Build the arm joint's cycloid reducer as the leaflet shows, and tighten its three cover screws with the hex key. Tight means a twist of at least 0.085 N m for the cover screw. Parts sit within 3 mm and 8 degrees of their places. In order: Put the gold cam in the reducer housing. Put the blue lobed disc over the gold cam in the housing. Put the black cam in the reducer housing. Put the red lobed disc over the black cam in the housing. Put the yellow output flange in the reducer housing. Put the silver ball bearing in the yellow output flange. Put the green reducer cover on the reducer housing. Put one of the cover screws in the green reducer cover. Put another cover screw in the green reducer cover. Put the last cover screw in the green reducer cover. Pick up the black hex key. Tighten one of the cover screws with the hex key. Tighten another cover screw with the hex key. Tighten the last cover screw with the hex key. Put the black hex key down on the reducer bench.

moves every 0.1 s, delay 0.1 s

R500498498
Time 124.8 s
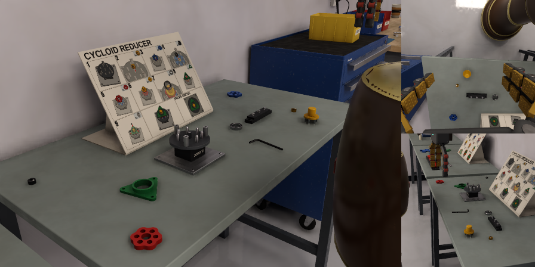C524 R614538516500600500445500417132e606400437

B503498500
B510491500
R500499500 B520483500
B529476500
B534471500
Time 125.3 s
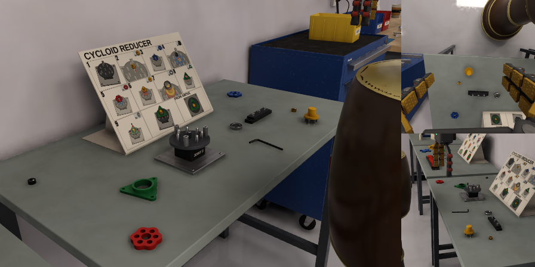C524 R612538522500600500445500417132e604400442

B536469500
B535470500
B530474499
B522481499
B512490500
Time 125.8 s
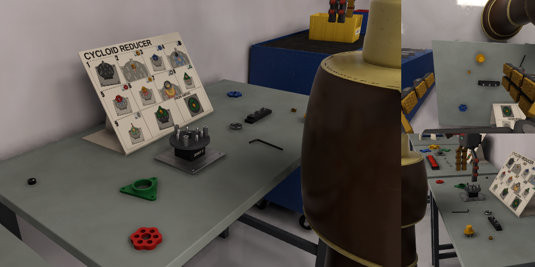C524 R606539546500600499445499417132e598400464

hold
hold
hold
hold
hold
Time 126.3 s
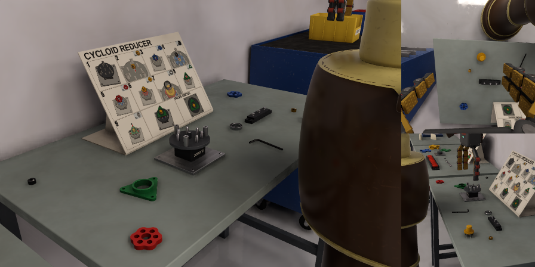C524 R605538546500600500445500417132e597400467

hold
hold
hold
R497502499500499500460
R493508503500499500460
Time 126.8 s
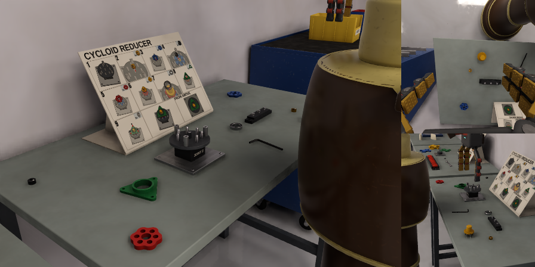C524 R605538547500600500445500417132e597400468

R488515507500498500460
R483520510500497500500
R479527511501496500500
R477534512501495500460
R475542512501494501460
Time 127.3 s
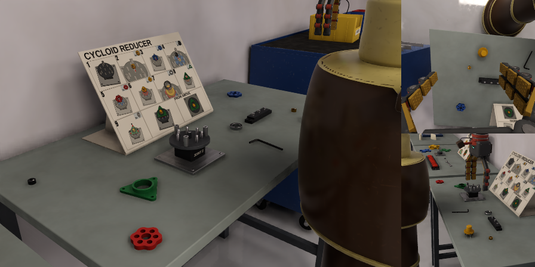C524 R597550552500600499449499414118e595405476

R473548513501494501460
R476552511501495500460
R480552510501495500460
R485551506501495501460
R489547504501495501460
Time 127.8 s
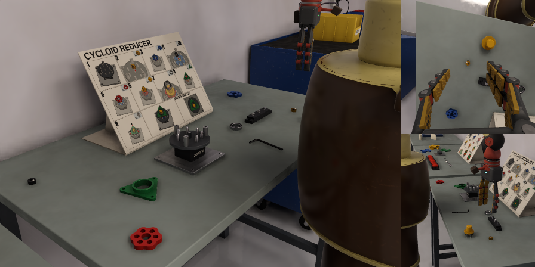C524 R584577559501600499458499409072e588421494

R492543503501495501466
R494539503502495501500
R496533501502495500500
R497527500501496500500
R499522498501497500500
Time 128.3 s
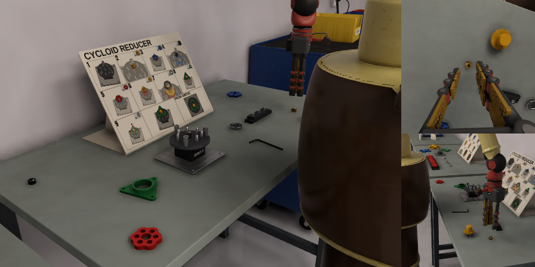C524 R580599561500600499466499406034e585438506

R501517498501498500500
R501511498
R500505500
R500502499
hold
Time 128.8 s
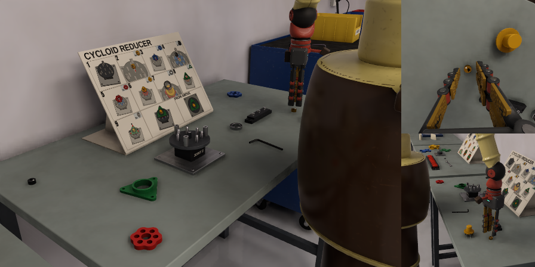C524 R580606561500600500468500405034e585444510

hold
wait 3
R500496498
hold
hold
hold
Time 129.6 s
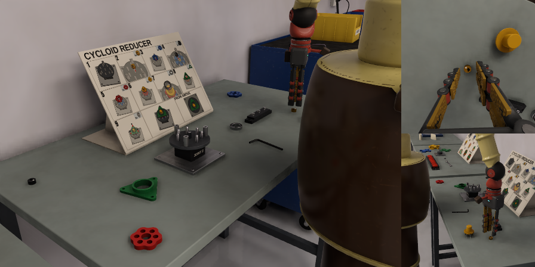C524 R580606561500600500468500405034e584444510

hold
R500501499
R499504500500501500500
R498508500500502500500
R498509500500502501500
R499509499
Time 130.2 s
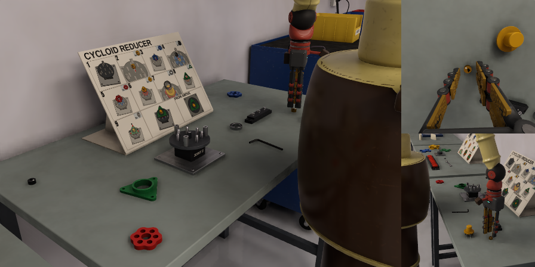C524 R580608561500600500467500406034e584446511

R500507499
R501505499
R500503499
R500501499
hold
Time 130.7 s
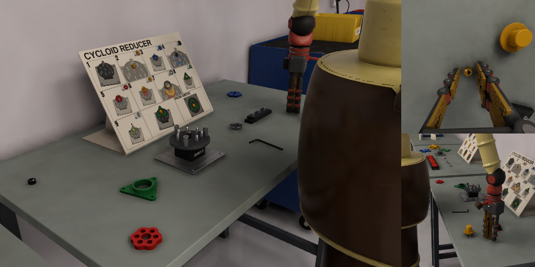C524 R579613562499600499466499406034e584450513

hold
R501498498500500500479
hold
hold
hold
hold
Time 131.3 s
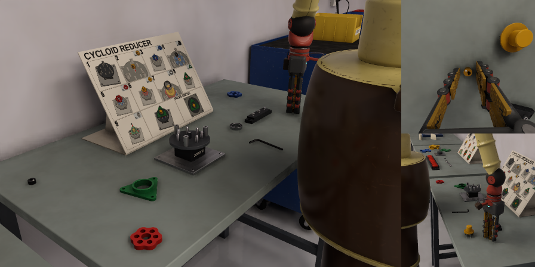C524 R579613562500600499466499406034e584450513

hold
hold
hold
hold
hold
R500497499501500500496
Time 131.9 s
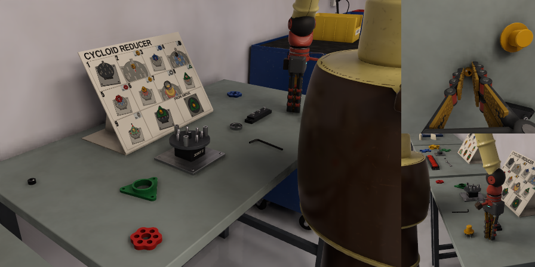C524 R579613562500600499466499406016e584450513

R500495499
R500492498
R500488498
R501484499
R501480499
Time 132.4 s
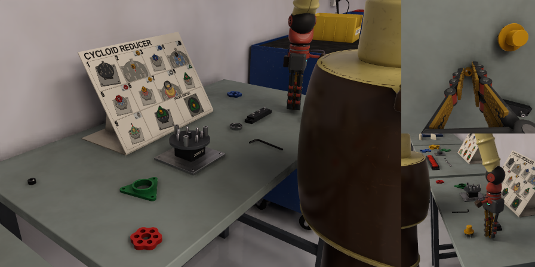C524 R579610561500600500466500406016e584448511

R501480498
R500481499
R500485499
R500489499
R500493499
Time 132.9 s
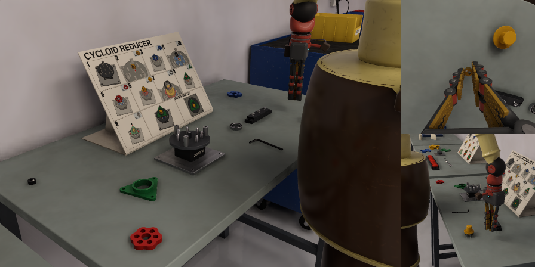C524 R579601561500600500466500406016e585441508

hold
hold
hold
R499491497
R497484495500499500500
R490478489500498500500
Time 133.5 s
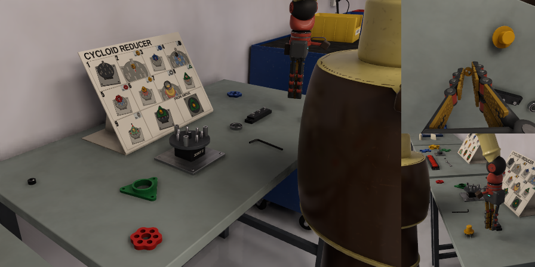C524 R579600561500600500466500406016e584439507

R482477481499497500500
R472477471500495500500
R464479464500494500500
R458483456499494500500
R456486452499494500500
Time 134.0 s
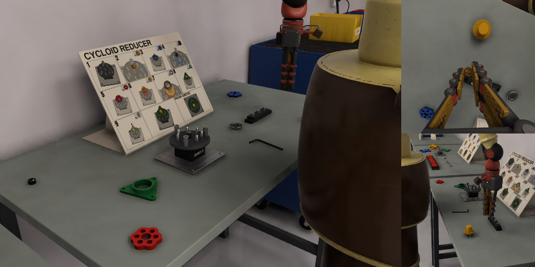C524 R568589550500600501473501404016e578428497

R454488452499493500500
R453489453499493501500
R451493452499493501500
R450497451499493501500
R451498451499493501500
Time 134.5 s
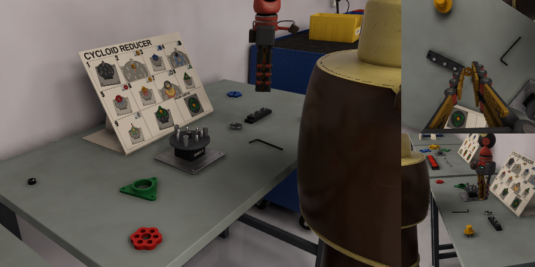C524 R543583526501600500485501401016e563420482

R453498450499493501500
R454499450499493502500
R454501451499494502500
R455502454499494501500
R457503457499493501500
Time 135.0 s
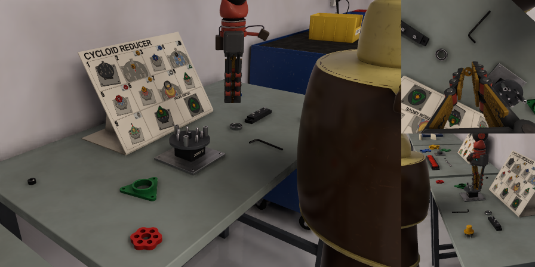C524 R518583500501600501497501400016e547418468

R462504461499493501500
R466504466499494501500
R471505471499494501500
R476506476499495501490
R482507481499497501500
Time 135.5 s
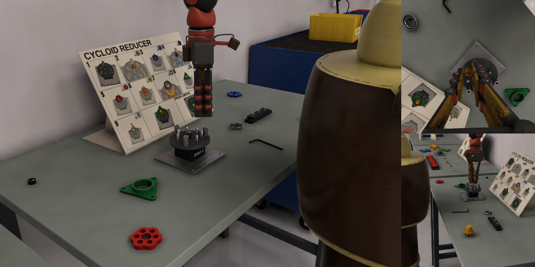C524 R498586481501600501509501400016e534421457

R486508486499498501500
R491508492
R496506496
R499503499
hold
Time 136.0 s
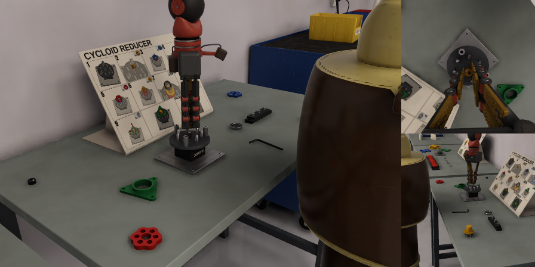C524 R491591474501600500512500401015e528425454

hold
hold
hold
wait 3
R502499502
hold
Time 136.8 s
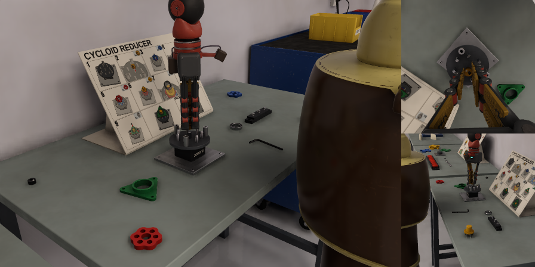C524 R491591474500600500512500401015e528425454

R502498501
R502498500
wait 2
R501500501
R501501501500501500500
R501502501
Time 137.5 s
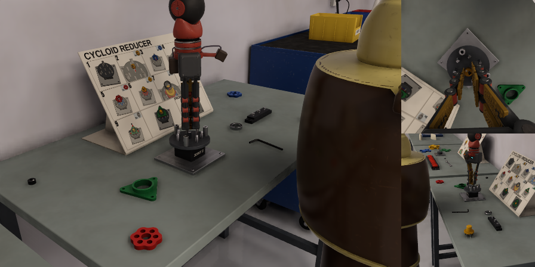C524 R491591474500600500512500401015e528425455

R501501501
R501500501
hold
hold
R502500500500501500500
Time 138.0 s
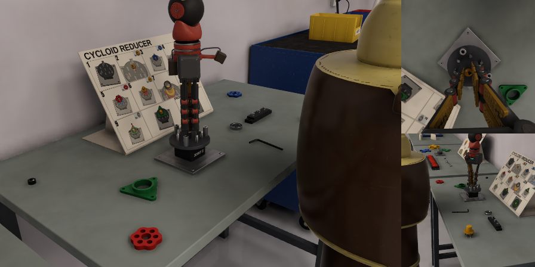C524 R490592475500600500511500401015e527426455

R502501500
R501502500
R501502500
R503501500500498501500
R503500500500497501500
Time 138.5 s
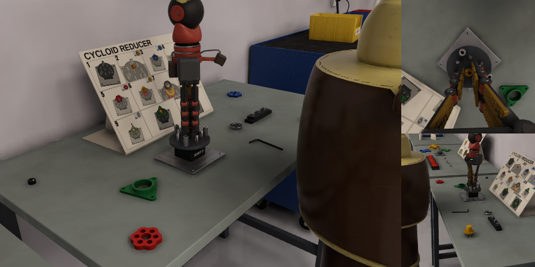C524 R491594475500600500511500401015e526427455

R503499500
R502499501
R502499502500503500500
R501499502500507500500
R500498502
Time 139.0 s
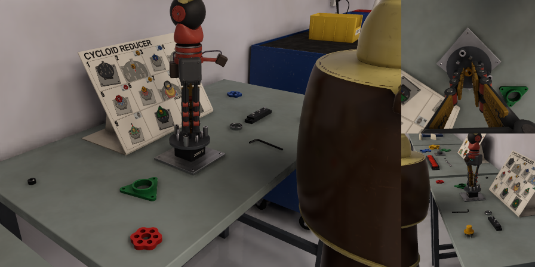C524 R491594475500600500510500401015e526427456

R499498501
R500499499500497500500
R500499497500493500500
R502499498
R503499498
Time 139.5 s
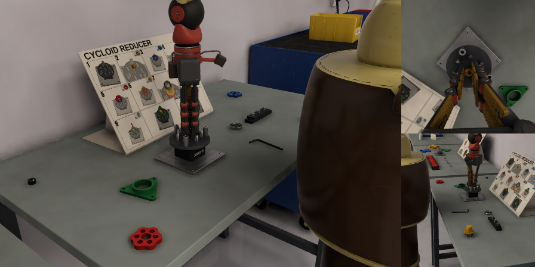C524 R490594474500600500513500401015e526427455

R504500499500503500500
R504500500500506500500
R504501501499504500500
R503502501499499500500
R502502501
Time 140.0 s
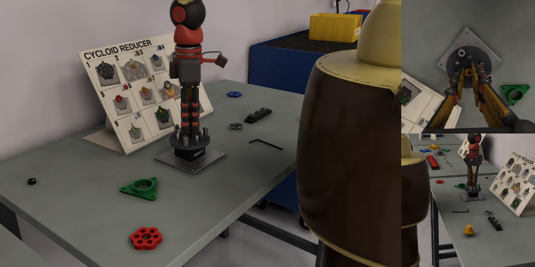C524 R491595475499600500509500400015e526427456

R502501500
R502500500
hold
hold
R502501500
R502504501
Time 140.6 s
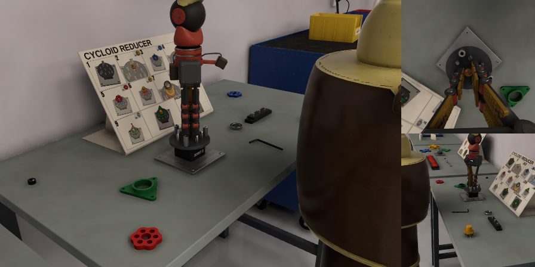C524 R491596475499600500510500401015e526428456

R502506501
R502505501
R502503501
hold
hold
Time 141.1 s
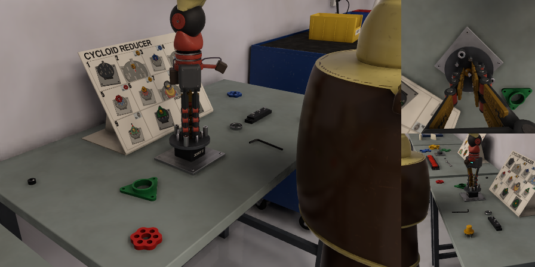C524 R491598475500600499510499401015e524430457

hold
R502498500500500500514
R502498500500500499508
hold
hold
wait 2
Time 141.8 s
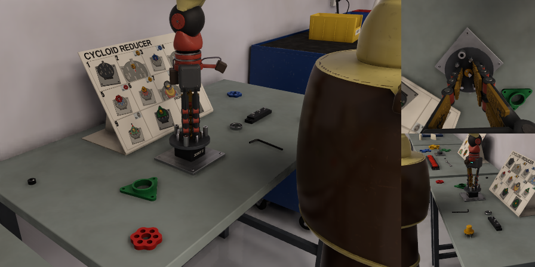C524 R491598475500600499510499401023e524430457

hold
hold
R501492501500500501540
R501486502500500501540
R502479504500500500540
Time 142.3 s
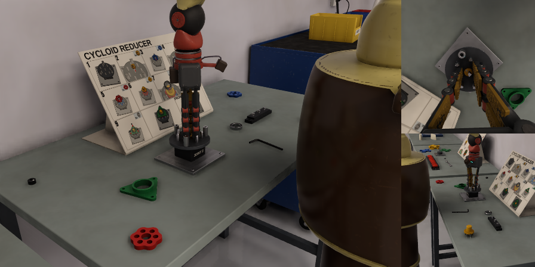C524 R491597475500600499510500401023e525430457

R504477507500500500540
R506480517500500500540
R510488528500501500540
R512492539500501500540
R514494546500501500535
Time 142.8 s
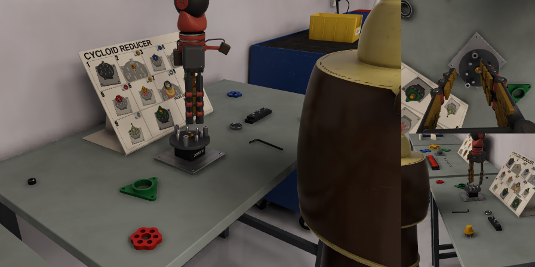C524 R494588484500600500510500400055e531423458

R517494552500502500500
R518494557
R519496560501502499500
R520497562501502499500
R520499562501503500500
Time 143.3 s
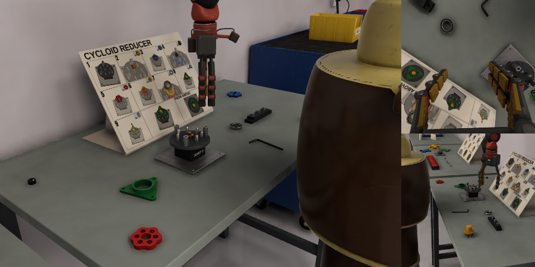C524 R502586513500600499507499400086e539425473

R519499562
R519501560501502499500
R518501560501502499500
R517501561502503500500
R517501562502503500500
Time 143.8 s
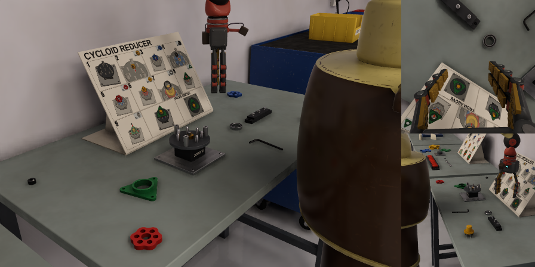C524 R512587545500600498503498400086e546433490

R518503561
R518504560501502499500
R518506559
R517508558502502500500
R515509554502503500500
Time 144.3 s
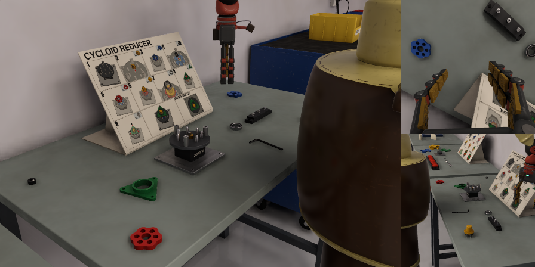C524 R521590578500600498499498400086e553447506

R514509549
R513511543502502500500
R513514537502502500500
R510516528501502500500
R508517521
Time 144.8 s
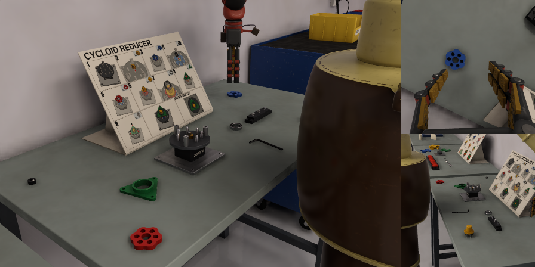C524 R529597602500600499495499400086e557466519

R505517514
R502515508502501500500
R500511503
R500507501
R500503499
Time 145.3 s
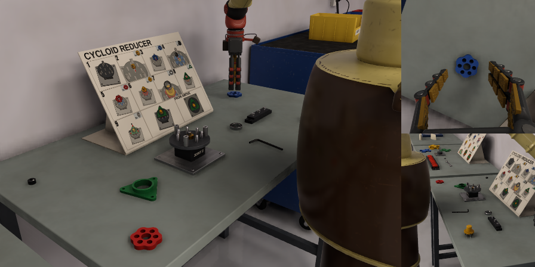C524 R531605609500600499494499400086e559479523

hold
hold
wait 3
R500497497
R500497496
hold
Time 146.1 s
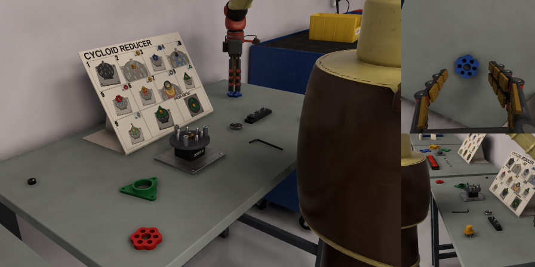C524 R530606609500600500494500400086e559480523

hold
hold
R499500500500506500486
R498502502500511500500
R497506502500514500500
R498508502500513500500
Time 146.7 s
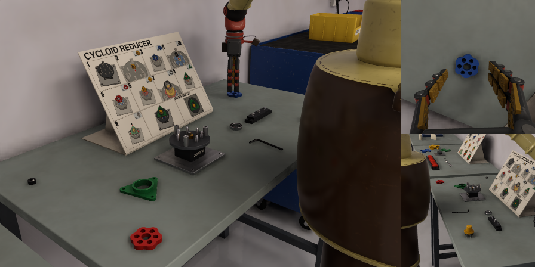C524 R530607609500600500486500401085e558481523

R499508500500508500500
R500505499
R500503499
R501502498
hold
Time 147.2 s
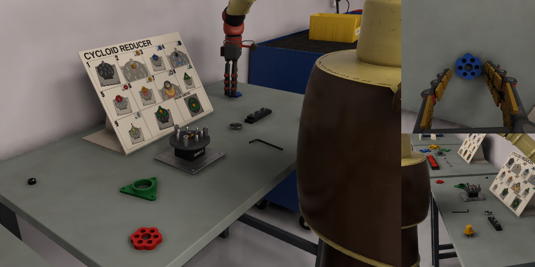C524 R529611610500600499474499404072e558487524

R501498498
hold
R501498498501500500472
hold
hold
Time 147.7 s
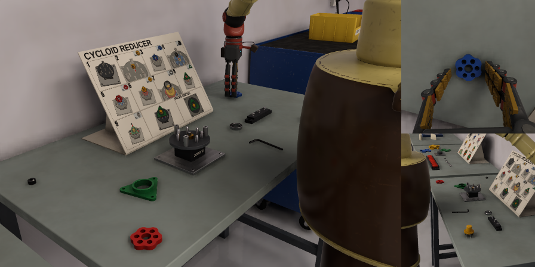C524 R529612610500600500474500404072e558487524

R500498498
hold
hold
hold
hold
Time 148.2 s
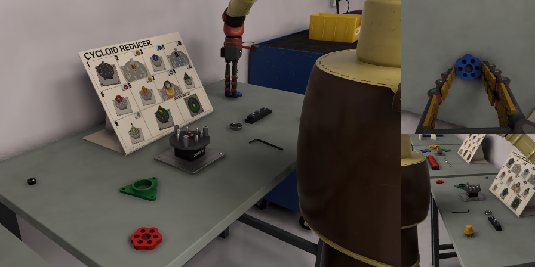C524 R529612610500600500474500404054e558487524

hold
hold
hold
hold
R501497498
R500495498
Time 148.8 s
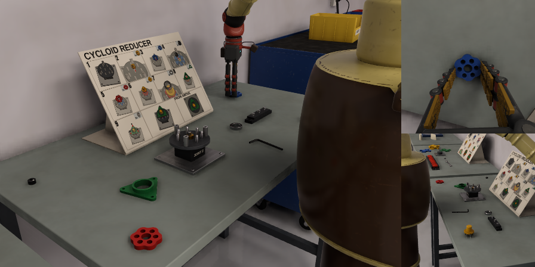C524 R529612610500600500474500404052e558487524

R500492498
R500488498
R501484498
R501480498
R501480498
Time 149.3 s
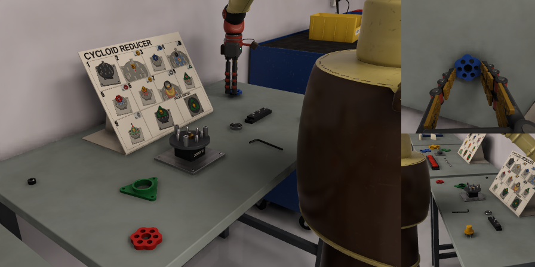C524 R529608610500600500474500404052e558483524

R501481498
R500483498
R500487498
R500492498
R501496498
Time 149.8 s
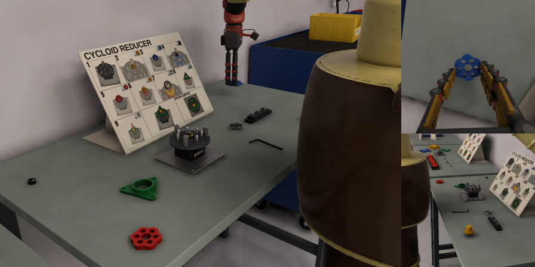C524 R529600610500600500474500404052e558476523

hold
hold
hold
R500492496500501500500
R500486494
R499479486500501500500
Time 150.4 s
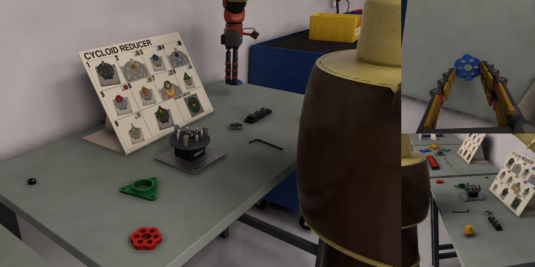C524 R529599610500600500473500404052e558475522

R499477477500502500500
R498478465500504500500
R497480455499505500500
R495483446499505500500
R492484440499505500500
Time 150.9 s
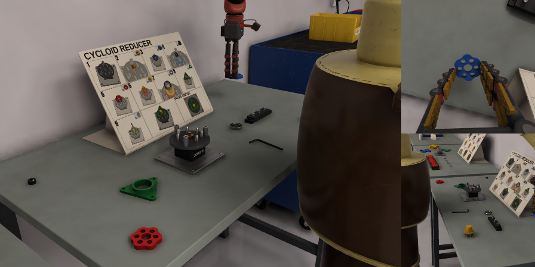C524 R528590596500600501468500405052e558457515

R488486436499505500500
R486488436499505500500
R486492437499506500500
R487496438498506500500
R486496438498505500500
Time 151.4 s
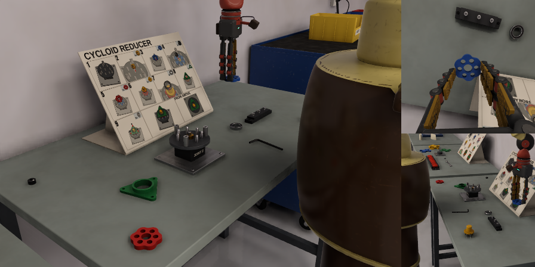C524 R522584564500600501459501409052e554436498

R484495437499505500500
R483495437499506500500
R482497437499506500500
R481498438499505500500
R480499439499505500500
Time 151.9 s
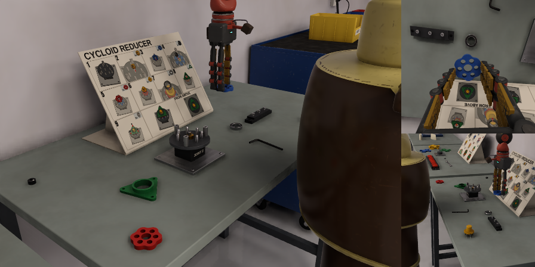C524 R514582531500600501449501414052e548426482

R478499440499506500500
R478500440499506500500
R477501444499505501500
R477503449499505501500
R478504455499505501500
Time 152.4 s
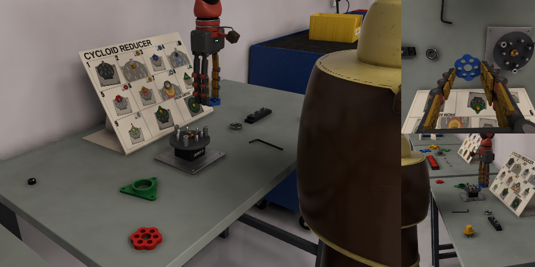C524 R502583500501600501441501419052e540421466

R480505460499505500500
R483505467499504501500
R485506473499503501500
R489506479499502501500
R492507484499502500500
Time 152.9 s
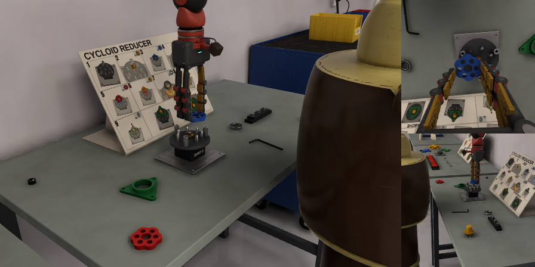C524 R492586480500600501435501424052e532422456

R495506491
R498505496
hold
hold
R501498500
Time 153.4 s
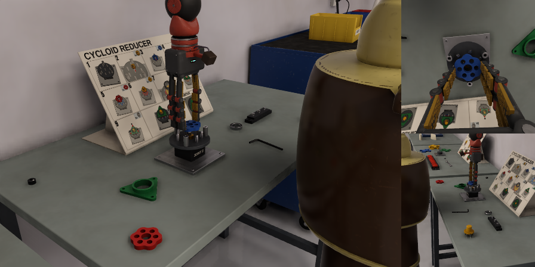C524 R489590475500600500434500425052e528425454

hold
hold
hold
R502499501
R502499502
R502499502
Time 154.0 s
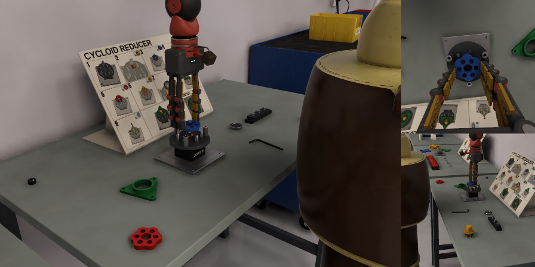C524 R489590475500600500434500425052e528425454

hold
hold
R502500500
R502502500500499500500
R502504500
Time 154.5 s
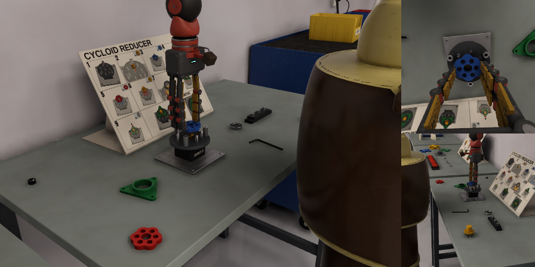C524 R490590476500600500434500425052e528425454

R501504501
R501502501
R501501500
hold
R502500499
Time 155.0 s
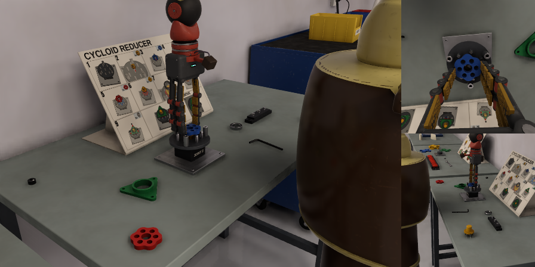C524 R489593476500600500434500425052e527427455

R502500500
hold
R501501501
R501501501
R502501500
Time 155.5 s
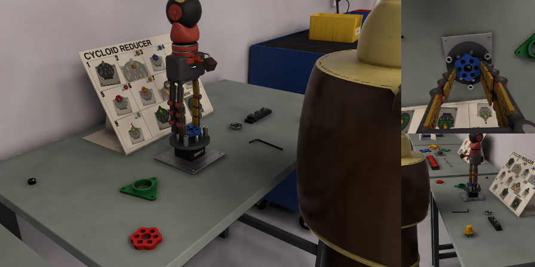C524 R489594476500600500434500425052e527428455

hold
hold
R501499500500500500514
R501499500500500500506
hold
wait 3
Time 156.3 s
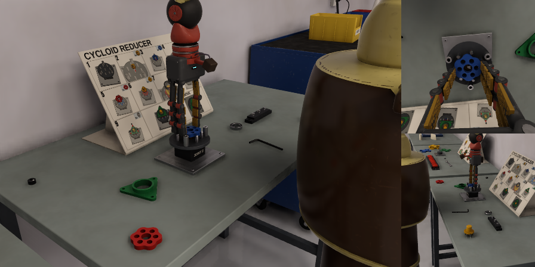C524 R489594476500600500434500425052e526428456

hold
hold
R502498501
R502497501
R502495500
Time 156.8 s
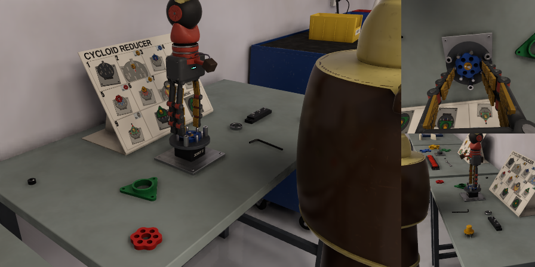C524 R490594476500600500434500425058e526428456

R502493500
R501491500
R501491500
R502492500
R502494500
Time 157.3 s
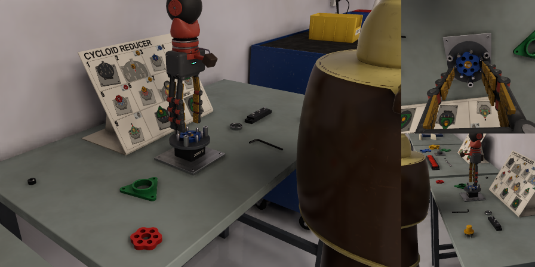C524 R490591476500600500434500425058e528426455

R501496501
hold
hold
R502498500
hold
R500495499500500500476
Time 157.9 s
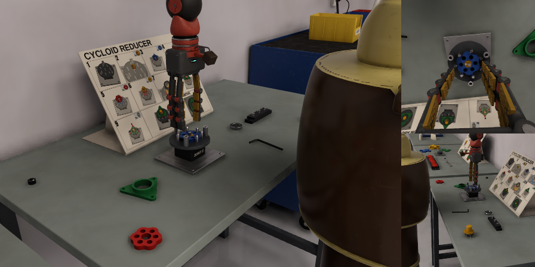C524 R490590476500600500434500425058e529425454

R497490499
R491486497500499500500
R483485493500498500500
R471487490
R460490486500498500500
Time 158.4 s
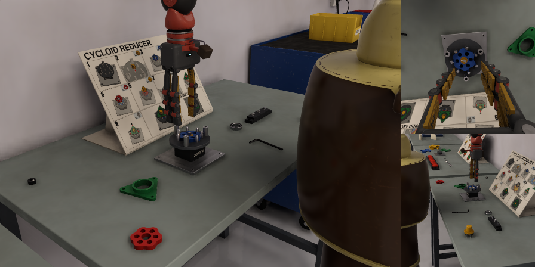C524 R485585474500600500435500424052e529422452

R451494483499497500500
R445496480499497501500
R442498479500498501500
R442499478500498501500
R443502478499497501500
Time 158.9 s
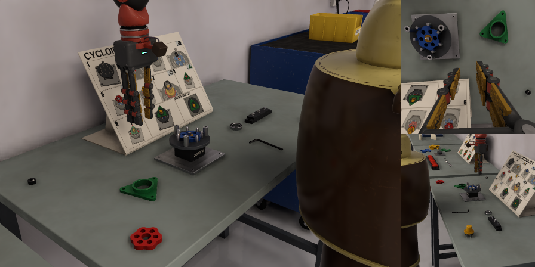C524 R459583465501600500438501421034e517428445

R443505478499497501500
R443509478500497501500
R444510477500497502500
R447511479
R450513482499498502500
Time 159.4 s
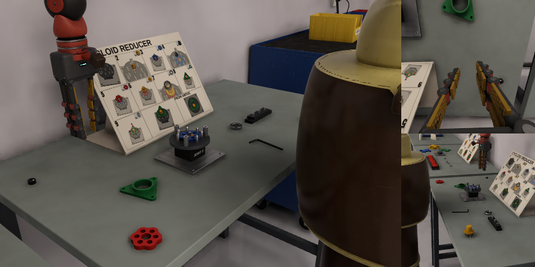C524 R427587453501600500443501418034e501443438

R455515485499497501500
R462516487500497501500
R469516489500498502500
R476518491500498502500
R484518494
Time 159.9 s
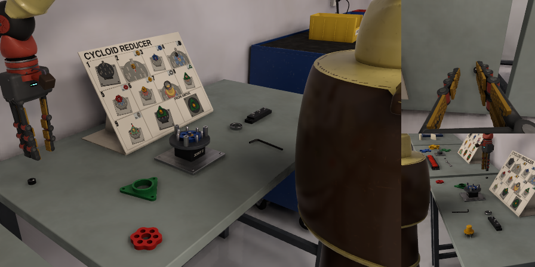C524 R404596445501600500446501416034e489464433

R490518497500499501500
R495514499
R500510500
R502505500
hold
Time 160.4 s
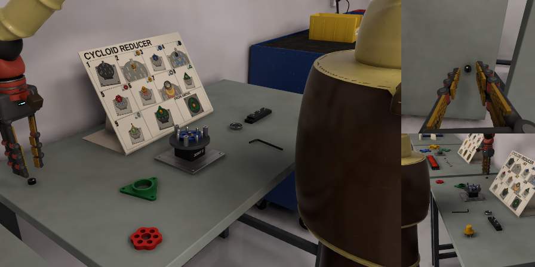C524 R398605443501600500447501415034e485475432

hold
R502498500
hold
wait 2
R503497500
hold
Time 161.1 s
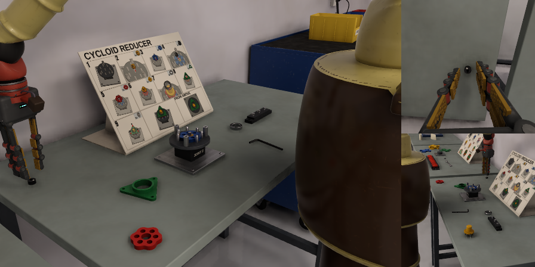C524 R398606443500600500447500415034e485476432

hold
hold
R500501502500499501500
R498504503500498501500
R498508503500497500500
R498510503
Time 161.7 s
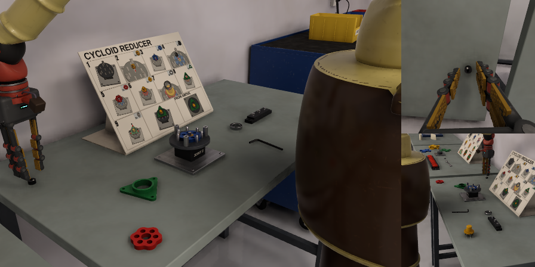C524 R398607443500600500449500414034e485477433

R500511502500499500500
R501508500
R502505499
R502503500
hold
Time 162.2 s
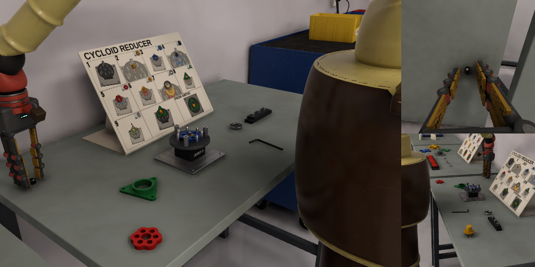C524 R397612444500600500450500413034e484482433

hold
hold
R502498500500500500479
hold
hold
hold
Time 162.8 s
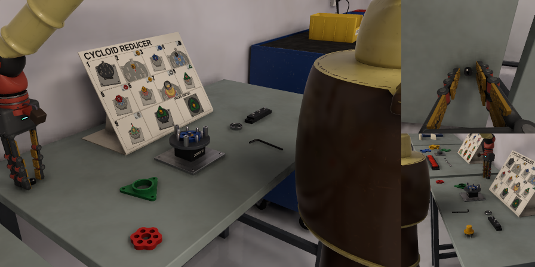C524 R397613444500600500450500413034e484483433

hold
hold
hold
hold
R502496500500500501495
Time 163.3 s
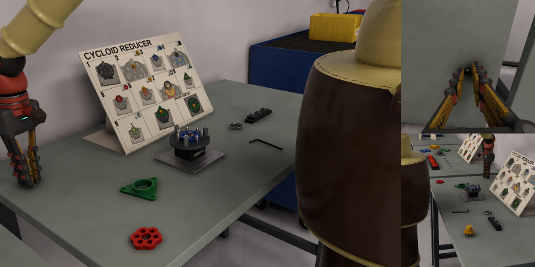C524 R397613444500600500450500413016e484483433

R502494500
R502491500
R502489500
R502485500
R502481499
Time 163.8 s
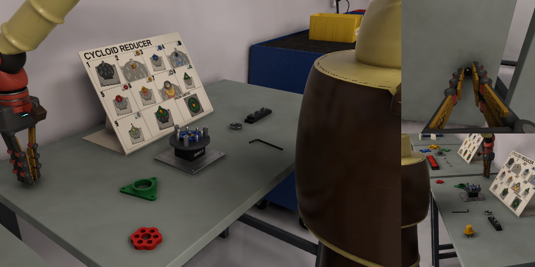C524 R397611444499600500450500413016e484480433

R502479499
R502481499500500499500
R502485500
R501488500
R501491500
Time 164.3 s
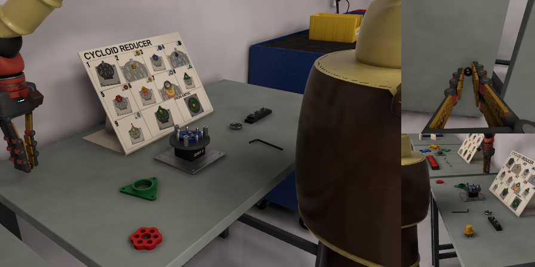C524 R397602443500600500450500413016e485474432

hold
hold
hold
R503492501500502500500
R505485502500506500500
R512479504500511501500
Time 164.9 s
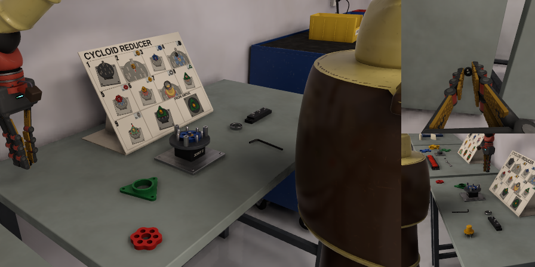C524 R397600443500600500449500414016e486472432

R521477507500516500500
R534477510499522500500
R544479514499527499500
R553483518500530499500
R557486520500530499500
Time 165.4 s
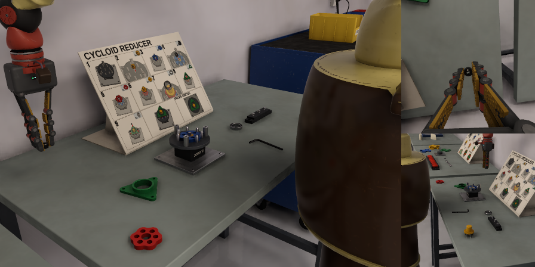C524 R410590448499600500424499435016e494454435

R560490520500530499500
R560492519500530499500
R560493519500530498500
R561494520500530498500
R560496520500530499500
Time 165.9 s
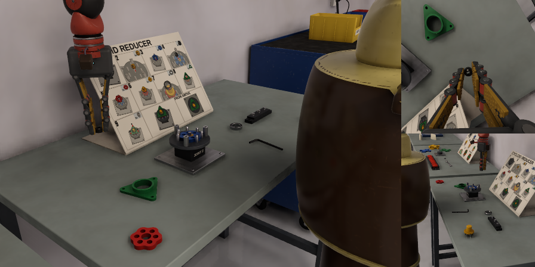C524 R441585458499600500401499485016e509436441

R559498519500530499500
R555500517500530499500
R551501515500530499500
R546502514500530499500
R541502513501529499500
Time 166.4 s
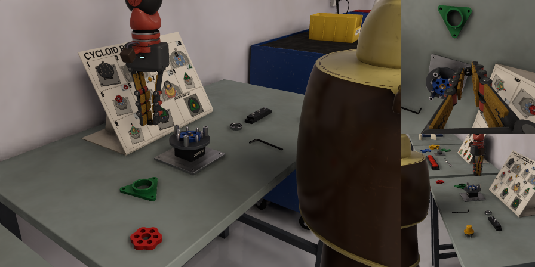C524 R470585467499600499408500539016e522426447

R535503512501526499500
R530505511500522499490
R525506508500515499500
R519507506500510500500
R512506503501505500500
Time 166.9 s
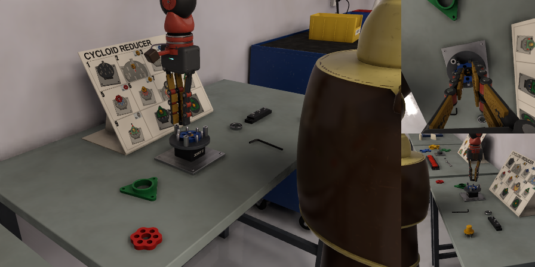C524 R488588472500600499433501574016e528424452

R507505502
R503502501
hold
hold
R502500500
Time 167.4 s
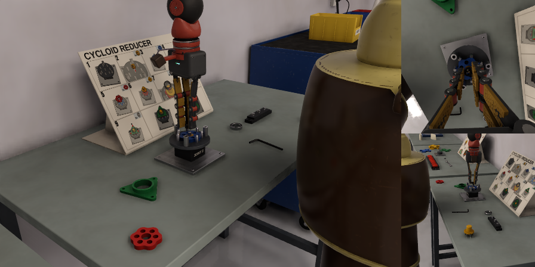C524 R491591473500600500437500577015e528425453

R502503500
R502505501
R501505501500499500500
R501504501
R502503500
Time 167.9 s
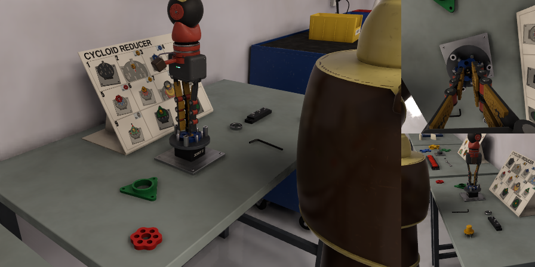C524 R491593473501600500436500577015e527427454

R503500500500498501500
R503499500500497501500
R503498501500497500500
R502499502500499500500
R500498502500504500500
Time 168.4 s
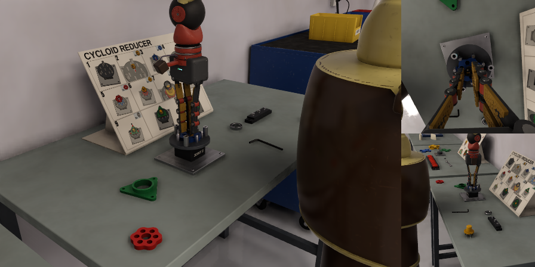C524 R492594474500600500433500574015e527428454

R499498501500507500500
R498498500500505500500
hold
R500499499500497500500
R502499498500493501500
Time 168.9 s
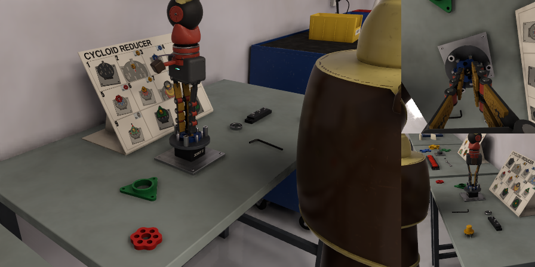C524 R491594474501600500438500579015e527428454

R503499498
R504499498
R504499499499503500500
R504499500499506499500
R502501501
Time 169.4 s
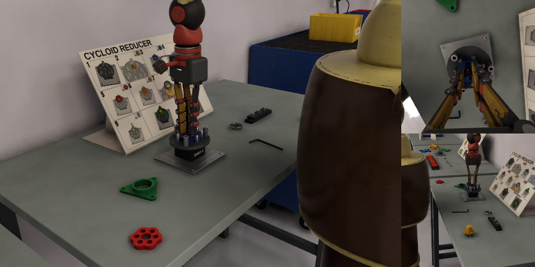C524 R491594473500600500436500577015e527428454

R500502501500499500500
R500503501
R500504501
hold
hold
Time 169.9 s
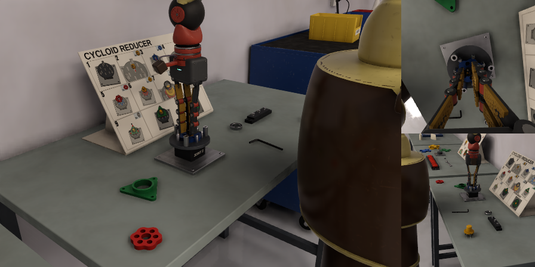C524 R491594473500600500436501577015e526428455

R500501501
R500497501
R500494501
R501492501
R502493500
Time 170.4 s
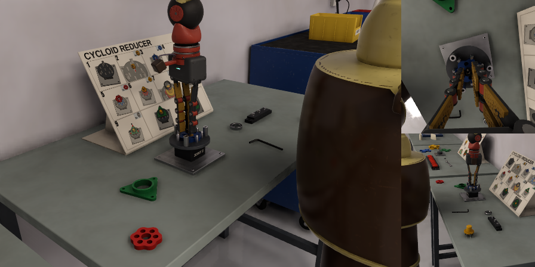C524 R491593473500600500436501577015e527428454

hold
R502498500
hold
hold
hold
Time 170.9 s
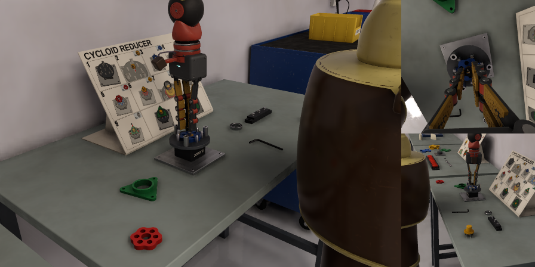C524 R491592473500600500436500577015e528426454

hold
R501499500
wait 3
R502500500500499500500
R502501500
R502502500500499500500
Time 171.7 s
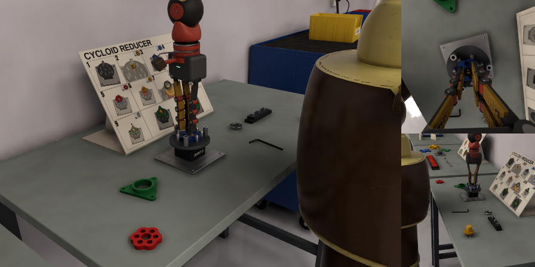C524 R491593473501600500436501576015e527427454

R501502500
R503501499500496501500
R504500499500494501500
R503499501500495500500
R502498502500499500500
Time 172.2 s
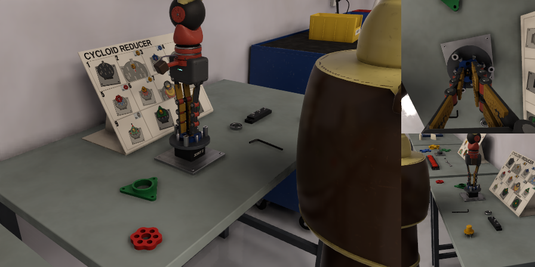C524 R492594473500600500431500572015e527428454

R501499503500507500500
R500499503500512500500
R499499502500509500500
R498499501
R498499499500494500500
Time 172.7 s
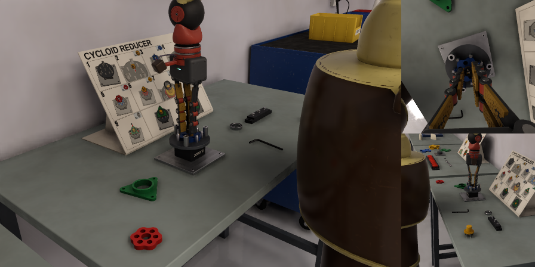C524 R491594474500600500440501580015e527428455

R499499498500488500500
R500500498500490500500
R502500497500497501500
R503500497500506501500
R504500498500512500500
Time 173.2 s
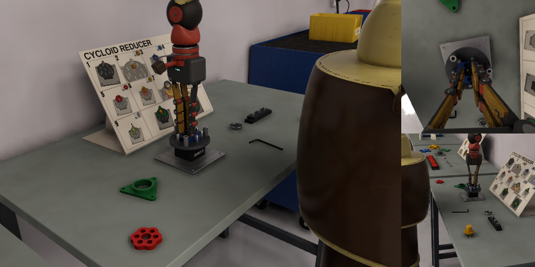C524 R490594473500600500431500573015e526428454

R504499499500510499500
R505500500500503500500
R504500501500494500500
R504500502500489500500
R502501502500494500500
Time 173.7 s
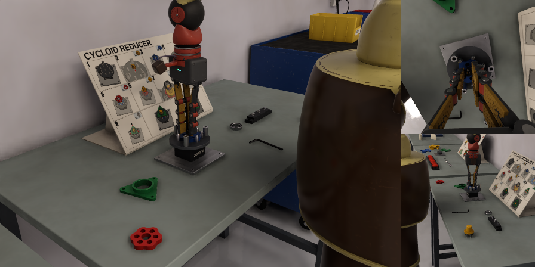C524 R491594473500600500435500576015e527428454

R501502502500502500500
R501503501500505500500
R501504501
hold
hold
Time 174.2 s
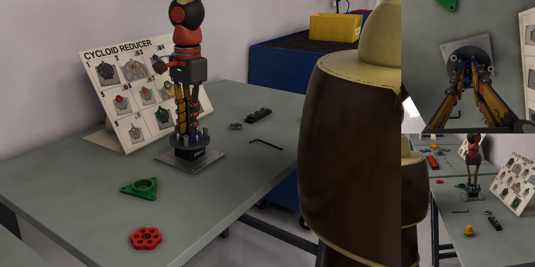C524 R491594473500600500435500576015e526428454

R502501501
R502498501
R501495501
R501492501
hold
hold
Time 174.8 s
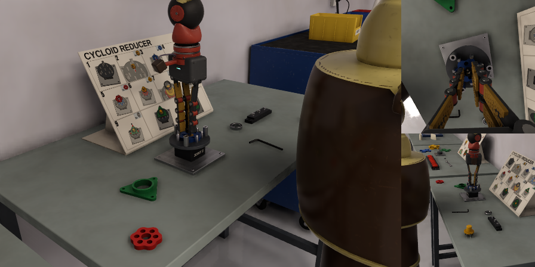C524 R491593473500600500435500576015e527427454

hold
R501498500
hold
R500500500500498500500
R500501500500497500500
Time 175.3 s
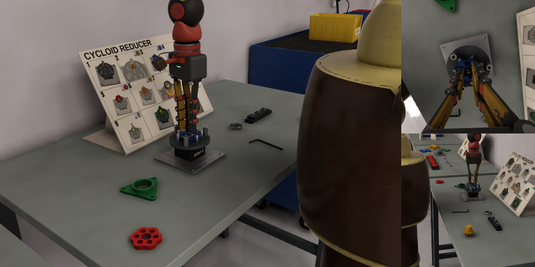C524 R491593473500600500435500576015e528426454

R501502500
R502502500500499500500
R503501499500495500500
R504499499500491500500
R504499500500493501500
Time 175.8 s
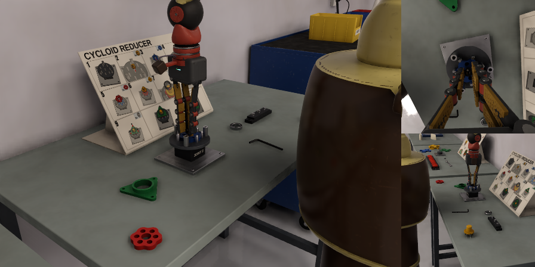C524 R491594473501600500431500573015e527428454

R503499502499499501500
R501499503499510500500
R500498503500518499500
R500498502500514500500
R499499501500503500500
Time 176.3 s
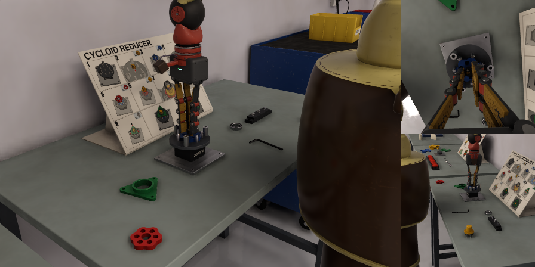C524 R491594474501600500437501577015e527428455

R499499501500490500500
R499499500501482500500
R499499499500487501500
R499499498500497501500
R500499498500509500500
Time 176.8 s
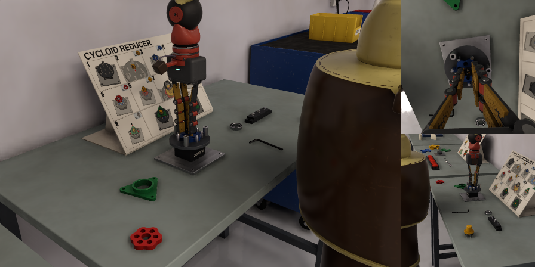C524 R490594474500600500427500569015e526428455

R501499498500517500500
R502499498500514500500
R503499498500504500500
R504499498500491500500
R504499499500482500500
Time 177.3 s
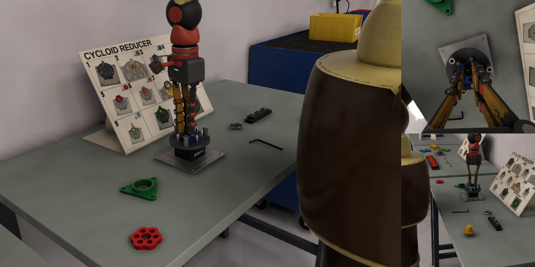C524 R490594473500600500440500580015e526428454

R504499500500486500500
R504499501499496500500
R504499502499509500500
R503499503500517500500
R501501502500509500500
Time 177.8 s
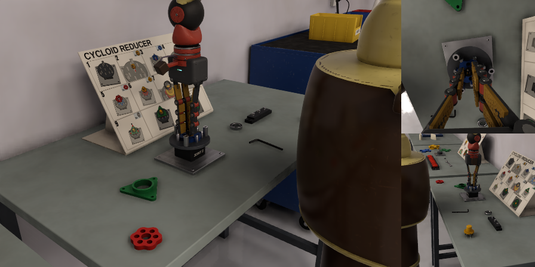C524 R491594473500600500431501572015e527428454

R499502501500497500500
R499503501500494500500
R499505500
hold
hold
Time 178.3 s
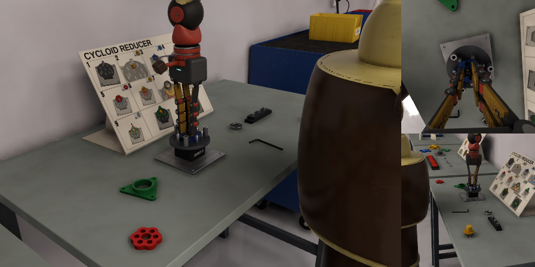C524 R491595473501600500434501575015e526428455

R501499500
hold
R501497500500500501514
R501498500500500501508
hold
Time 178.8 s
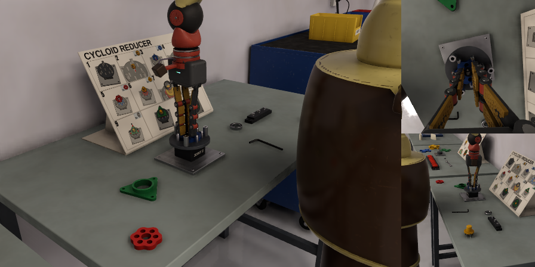C524 R491596473500600500434501575015e526429455

hold
hold
hold
hold
hold
R502492500500500500540
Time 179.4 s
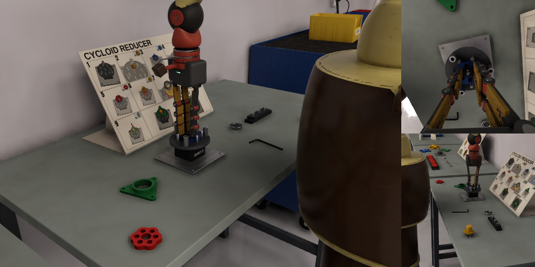C524 R491596473500600500433500575023e526429455

R501485500500500500540
R500478497500499500540
R499476492500499500540
R498479482500499500540
R496484472500498500540
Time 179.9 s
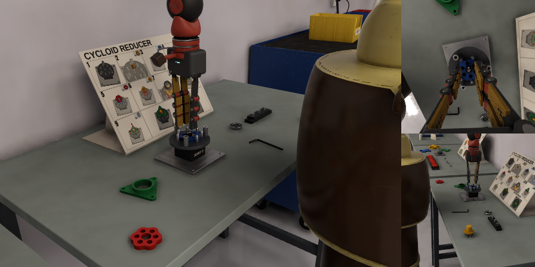C524 R490589472500600500433500574031e529423452

R494490459500496500500
R490494450500495500500
R489499444499495500500
R487501441499495500500
R488504440499495500500
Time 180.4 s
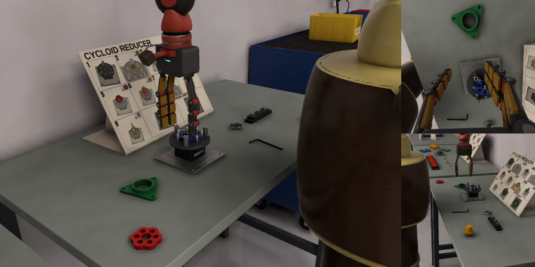C524 R486584450500600501428499569071e528419437

R488506440499495500500
R489508439498495500500
R489509440498495501500
R490511444499495501500
R491513450499495500500
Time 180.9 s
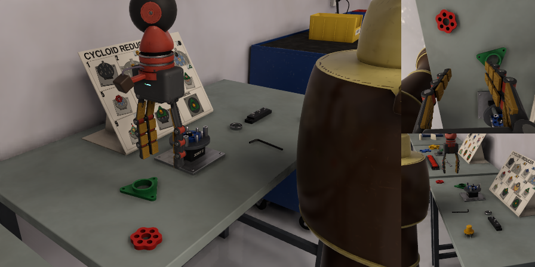C524 R479588418501600501422500562071e522423418

R491515457498495500500
R491517464498495501500
R493518472499495501500
R495518478499496501500
R498518485499497501500
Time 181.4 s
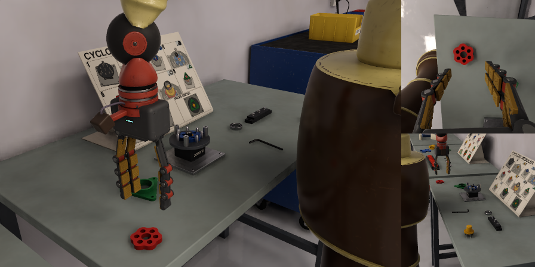C524 R473597396501600501416500555071e516432404

R501517492
R502512496499499500500
R502507498
hold
R502500501
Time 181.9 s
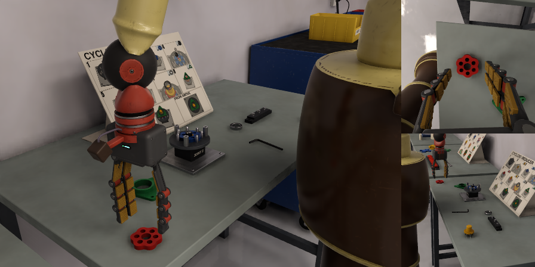C524 R473605391501600500415500552071e512438401

hold
hold
R501501499
R502504498
R502507499
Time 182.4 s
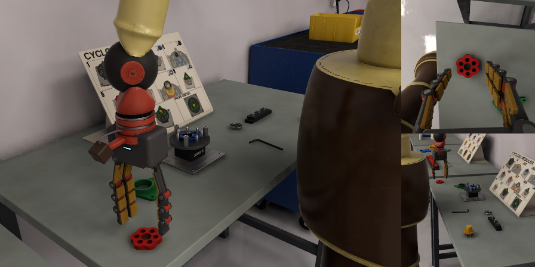C524 R473606391500600500415500552071e511439400

R502508499
R502508500
R502508500
R501505500
R501503500
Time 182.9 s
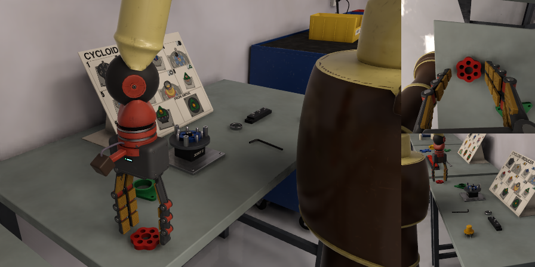C524 R473611390501600500415501552071e509443400

hold
hold
R501498500500500500473
hold
hold
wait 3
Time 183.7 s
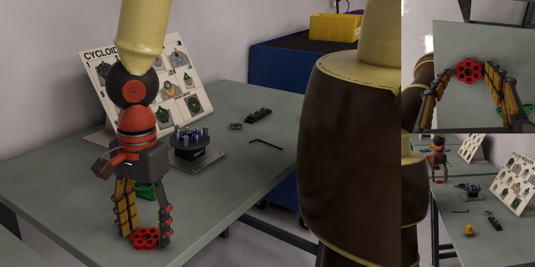C524 R473612390501600500415501552071e509444399

hold
hold
hold
hold
hold
hold
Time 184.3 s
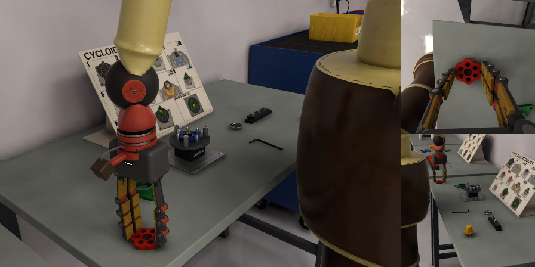C524 R473612390501600500415501552053e509444399

hold
hold
hold
R501496501
R501494500
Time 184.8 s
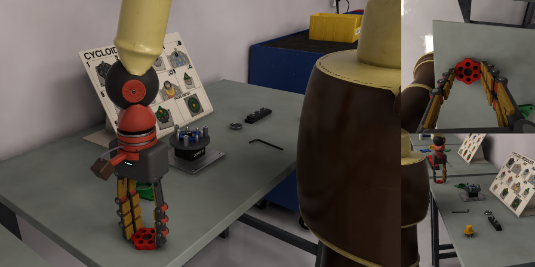C524 R473612390501600500415501552053e509444399

R501490500
R502486500
R502481500
R502480501
R501481500
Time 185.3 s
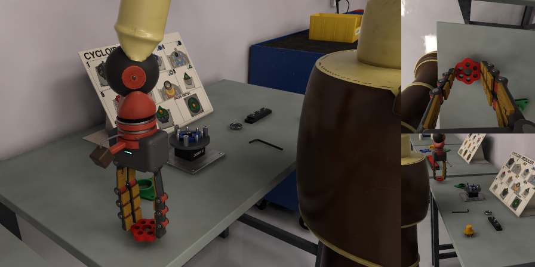C524 R473606390500600500415500552053e511440400

R502483500
R502487500
R501490500
R501494500
hold
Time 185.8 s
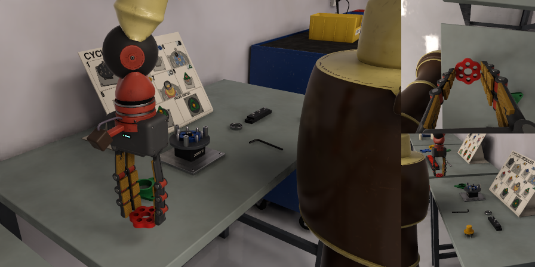C524 R473600390501600500415500552053e514434401

hold
R502493502500499501500
R502486504500497501500
R504480511500494500500
R506479520500491499500
R507478532500487500500
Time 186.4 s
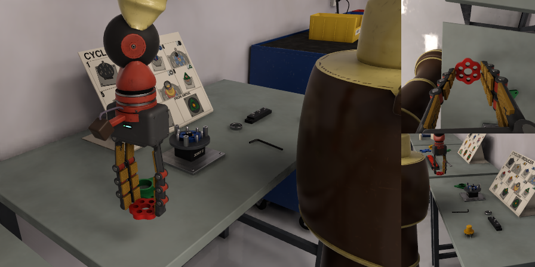C524 R474595392500600500412500548053e517430403

R509480543500485500500
R511484552500485500500
R513489557501485500500
R515492561501484500500
R516494562501484499500
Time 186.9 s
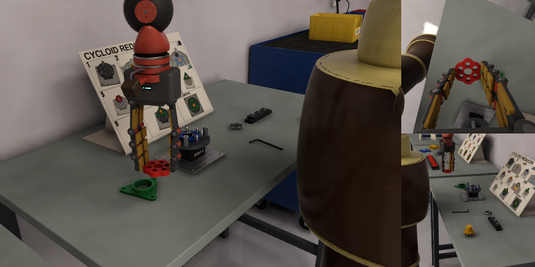C524 R478586415500600499403500524053e523422418

R516495561501484499500
R516497560502484500500
R514500557502484500500
R513501553501484500500
R511502547501484500500
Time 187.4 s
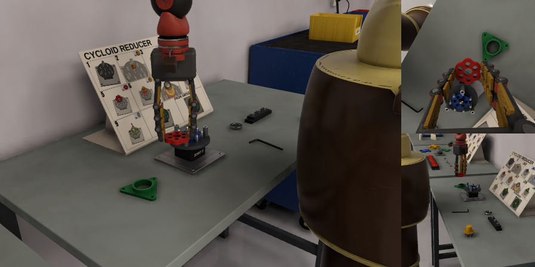C524 R485585447500600499400500495053e528420437

R510502542501485500500
R509503535502486500500
R507504530502488500500
R506505524501491500500
R505506518500494500500
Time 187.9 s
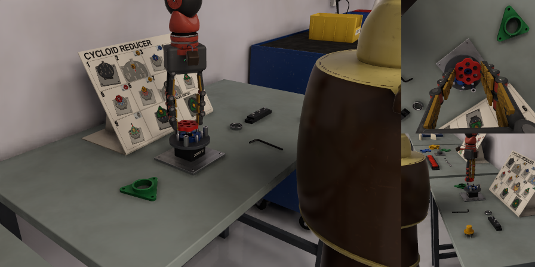C524 R490587468500600500405500469053e530422449

R504506511
R502505506501499500500
hold
hold
hold
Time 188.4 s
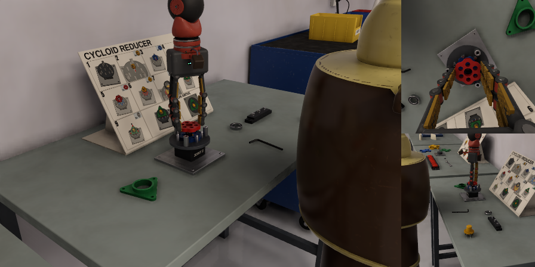C524 R491590474500600500407500464053e529425453

hold
R501501501
R501503501
R501503500
R501502500
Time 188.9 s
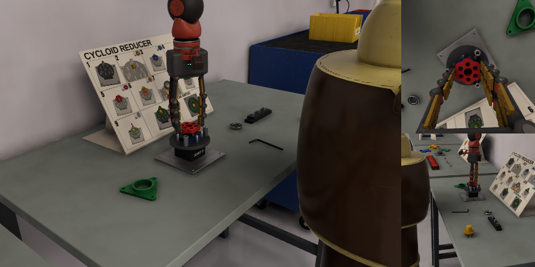C524 R491591474500600500407500464053e528426453

R501502500
R502501500
R502501499
hold
R501500500
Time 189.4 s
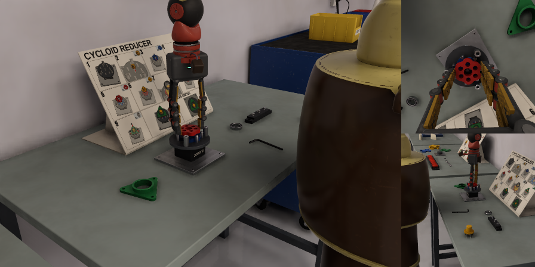C524 R491593474500600500407500464053e528427454

R501500501
R501501501
R501501500
hold
R501499500
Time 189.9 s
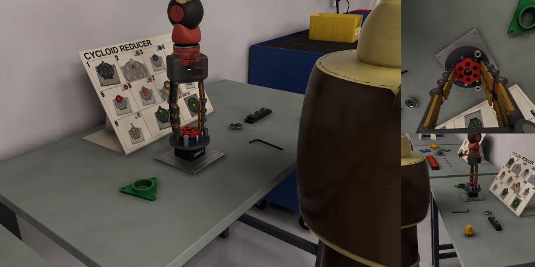C524 R490594474500600500407500464053e527428454

hold
hold
R501499500500500500514
R501499500500500500506
hold
hold
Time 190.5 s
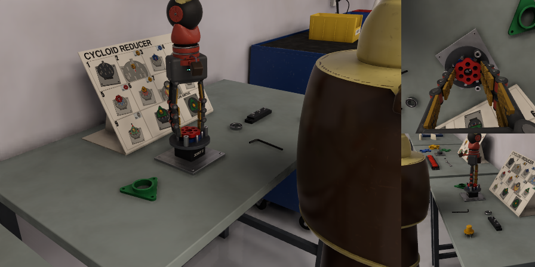C524 R490594474501600500407501464054e527428454

Re494499506
hold
hold
R502497501
R502495500
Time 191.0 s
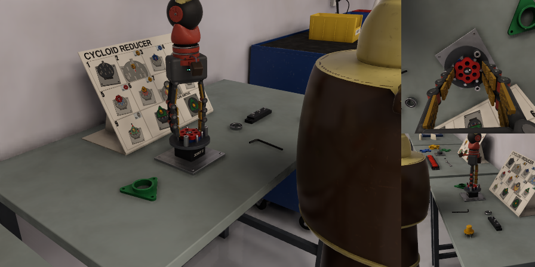C524 R490594474500600500407500464059e526427454

R502492500
R502491500
R501490501
R501492501
R501494501
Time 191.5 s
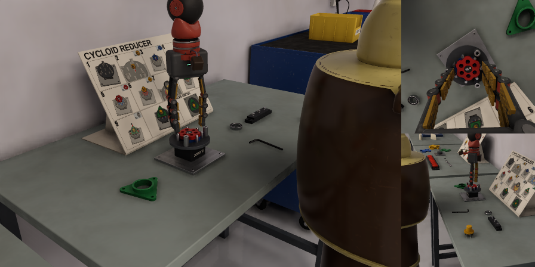C524 R490590474500600500407500464059e528425454

R502496500
hold
hold
hold
R506495502500501500485
R511492504
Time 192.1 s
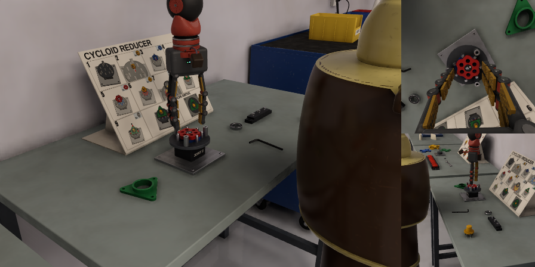C524 R491589474500600500407500464059e528424453

R519490507500502501500
R526490510500503501500
R537491513500503500500
R545492517500503499500
R552495520500504499500
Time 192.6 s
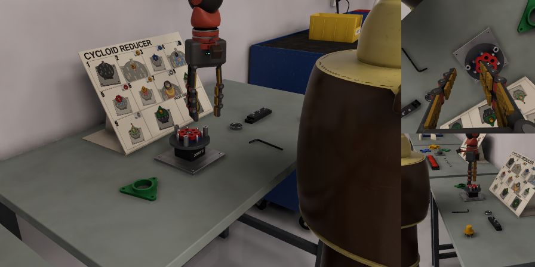C524 R504585479499600500405499468046e536419456

R554498522500504499500
R552504520500504500500
R548509518500503499500
R541515515501503499500e510510525
R533519512501504499500e505514525
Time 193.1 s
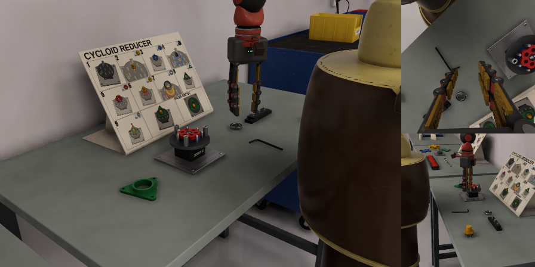C524 R530587489499600499403499474044e550417465

R524522508501504499500e500519523
R516524505500503499500
R509521503
R505518502501501500500
R503512501501501500500
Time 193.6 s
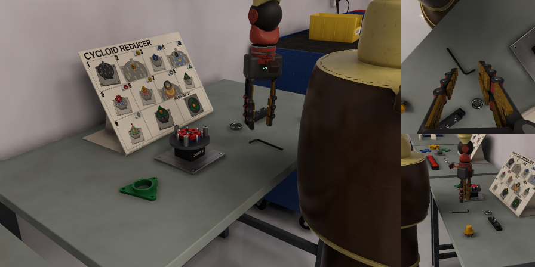C524 R539599493500600499402500479044e551426476

R502507499
R501503499
hold
hold
hold
hold
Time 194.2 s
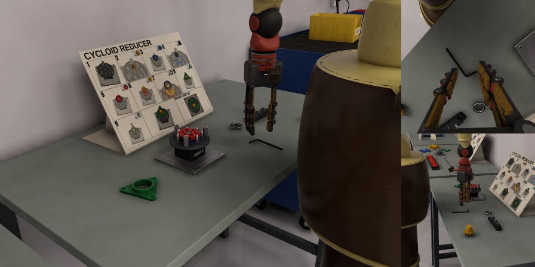C524 R540603493500600500402500480044e550430479

hold
R500498499
R500498498
hold
R501499499
hold
R501498500
R502492500
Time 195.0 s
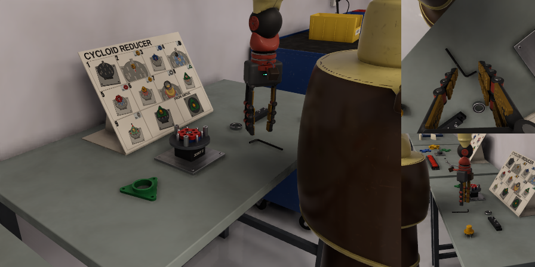C524 R540602493500600500402500480044e550430479

R505486503
R512482509
R520481517
R529482528
R536486536
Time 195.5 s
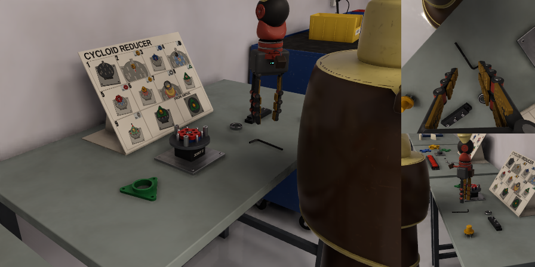C524 R545595498500600500402500480044e556424478

R544490541
R548493543
R549495542
R546496539
R541498534
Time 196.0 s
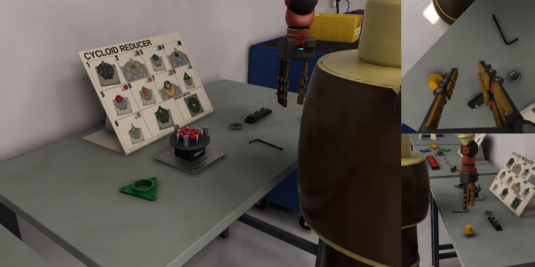C524 R569591520499600499402499480044e575422486

R535500531
R529502526
R525503522
R520505517
R516506513
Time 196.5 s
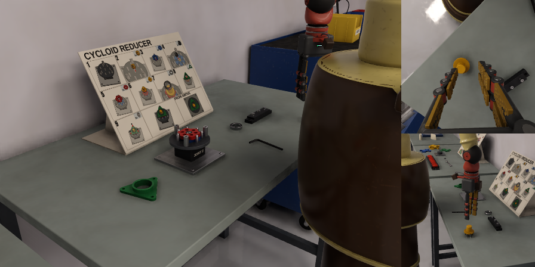C524 R585593535499600499402499480044e587426493

R511507507
R505506502
R502503500
hold
hold
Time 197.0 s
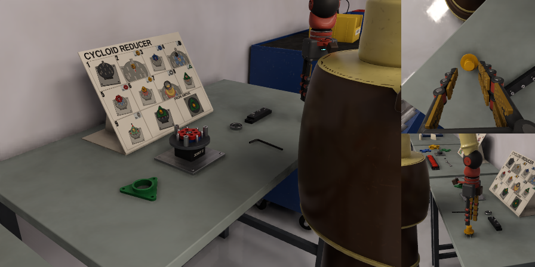C524 R589596538500600500402500480044e590430497

hold
hold
R500503498
R499507497
R499509496
R499509496
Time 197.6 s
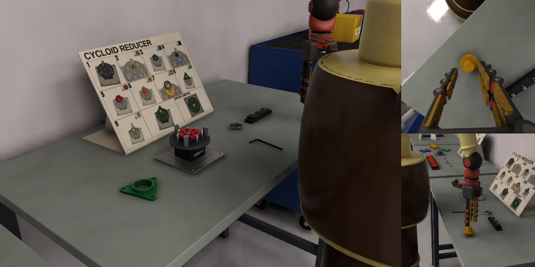C524 R589598538500600500402500480044e590431498

R499510495
R499511496
R500510498
R500509499
R500506499
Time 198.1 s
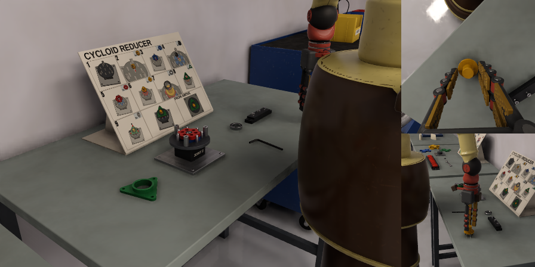C524 R588604537500600500402500480044e589436501

R500504498
hold
hold
R500498499500500500469
hold
hold
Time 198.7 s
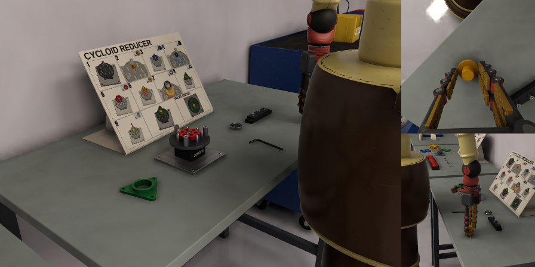C524 R588606537500600500402500480044e589438502

hold
hold
hold
hold
hold
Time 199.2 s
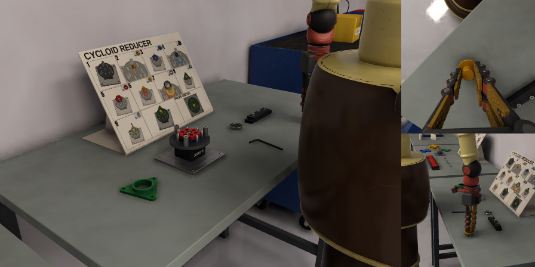C524 R588606537500600499402500480024e589438502

hold
hold
hold
R501495498
R501492498
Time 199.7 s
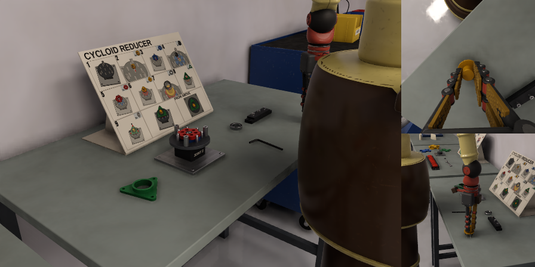C524 R588606537500600499402500480023e589438502

R501486499
R500481500
R500476500
R499474498
R500474498
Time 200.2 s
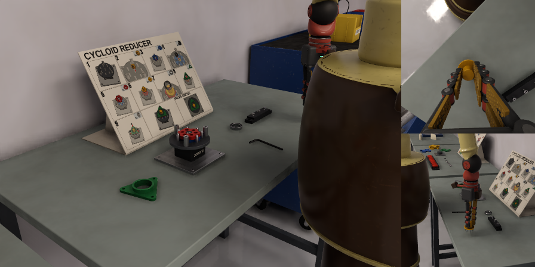C524 R588599537500600500402500480023e589432498

R500476498
R501482499
R501487500
R500493500
R500496499
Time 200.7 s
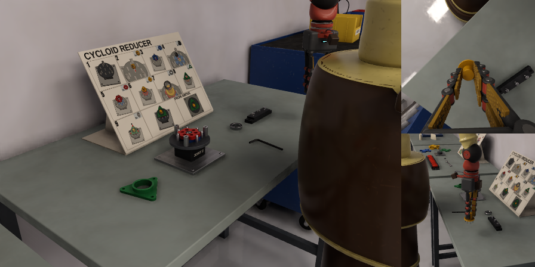C524 R588589536500600500402500480023e590424493

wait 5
R500498498
hold
hold
hold
R499492498
R497486496
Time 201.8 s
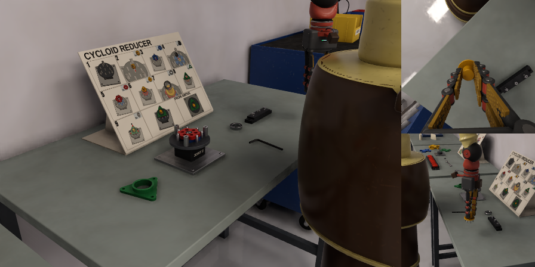C524 R588589536500600499402500480023e590424492

R489481491
R481481484500501500500
R470482478
R461485472
R453487468
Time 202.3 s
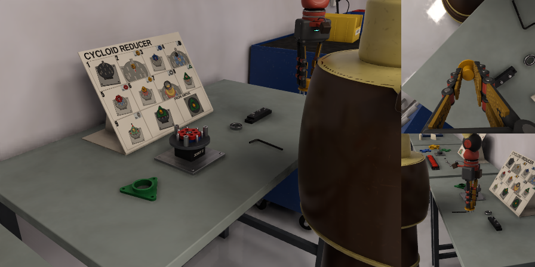C524 R578580529501600500402501481023e585417484

R448489465499501501500
R446491464
R446493464
R445496464500501501500
R445497464
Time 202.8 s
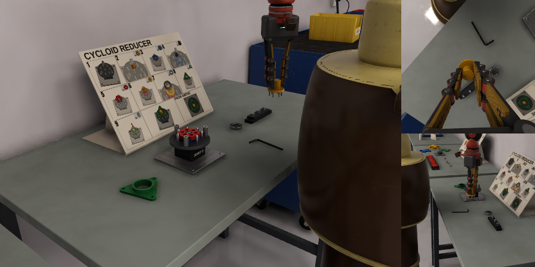C524 R550576512501600500402501482023e570411472

R446498463499501502500
R447499464
R448501465499501502500
R449502466
R451503467499501501500
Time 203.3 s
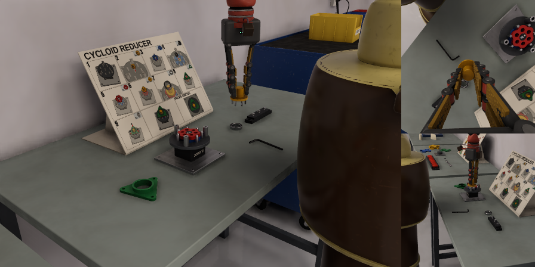C524 R522576493501600501401501484023e554411462

R454504470
R459505473499501501500
R464506476
R469506480499501502500
R474506484
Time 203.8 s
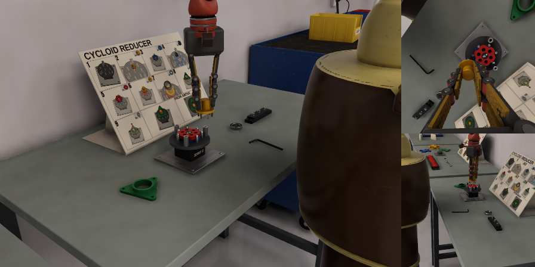C524 R499579479501600501401501485023e539415454

R481508489
R486510492
R492509496
R497506498
R500502499
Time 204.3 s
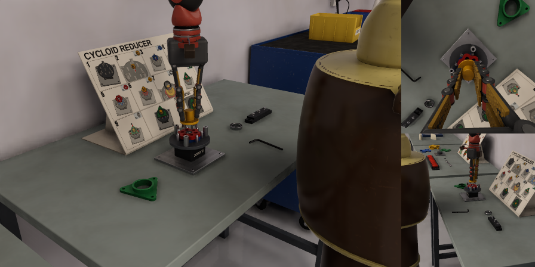C524 R491585474500600500401500486023e532420452

hold
hold
hold
hold
R502499501
R502499502
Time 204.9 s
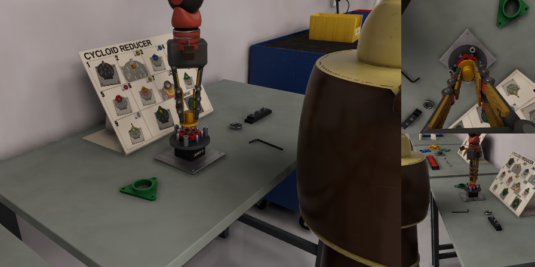C524 R491585474500600500401500486023e531421452

R502499502
hold
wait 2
R501500500500499500500
R501503500500498500500
R501504500
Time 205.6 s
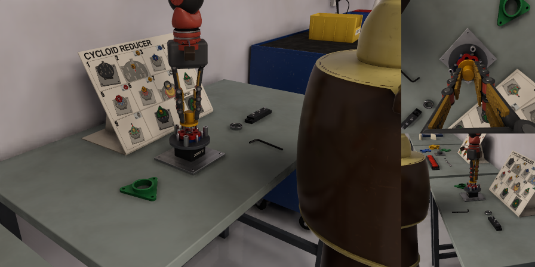C524 R491586474500600500401500485023e531421453

R501503500500499500500
R502501500500497500500
R503500499500496500500
R503499500500497501500
R501498501500499501500
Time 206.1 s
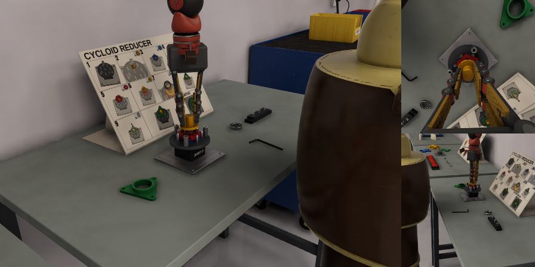C524 R491588474500600500402500481023e530423453

R500498502500505500500
R499499501500509500500
hold
R501499498
R502498498500496500500
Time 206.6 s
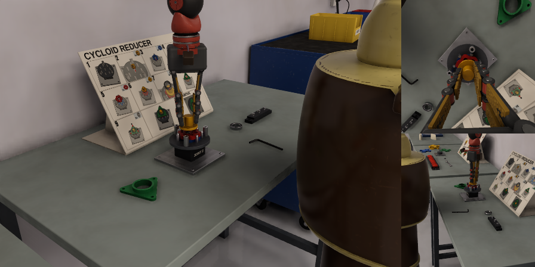C524 R490588474500600500401500488023e529423453

R503498498500492500500
R503498500500493500500
hold
R502499501500502500500
R501500501500505500500
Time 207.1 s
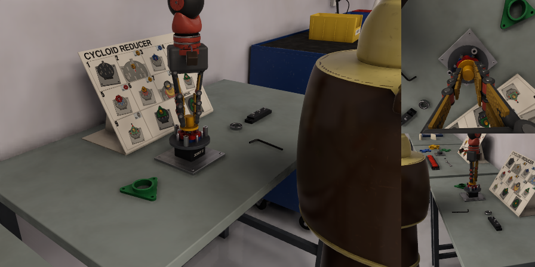C524 R491588474500600500402500479023e529423453

hold
R501499500
hold
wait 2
R502499501
R502500502
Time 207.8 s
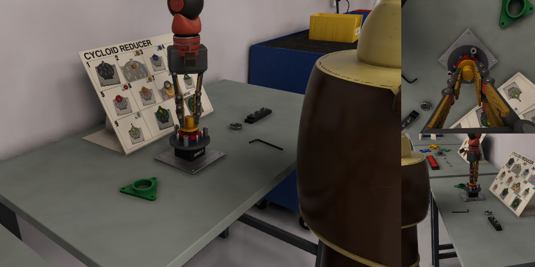C524 R491589474500600500401500484023e529423453

R502502501
R502502500
R502501500500498500500
R502499500500496500500
R502499501500497500500
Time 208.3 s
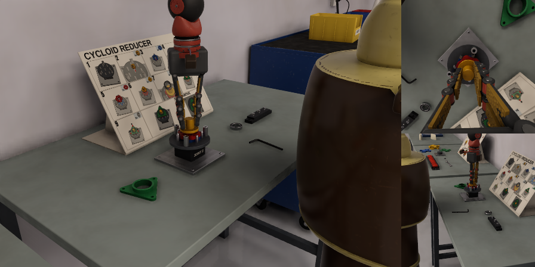C524 R491590474500600500402500483023e528424454

hold
R500499500500504500500
R500499499500508500500
R501499499500507500500
hold
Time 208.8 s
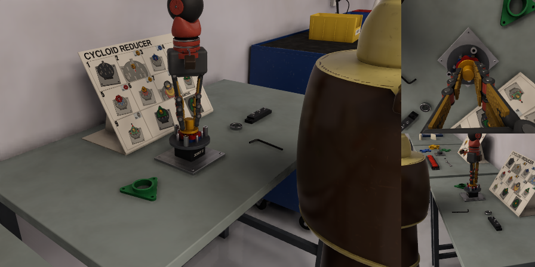C524 R491590474501600500401501486023e528425454

R502499500500498501500
R502499501500495501500
R502500501
hold
hold
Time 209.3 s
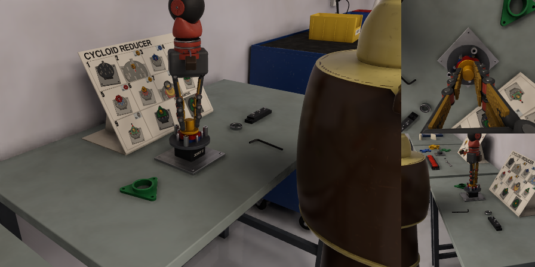C524 R491591474500600500401500484023e528425454

hold
hold
R501499500500500500515
R501499500500500500509
hold
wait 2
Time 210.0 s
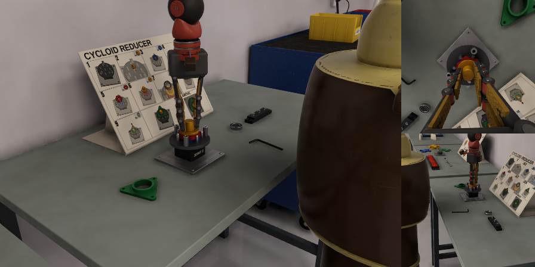C524 R491591474500600500401500484023e528425454

hold
hold
hold
hold
hold
hold
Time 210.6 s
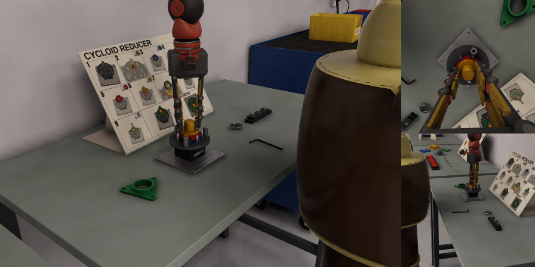C524 R491591474500600500401500484032e528425454

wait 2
R502495504500500500526
R502491509
R504489518
R507491526
R511493536
R515494544
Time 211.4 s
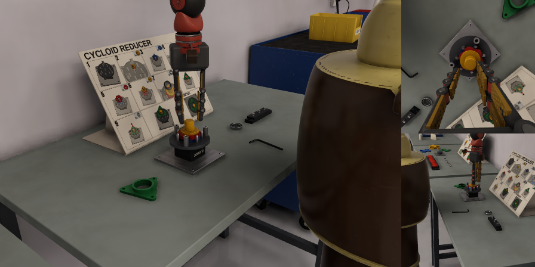C524 R492588481500600500401500484040e531423457

R521494550
R527495552
R534498551
R537502547
R538508540
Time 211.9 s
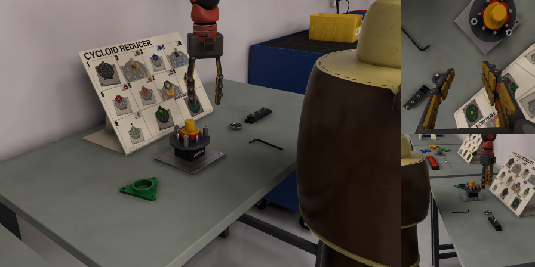C524 R503586506500600499401499484058e540424471

R536512533
R532517525
R528521518
R521523512
R515522508
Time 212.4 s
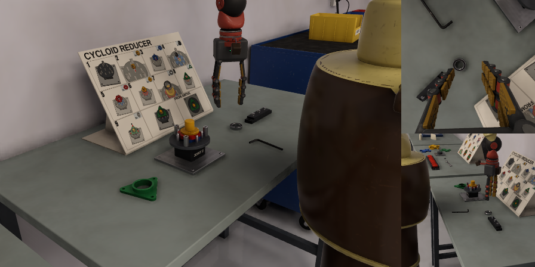C524 R521594523500600499401499484058e548430484

R509520504
R506517501
R503512500
R502507499
R501502499
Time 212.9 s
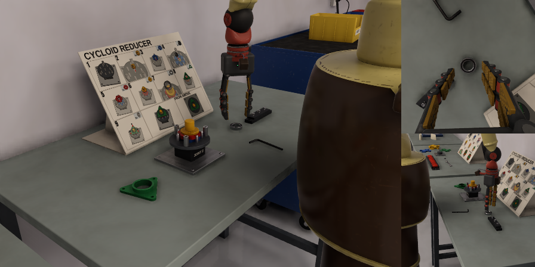C524 R526605526500600500401500484058e548438491

hold
hold
hold
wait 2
R499498498
R499498497
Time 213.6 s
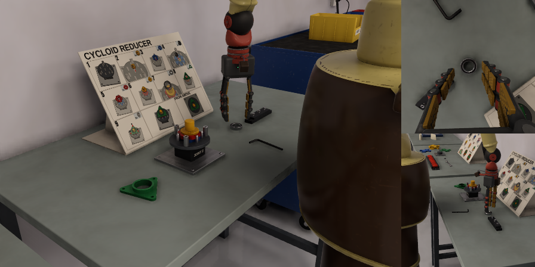C524 R526606526500600500401500484058e548439491

hold
hold
hold
R501501499
R501504498
R501508498
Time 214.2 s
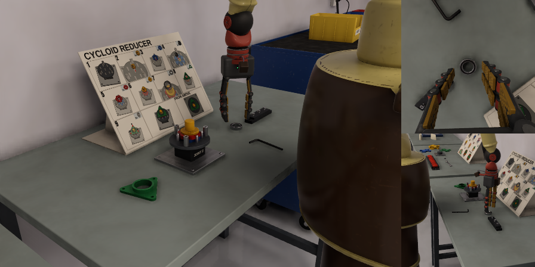C524 R526606526500600500401500484058e547439491

R500510498
R500510498
R501508498
R501505498
R501503499
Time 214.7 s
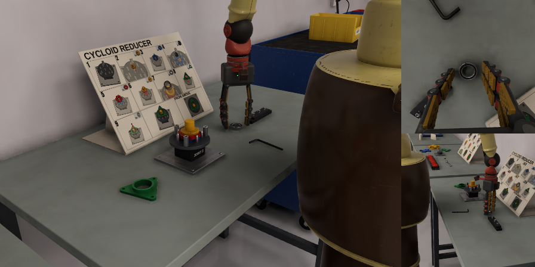C524 R526612525500600500401500484058e546444493

hold
hold
R500498499500500500472
hold
hold
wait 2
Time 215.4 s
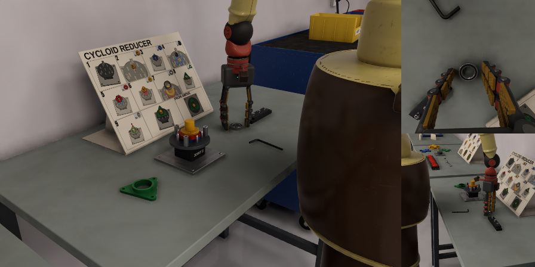C524 R526613525500600500401500484056e546445493

hold
hold
hold
hold
hold
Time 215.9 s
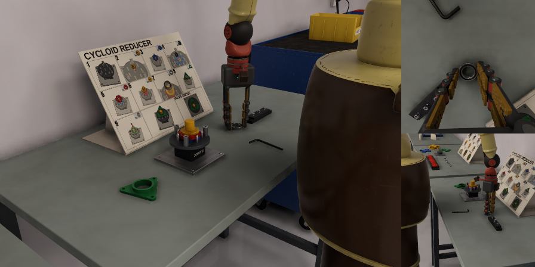C524 R526613525500600500401500484038e546445493

hold
R500497498
R500494498
R500490498
R500486499
R501483499
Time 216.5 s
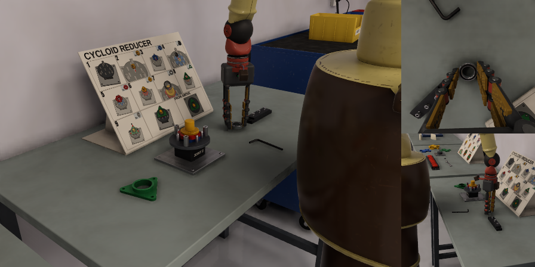C524 R526611525500600500401500484038e546443493

R501481499
R501481499
R501483498
R500486498
R500490499
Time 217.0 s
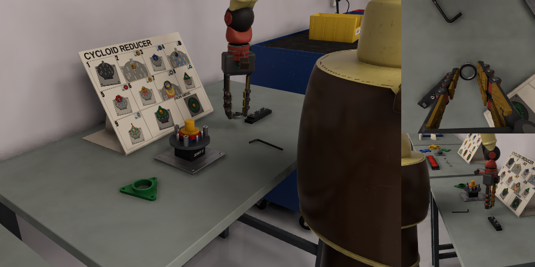C524 R526602525500600500401500484038e548436489

hold
hold
hold
R499491498
R498484497500499500500
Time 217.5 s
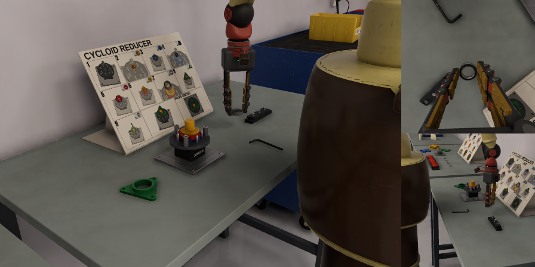C524 R526600525500600500401500484038e549435488

R495477491500497500500
R491475482500497500500
R482472472500496500500
R475473462500496500500
R468477455500496500500
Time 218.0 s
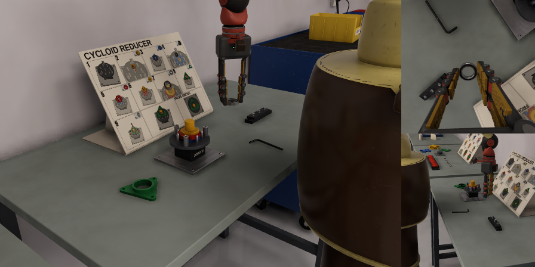C524 R520588516500600500402500479038e549426480

R465481451499495500500
R465486451499495500500
R468491453499496501500
R472495457499496501500
R475497461498496501500
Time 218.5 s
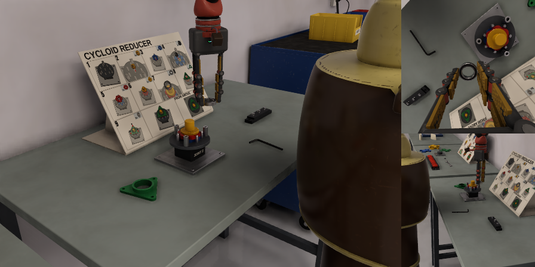C524 R502581492501600501404501471038e541418462

R478498467498496501500
R481500472499496501500
R486501478499497500500
R490502483499498500500
R494503489
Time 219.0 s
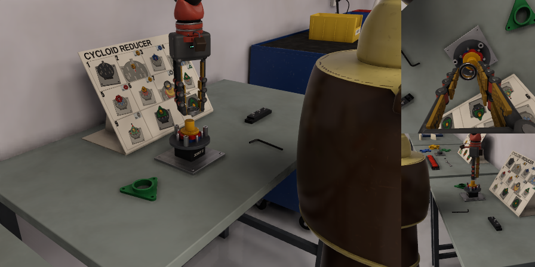C524 R492581476501600500406501465038e534418453

R498503494
R500501497
hold
R501499500
hold
hold
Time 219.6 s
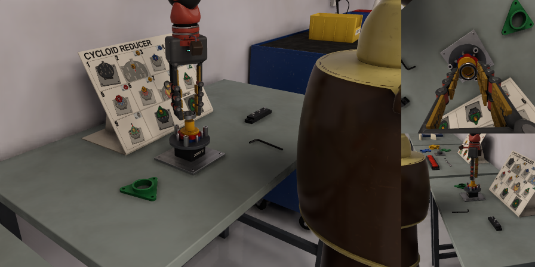C524 R490583474500600500407500464038e532420451

hold
R502498501
R503498502
hold
hold
hold
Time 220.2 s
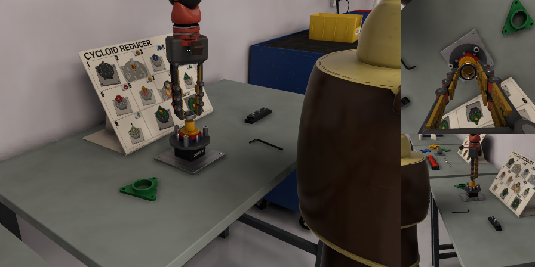C524 R491583474500600500407500464038e532420452

R501502500
R501505500
R501505500
R501503500
R503501500
R504500499
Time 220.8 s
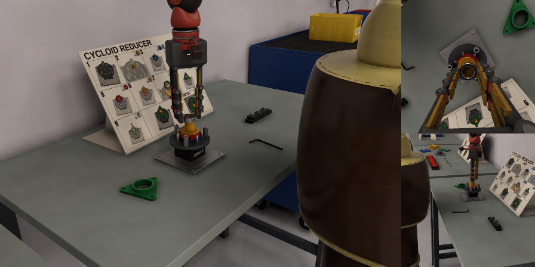C524 R490585474500600500407500464038e531421452

R504499500
R502498501
R500498502
R499498501
R499499500
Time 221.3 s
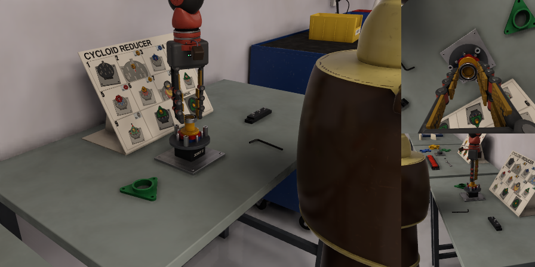C524 R491586474500600500407500464038e531421453

R500499498
R501499498
R503499498
R504499499
R504499500
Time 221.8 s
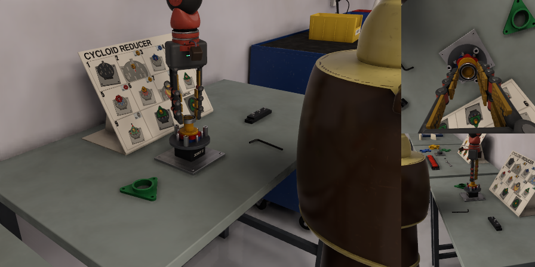C524 R490586474500600500407500464038e531422452

R503500501
R502500501
R501501501
hold
hold
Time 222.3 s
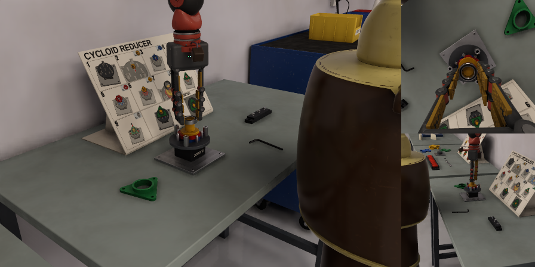C524 R491587474500600500407500464038e531422453

hold
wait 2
R502501500
R501503500
R501504501
R500505501
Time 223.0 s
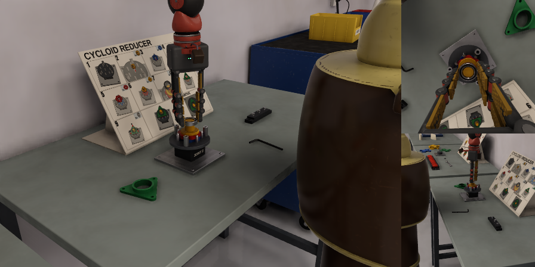C524 R491588474500600500407500464038e530423453

R501506500
R501506500
R501505500
R501503500
hold
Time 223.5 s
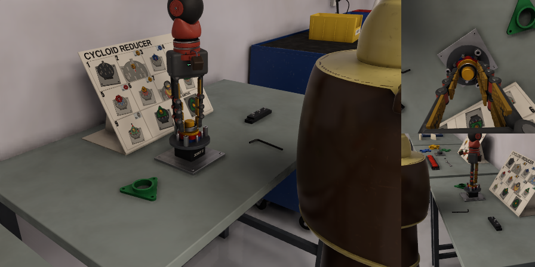C524 R491591474501600500407500464038e528426454

R501499501
hold
hold
R501499500500500500514
R501499500500500500509
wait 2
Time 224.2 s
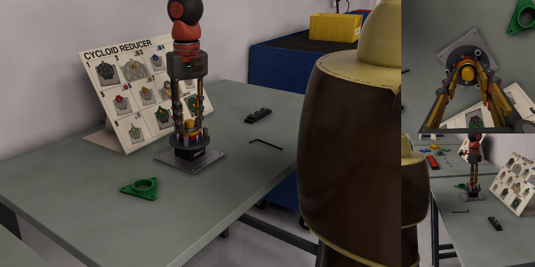C524 R491592474500600500407500464038e527426454

hold
R502498500
hold
hold
hold
R501493499500500501521
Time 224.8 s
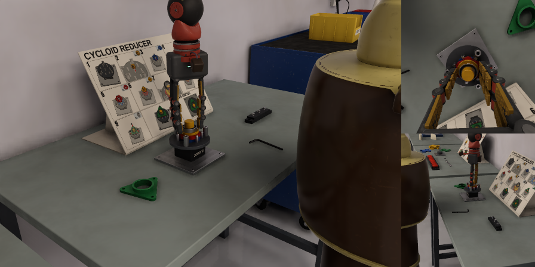C524 R491592474500600500407500464047e527426454

R501489495
R501488487500499500500
R501490477
R496491467500499500500
R490492459500499500500
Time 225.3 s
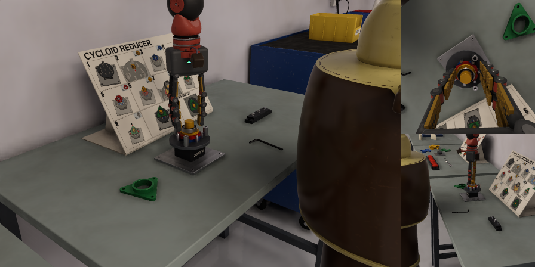C524 R490588469500600500407500464054e529423450

R483494454
R477497453499499500500
R471502457
R467507464499499501500
R468514473499498501500
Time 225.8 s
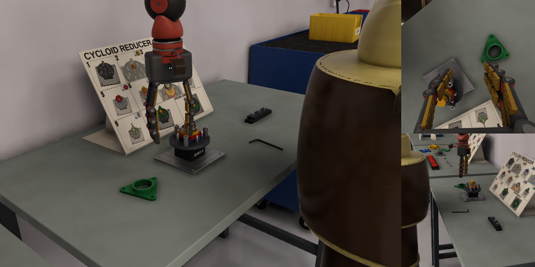C524 R480587446500600501407501462068e524422435

R473519481
R480522488
R486522493499499501500
R493520497
R496517499
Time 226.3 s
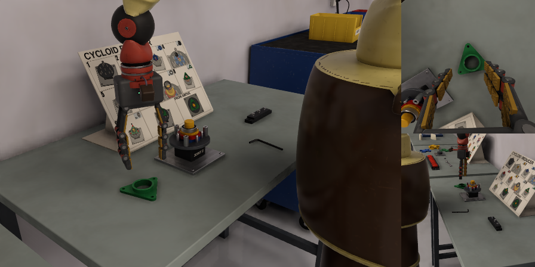C524 R467597436501600500408501460068e512433430

R499512500
R500507500
R501502500
hold
hold
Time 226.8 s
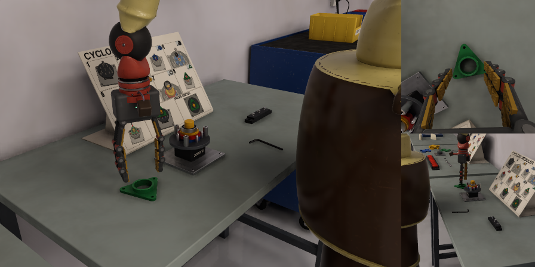C524 R465604435500600500408500460068e509438430

R501502500
R501505500
R502509499
R502510499
R502510499
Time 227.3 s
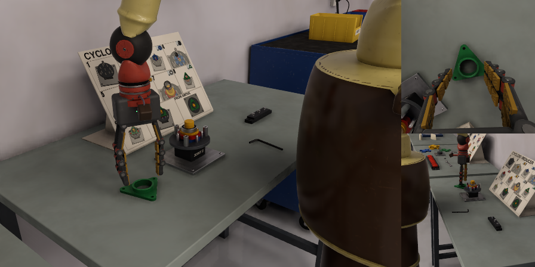C524 R465606435500600500408500460068e508440430

R502509500
R502507500
R502504500
R501501500
hold
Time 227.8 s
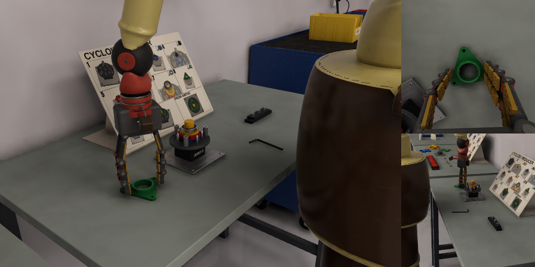C524 R465611435500600500408500460068e506444430

hold
R501498501500500500472
hold
hold
hold
hold
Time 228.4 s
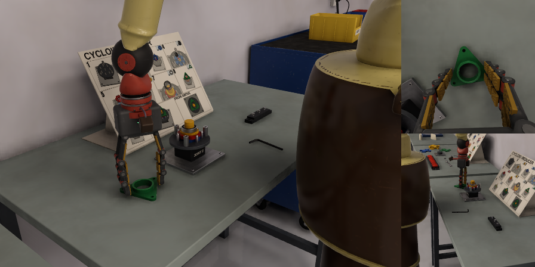C524 R465612435500600500408500460068e505445430

hold
hold
hold
hold
hold
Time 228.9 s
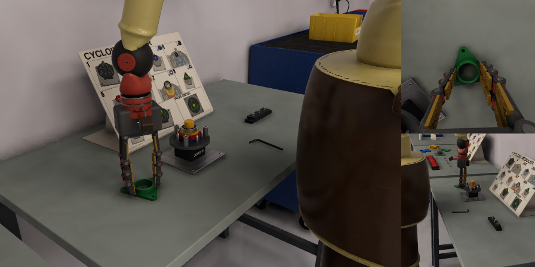C524 R465612435500600500408500460048e505445430

hold
R501496500
R501494499
R501490499
R502486500
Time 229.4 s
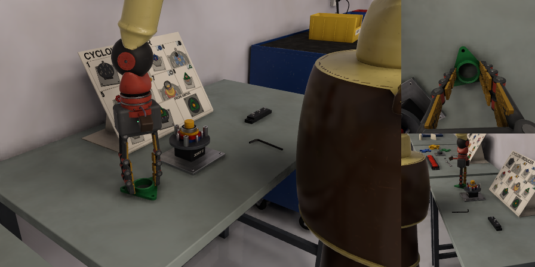C524 R465611435500600500408500460048e506444430

R501482501
R501480501
R501481501
R502483501
R502487500
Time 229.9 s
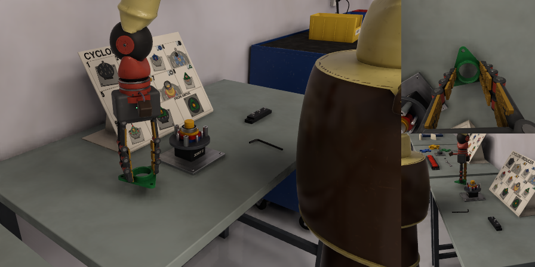C524 R465603435500600500408500460048e509438430

R501489500
hold
hold
R501498500
hold
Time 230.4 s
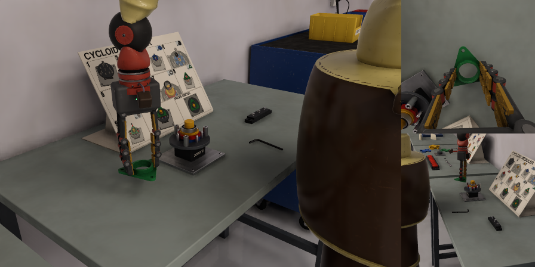C524 R465599435500600500408500460048e511435429

hold
hold
R502492501500502500500
R503484503500506500500
R506475508500510500500
R511470514500514500500
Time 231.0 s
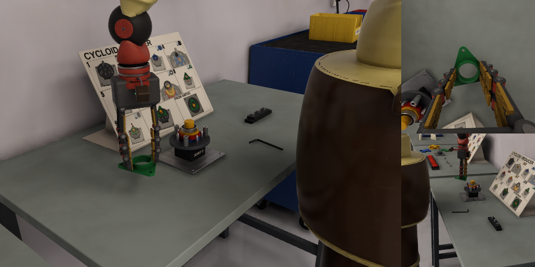C524 R466595436500600500406500465048e513432429

R517468526500517500500
R525469537500518499500
R529474544500518499500
R531479546501518499500
R530485543501518499500
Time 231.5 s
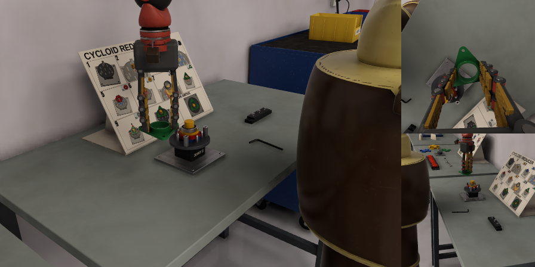C524 R477580452499600499400499495048e525420437

R527489539501518499500
R523496534501518499500
R520501529501517499500
R516507522500514499500
R512511516500509500500
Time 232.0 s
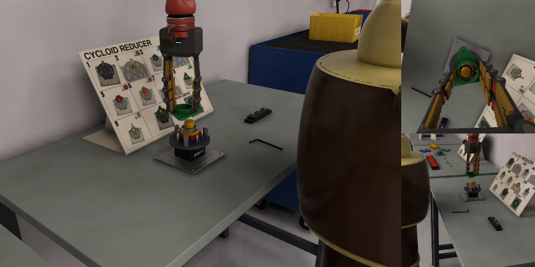C524 R489578471500600500404500527048e534416447

R508511509501505500500
R504508504
R502503500
hold
hold
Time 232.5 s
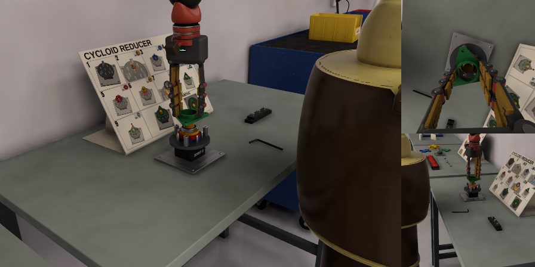C524 R491583474500600500406500534048e533419451

hold
R501502501
R501505501
R501507501
R501506501
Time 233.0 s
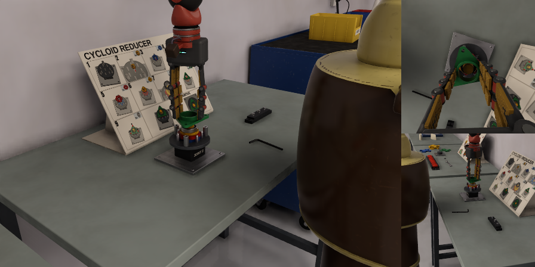C524 R491584474501600500406500534048e532420452

R502505500
R502505500
R502504500
R502503500
R502501500
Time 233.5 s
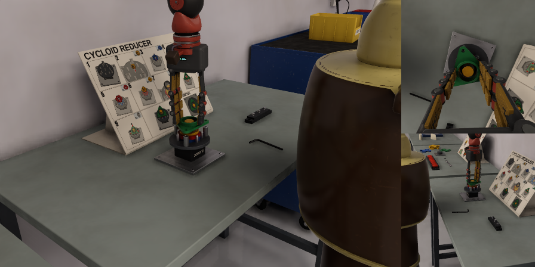C524 R491588474500600500406500533048e530423453

R503500499
R502499500
R502499501
R500499502
hold
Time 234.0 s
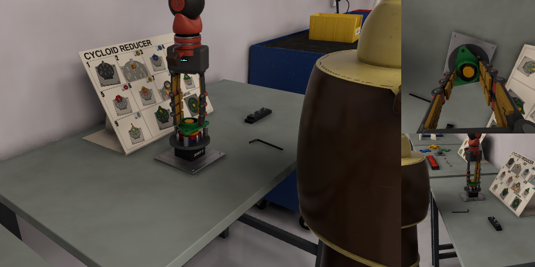C524 R491589474500600500406500533048e530423453

R499499501
R500499499
R500500498
R502499497
R503498499
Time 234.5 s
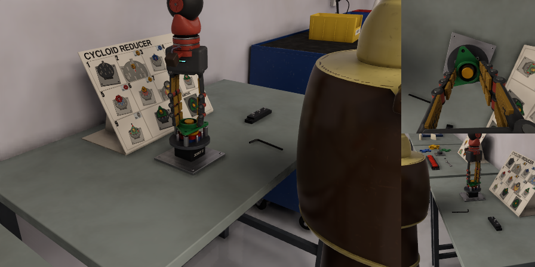C524 R491589474501600500406500533048e529424453

R504498501
R503500502
R501501501
R501502501
R501501500
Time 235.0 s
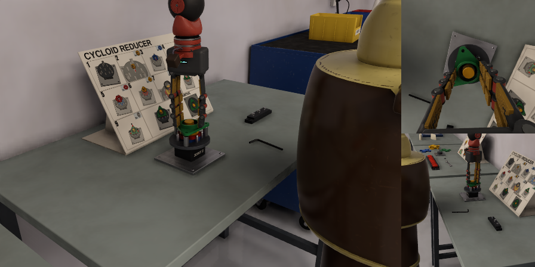C524 R491590474500600500406500534048e529424453

R502500500
hold
hold
R501499501500500500514
R501499500500500500510
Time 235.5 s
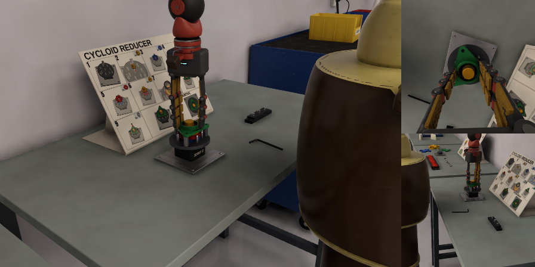C524 R491590474500600500406500533048e529425454

hold
R502498500
hold
hold
hold
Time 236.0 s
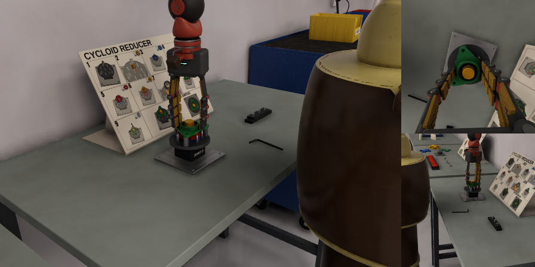C524 R491590474500600500406500533058e529425454

hold
R501492500500499500462
R501486502
R503484509
R507488518
R511492529499499500500
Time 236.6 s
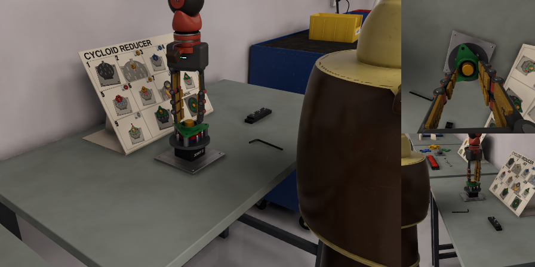C524 R492586475500600500405500533039e531422453

R515495539499498500500
R522497547500497500500
R529497553501497500500
R535498555501497500500
R538500556501496500500
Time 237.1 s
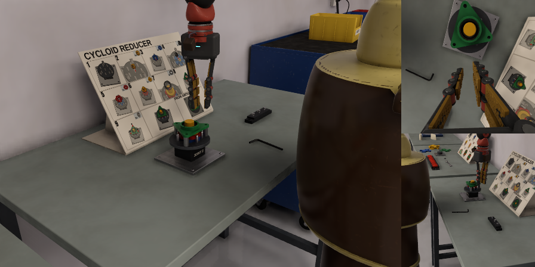C524 R501584496500600499404500529020e538422465

R541503554501496500500
R542504552501497499500
R543507546501497499500
R542509542501496499500
R540512534501496499500
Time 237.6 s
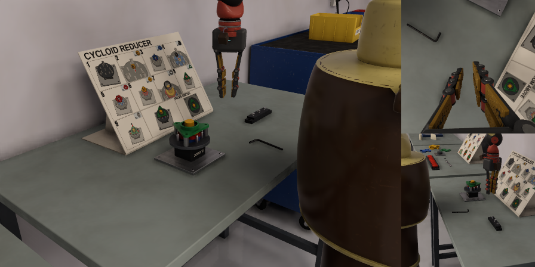C524 R521586524499600499403500523020e551425482

R536514528502497499500
R530517521502497500500
R524518516501497500500
R517518510501498499500
R511516506501499499500
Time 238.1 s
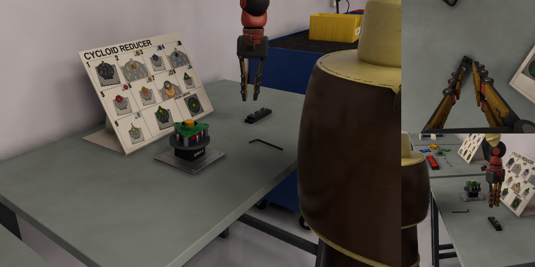C524 R539595539499600499401499517020e560433493

R505512502
R502508500
R501503499
hold
hold
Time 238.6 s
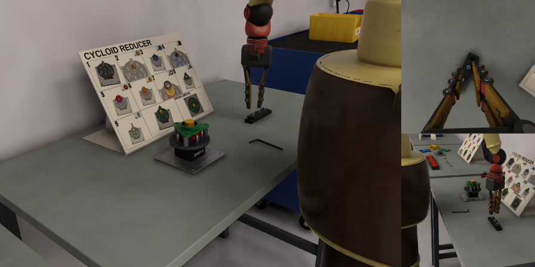C524 R542602541500600500401500516020e560438497

R500499498
hold
hold
R500498498
R499498497
hold
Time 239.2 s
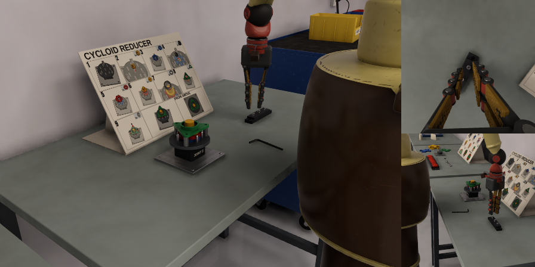C524 R542602541500600500401500516020e560438497

hold
hold
R501501499
R501504499
R500508499
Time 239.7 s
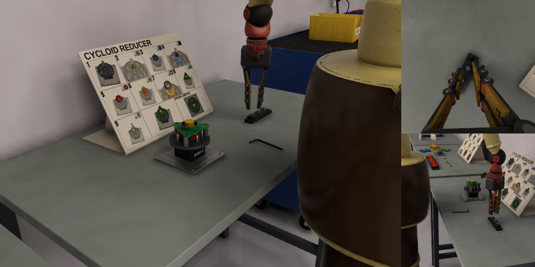C524 R542602541500600500401500516020e560438497

R500509499
R500509498
R500507499
R500505498
R501503498
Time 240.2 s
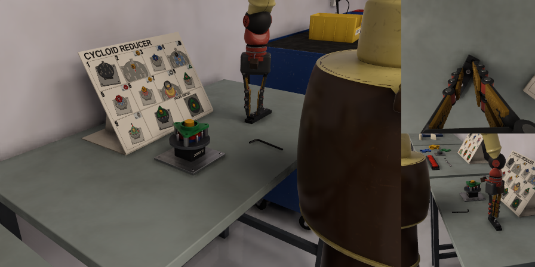C524 R541608541500600500401500516020e559442499

R501501498
hold
hold
R500498499500499500480
hold
hold
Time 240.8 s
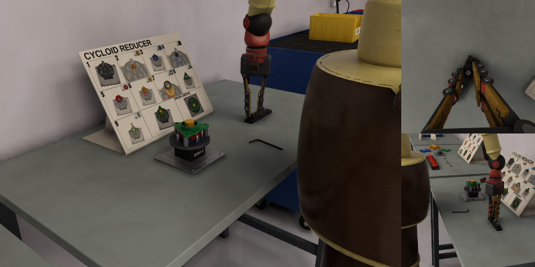C524 R542609541500600500401500515020e558443500

hold
hold
hold
hold
hold
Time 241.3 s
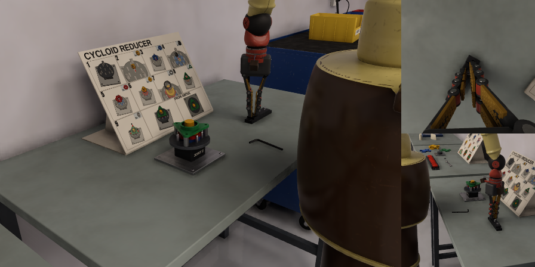C524 R542609541500600500401500515006e558444500

hold
hold
R501497499
R501496499
R501492499
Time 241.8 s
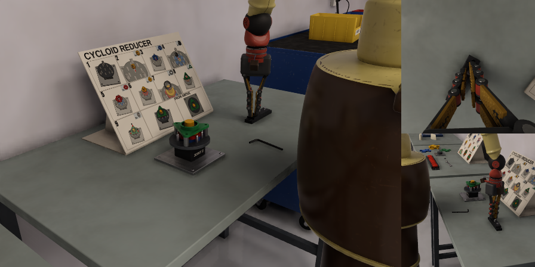C524 R542608541500600500401500515006e559443500

R501488499
R501484499
R501482498
R500481498
R499481499
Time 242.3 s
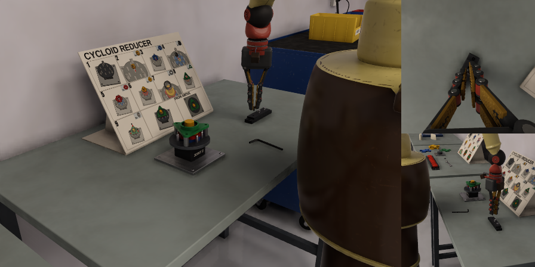C524 R542602541500600500401500515005e560439497

R499485499
R500488500
R501493499
hold
hold
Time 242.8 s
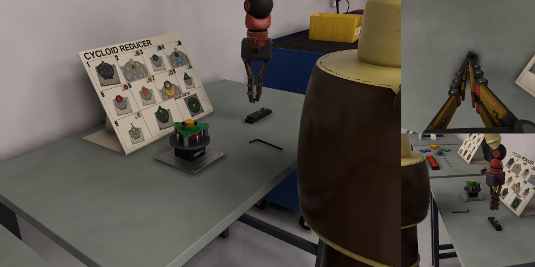C524 R542596541500600500401500515005e561434495

R500493497
R499486494500499500500
R497480488500497500500
R495478479500495500500
R491478468500494500500
R486479458500493500500
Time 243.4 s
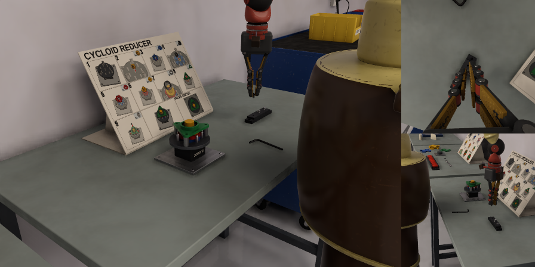C524 R541590536500600500401500511005e561428489

R481482451500492500500
R477486447499492500500
R473489445499492500500
R470491445499492500500
R469493445499492501500
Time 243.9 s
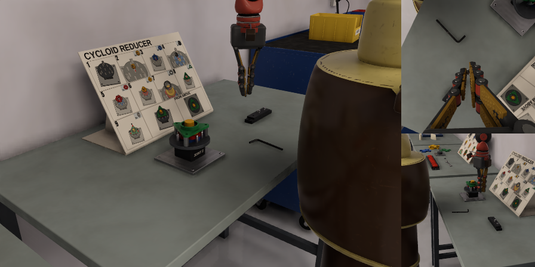C524 R530581511501600501400501497005e555418473

R468495446498492501500
R467497448498491501500
R465500450498491501500
R464500456499492501500
R465499462499492501500
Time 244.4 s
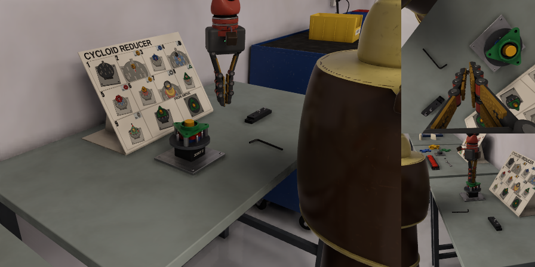C524 R512580484501600501402501482005e545415457

R467500468499492501500
R471503472499492501500
R475505477499493501500
R478505481499495501500
R483506486499496501500
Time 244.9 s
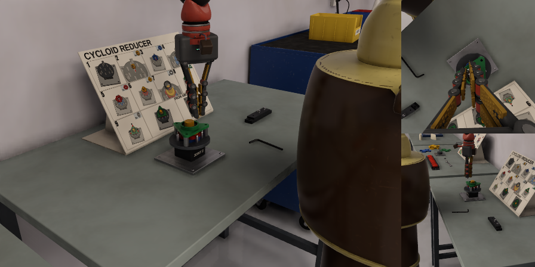C524 R495581467500600501405501468005e535417447

R487508490499497500500
R494508495
R498506499
R501503501
R502500500500500501500
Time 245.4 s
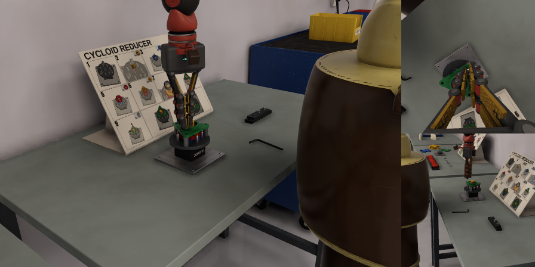C524 R489586463501600500407501464005e530421446

hold
hold
hold
hold
R502499502
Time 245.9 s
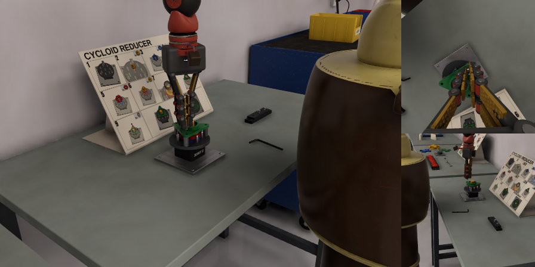C524 R489586463500600500407500464005e530421446

R503498503
hold
hold
hold
R501501499
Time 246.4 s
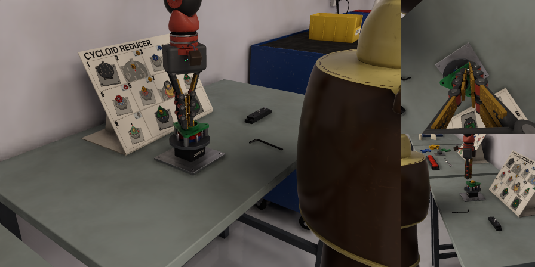C524 R489586463500600500407500464005e530421446

R501503498
R502505498
R502504499
R502504500
R501502500
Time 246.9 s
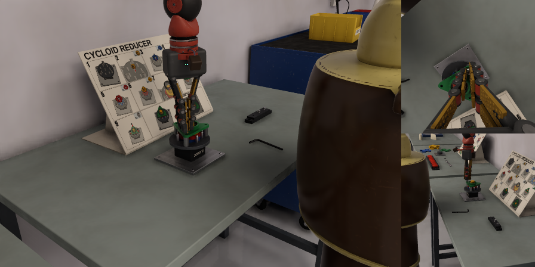C524 R489588462500600500407500464005e529422446

R502501500
hold
hold
R502500501
R501501501
R500501501
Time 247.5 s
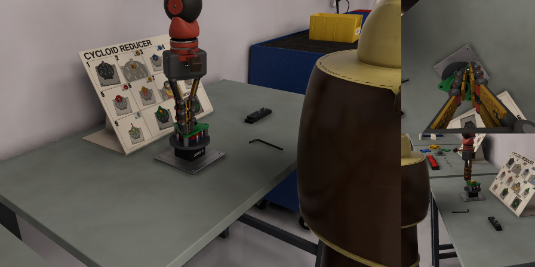C524 R490589462500600500407500464005e528423446

R500501500
R500501499
R501501499
R503501499
R503502501
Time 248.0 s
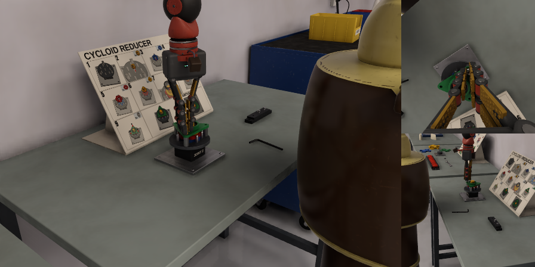C524 R489589462500600500407500464005e528423446

R502503502
R502505502
R502505502
R501506502
hold
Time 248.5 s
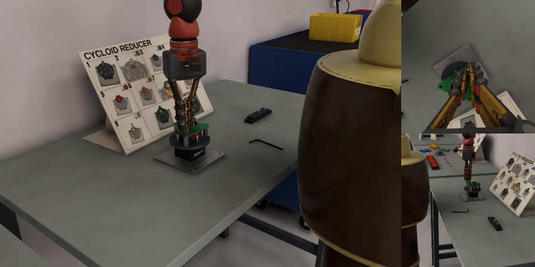C524 R489589463500600500407500464005e528423447

hold
hold
R501500500500500500514
R501500500500500500507
hold
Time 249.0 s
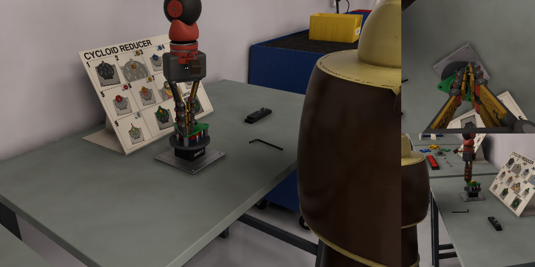C524 R489590463500600500407500464005e527424447

hold
hold
hold
hold
hold
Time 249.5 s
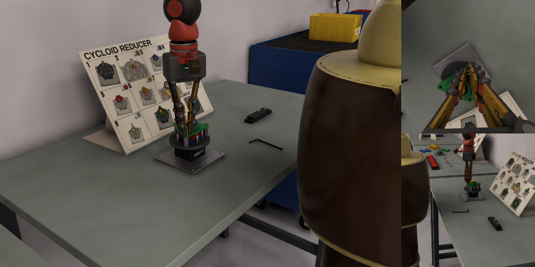C524 R489590463500600500407500464012e527424447

hold
hold
R502494500499500500507
R503488501
R505480504
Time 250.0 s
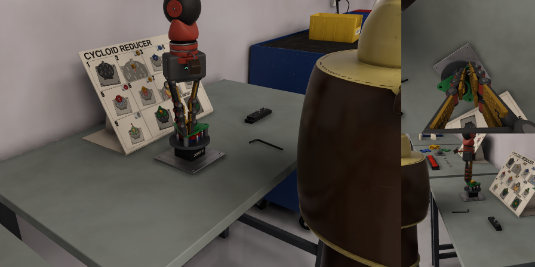C524 R490590463501600500407500464012e527424447

R508472510501501501500
R517477521500503501500
R524484532500505500500
R529490542500506499500
R532494547500507499500
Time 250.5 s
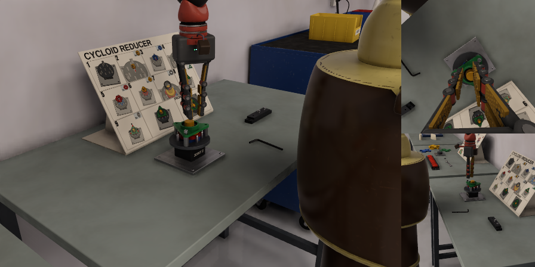C524 R496581471499600500405499468020e536417450

R534498550500508500500
R536499551501508500500
R537501552501508499500
R538503553501508499500
R537505553501509499500
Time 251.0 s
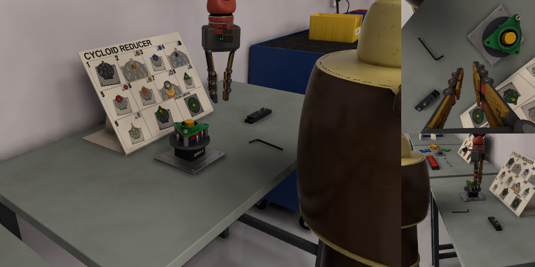C524 R513580497499600499402499481020e547417464

R535506554501509499500
R535507552501508499500
R535509550501508499500
R533512545502508499500
R529514540502508499500
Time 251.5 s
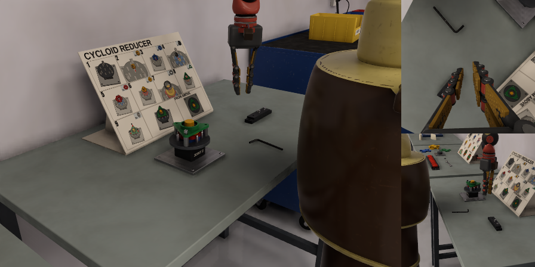C524 R532584525499600499400499497020e557422481

R524516535501508499500
R521517531501508499500
R517518525501507499500
R514518518501506500500
R510517512501504500500
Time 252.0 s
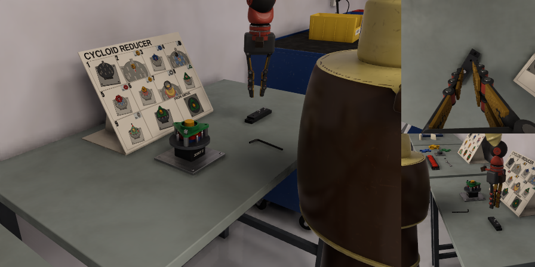C524 R544593543500600499401500511020e563432495

R507515507502503500500
R503511504
R502508500
R501503500
R500500500
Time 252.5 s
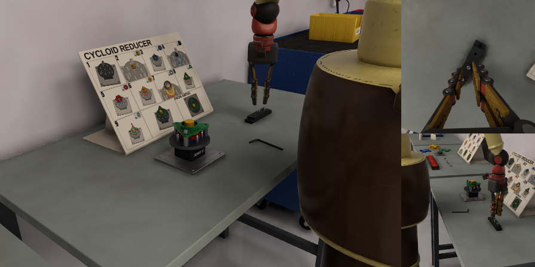C524 R548601547500600500401500516020e564439500

hold
hold
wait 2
R500498497
hold
R500498497
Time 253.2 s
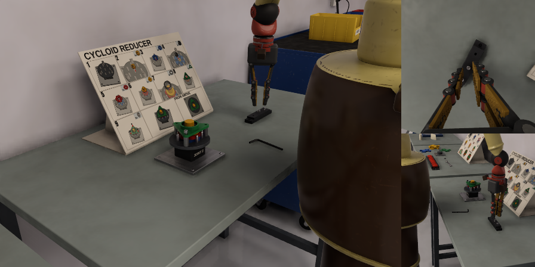C524 R547602547500600500401500516020e564439500

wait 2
R500498499
R500499499
R500502500
R501505500
R501509500
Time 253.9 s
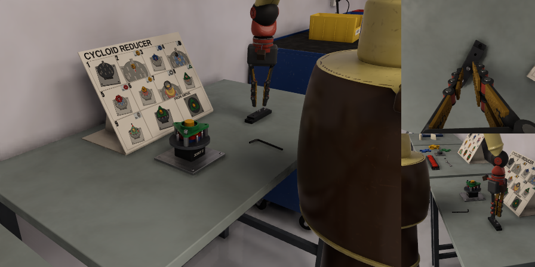C524 R547603547500600500401500516020e564440500

R501510499
R501509498
R501507498500500500500
R501505498
R500502499
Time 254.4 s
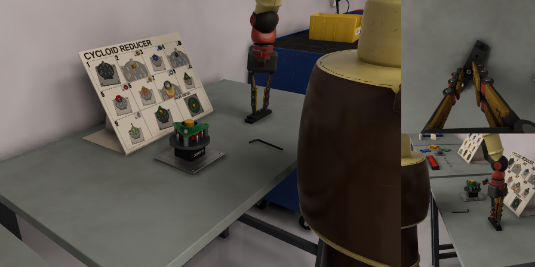C524 R548608547500600500401500516020e563444503

hold
R500499499
R501498499500500500480
hold
R500498499
hold
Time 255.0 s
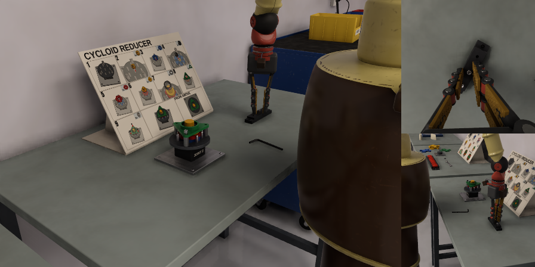C524 R548609548500600500401500516020e563445503

hold
hold
hold
hold
hold
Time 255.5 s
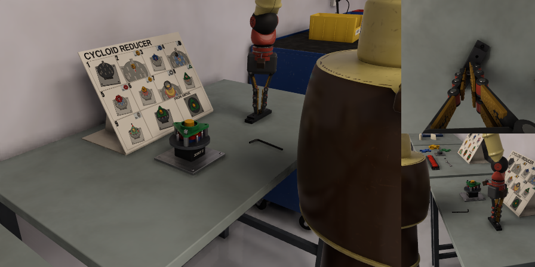C524 R548609548500600500401500516007e563445503

hold
hold
R500496499
R500494499
R500490499
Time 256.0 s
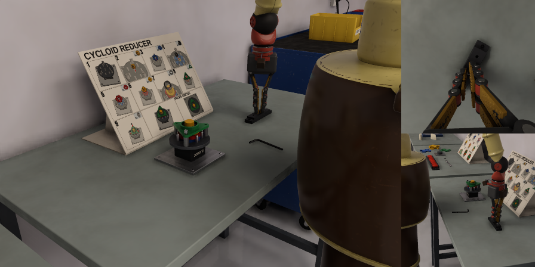C524 R548608548500600500401500516005e563445503

R500486499
R500482499
R500481498
R500481498
R501483499
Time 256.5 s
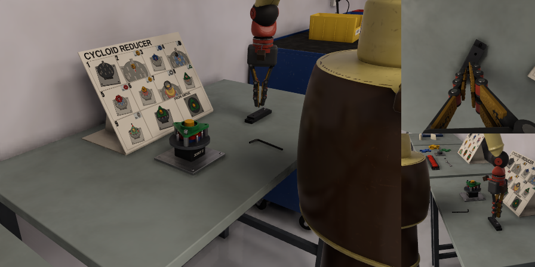C524 R547602548500600500401500516005e564440500

R501486499
R501491498
R500495499
hold
R500498499
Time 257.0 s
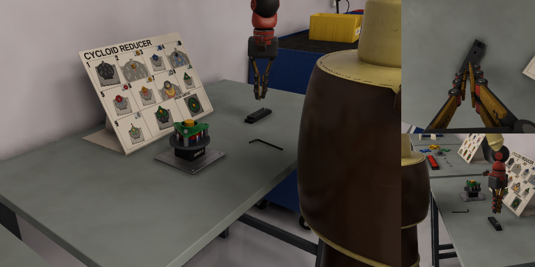C524 R548596548500600500401500516005e565436498

Re496499504
hold
hold
R500491497500499500500
R498484495500498500500
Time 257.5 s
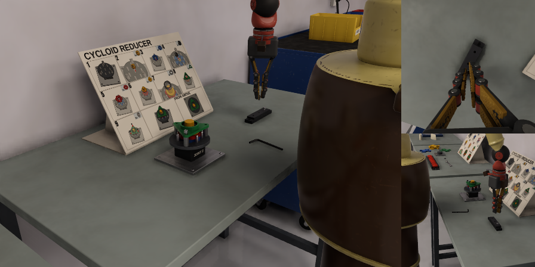C524 R547596548500600500401500516005e565435498

R491478489500496500500
R484477481500495500500
R475478471500493500500
R468481464500492500500
R461484458499491500500
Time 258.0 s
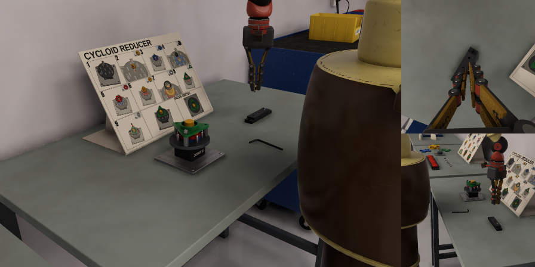C524 R541586541500600500400500508005e562427490

R456487455499491500500
R454490452499491500500
R454492451499491501500
R454493450499491501500
R453494450499491501500
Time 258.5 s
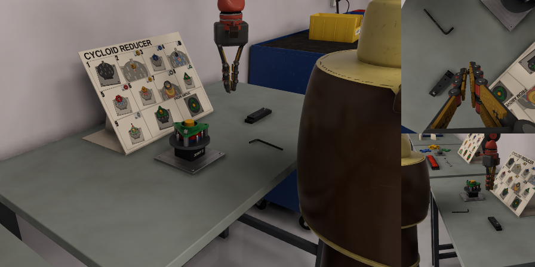C524 R518581517501600500400501491005e550420475

R455497452499491501500
R459500455499491501500
R463502461499491501500
R467502467499492501500
R472503472499492501500
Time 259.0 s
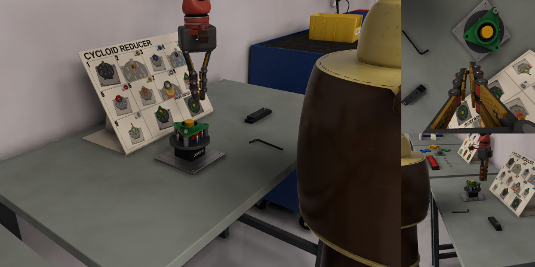C524 R495580494501600501403501475005e537420461

R476504476499493501500
R481506481499495501500
R487508486499497501500
R493509493
R498507498
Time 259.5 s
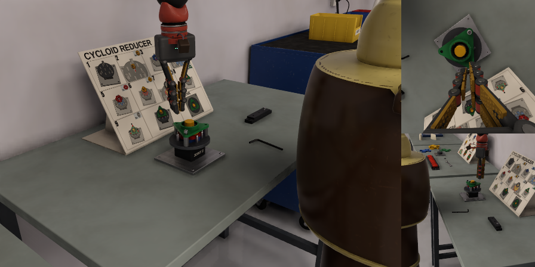C524 R483584482501600500406501465005e529423455

R502504500
hold
hold
R501498500
hold
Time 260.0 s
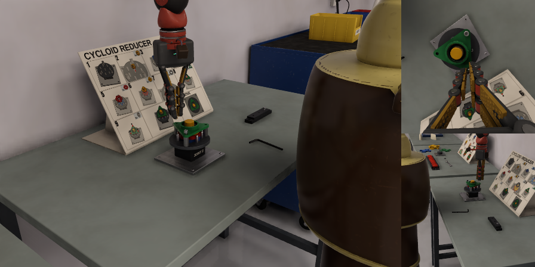C524 R482586481500600500406500465005e527425456

hold
R502499501
R503499502
hold
hold
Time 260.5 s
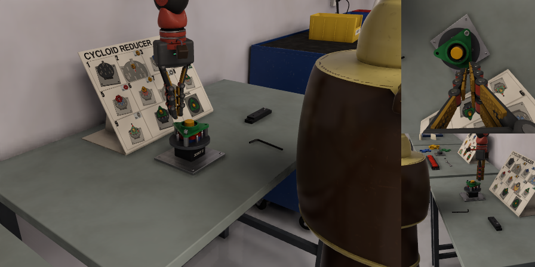C524 R482586481500600500407500464005e527425456

hold
R501500500
R502502500
R502504500
R501503501
R501503501
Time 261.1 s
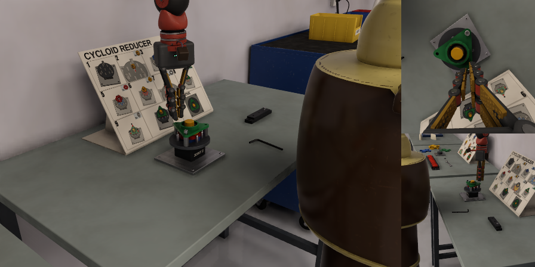C524 R483588481500600500407500465005e527426456

R501503500
R502502499
R503500499
hold
R501498502
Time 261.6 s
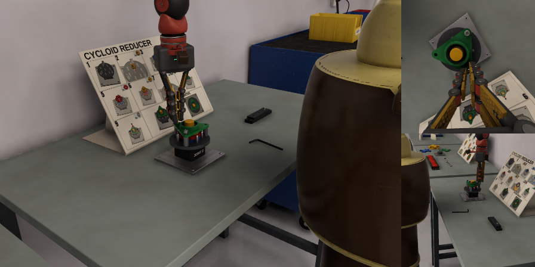C524 R483590481500600500407500465005e526427457

R500498502
R499499501
R500499499
R501499498
R502498498
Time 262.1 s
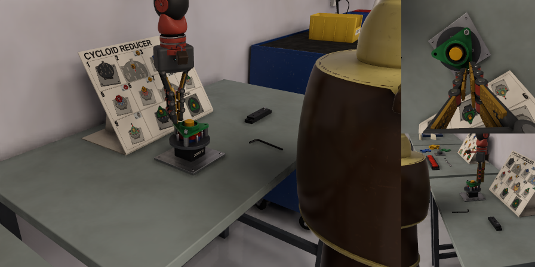C524 R482590481500600500406500465005e526427457

R503499499
R502499501
R501501502
hold
R501501501
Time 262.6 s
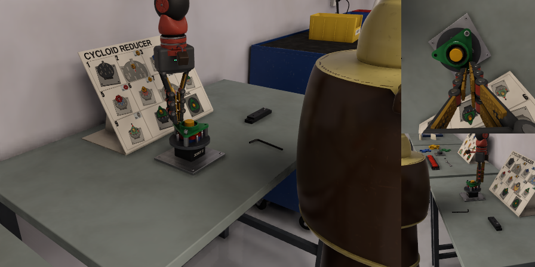C524 R482590481500600500407500465005e526428457

hold
hold
R501499500500499501514
R501499500500500501507
hold
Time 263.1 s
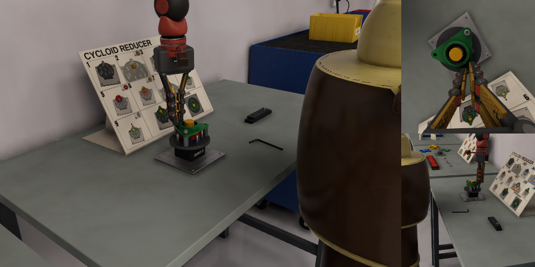C524 R482591481500600500407500464005e525428457

R501499500500500500500
hold
hold
R501499500
hold
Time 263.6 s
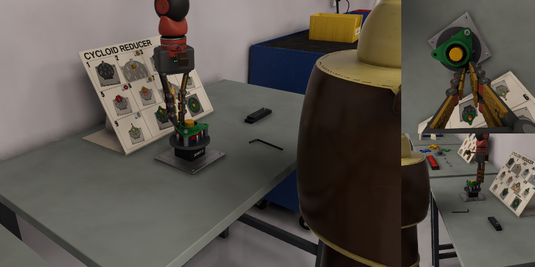C524 R482591481500600500407500464012e525428457

hold
R502492500500500500507
R503486502
R508481508500501501500
R514478515500502502500
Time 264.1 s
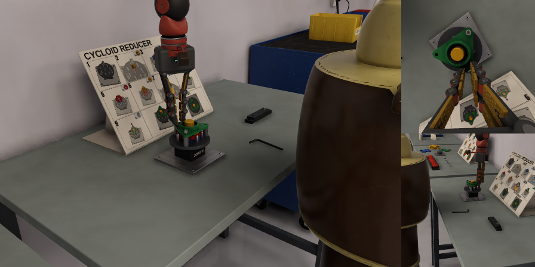C524 R483590482501600500407501464014e526427457

R523477526500504502500
R532488535500506500500
R538496542500507499500
R542498545500508499500
R546499546501509500500
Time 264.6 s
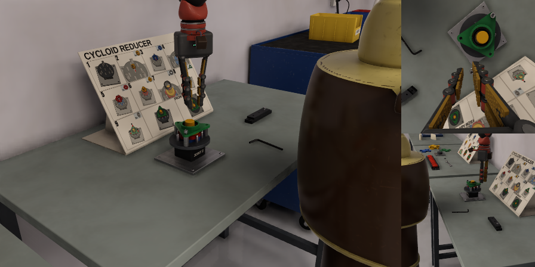C524 R496583496500600499404499472020e536422464

R549500546501509500500
R551501547501509499500
R550501548501509499500
R549502549501509499500
R549505548501509499500
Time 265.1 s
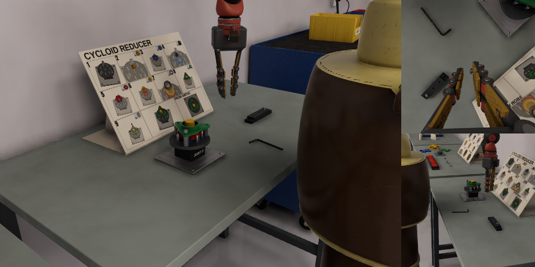C524 R521584521499600499401499488020e551423479

R546507546501509499500
R542510543501508499500
R536512538501508499500
R531514532501509499500
R525516525501509499500
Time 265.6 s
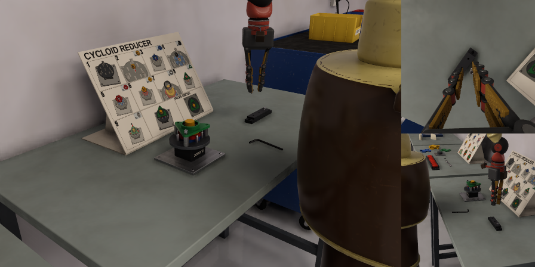C524 R544589544499600499400499503020e564430493

R520517520501507499500
R513518513501505499500
R509517507501503499500
R504514502
R502509500501501500500
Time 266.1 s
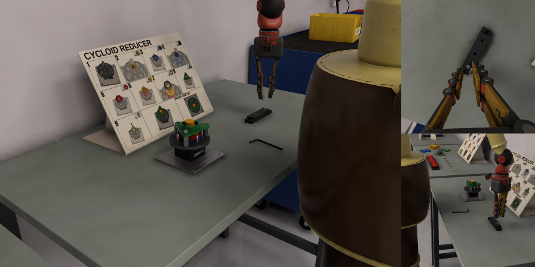C524 R553599555500600499401500515020e568439502

hold
hold
R500498499
hold
hold
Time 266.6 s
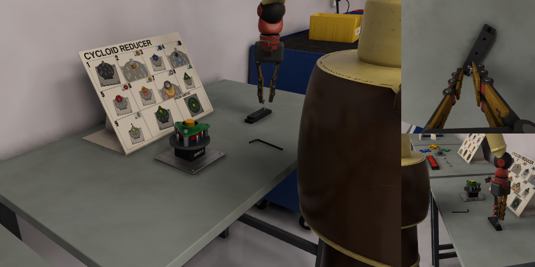C524 R554602555500600500401500516020e568441504

hold
R500498497
hold
hold
hold
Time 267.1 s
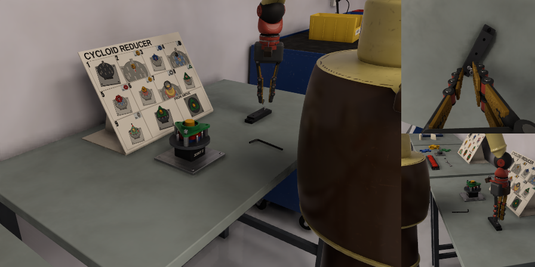C524 R554602555500600500401500516020e568441503

R499501499
R499504498
R499507498
R500509499
R500509499
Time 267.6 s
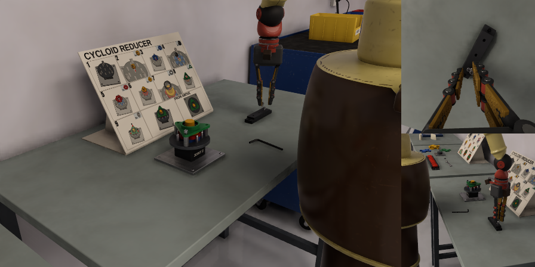C524 R553604555500600500401500516020e568443504

R500508499
R500505499
R501506498
R501506498500500499480
hold
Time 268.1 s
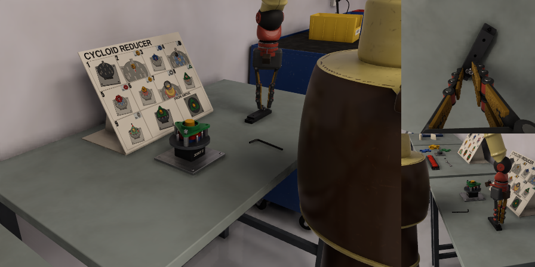C524 R552607555499600500401499516020e567446506

hold
hold
hold
hold
hold
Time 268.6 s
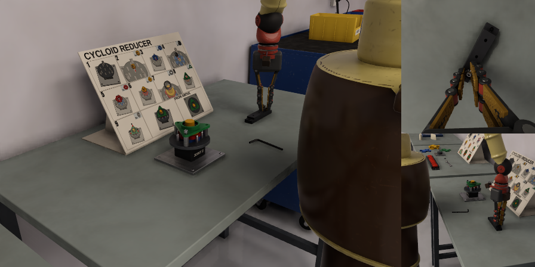C524 R553609555500600499401501516012e567447506

hold
hold
hold
R501497499
R501495499
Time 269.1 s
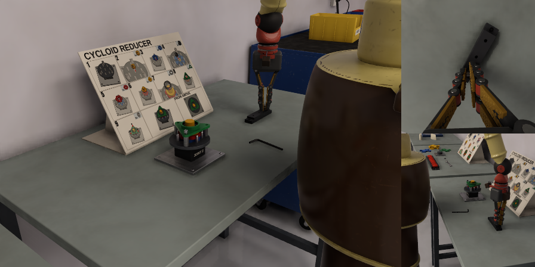C524 R553609554501600500401501516006e567447506

R500492499
R500488498
R500483499
R500480499
R500481499
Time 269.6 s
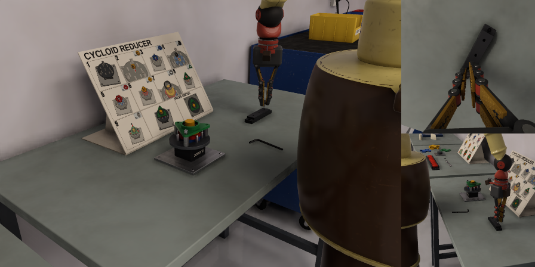C524 R553603555500600500401500516006e567443504

R500482500
R501485500
R501488499
R501492498
hold
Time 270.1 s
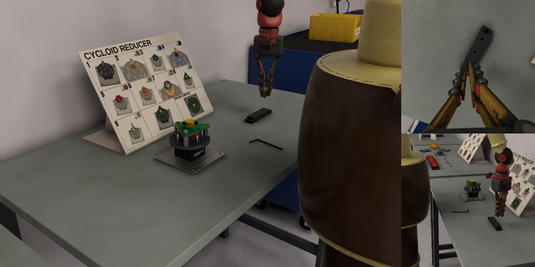C524 R553596555500600500401500516006e568438501

hold
hold
hold
R499492497500499501500
R498485494500498501500
R494479488500496500500
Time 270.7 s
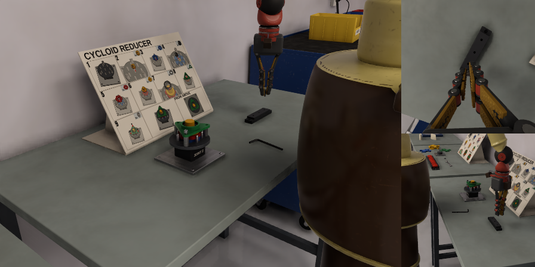C524 R553594554500600500401500515006e568436501

R488477479500494500500
R480477468500493500500
R473479459500492500500
R468483452500491500500
R465486447499491500500
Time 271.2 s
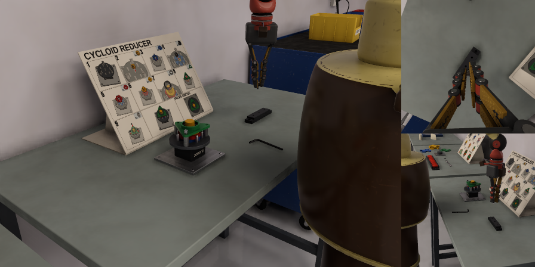C524 R543584540500600501400500503006e565426490

R464490443499492500500
R464493442499491500500
R464495442499491501500
R464497445499491501500
R466498448498491501500
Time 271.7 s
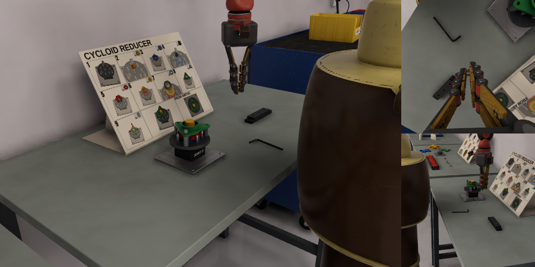C524 R524580511501600501401501487006e554418472

R467499451498491501500
R470499456499491501500
R474502460499492501500
R478503466499493501500
R482505472499493501500
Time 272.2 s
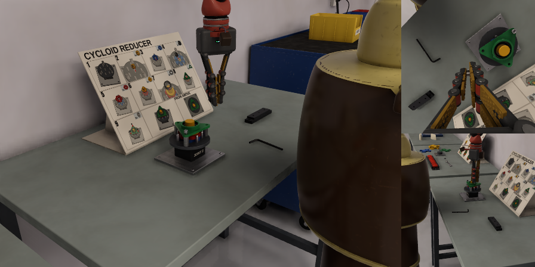C524 R507581487501600501404501471006e544416459

R486506478499494501500
R490508484
R495508492499499501500
R499507497
R501503500
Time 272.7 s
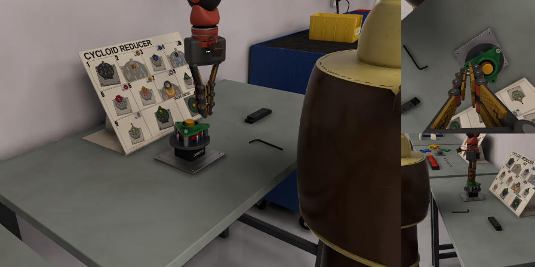C524 R501585478500600500407500464005e537419455

hold
hold
R501499500
hold
hold
R502499501
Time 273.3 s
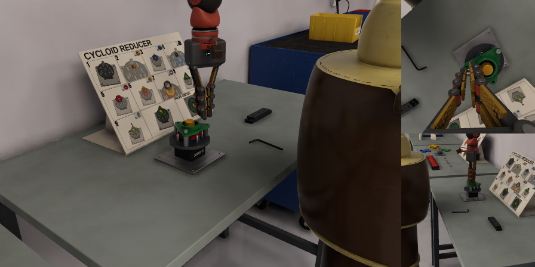C524 R501586478500600500407500464005e537420455

R503499502
hold
hold
hold
R502501499
R503503499
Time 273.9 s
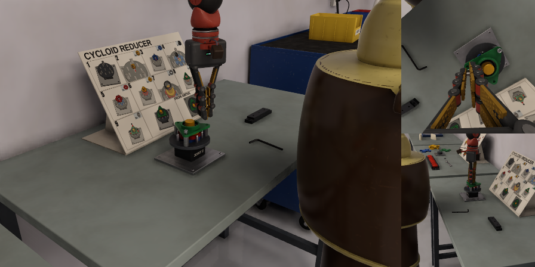C524 R502586478500600500407500465005e537420456

R503504499
R502504499
R502504499
R503503500
hold
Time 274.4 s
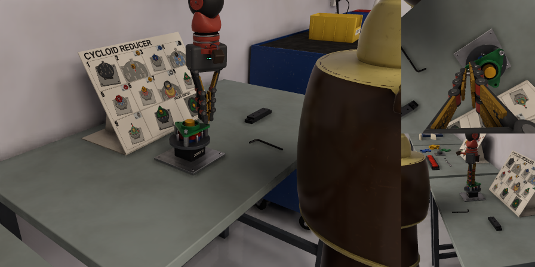C524 R502589478500600500407500464005e535422456

hold
R502499501
hold
R501499501
R499499500
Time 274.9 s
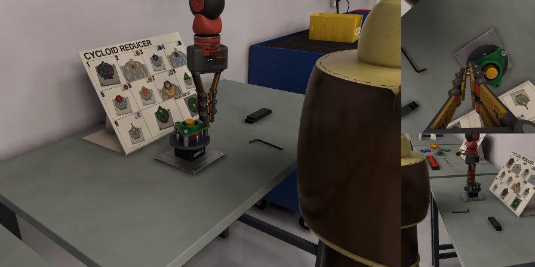C524 R503589478500600500407500465005e535422457

hold
R501499498
hold
R503499499
R502500501
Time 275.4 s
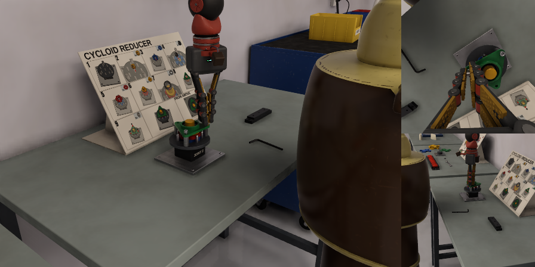C524 R502590478500600500407500464005e535422456

R500501503
R499501503
R500501502
Re490503505
hold
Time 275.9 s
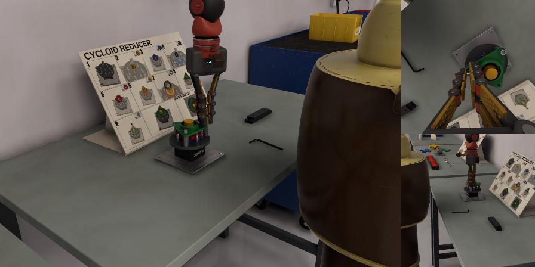C524 R502591478499600500407499464006e534423457

hold
R502499500500499500514
R502499500500500500507
hold
hold
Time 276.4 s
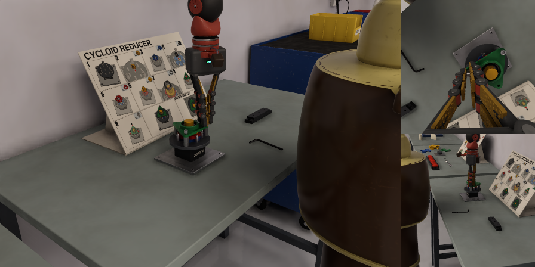C524 R502591478500600500407500464005e534423458

hold
hold
hold
hold
hold
R501497500
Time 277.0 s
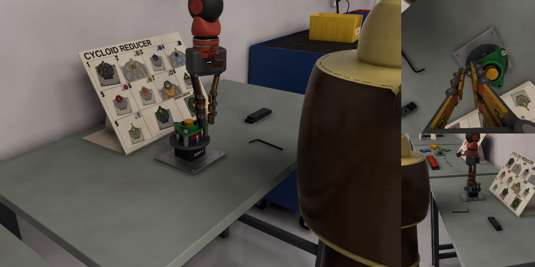C524 R502591478500600500407500465013e534423458

R501495500
R501494500
R501495500
R500496500
R500496500
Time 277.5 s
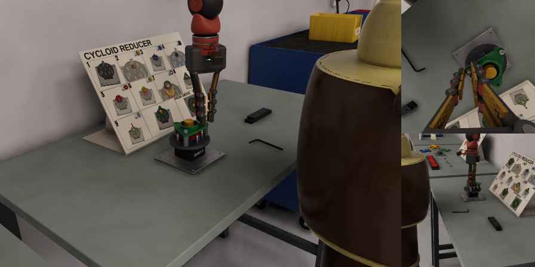C524 R502589478500600500407500465013e534422457

R501496500
hold
hold
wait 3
R502500500500500500493
hold
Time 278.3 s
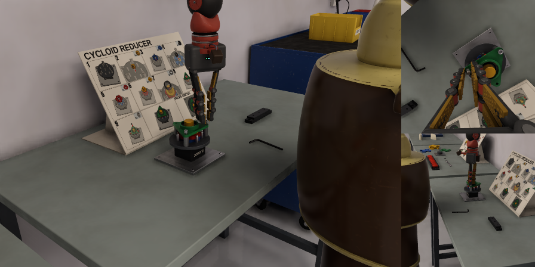C524 R501588478500600500407500465013e535422457

hold
hold
hold
hold
hold
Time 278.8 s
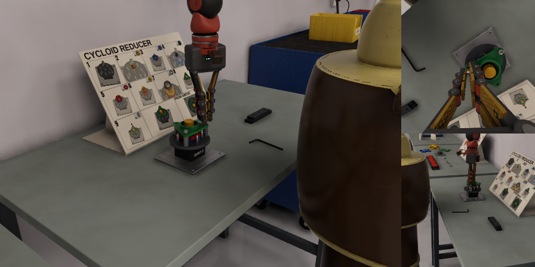C524 R501589478500600500407500464006e535422457

hold
hold
R501497500
R501495500
R501492501
R502489501
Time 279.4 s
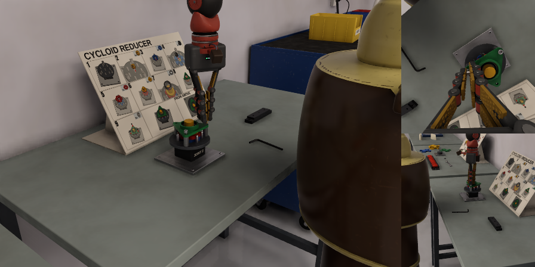C524 R501588478500600500407500465005e535421456

R502488501
R501488500
R500491500
R501494500
hold
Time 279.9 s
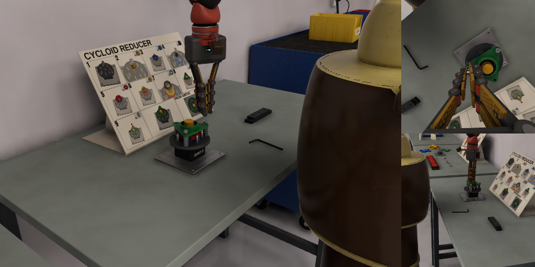C524 R501583478500600500407500465005e538418455

R501498501
hold
hold
R504495503
R506492507500503500500
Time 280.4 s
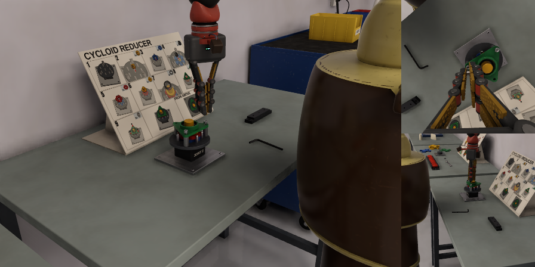C524 R501583478500600500407500465005e538418455

R511493515500508500500
R516498524500513500500
R522503533500518500500
R526506540500521500500
R530510546500523500500
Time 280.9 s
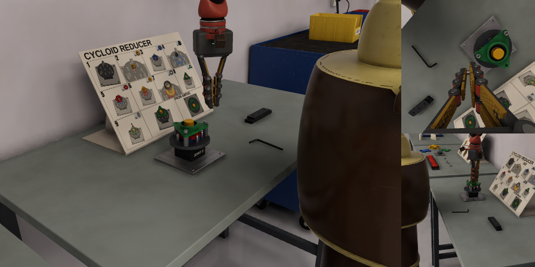C524 R508582488500600499402500482005e542417460

R533514550501523499500
R533519549501523499500
R530522545501524500500
R526524537501524500500
R522525530502523499500
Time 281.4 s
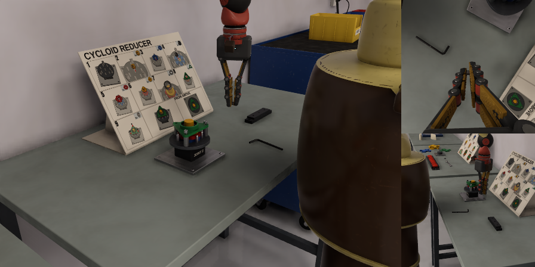C524 R523590513500600499403500524005e549425479

R516526522502522499500
R510525515501521499500
R505523508501517500500
R502520504501511500500
R501514500501506500500
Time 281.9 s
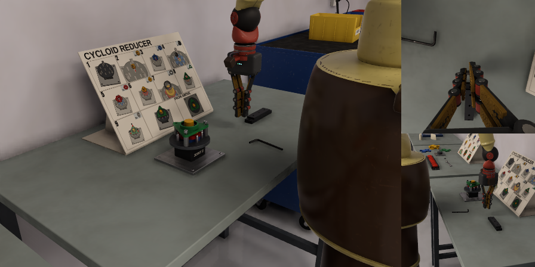C524 R531604524500600499419501558005e551437491

R501508499
R501503499
hold
R500499499
hold
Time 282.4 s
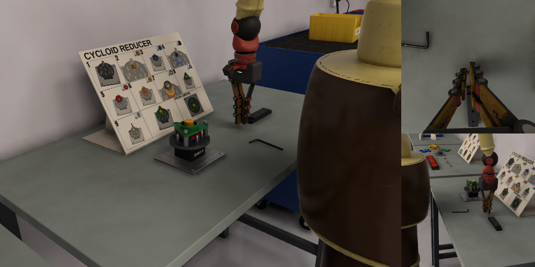C524 R531609525500600500422500563005e550441493

hold
hold
R500497498
R500497497
hold
hold
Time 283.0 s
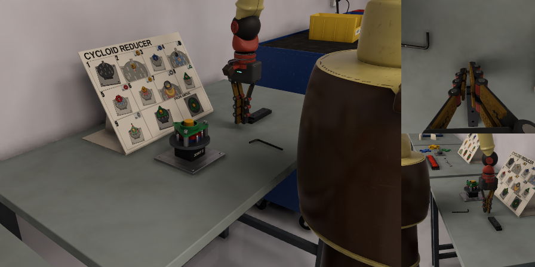C524 R531609524500600500422500562005e550441493

hold
R499502499
R499505499
R500507499
R500505499
R500503498
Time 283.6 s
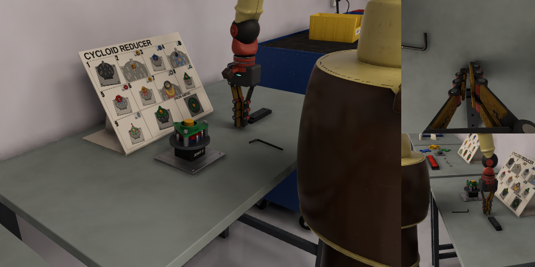C524 R531612524500600499422500562005e549443494

R500502498
hold
R500500499500500500512
R500499499
hold
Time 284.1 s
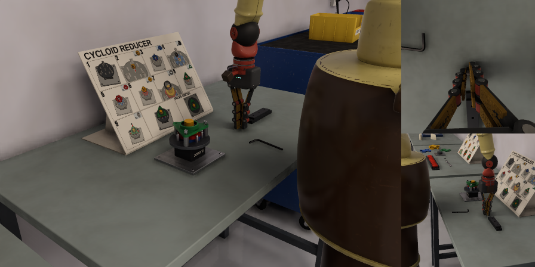C524 R531613524500600499422501562005e548445494

hold
hold
hold
hold
R500497499
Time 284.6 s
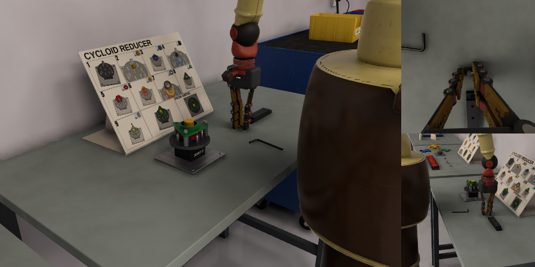C524 R531613524500600499422500562018e548445494

R500495499
R500492499
R501490498
R501489499
R501490499501499500506
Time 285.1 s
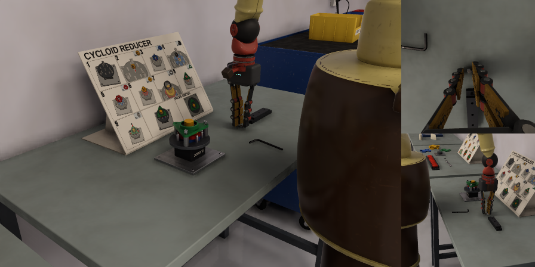C524 R531611524500600499422500562018e549443493

R500493499501493500500
R500497498501486499500
R500498499503474498500
R500497499504462498500
R500496499505455499500
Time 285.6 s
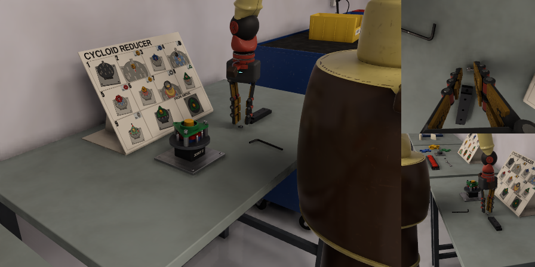C524 R531609524501600503407500538024e549441492

R500496499505453500500
R500497499505453501500
R500498500505455501500
R500498500504463501500
R500498500503472502500
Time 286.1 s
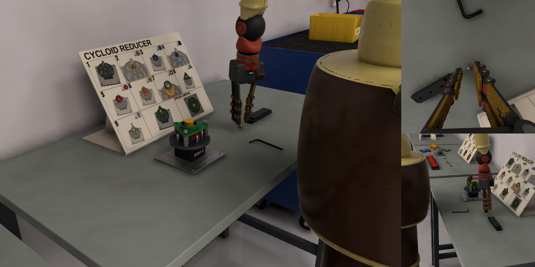C524 R530608525495599511410500457024e549438492

R500498499502476502500
R500498498502478502500
R500498499502481502500
R501498498501485501500
R501498497
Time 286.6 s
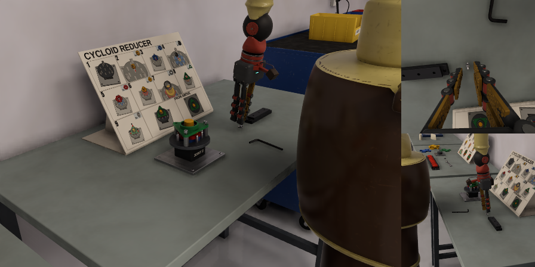C524 R530607525487599511434500425024e548435500

hold
hold
hold
R500502500501502501496
R501505501501504501500
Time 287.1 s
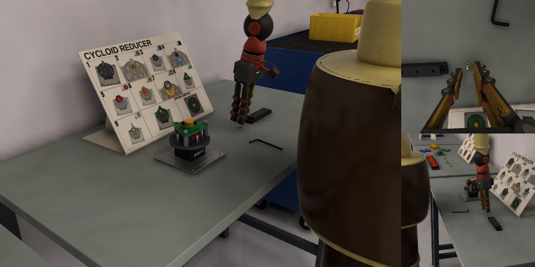C524 R529607525487599510437500422024e548435501

R501506500500503500500
R500505499500501500506
R500506498
R500505498
R500504498
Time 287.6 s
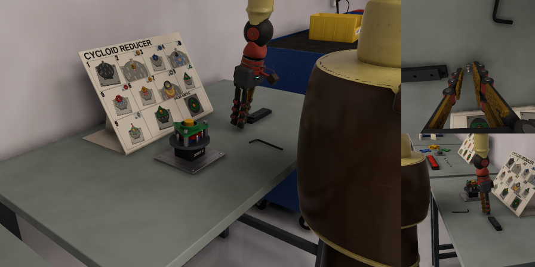C524 R529611526486598511435500424020e547439502

R500503498
hold
R500500500
R500500500500500500488
hold
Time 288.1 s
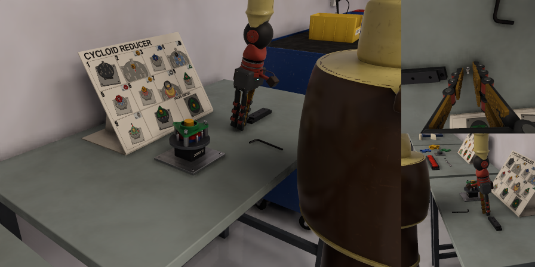C524 R529612525486598511435499424020e547441503

hold
hold
hold
hold
R501499499
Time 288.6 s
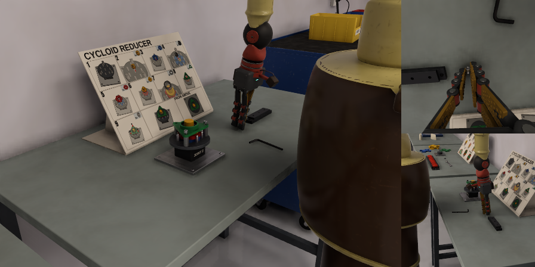C524 R529613526486599511435499424009e547441503

hold
R501498498501500500497
R501497499
R500494499
R500490499
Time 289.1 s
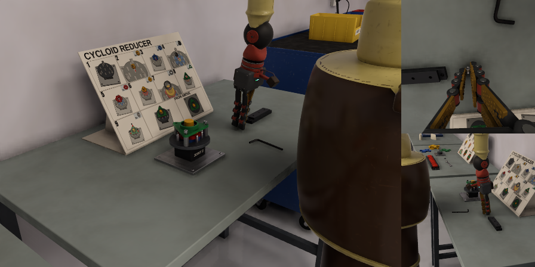C524 R529612526486598511435500424009e547441502

R500487498
R501486498
R501486498
R501489499
R500493498
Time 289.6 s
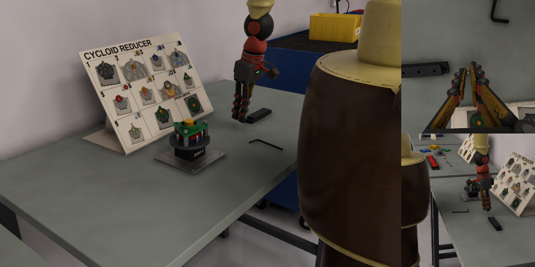C524 R529606526486598512435500424009e548435500

hold
R500498498
hold
hold
hold
R501498499500499497500
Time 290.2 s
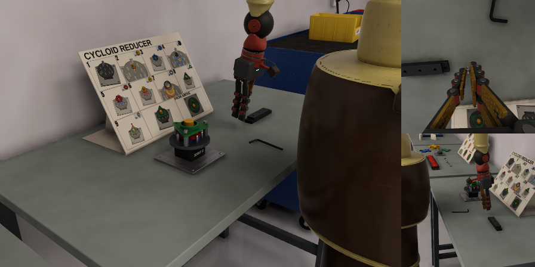C524 R529605526486598511435500424009e548434500

R501497499500498494500
R500496498500498494500
R501496498499499495500
R503496499497501495500
R502496499495501496500
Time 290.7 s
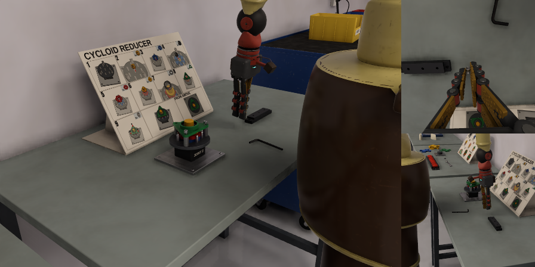C524 R530604526495599510436504423009e546433497

R499496497493500497500
R499496496493500498500
R501492498495500499500
R505488500
R510486507
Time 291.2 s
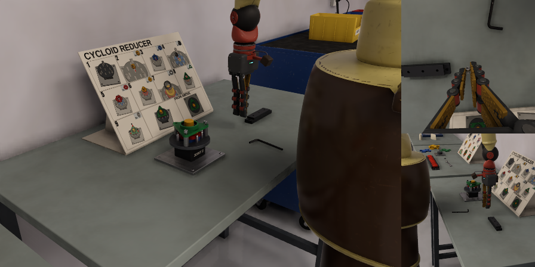C524 R530602525500600500436500423009e545432500

R519487514500499500500
R526491520
R531497525
R531504524
R528509520
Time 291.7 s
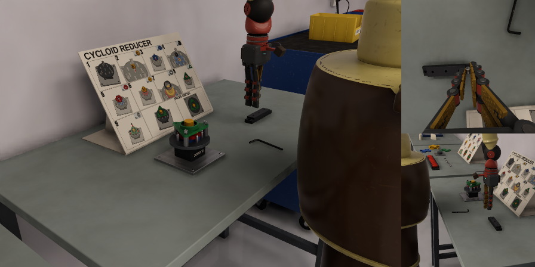C524 R542598535499600500437499423009e555429503

R520514513
R511517506
R504515501501499499500
R501511499
R500506499
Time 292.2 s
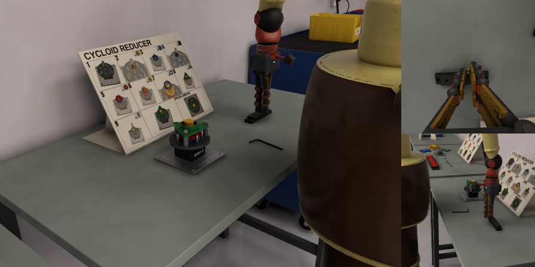C524 R549607541500600499437500422009e560436510

hold
hold
hold
hold
R498499500
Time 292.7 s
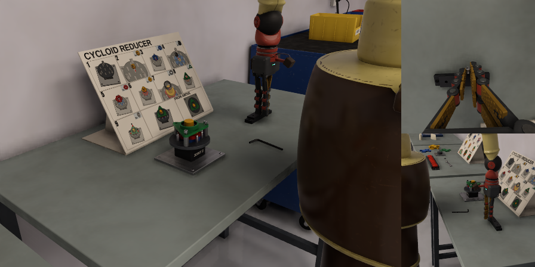C524 R549608541500600500437500422009e560438511

R497500501
R497500501
R498499500
R498499500
hold
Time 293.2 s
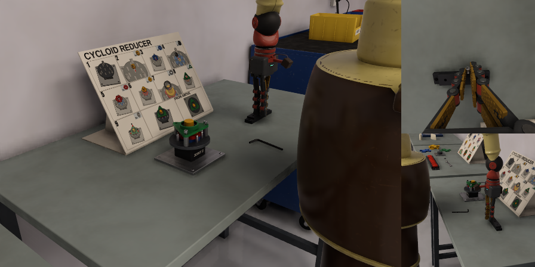C524 R548609541500600500437500422009e559439511

R499498499
hold
R499497500
R499497500
R498497500
R498497501
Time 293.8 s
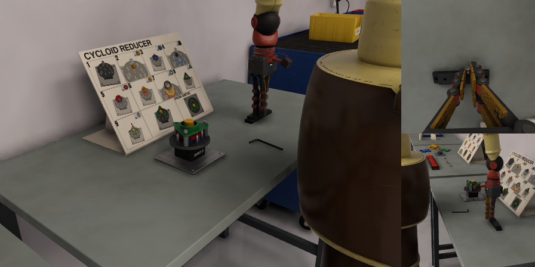C524 R548608542500600500437500422009e559439511

hold
R498497501
R500497499
hold
R503497497
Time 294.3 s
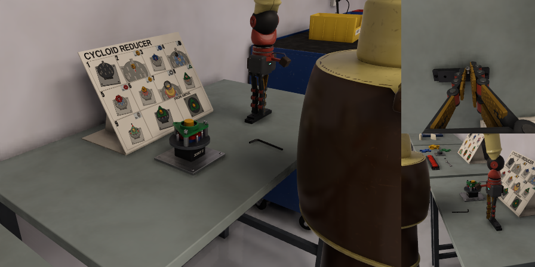C524 R547608542500600500437500422009e558438511

R505498495
R504501496
R502503497
R500503498
R499501500
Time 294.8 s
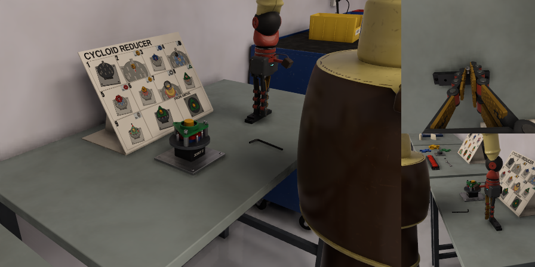C524 R548609541500600500437500422009e559439511

R499499500
R498498501
R497498502
R497498503
R496498503
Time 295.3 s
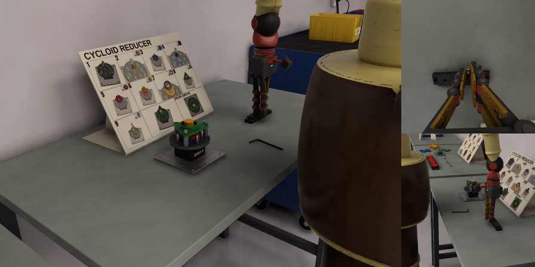C524 R548609541500600499437500422009e559439512

R495498504
R495497504
R494497504501500501500
R494498504
hold
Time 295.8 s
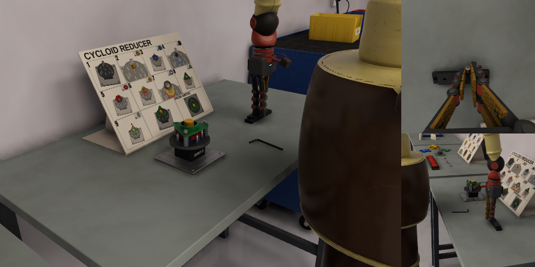C524 R547609542501600499437499422009e558440511

R498499502501500501506
R501497500
R502493499
R503488498
R502484498
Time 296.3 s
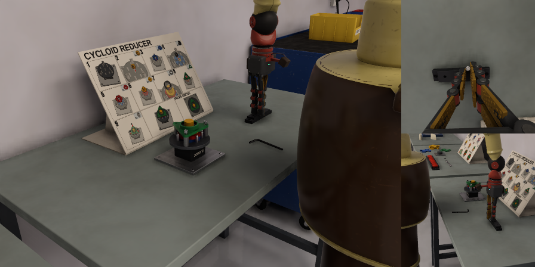C524 R546608543500600499437500422009e558439511

R501483498
R500485498
R500489498
R500494498
hold
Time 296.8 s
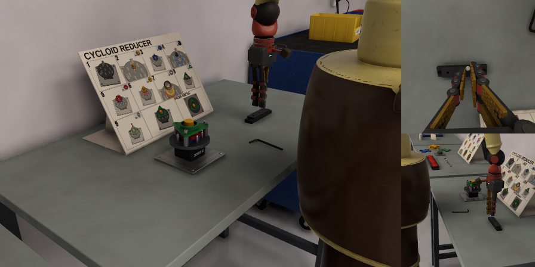C524 R547601542500600500437500422009e560433508

hold
R499492499
R497486497
R492478491
R485474484
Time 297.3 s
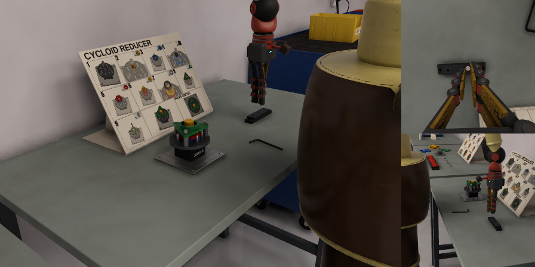C524 R546598542500600500437500422009e560431506

R475473475
R466476467
R459481461
R455485458
R454489456
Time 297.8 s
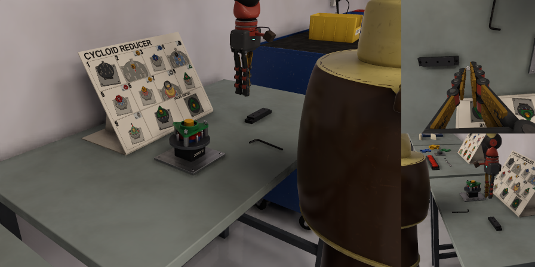C524 R529586527501600500437501422009e551420493

R453491456
R453493456
R452494456
R454496457
R457499459
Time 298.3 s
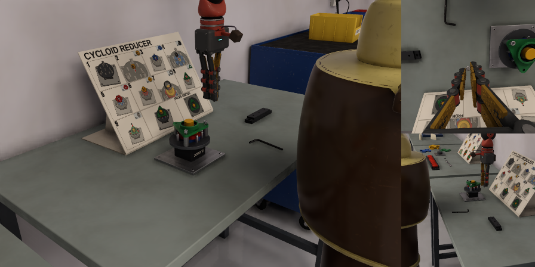C524 R504583504501600500437501422009e535416476

R462500464
R466500470
R470500475
R475501478
R481502482
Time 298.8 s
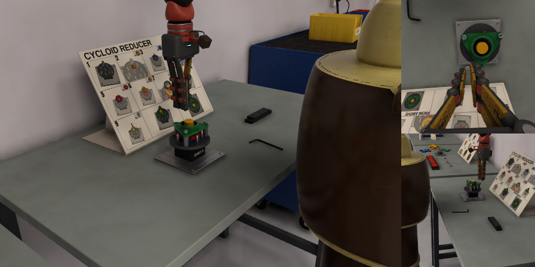C524 R485583487501600500437501422009e524418464

R486503487
R493504493
R499505498
hold
hold
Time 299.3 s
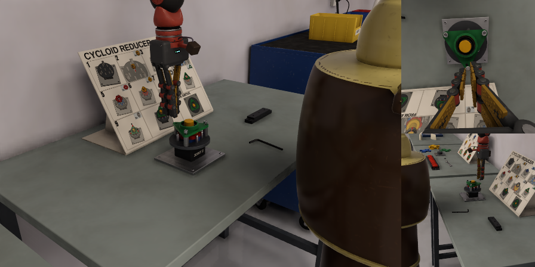C524 R480586482500600499437500422009e519420460

R501498500
hold
hold
hold
R502499501
R503499502
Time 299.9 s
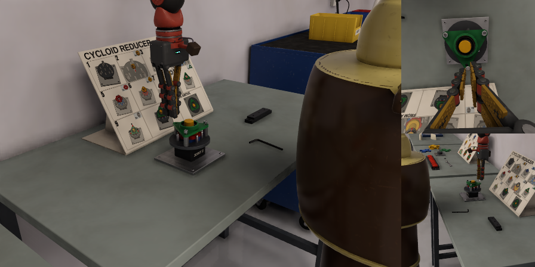C524 R480586482500600500437500422009e519421461

hold
hold
hold
R501500500
R501503501
R501504501
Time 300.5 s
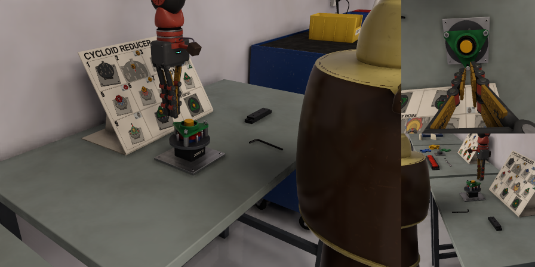C524 R480586482500600500437500422009e519421461

R501504501
R501503500
R502503500
R503501500
hold
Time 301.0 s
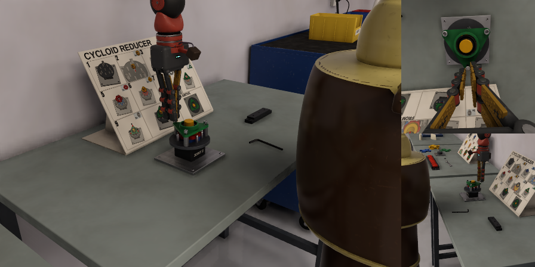C524 R480589483500600500437500422009e517423462

R503499501
R502499502
R501499502
R499499501
R499499500
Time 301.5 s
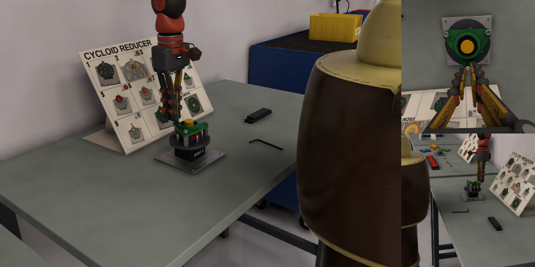C524 R480589483500600499437500422009e517423462

R500499498
R502499498
R503500499
R503501500
R503502501
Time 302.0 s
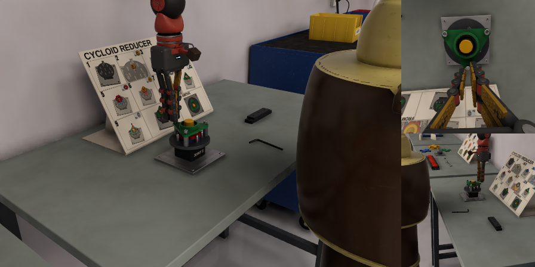C524 R480589483500600500437500422009e517423462

hold
R502503501
hold
hold
R501502501
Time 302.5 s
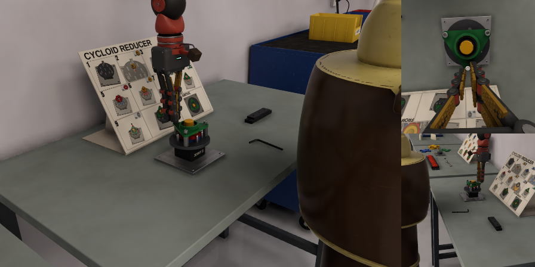C524 R480590483500600499437500422009e517424462

hold
R501501501
R500500501
R500499501501500501514
R500499501501500501508
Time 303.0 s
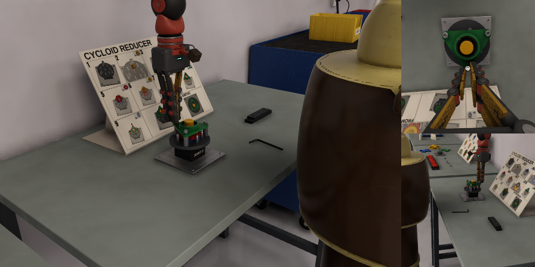C524 R480590483500600499437500422009e517424462

hold
hold
hold
hold
hold
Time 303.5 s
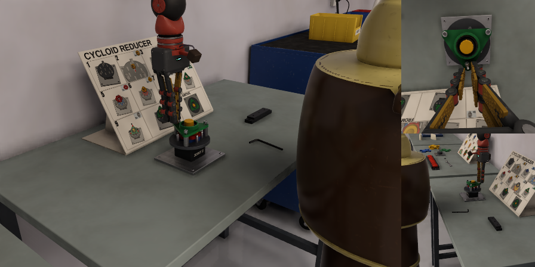C524 R480590483500600500437500422016e516424462

R502497500500500500500
hold
hold
hold
R502499500
R502500499
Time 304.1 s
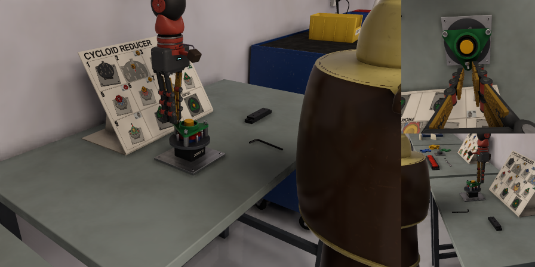C524 R480590483500600500437500422017e517424462

R503501498
R503502498
hold
hold
R502499500500500500490
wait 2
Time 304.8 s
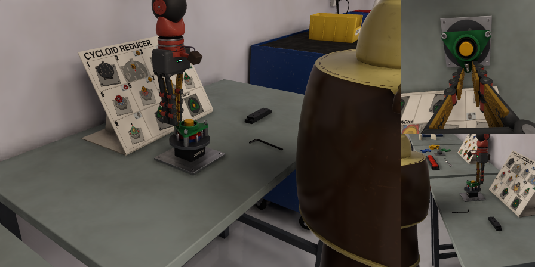C524 R480591482500600500437500422017e516424462

hold
hold
hold
hold
R501498501500500500497
hold
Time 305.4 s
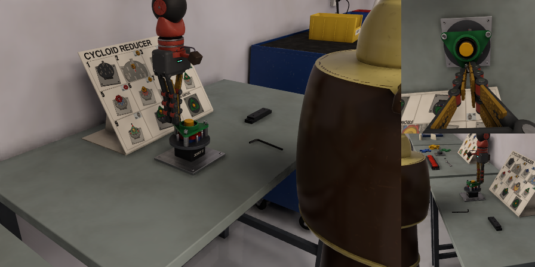C524 R481591482500600500437500422005e516424462

R501497500
R501495500
R501491500
R502489501
R502488501
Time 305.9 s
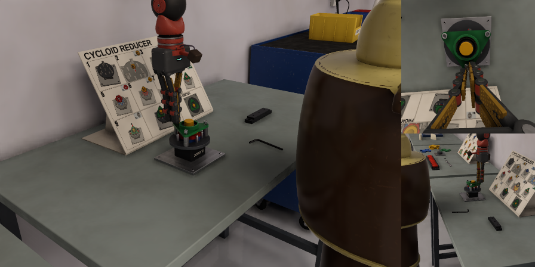C524 R480590482500600500437500422004e517423462

R502489500
R501491500
R501494500
hold
hold
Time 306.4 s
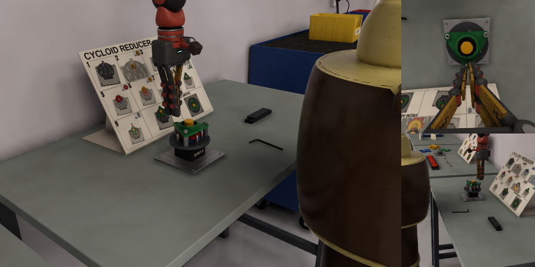C524 R481585482500600500437500422004e519420460

R501498500
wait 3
R503493501
R504487503500501501500
R509480506500503501500
R517477510500504500500
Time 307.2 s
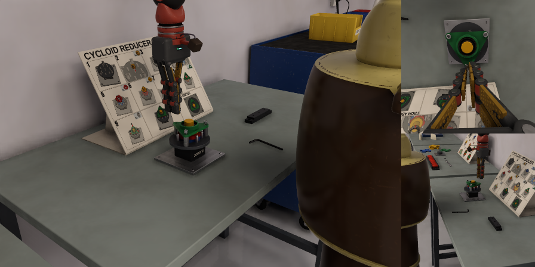C524 R481583483500600500437500423004e521418460

R526476517500505500500
R534477524500505500500
R543481530499505499500
R548485533500506499500
R550490534500506499500
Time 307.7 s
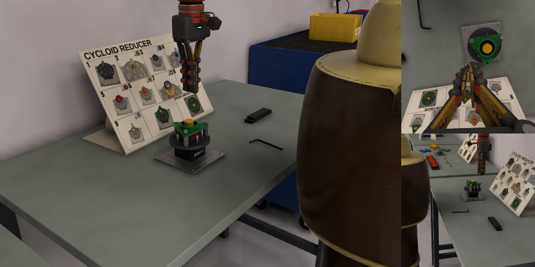C524 R495572493499600500430499428004e535409463

R549493533500505499500
R546496532500505499500
R543498530501506499500
R539499526501506499500
R535499522501505499500
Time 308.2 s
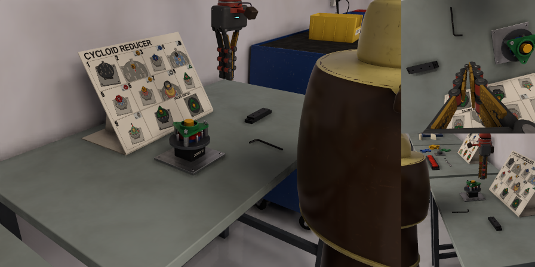C524 R520569510499600499423499436004e550406473

R530500519501505499500
R525501517501505499500
R521502513
R517503510500502499500
R511503506
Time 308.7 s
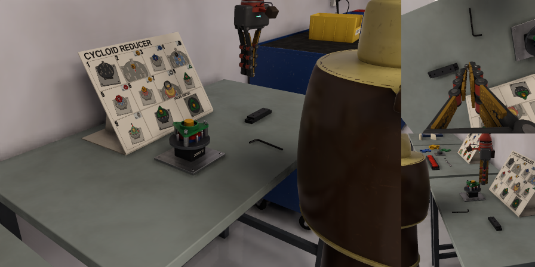C524 R535570520500600499418499443004e559406479

R506503503
R503501500501500500500
hold
hold
R500499498
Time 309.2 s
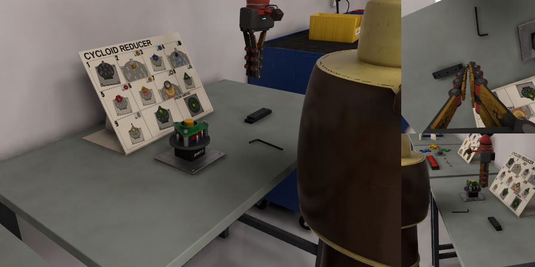C524 R538571522500600500417500444004e560407481

hold
hold
R500498498
R499498497
hold
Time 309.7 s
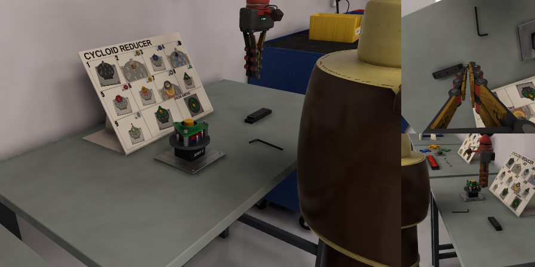C524 R538572522500600500417500443004e560408481

R500499498
hold
hold
R501499499
R501504498e497506503
R500510498e497513503
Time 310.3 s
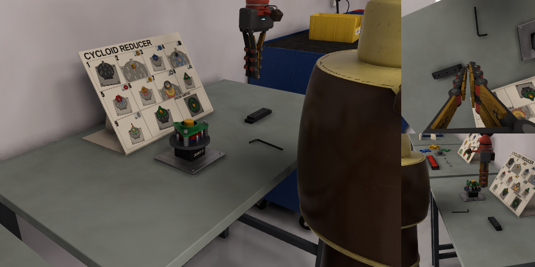C524 R538572522500600500418500443004e559408481

R500517498e496519504
R500520499e496522505
R501519499e497521504
R501515499e498519501
R500514498e498518500
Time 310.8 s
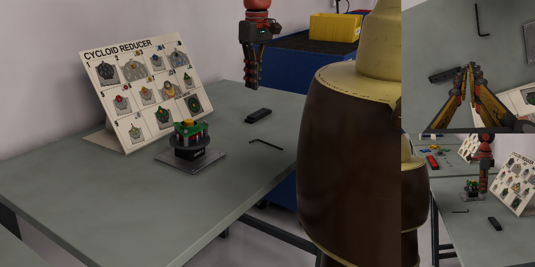C524 R538581522500600500418500443004e559416483

R500514498e498518501
R500514498e498518501
R500514499e498518501
R500515499e498519502
R501515499e498518502
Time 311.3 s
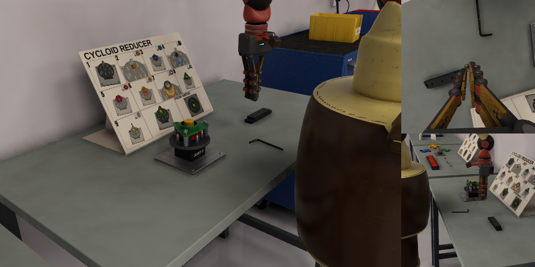C524 R538590522500600500417500444004e559425483

R501515499e498518502
R501515499e498518502
R500513498e498517501
R500513498e498516501
R500513499e498517501
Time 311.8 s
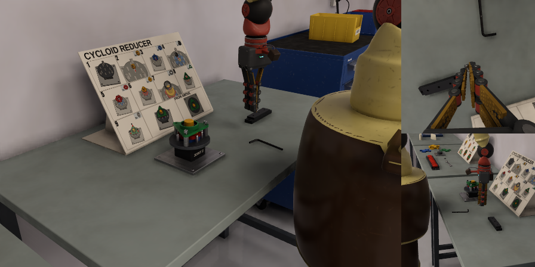C524 R538598522500600500417500443004e559433483

R501514499e498518501
R500514499e498518501
R500514498e498517501
R500513499e498517501
R501509499e500514498
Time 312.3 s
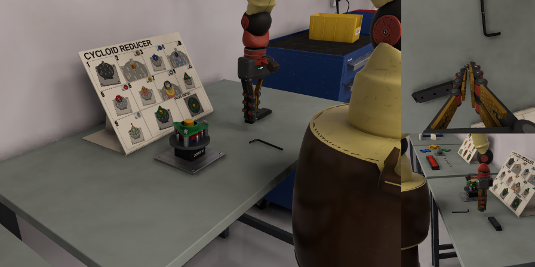C524 R538606522500600500417500444004e559442483

Re500509497
hold
hold
hold
hold
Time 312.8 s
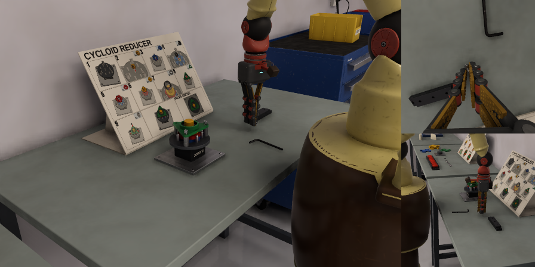C524 R538609522500600500417500443004e559445481

R500504498
R500508498
R500509498
R500506499
R500504499
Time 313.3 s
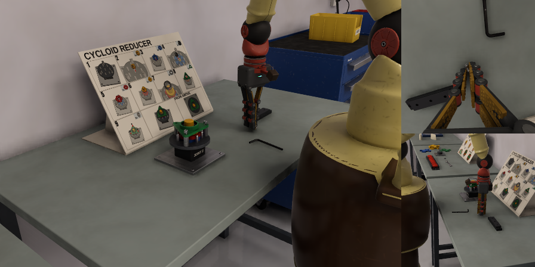C524 R538612522500600500418500443004e558447483

R500502499
R500501499
R500500499500500500512
hold
hold
hold
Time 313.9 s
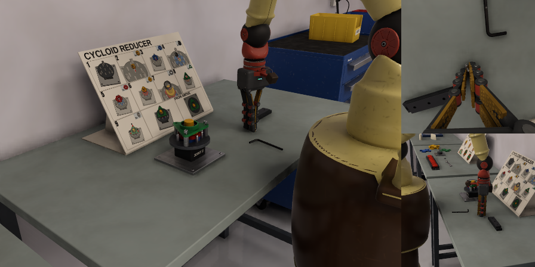C524 R538614522500600500417500443004e557448485

hold
hold
hold
hold
hold
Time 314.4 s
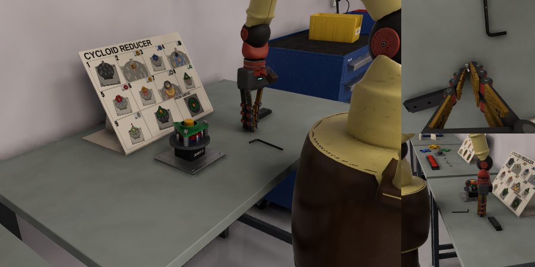C524 R538614522500600500417500444016e558448485

R501499498
R501497498
R501495498
R500492499501499500505
R501492498502496501500
R503494497504492503500
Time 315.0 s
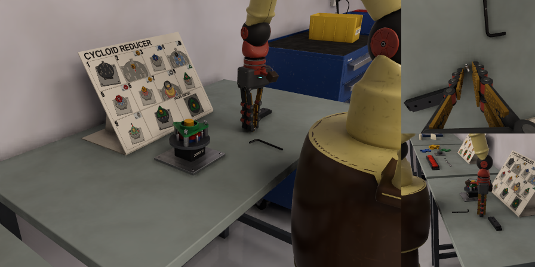C524 R538612522500600500418500443018e558447483

R504495495506488505500
R504495495507485507500
R504494495506485507500
R504495497505488505500
R502496498503492503500
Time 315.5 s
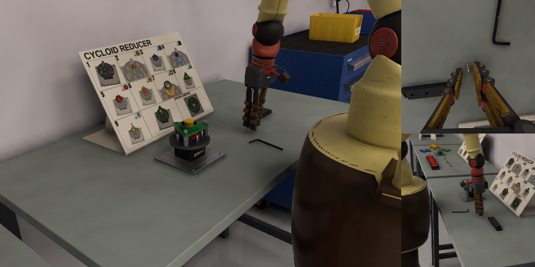C524 R539610520490599508432499427023e563443480

hold
hold
hold
R501501498501501500497
R500503497
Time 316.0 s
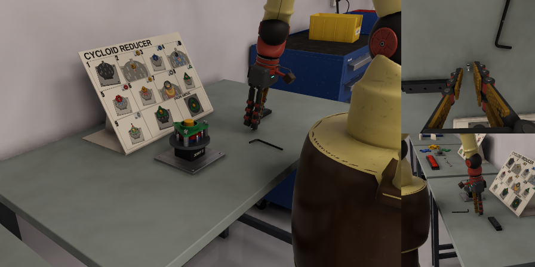C524 R539609520487599510437499422023e565443478

R500505498
R500506499500500500507
R501505499
R501503499
hold
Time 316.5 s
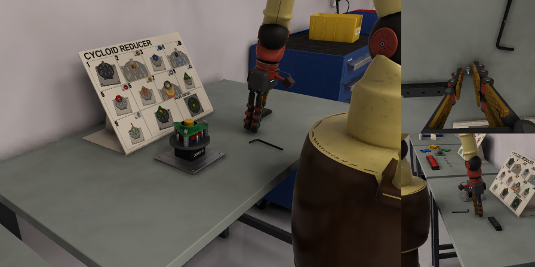C524 R539612520487599511436500423020e564446479

hold
hold
R500501498500500500488
hold
hold
R501500499
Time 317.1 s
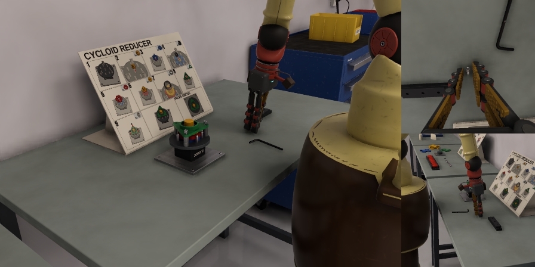C524 R539613520487599510436500423019e564446479

R502500500501500500500
hold
R501498499
R501497498
R501493498
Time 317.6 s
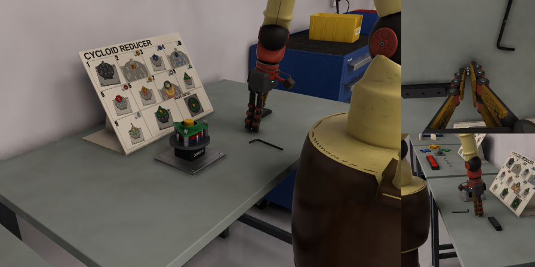C524 R539613520487599511436500423009e564446479

R500489499
R499486499
R500487498
R500488499
R501491499
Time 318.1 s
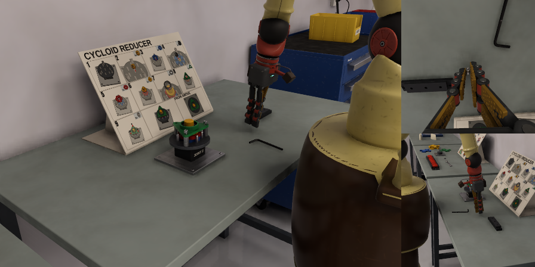C524 R539608520487599511436500423009e565442477

R501495498
R501498498
hold
hold
R501493500499500500500
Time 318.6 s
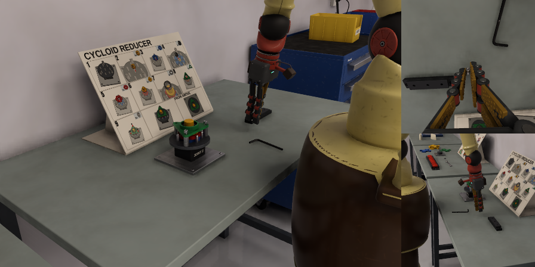C524 R539606520487599511436500423009e566440475

R502487504498500499500
R507484513498500497500
R512487523497500495500
R516492532497499495500
R517498536496499495500
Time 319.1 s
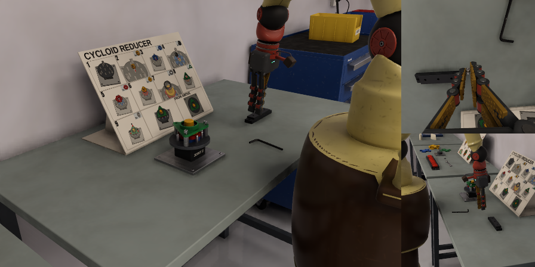C524 R542600527491599507436500423009e568438475

R516504532496500495500
R513509525497500495500
R508514514498499496500
R504515505499500497500
R502512500
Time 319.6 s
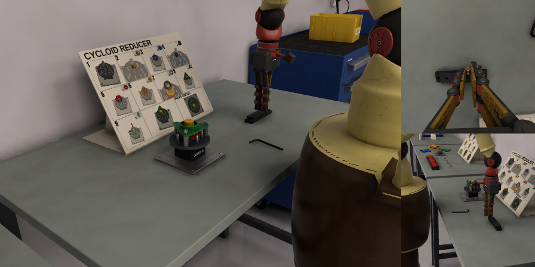C524 R549605540499600500437499422009e569445487

R501507499
R501503498
hold
hold
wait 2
R498499500
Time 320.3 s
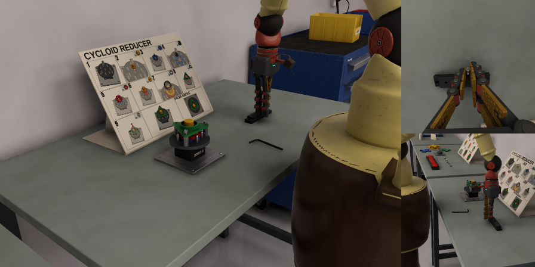C524 R549608540500600500437500422009e567448490

R497500501
R497500501
R498499500
R498499500
hold
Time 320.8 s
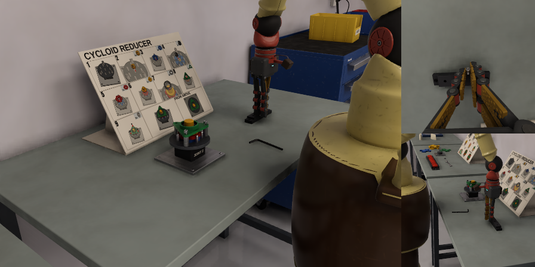C524 R548609541500600500437500422009e567449490

R498498500
hold
R498497501
R497496501
R497496501
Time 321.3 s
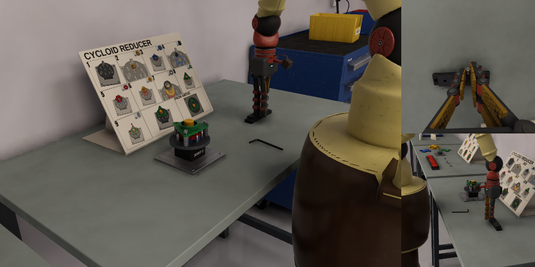C524 R548609541500600500437500422009e566449490

R498497501
R498497501
R497497501
R497497501
hold
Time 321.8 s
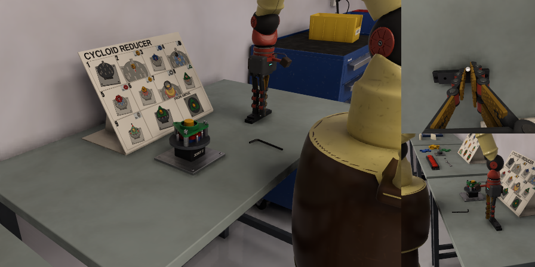C524 R547608542500600500437500422009e566449490

R501498498
R503498497
R504500496
R503502496
R501502497
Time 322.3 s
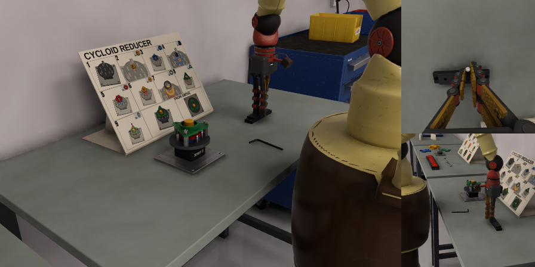C524 R548608541500600500437500422009e567449490

R500500499
R498499501
R498499501
R498498500
R498498500
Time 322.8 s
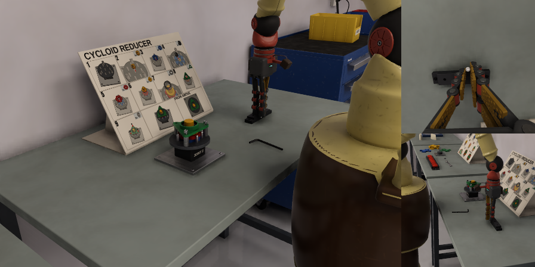C524 R547609542500600500437500422009e566449490

R498499500
R498499500
R498499501
R498499501
hold
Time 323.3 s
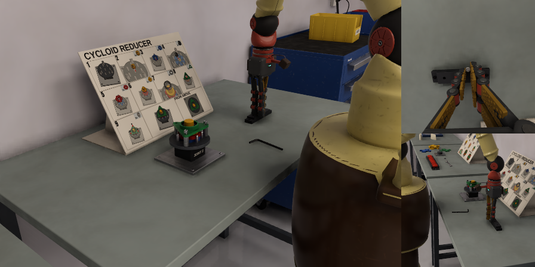C524 R547609542500600500437500422009e566450491

R499498501
hold
hold
R500499499
hold
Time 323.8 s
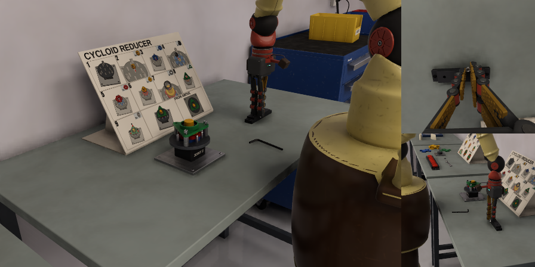C524 R546609543500600500437500422009e566450491

hold
R501498498
R501497497
R502494497
R503490497
R502486497
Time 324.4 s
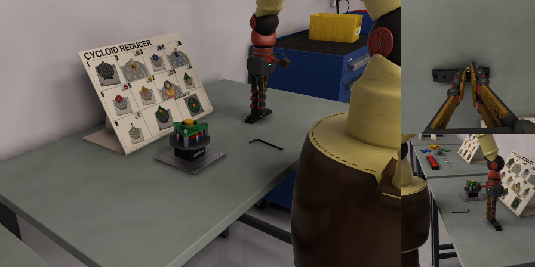C524 R547608542500600500437500422009e566449490

R500482497
R495476495
R489471489
R478469479
R468471469
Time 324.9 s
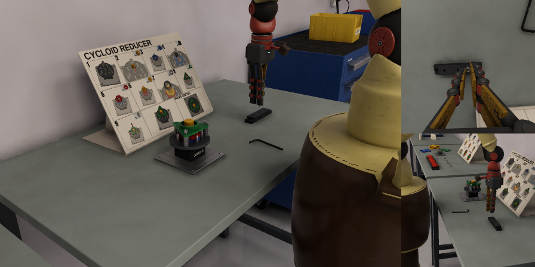C524 R544597539500600500437500422009e567443483

R459475461
R454479457499500500500
R452484456
R452487456
R453491454
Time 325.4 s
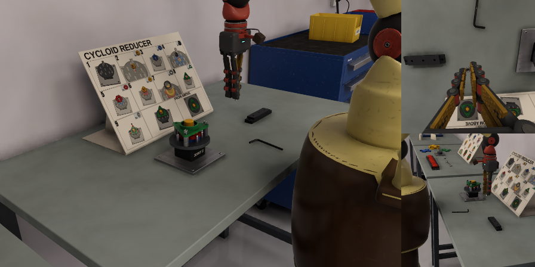C524 R521586519501600501437501422009e560435466

R453493454
R454495456
R456496459
R461497463
R465498468
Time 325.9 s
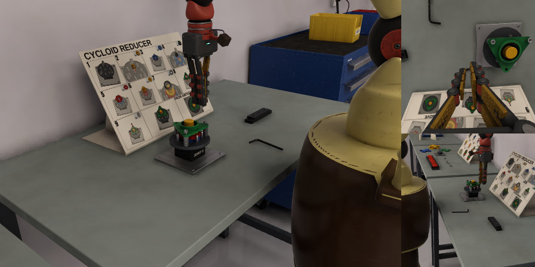C524 R496583496501600501437501422009e551434454

R470499473
R475500476
R480502480
R486503485
R493505492
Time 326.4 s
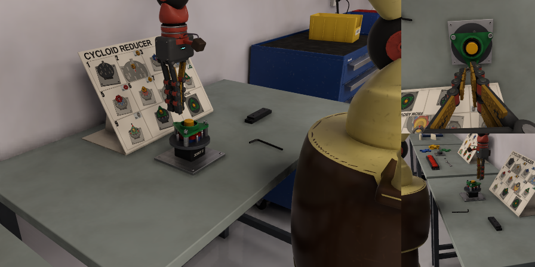C524 R482584483500600500437501422009e543435448

R499505497
hold
R502500500
hold
hold
hold
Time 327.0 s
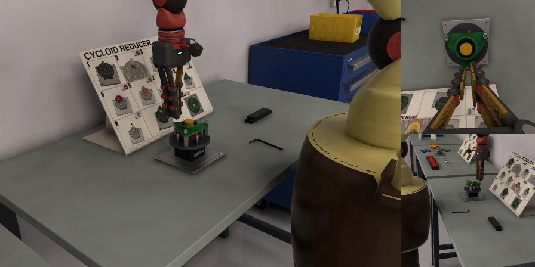C524 R481586481500600500437500422009e541437448

hold
R502498502
hold
R502498502
hold
hold
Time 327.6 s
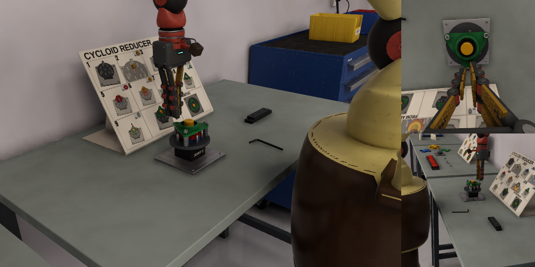C524 R481586482500600500437500422009e541437448

hold
R500501500
R500503501
R500503501
R500502501
hold
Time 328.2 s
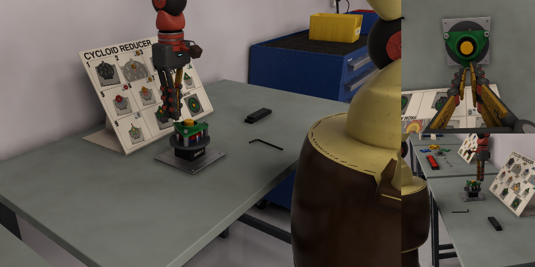C524 R480588482500600500437500422009e540438449

hold
hold
R502500500
hold
R502501500
hold
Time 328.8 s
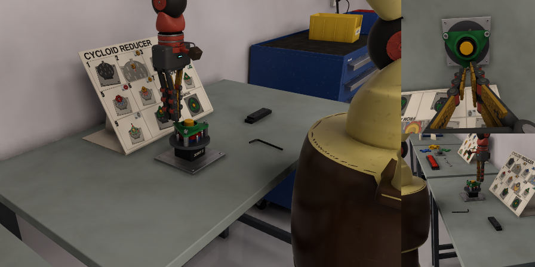C524 R481589482500600500437500422009e540438449

R501500500
hold
R501500501
hold
hold
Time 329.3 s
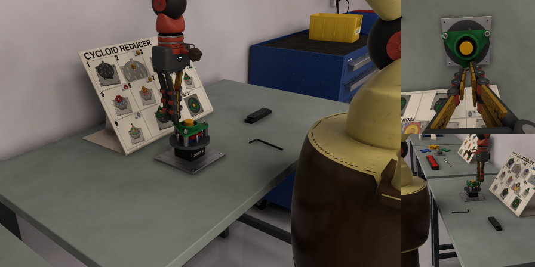C524 R480589482500600500437500422009e539438449

hold
R501500500
R501501500
R501501500
R501500501
hold
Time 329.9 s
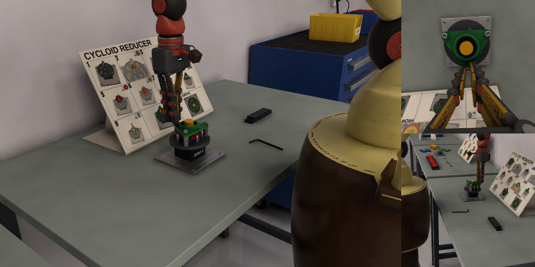C524 R480590482500600500437500422009e538439450

hold
hold
R501499500500500500508
hold
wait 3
R501499500
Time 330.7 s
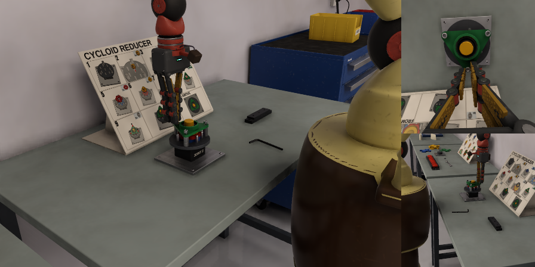C524 R480590482500600500437500422013e538439450

hold
hold
R503492501500499500540
R505486501500498500540
R513482502500493501540
R523484503500488500540
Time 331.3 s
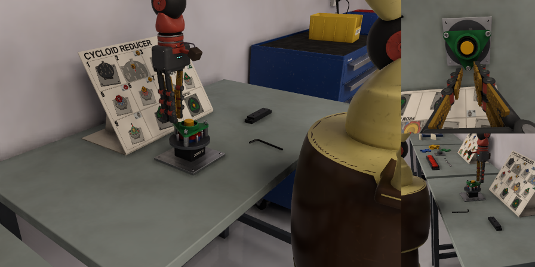C524 R481588483500600500438500421027e540438449

R535488505500481500540
R545494507500476500540
R554501508500473500540
R559506509500472500540
R561510510500472499535
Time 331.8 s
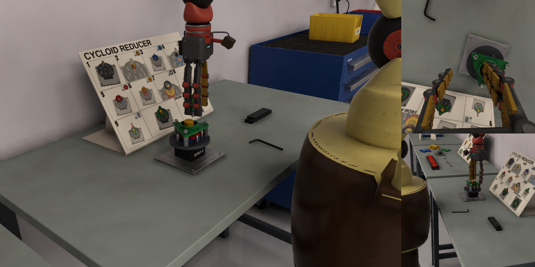C524 R500584485499600500470500405071e553431448

R560513510500472499500
R556516509501472499500
R552518508501472499500
R545520506501472499500
R538523505500472499500
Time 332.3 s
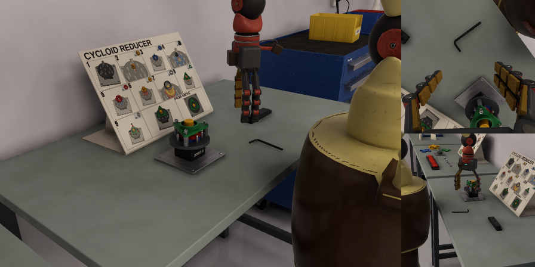C524 R529592490499600499521500402106e564430452

R529524503501473499500
R523523502501476499500
R515520500501482499500
R509518499501488499500
R505513500501494500500
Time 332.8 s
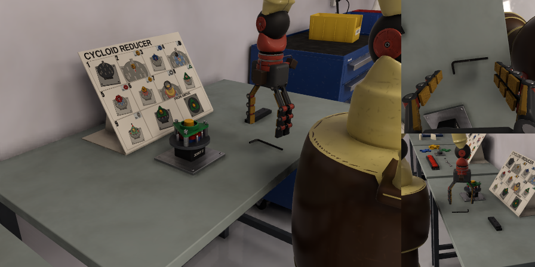C524 R543604491500600499562500421106e563436463

R503509500500498500500
hold
R501500499
hold
hold
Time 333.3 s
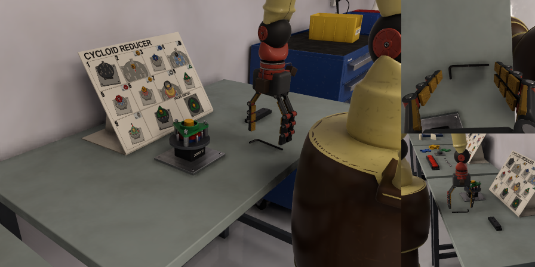C524 R545608492500600499566500425106e562438467

hold
hold
R500499499
R500499498
hold
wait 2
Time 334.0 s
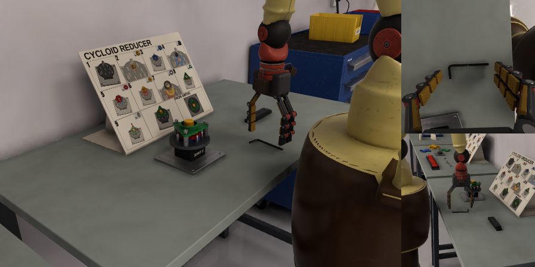C524 R544609491500600499566500425106e561439467

R500501499
R499505499
R499509499
R500511499
R500510499
R500509499
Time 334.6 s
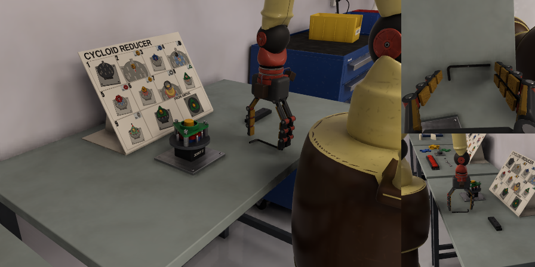C524 R544612491500600499566499425106e559441470

R500506500
R501503500
R501501500
hold
hold
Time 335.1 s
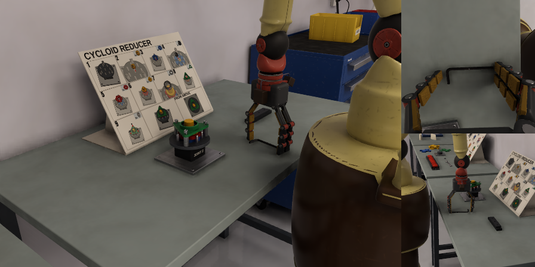C524 R544616491500600500566500425106e557444473

R501500499500501500490
R501500499500501500490
R501500499500500500490
hold
hold
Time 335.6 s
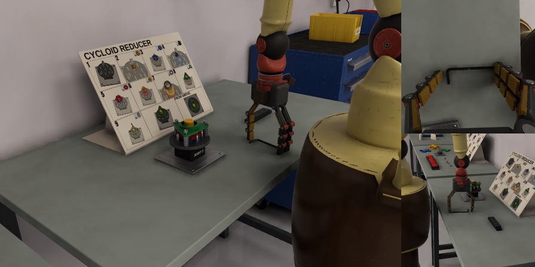C524 R544616491500600500566500425106e557444473

R501500499500500500490
R501501499500500500490
R501502499500500500490
hold
hold
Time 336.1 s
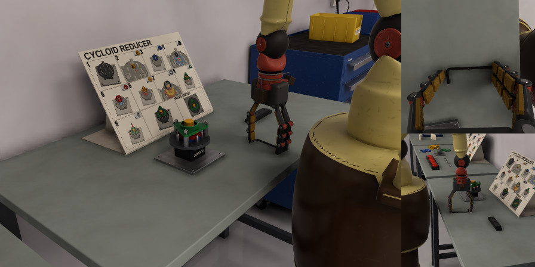C524 R544615491500600500566500425097e557444472

hold
hold
hold
R502501498500500500490
R502498498
R502494498
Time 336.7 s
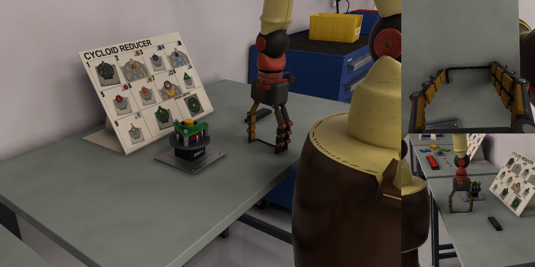C524 R544615492500600500566500425094e557443472

R502488499
R501483499
R501481500
R500481500
R500483500
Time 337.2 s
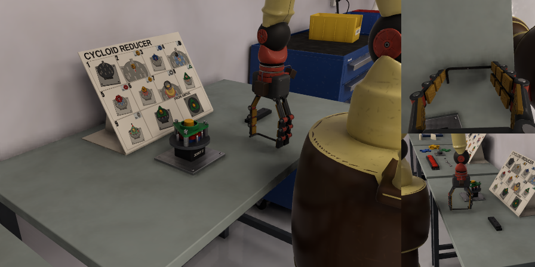C524 R544609491500600500566500425093e561439467

R500486499
R501490499
hold
hold
hold
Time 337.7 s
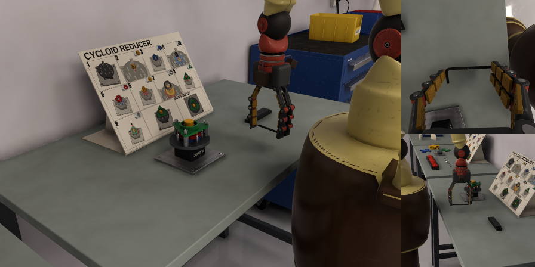C524 R544603491500600500566500425093e564435462

hold
R500492499500502500500
R499486499500505500500
R498483500500509500500
R496482501500514500500
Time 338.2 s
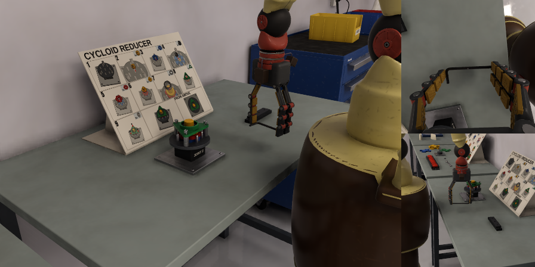C524 R544601491500600500563500423093e565434460

R493482502500520500500
R491483502500524500500
R490485502500529500500
R488486501500533500500
R487487501500535500500
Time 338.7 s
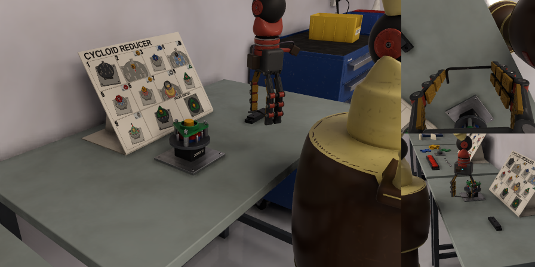C524 R540592492500600500529500404093e568430453

R486488501500536501500
R485489500499537501500
R485490500499537500500
R484491499499537498500
R484492499497537496500
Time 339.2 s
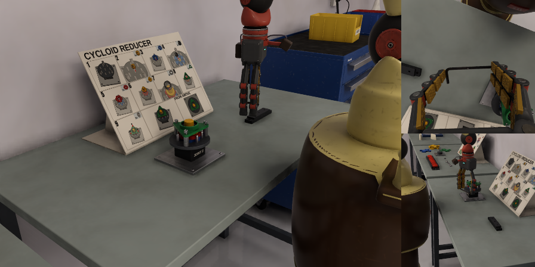C524 R532587493500600499463500407093e567429450

R484493498494537494500
R484494497491537492500
R483495496487537491500
R483496494483537491500
R483496494479537493500
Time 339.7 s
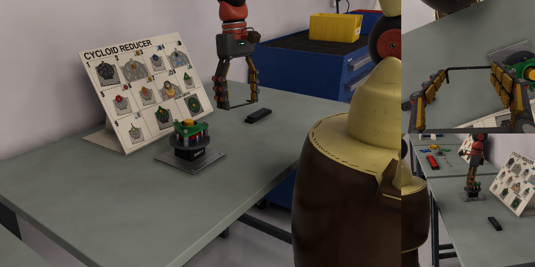C524 R523584492509598484413500451093e560432455

R483495493476537496500
R483495493474537499500
R483495493474537503500
R483495493475537506500
R482495492476538509500
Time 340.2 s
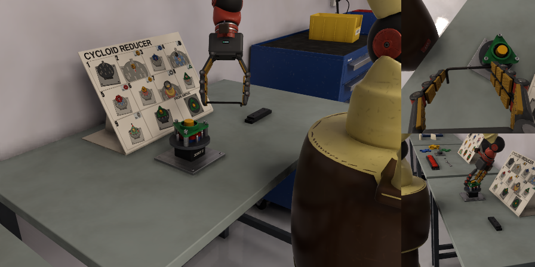C524 R513582488491582443401501517093e556442474

R481496492477538513500
R481496492478537516500
R482497492480535518500
R483498492483532519500
R483499491486527520500
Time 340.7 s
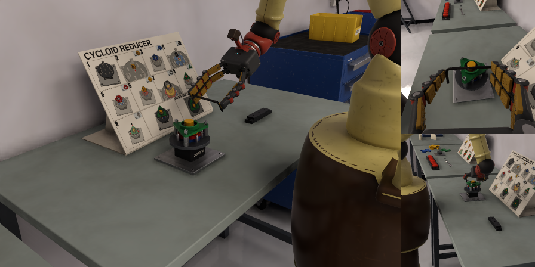C524 R503580484435547440432501573093e564451488

R484500489489522520500
R485501489491516518500
R486502489493511515500
R487503489495507512500
R489505487497503509500
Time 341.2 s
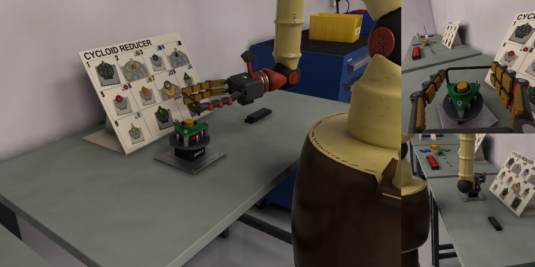C524 R494580480408511462461501592093e560469500

R489506485498501506500
R489507486
R492507489500500501500
R497507494
R500504497
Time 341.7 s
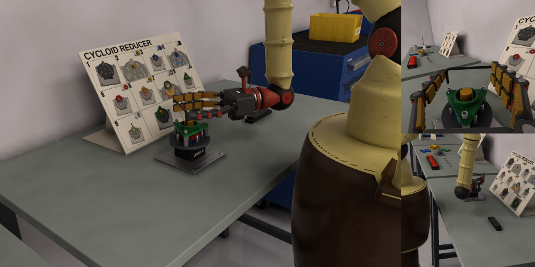C524 R487584474407500464464501593093e551479502

R501501499
hold
hold
R500501500
R500503500
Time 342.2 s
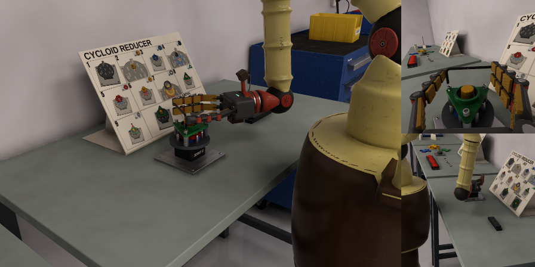C524 R487586473407500464464501593093e551481503

R499503500500498500500
R499501499500496500500
R499500498
hold
R502499498500505500500
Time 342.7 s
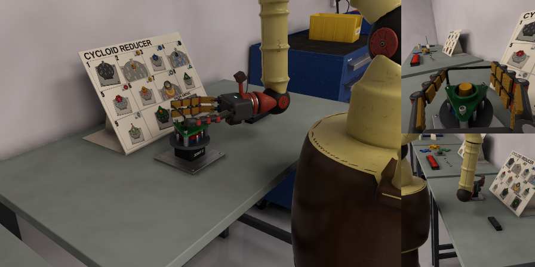C524 R487588474408500460460501592093e550483504

R504499499500509500500
R504499499
R502499499
R499499500500495500500
R497500500500492500500
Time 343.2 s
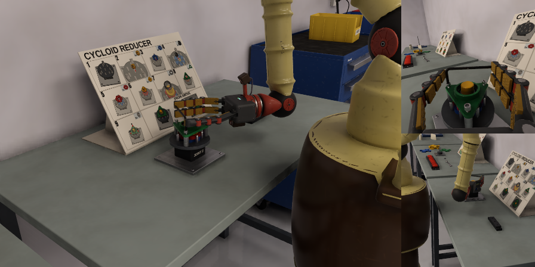C524 R488588474405500467467501595093e551483503

R498499500501495500500
R500499499501502500500
R502500499
R501501499
hold
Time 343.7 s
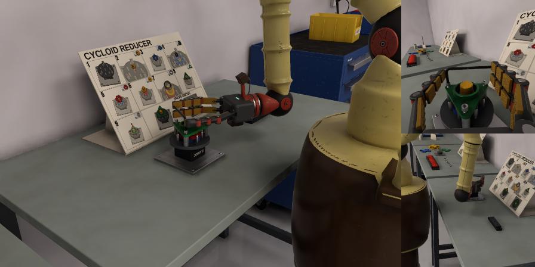C524 R487588474407500464464501593093e550483504

Re495503504
hold
hold
R500497499
R500495498501500500500
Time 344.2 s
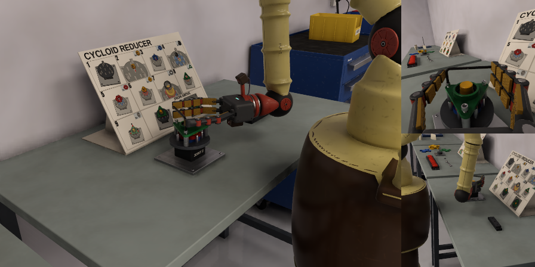C524 R487588474407500464464501593093e550484504

R499495499501496501500
R498498499500493500500
R498499499500495500500
R499499498
R503499497500508500500
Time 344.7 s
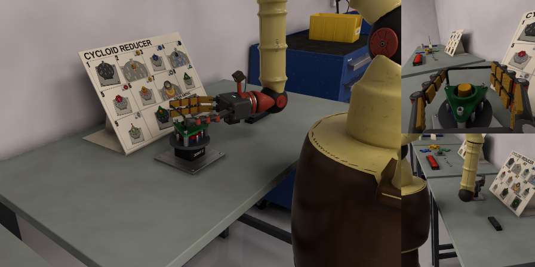C524 R486587474409500458458501591093e549483504

R507499497500514500500
R507499498500511500500
R503499499500503500500
R497499500500493500500
R495499499500486500500
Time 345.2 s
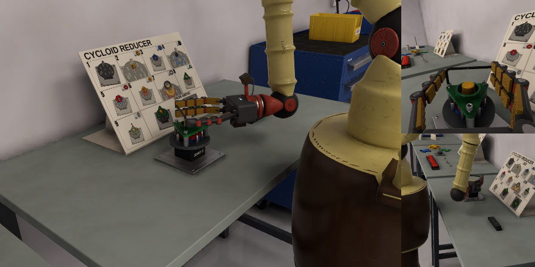C524 R488588473405500469469501595093e550483504

R497499499500489500500
R501500500
R505499500501507500500
R507499500501514500500
R505499500501511500500
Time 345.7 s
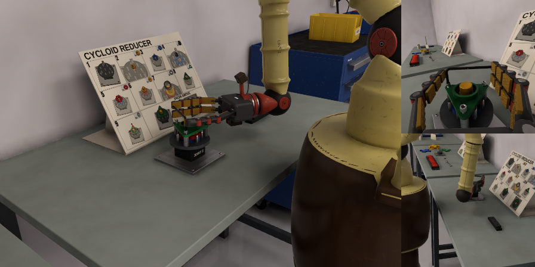C524 R487588474407500464464501593093e550483504

R501500500
R497500500500496500500
R496500499500493500500
R498500499501495500500
R500500498
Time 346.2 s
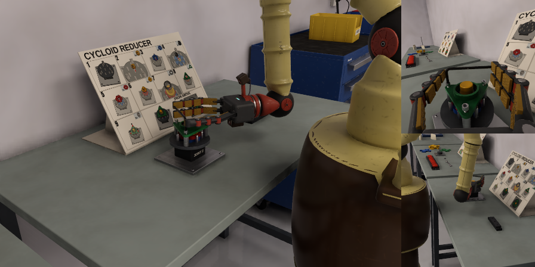C524 R487588474407500464464501593093e550484504

hold
hold
R500498498
R500496498501499500500
R498496499501495500500
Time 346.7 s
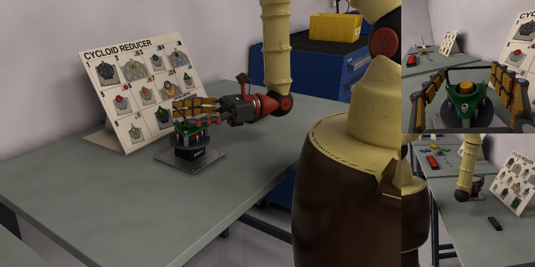C524 R487588474407500464464501593093e550484504

R496497499500491500500
R496499499500492500500
R498499499500498500500
R504499498500510500500
R509498498500519500500
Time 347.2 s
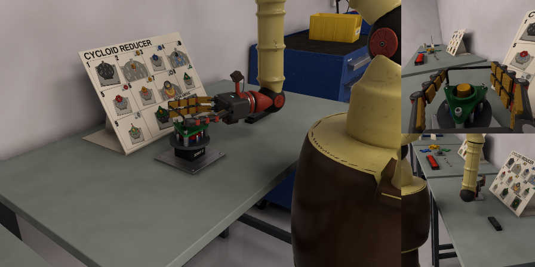C524 R486588474410500457457500590093e549483504

R509499498500516500500
R504499498500505500500
R496499498500490500500
R493499498500481500500
R496499499500484500500
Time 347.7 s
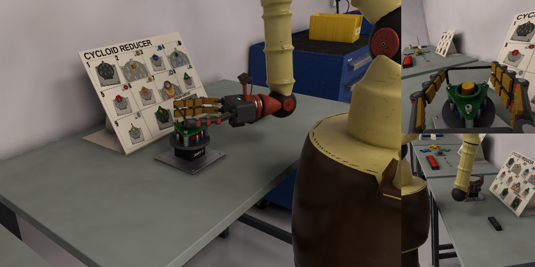C524 R487588473407500464464501593093e550483503

R501499500500495500500
R506499499501510500500
R510498500501519500500
R508499500500515500500
R503500500500504500500
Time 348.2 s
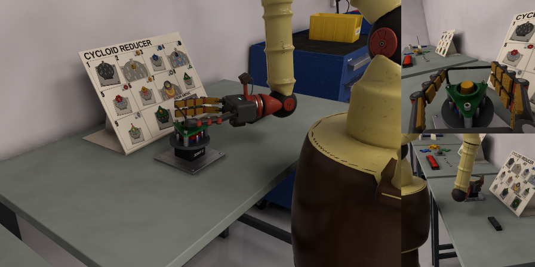C524 R489588474404500471471500596093e551483504

R495500500500490500500
R491500500500481500500
R493500500501485500500
R498500500501496500500
R503500499502510500500
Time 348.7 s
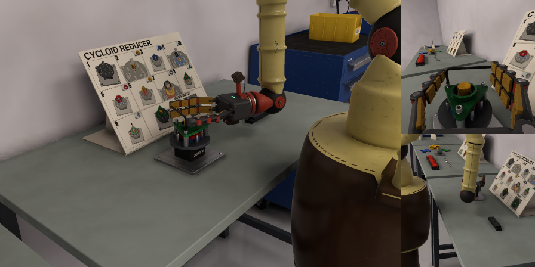C524 R486588474411499455455502589093e550484504

R506500499502518500500
R503501498501510499500
R498501498501497499500
R497501499501493500500
R500502498
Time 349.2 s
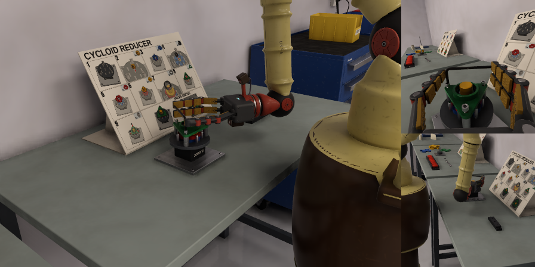C524 R487588474406500465465501594093e550484504

hold
hold
R501499498
R500496498502499499500
R497496498502493500500
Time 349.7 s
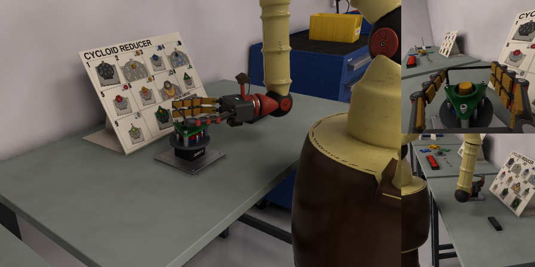C524 R487588474407500464464501593093e550484504

R495497499501488500500
R495499499500490500500
R499499498500498500500
R505498497500514500500
R510498498500525500500
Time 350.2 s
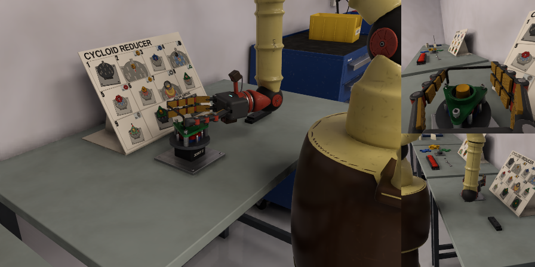C524 R485587474411500455455500589093e549483503

R510499497500519500500
R504500497500505500500
R495500498499487500500
R491500498500476500500
R495500499501481500500
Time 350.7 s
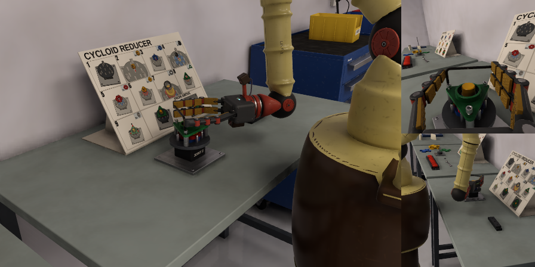C524 R487587473407500464464501593093e550483503

R501499499501495500500
R508499498500513500500
R513499498500524500500
R511499499500519500500
R504499500500506500500
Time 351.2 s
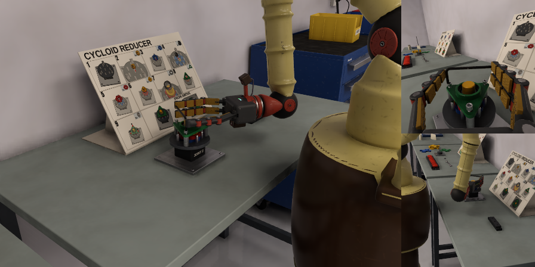C524 R489588473404500473473501596093e551484503

R495499501500488500500
R490500501500476500500
R493500502501480500500
R499500501501494500500
R506499500501513500500
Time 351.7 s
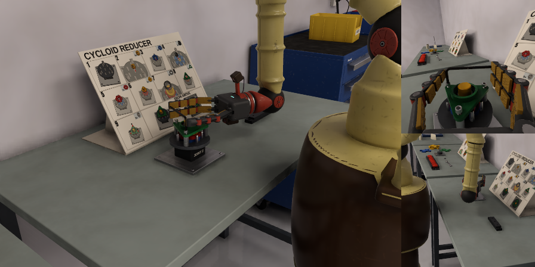C524 R486588474412499453453501588093e549484504

R510499501501525500500
R509499502501519499500
R502499501501505500500
R494499500500487500500
R490500499500476500500
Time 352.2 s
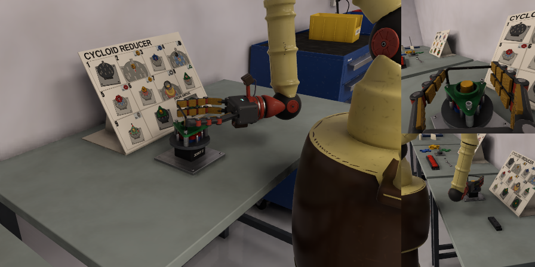C524 R488588474404500473473501596093e551484503

R492500499501481500500
hold
R502500497501506500500
R505500497501513500500
R506501497501510499500
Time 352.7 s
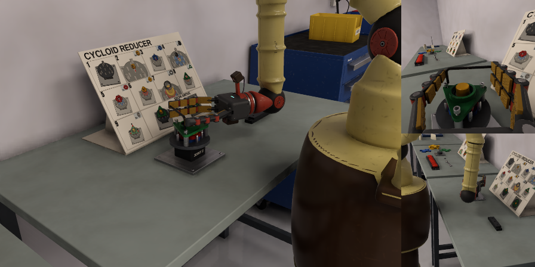C524 R486588474409499458458501591093e549484504

R505501497501504499500
Re496503507
hold
hold
hold
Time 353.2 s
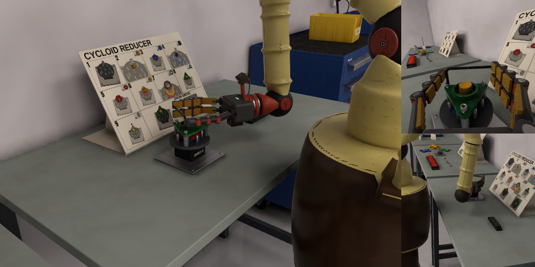C524 R487588474407500464464502593093e550484504

R501499498
R500497498502499500500
R497496498501492500500
R494497498500485500500
R494499498500488500500
R497499498501498500500
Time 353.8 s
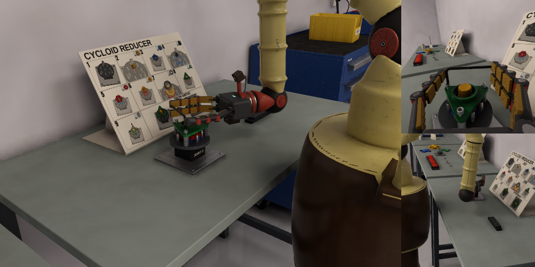C524 R486587474411500454454501589093e549483504

R505497498500517501500
R512497498500530500500
R512498497500524500500
R505499497500507500500
R494500498500484500500
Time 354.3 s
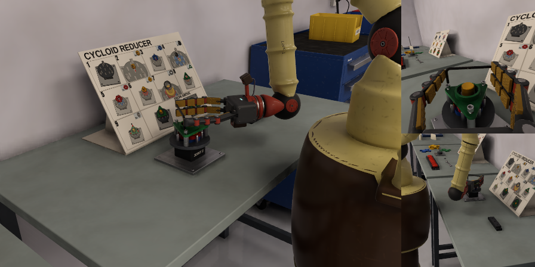C524 R488587473403500478478500597093e550483502

R488500499500471500500
R493499500501477500500
R501499498501493499500
R509498497500515500500
R514498498500529500500
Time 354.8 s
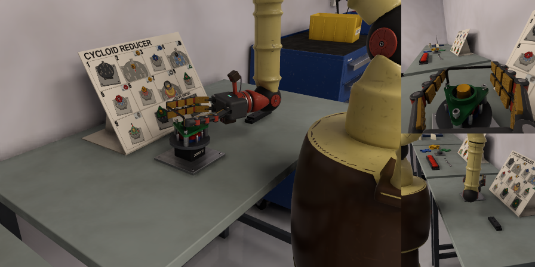C524 R485588473412500452452500588093e549483503

R512500499500524500500
R505500500500507500500
R493500500500485501500
R489499500500471500500
R493500501500477499500
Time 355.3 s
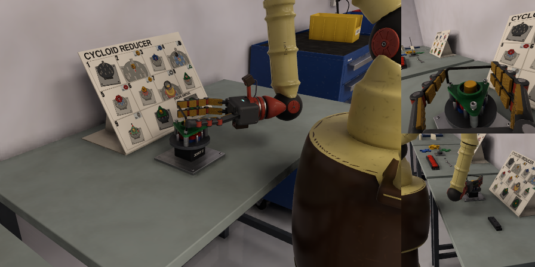C524 R488588473405499470470500595093e550484503

R500499501501493499500
R508498499501515500500
R514498500501529500500
R512499501500524500500
R503499502500507500500
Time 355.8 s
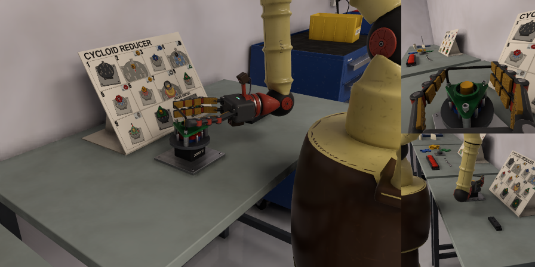C524 R489588474404500471471500596093e551483503

R490499501500484501500
R486500500500471500500
R491500500500477499500
R498499501501494500500
R506498499502516500500
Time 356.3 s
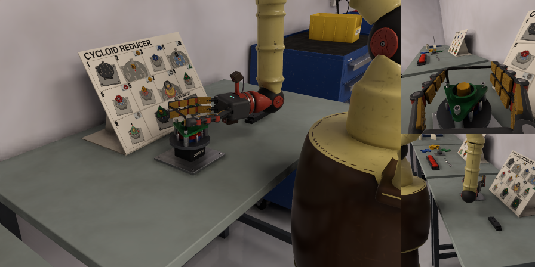C524 R486588474413500452452502587093e549484504

R512498499501529500500
R511499498500523500500
R503500499500507500500
R491500498500485500500
R486499497500473500500
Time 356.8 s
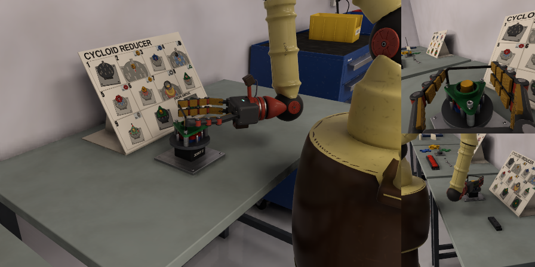C524 R489588474403500477477500597093e551484503

R494499499501485499500
R503500499501505499500
R508499496501511500500
R507499496
hold
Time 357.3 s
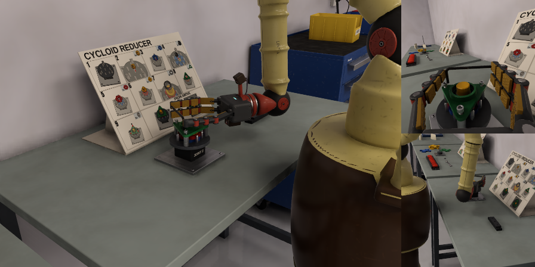C524 R486588475406500465465500594093e550483503

hold
hold
hold
R503497495
R503494495
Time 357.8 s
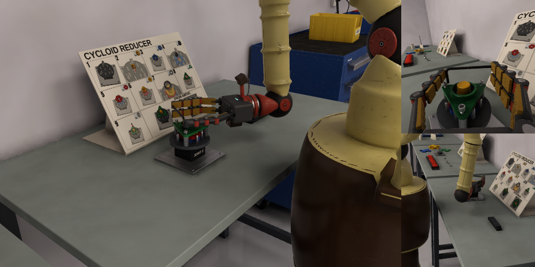C524 R486588475406500466466500594093e550484503

R504492495499500500500
R504493496499502500500
R504495499500506500500
R503497500500508500500
R503499499500509500500
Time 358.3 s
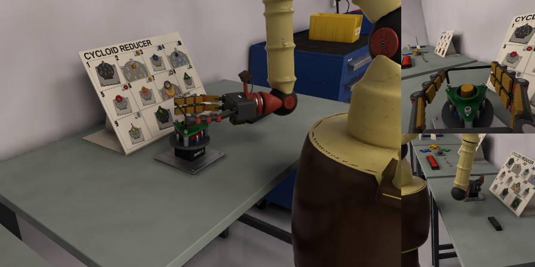C524 R488586474404500471471500596093e551482502

R503500499500509500500
R503499499500507500500
R503499499500504500500
Re493505508
R501499499
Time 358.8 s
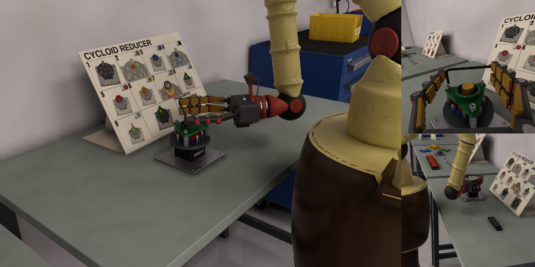C524 R489586474402501482482500598093e551483501

hold
hold
hold
Re496503503
hold
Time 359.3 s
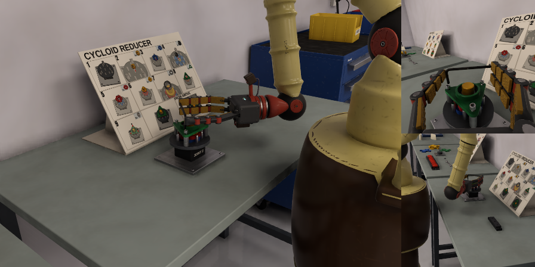C524 R489586474402500482482500598093e550483502

hold
R501499499
R502499498
hold
R501499499
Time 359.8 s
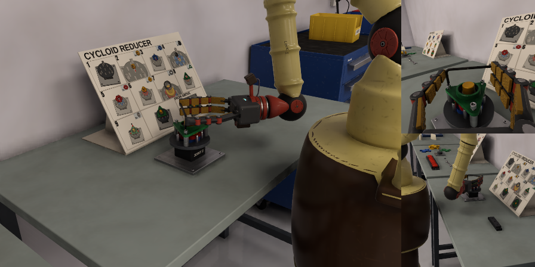C524 R490587474402501482482500598093e550483503

R501500499
R501501499
R500500499500497500500
R499500499500496500500
R501499499500501500500
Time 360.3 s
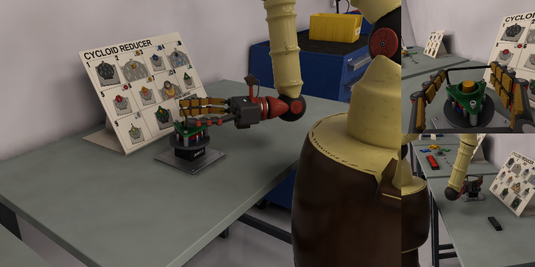C524 R489587474402500480480500598093e550484503

R503499499500508500500
R503499498500505500500
R500500498500498500500
hold
R500501500
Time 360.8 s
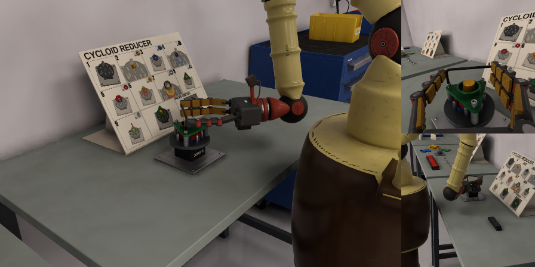C524 R490588474402500483483501598093e550485503

hold
hold
hold
R500499499500500500523
hold
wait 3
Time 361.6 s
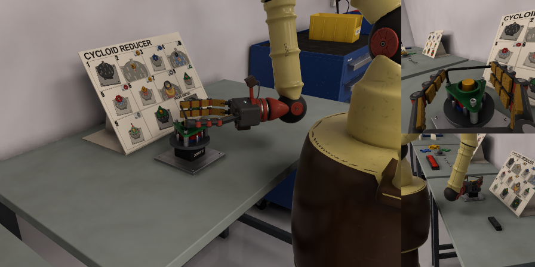C524 R490588474402500482482501598093e550485504

hold
hold
hold
hold
hold
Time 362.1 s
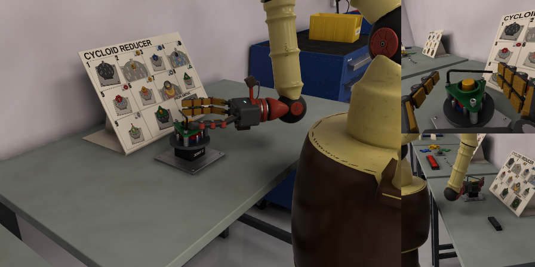C524 R490588474402501482482501598116e550485504

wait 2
R503497499
R506496500
R509493500
R509491500501499500460
R506488500501497498460
R502486499501494495460
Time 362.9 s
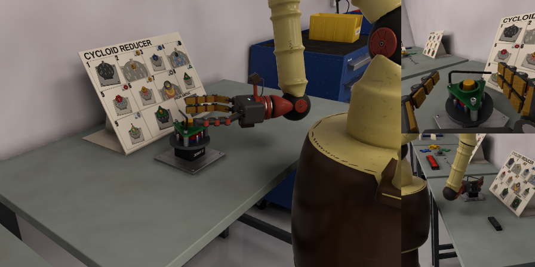C524 R493586474402501482482500598116e554483504

R499482498502489491500
R499480497504484487500
R500479497508478482500
R501479497511474479460
R501478498513473479460
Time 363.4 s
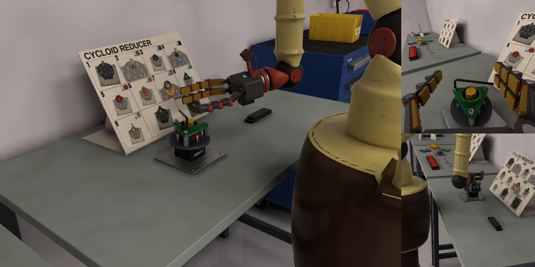C524 R493578473410520461460501592103e560459492

R501478499515473480460
R500479499517473481460
R500479498519472483460
R499480497521472485460
R498482497522473487465
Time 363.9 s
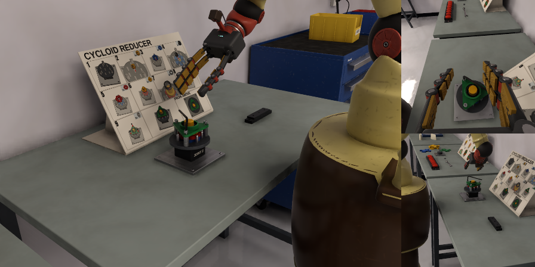C524 R494568473451561438422500562057e560438468

R495490496523473489500
R493500496523472491500
R492510496524472494500
R493516497524473496500
R495518497522476498500
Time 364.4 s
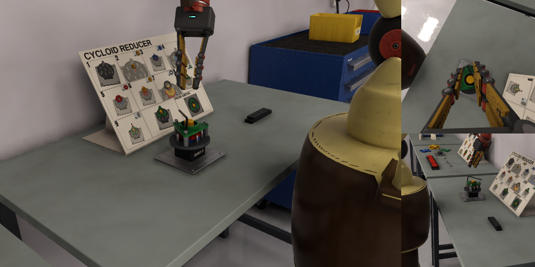C524 R491566472492590456402500517023e555432452

R496519497519479500500
R497518498514484502500
R498516498509490502500
R499513499505495501500
R500509500
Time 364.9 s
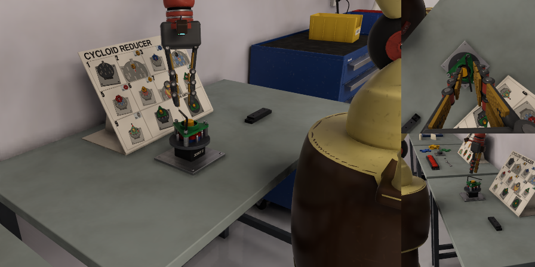C524 R488576471503599484401500484023e550432445

R501503500
hold
hold
hold
hold
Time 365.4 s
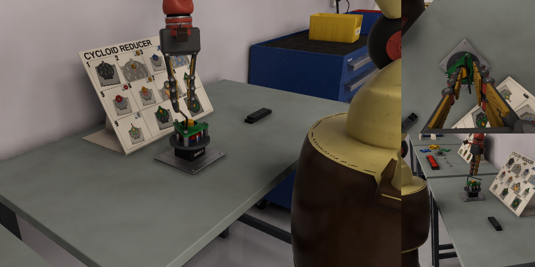C524 R488578471503599486402500482023e548433445

R502499501
hold
hold
hold
R501502499500497500500
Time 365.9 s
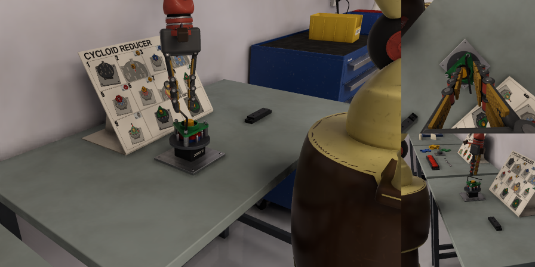C524 R488578471503599486402500482023e548433445

R500505499500495500500
R500508499500495500500
R501509499500495500500
R502508499
R501506500500498501500
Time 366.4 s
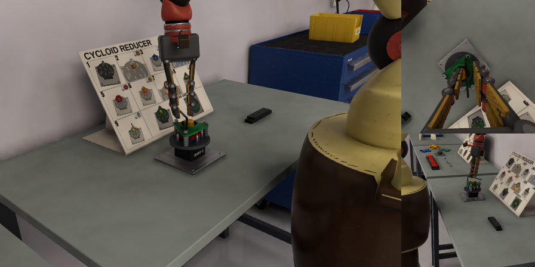C524 R487582471504599486403501475023e546434446

R501503500
R502502500
hold
hold
R501498500500500500477
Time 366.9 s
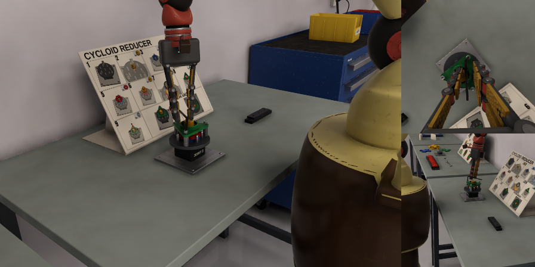C524 R487584471504599486404500474023e544435447

hold
hold
hold
hold
hold
hold
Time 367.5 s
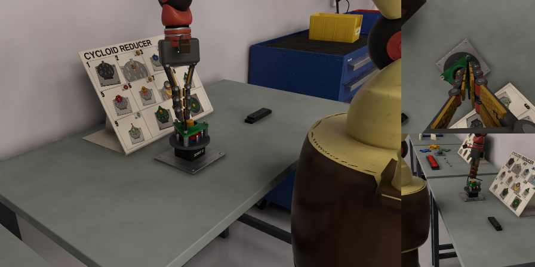C524 R487584470504599486404500474004e544435446

hold
hold
hold
hold
R502498500502501501500
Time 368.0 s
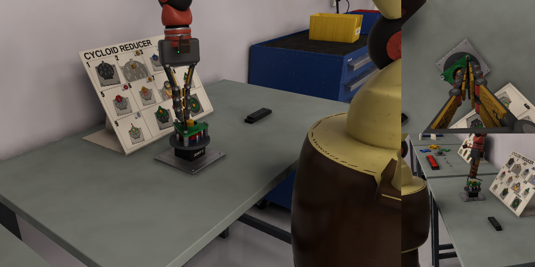C524 R487584470504599486404500474004e544435447

R502498499505503501500
R503498499507504502500
R503498498507504502500
R503498499506504501500
R503498499505504500500
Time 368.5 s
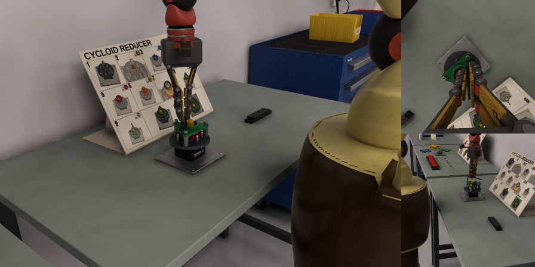C524 R488584470500600496402500479004e547433443

R502498499503502500500
hold
R502499500
hold
R503499500500502500500
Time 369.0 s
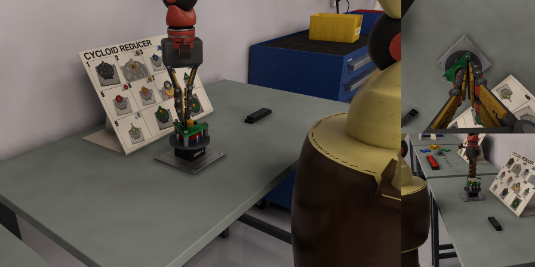C524 R488584469500600500402500482004e548432441

R505499500500511500500
R508499500500523500500
R511499499500539500500
R514499496500551499500
R513499494500557499500
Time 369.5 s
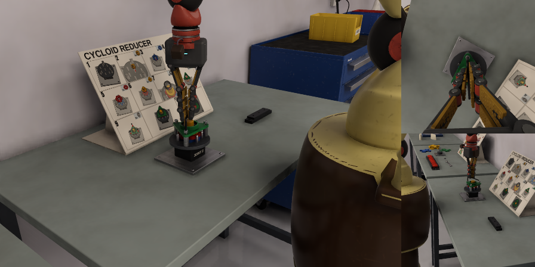C524 R491584469499600500403499525004e550432440

R512499491499558499500
R510499489499558499500
R508499488499557499500
R505499489499553499500e497499499
R503499490499547500500e495500500
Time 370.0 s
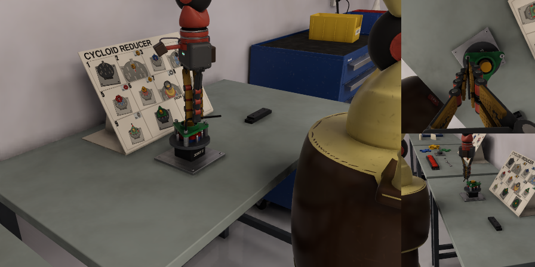C524 R495584464500600501474499597004e553430438

R502499492499534500500e495500500
R501498495499521500500e497502501
R502497498e498502501
R502495500499500500500e499501501
R502493500499497500500e500500501
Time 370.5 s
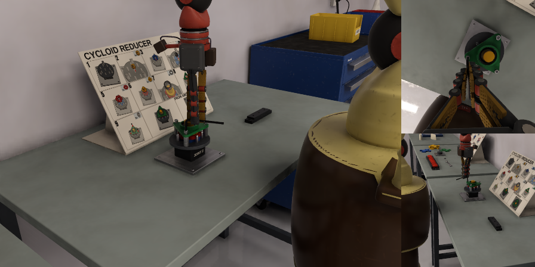C524 R495584461500600500518500598004e553430437

R503492501500495500500e501500501
R502494503500488500500e499500502
R501496506500479500500e497501504
R500498509500465500500e496503505
R499498511500452500500e496503506
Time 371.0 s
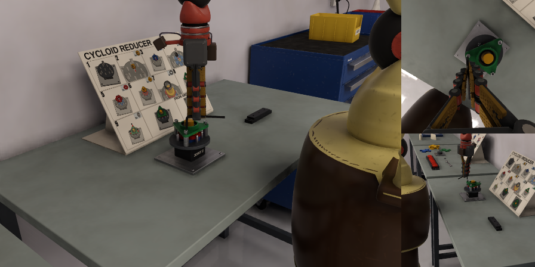C524 R496581463500600500493500600004e554429437

R496498511500445500500e494504506
R494498510500443500500e492504507
R492499508500442500500e490505507
R490498507500442501500e490504506
R490498505500442501500e490504505
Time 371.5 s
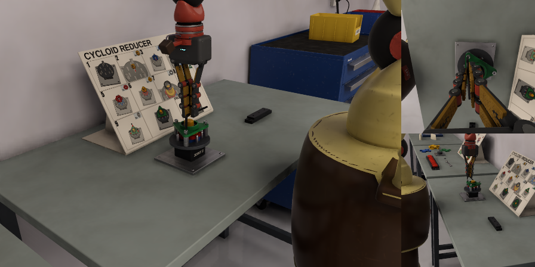C524 R492581468501600500412501547004e552430439

R490499502500441501500
R490498498500441500500
R490498496500442500500
R491498494500442501500
R492499492500442501500
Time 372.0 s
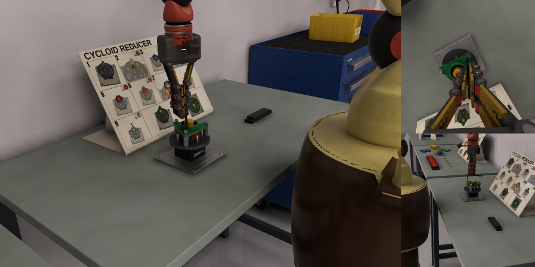C524 R486581468500600500416500446004e548432440

R494499490500442500500
R496499489500441500500
R498499488499441500500
R500498488499442501500
R503498489499442501500
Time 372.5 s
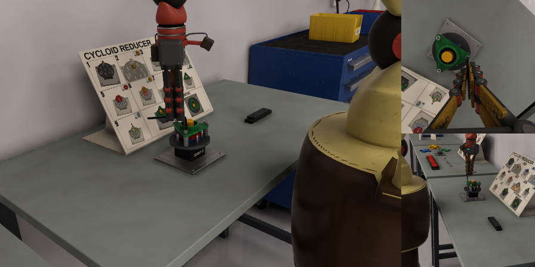C524 R482582462500600500508500400004e547432438

R507498490500442501500
R510499491500441500500
R512499492500441500500
R512499494500442500500
R512498497500443500500
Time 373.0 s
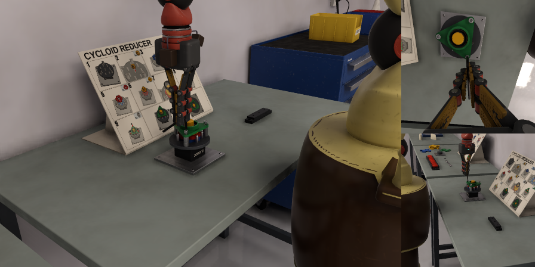C524 R486582457500600500591500459004e549431435

R512499500500448500500
R510498501500455500500
R507499501500468500500
R505500501500480500500
R504500501500491500500
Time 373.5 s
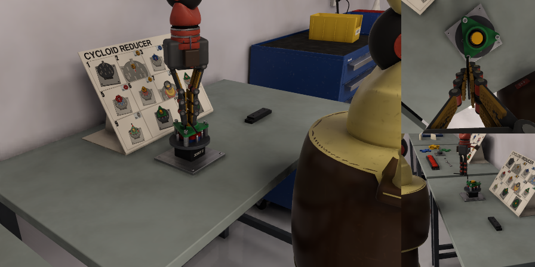C524 R491582456500600500594500535004e552430434

R502498500500497500500
R502498500
hold
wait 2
R502500500
R502501500
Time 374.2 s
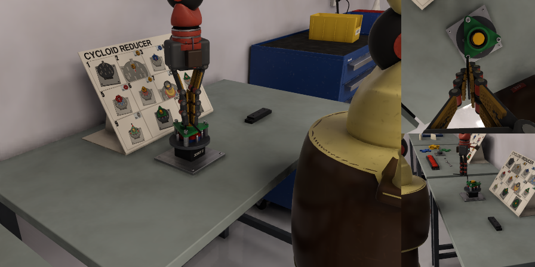C524 R491582456501600500592500540004e552430434

R502501500
R502500500
R502500501
R502501500
R501501500
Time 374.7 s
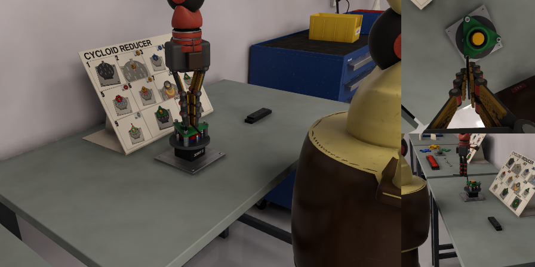C524 R491583456500600500592500540004e552430435

R501501500
hold
R502499500
hold
hold
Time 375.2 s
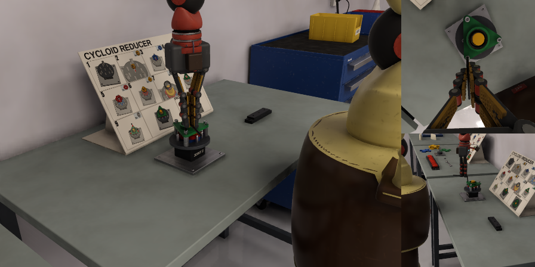C524 R491584456500600500592500540004e551431435

R499499499499511500500
R497499498499524500500
R493499499500539500500
R491499500500551500500
R490499503500557500500
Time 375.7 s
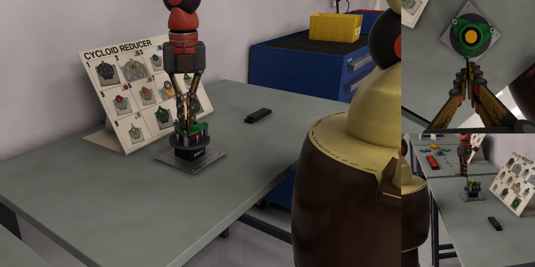C524 R489584456501600500600499499004e550431435

R490499506500558501500
R492500508500558501500
R493500510500558501500
R495500512501558500500
R498499514501558500500
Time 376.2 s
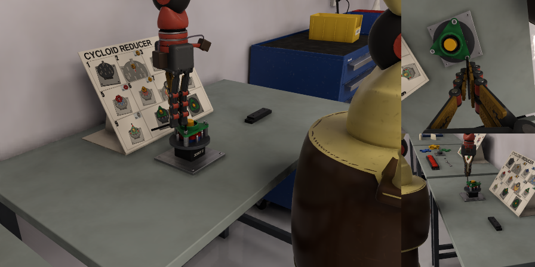C524 R483584460500600499548499412004e546433437

R501499514501557500500
R504499514501557500500
R507499513501558500500
R509499512501558500500
R511499510501558499500
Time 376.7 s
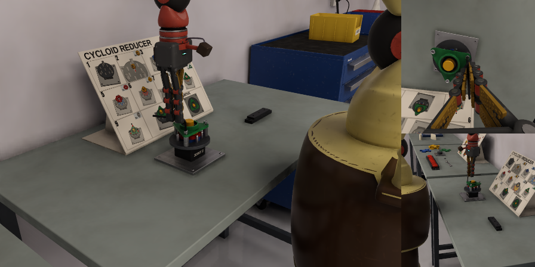C524 R483584467499600499447499416004e546434440

R512499508501558499500
R514500505501557499500
R515500503500557499500
R515500500500558499500
R515499497500558499500
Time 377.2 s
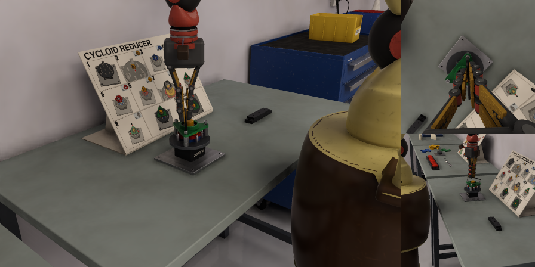C524 R490584469499600499400499505004e549433440

R514499494500558499500
R512499492499558499500
R510499490499557499500
R508499489499556499500
R506499489499553499500
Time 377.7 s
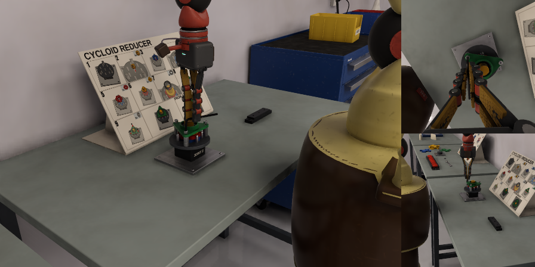C524 R495584465499600501455499589004e553431438

R504499489499547499500
R502499492499534499500
R502498495499521500500
R502497498
R502495500499500500500
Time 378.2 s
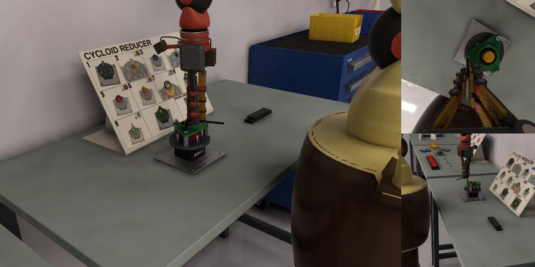C524 R495584461500600501518499598004e554431436

R502493501499497499500
R503493501499495499500
R502495503500488500500
R501496505500479501500
R500497508500465501500
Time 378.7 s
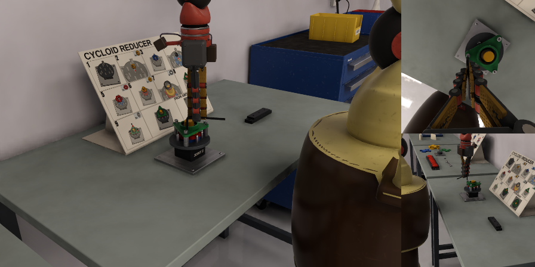C524 R496582462501600500505500600004e555430436

R499498510500452500500
R496499511500445500500
R493499511500443500500
R492498510500442500500
R491498507500441501500
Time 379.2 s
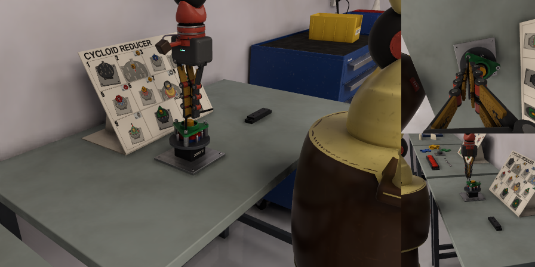C524 R493582467501600500424501565004e554431438

R490498504500442501500
R490499501500442501500
R489499499500442501500
R489498498500441500500
R491498495500441500500
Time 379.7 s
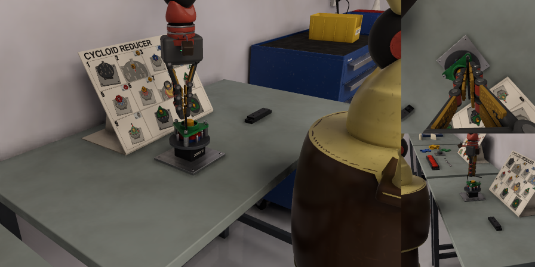C524 R487582469500600500406500465004e550433439

R492499492500442501500
R495499490500442501500
R497498489500442500500
R499497488500442500500
R501498488499441500500
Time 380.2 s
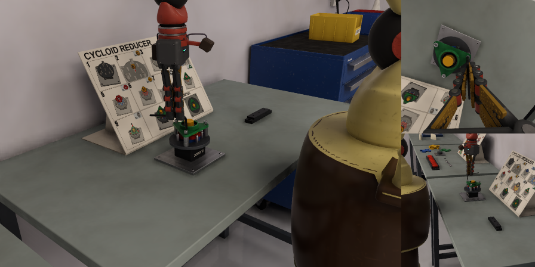C524 R483582464500600500486500401004e548434438

R504499488499441501500
R506499489500442501500
R509498491500442501500
R511498492500442500500
R512498495500441500500
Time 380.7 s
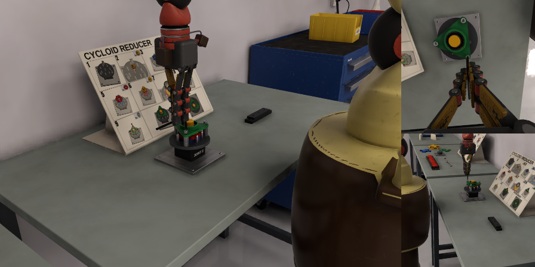C524 R485582458500600500580500440004e550433435

R513498497500442500500
R512498499500448500500
R511499501500455500500
R508499502500468500500
R506499501500481500500
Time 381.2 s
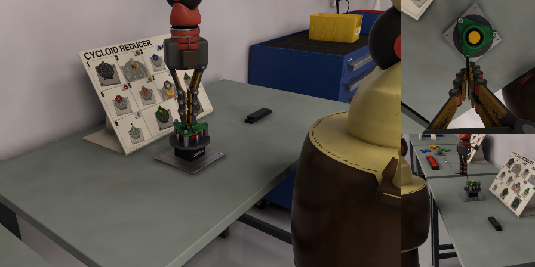C524 R491582456500600500596500529004e554431434

R503499501500491500500
R502499500
hold
R502499500500500500500
hold
R501499501
R501500500
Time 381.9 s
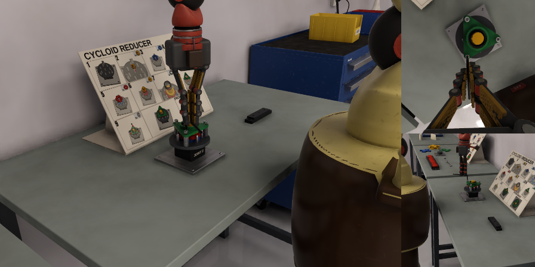C524 R491582456500600500592500540004e554431434

R501501500
R502501500
R502501500
R502501500
hold
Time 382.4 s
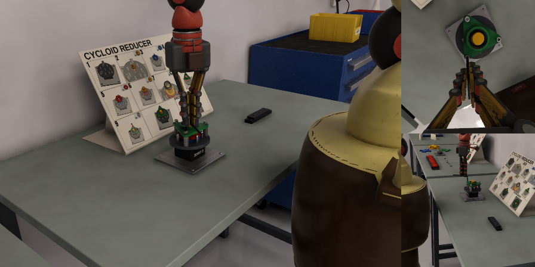C524 R491583456500600500592500540004e553432434

R502501500
hold
hold
hold
R499498499500511500500
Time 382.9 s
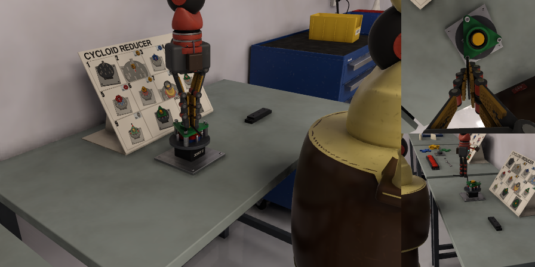C524 R491584456500600500592500540004e553432434

R496499498500524500500
R493499498500539500500
R490499499499551500500
R489499502499557501500
R489499505500558501500
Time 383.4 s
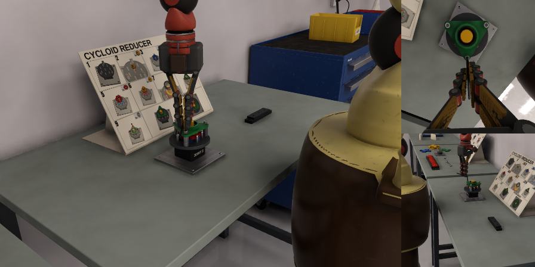C524 R487584456501600500597499478004e551433434

R490499508500558501500
R492499510500558501500
R494499512500557501500
R496499513501557501500
R500499513501558501500
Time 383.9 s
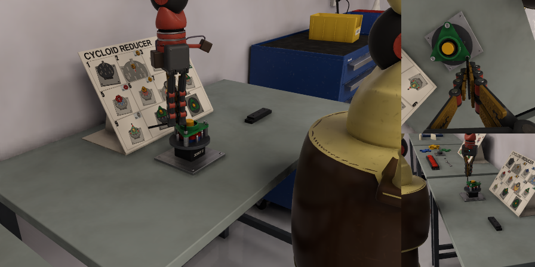C524 R482584461501600499528498404004e547435437

R503499513501558501500
R506499513501558500500
R508499512501558499500
R511499510501557499500
R513499508501557500500
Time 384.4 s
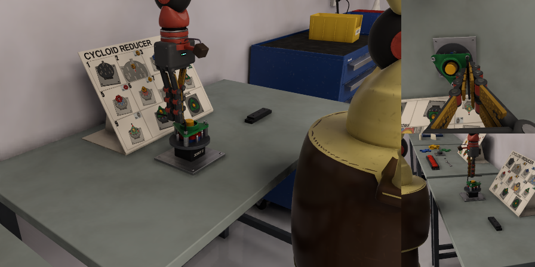C524 R484584468500600499430499429004e547435439

R514499505501558500500
R514499503500558499500
R515499500500557499500
R515499498500557499500
R513499495500558499500
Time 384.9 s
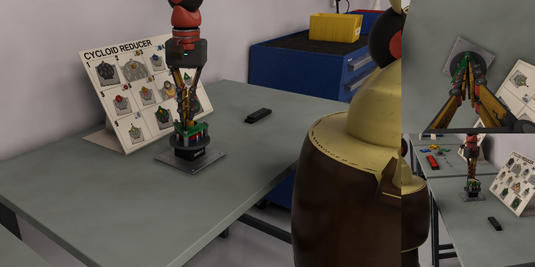C524 R491584469499600500403499526004e551434440

R512499493499558498500
R510499491499558499500
R508499489500557499500
R505499489500553499500
R503499490499546499500
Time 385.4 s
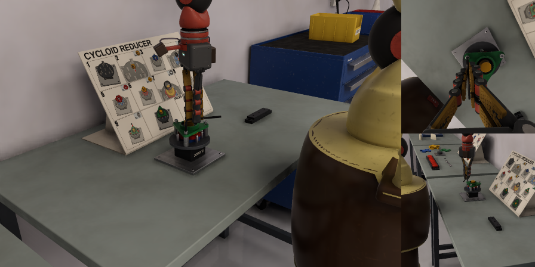C524 R495584464500600501475499597004e555433437

R502499493499534500500
R501499495499521500500
R501497498
R502495499499501500500
R502493500500497500500
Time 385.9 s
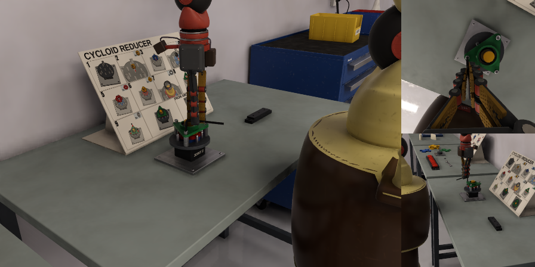C524 R495584461501600500518500598004e555432436

R502493501500495500500
R501494503500488500500
R500496505500479500500
R500498509500465500500
R499499512499452500500
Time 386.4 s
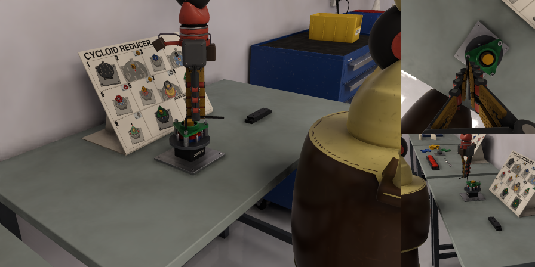C524 R495582463501600500493500600004e557432435

R497499512499445500500e492502508
R495498510500443501500e491502507
R493498508501442501500e491503506
R492498506500441501500e491504505
R490498504500441500500e490505505
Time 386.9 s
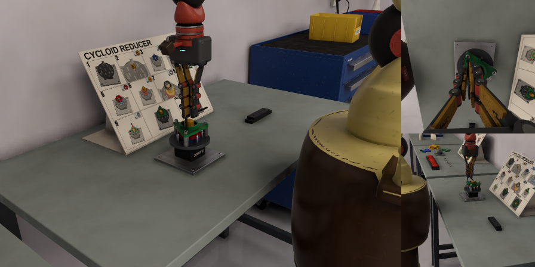C524 R492582468500600500412500547004e554432438

R489498502500442500500e489505504
R488499499500442500500e489505503
R488499496500442501500e490504502
R490498494500442501500e491504500
R492498492500442501500e493503499
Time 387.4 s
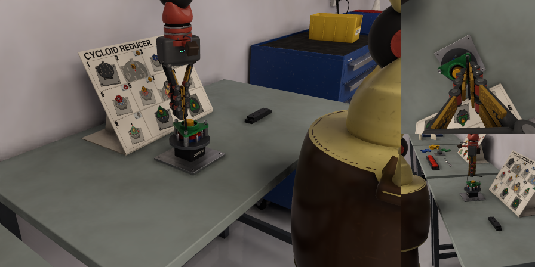C524 R485582468500600500416500446004e550434439

R495498491500441500500e493503499
R497499489499441500500e494502498
R499499489499442500500e496502497
R501499489500442501500e498501497
R504498488500442501500e500499496
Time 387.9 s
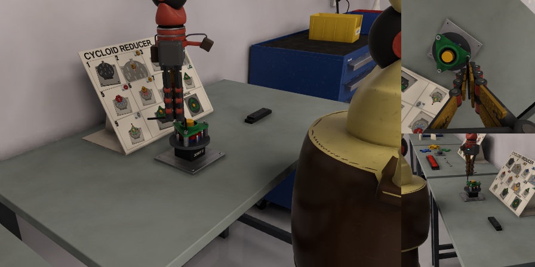C524 R482582463500600500507500400004e548434437

R507497488500441500500e501499496
R510498490500441500500e503499497
R511498492499442500500e504499497
R512498495499442500500e504499499
R513498497500443500500e504498499
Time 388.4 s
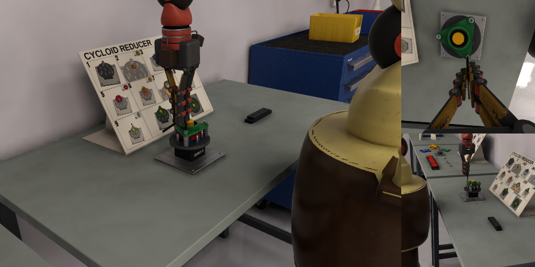C524 R486582457500600499591500458004e551433434

R513498500500448500500e505498500
R512499501500455500500e504499501
R510500501500468500500e501500501
R505499501500480500500e499500502
R502499501500490500500e497501502
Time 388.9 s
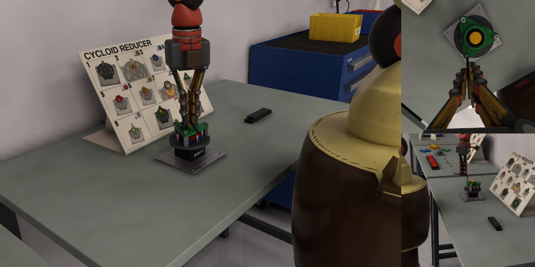C524 R491582456500600500594500535004e554432434

hold
hold
R502498500
hold
R502500500
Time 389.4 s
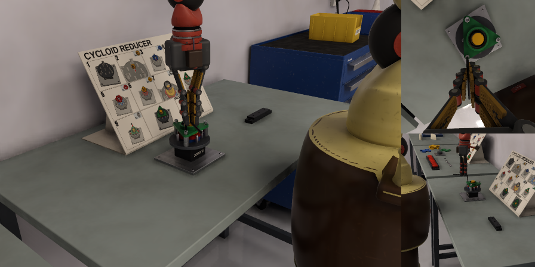C524 R491582456501600500592500540004e554432434

R502501499
R502502499
R501501500
R501501500
hold
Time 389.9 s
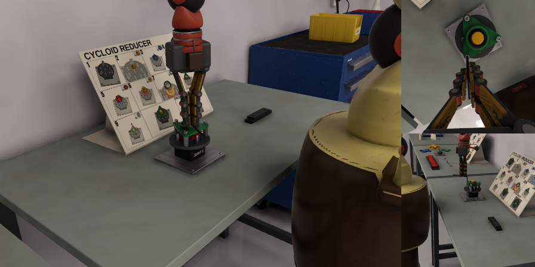C524 R492583456501600500592499540004e554432434

R501502500
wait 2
R501500501
R501498501
R500496501
R500495500
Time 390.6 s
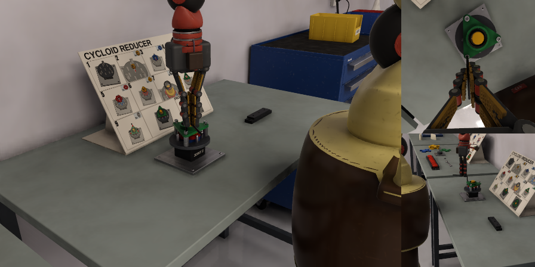C524 R492583456501600500592499540004e553432434

R501495500
R502497500
hold
hold
R502500500
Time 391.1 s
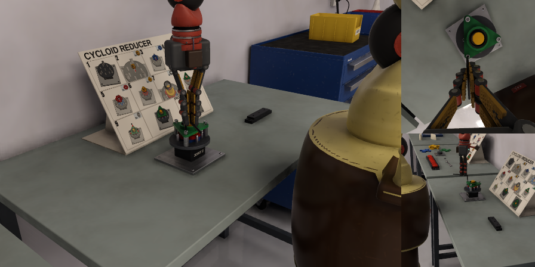C524 R491582456501600500592500540004e554432434

R502502500
R502502500
R501501500
R502501501
R502502501
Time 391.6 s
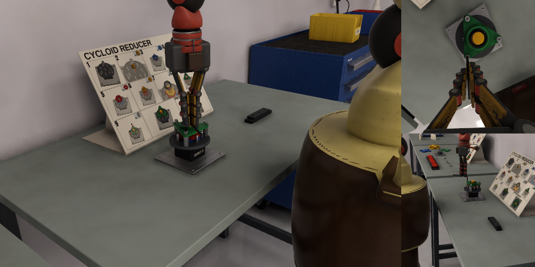C524 R491583456501600500592499540004e553432434

hold
hold
hold
R501501501
R501498500
R501495499
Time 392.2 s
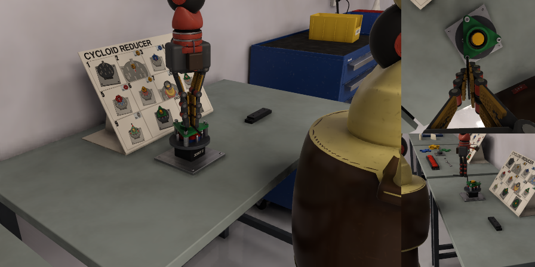C524 R491584456500600500592500540004e553432434

R502493500
R502495500
hold
hold
hold
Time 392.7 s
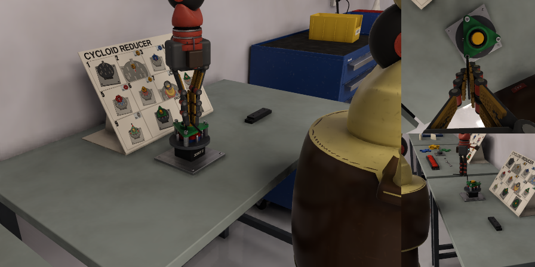C524 R491582456500600500592500540004e554432434

hold
R502499500
R502501500
R502502500
hold
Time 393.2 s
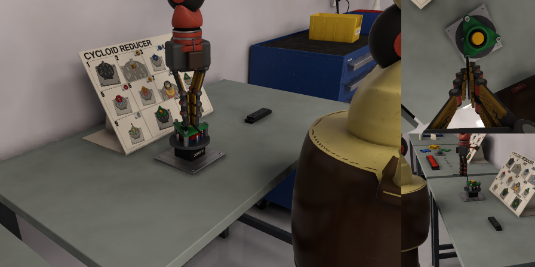C524 R492583456501600500592500540004e554432434

R501501500
R502501500
R502501500
R502502499
hold
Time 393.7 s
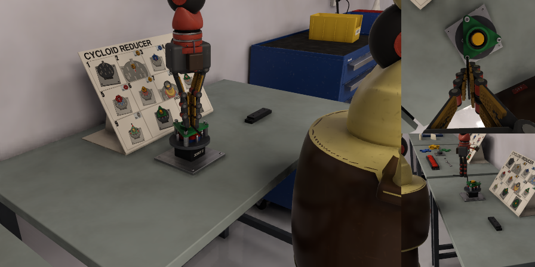C524 R491584456500600500592500540004e553432434

R502499499
hold
hold
R499499498499511500500
R496499498499524500500
R492499498499539500500
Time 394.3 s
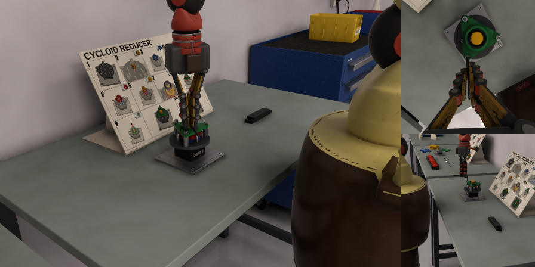C524 R491584456500600500596500529004e553432434

R490499499499551500500
R489499502500557501500
R490499504500558501500
R491499507500557501500
R492499509500557501500
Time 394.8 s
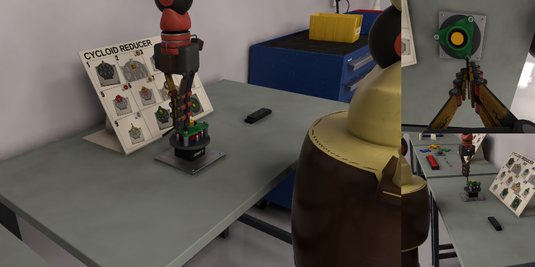C524 R485584457501600500580499439004e549434435

R495499511500558501500
R497499512501558501500
R500499513501558501500
R502499513501558500500
R506499513500558500500
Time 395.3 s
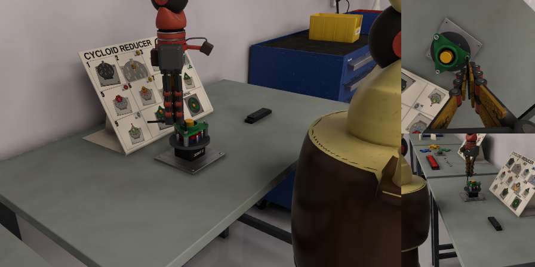C524 R482584464500600499486499401004e547435438

R508500511500558500500
R511499509501557500500
R512499508501557499500
R514499505500558499500
R514499503500558499500
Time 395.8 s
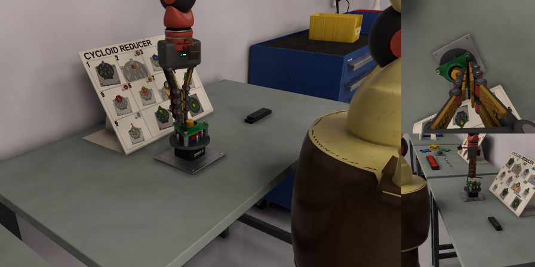C524 R487584469499600499407499464004e549435440

R515500500500557499500
R515500497500557499500
R514499494500558499500
R513499492500558499500
R510499490499558499500
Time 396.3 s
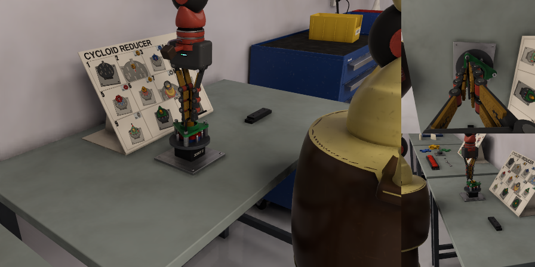C524 R493584468499600501423499564004e553433439

R508500489499557499500
R506499489499552499500
R504499489499546499500
R502499492499534499500
R502499495499521500500
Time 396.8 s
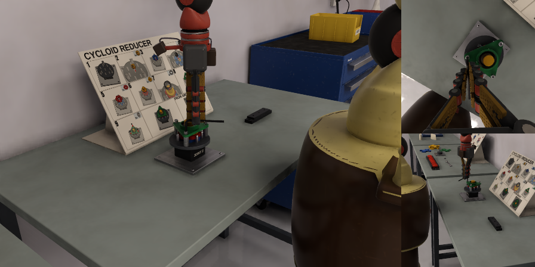C524 R496584462500600501506499600004e555432436

R502498498
R502496500499500500500
R502493500499497499500
R502491501500495499500
R501493502500488500500
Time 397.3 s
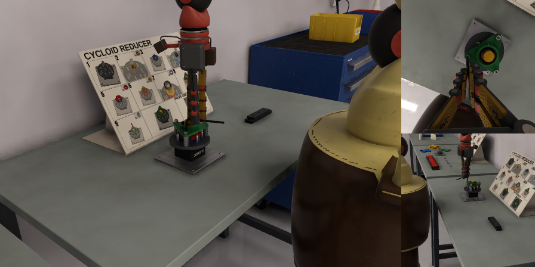C524 R496583461501600500516500599004e556432435

R500495505500479501500
R499498509500465500500
R498498511500452500500
R497499511500445500500
R495499510500443501500
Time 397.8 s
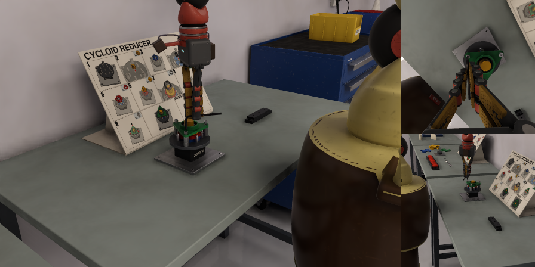C524 R495582465501600500457500590004e556432436

R492499509500442500500
R490498507500441500500
R489499505500441500500
R489499502500442501500
R490499499500442501500
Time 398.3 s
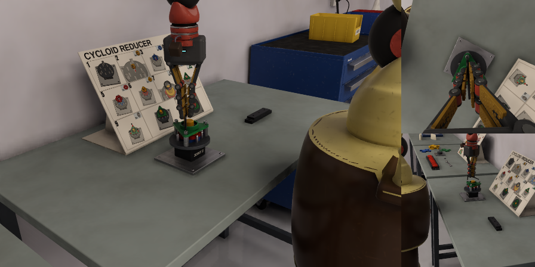C524 R489582469501600500400501506004e552434439

R490498497500442501500
R491498494500442500500
R492498491500441500500
R494499489500441500500
R497499488499442500500
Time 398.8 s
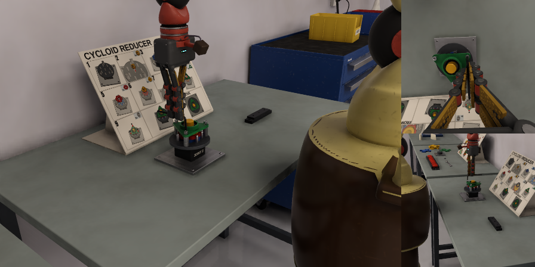C524 R483582466500600500446500416004e549435438

R500498488499442500500
R501497489500442501500
R504498489500442501500
R506498489500441500500
R509498490499441500500
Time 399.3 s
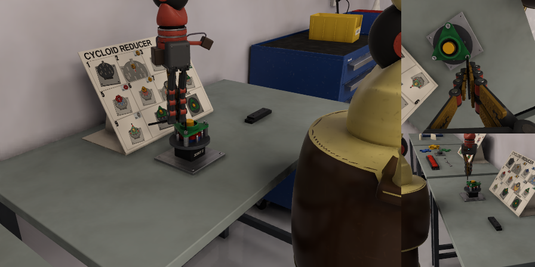C524 R483582460500600500548500412004e550435436

R511498492499442500500
R513499495500442500500
R513499497500442500500
R513499499500447500500
R511498501500455500500
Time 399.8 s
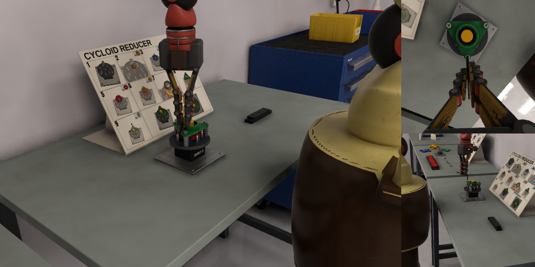C524 R488582456500600500600500499004e553433434

R508499501500468500500
R505500501500481500500
R503500501500491500500
hold
hold
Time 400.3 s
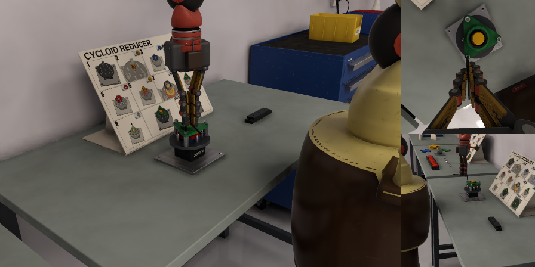C524 R491583456501600500592499540004e555433433

R502499500
R502500500
R502501500
R501501500
R502501500
R502501501
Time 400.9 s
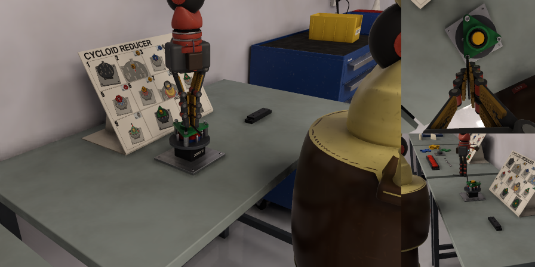C524 R491583456501600500592499540004e554433434

R502502501
hold
R502502500
hold
hold
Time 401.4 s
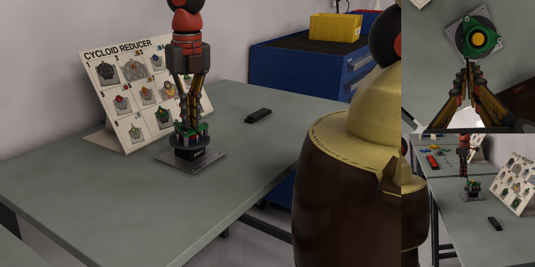C524 R491584456501600500592499540004e554433434

R500499499499511500500
R497499498499524500500
R493499499499539500500
R490500500500551500500
R489500503500557500500
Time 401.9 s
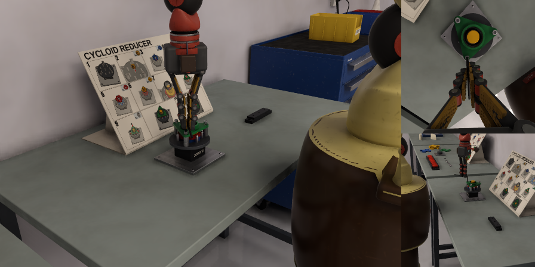C524 R489584456500600500600500508004e553434434

R489500505500558501500
R491500508500558501500
R492500510500558501500
R495500512500558501500
R497500513501558501500
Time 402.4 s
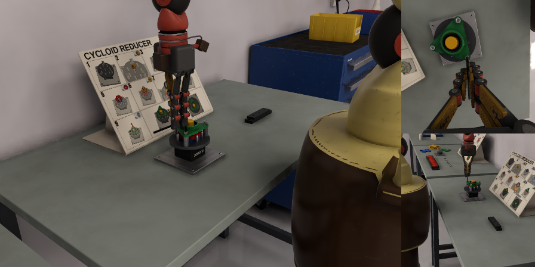C524 R483584459501600499557499418004e548436436

R500500514501557500500
R502500514501557500500
R506500513501558500500
R508499513501558500500
R511499511501558500500
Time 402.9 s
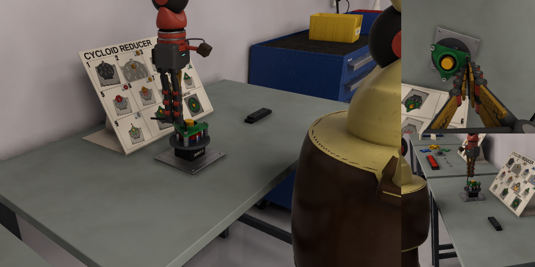C524 R483584466500600499456499410004e547437439

R512499509501558499500
R513499506501557499500
R514499503501557499500
R515499500501558499500
R514499498501558499500
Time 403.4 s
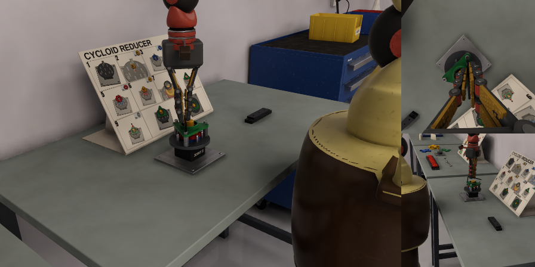C524 R489584469500600499400499494004e551435440

R514499495500558499500
R513499493500558499500
R511499491499558499500
R509499490499557499500
R506499489499552499500
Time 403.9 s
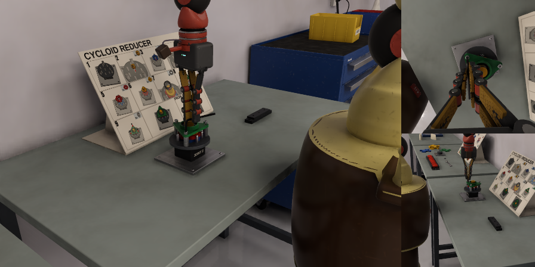C524 R495585466499600500447499585004e555434437

R504498489500546499500
R503498492500534499500
R502498495499521499500
R502497498
R502495499499501500500
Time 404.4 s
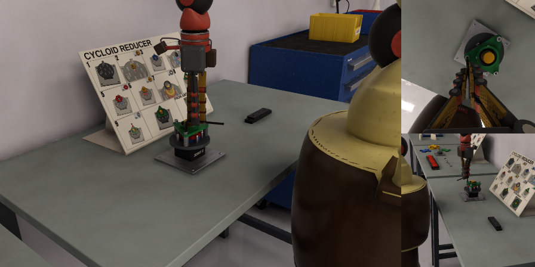C524 R496585461500600501516500599004e556433435

R503493500500497500500
R502492501500495500500
R501494503500488500500
R500496505500480500500
R499497508500466500500
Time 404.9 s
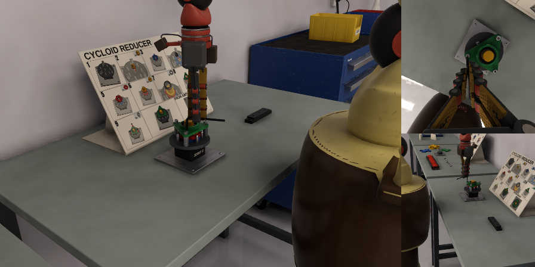C524 R496582462500600500509500600004e558432435

R498498511500454500500
R497499512500448500500
R496499511500446500500
R494499509500444500500
R491499507500444500500
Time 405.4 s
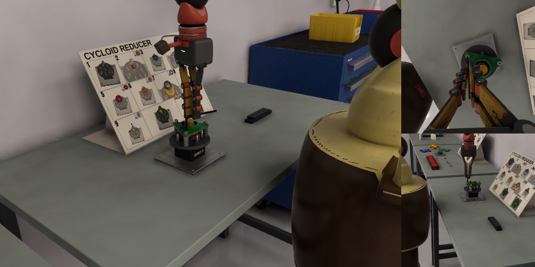C524 R494582467500600500434500575004e556433437

R490499505500444500500
R489498503500444501500
R489498500500444501500
R490497497500444501500
R491498494500444500500
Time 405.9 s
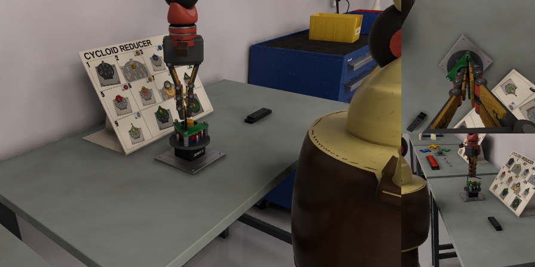C524 R488582469500600500401500483004e552435439

R492499492500445500500
R493499491500445500500
R495498491499444501500
R498498489499444501500
R500498488500444501500
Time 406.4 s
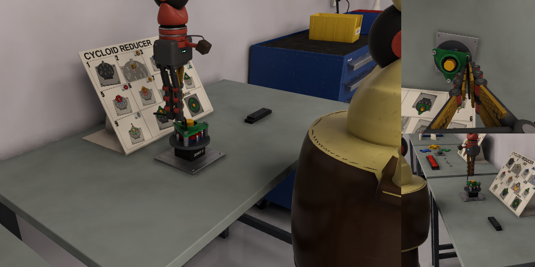C524 R483582465500600500463500407004e549436438

R502498488500444500500
R504498488500445500500
R506499490500450500500
R508499493500457500500
R507499496499470500500
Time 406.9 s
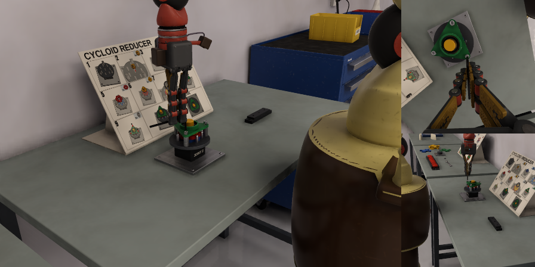C524 R483582459500600500557500418004e551435435

R504500498499482500500
R502500500500491500500
hold
hold
hold
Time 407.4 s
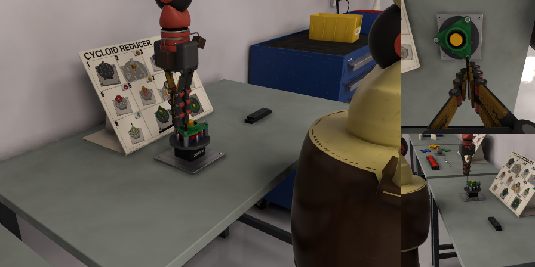C524 R485583458500600500580499441004e551435434

R502499500
R502501499
R502502499
R501501500
R501500501
R501500501
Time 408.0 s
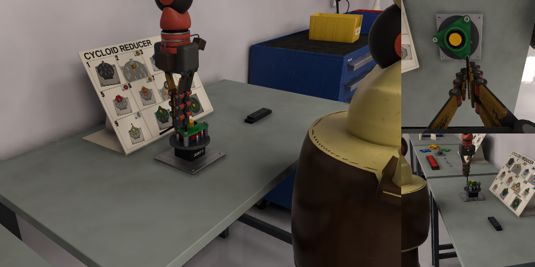C524 R485584457500600500580500440004e551435434

R502500500
R502500500
hold
hold
hold
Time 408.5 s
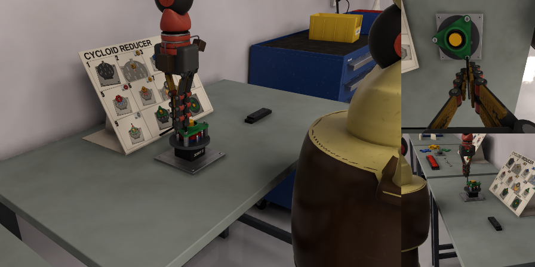C524 R485584457500600500580500440004e550435435

R500498502500511500500
R498498504500524500500
R496498508500540500500
R495499511500552500500
R497499513500558500500
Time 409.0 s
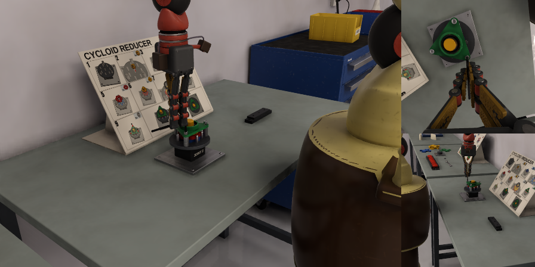C524 R483584460500600499548499412004e549436435

R500499513501558500500
R503499513501558500500
R506499512501559500500
R509499511501559500500
R511499509501558499500
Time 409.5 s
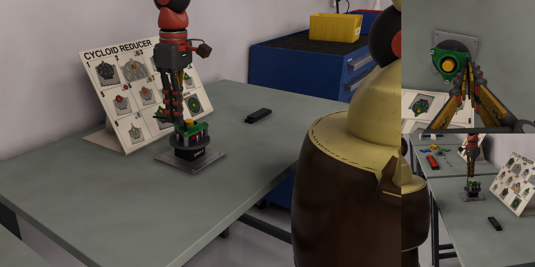C524 R483585466499600499446499416004e548437438

R513500507500558499500
R514499505500559499500
R515499502500559499500
R515499500500557499500
R514499497499551499500
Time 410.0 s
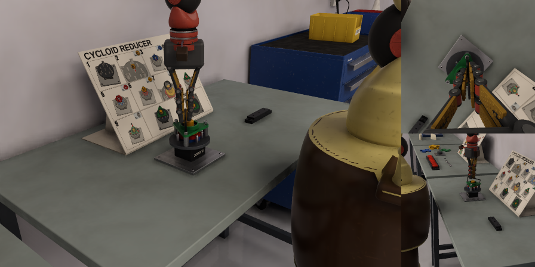C524 R490585469499600500400499507004e552436439

R512499496499542499500
R509499497499528499500
R506499498499516499500
hold
R503499499499503499500
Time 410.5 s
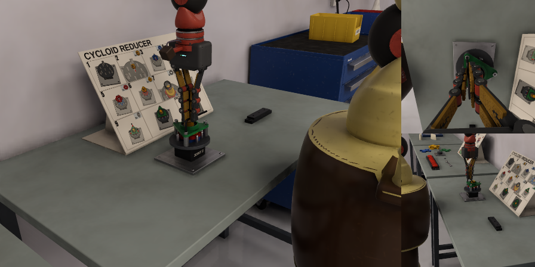C524 R493585468500600501419499558004e554435438

hold
hold
R503499500499497500500
R502499500499493500500
R501499501499491500500
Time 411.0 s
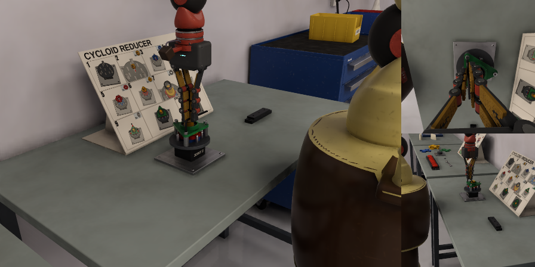C524 R493585468500600501418500557004e554435438

R501498501499492500500
R501497500
R501495500500497499500
R502493500
R502491500500498500500
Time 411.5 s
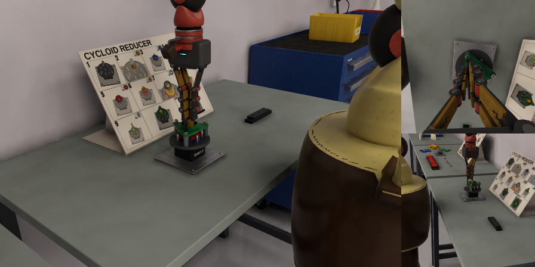C524 R493584468501600500413501549004e554435438

R500491501500491501500
R497492502500480500500
R492493504500464500500
R488493505500451500500
R487494505500444500500
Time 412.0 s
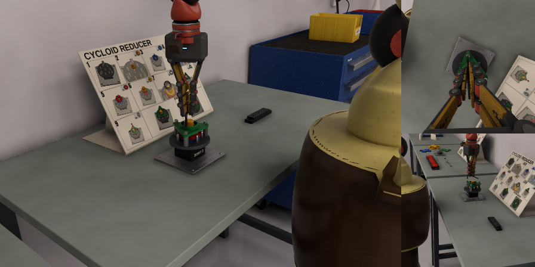C524 R490580469500600500401500512004e555434438

R487496504500442500500
R487497504499441500500
R487497505500441501500
R488498504500441501500
R490499503500441501500
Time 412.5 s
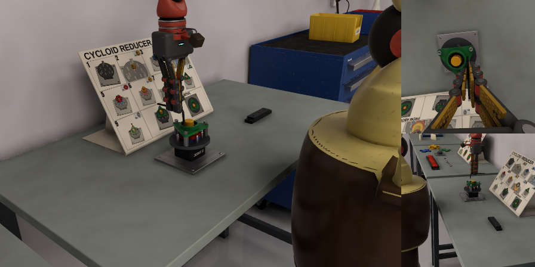C524 R482579472500600500441500419004e550436439

R493499502500441500500
R495498503500441501500
R498498503500441501500
R501498504500441501500
R504498504500441500500
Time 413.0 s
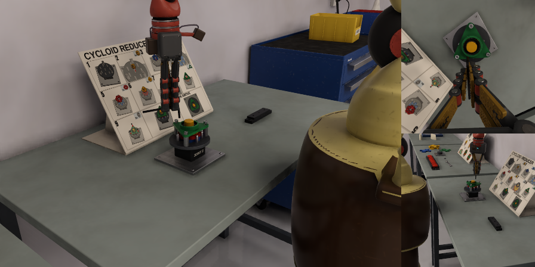C524 R478579473500600499543500410004e548437441

R506498503500441500500
R508499502501441500500
R510500502500441501500
R512501502500441500500
R514501503500442500500
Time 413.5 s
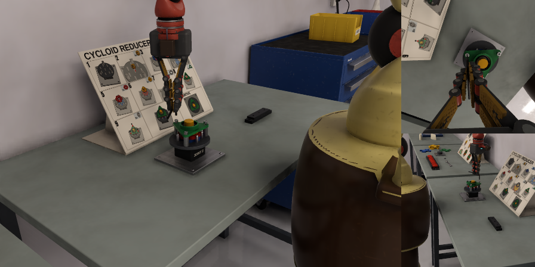C524 R481579474500600499600500496004e549436441

R512502504500447500500
R510502505500454500500
R508503505500467500500
R505502503500480500500
R503500501500491500500
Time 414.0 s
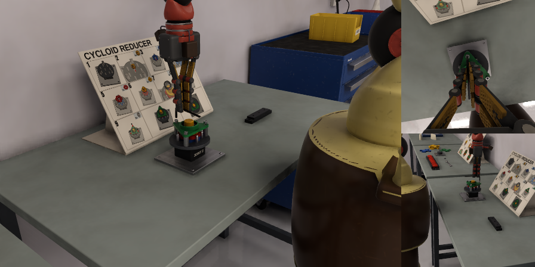C524 R486581476500600500573500569004e551436442

hold
R501498500
hold
R501499501
R501500501
R501501501
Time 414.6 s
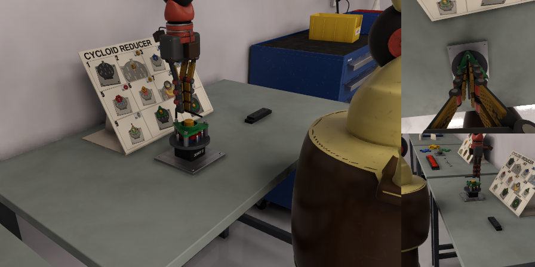C524 R487582476501600500569500572004e551437442

R501501500
R501501500
R502501500
hold
R502501501
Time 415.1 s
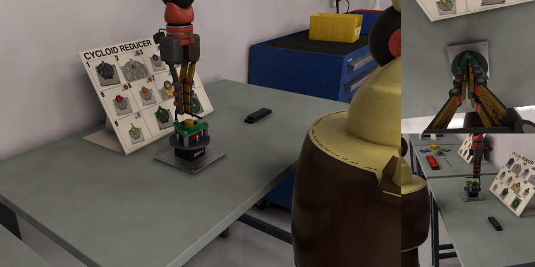C524 R487583476500600500569500572004e550437442

hold
R501501501
R501501500500499500500
hold
hold
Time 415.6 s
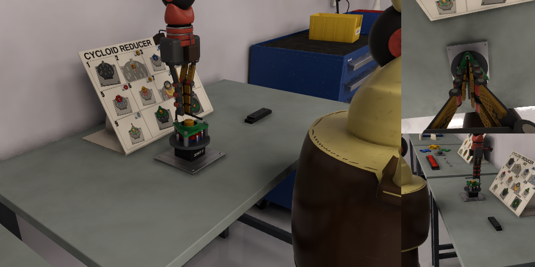C524 R487584476501600500569500572004e550437443

R499499499500511500500
R497499497500525500500
R493499495500540500500
R490499495500552501500
R488499497500557501500
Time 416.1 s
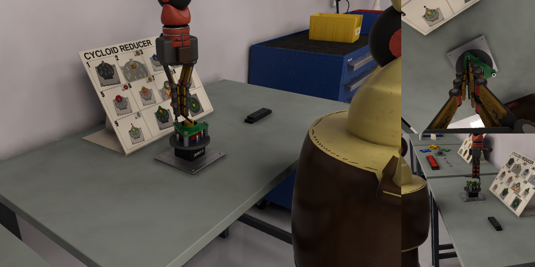C524 R484584474501600500593499537004e549438442

R488498500500558501500
R488498503500559501500
R489498506500559502500
R491498508500558502500
R493498510500558501500
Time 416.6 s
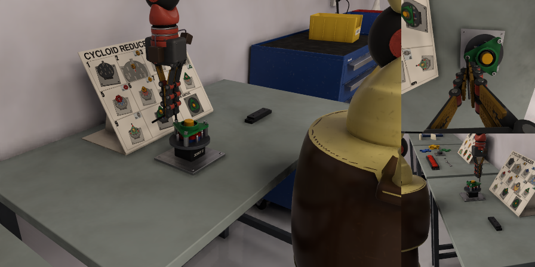C524 R477584476501600499577499436004e544440443

R495499511501559500500
R498499512501559500500
R501499513501559501500
R504499513501559501500
R506499512501559500500
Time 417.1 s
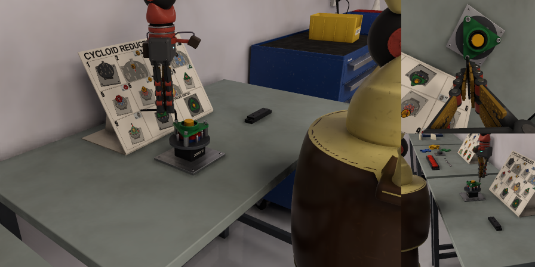C524 R475584482500600499480499402004e543441446

R508499511501558500500
R511499509500558500500
R513499507500559500500
R514499504500559499500
R515499501500559499500
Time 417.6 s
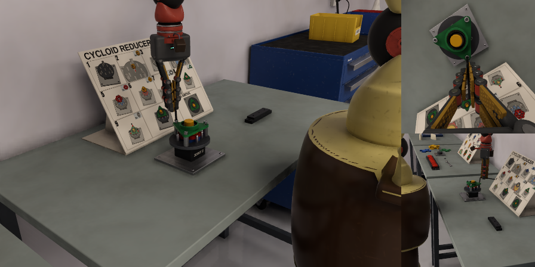C524 R480584487499600500404499471004e545441448

R515499498500559499500
R514499496500559499500
R513499493499558499500
R511499491499558499500
R509499489499559499500
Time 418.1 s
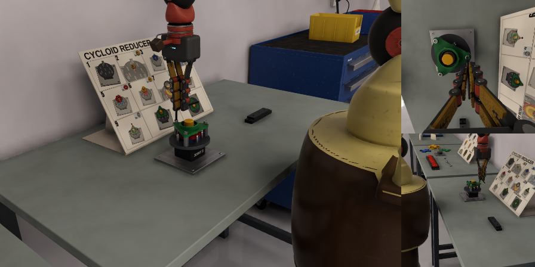C524 R487584485499600500429499571004e549439447

R507498488499558499500
R504498488499553500500
R502498490499547500500
R501498492499534500500
R501498495499521500500
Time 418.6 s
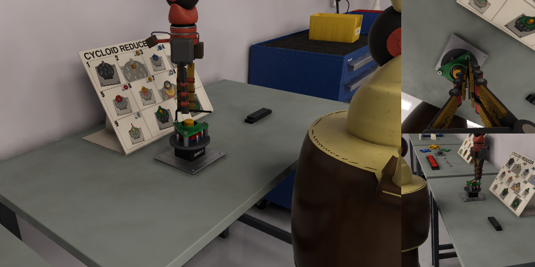C524 R488584479500600500517500599004e551437444

R501497498
R502495500500501500500
R502493501500497500500
R502492502500495500500
R502494503500488500500
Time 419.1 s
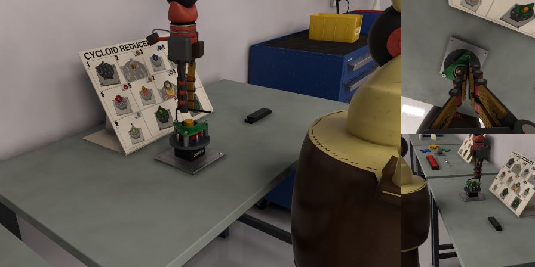C524 R488582479500600500526500597004e551437443

R501497505500479500500
R501498509500465500500
R500498511499453500500
R498498512500445500500
R495499511500443500500
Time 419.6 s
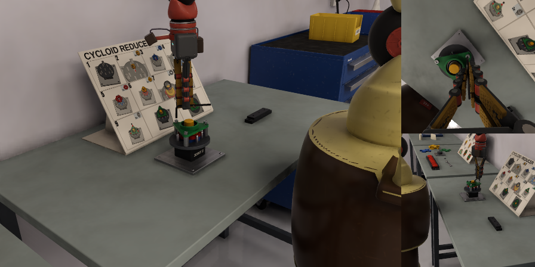C524 R488581483501600499468501595004e551437444

R493499510500442500500
R492499508500442501500
R491498506500441501500
R490498502500441501500
R488498500500442500500
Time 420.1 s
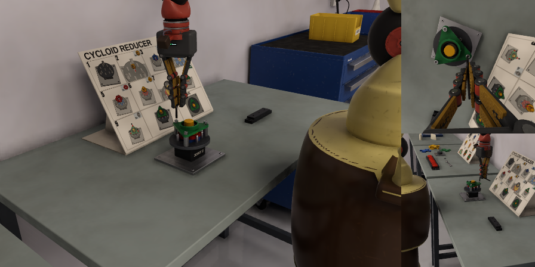C524 R484582487500600500402500517004e548439447

R488498498500442500500
R490498496500442500500
R491498494500442501500
R493499491500441501500
R495499488500441500500
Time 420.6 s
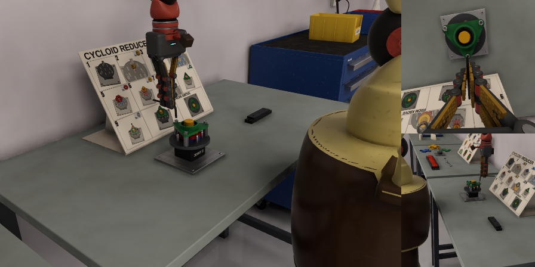C524 R477581486500600500437500422004e545440447

R498499487500442500500
R500498487499442500500
R503498488499442500500
R506498489499441500500
R508498490500441501500
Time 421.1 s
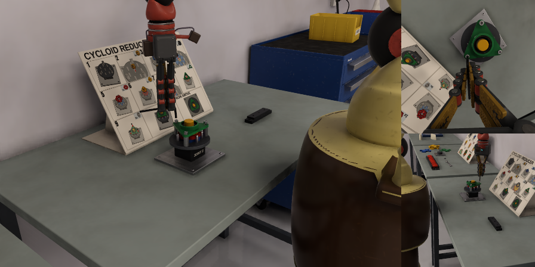C524 R475582479500600500538499407004e544440444

R509498491500442501500
R512498493500442500500
R513498496500443500500
R513498499500448500500
R512498500500455500500
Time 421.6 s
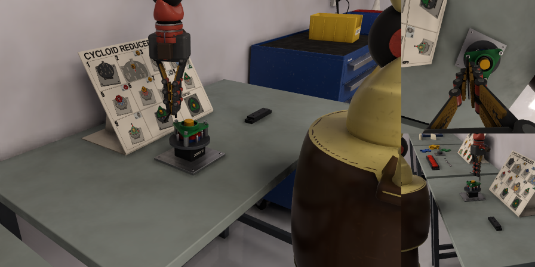C524 R481581474500600500599500487004e548438442

R508499501500468500500
R505500501500480500500
R503500500500490500500
R502499500
hold
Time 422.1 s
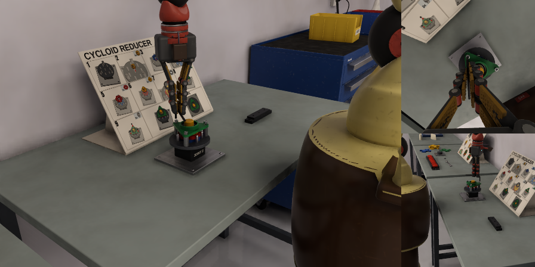C524 R483582474500600500596500530004e550437441

hold
R502500500
R502501500
R502502500
R502501500
R502501500
hold
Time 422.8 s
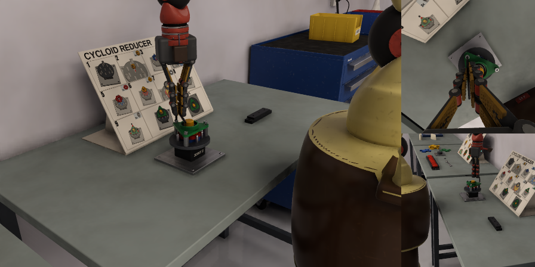C524 R484583474500600500596500529004e549438442

R502500500
Re492501504
hold
R501499500
hold
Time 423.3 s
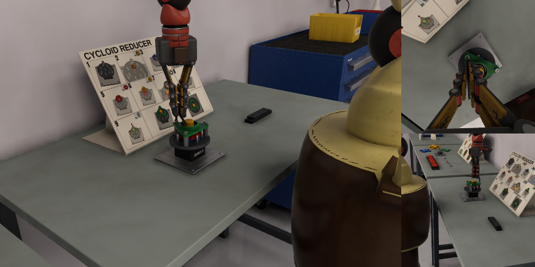C524 R484584474500600500596500529004e549438442

hold
R499499500499511500500
R496499500499524500500
R492499501500539500500
R490499502500551500500
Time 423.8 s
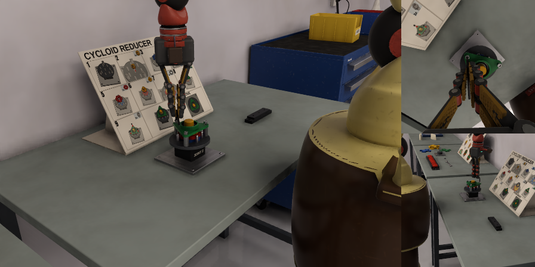C524 R482584474501600499600499506004e548438442

R489499504500557500500
R490499507501558501500
R491499509501557501500
R493499511501557501500
R496499513501558500500
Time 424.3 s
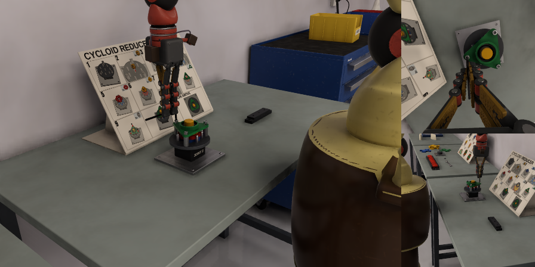C524 R476584477501600499557499418004e544440444

R499499513501558500500
R502499513501558501500
R505499513501558501500
R507499512501557500500
R508499511501557499500
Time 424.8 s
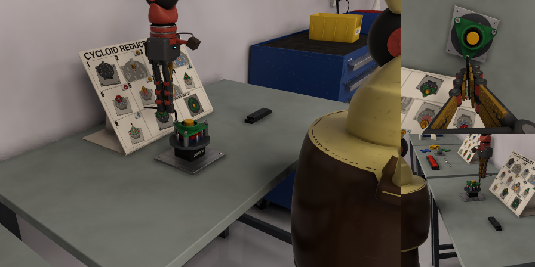C524 R476584484499600499455499411004e543441447

R511499509501558499500
R512499507501558499500
R514499504501558499500
R515499502500558499500
R515499499500558500500
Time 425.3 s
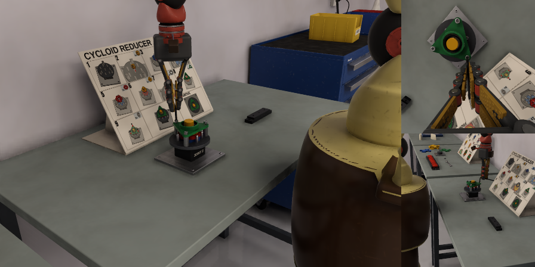C524 R482584488500600500400500495004e545441448

R514499497500557499500
R513499494500557499500
R511499492500558499500
R509499489500558499500
R507499488499557499500
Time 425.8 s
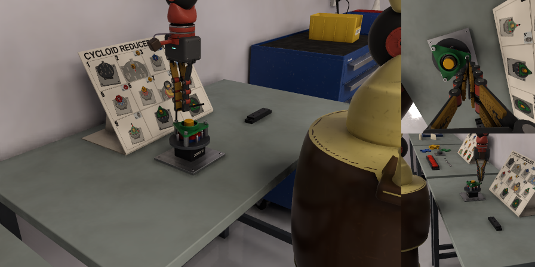C524 R488584484499600500447499585004e550439446

R504499488499553499500
R502499490499546499500
R501498492499534500500
R502498495499521500500
R502497498499509500500
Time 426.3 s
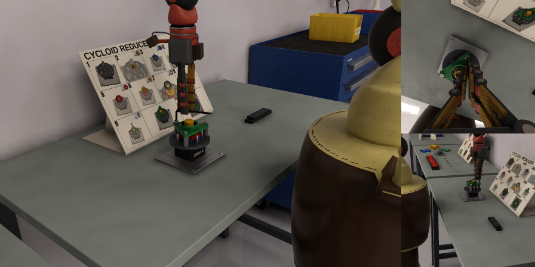C524 R488584479500600500525500597004e551437444

R502495500499501500500
R503492501500497500500
R502492501500494500500
R501494502500488500500
R501496505500479500500
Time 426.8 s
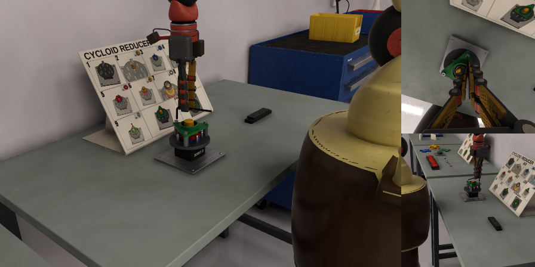C524 R489582479500600500523500597004e552437443

R500498509500465500500
R500498511500452500500
R498498512500445500500
R495498512500443501500
R493498510500442500500
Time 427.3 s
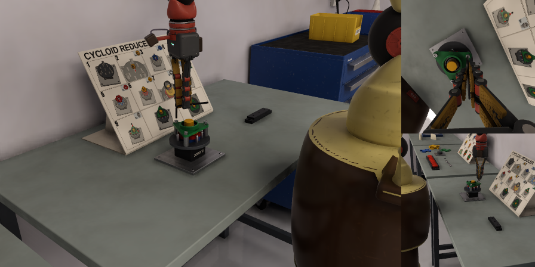C524 R488581484500600500448500586004e551437445

R492498508500442500500
R489497505500442501500
R489498503500442501500
R489499500500441500500
R489499498500441500500
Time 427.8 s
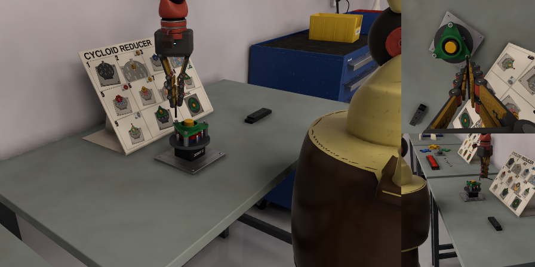C524 R482581488500600500400500496004e547439447

R489499495500442500500
R491498493500442501500
R494499490500442501500
R496499489500442501500
R498499488500442500500
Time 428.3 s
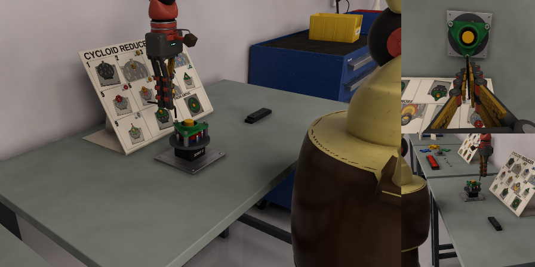C524 R476582484500600500455500411004e544440446

R500499488499441500500
R503499488499441500500
R505498489500442500500
R508497490500442500500
R510497491500441500500
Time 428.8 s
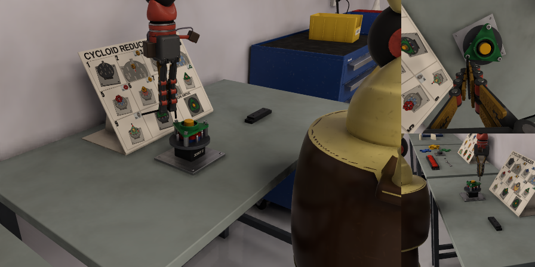C524 R476582477500600500556500417004e545440444

R512498493500441501500
R513499495500443501500
R512499498500448500500
R511499500500455499500
R508499502500468500500
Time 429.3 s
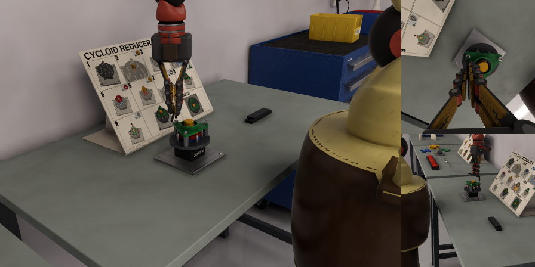C524 R482582474500600500600500504004e549438441

R506500501500481500500
R504499501500491500500
hold
hold
R502499500500500500500
hold
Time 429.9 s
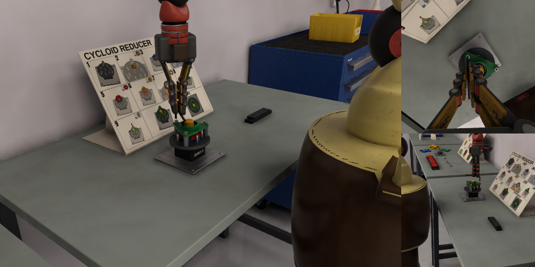C524 R483582474500600500596500529004e550437441

R502500499
R501500499
R502501499
R502501500
R502501500
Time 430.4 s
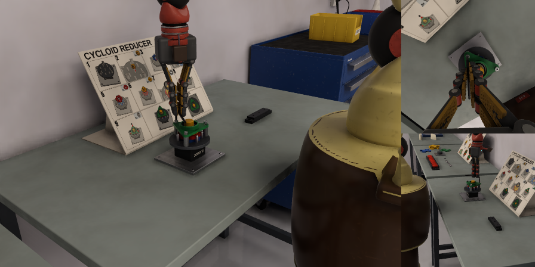C524 R484583474501600500596499529004e549438441

R501501501
R501502500
R501502500
hold
hold
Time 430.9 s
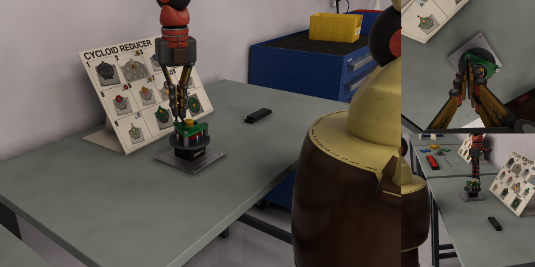C524 R484584474501600500596499529004e548438442

R499499499499510500500
R496499498499524500500
R492499499499539500500
R490499500500551501500
R489499503500557501500
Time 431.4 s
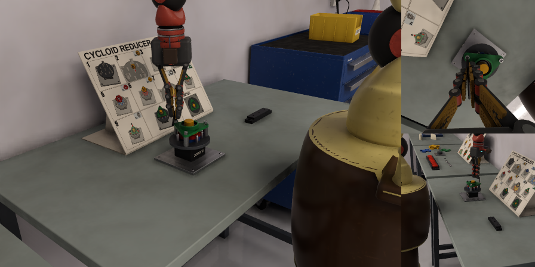C524 R481584474501600500599499488004e547439442

R490499506500558501500
R492499509499558501500
R493499511500558501500
R496499512500558501500
R498499513501558501500
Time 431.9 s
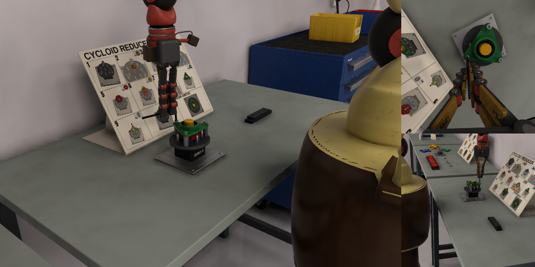C524 R475584478501600499538499407004e543441444

R501499513501558501500
R504499513501558500500
R507499512501558500500
R509499510501558500500
R512500509501558500500
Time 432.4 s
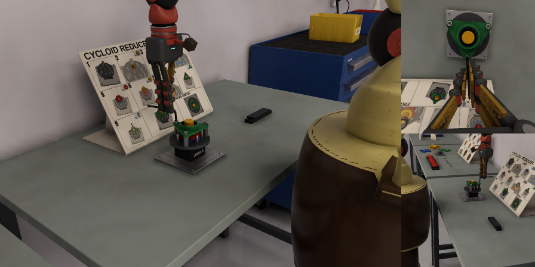C524 R477584485500600500437500422004e543442447

R514500507500558500500
R515499504500557499500
R515499501500557499500
R515498498500558499500
R514498495500558499500
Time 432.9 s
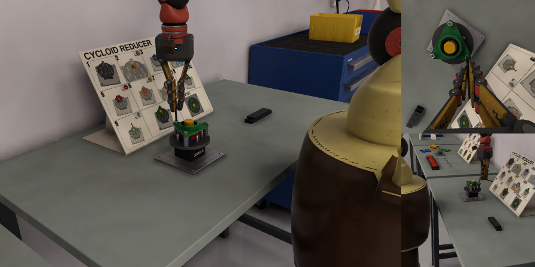C524 R483584487499600500401499516004e547440448

R513498493499557499500
R511499491499557499500
R509499489499558499500
R507499488499557499500
R504499489499553500500
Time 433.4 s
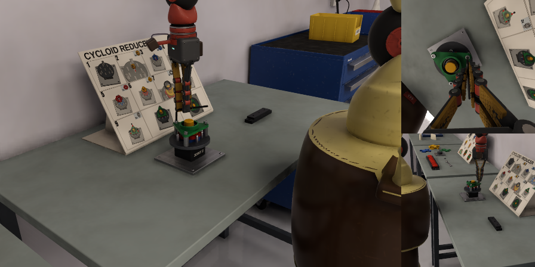C524 R488584483500600501466499594004e550439445

R502499490499546500500
R501498493499534499500
R501498496499521499500
R502497498
R502495500500501500500
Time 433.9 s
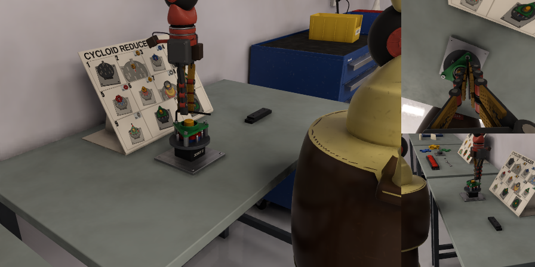C524 R488584479501600500528500596004e551438443

R502493500500497500500
R502492501500495500500
R501494503500488500500
R501496506500479500500
R500498509500465500500
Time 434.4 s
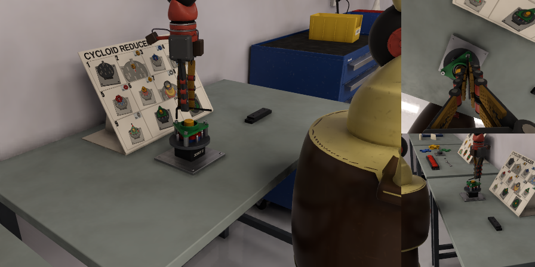C524 R489582479501600500516500599004e552437443

R500498511500452501500
R498498512500445501500
R496498511500443500500
R494499510500442500500
R491499508500442500500
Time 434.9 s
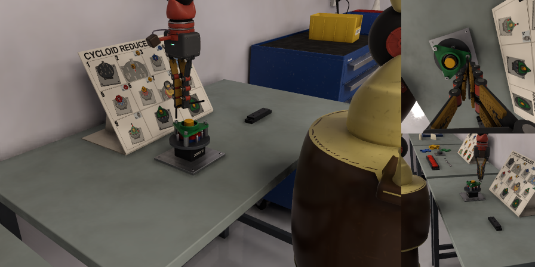C524 R487582485500600500432500573004e550438445

R490499506500442500500
R489498504500441500500
R489498500500441501500
R489499497500442501500
R490498495500442501500
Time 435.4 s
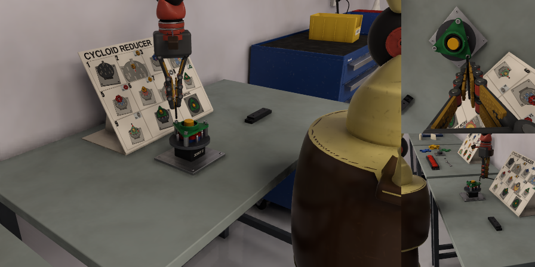C524 R480582487500600500403500475004e546440447

R492499493500442500500
R493499491500441500500
R495499489500441500500
R498498488499442500500
R501498487499442500500
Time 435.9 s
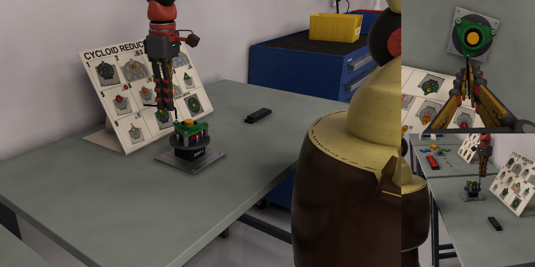C524 R475582483500600500475500403004e544441446

R503499488500442501500
R506499488500442501500
R509498489500441500500
R510498491500441500500
R511498493499442500500
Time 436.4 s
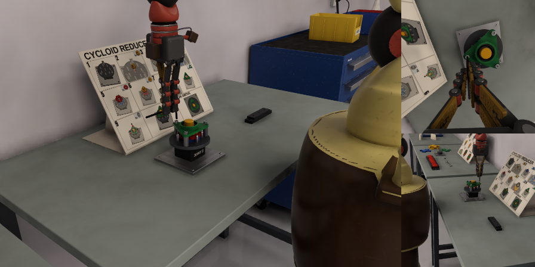C524 R477582476500600500573500432004e546440443

R512498495499443500500
R512497498500448500500
R512499499500455500500
R509499500500468500500
R506500501500480500500
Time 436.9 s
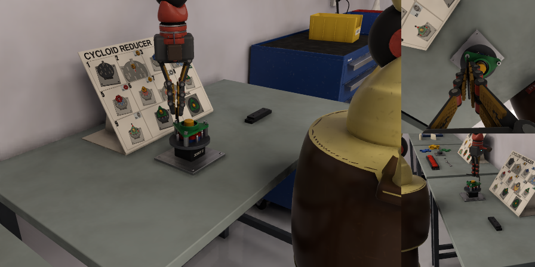C524 R483582474500600499599500517004e549438441

R503499501500491500500
R502499501500497500500
hold
hold
R501499500
R501501500
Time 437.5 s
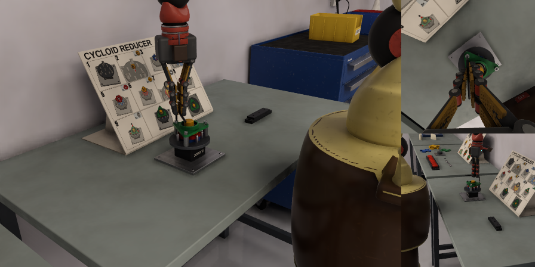C524 R484582474501600500596499529004e550438441

R502502500
R502501501
R501501501
R501502500
R502502500
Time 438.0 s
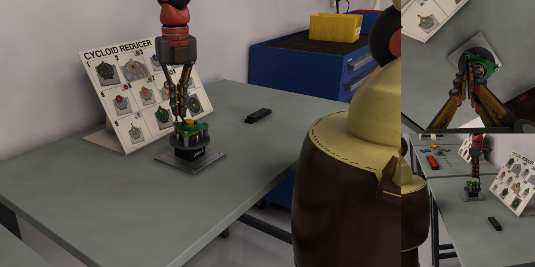C524 R484583474500600500596500529004e549438442

hold
hold
R500499499499511500500
R496499498499524500500
R493499499500539500500
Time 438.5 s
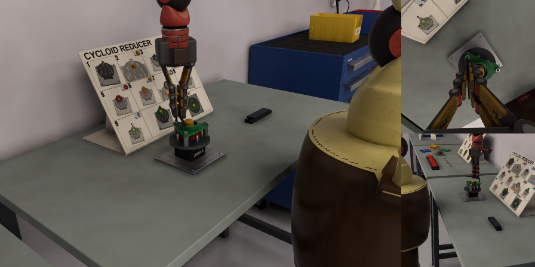C524 R483584474500600500597500524004e549439442

R490498501500551500500
R489498504499557500500
R489499506499558501500
R491499509500558501500
R493499510501558501500
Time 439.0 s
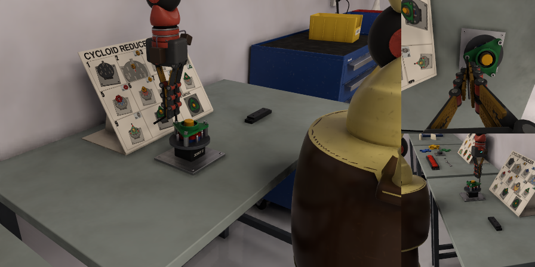C524 R478584476501600499579499439004e545440443

R496498512501558501500
R499498513501558500500
R502498513501557500500
R504498513501557500500
R507498512501558500500
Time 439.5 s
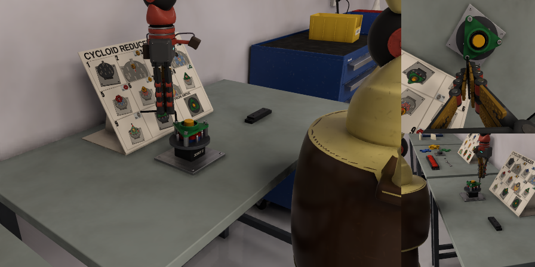C524 R475584482500600499486499401004e543442446

R510498512501558500500
R512499510500558499500
R513499507500557499500
R514499504500557499500
R514498502501558499500
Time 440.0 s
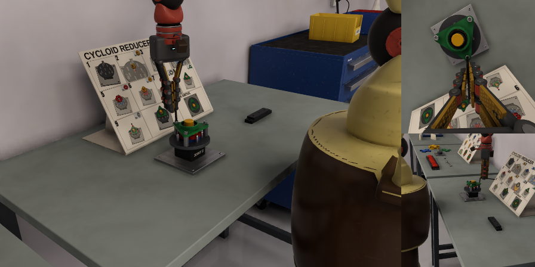C524 R480584487499600499407499464004e545442448

R515499499500558499500
R514499496500557499500
R513499493500558499500
R511498491500558499500
R509498489499558499500
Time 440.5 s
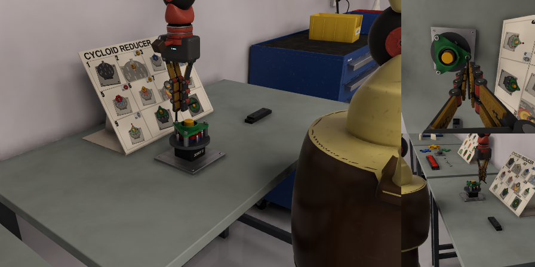C524 R486584486499600500423499564004e549439447

R507498489499557499500
R504498489499553500500
R502498490499546500500
R501498493499534500500
R501498495499521500500
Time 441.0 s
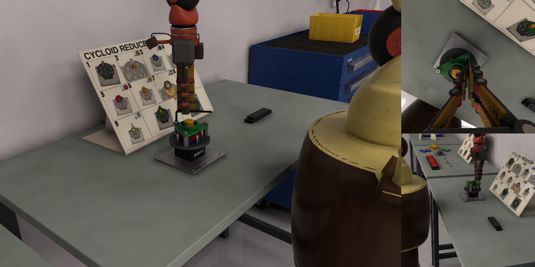C524 R489584480500600500510500599004e551438444

R502497498
R502495500500501500500
R502493501500497500500
R502492501500495500500
R502494503500488500500
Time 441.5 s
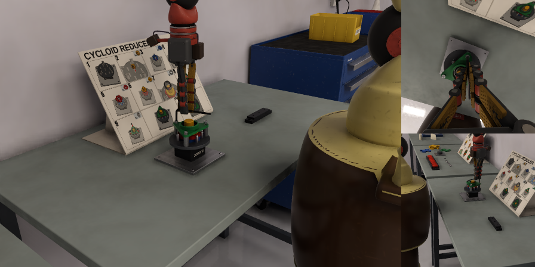C524 R489583479500600500527500596004e552438443

R502496505500479500500
R501498509500465500500
R500499512500452500500
R498499513500445500500
R496498512500443500500
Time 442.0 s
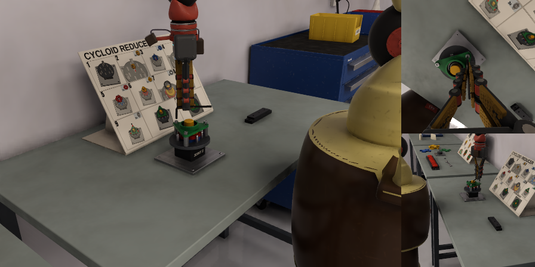C524 R489582482500600500477500597004e552438444

R493497510500442500500
R491498508500442500500
R490499505500442500500
R488499503500441501500
R488498499500441501500
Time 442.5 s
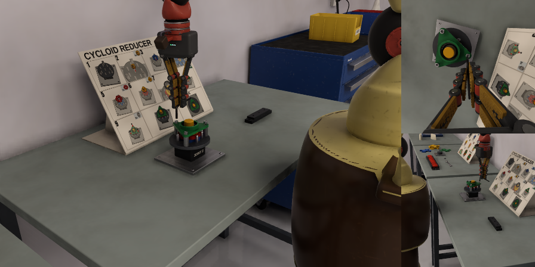C524 R484582488501600500404501528004e548440447

R489498497500442501500
R491498495500442500500
R492499493500442500500
R493499491500442500500
R495499489500441501500
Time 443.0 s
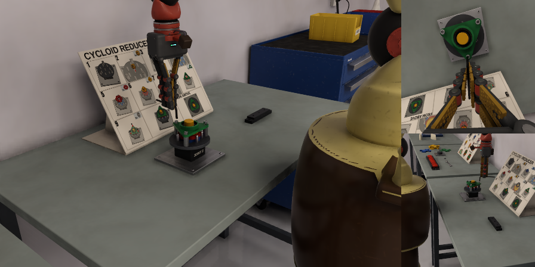C524 R478582486500600500429500429004e545441447

R498498488499441501500
R500498487499442500500
R502498487500442500500
R505499488500442500500
R508498489500442500500
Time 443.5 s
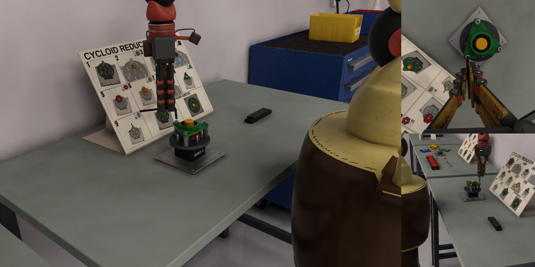C524 R475582479500600500528500404004e544441444

R510499491499441500500
R512499493499441501500
R514499496500443501500
R513498499500448500500
R511498500500455500500
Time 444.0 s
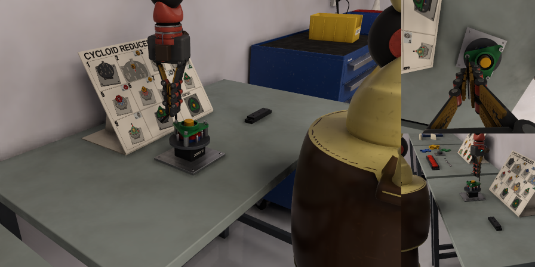C524 R480582474500600499597500477004e548439442

R507499501500468500500
R505500501500480500500
R503499501500491500500
R502499500500497500500
hold
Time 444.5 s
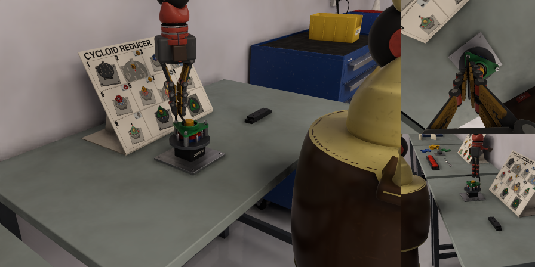C524 R483583474500600499596500529004e549438441

hold
R502500500
R502501500
R502501500
R502500500
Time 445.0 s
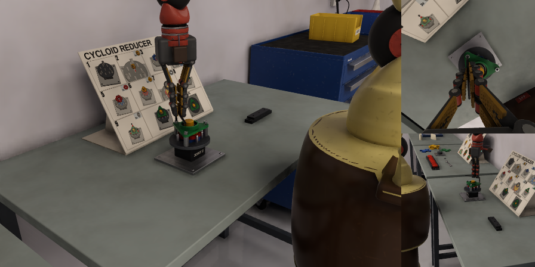C524 R484583474500600500596500529004e549438442

R502500500
R502501500
hold
R502501500
hold
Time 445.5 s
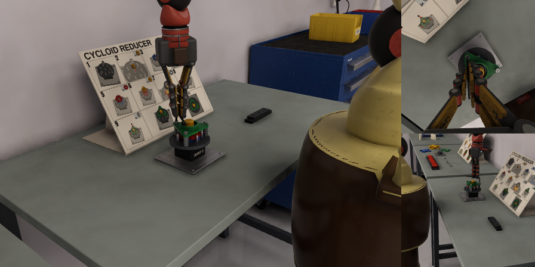C524 R484584474500600500596500529004e549439442

hold
R502499499
hold
R502499499500502500500
R499499499499511500500
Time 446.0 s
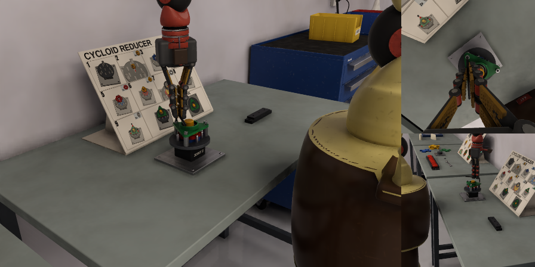C524 R484584474500600500596500529004e549439442

R496498499499523500500
R492498500499540500500
R489499501500553500500
R488499503500558500500
R489499506500559501500
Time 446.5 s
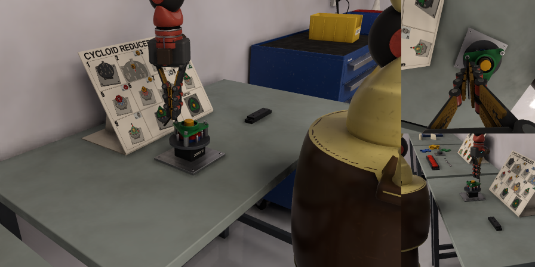C524 R479584474501600500594499465004e546440442

R491499509500560502500
R494499512500560501500
R496499513500560501500
R499498514501559501500
R502498513501559501500
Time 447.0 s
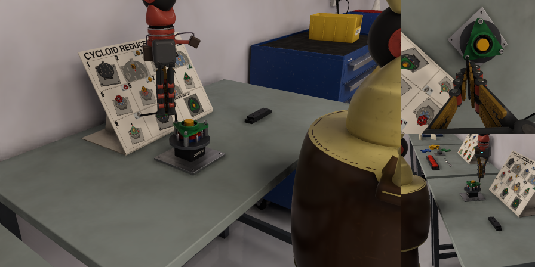C524 R475585480501600499512499401004e543442445

R505498513501559500500
R509498512501559500500
R511498510501560499500
R513498508500560499500
R514499506500559499500
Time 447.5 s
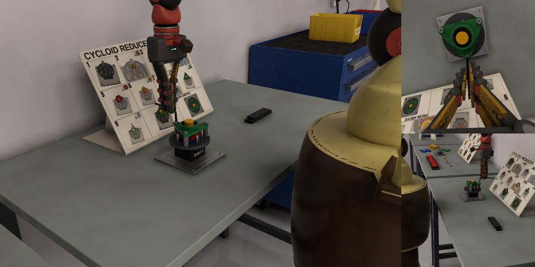C524 R478584486500600500418500443004e544442447

R516498503500559499500
R516498501500559499500
R515498497500559499500
R513498495500558499500
R511498494500551499500
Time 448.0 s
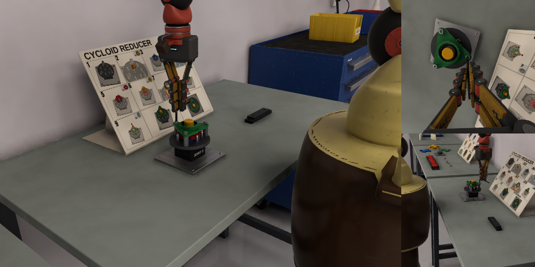C524 R485584487500600500411499546004e548440447

R509498494499542500500
R506498496499529500500
R504498498499517499500
hold
R503498500499503500500
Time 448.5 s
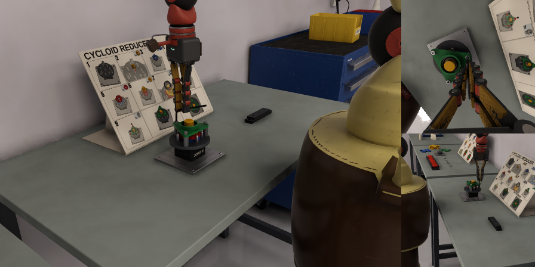C524 R488584484501600501449500586004e550439446

hold
hold
R502498501500497500500
R502498502500493500500
R502498502500491500500
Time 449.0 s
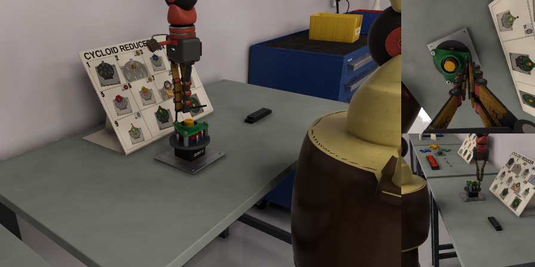C524 R488584484500600500447500585004e550439446

R502497502500492500500
R502496502500495499500
R502495501
R502493501
R501492500500498500500
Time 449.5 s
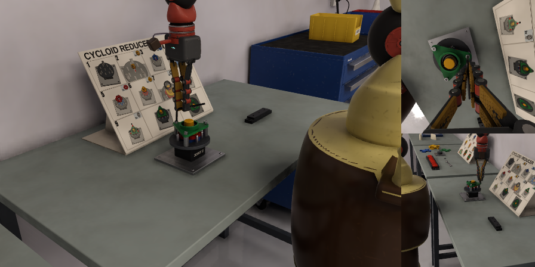C524 R488584485500600500440500580004e550439446

R499492501500491500500
R497493503500480500500
R496493505500466500500
R495494506500454500500
R494494505499447501500
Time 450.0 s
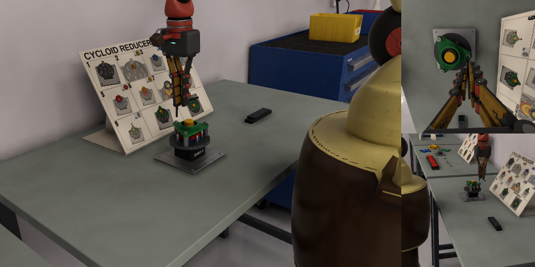C524 R486580486501600500415500553004e550438446

R495495502499444500500
R498496499500444500500
R500498496500444501500
R502498493500443501500
R505499491500443500500
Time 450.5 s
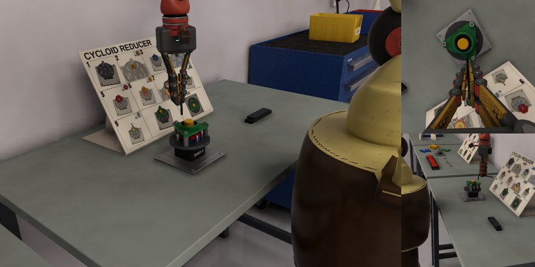C524 R484579486500600500410500456004e550438446

R508499488500443500500
R510499487500444500500
R512498486500444500500
R514498486499443500500
R516498486499443500500
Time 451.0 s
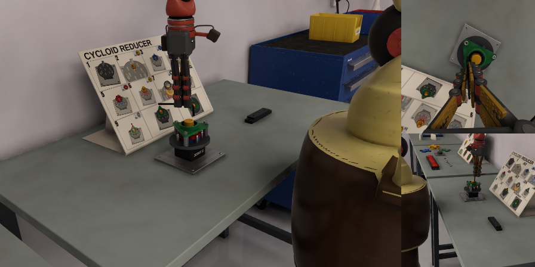C524 R487579479500600500493500400004e553437442

R518499486499444500500
R519498488500444500500
R519498490500443500500
R518500492500443500500
R517501493500443500500
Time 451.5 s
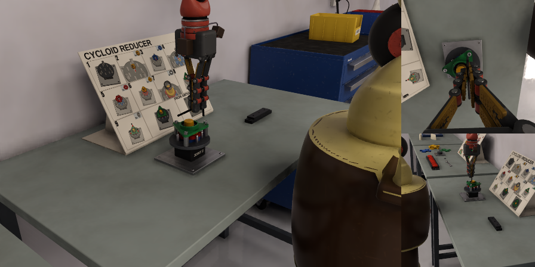C524 R496579472500600500582500443004e559434438

R516501496500443500500
R515501499499445500500
R513501502499450500500
R511502503500456500500
R507502503500468500500
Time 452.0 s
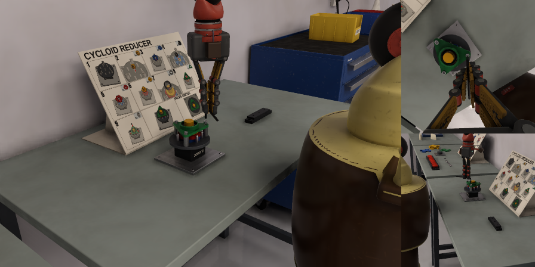C524 R503581471500600499593500536004e563433437

R505502502500481500500
R503500502500491500500
R502499501
Re494495503
Re494495503
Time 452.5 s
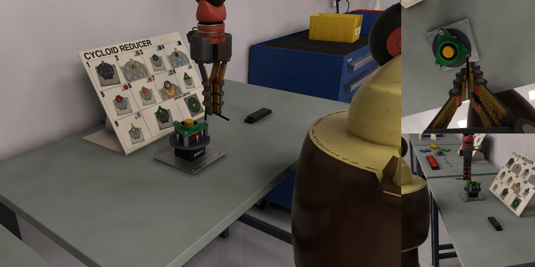C524 R505582472501600499581500558004e564433437

hold
hold
hold
R502499501
R502501501
hold
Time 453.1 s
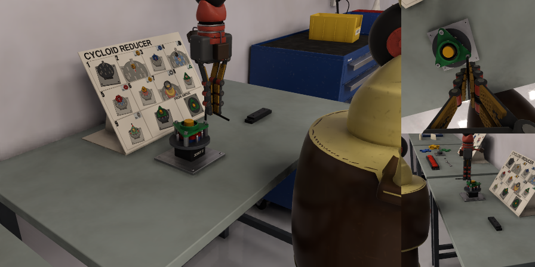C524 R505582472501600499581500558004e563432438

R501501501
hold
R502501500
hold
hold
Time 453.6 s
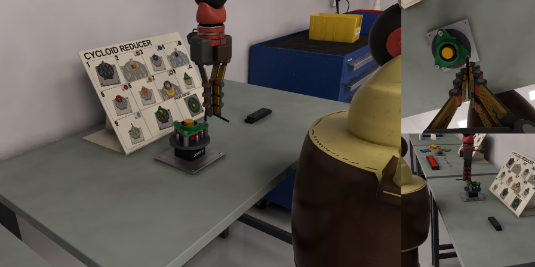C524 R505583472501600499581500558004e562433438

R502499500500500500500
hold
hold
R500499499500511500500
R497499497500524500500
R493499497500539500500
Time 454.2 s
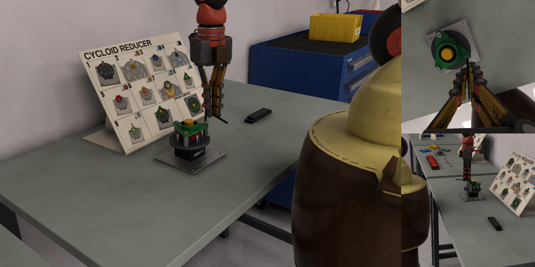C524 R504583472500600500587500549004e562433438

R490499497500550500500
R489499499500556500500
R489499502500558501500
R490499505499558501500
R491499508500558501500
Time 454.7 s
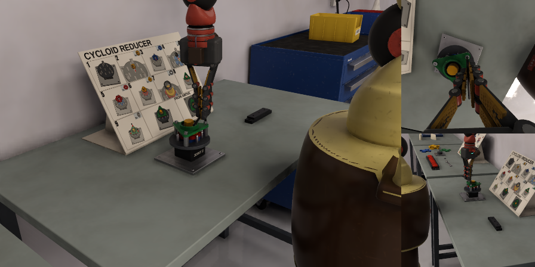C524 R498583472501600500591499458004e558434438

R492499510500558501500
R494499512501557501500
R497499513501557500500
R499500513501557500500
R502500513501557500500
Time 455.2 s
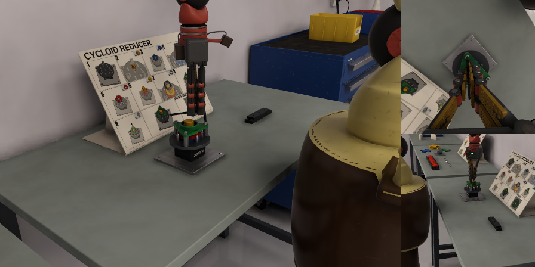C524 R494584477501600499509499400004e555435442

R505499513501558501500
R508499512501558500500
R510499511501557500500
R512498508501557499500
R514498506501557499500
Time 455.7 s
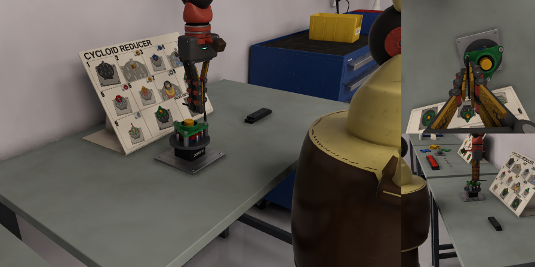C524 R497584484500600499418499443004e555436444

R514498503501557499500
R515498501500557499500
R514498498500557499500
R514498495500557499500
R512498493500558499500
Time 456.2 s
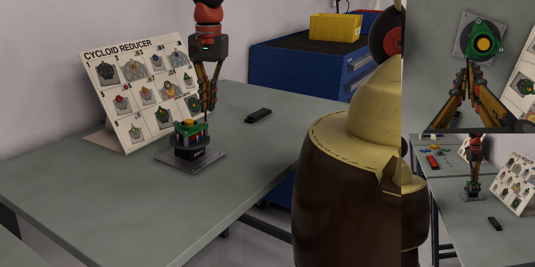C524 R504584484500600500410500543004e559435444

R511498491500558500500
R508498490500557500500
R506498489500556499500
R503498489499553499500
R501499490499546500500
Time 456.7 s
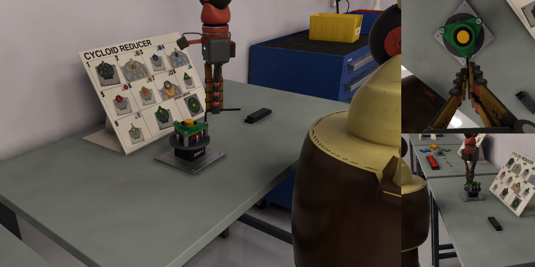C524 R508584478501600501491499600004e562433440

R500499493499534500500
R500499495499521500500
R501497498
R502495499500501500500
R502493500500497500500
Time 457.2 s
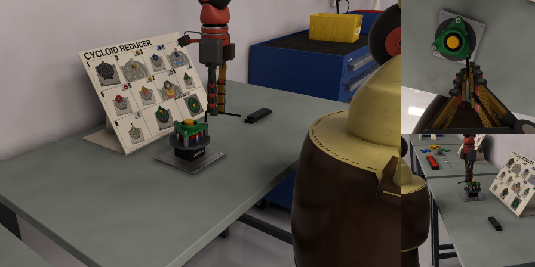C524 R507583475501600500534500594004e563433439

R502493500500495500500
R502495503500488501500
R502497505500479501500
R501498509500465500500
R500498511500453500500
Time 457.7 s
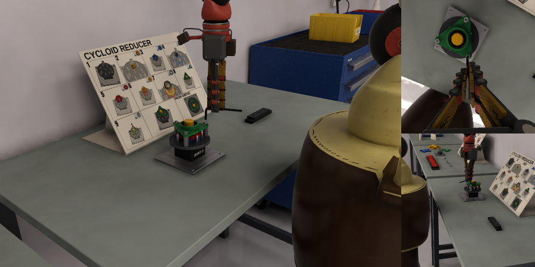C524 R508582476500600500510500599004e564432439

R498498513500446500500
R497499512500443500500
R495499510500442500500
R492499509500441500500
R490498507500441501500
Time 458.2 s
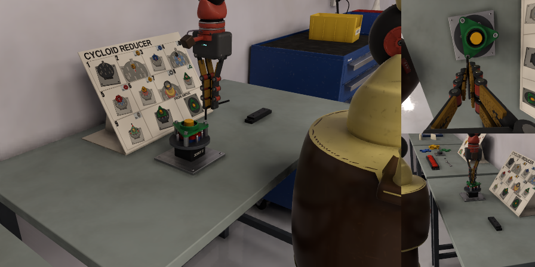C524 R506582483501600500422500562004e562433442

R489498504500442501500
R488498501500442501500
R488498498500442500500
R489498496500441500500
R491499494500441500500
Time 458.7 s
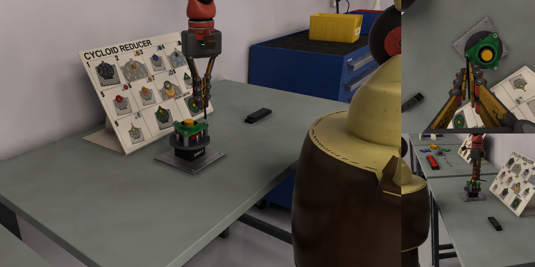C524 R499581484500600500408500461004e558435443

R493498491500442501500
R495498489500442501500
R497498488499442501500
R499498487499442500500
R501498487500442500500
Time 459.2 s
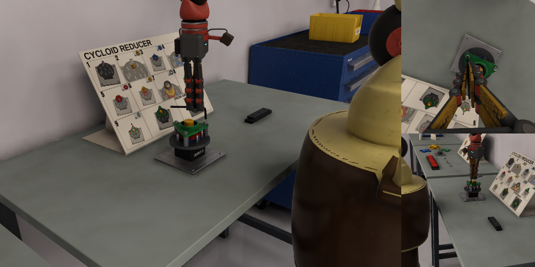C524 R494581479500600500490499401004e556435442

R504499488500441500500e499497496
R508499489500441500500
R510499491500442501500
R512499492499442501500
R513499493499443500500
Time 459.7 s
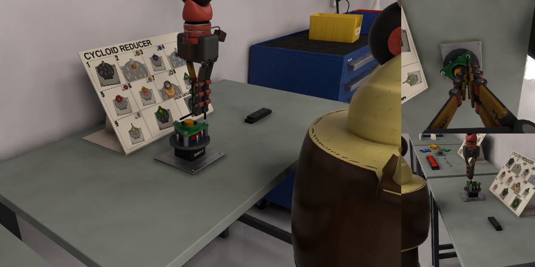C524 R497582472500600500582500443004e558433439

R513498497500447500500
R512498500500455500500
R508499501500468500500
R505500501500480500500
R503500500500491500500
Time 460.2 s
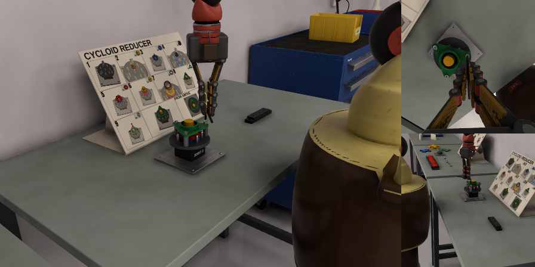C524 R502582471500600499598500518004e561432438

R502499500500497500500
hold
hold
R502500500
R502501500
R502501501
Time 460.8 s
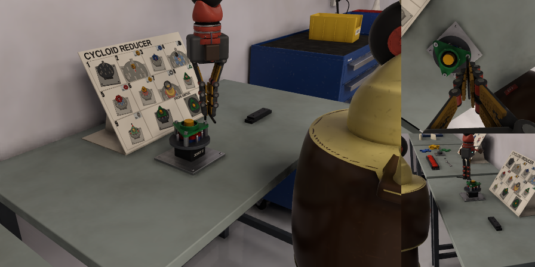C524 R502582471500600499597500523004e561432438

R501501501
R501501501
R501501500
R502500500
R502500500
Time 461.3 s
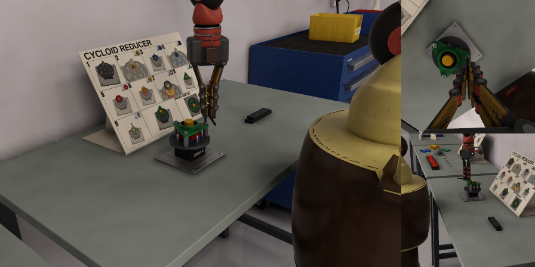C524 R502583471500600499597500523004e560433438

hold
hold
hold
R499499499500511500500
R496499499500524500500
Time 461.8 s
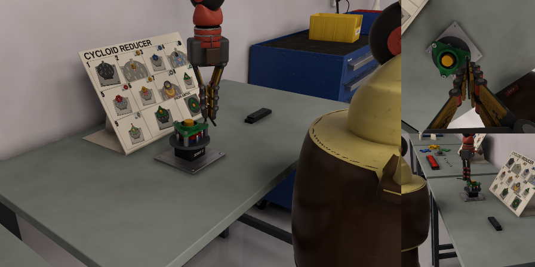C524 R502584471500600500598500522004e560433438

R492499500500539500500
R490499502499551500500
R489499505499557500500
R490499507500558501500
R493499509501558501500
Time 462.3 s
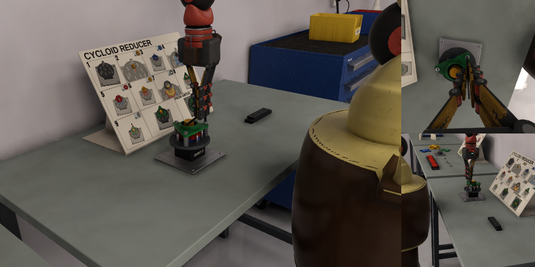C524 R497584472501600499582498443004e557434440

R495499511501558501500
R498498513500558500500
R500498514501558500500
R503498513501558500500
R506498513501557500500
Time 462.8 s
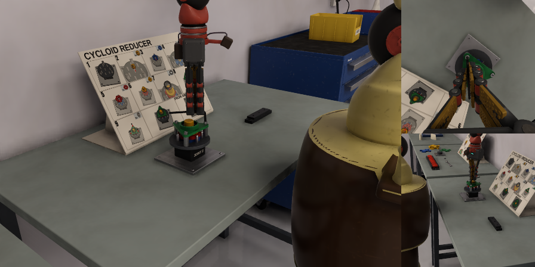C524 R494584479500600499489499401004e555436443

R508498511501557499500
R510499510500558499500
R512499508500558499500
R514498506500558499500
R514499503500557499500
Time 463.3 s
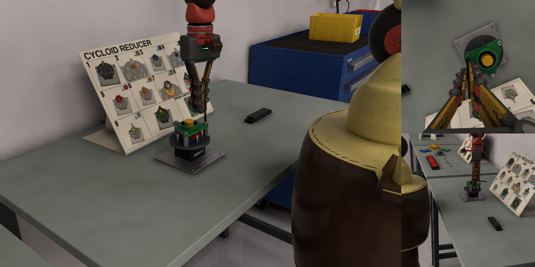C524 R499584484499600499408499461004e556436445

R515499501500557499500
R514499498500558499500
R514498495500558499500
R512498492500558499500
R511498490499558499500
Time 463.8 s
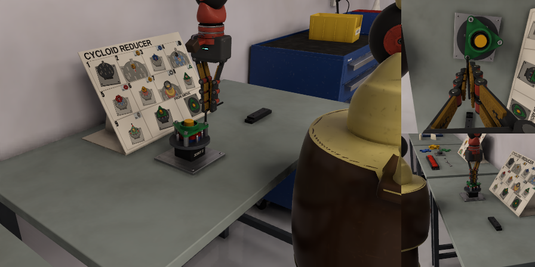C524 R506584483499600500421499561004e560434443

R509499489499557499500
R506499488499557499500
R503499488499553499500
R502499490499546499500
R501499493499534500500
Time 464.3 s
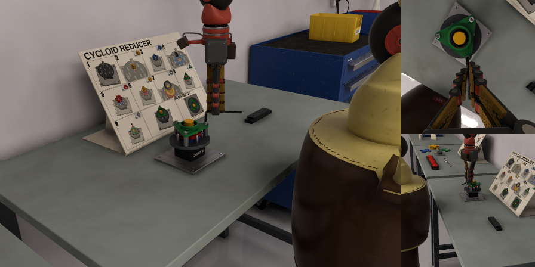C524 R508584477500600500509500600004e562433440

R501499495499521500500
R501497498
R502495500500501499500
R502493501500497499500
R502492501500495500500
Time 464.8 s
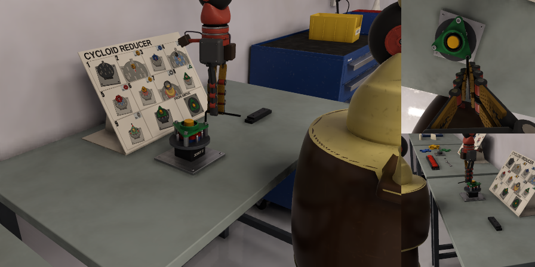C524 R507583475500600500534500594004e563432439

R501493503500488501500
R502496506500479500500
R501498509500465500500
R500499512500452500500
R498499512500445500500
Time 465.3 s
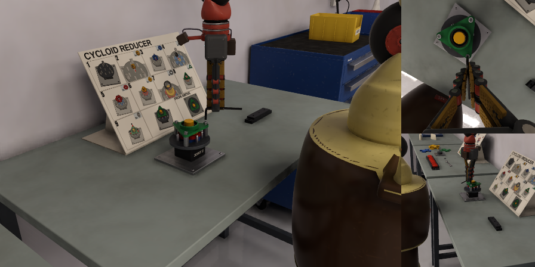C524 R508582478500600500493500600004e564432439

R497499511500443500500
R494498510500442500500
R492498509500442500500
R490498507500442500500
R489499504500441501500
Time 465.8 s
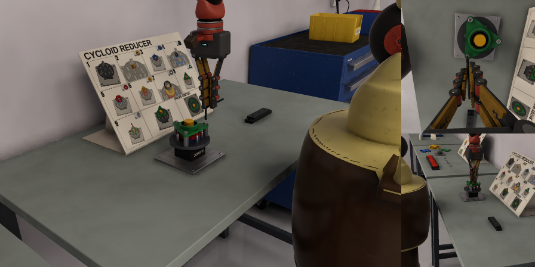C524 R504582484501600500410501544004e561433443

R489499500500441501500
R489499498500442501500
R489498495500442500500
R490499493500442500500
R492498492500441500500
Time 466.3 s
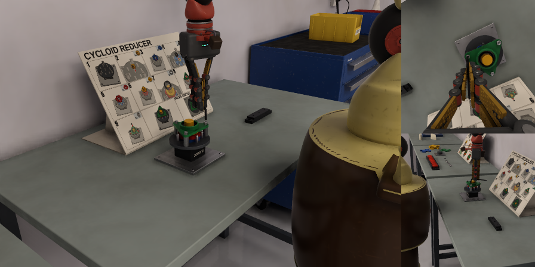C524 R498582483500600500418500442004e557435444

R494498490499441501500
R497498489499442501500
R500498488500442501500
R502498487500442500500
R505498487500442500500
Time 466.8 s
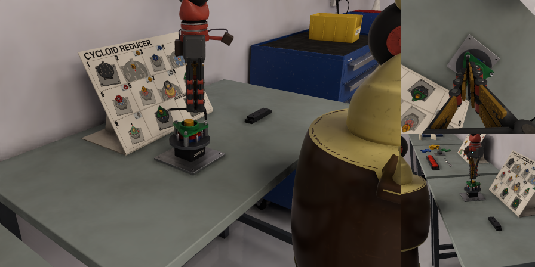C524 R494582478500600500511500401004e556435441

R508498488500441500500
R509498490500441501500
R512498493499442500500
R514499495499443500500
R512499498500448500500
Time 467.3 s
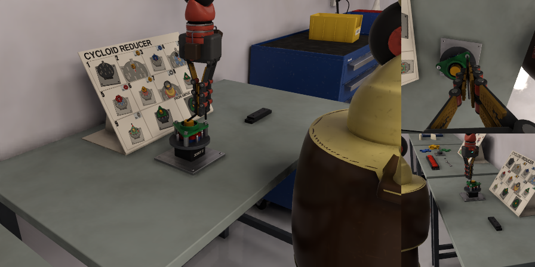C524 R499581472500600499592500462004e559433438

R511499499500455500500
R508499500500468500500
R505500500500480500500
R503500500500491500500
R502499500500497500500
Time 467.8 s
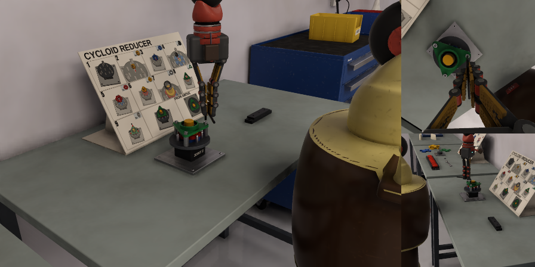C524 R502582471501600499597500522004e561432437

hold
hold
R501500501
R501501501
R502502501
R502501500
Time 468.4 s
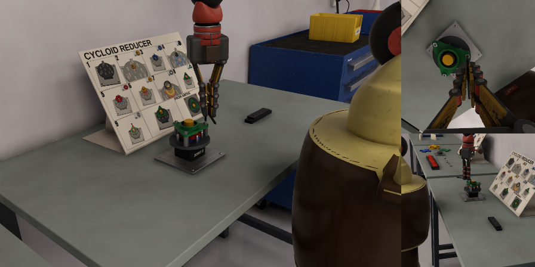C524 R502582471501600499597500523004e561433438

R502501500
hold
R502501500
R501501500
hold
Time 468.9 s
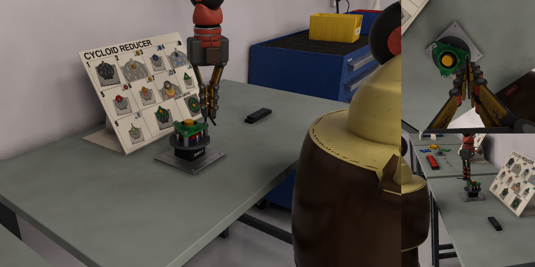C524 R502584471500600500597500523004e561433438

hold
R499499500500511500500
R496498500500524500500
R492499501500539500500
R489499503500551501500
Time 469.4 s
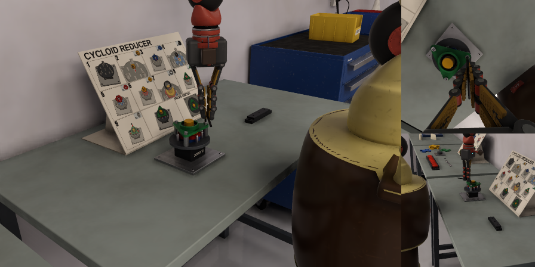C524 R501584471501600500600499507004e559434438

R489499505500556501500
R490499508500557501500
R492499510501558501500
R494499512501558501500
R497499513501558500500
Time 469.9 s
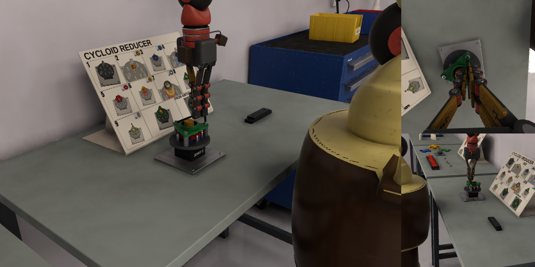C524 R495584474501600499560499420004e555435441

R500499513501558500500
R502499513501558500500
R505498513501557500500
R507498512501557500500
R509498510501558500500
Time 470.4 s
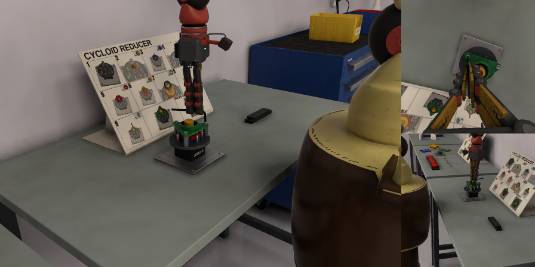C524 R495584481500600499459499409004e554436444

R511498508501558500500
R513498506501558499500
R514498504500558499500
R514498501500558499500
R514498498500558499500
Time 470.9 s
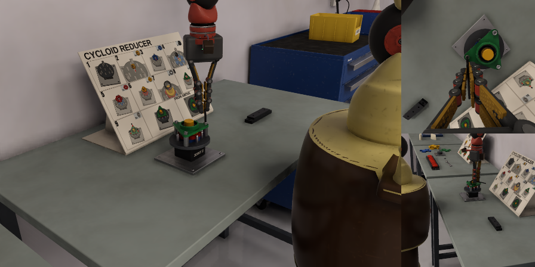C524 R501584485500600500400500491004e557435445

R514498495500557499500
R513499493500558500500
R511499491500558500500
R508499489499558499500
R506499487499557499500
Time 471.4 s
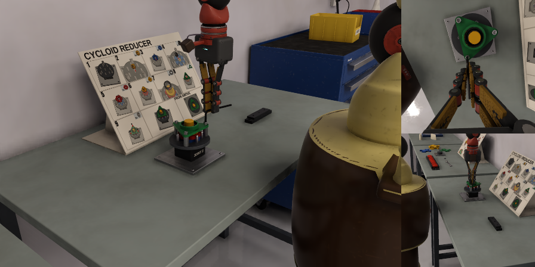C524 R507584481499600501444499583004e561434442

R503499488499552499500
R502499489499546499500
R501499492499534500500
R501499495499521500500
R501497498
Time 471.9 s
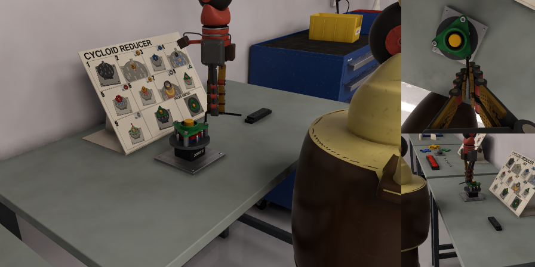C524 R508584476500600500527500596004e562433439

R502495500499501499500
R502493500500497500500
R502493500500495500500
R502494503500488500500
R501496506500479500500
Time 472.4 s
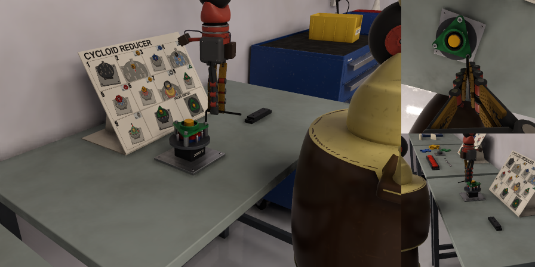C524 R508582475501600500531500595004e563432439

R501498510500465501500
R501499512500453501500
R499499513500445500500
R497498512500443500500
R494498510500442500500
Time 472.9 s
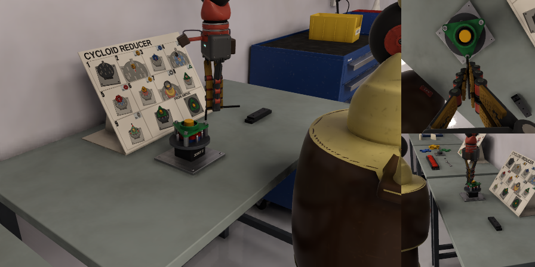C524 R508582480500600500463500593004e563433441

R492499508500442500500
R490499506500441501500
R489498503500441501500
R489498500500442500500
R488498499500442500500
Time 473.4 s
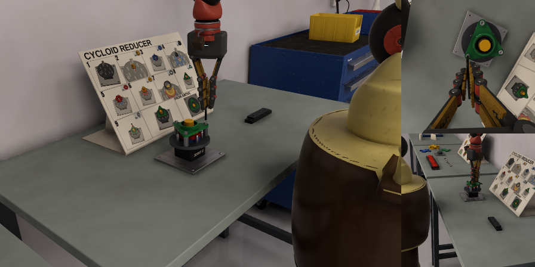C524 R503582485500600500401500513004e559434443

R489498496500442501500
R491499494500442501500
R493499491500441501500
R494499489500441500500
R496498488500442500500
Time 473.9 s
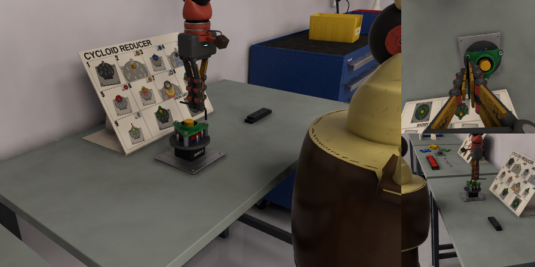C524 R496582482500600500441500419004e556435443

R498498487499442500500
R502498487499442500500
R505498488500442501500
R508498489500441501500
R510498490500441500500
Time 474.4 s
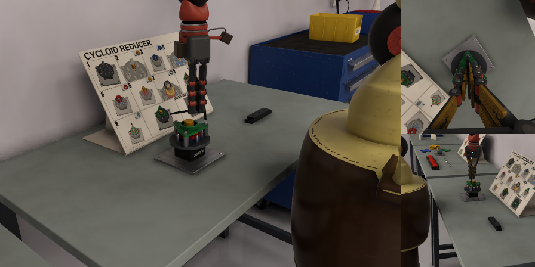C524 R495582475500600500542500409004e557434440

R512498493500442500500
R513499495499443500500
R513498498499448500500
R511498499500455500500
R509500500500468500500
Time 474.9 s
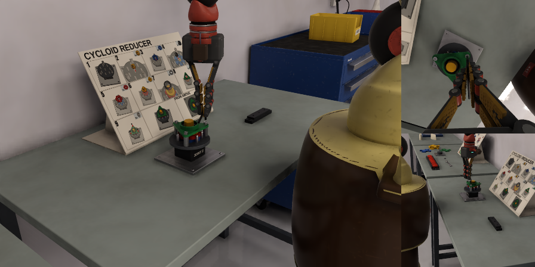C524 R500582471500600499599500489004e561433438

R505500500500480500500
R503500501500491500500
hold
hold
R501498500
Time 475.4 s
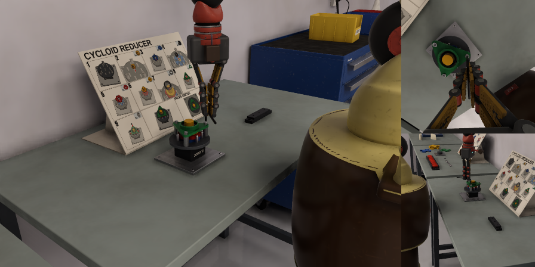C524 R503582471501600499597500523004e561433438

R501498500500499500500
R501499500
R501501500
R501502500
R501501500
R501501500
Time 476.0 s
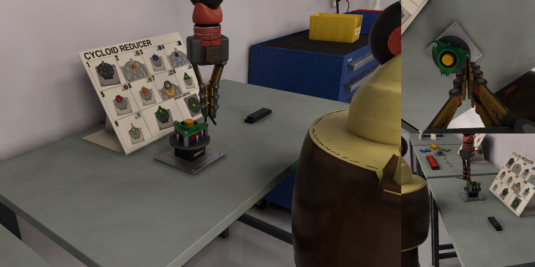C524 R502583471501600499597499524004e561433438

R501501500
R502501500
hold
R501501500
hold
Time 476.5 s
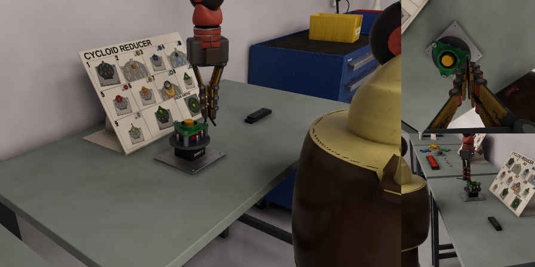C524 R502584471501600500597500524004e560433438

hold
R499498500500511501500
R496498499500524501500
R492499500500539500500
R490499502500551500500
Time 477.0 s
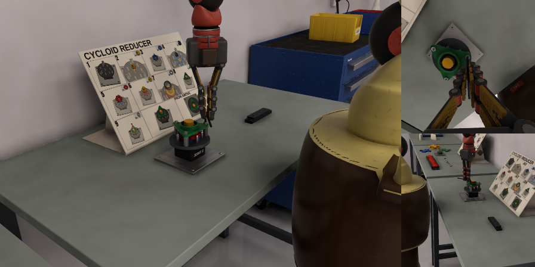C524 R501584471500600499600500507004e560434438

R489498505500557501500
R490498507500558501500
R492498510500558501500
R494499511501557501500
R497499513501557501500
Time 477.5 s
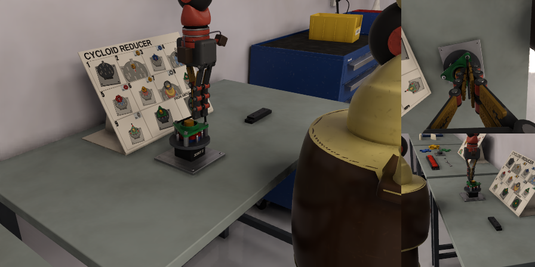C524 R495584474501600499560499420004e555435441

R499499514501557501500
R502499514501558500500
R505499513501558500500
R507499512501558500500
R510499510501558500500
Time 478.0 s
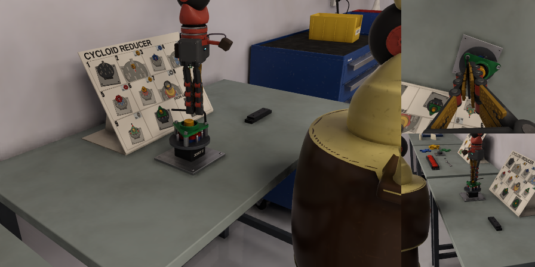C524 R495584481500600499459499409004e554436444

R512499508501557500500
R513499506501557500500
R514499504500558500500
R514499501500558499500
R514499498500558499500
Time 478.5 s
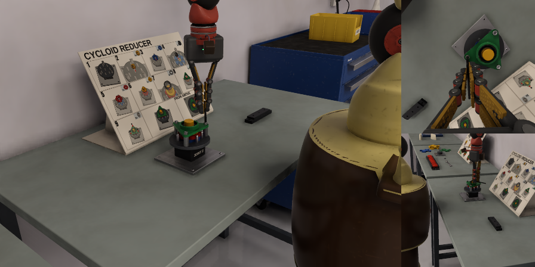C524 R501584485499600500400499491004e558435444

R513499496500558499500
R512499493499558500500
R510499491499558500500
R508499489499558499500
R506499487499557499500
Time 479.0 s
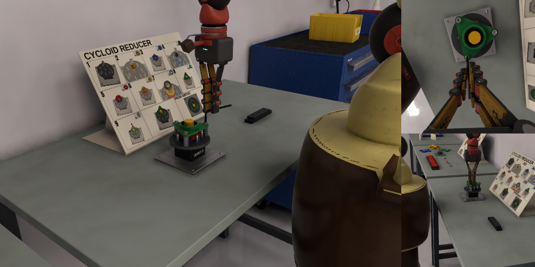C524 R507584482499600500443499582004e561434442

R504499487499552499500
R502499489499546500500
R500499492499534500500
R500499495499521500500
R501497498
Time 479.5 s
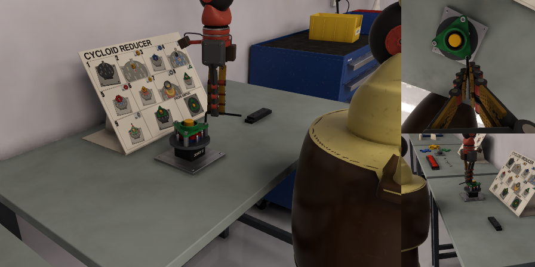C524 R508584476500600500527500596004e563433439

R502496499500501500500
R502494500500497500500
R502492500500495500500
R502493502499488500500
R502496505500479500500
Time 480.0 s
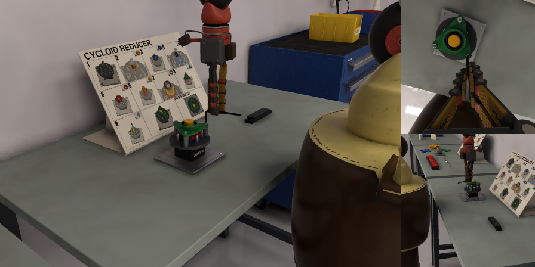C524 R508583475500600500531500595004e564432439

R501498509500465500500
R500498512500453500500
R499498513500446500500
R496498513500443500500
R494498511500442500500
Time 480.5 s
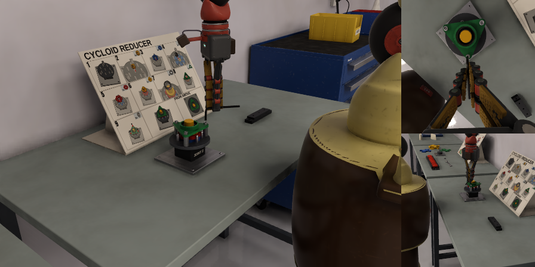C524 R508582480500600500464501593004e563433441

R492498508500442500500
R490498506500441501500
R489499504500441501500
R489500501500442501500
R488499498500442501500
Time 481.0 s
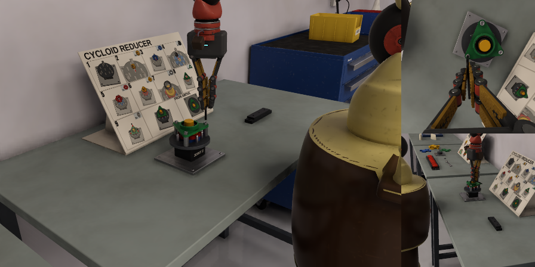C524 R502582485500600500401500513004e559434443

R489499495500442500500
R490499494500442500500
R492499491500441501500
R494499489500441501500
R497498488500442500500
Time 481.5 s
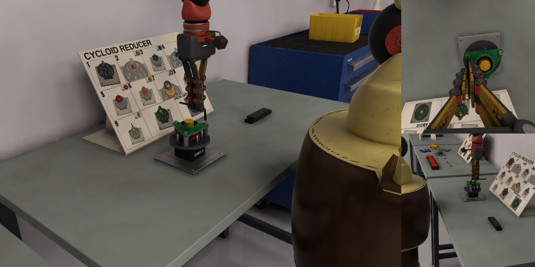C524 R496582482500600500441500419004e556435443

R499498488500442500500
R502498488499442500500
R505498489499442500500
R507497489499441501500
R510497490500441501500
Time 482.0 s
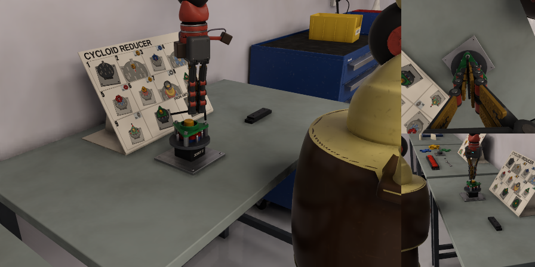C524 R495582475500600500542499409004e556435440

R512498492500442500500
R513498494500443500500
R512499497500448500500
R511498500500455500500
R509500500500468500500
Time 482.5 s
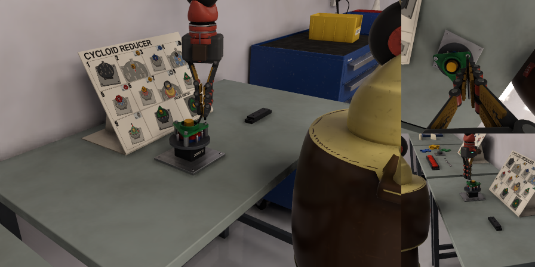C524 R500582471500600500599500489004e560433438

R506500501500480500500
R503500501500491500500
R502499500500497500500
R501498500
hold
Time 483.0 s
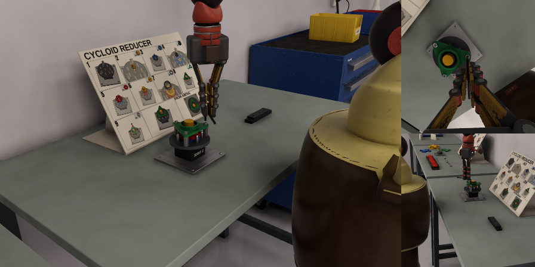C524 R502582471500600500597500523004e561433438

hold
hold
R502500500
R502502500
R502502500
R502501500
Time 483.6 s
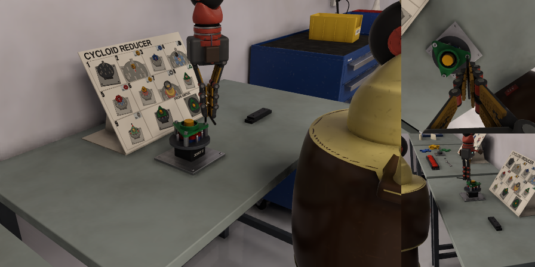C524 R503583471500600500597500523004e561433438

R502501500
R502501500
R501501500
hold
hold
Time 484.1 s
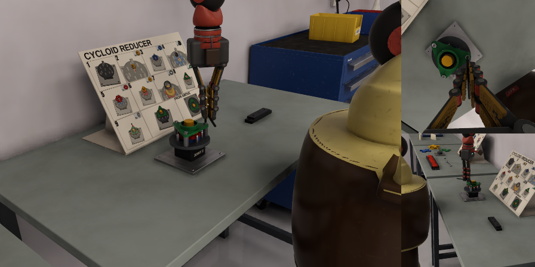C524 R502584471500600500597500523004e560433438

hold
R499499500500510500500
R495499500500523500500
R492499501499538500500
R490499502500549501500
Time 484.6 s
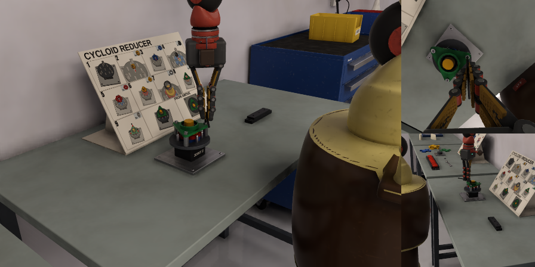C524 R501584471501600500600499501004e559434438

R490499505500554501500
R491499507500555501500
R493499509500556501500
R494499510501556501500
R497499511501556500500
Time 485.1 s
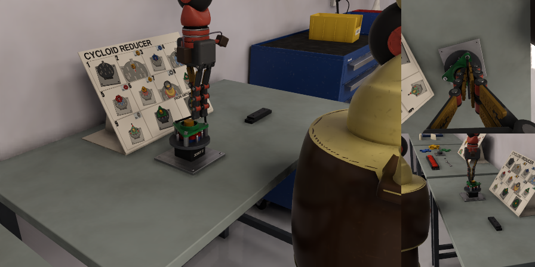C524 R495584474500600499555499416004e555435441

R499499513501555500500
R502499513501555500500
R504498513501556500500
R507498512501556500500
R508499511501555499500
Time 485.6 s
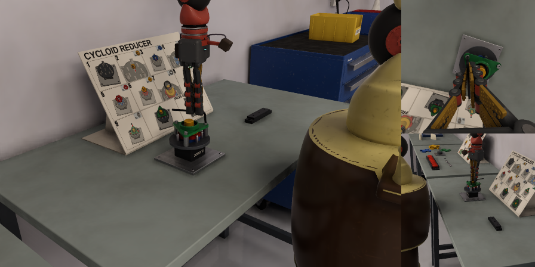C524 R495584481500600499457499410004e554436444

R511499509501555499500
R512499507500556499500
R514499504501556500500
R514499502501555499500
R514500499500555499500
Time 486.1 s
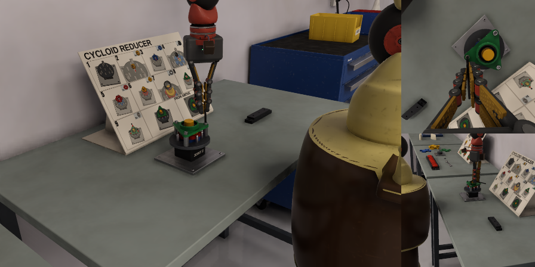C524 R501584485499600500401499489004e557436445

R514500497499556499500
R513499495500556499500
R511499493500554499500
R509499492500548499500
R507499493499540500500
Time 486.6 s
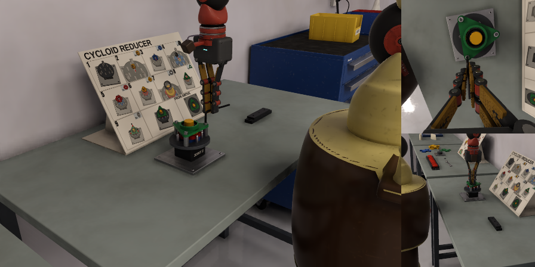C524 R507585482500600500437500577004e560434443

R505499495499527500500
R504499497499516500500
hold
hold
hold
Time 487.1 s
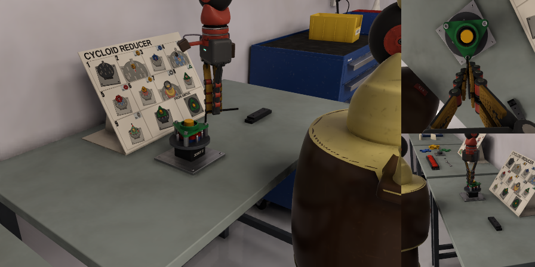C524 R508585480500600500466500594004e562434441

R502499501500497500500
R502499502500494500500
R501499502499492500500
R501498502500492499500
R502497501500495499500
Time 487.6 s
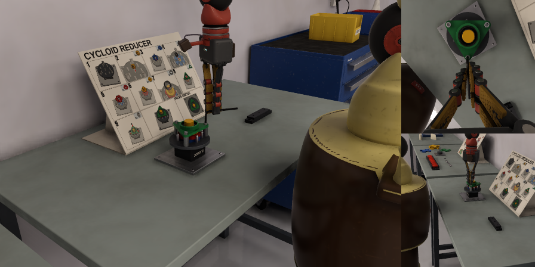C524 R508585480500600500459500591004e562434442

R502495501
R503492500
R502491500
R501489501
R502487502500501500500
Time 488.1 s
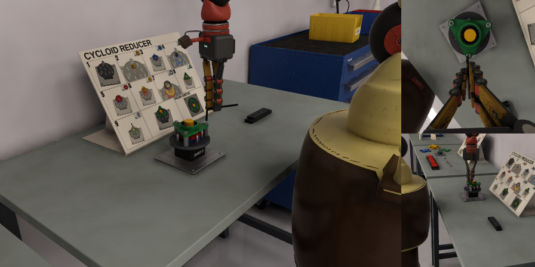C524 R508582480500600500456500590004e563433441

R509490504500507500500
R519496506500515500500
R529503509500523500500
R536509511500528500500
R541516513501531500500
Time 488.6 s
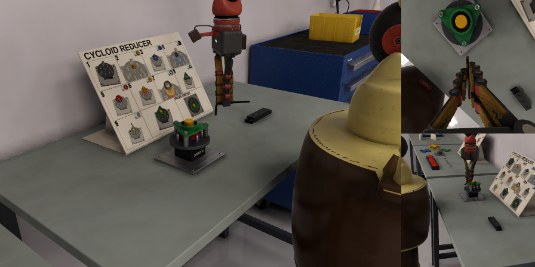C524 R517581483500600499480501598004e568431440

R543523513501532499500
R538528511501532499500
R530530508501531499500
R521530505501531499500
R514529503500530499500
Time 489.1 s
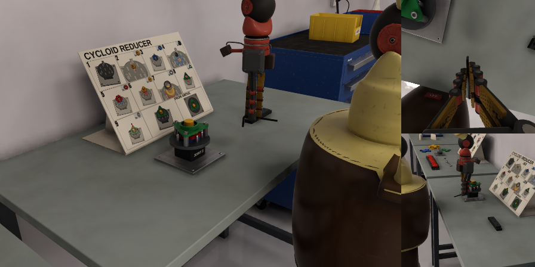C524 R535594489500600499537501593004e570435447

R508524501501525499500
R504520500501518500500
R502514499501510500500
R501509499
R501504499
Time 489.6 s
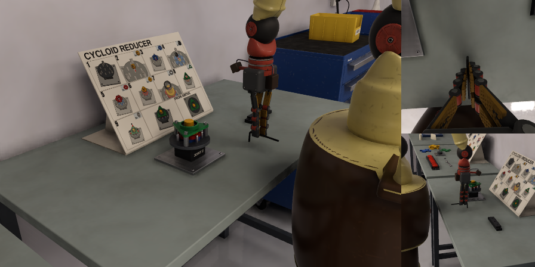C524 R537606490501600500566500575004e564441455

hold
hold
hold
R501501500
R501503500
R501503500
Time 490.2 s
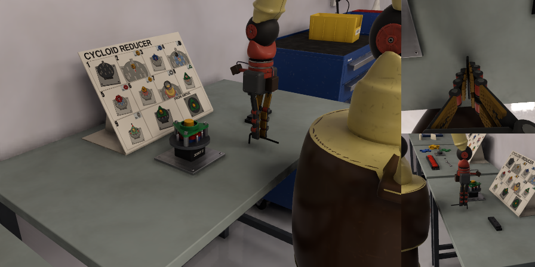C524 R538607489501600500566500575004e564442456

R501502500
R502503501
R503503503
R504503504
R505503505
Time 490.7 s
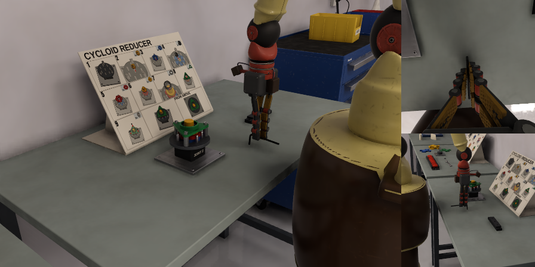C524 R538608490500600500566500575004e564442457

R506504505
R507505505
R507506506
R506506506
R505507504
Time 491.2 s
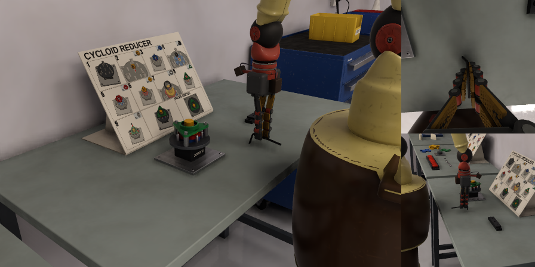C524 R540609493500600500566500575004e564443459

R504507503
R504506502500500500500
R504504502
R504504501
R503504501
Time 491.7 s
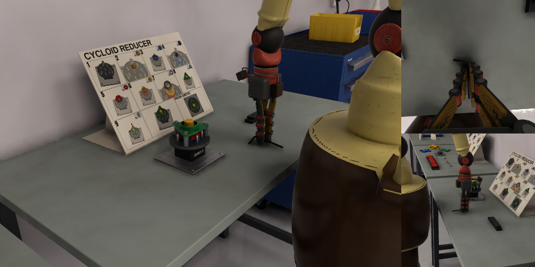C524 R542613495500600500566500575004e564446463

hold
hold
hold
R501500499500500500516
hold
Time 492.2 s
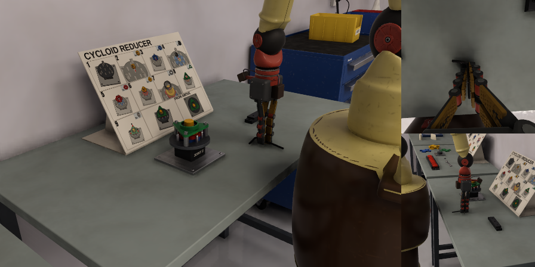C524 R543614495500600500566500575004e564447464

hold
hold
hold
hold
hold
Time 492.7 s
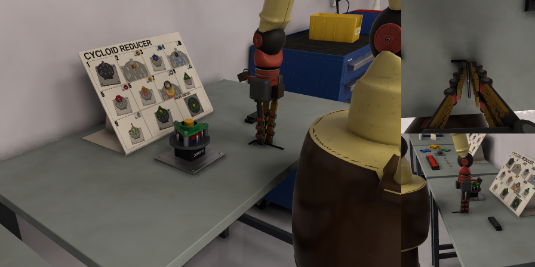C524 R543613495500600500566500575020e564447464

hold
hold
R501498499
R500496499
R500491499
R501485499500500500538
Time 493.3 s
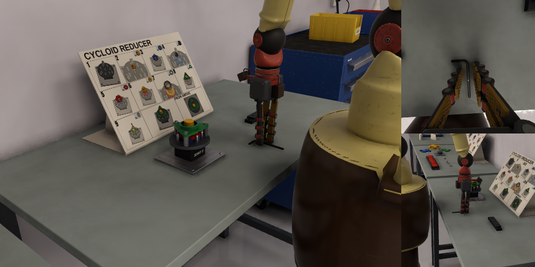C524 R543613495500600499566500575022e564446464

R502479499
R502474499
R503469496
R504466495
R505466492
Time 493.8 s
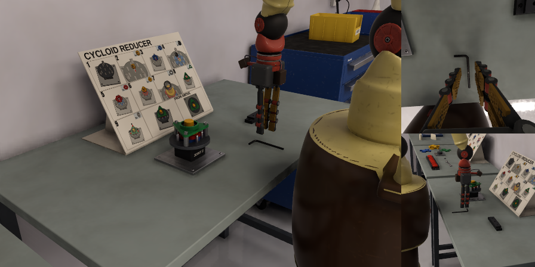C524 R543602495500600500566500575033e569439455

R506467492
R506470492
R506474492
R504480493
R503485495
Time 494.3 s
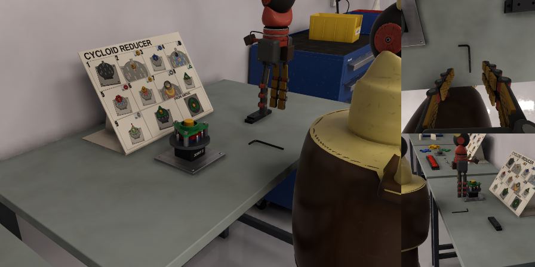C524 R546586491500600500566500575060e579431441

R502490497
R502493498
hold
hold
hold
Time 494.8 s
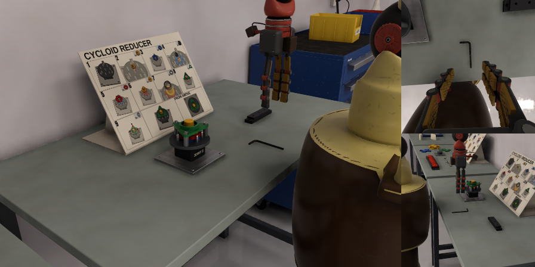C524 R547581489500600500566500575060e581429436

hold
hold
R501499499
hold
hold
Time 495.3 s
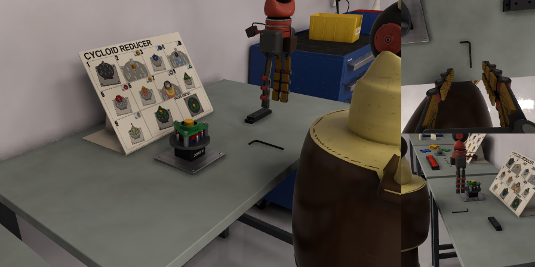C524 R547582489500600499566500575060e581429437

hold
hold
hold
hold
hold
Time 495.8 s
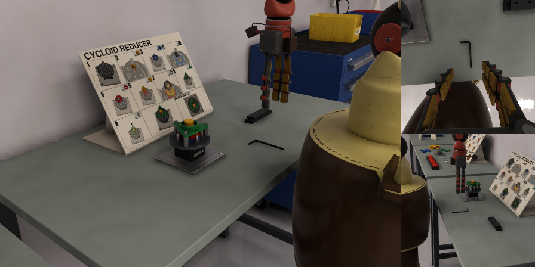C524 R547582489500600499566500575060e581429437

done
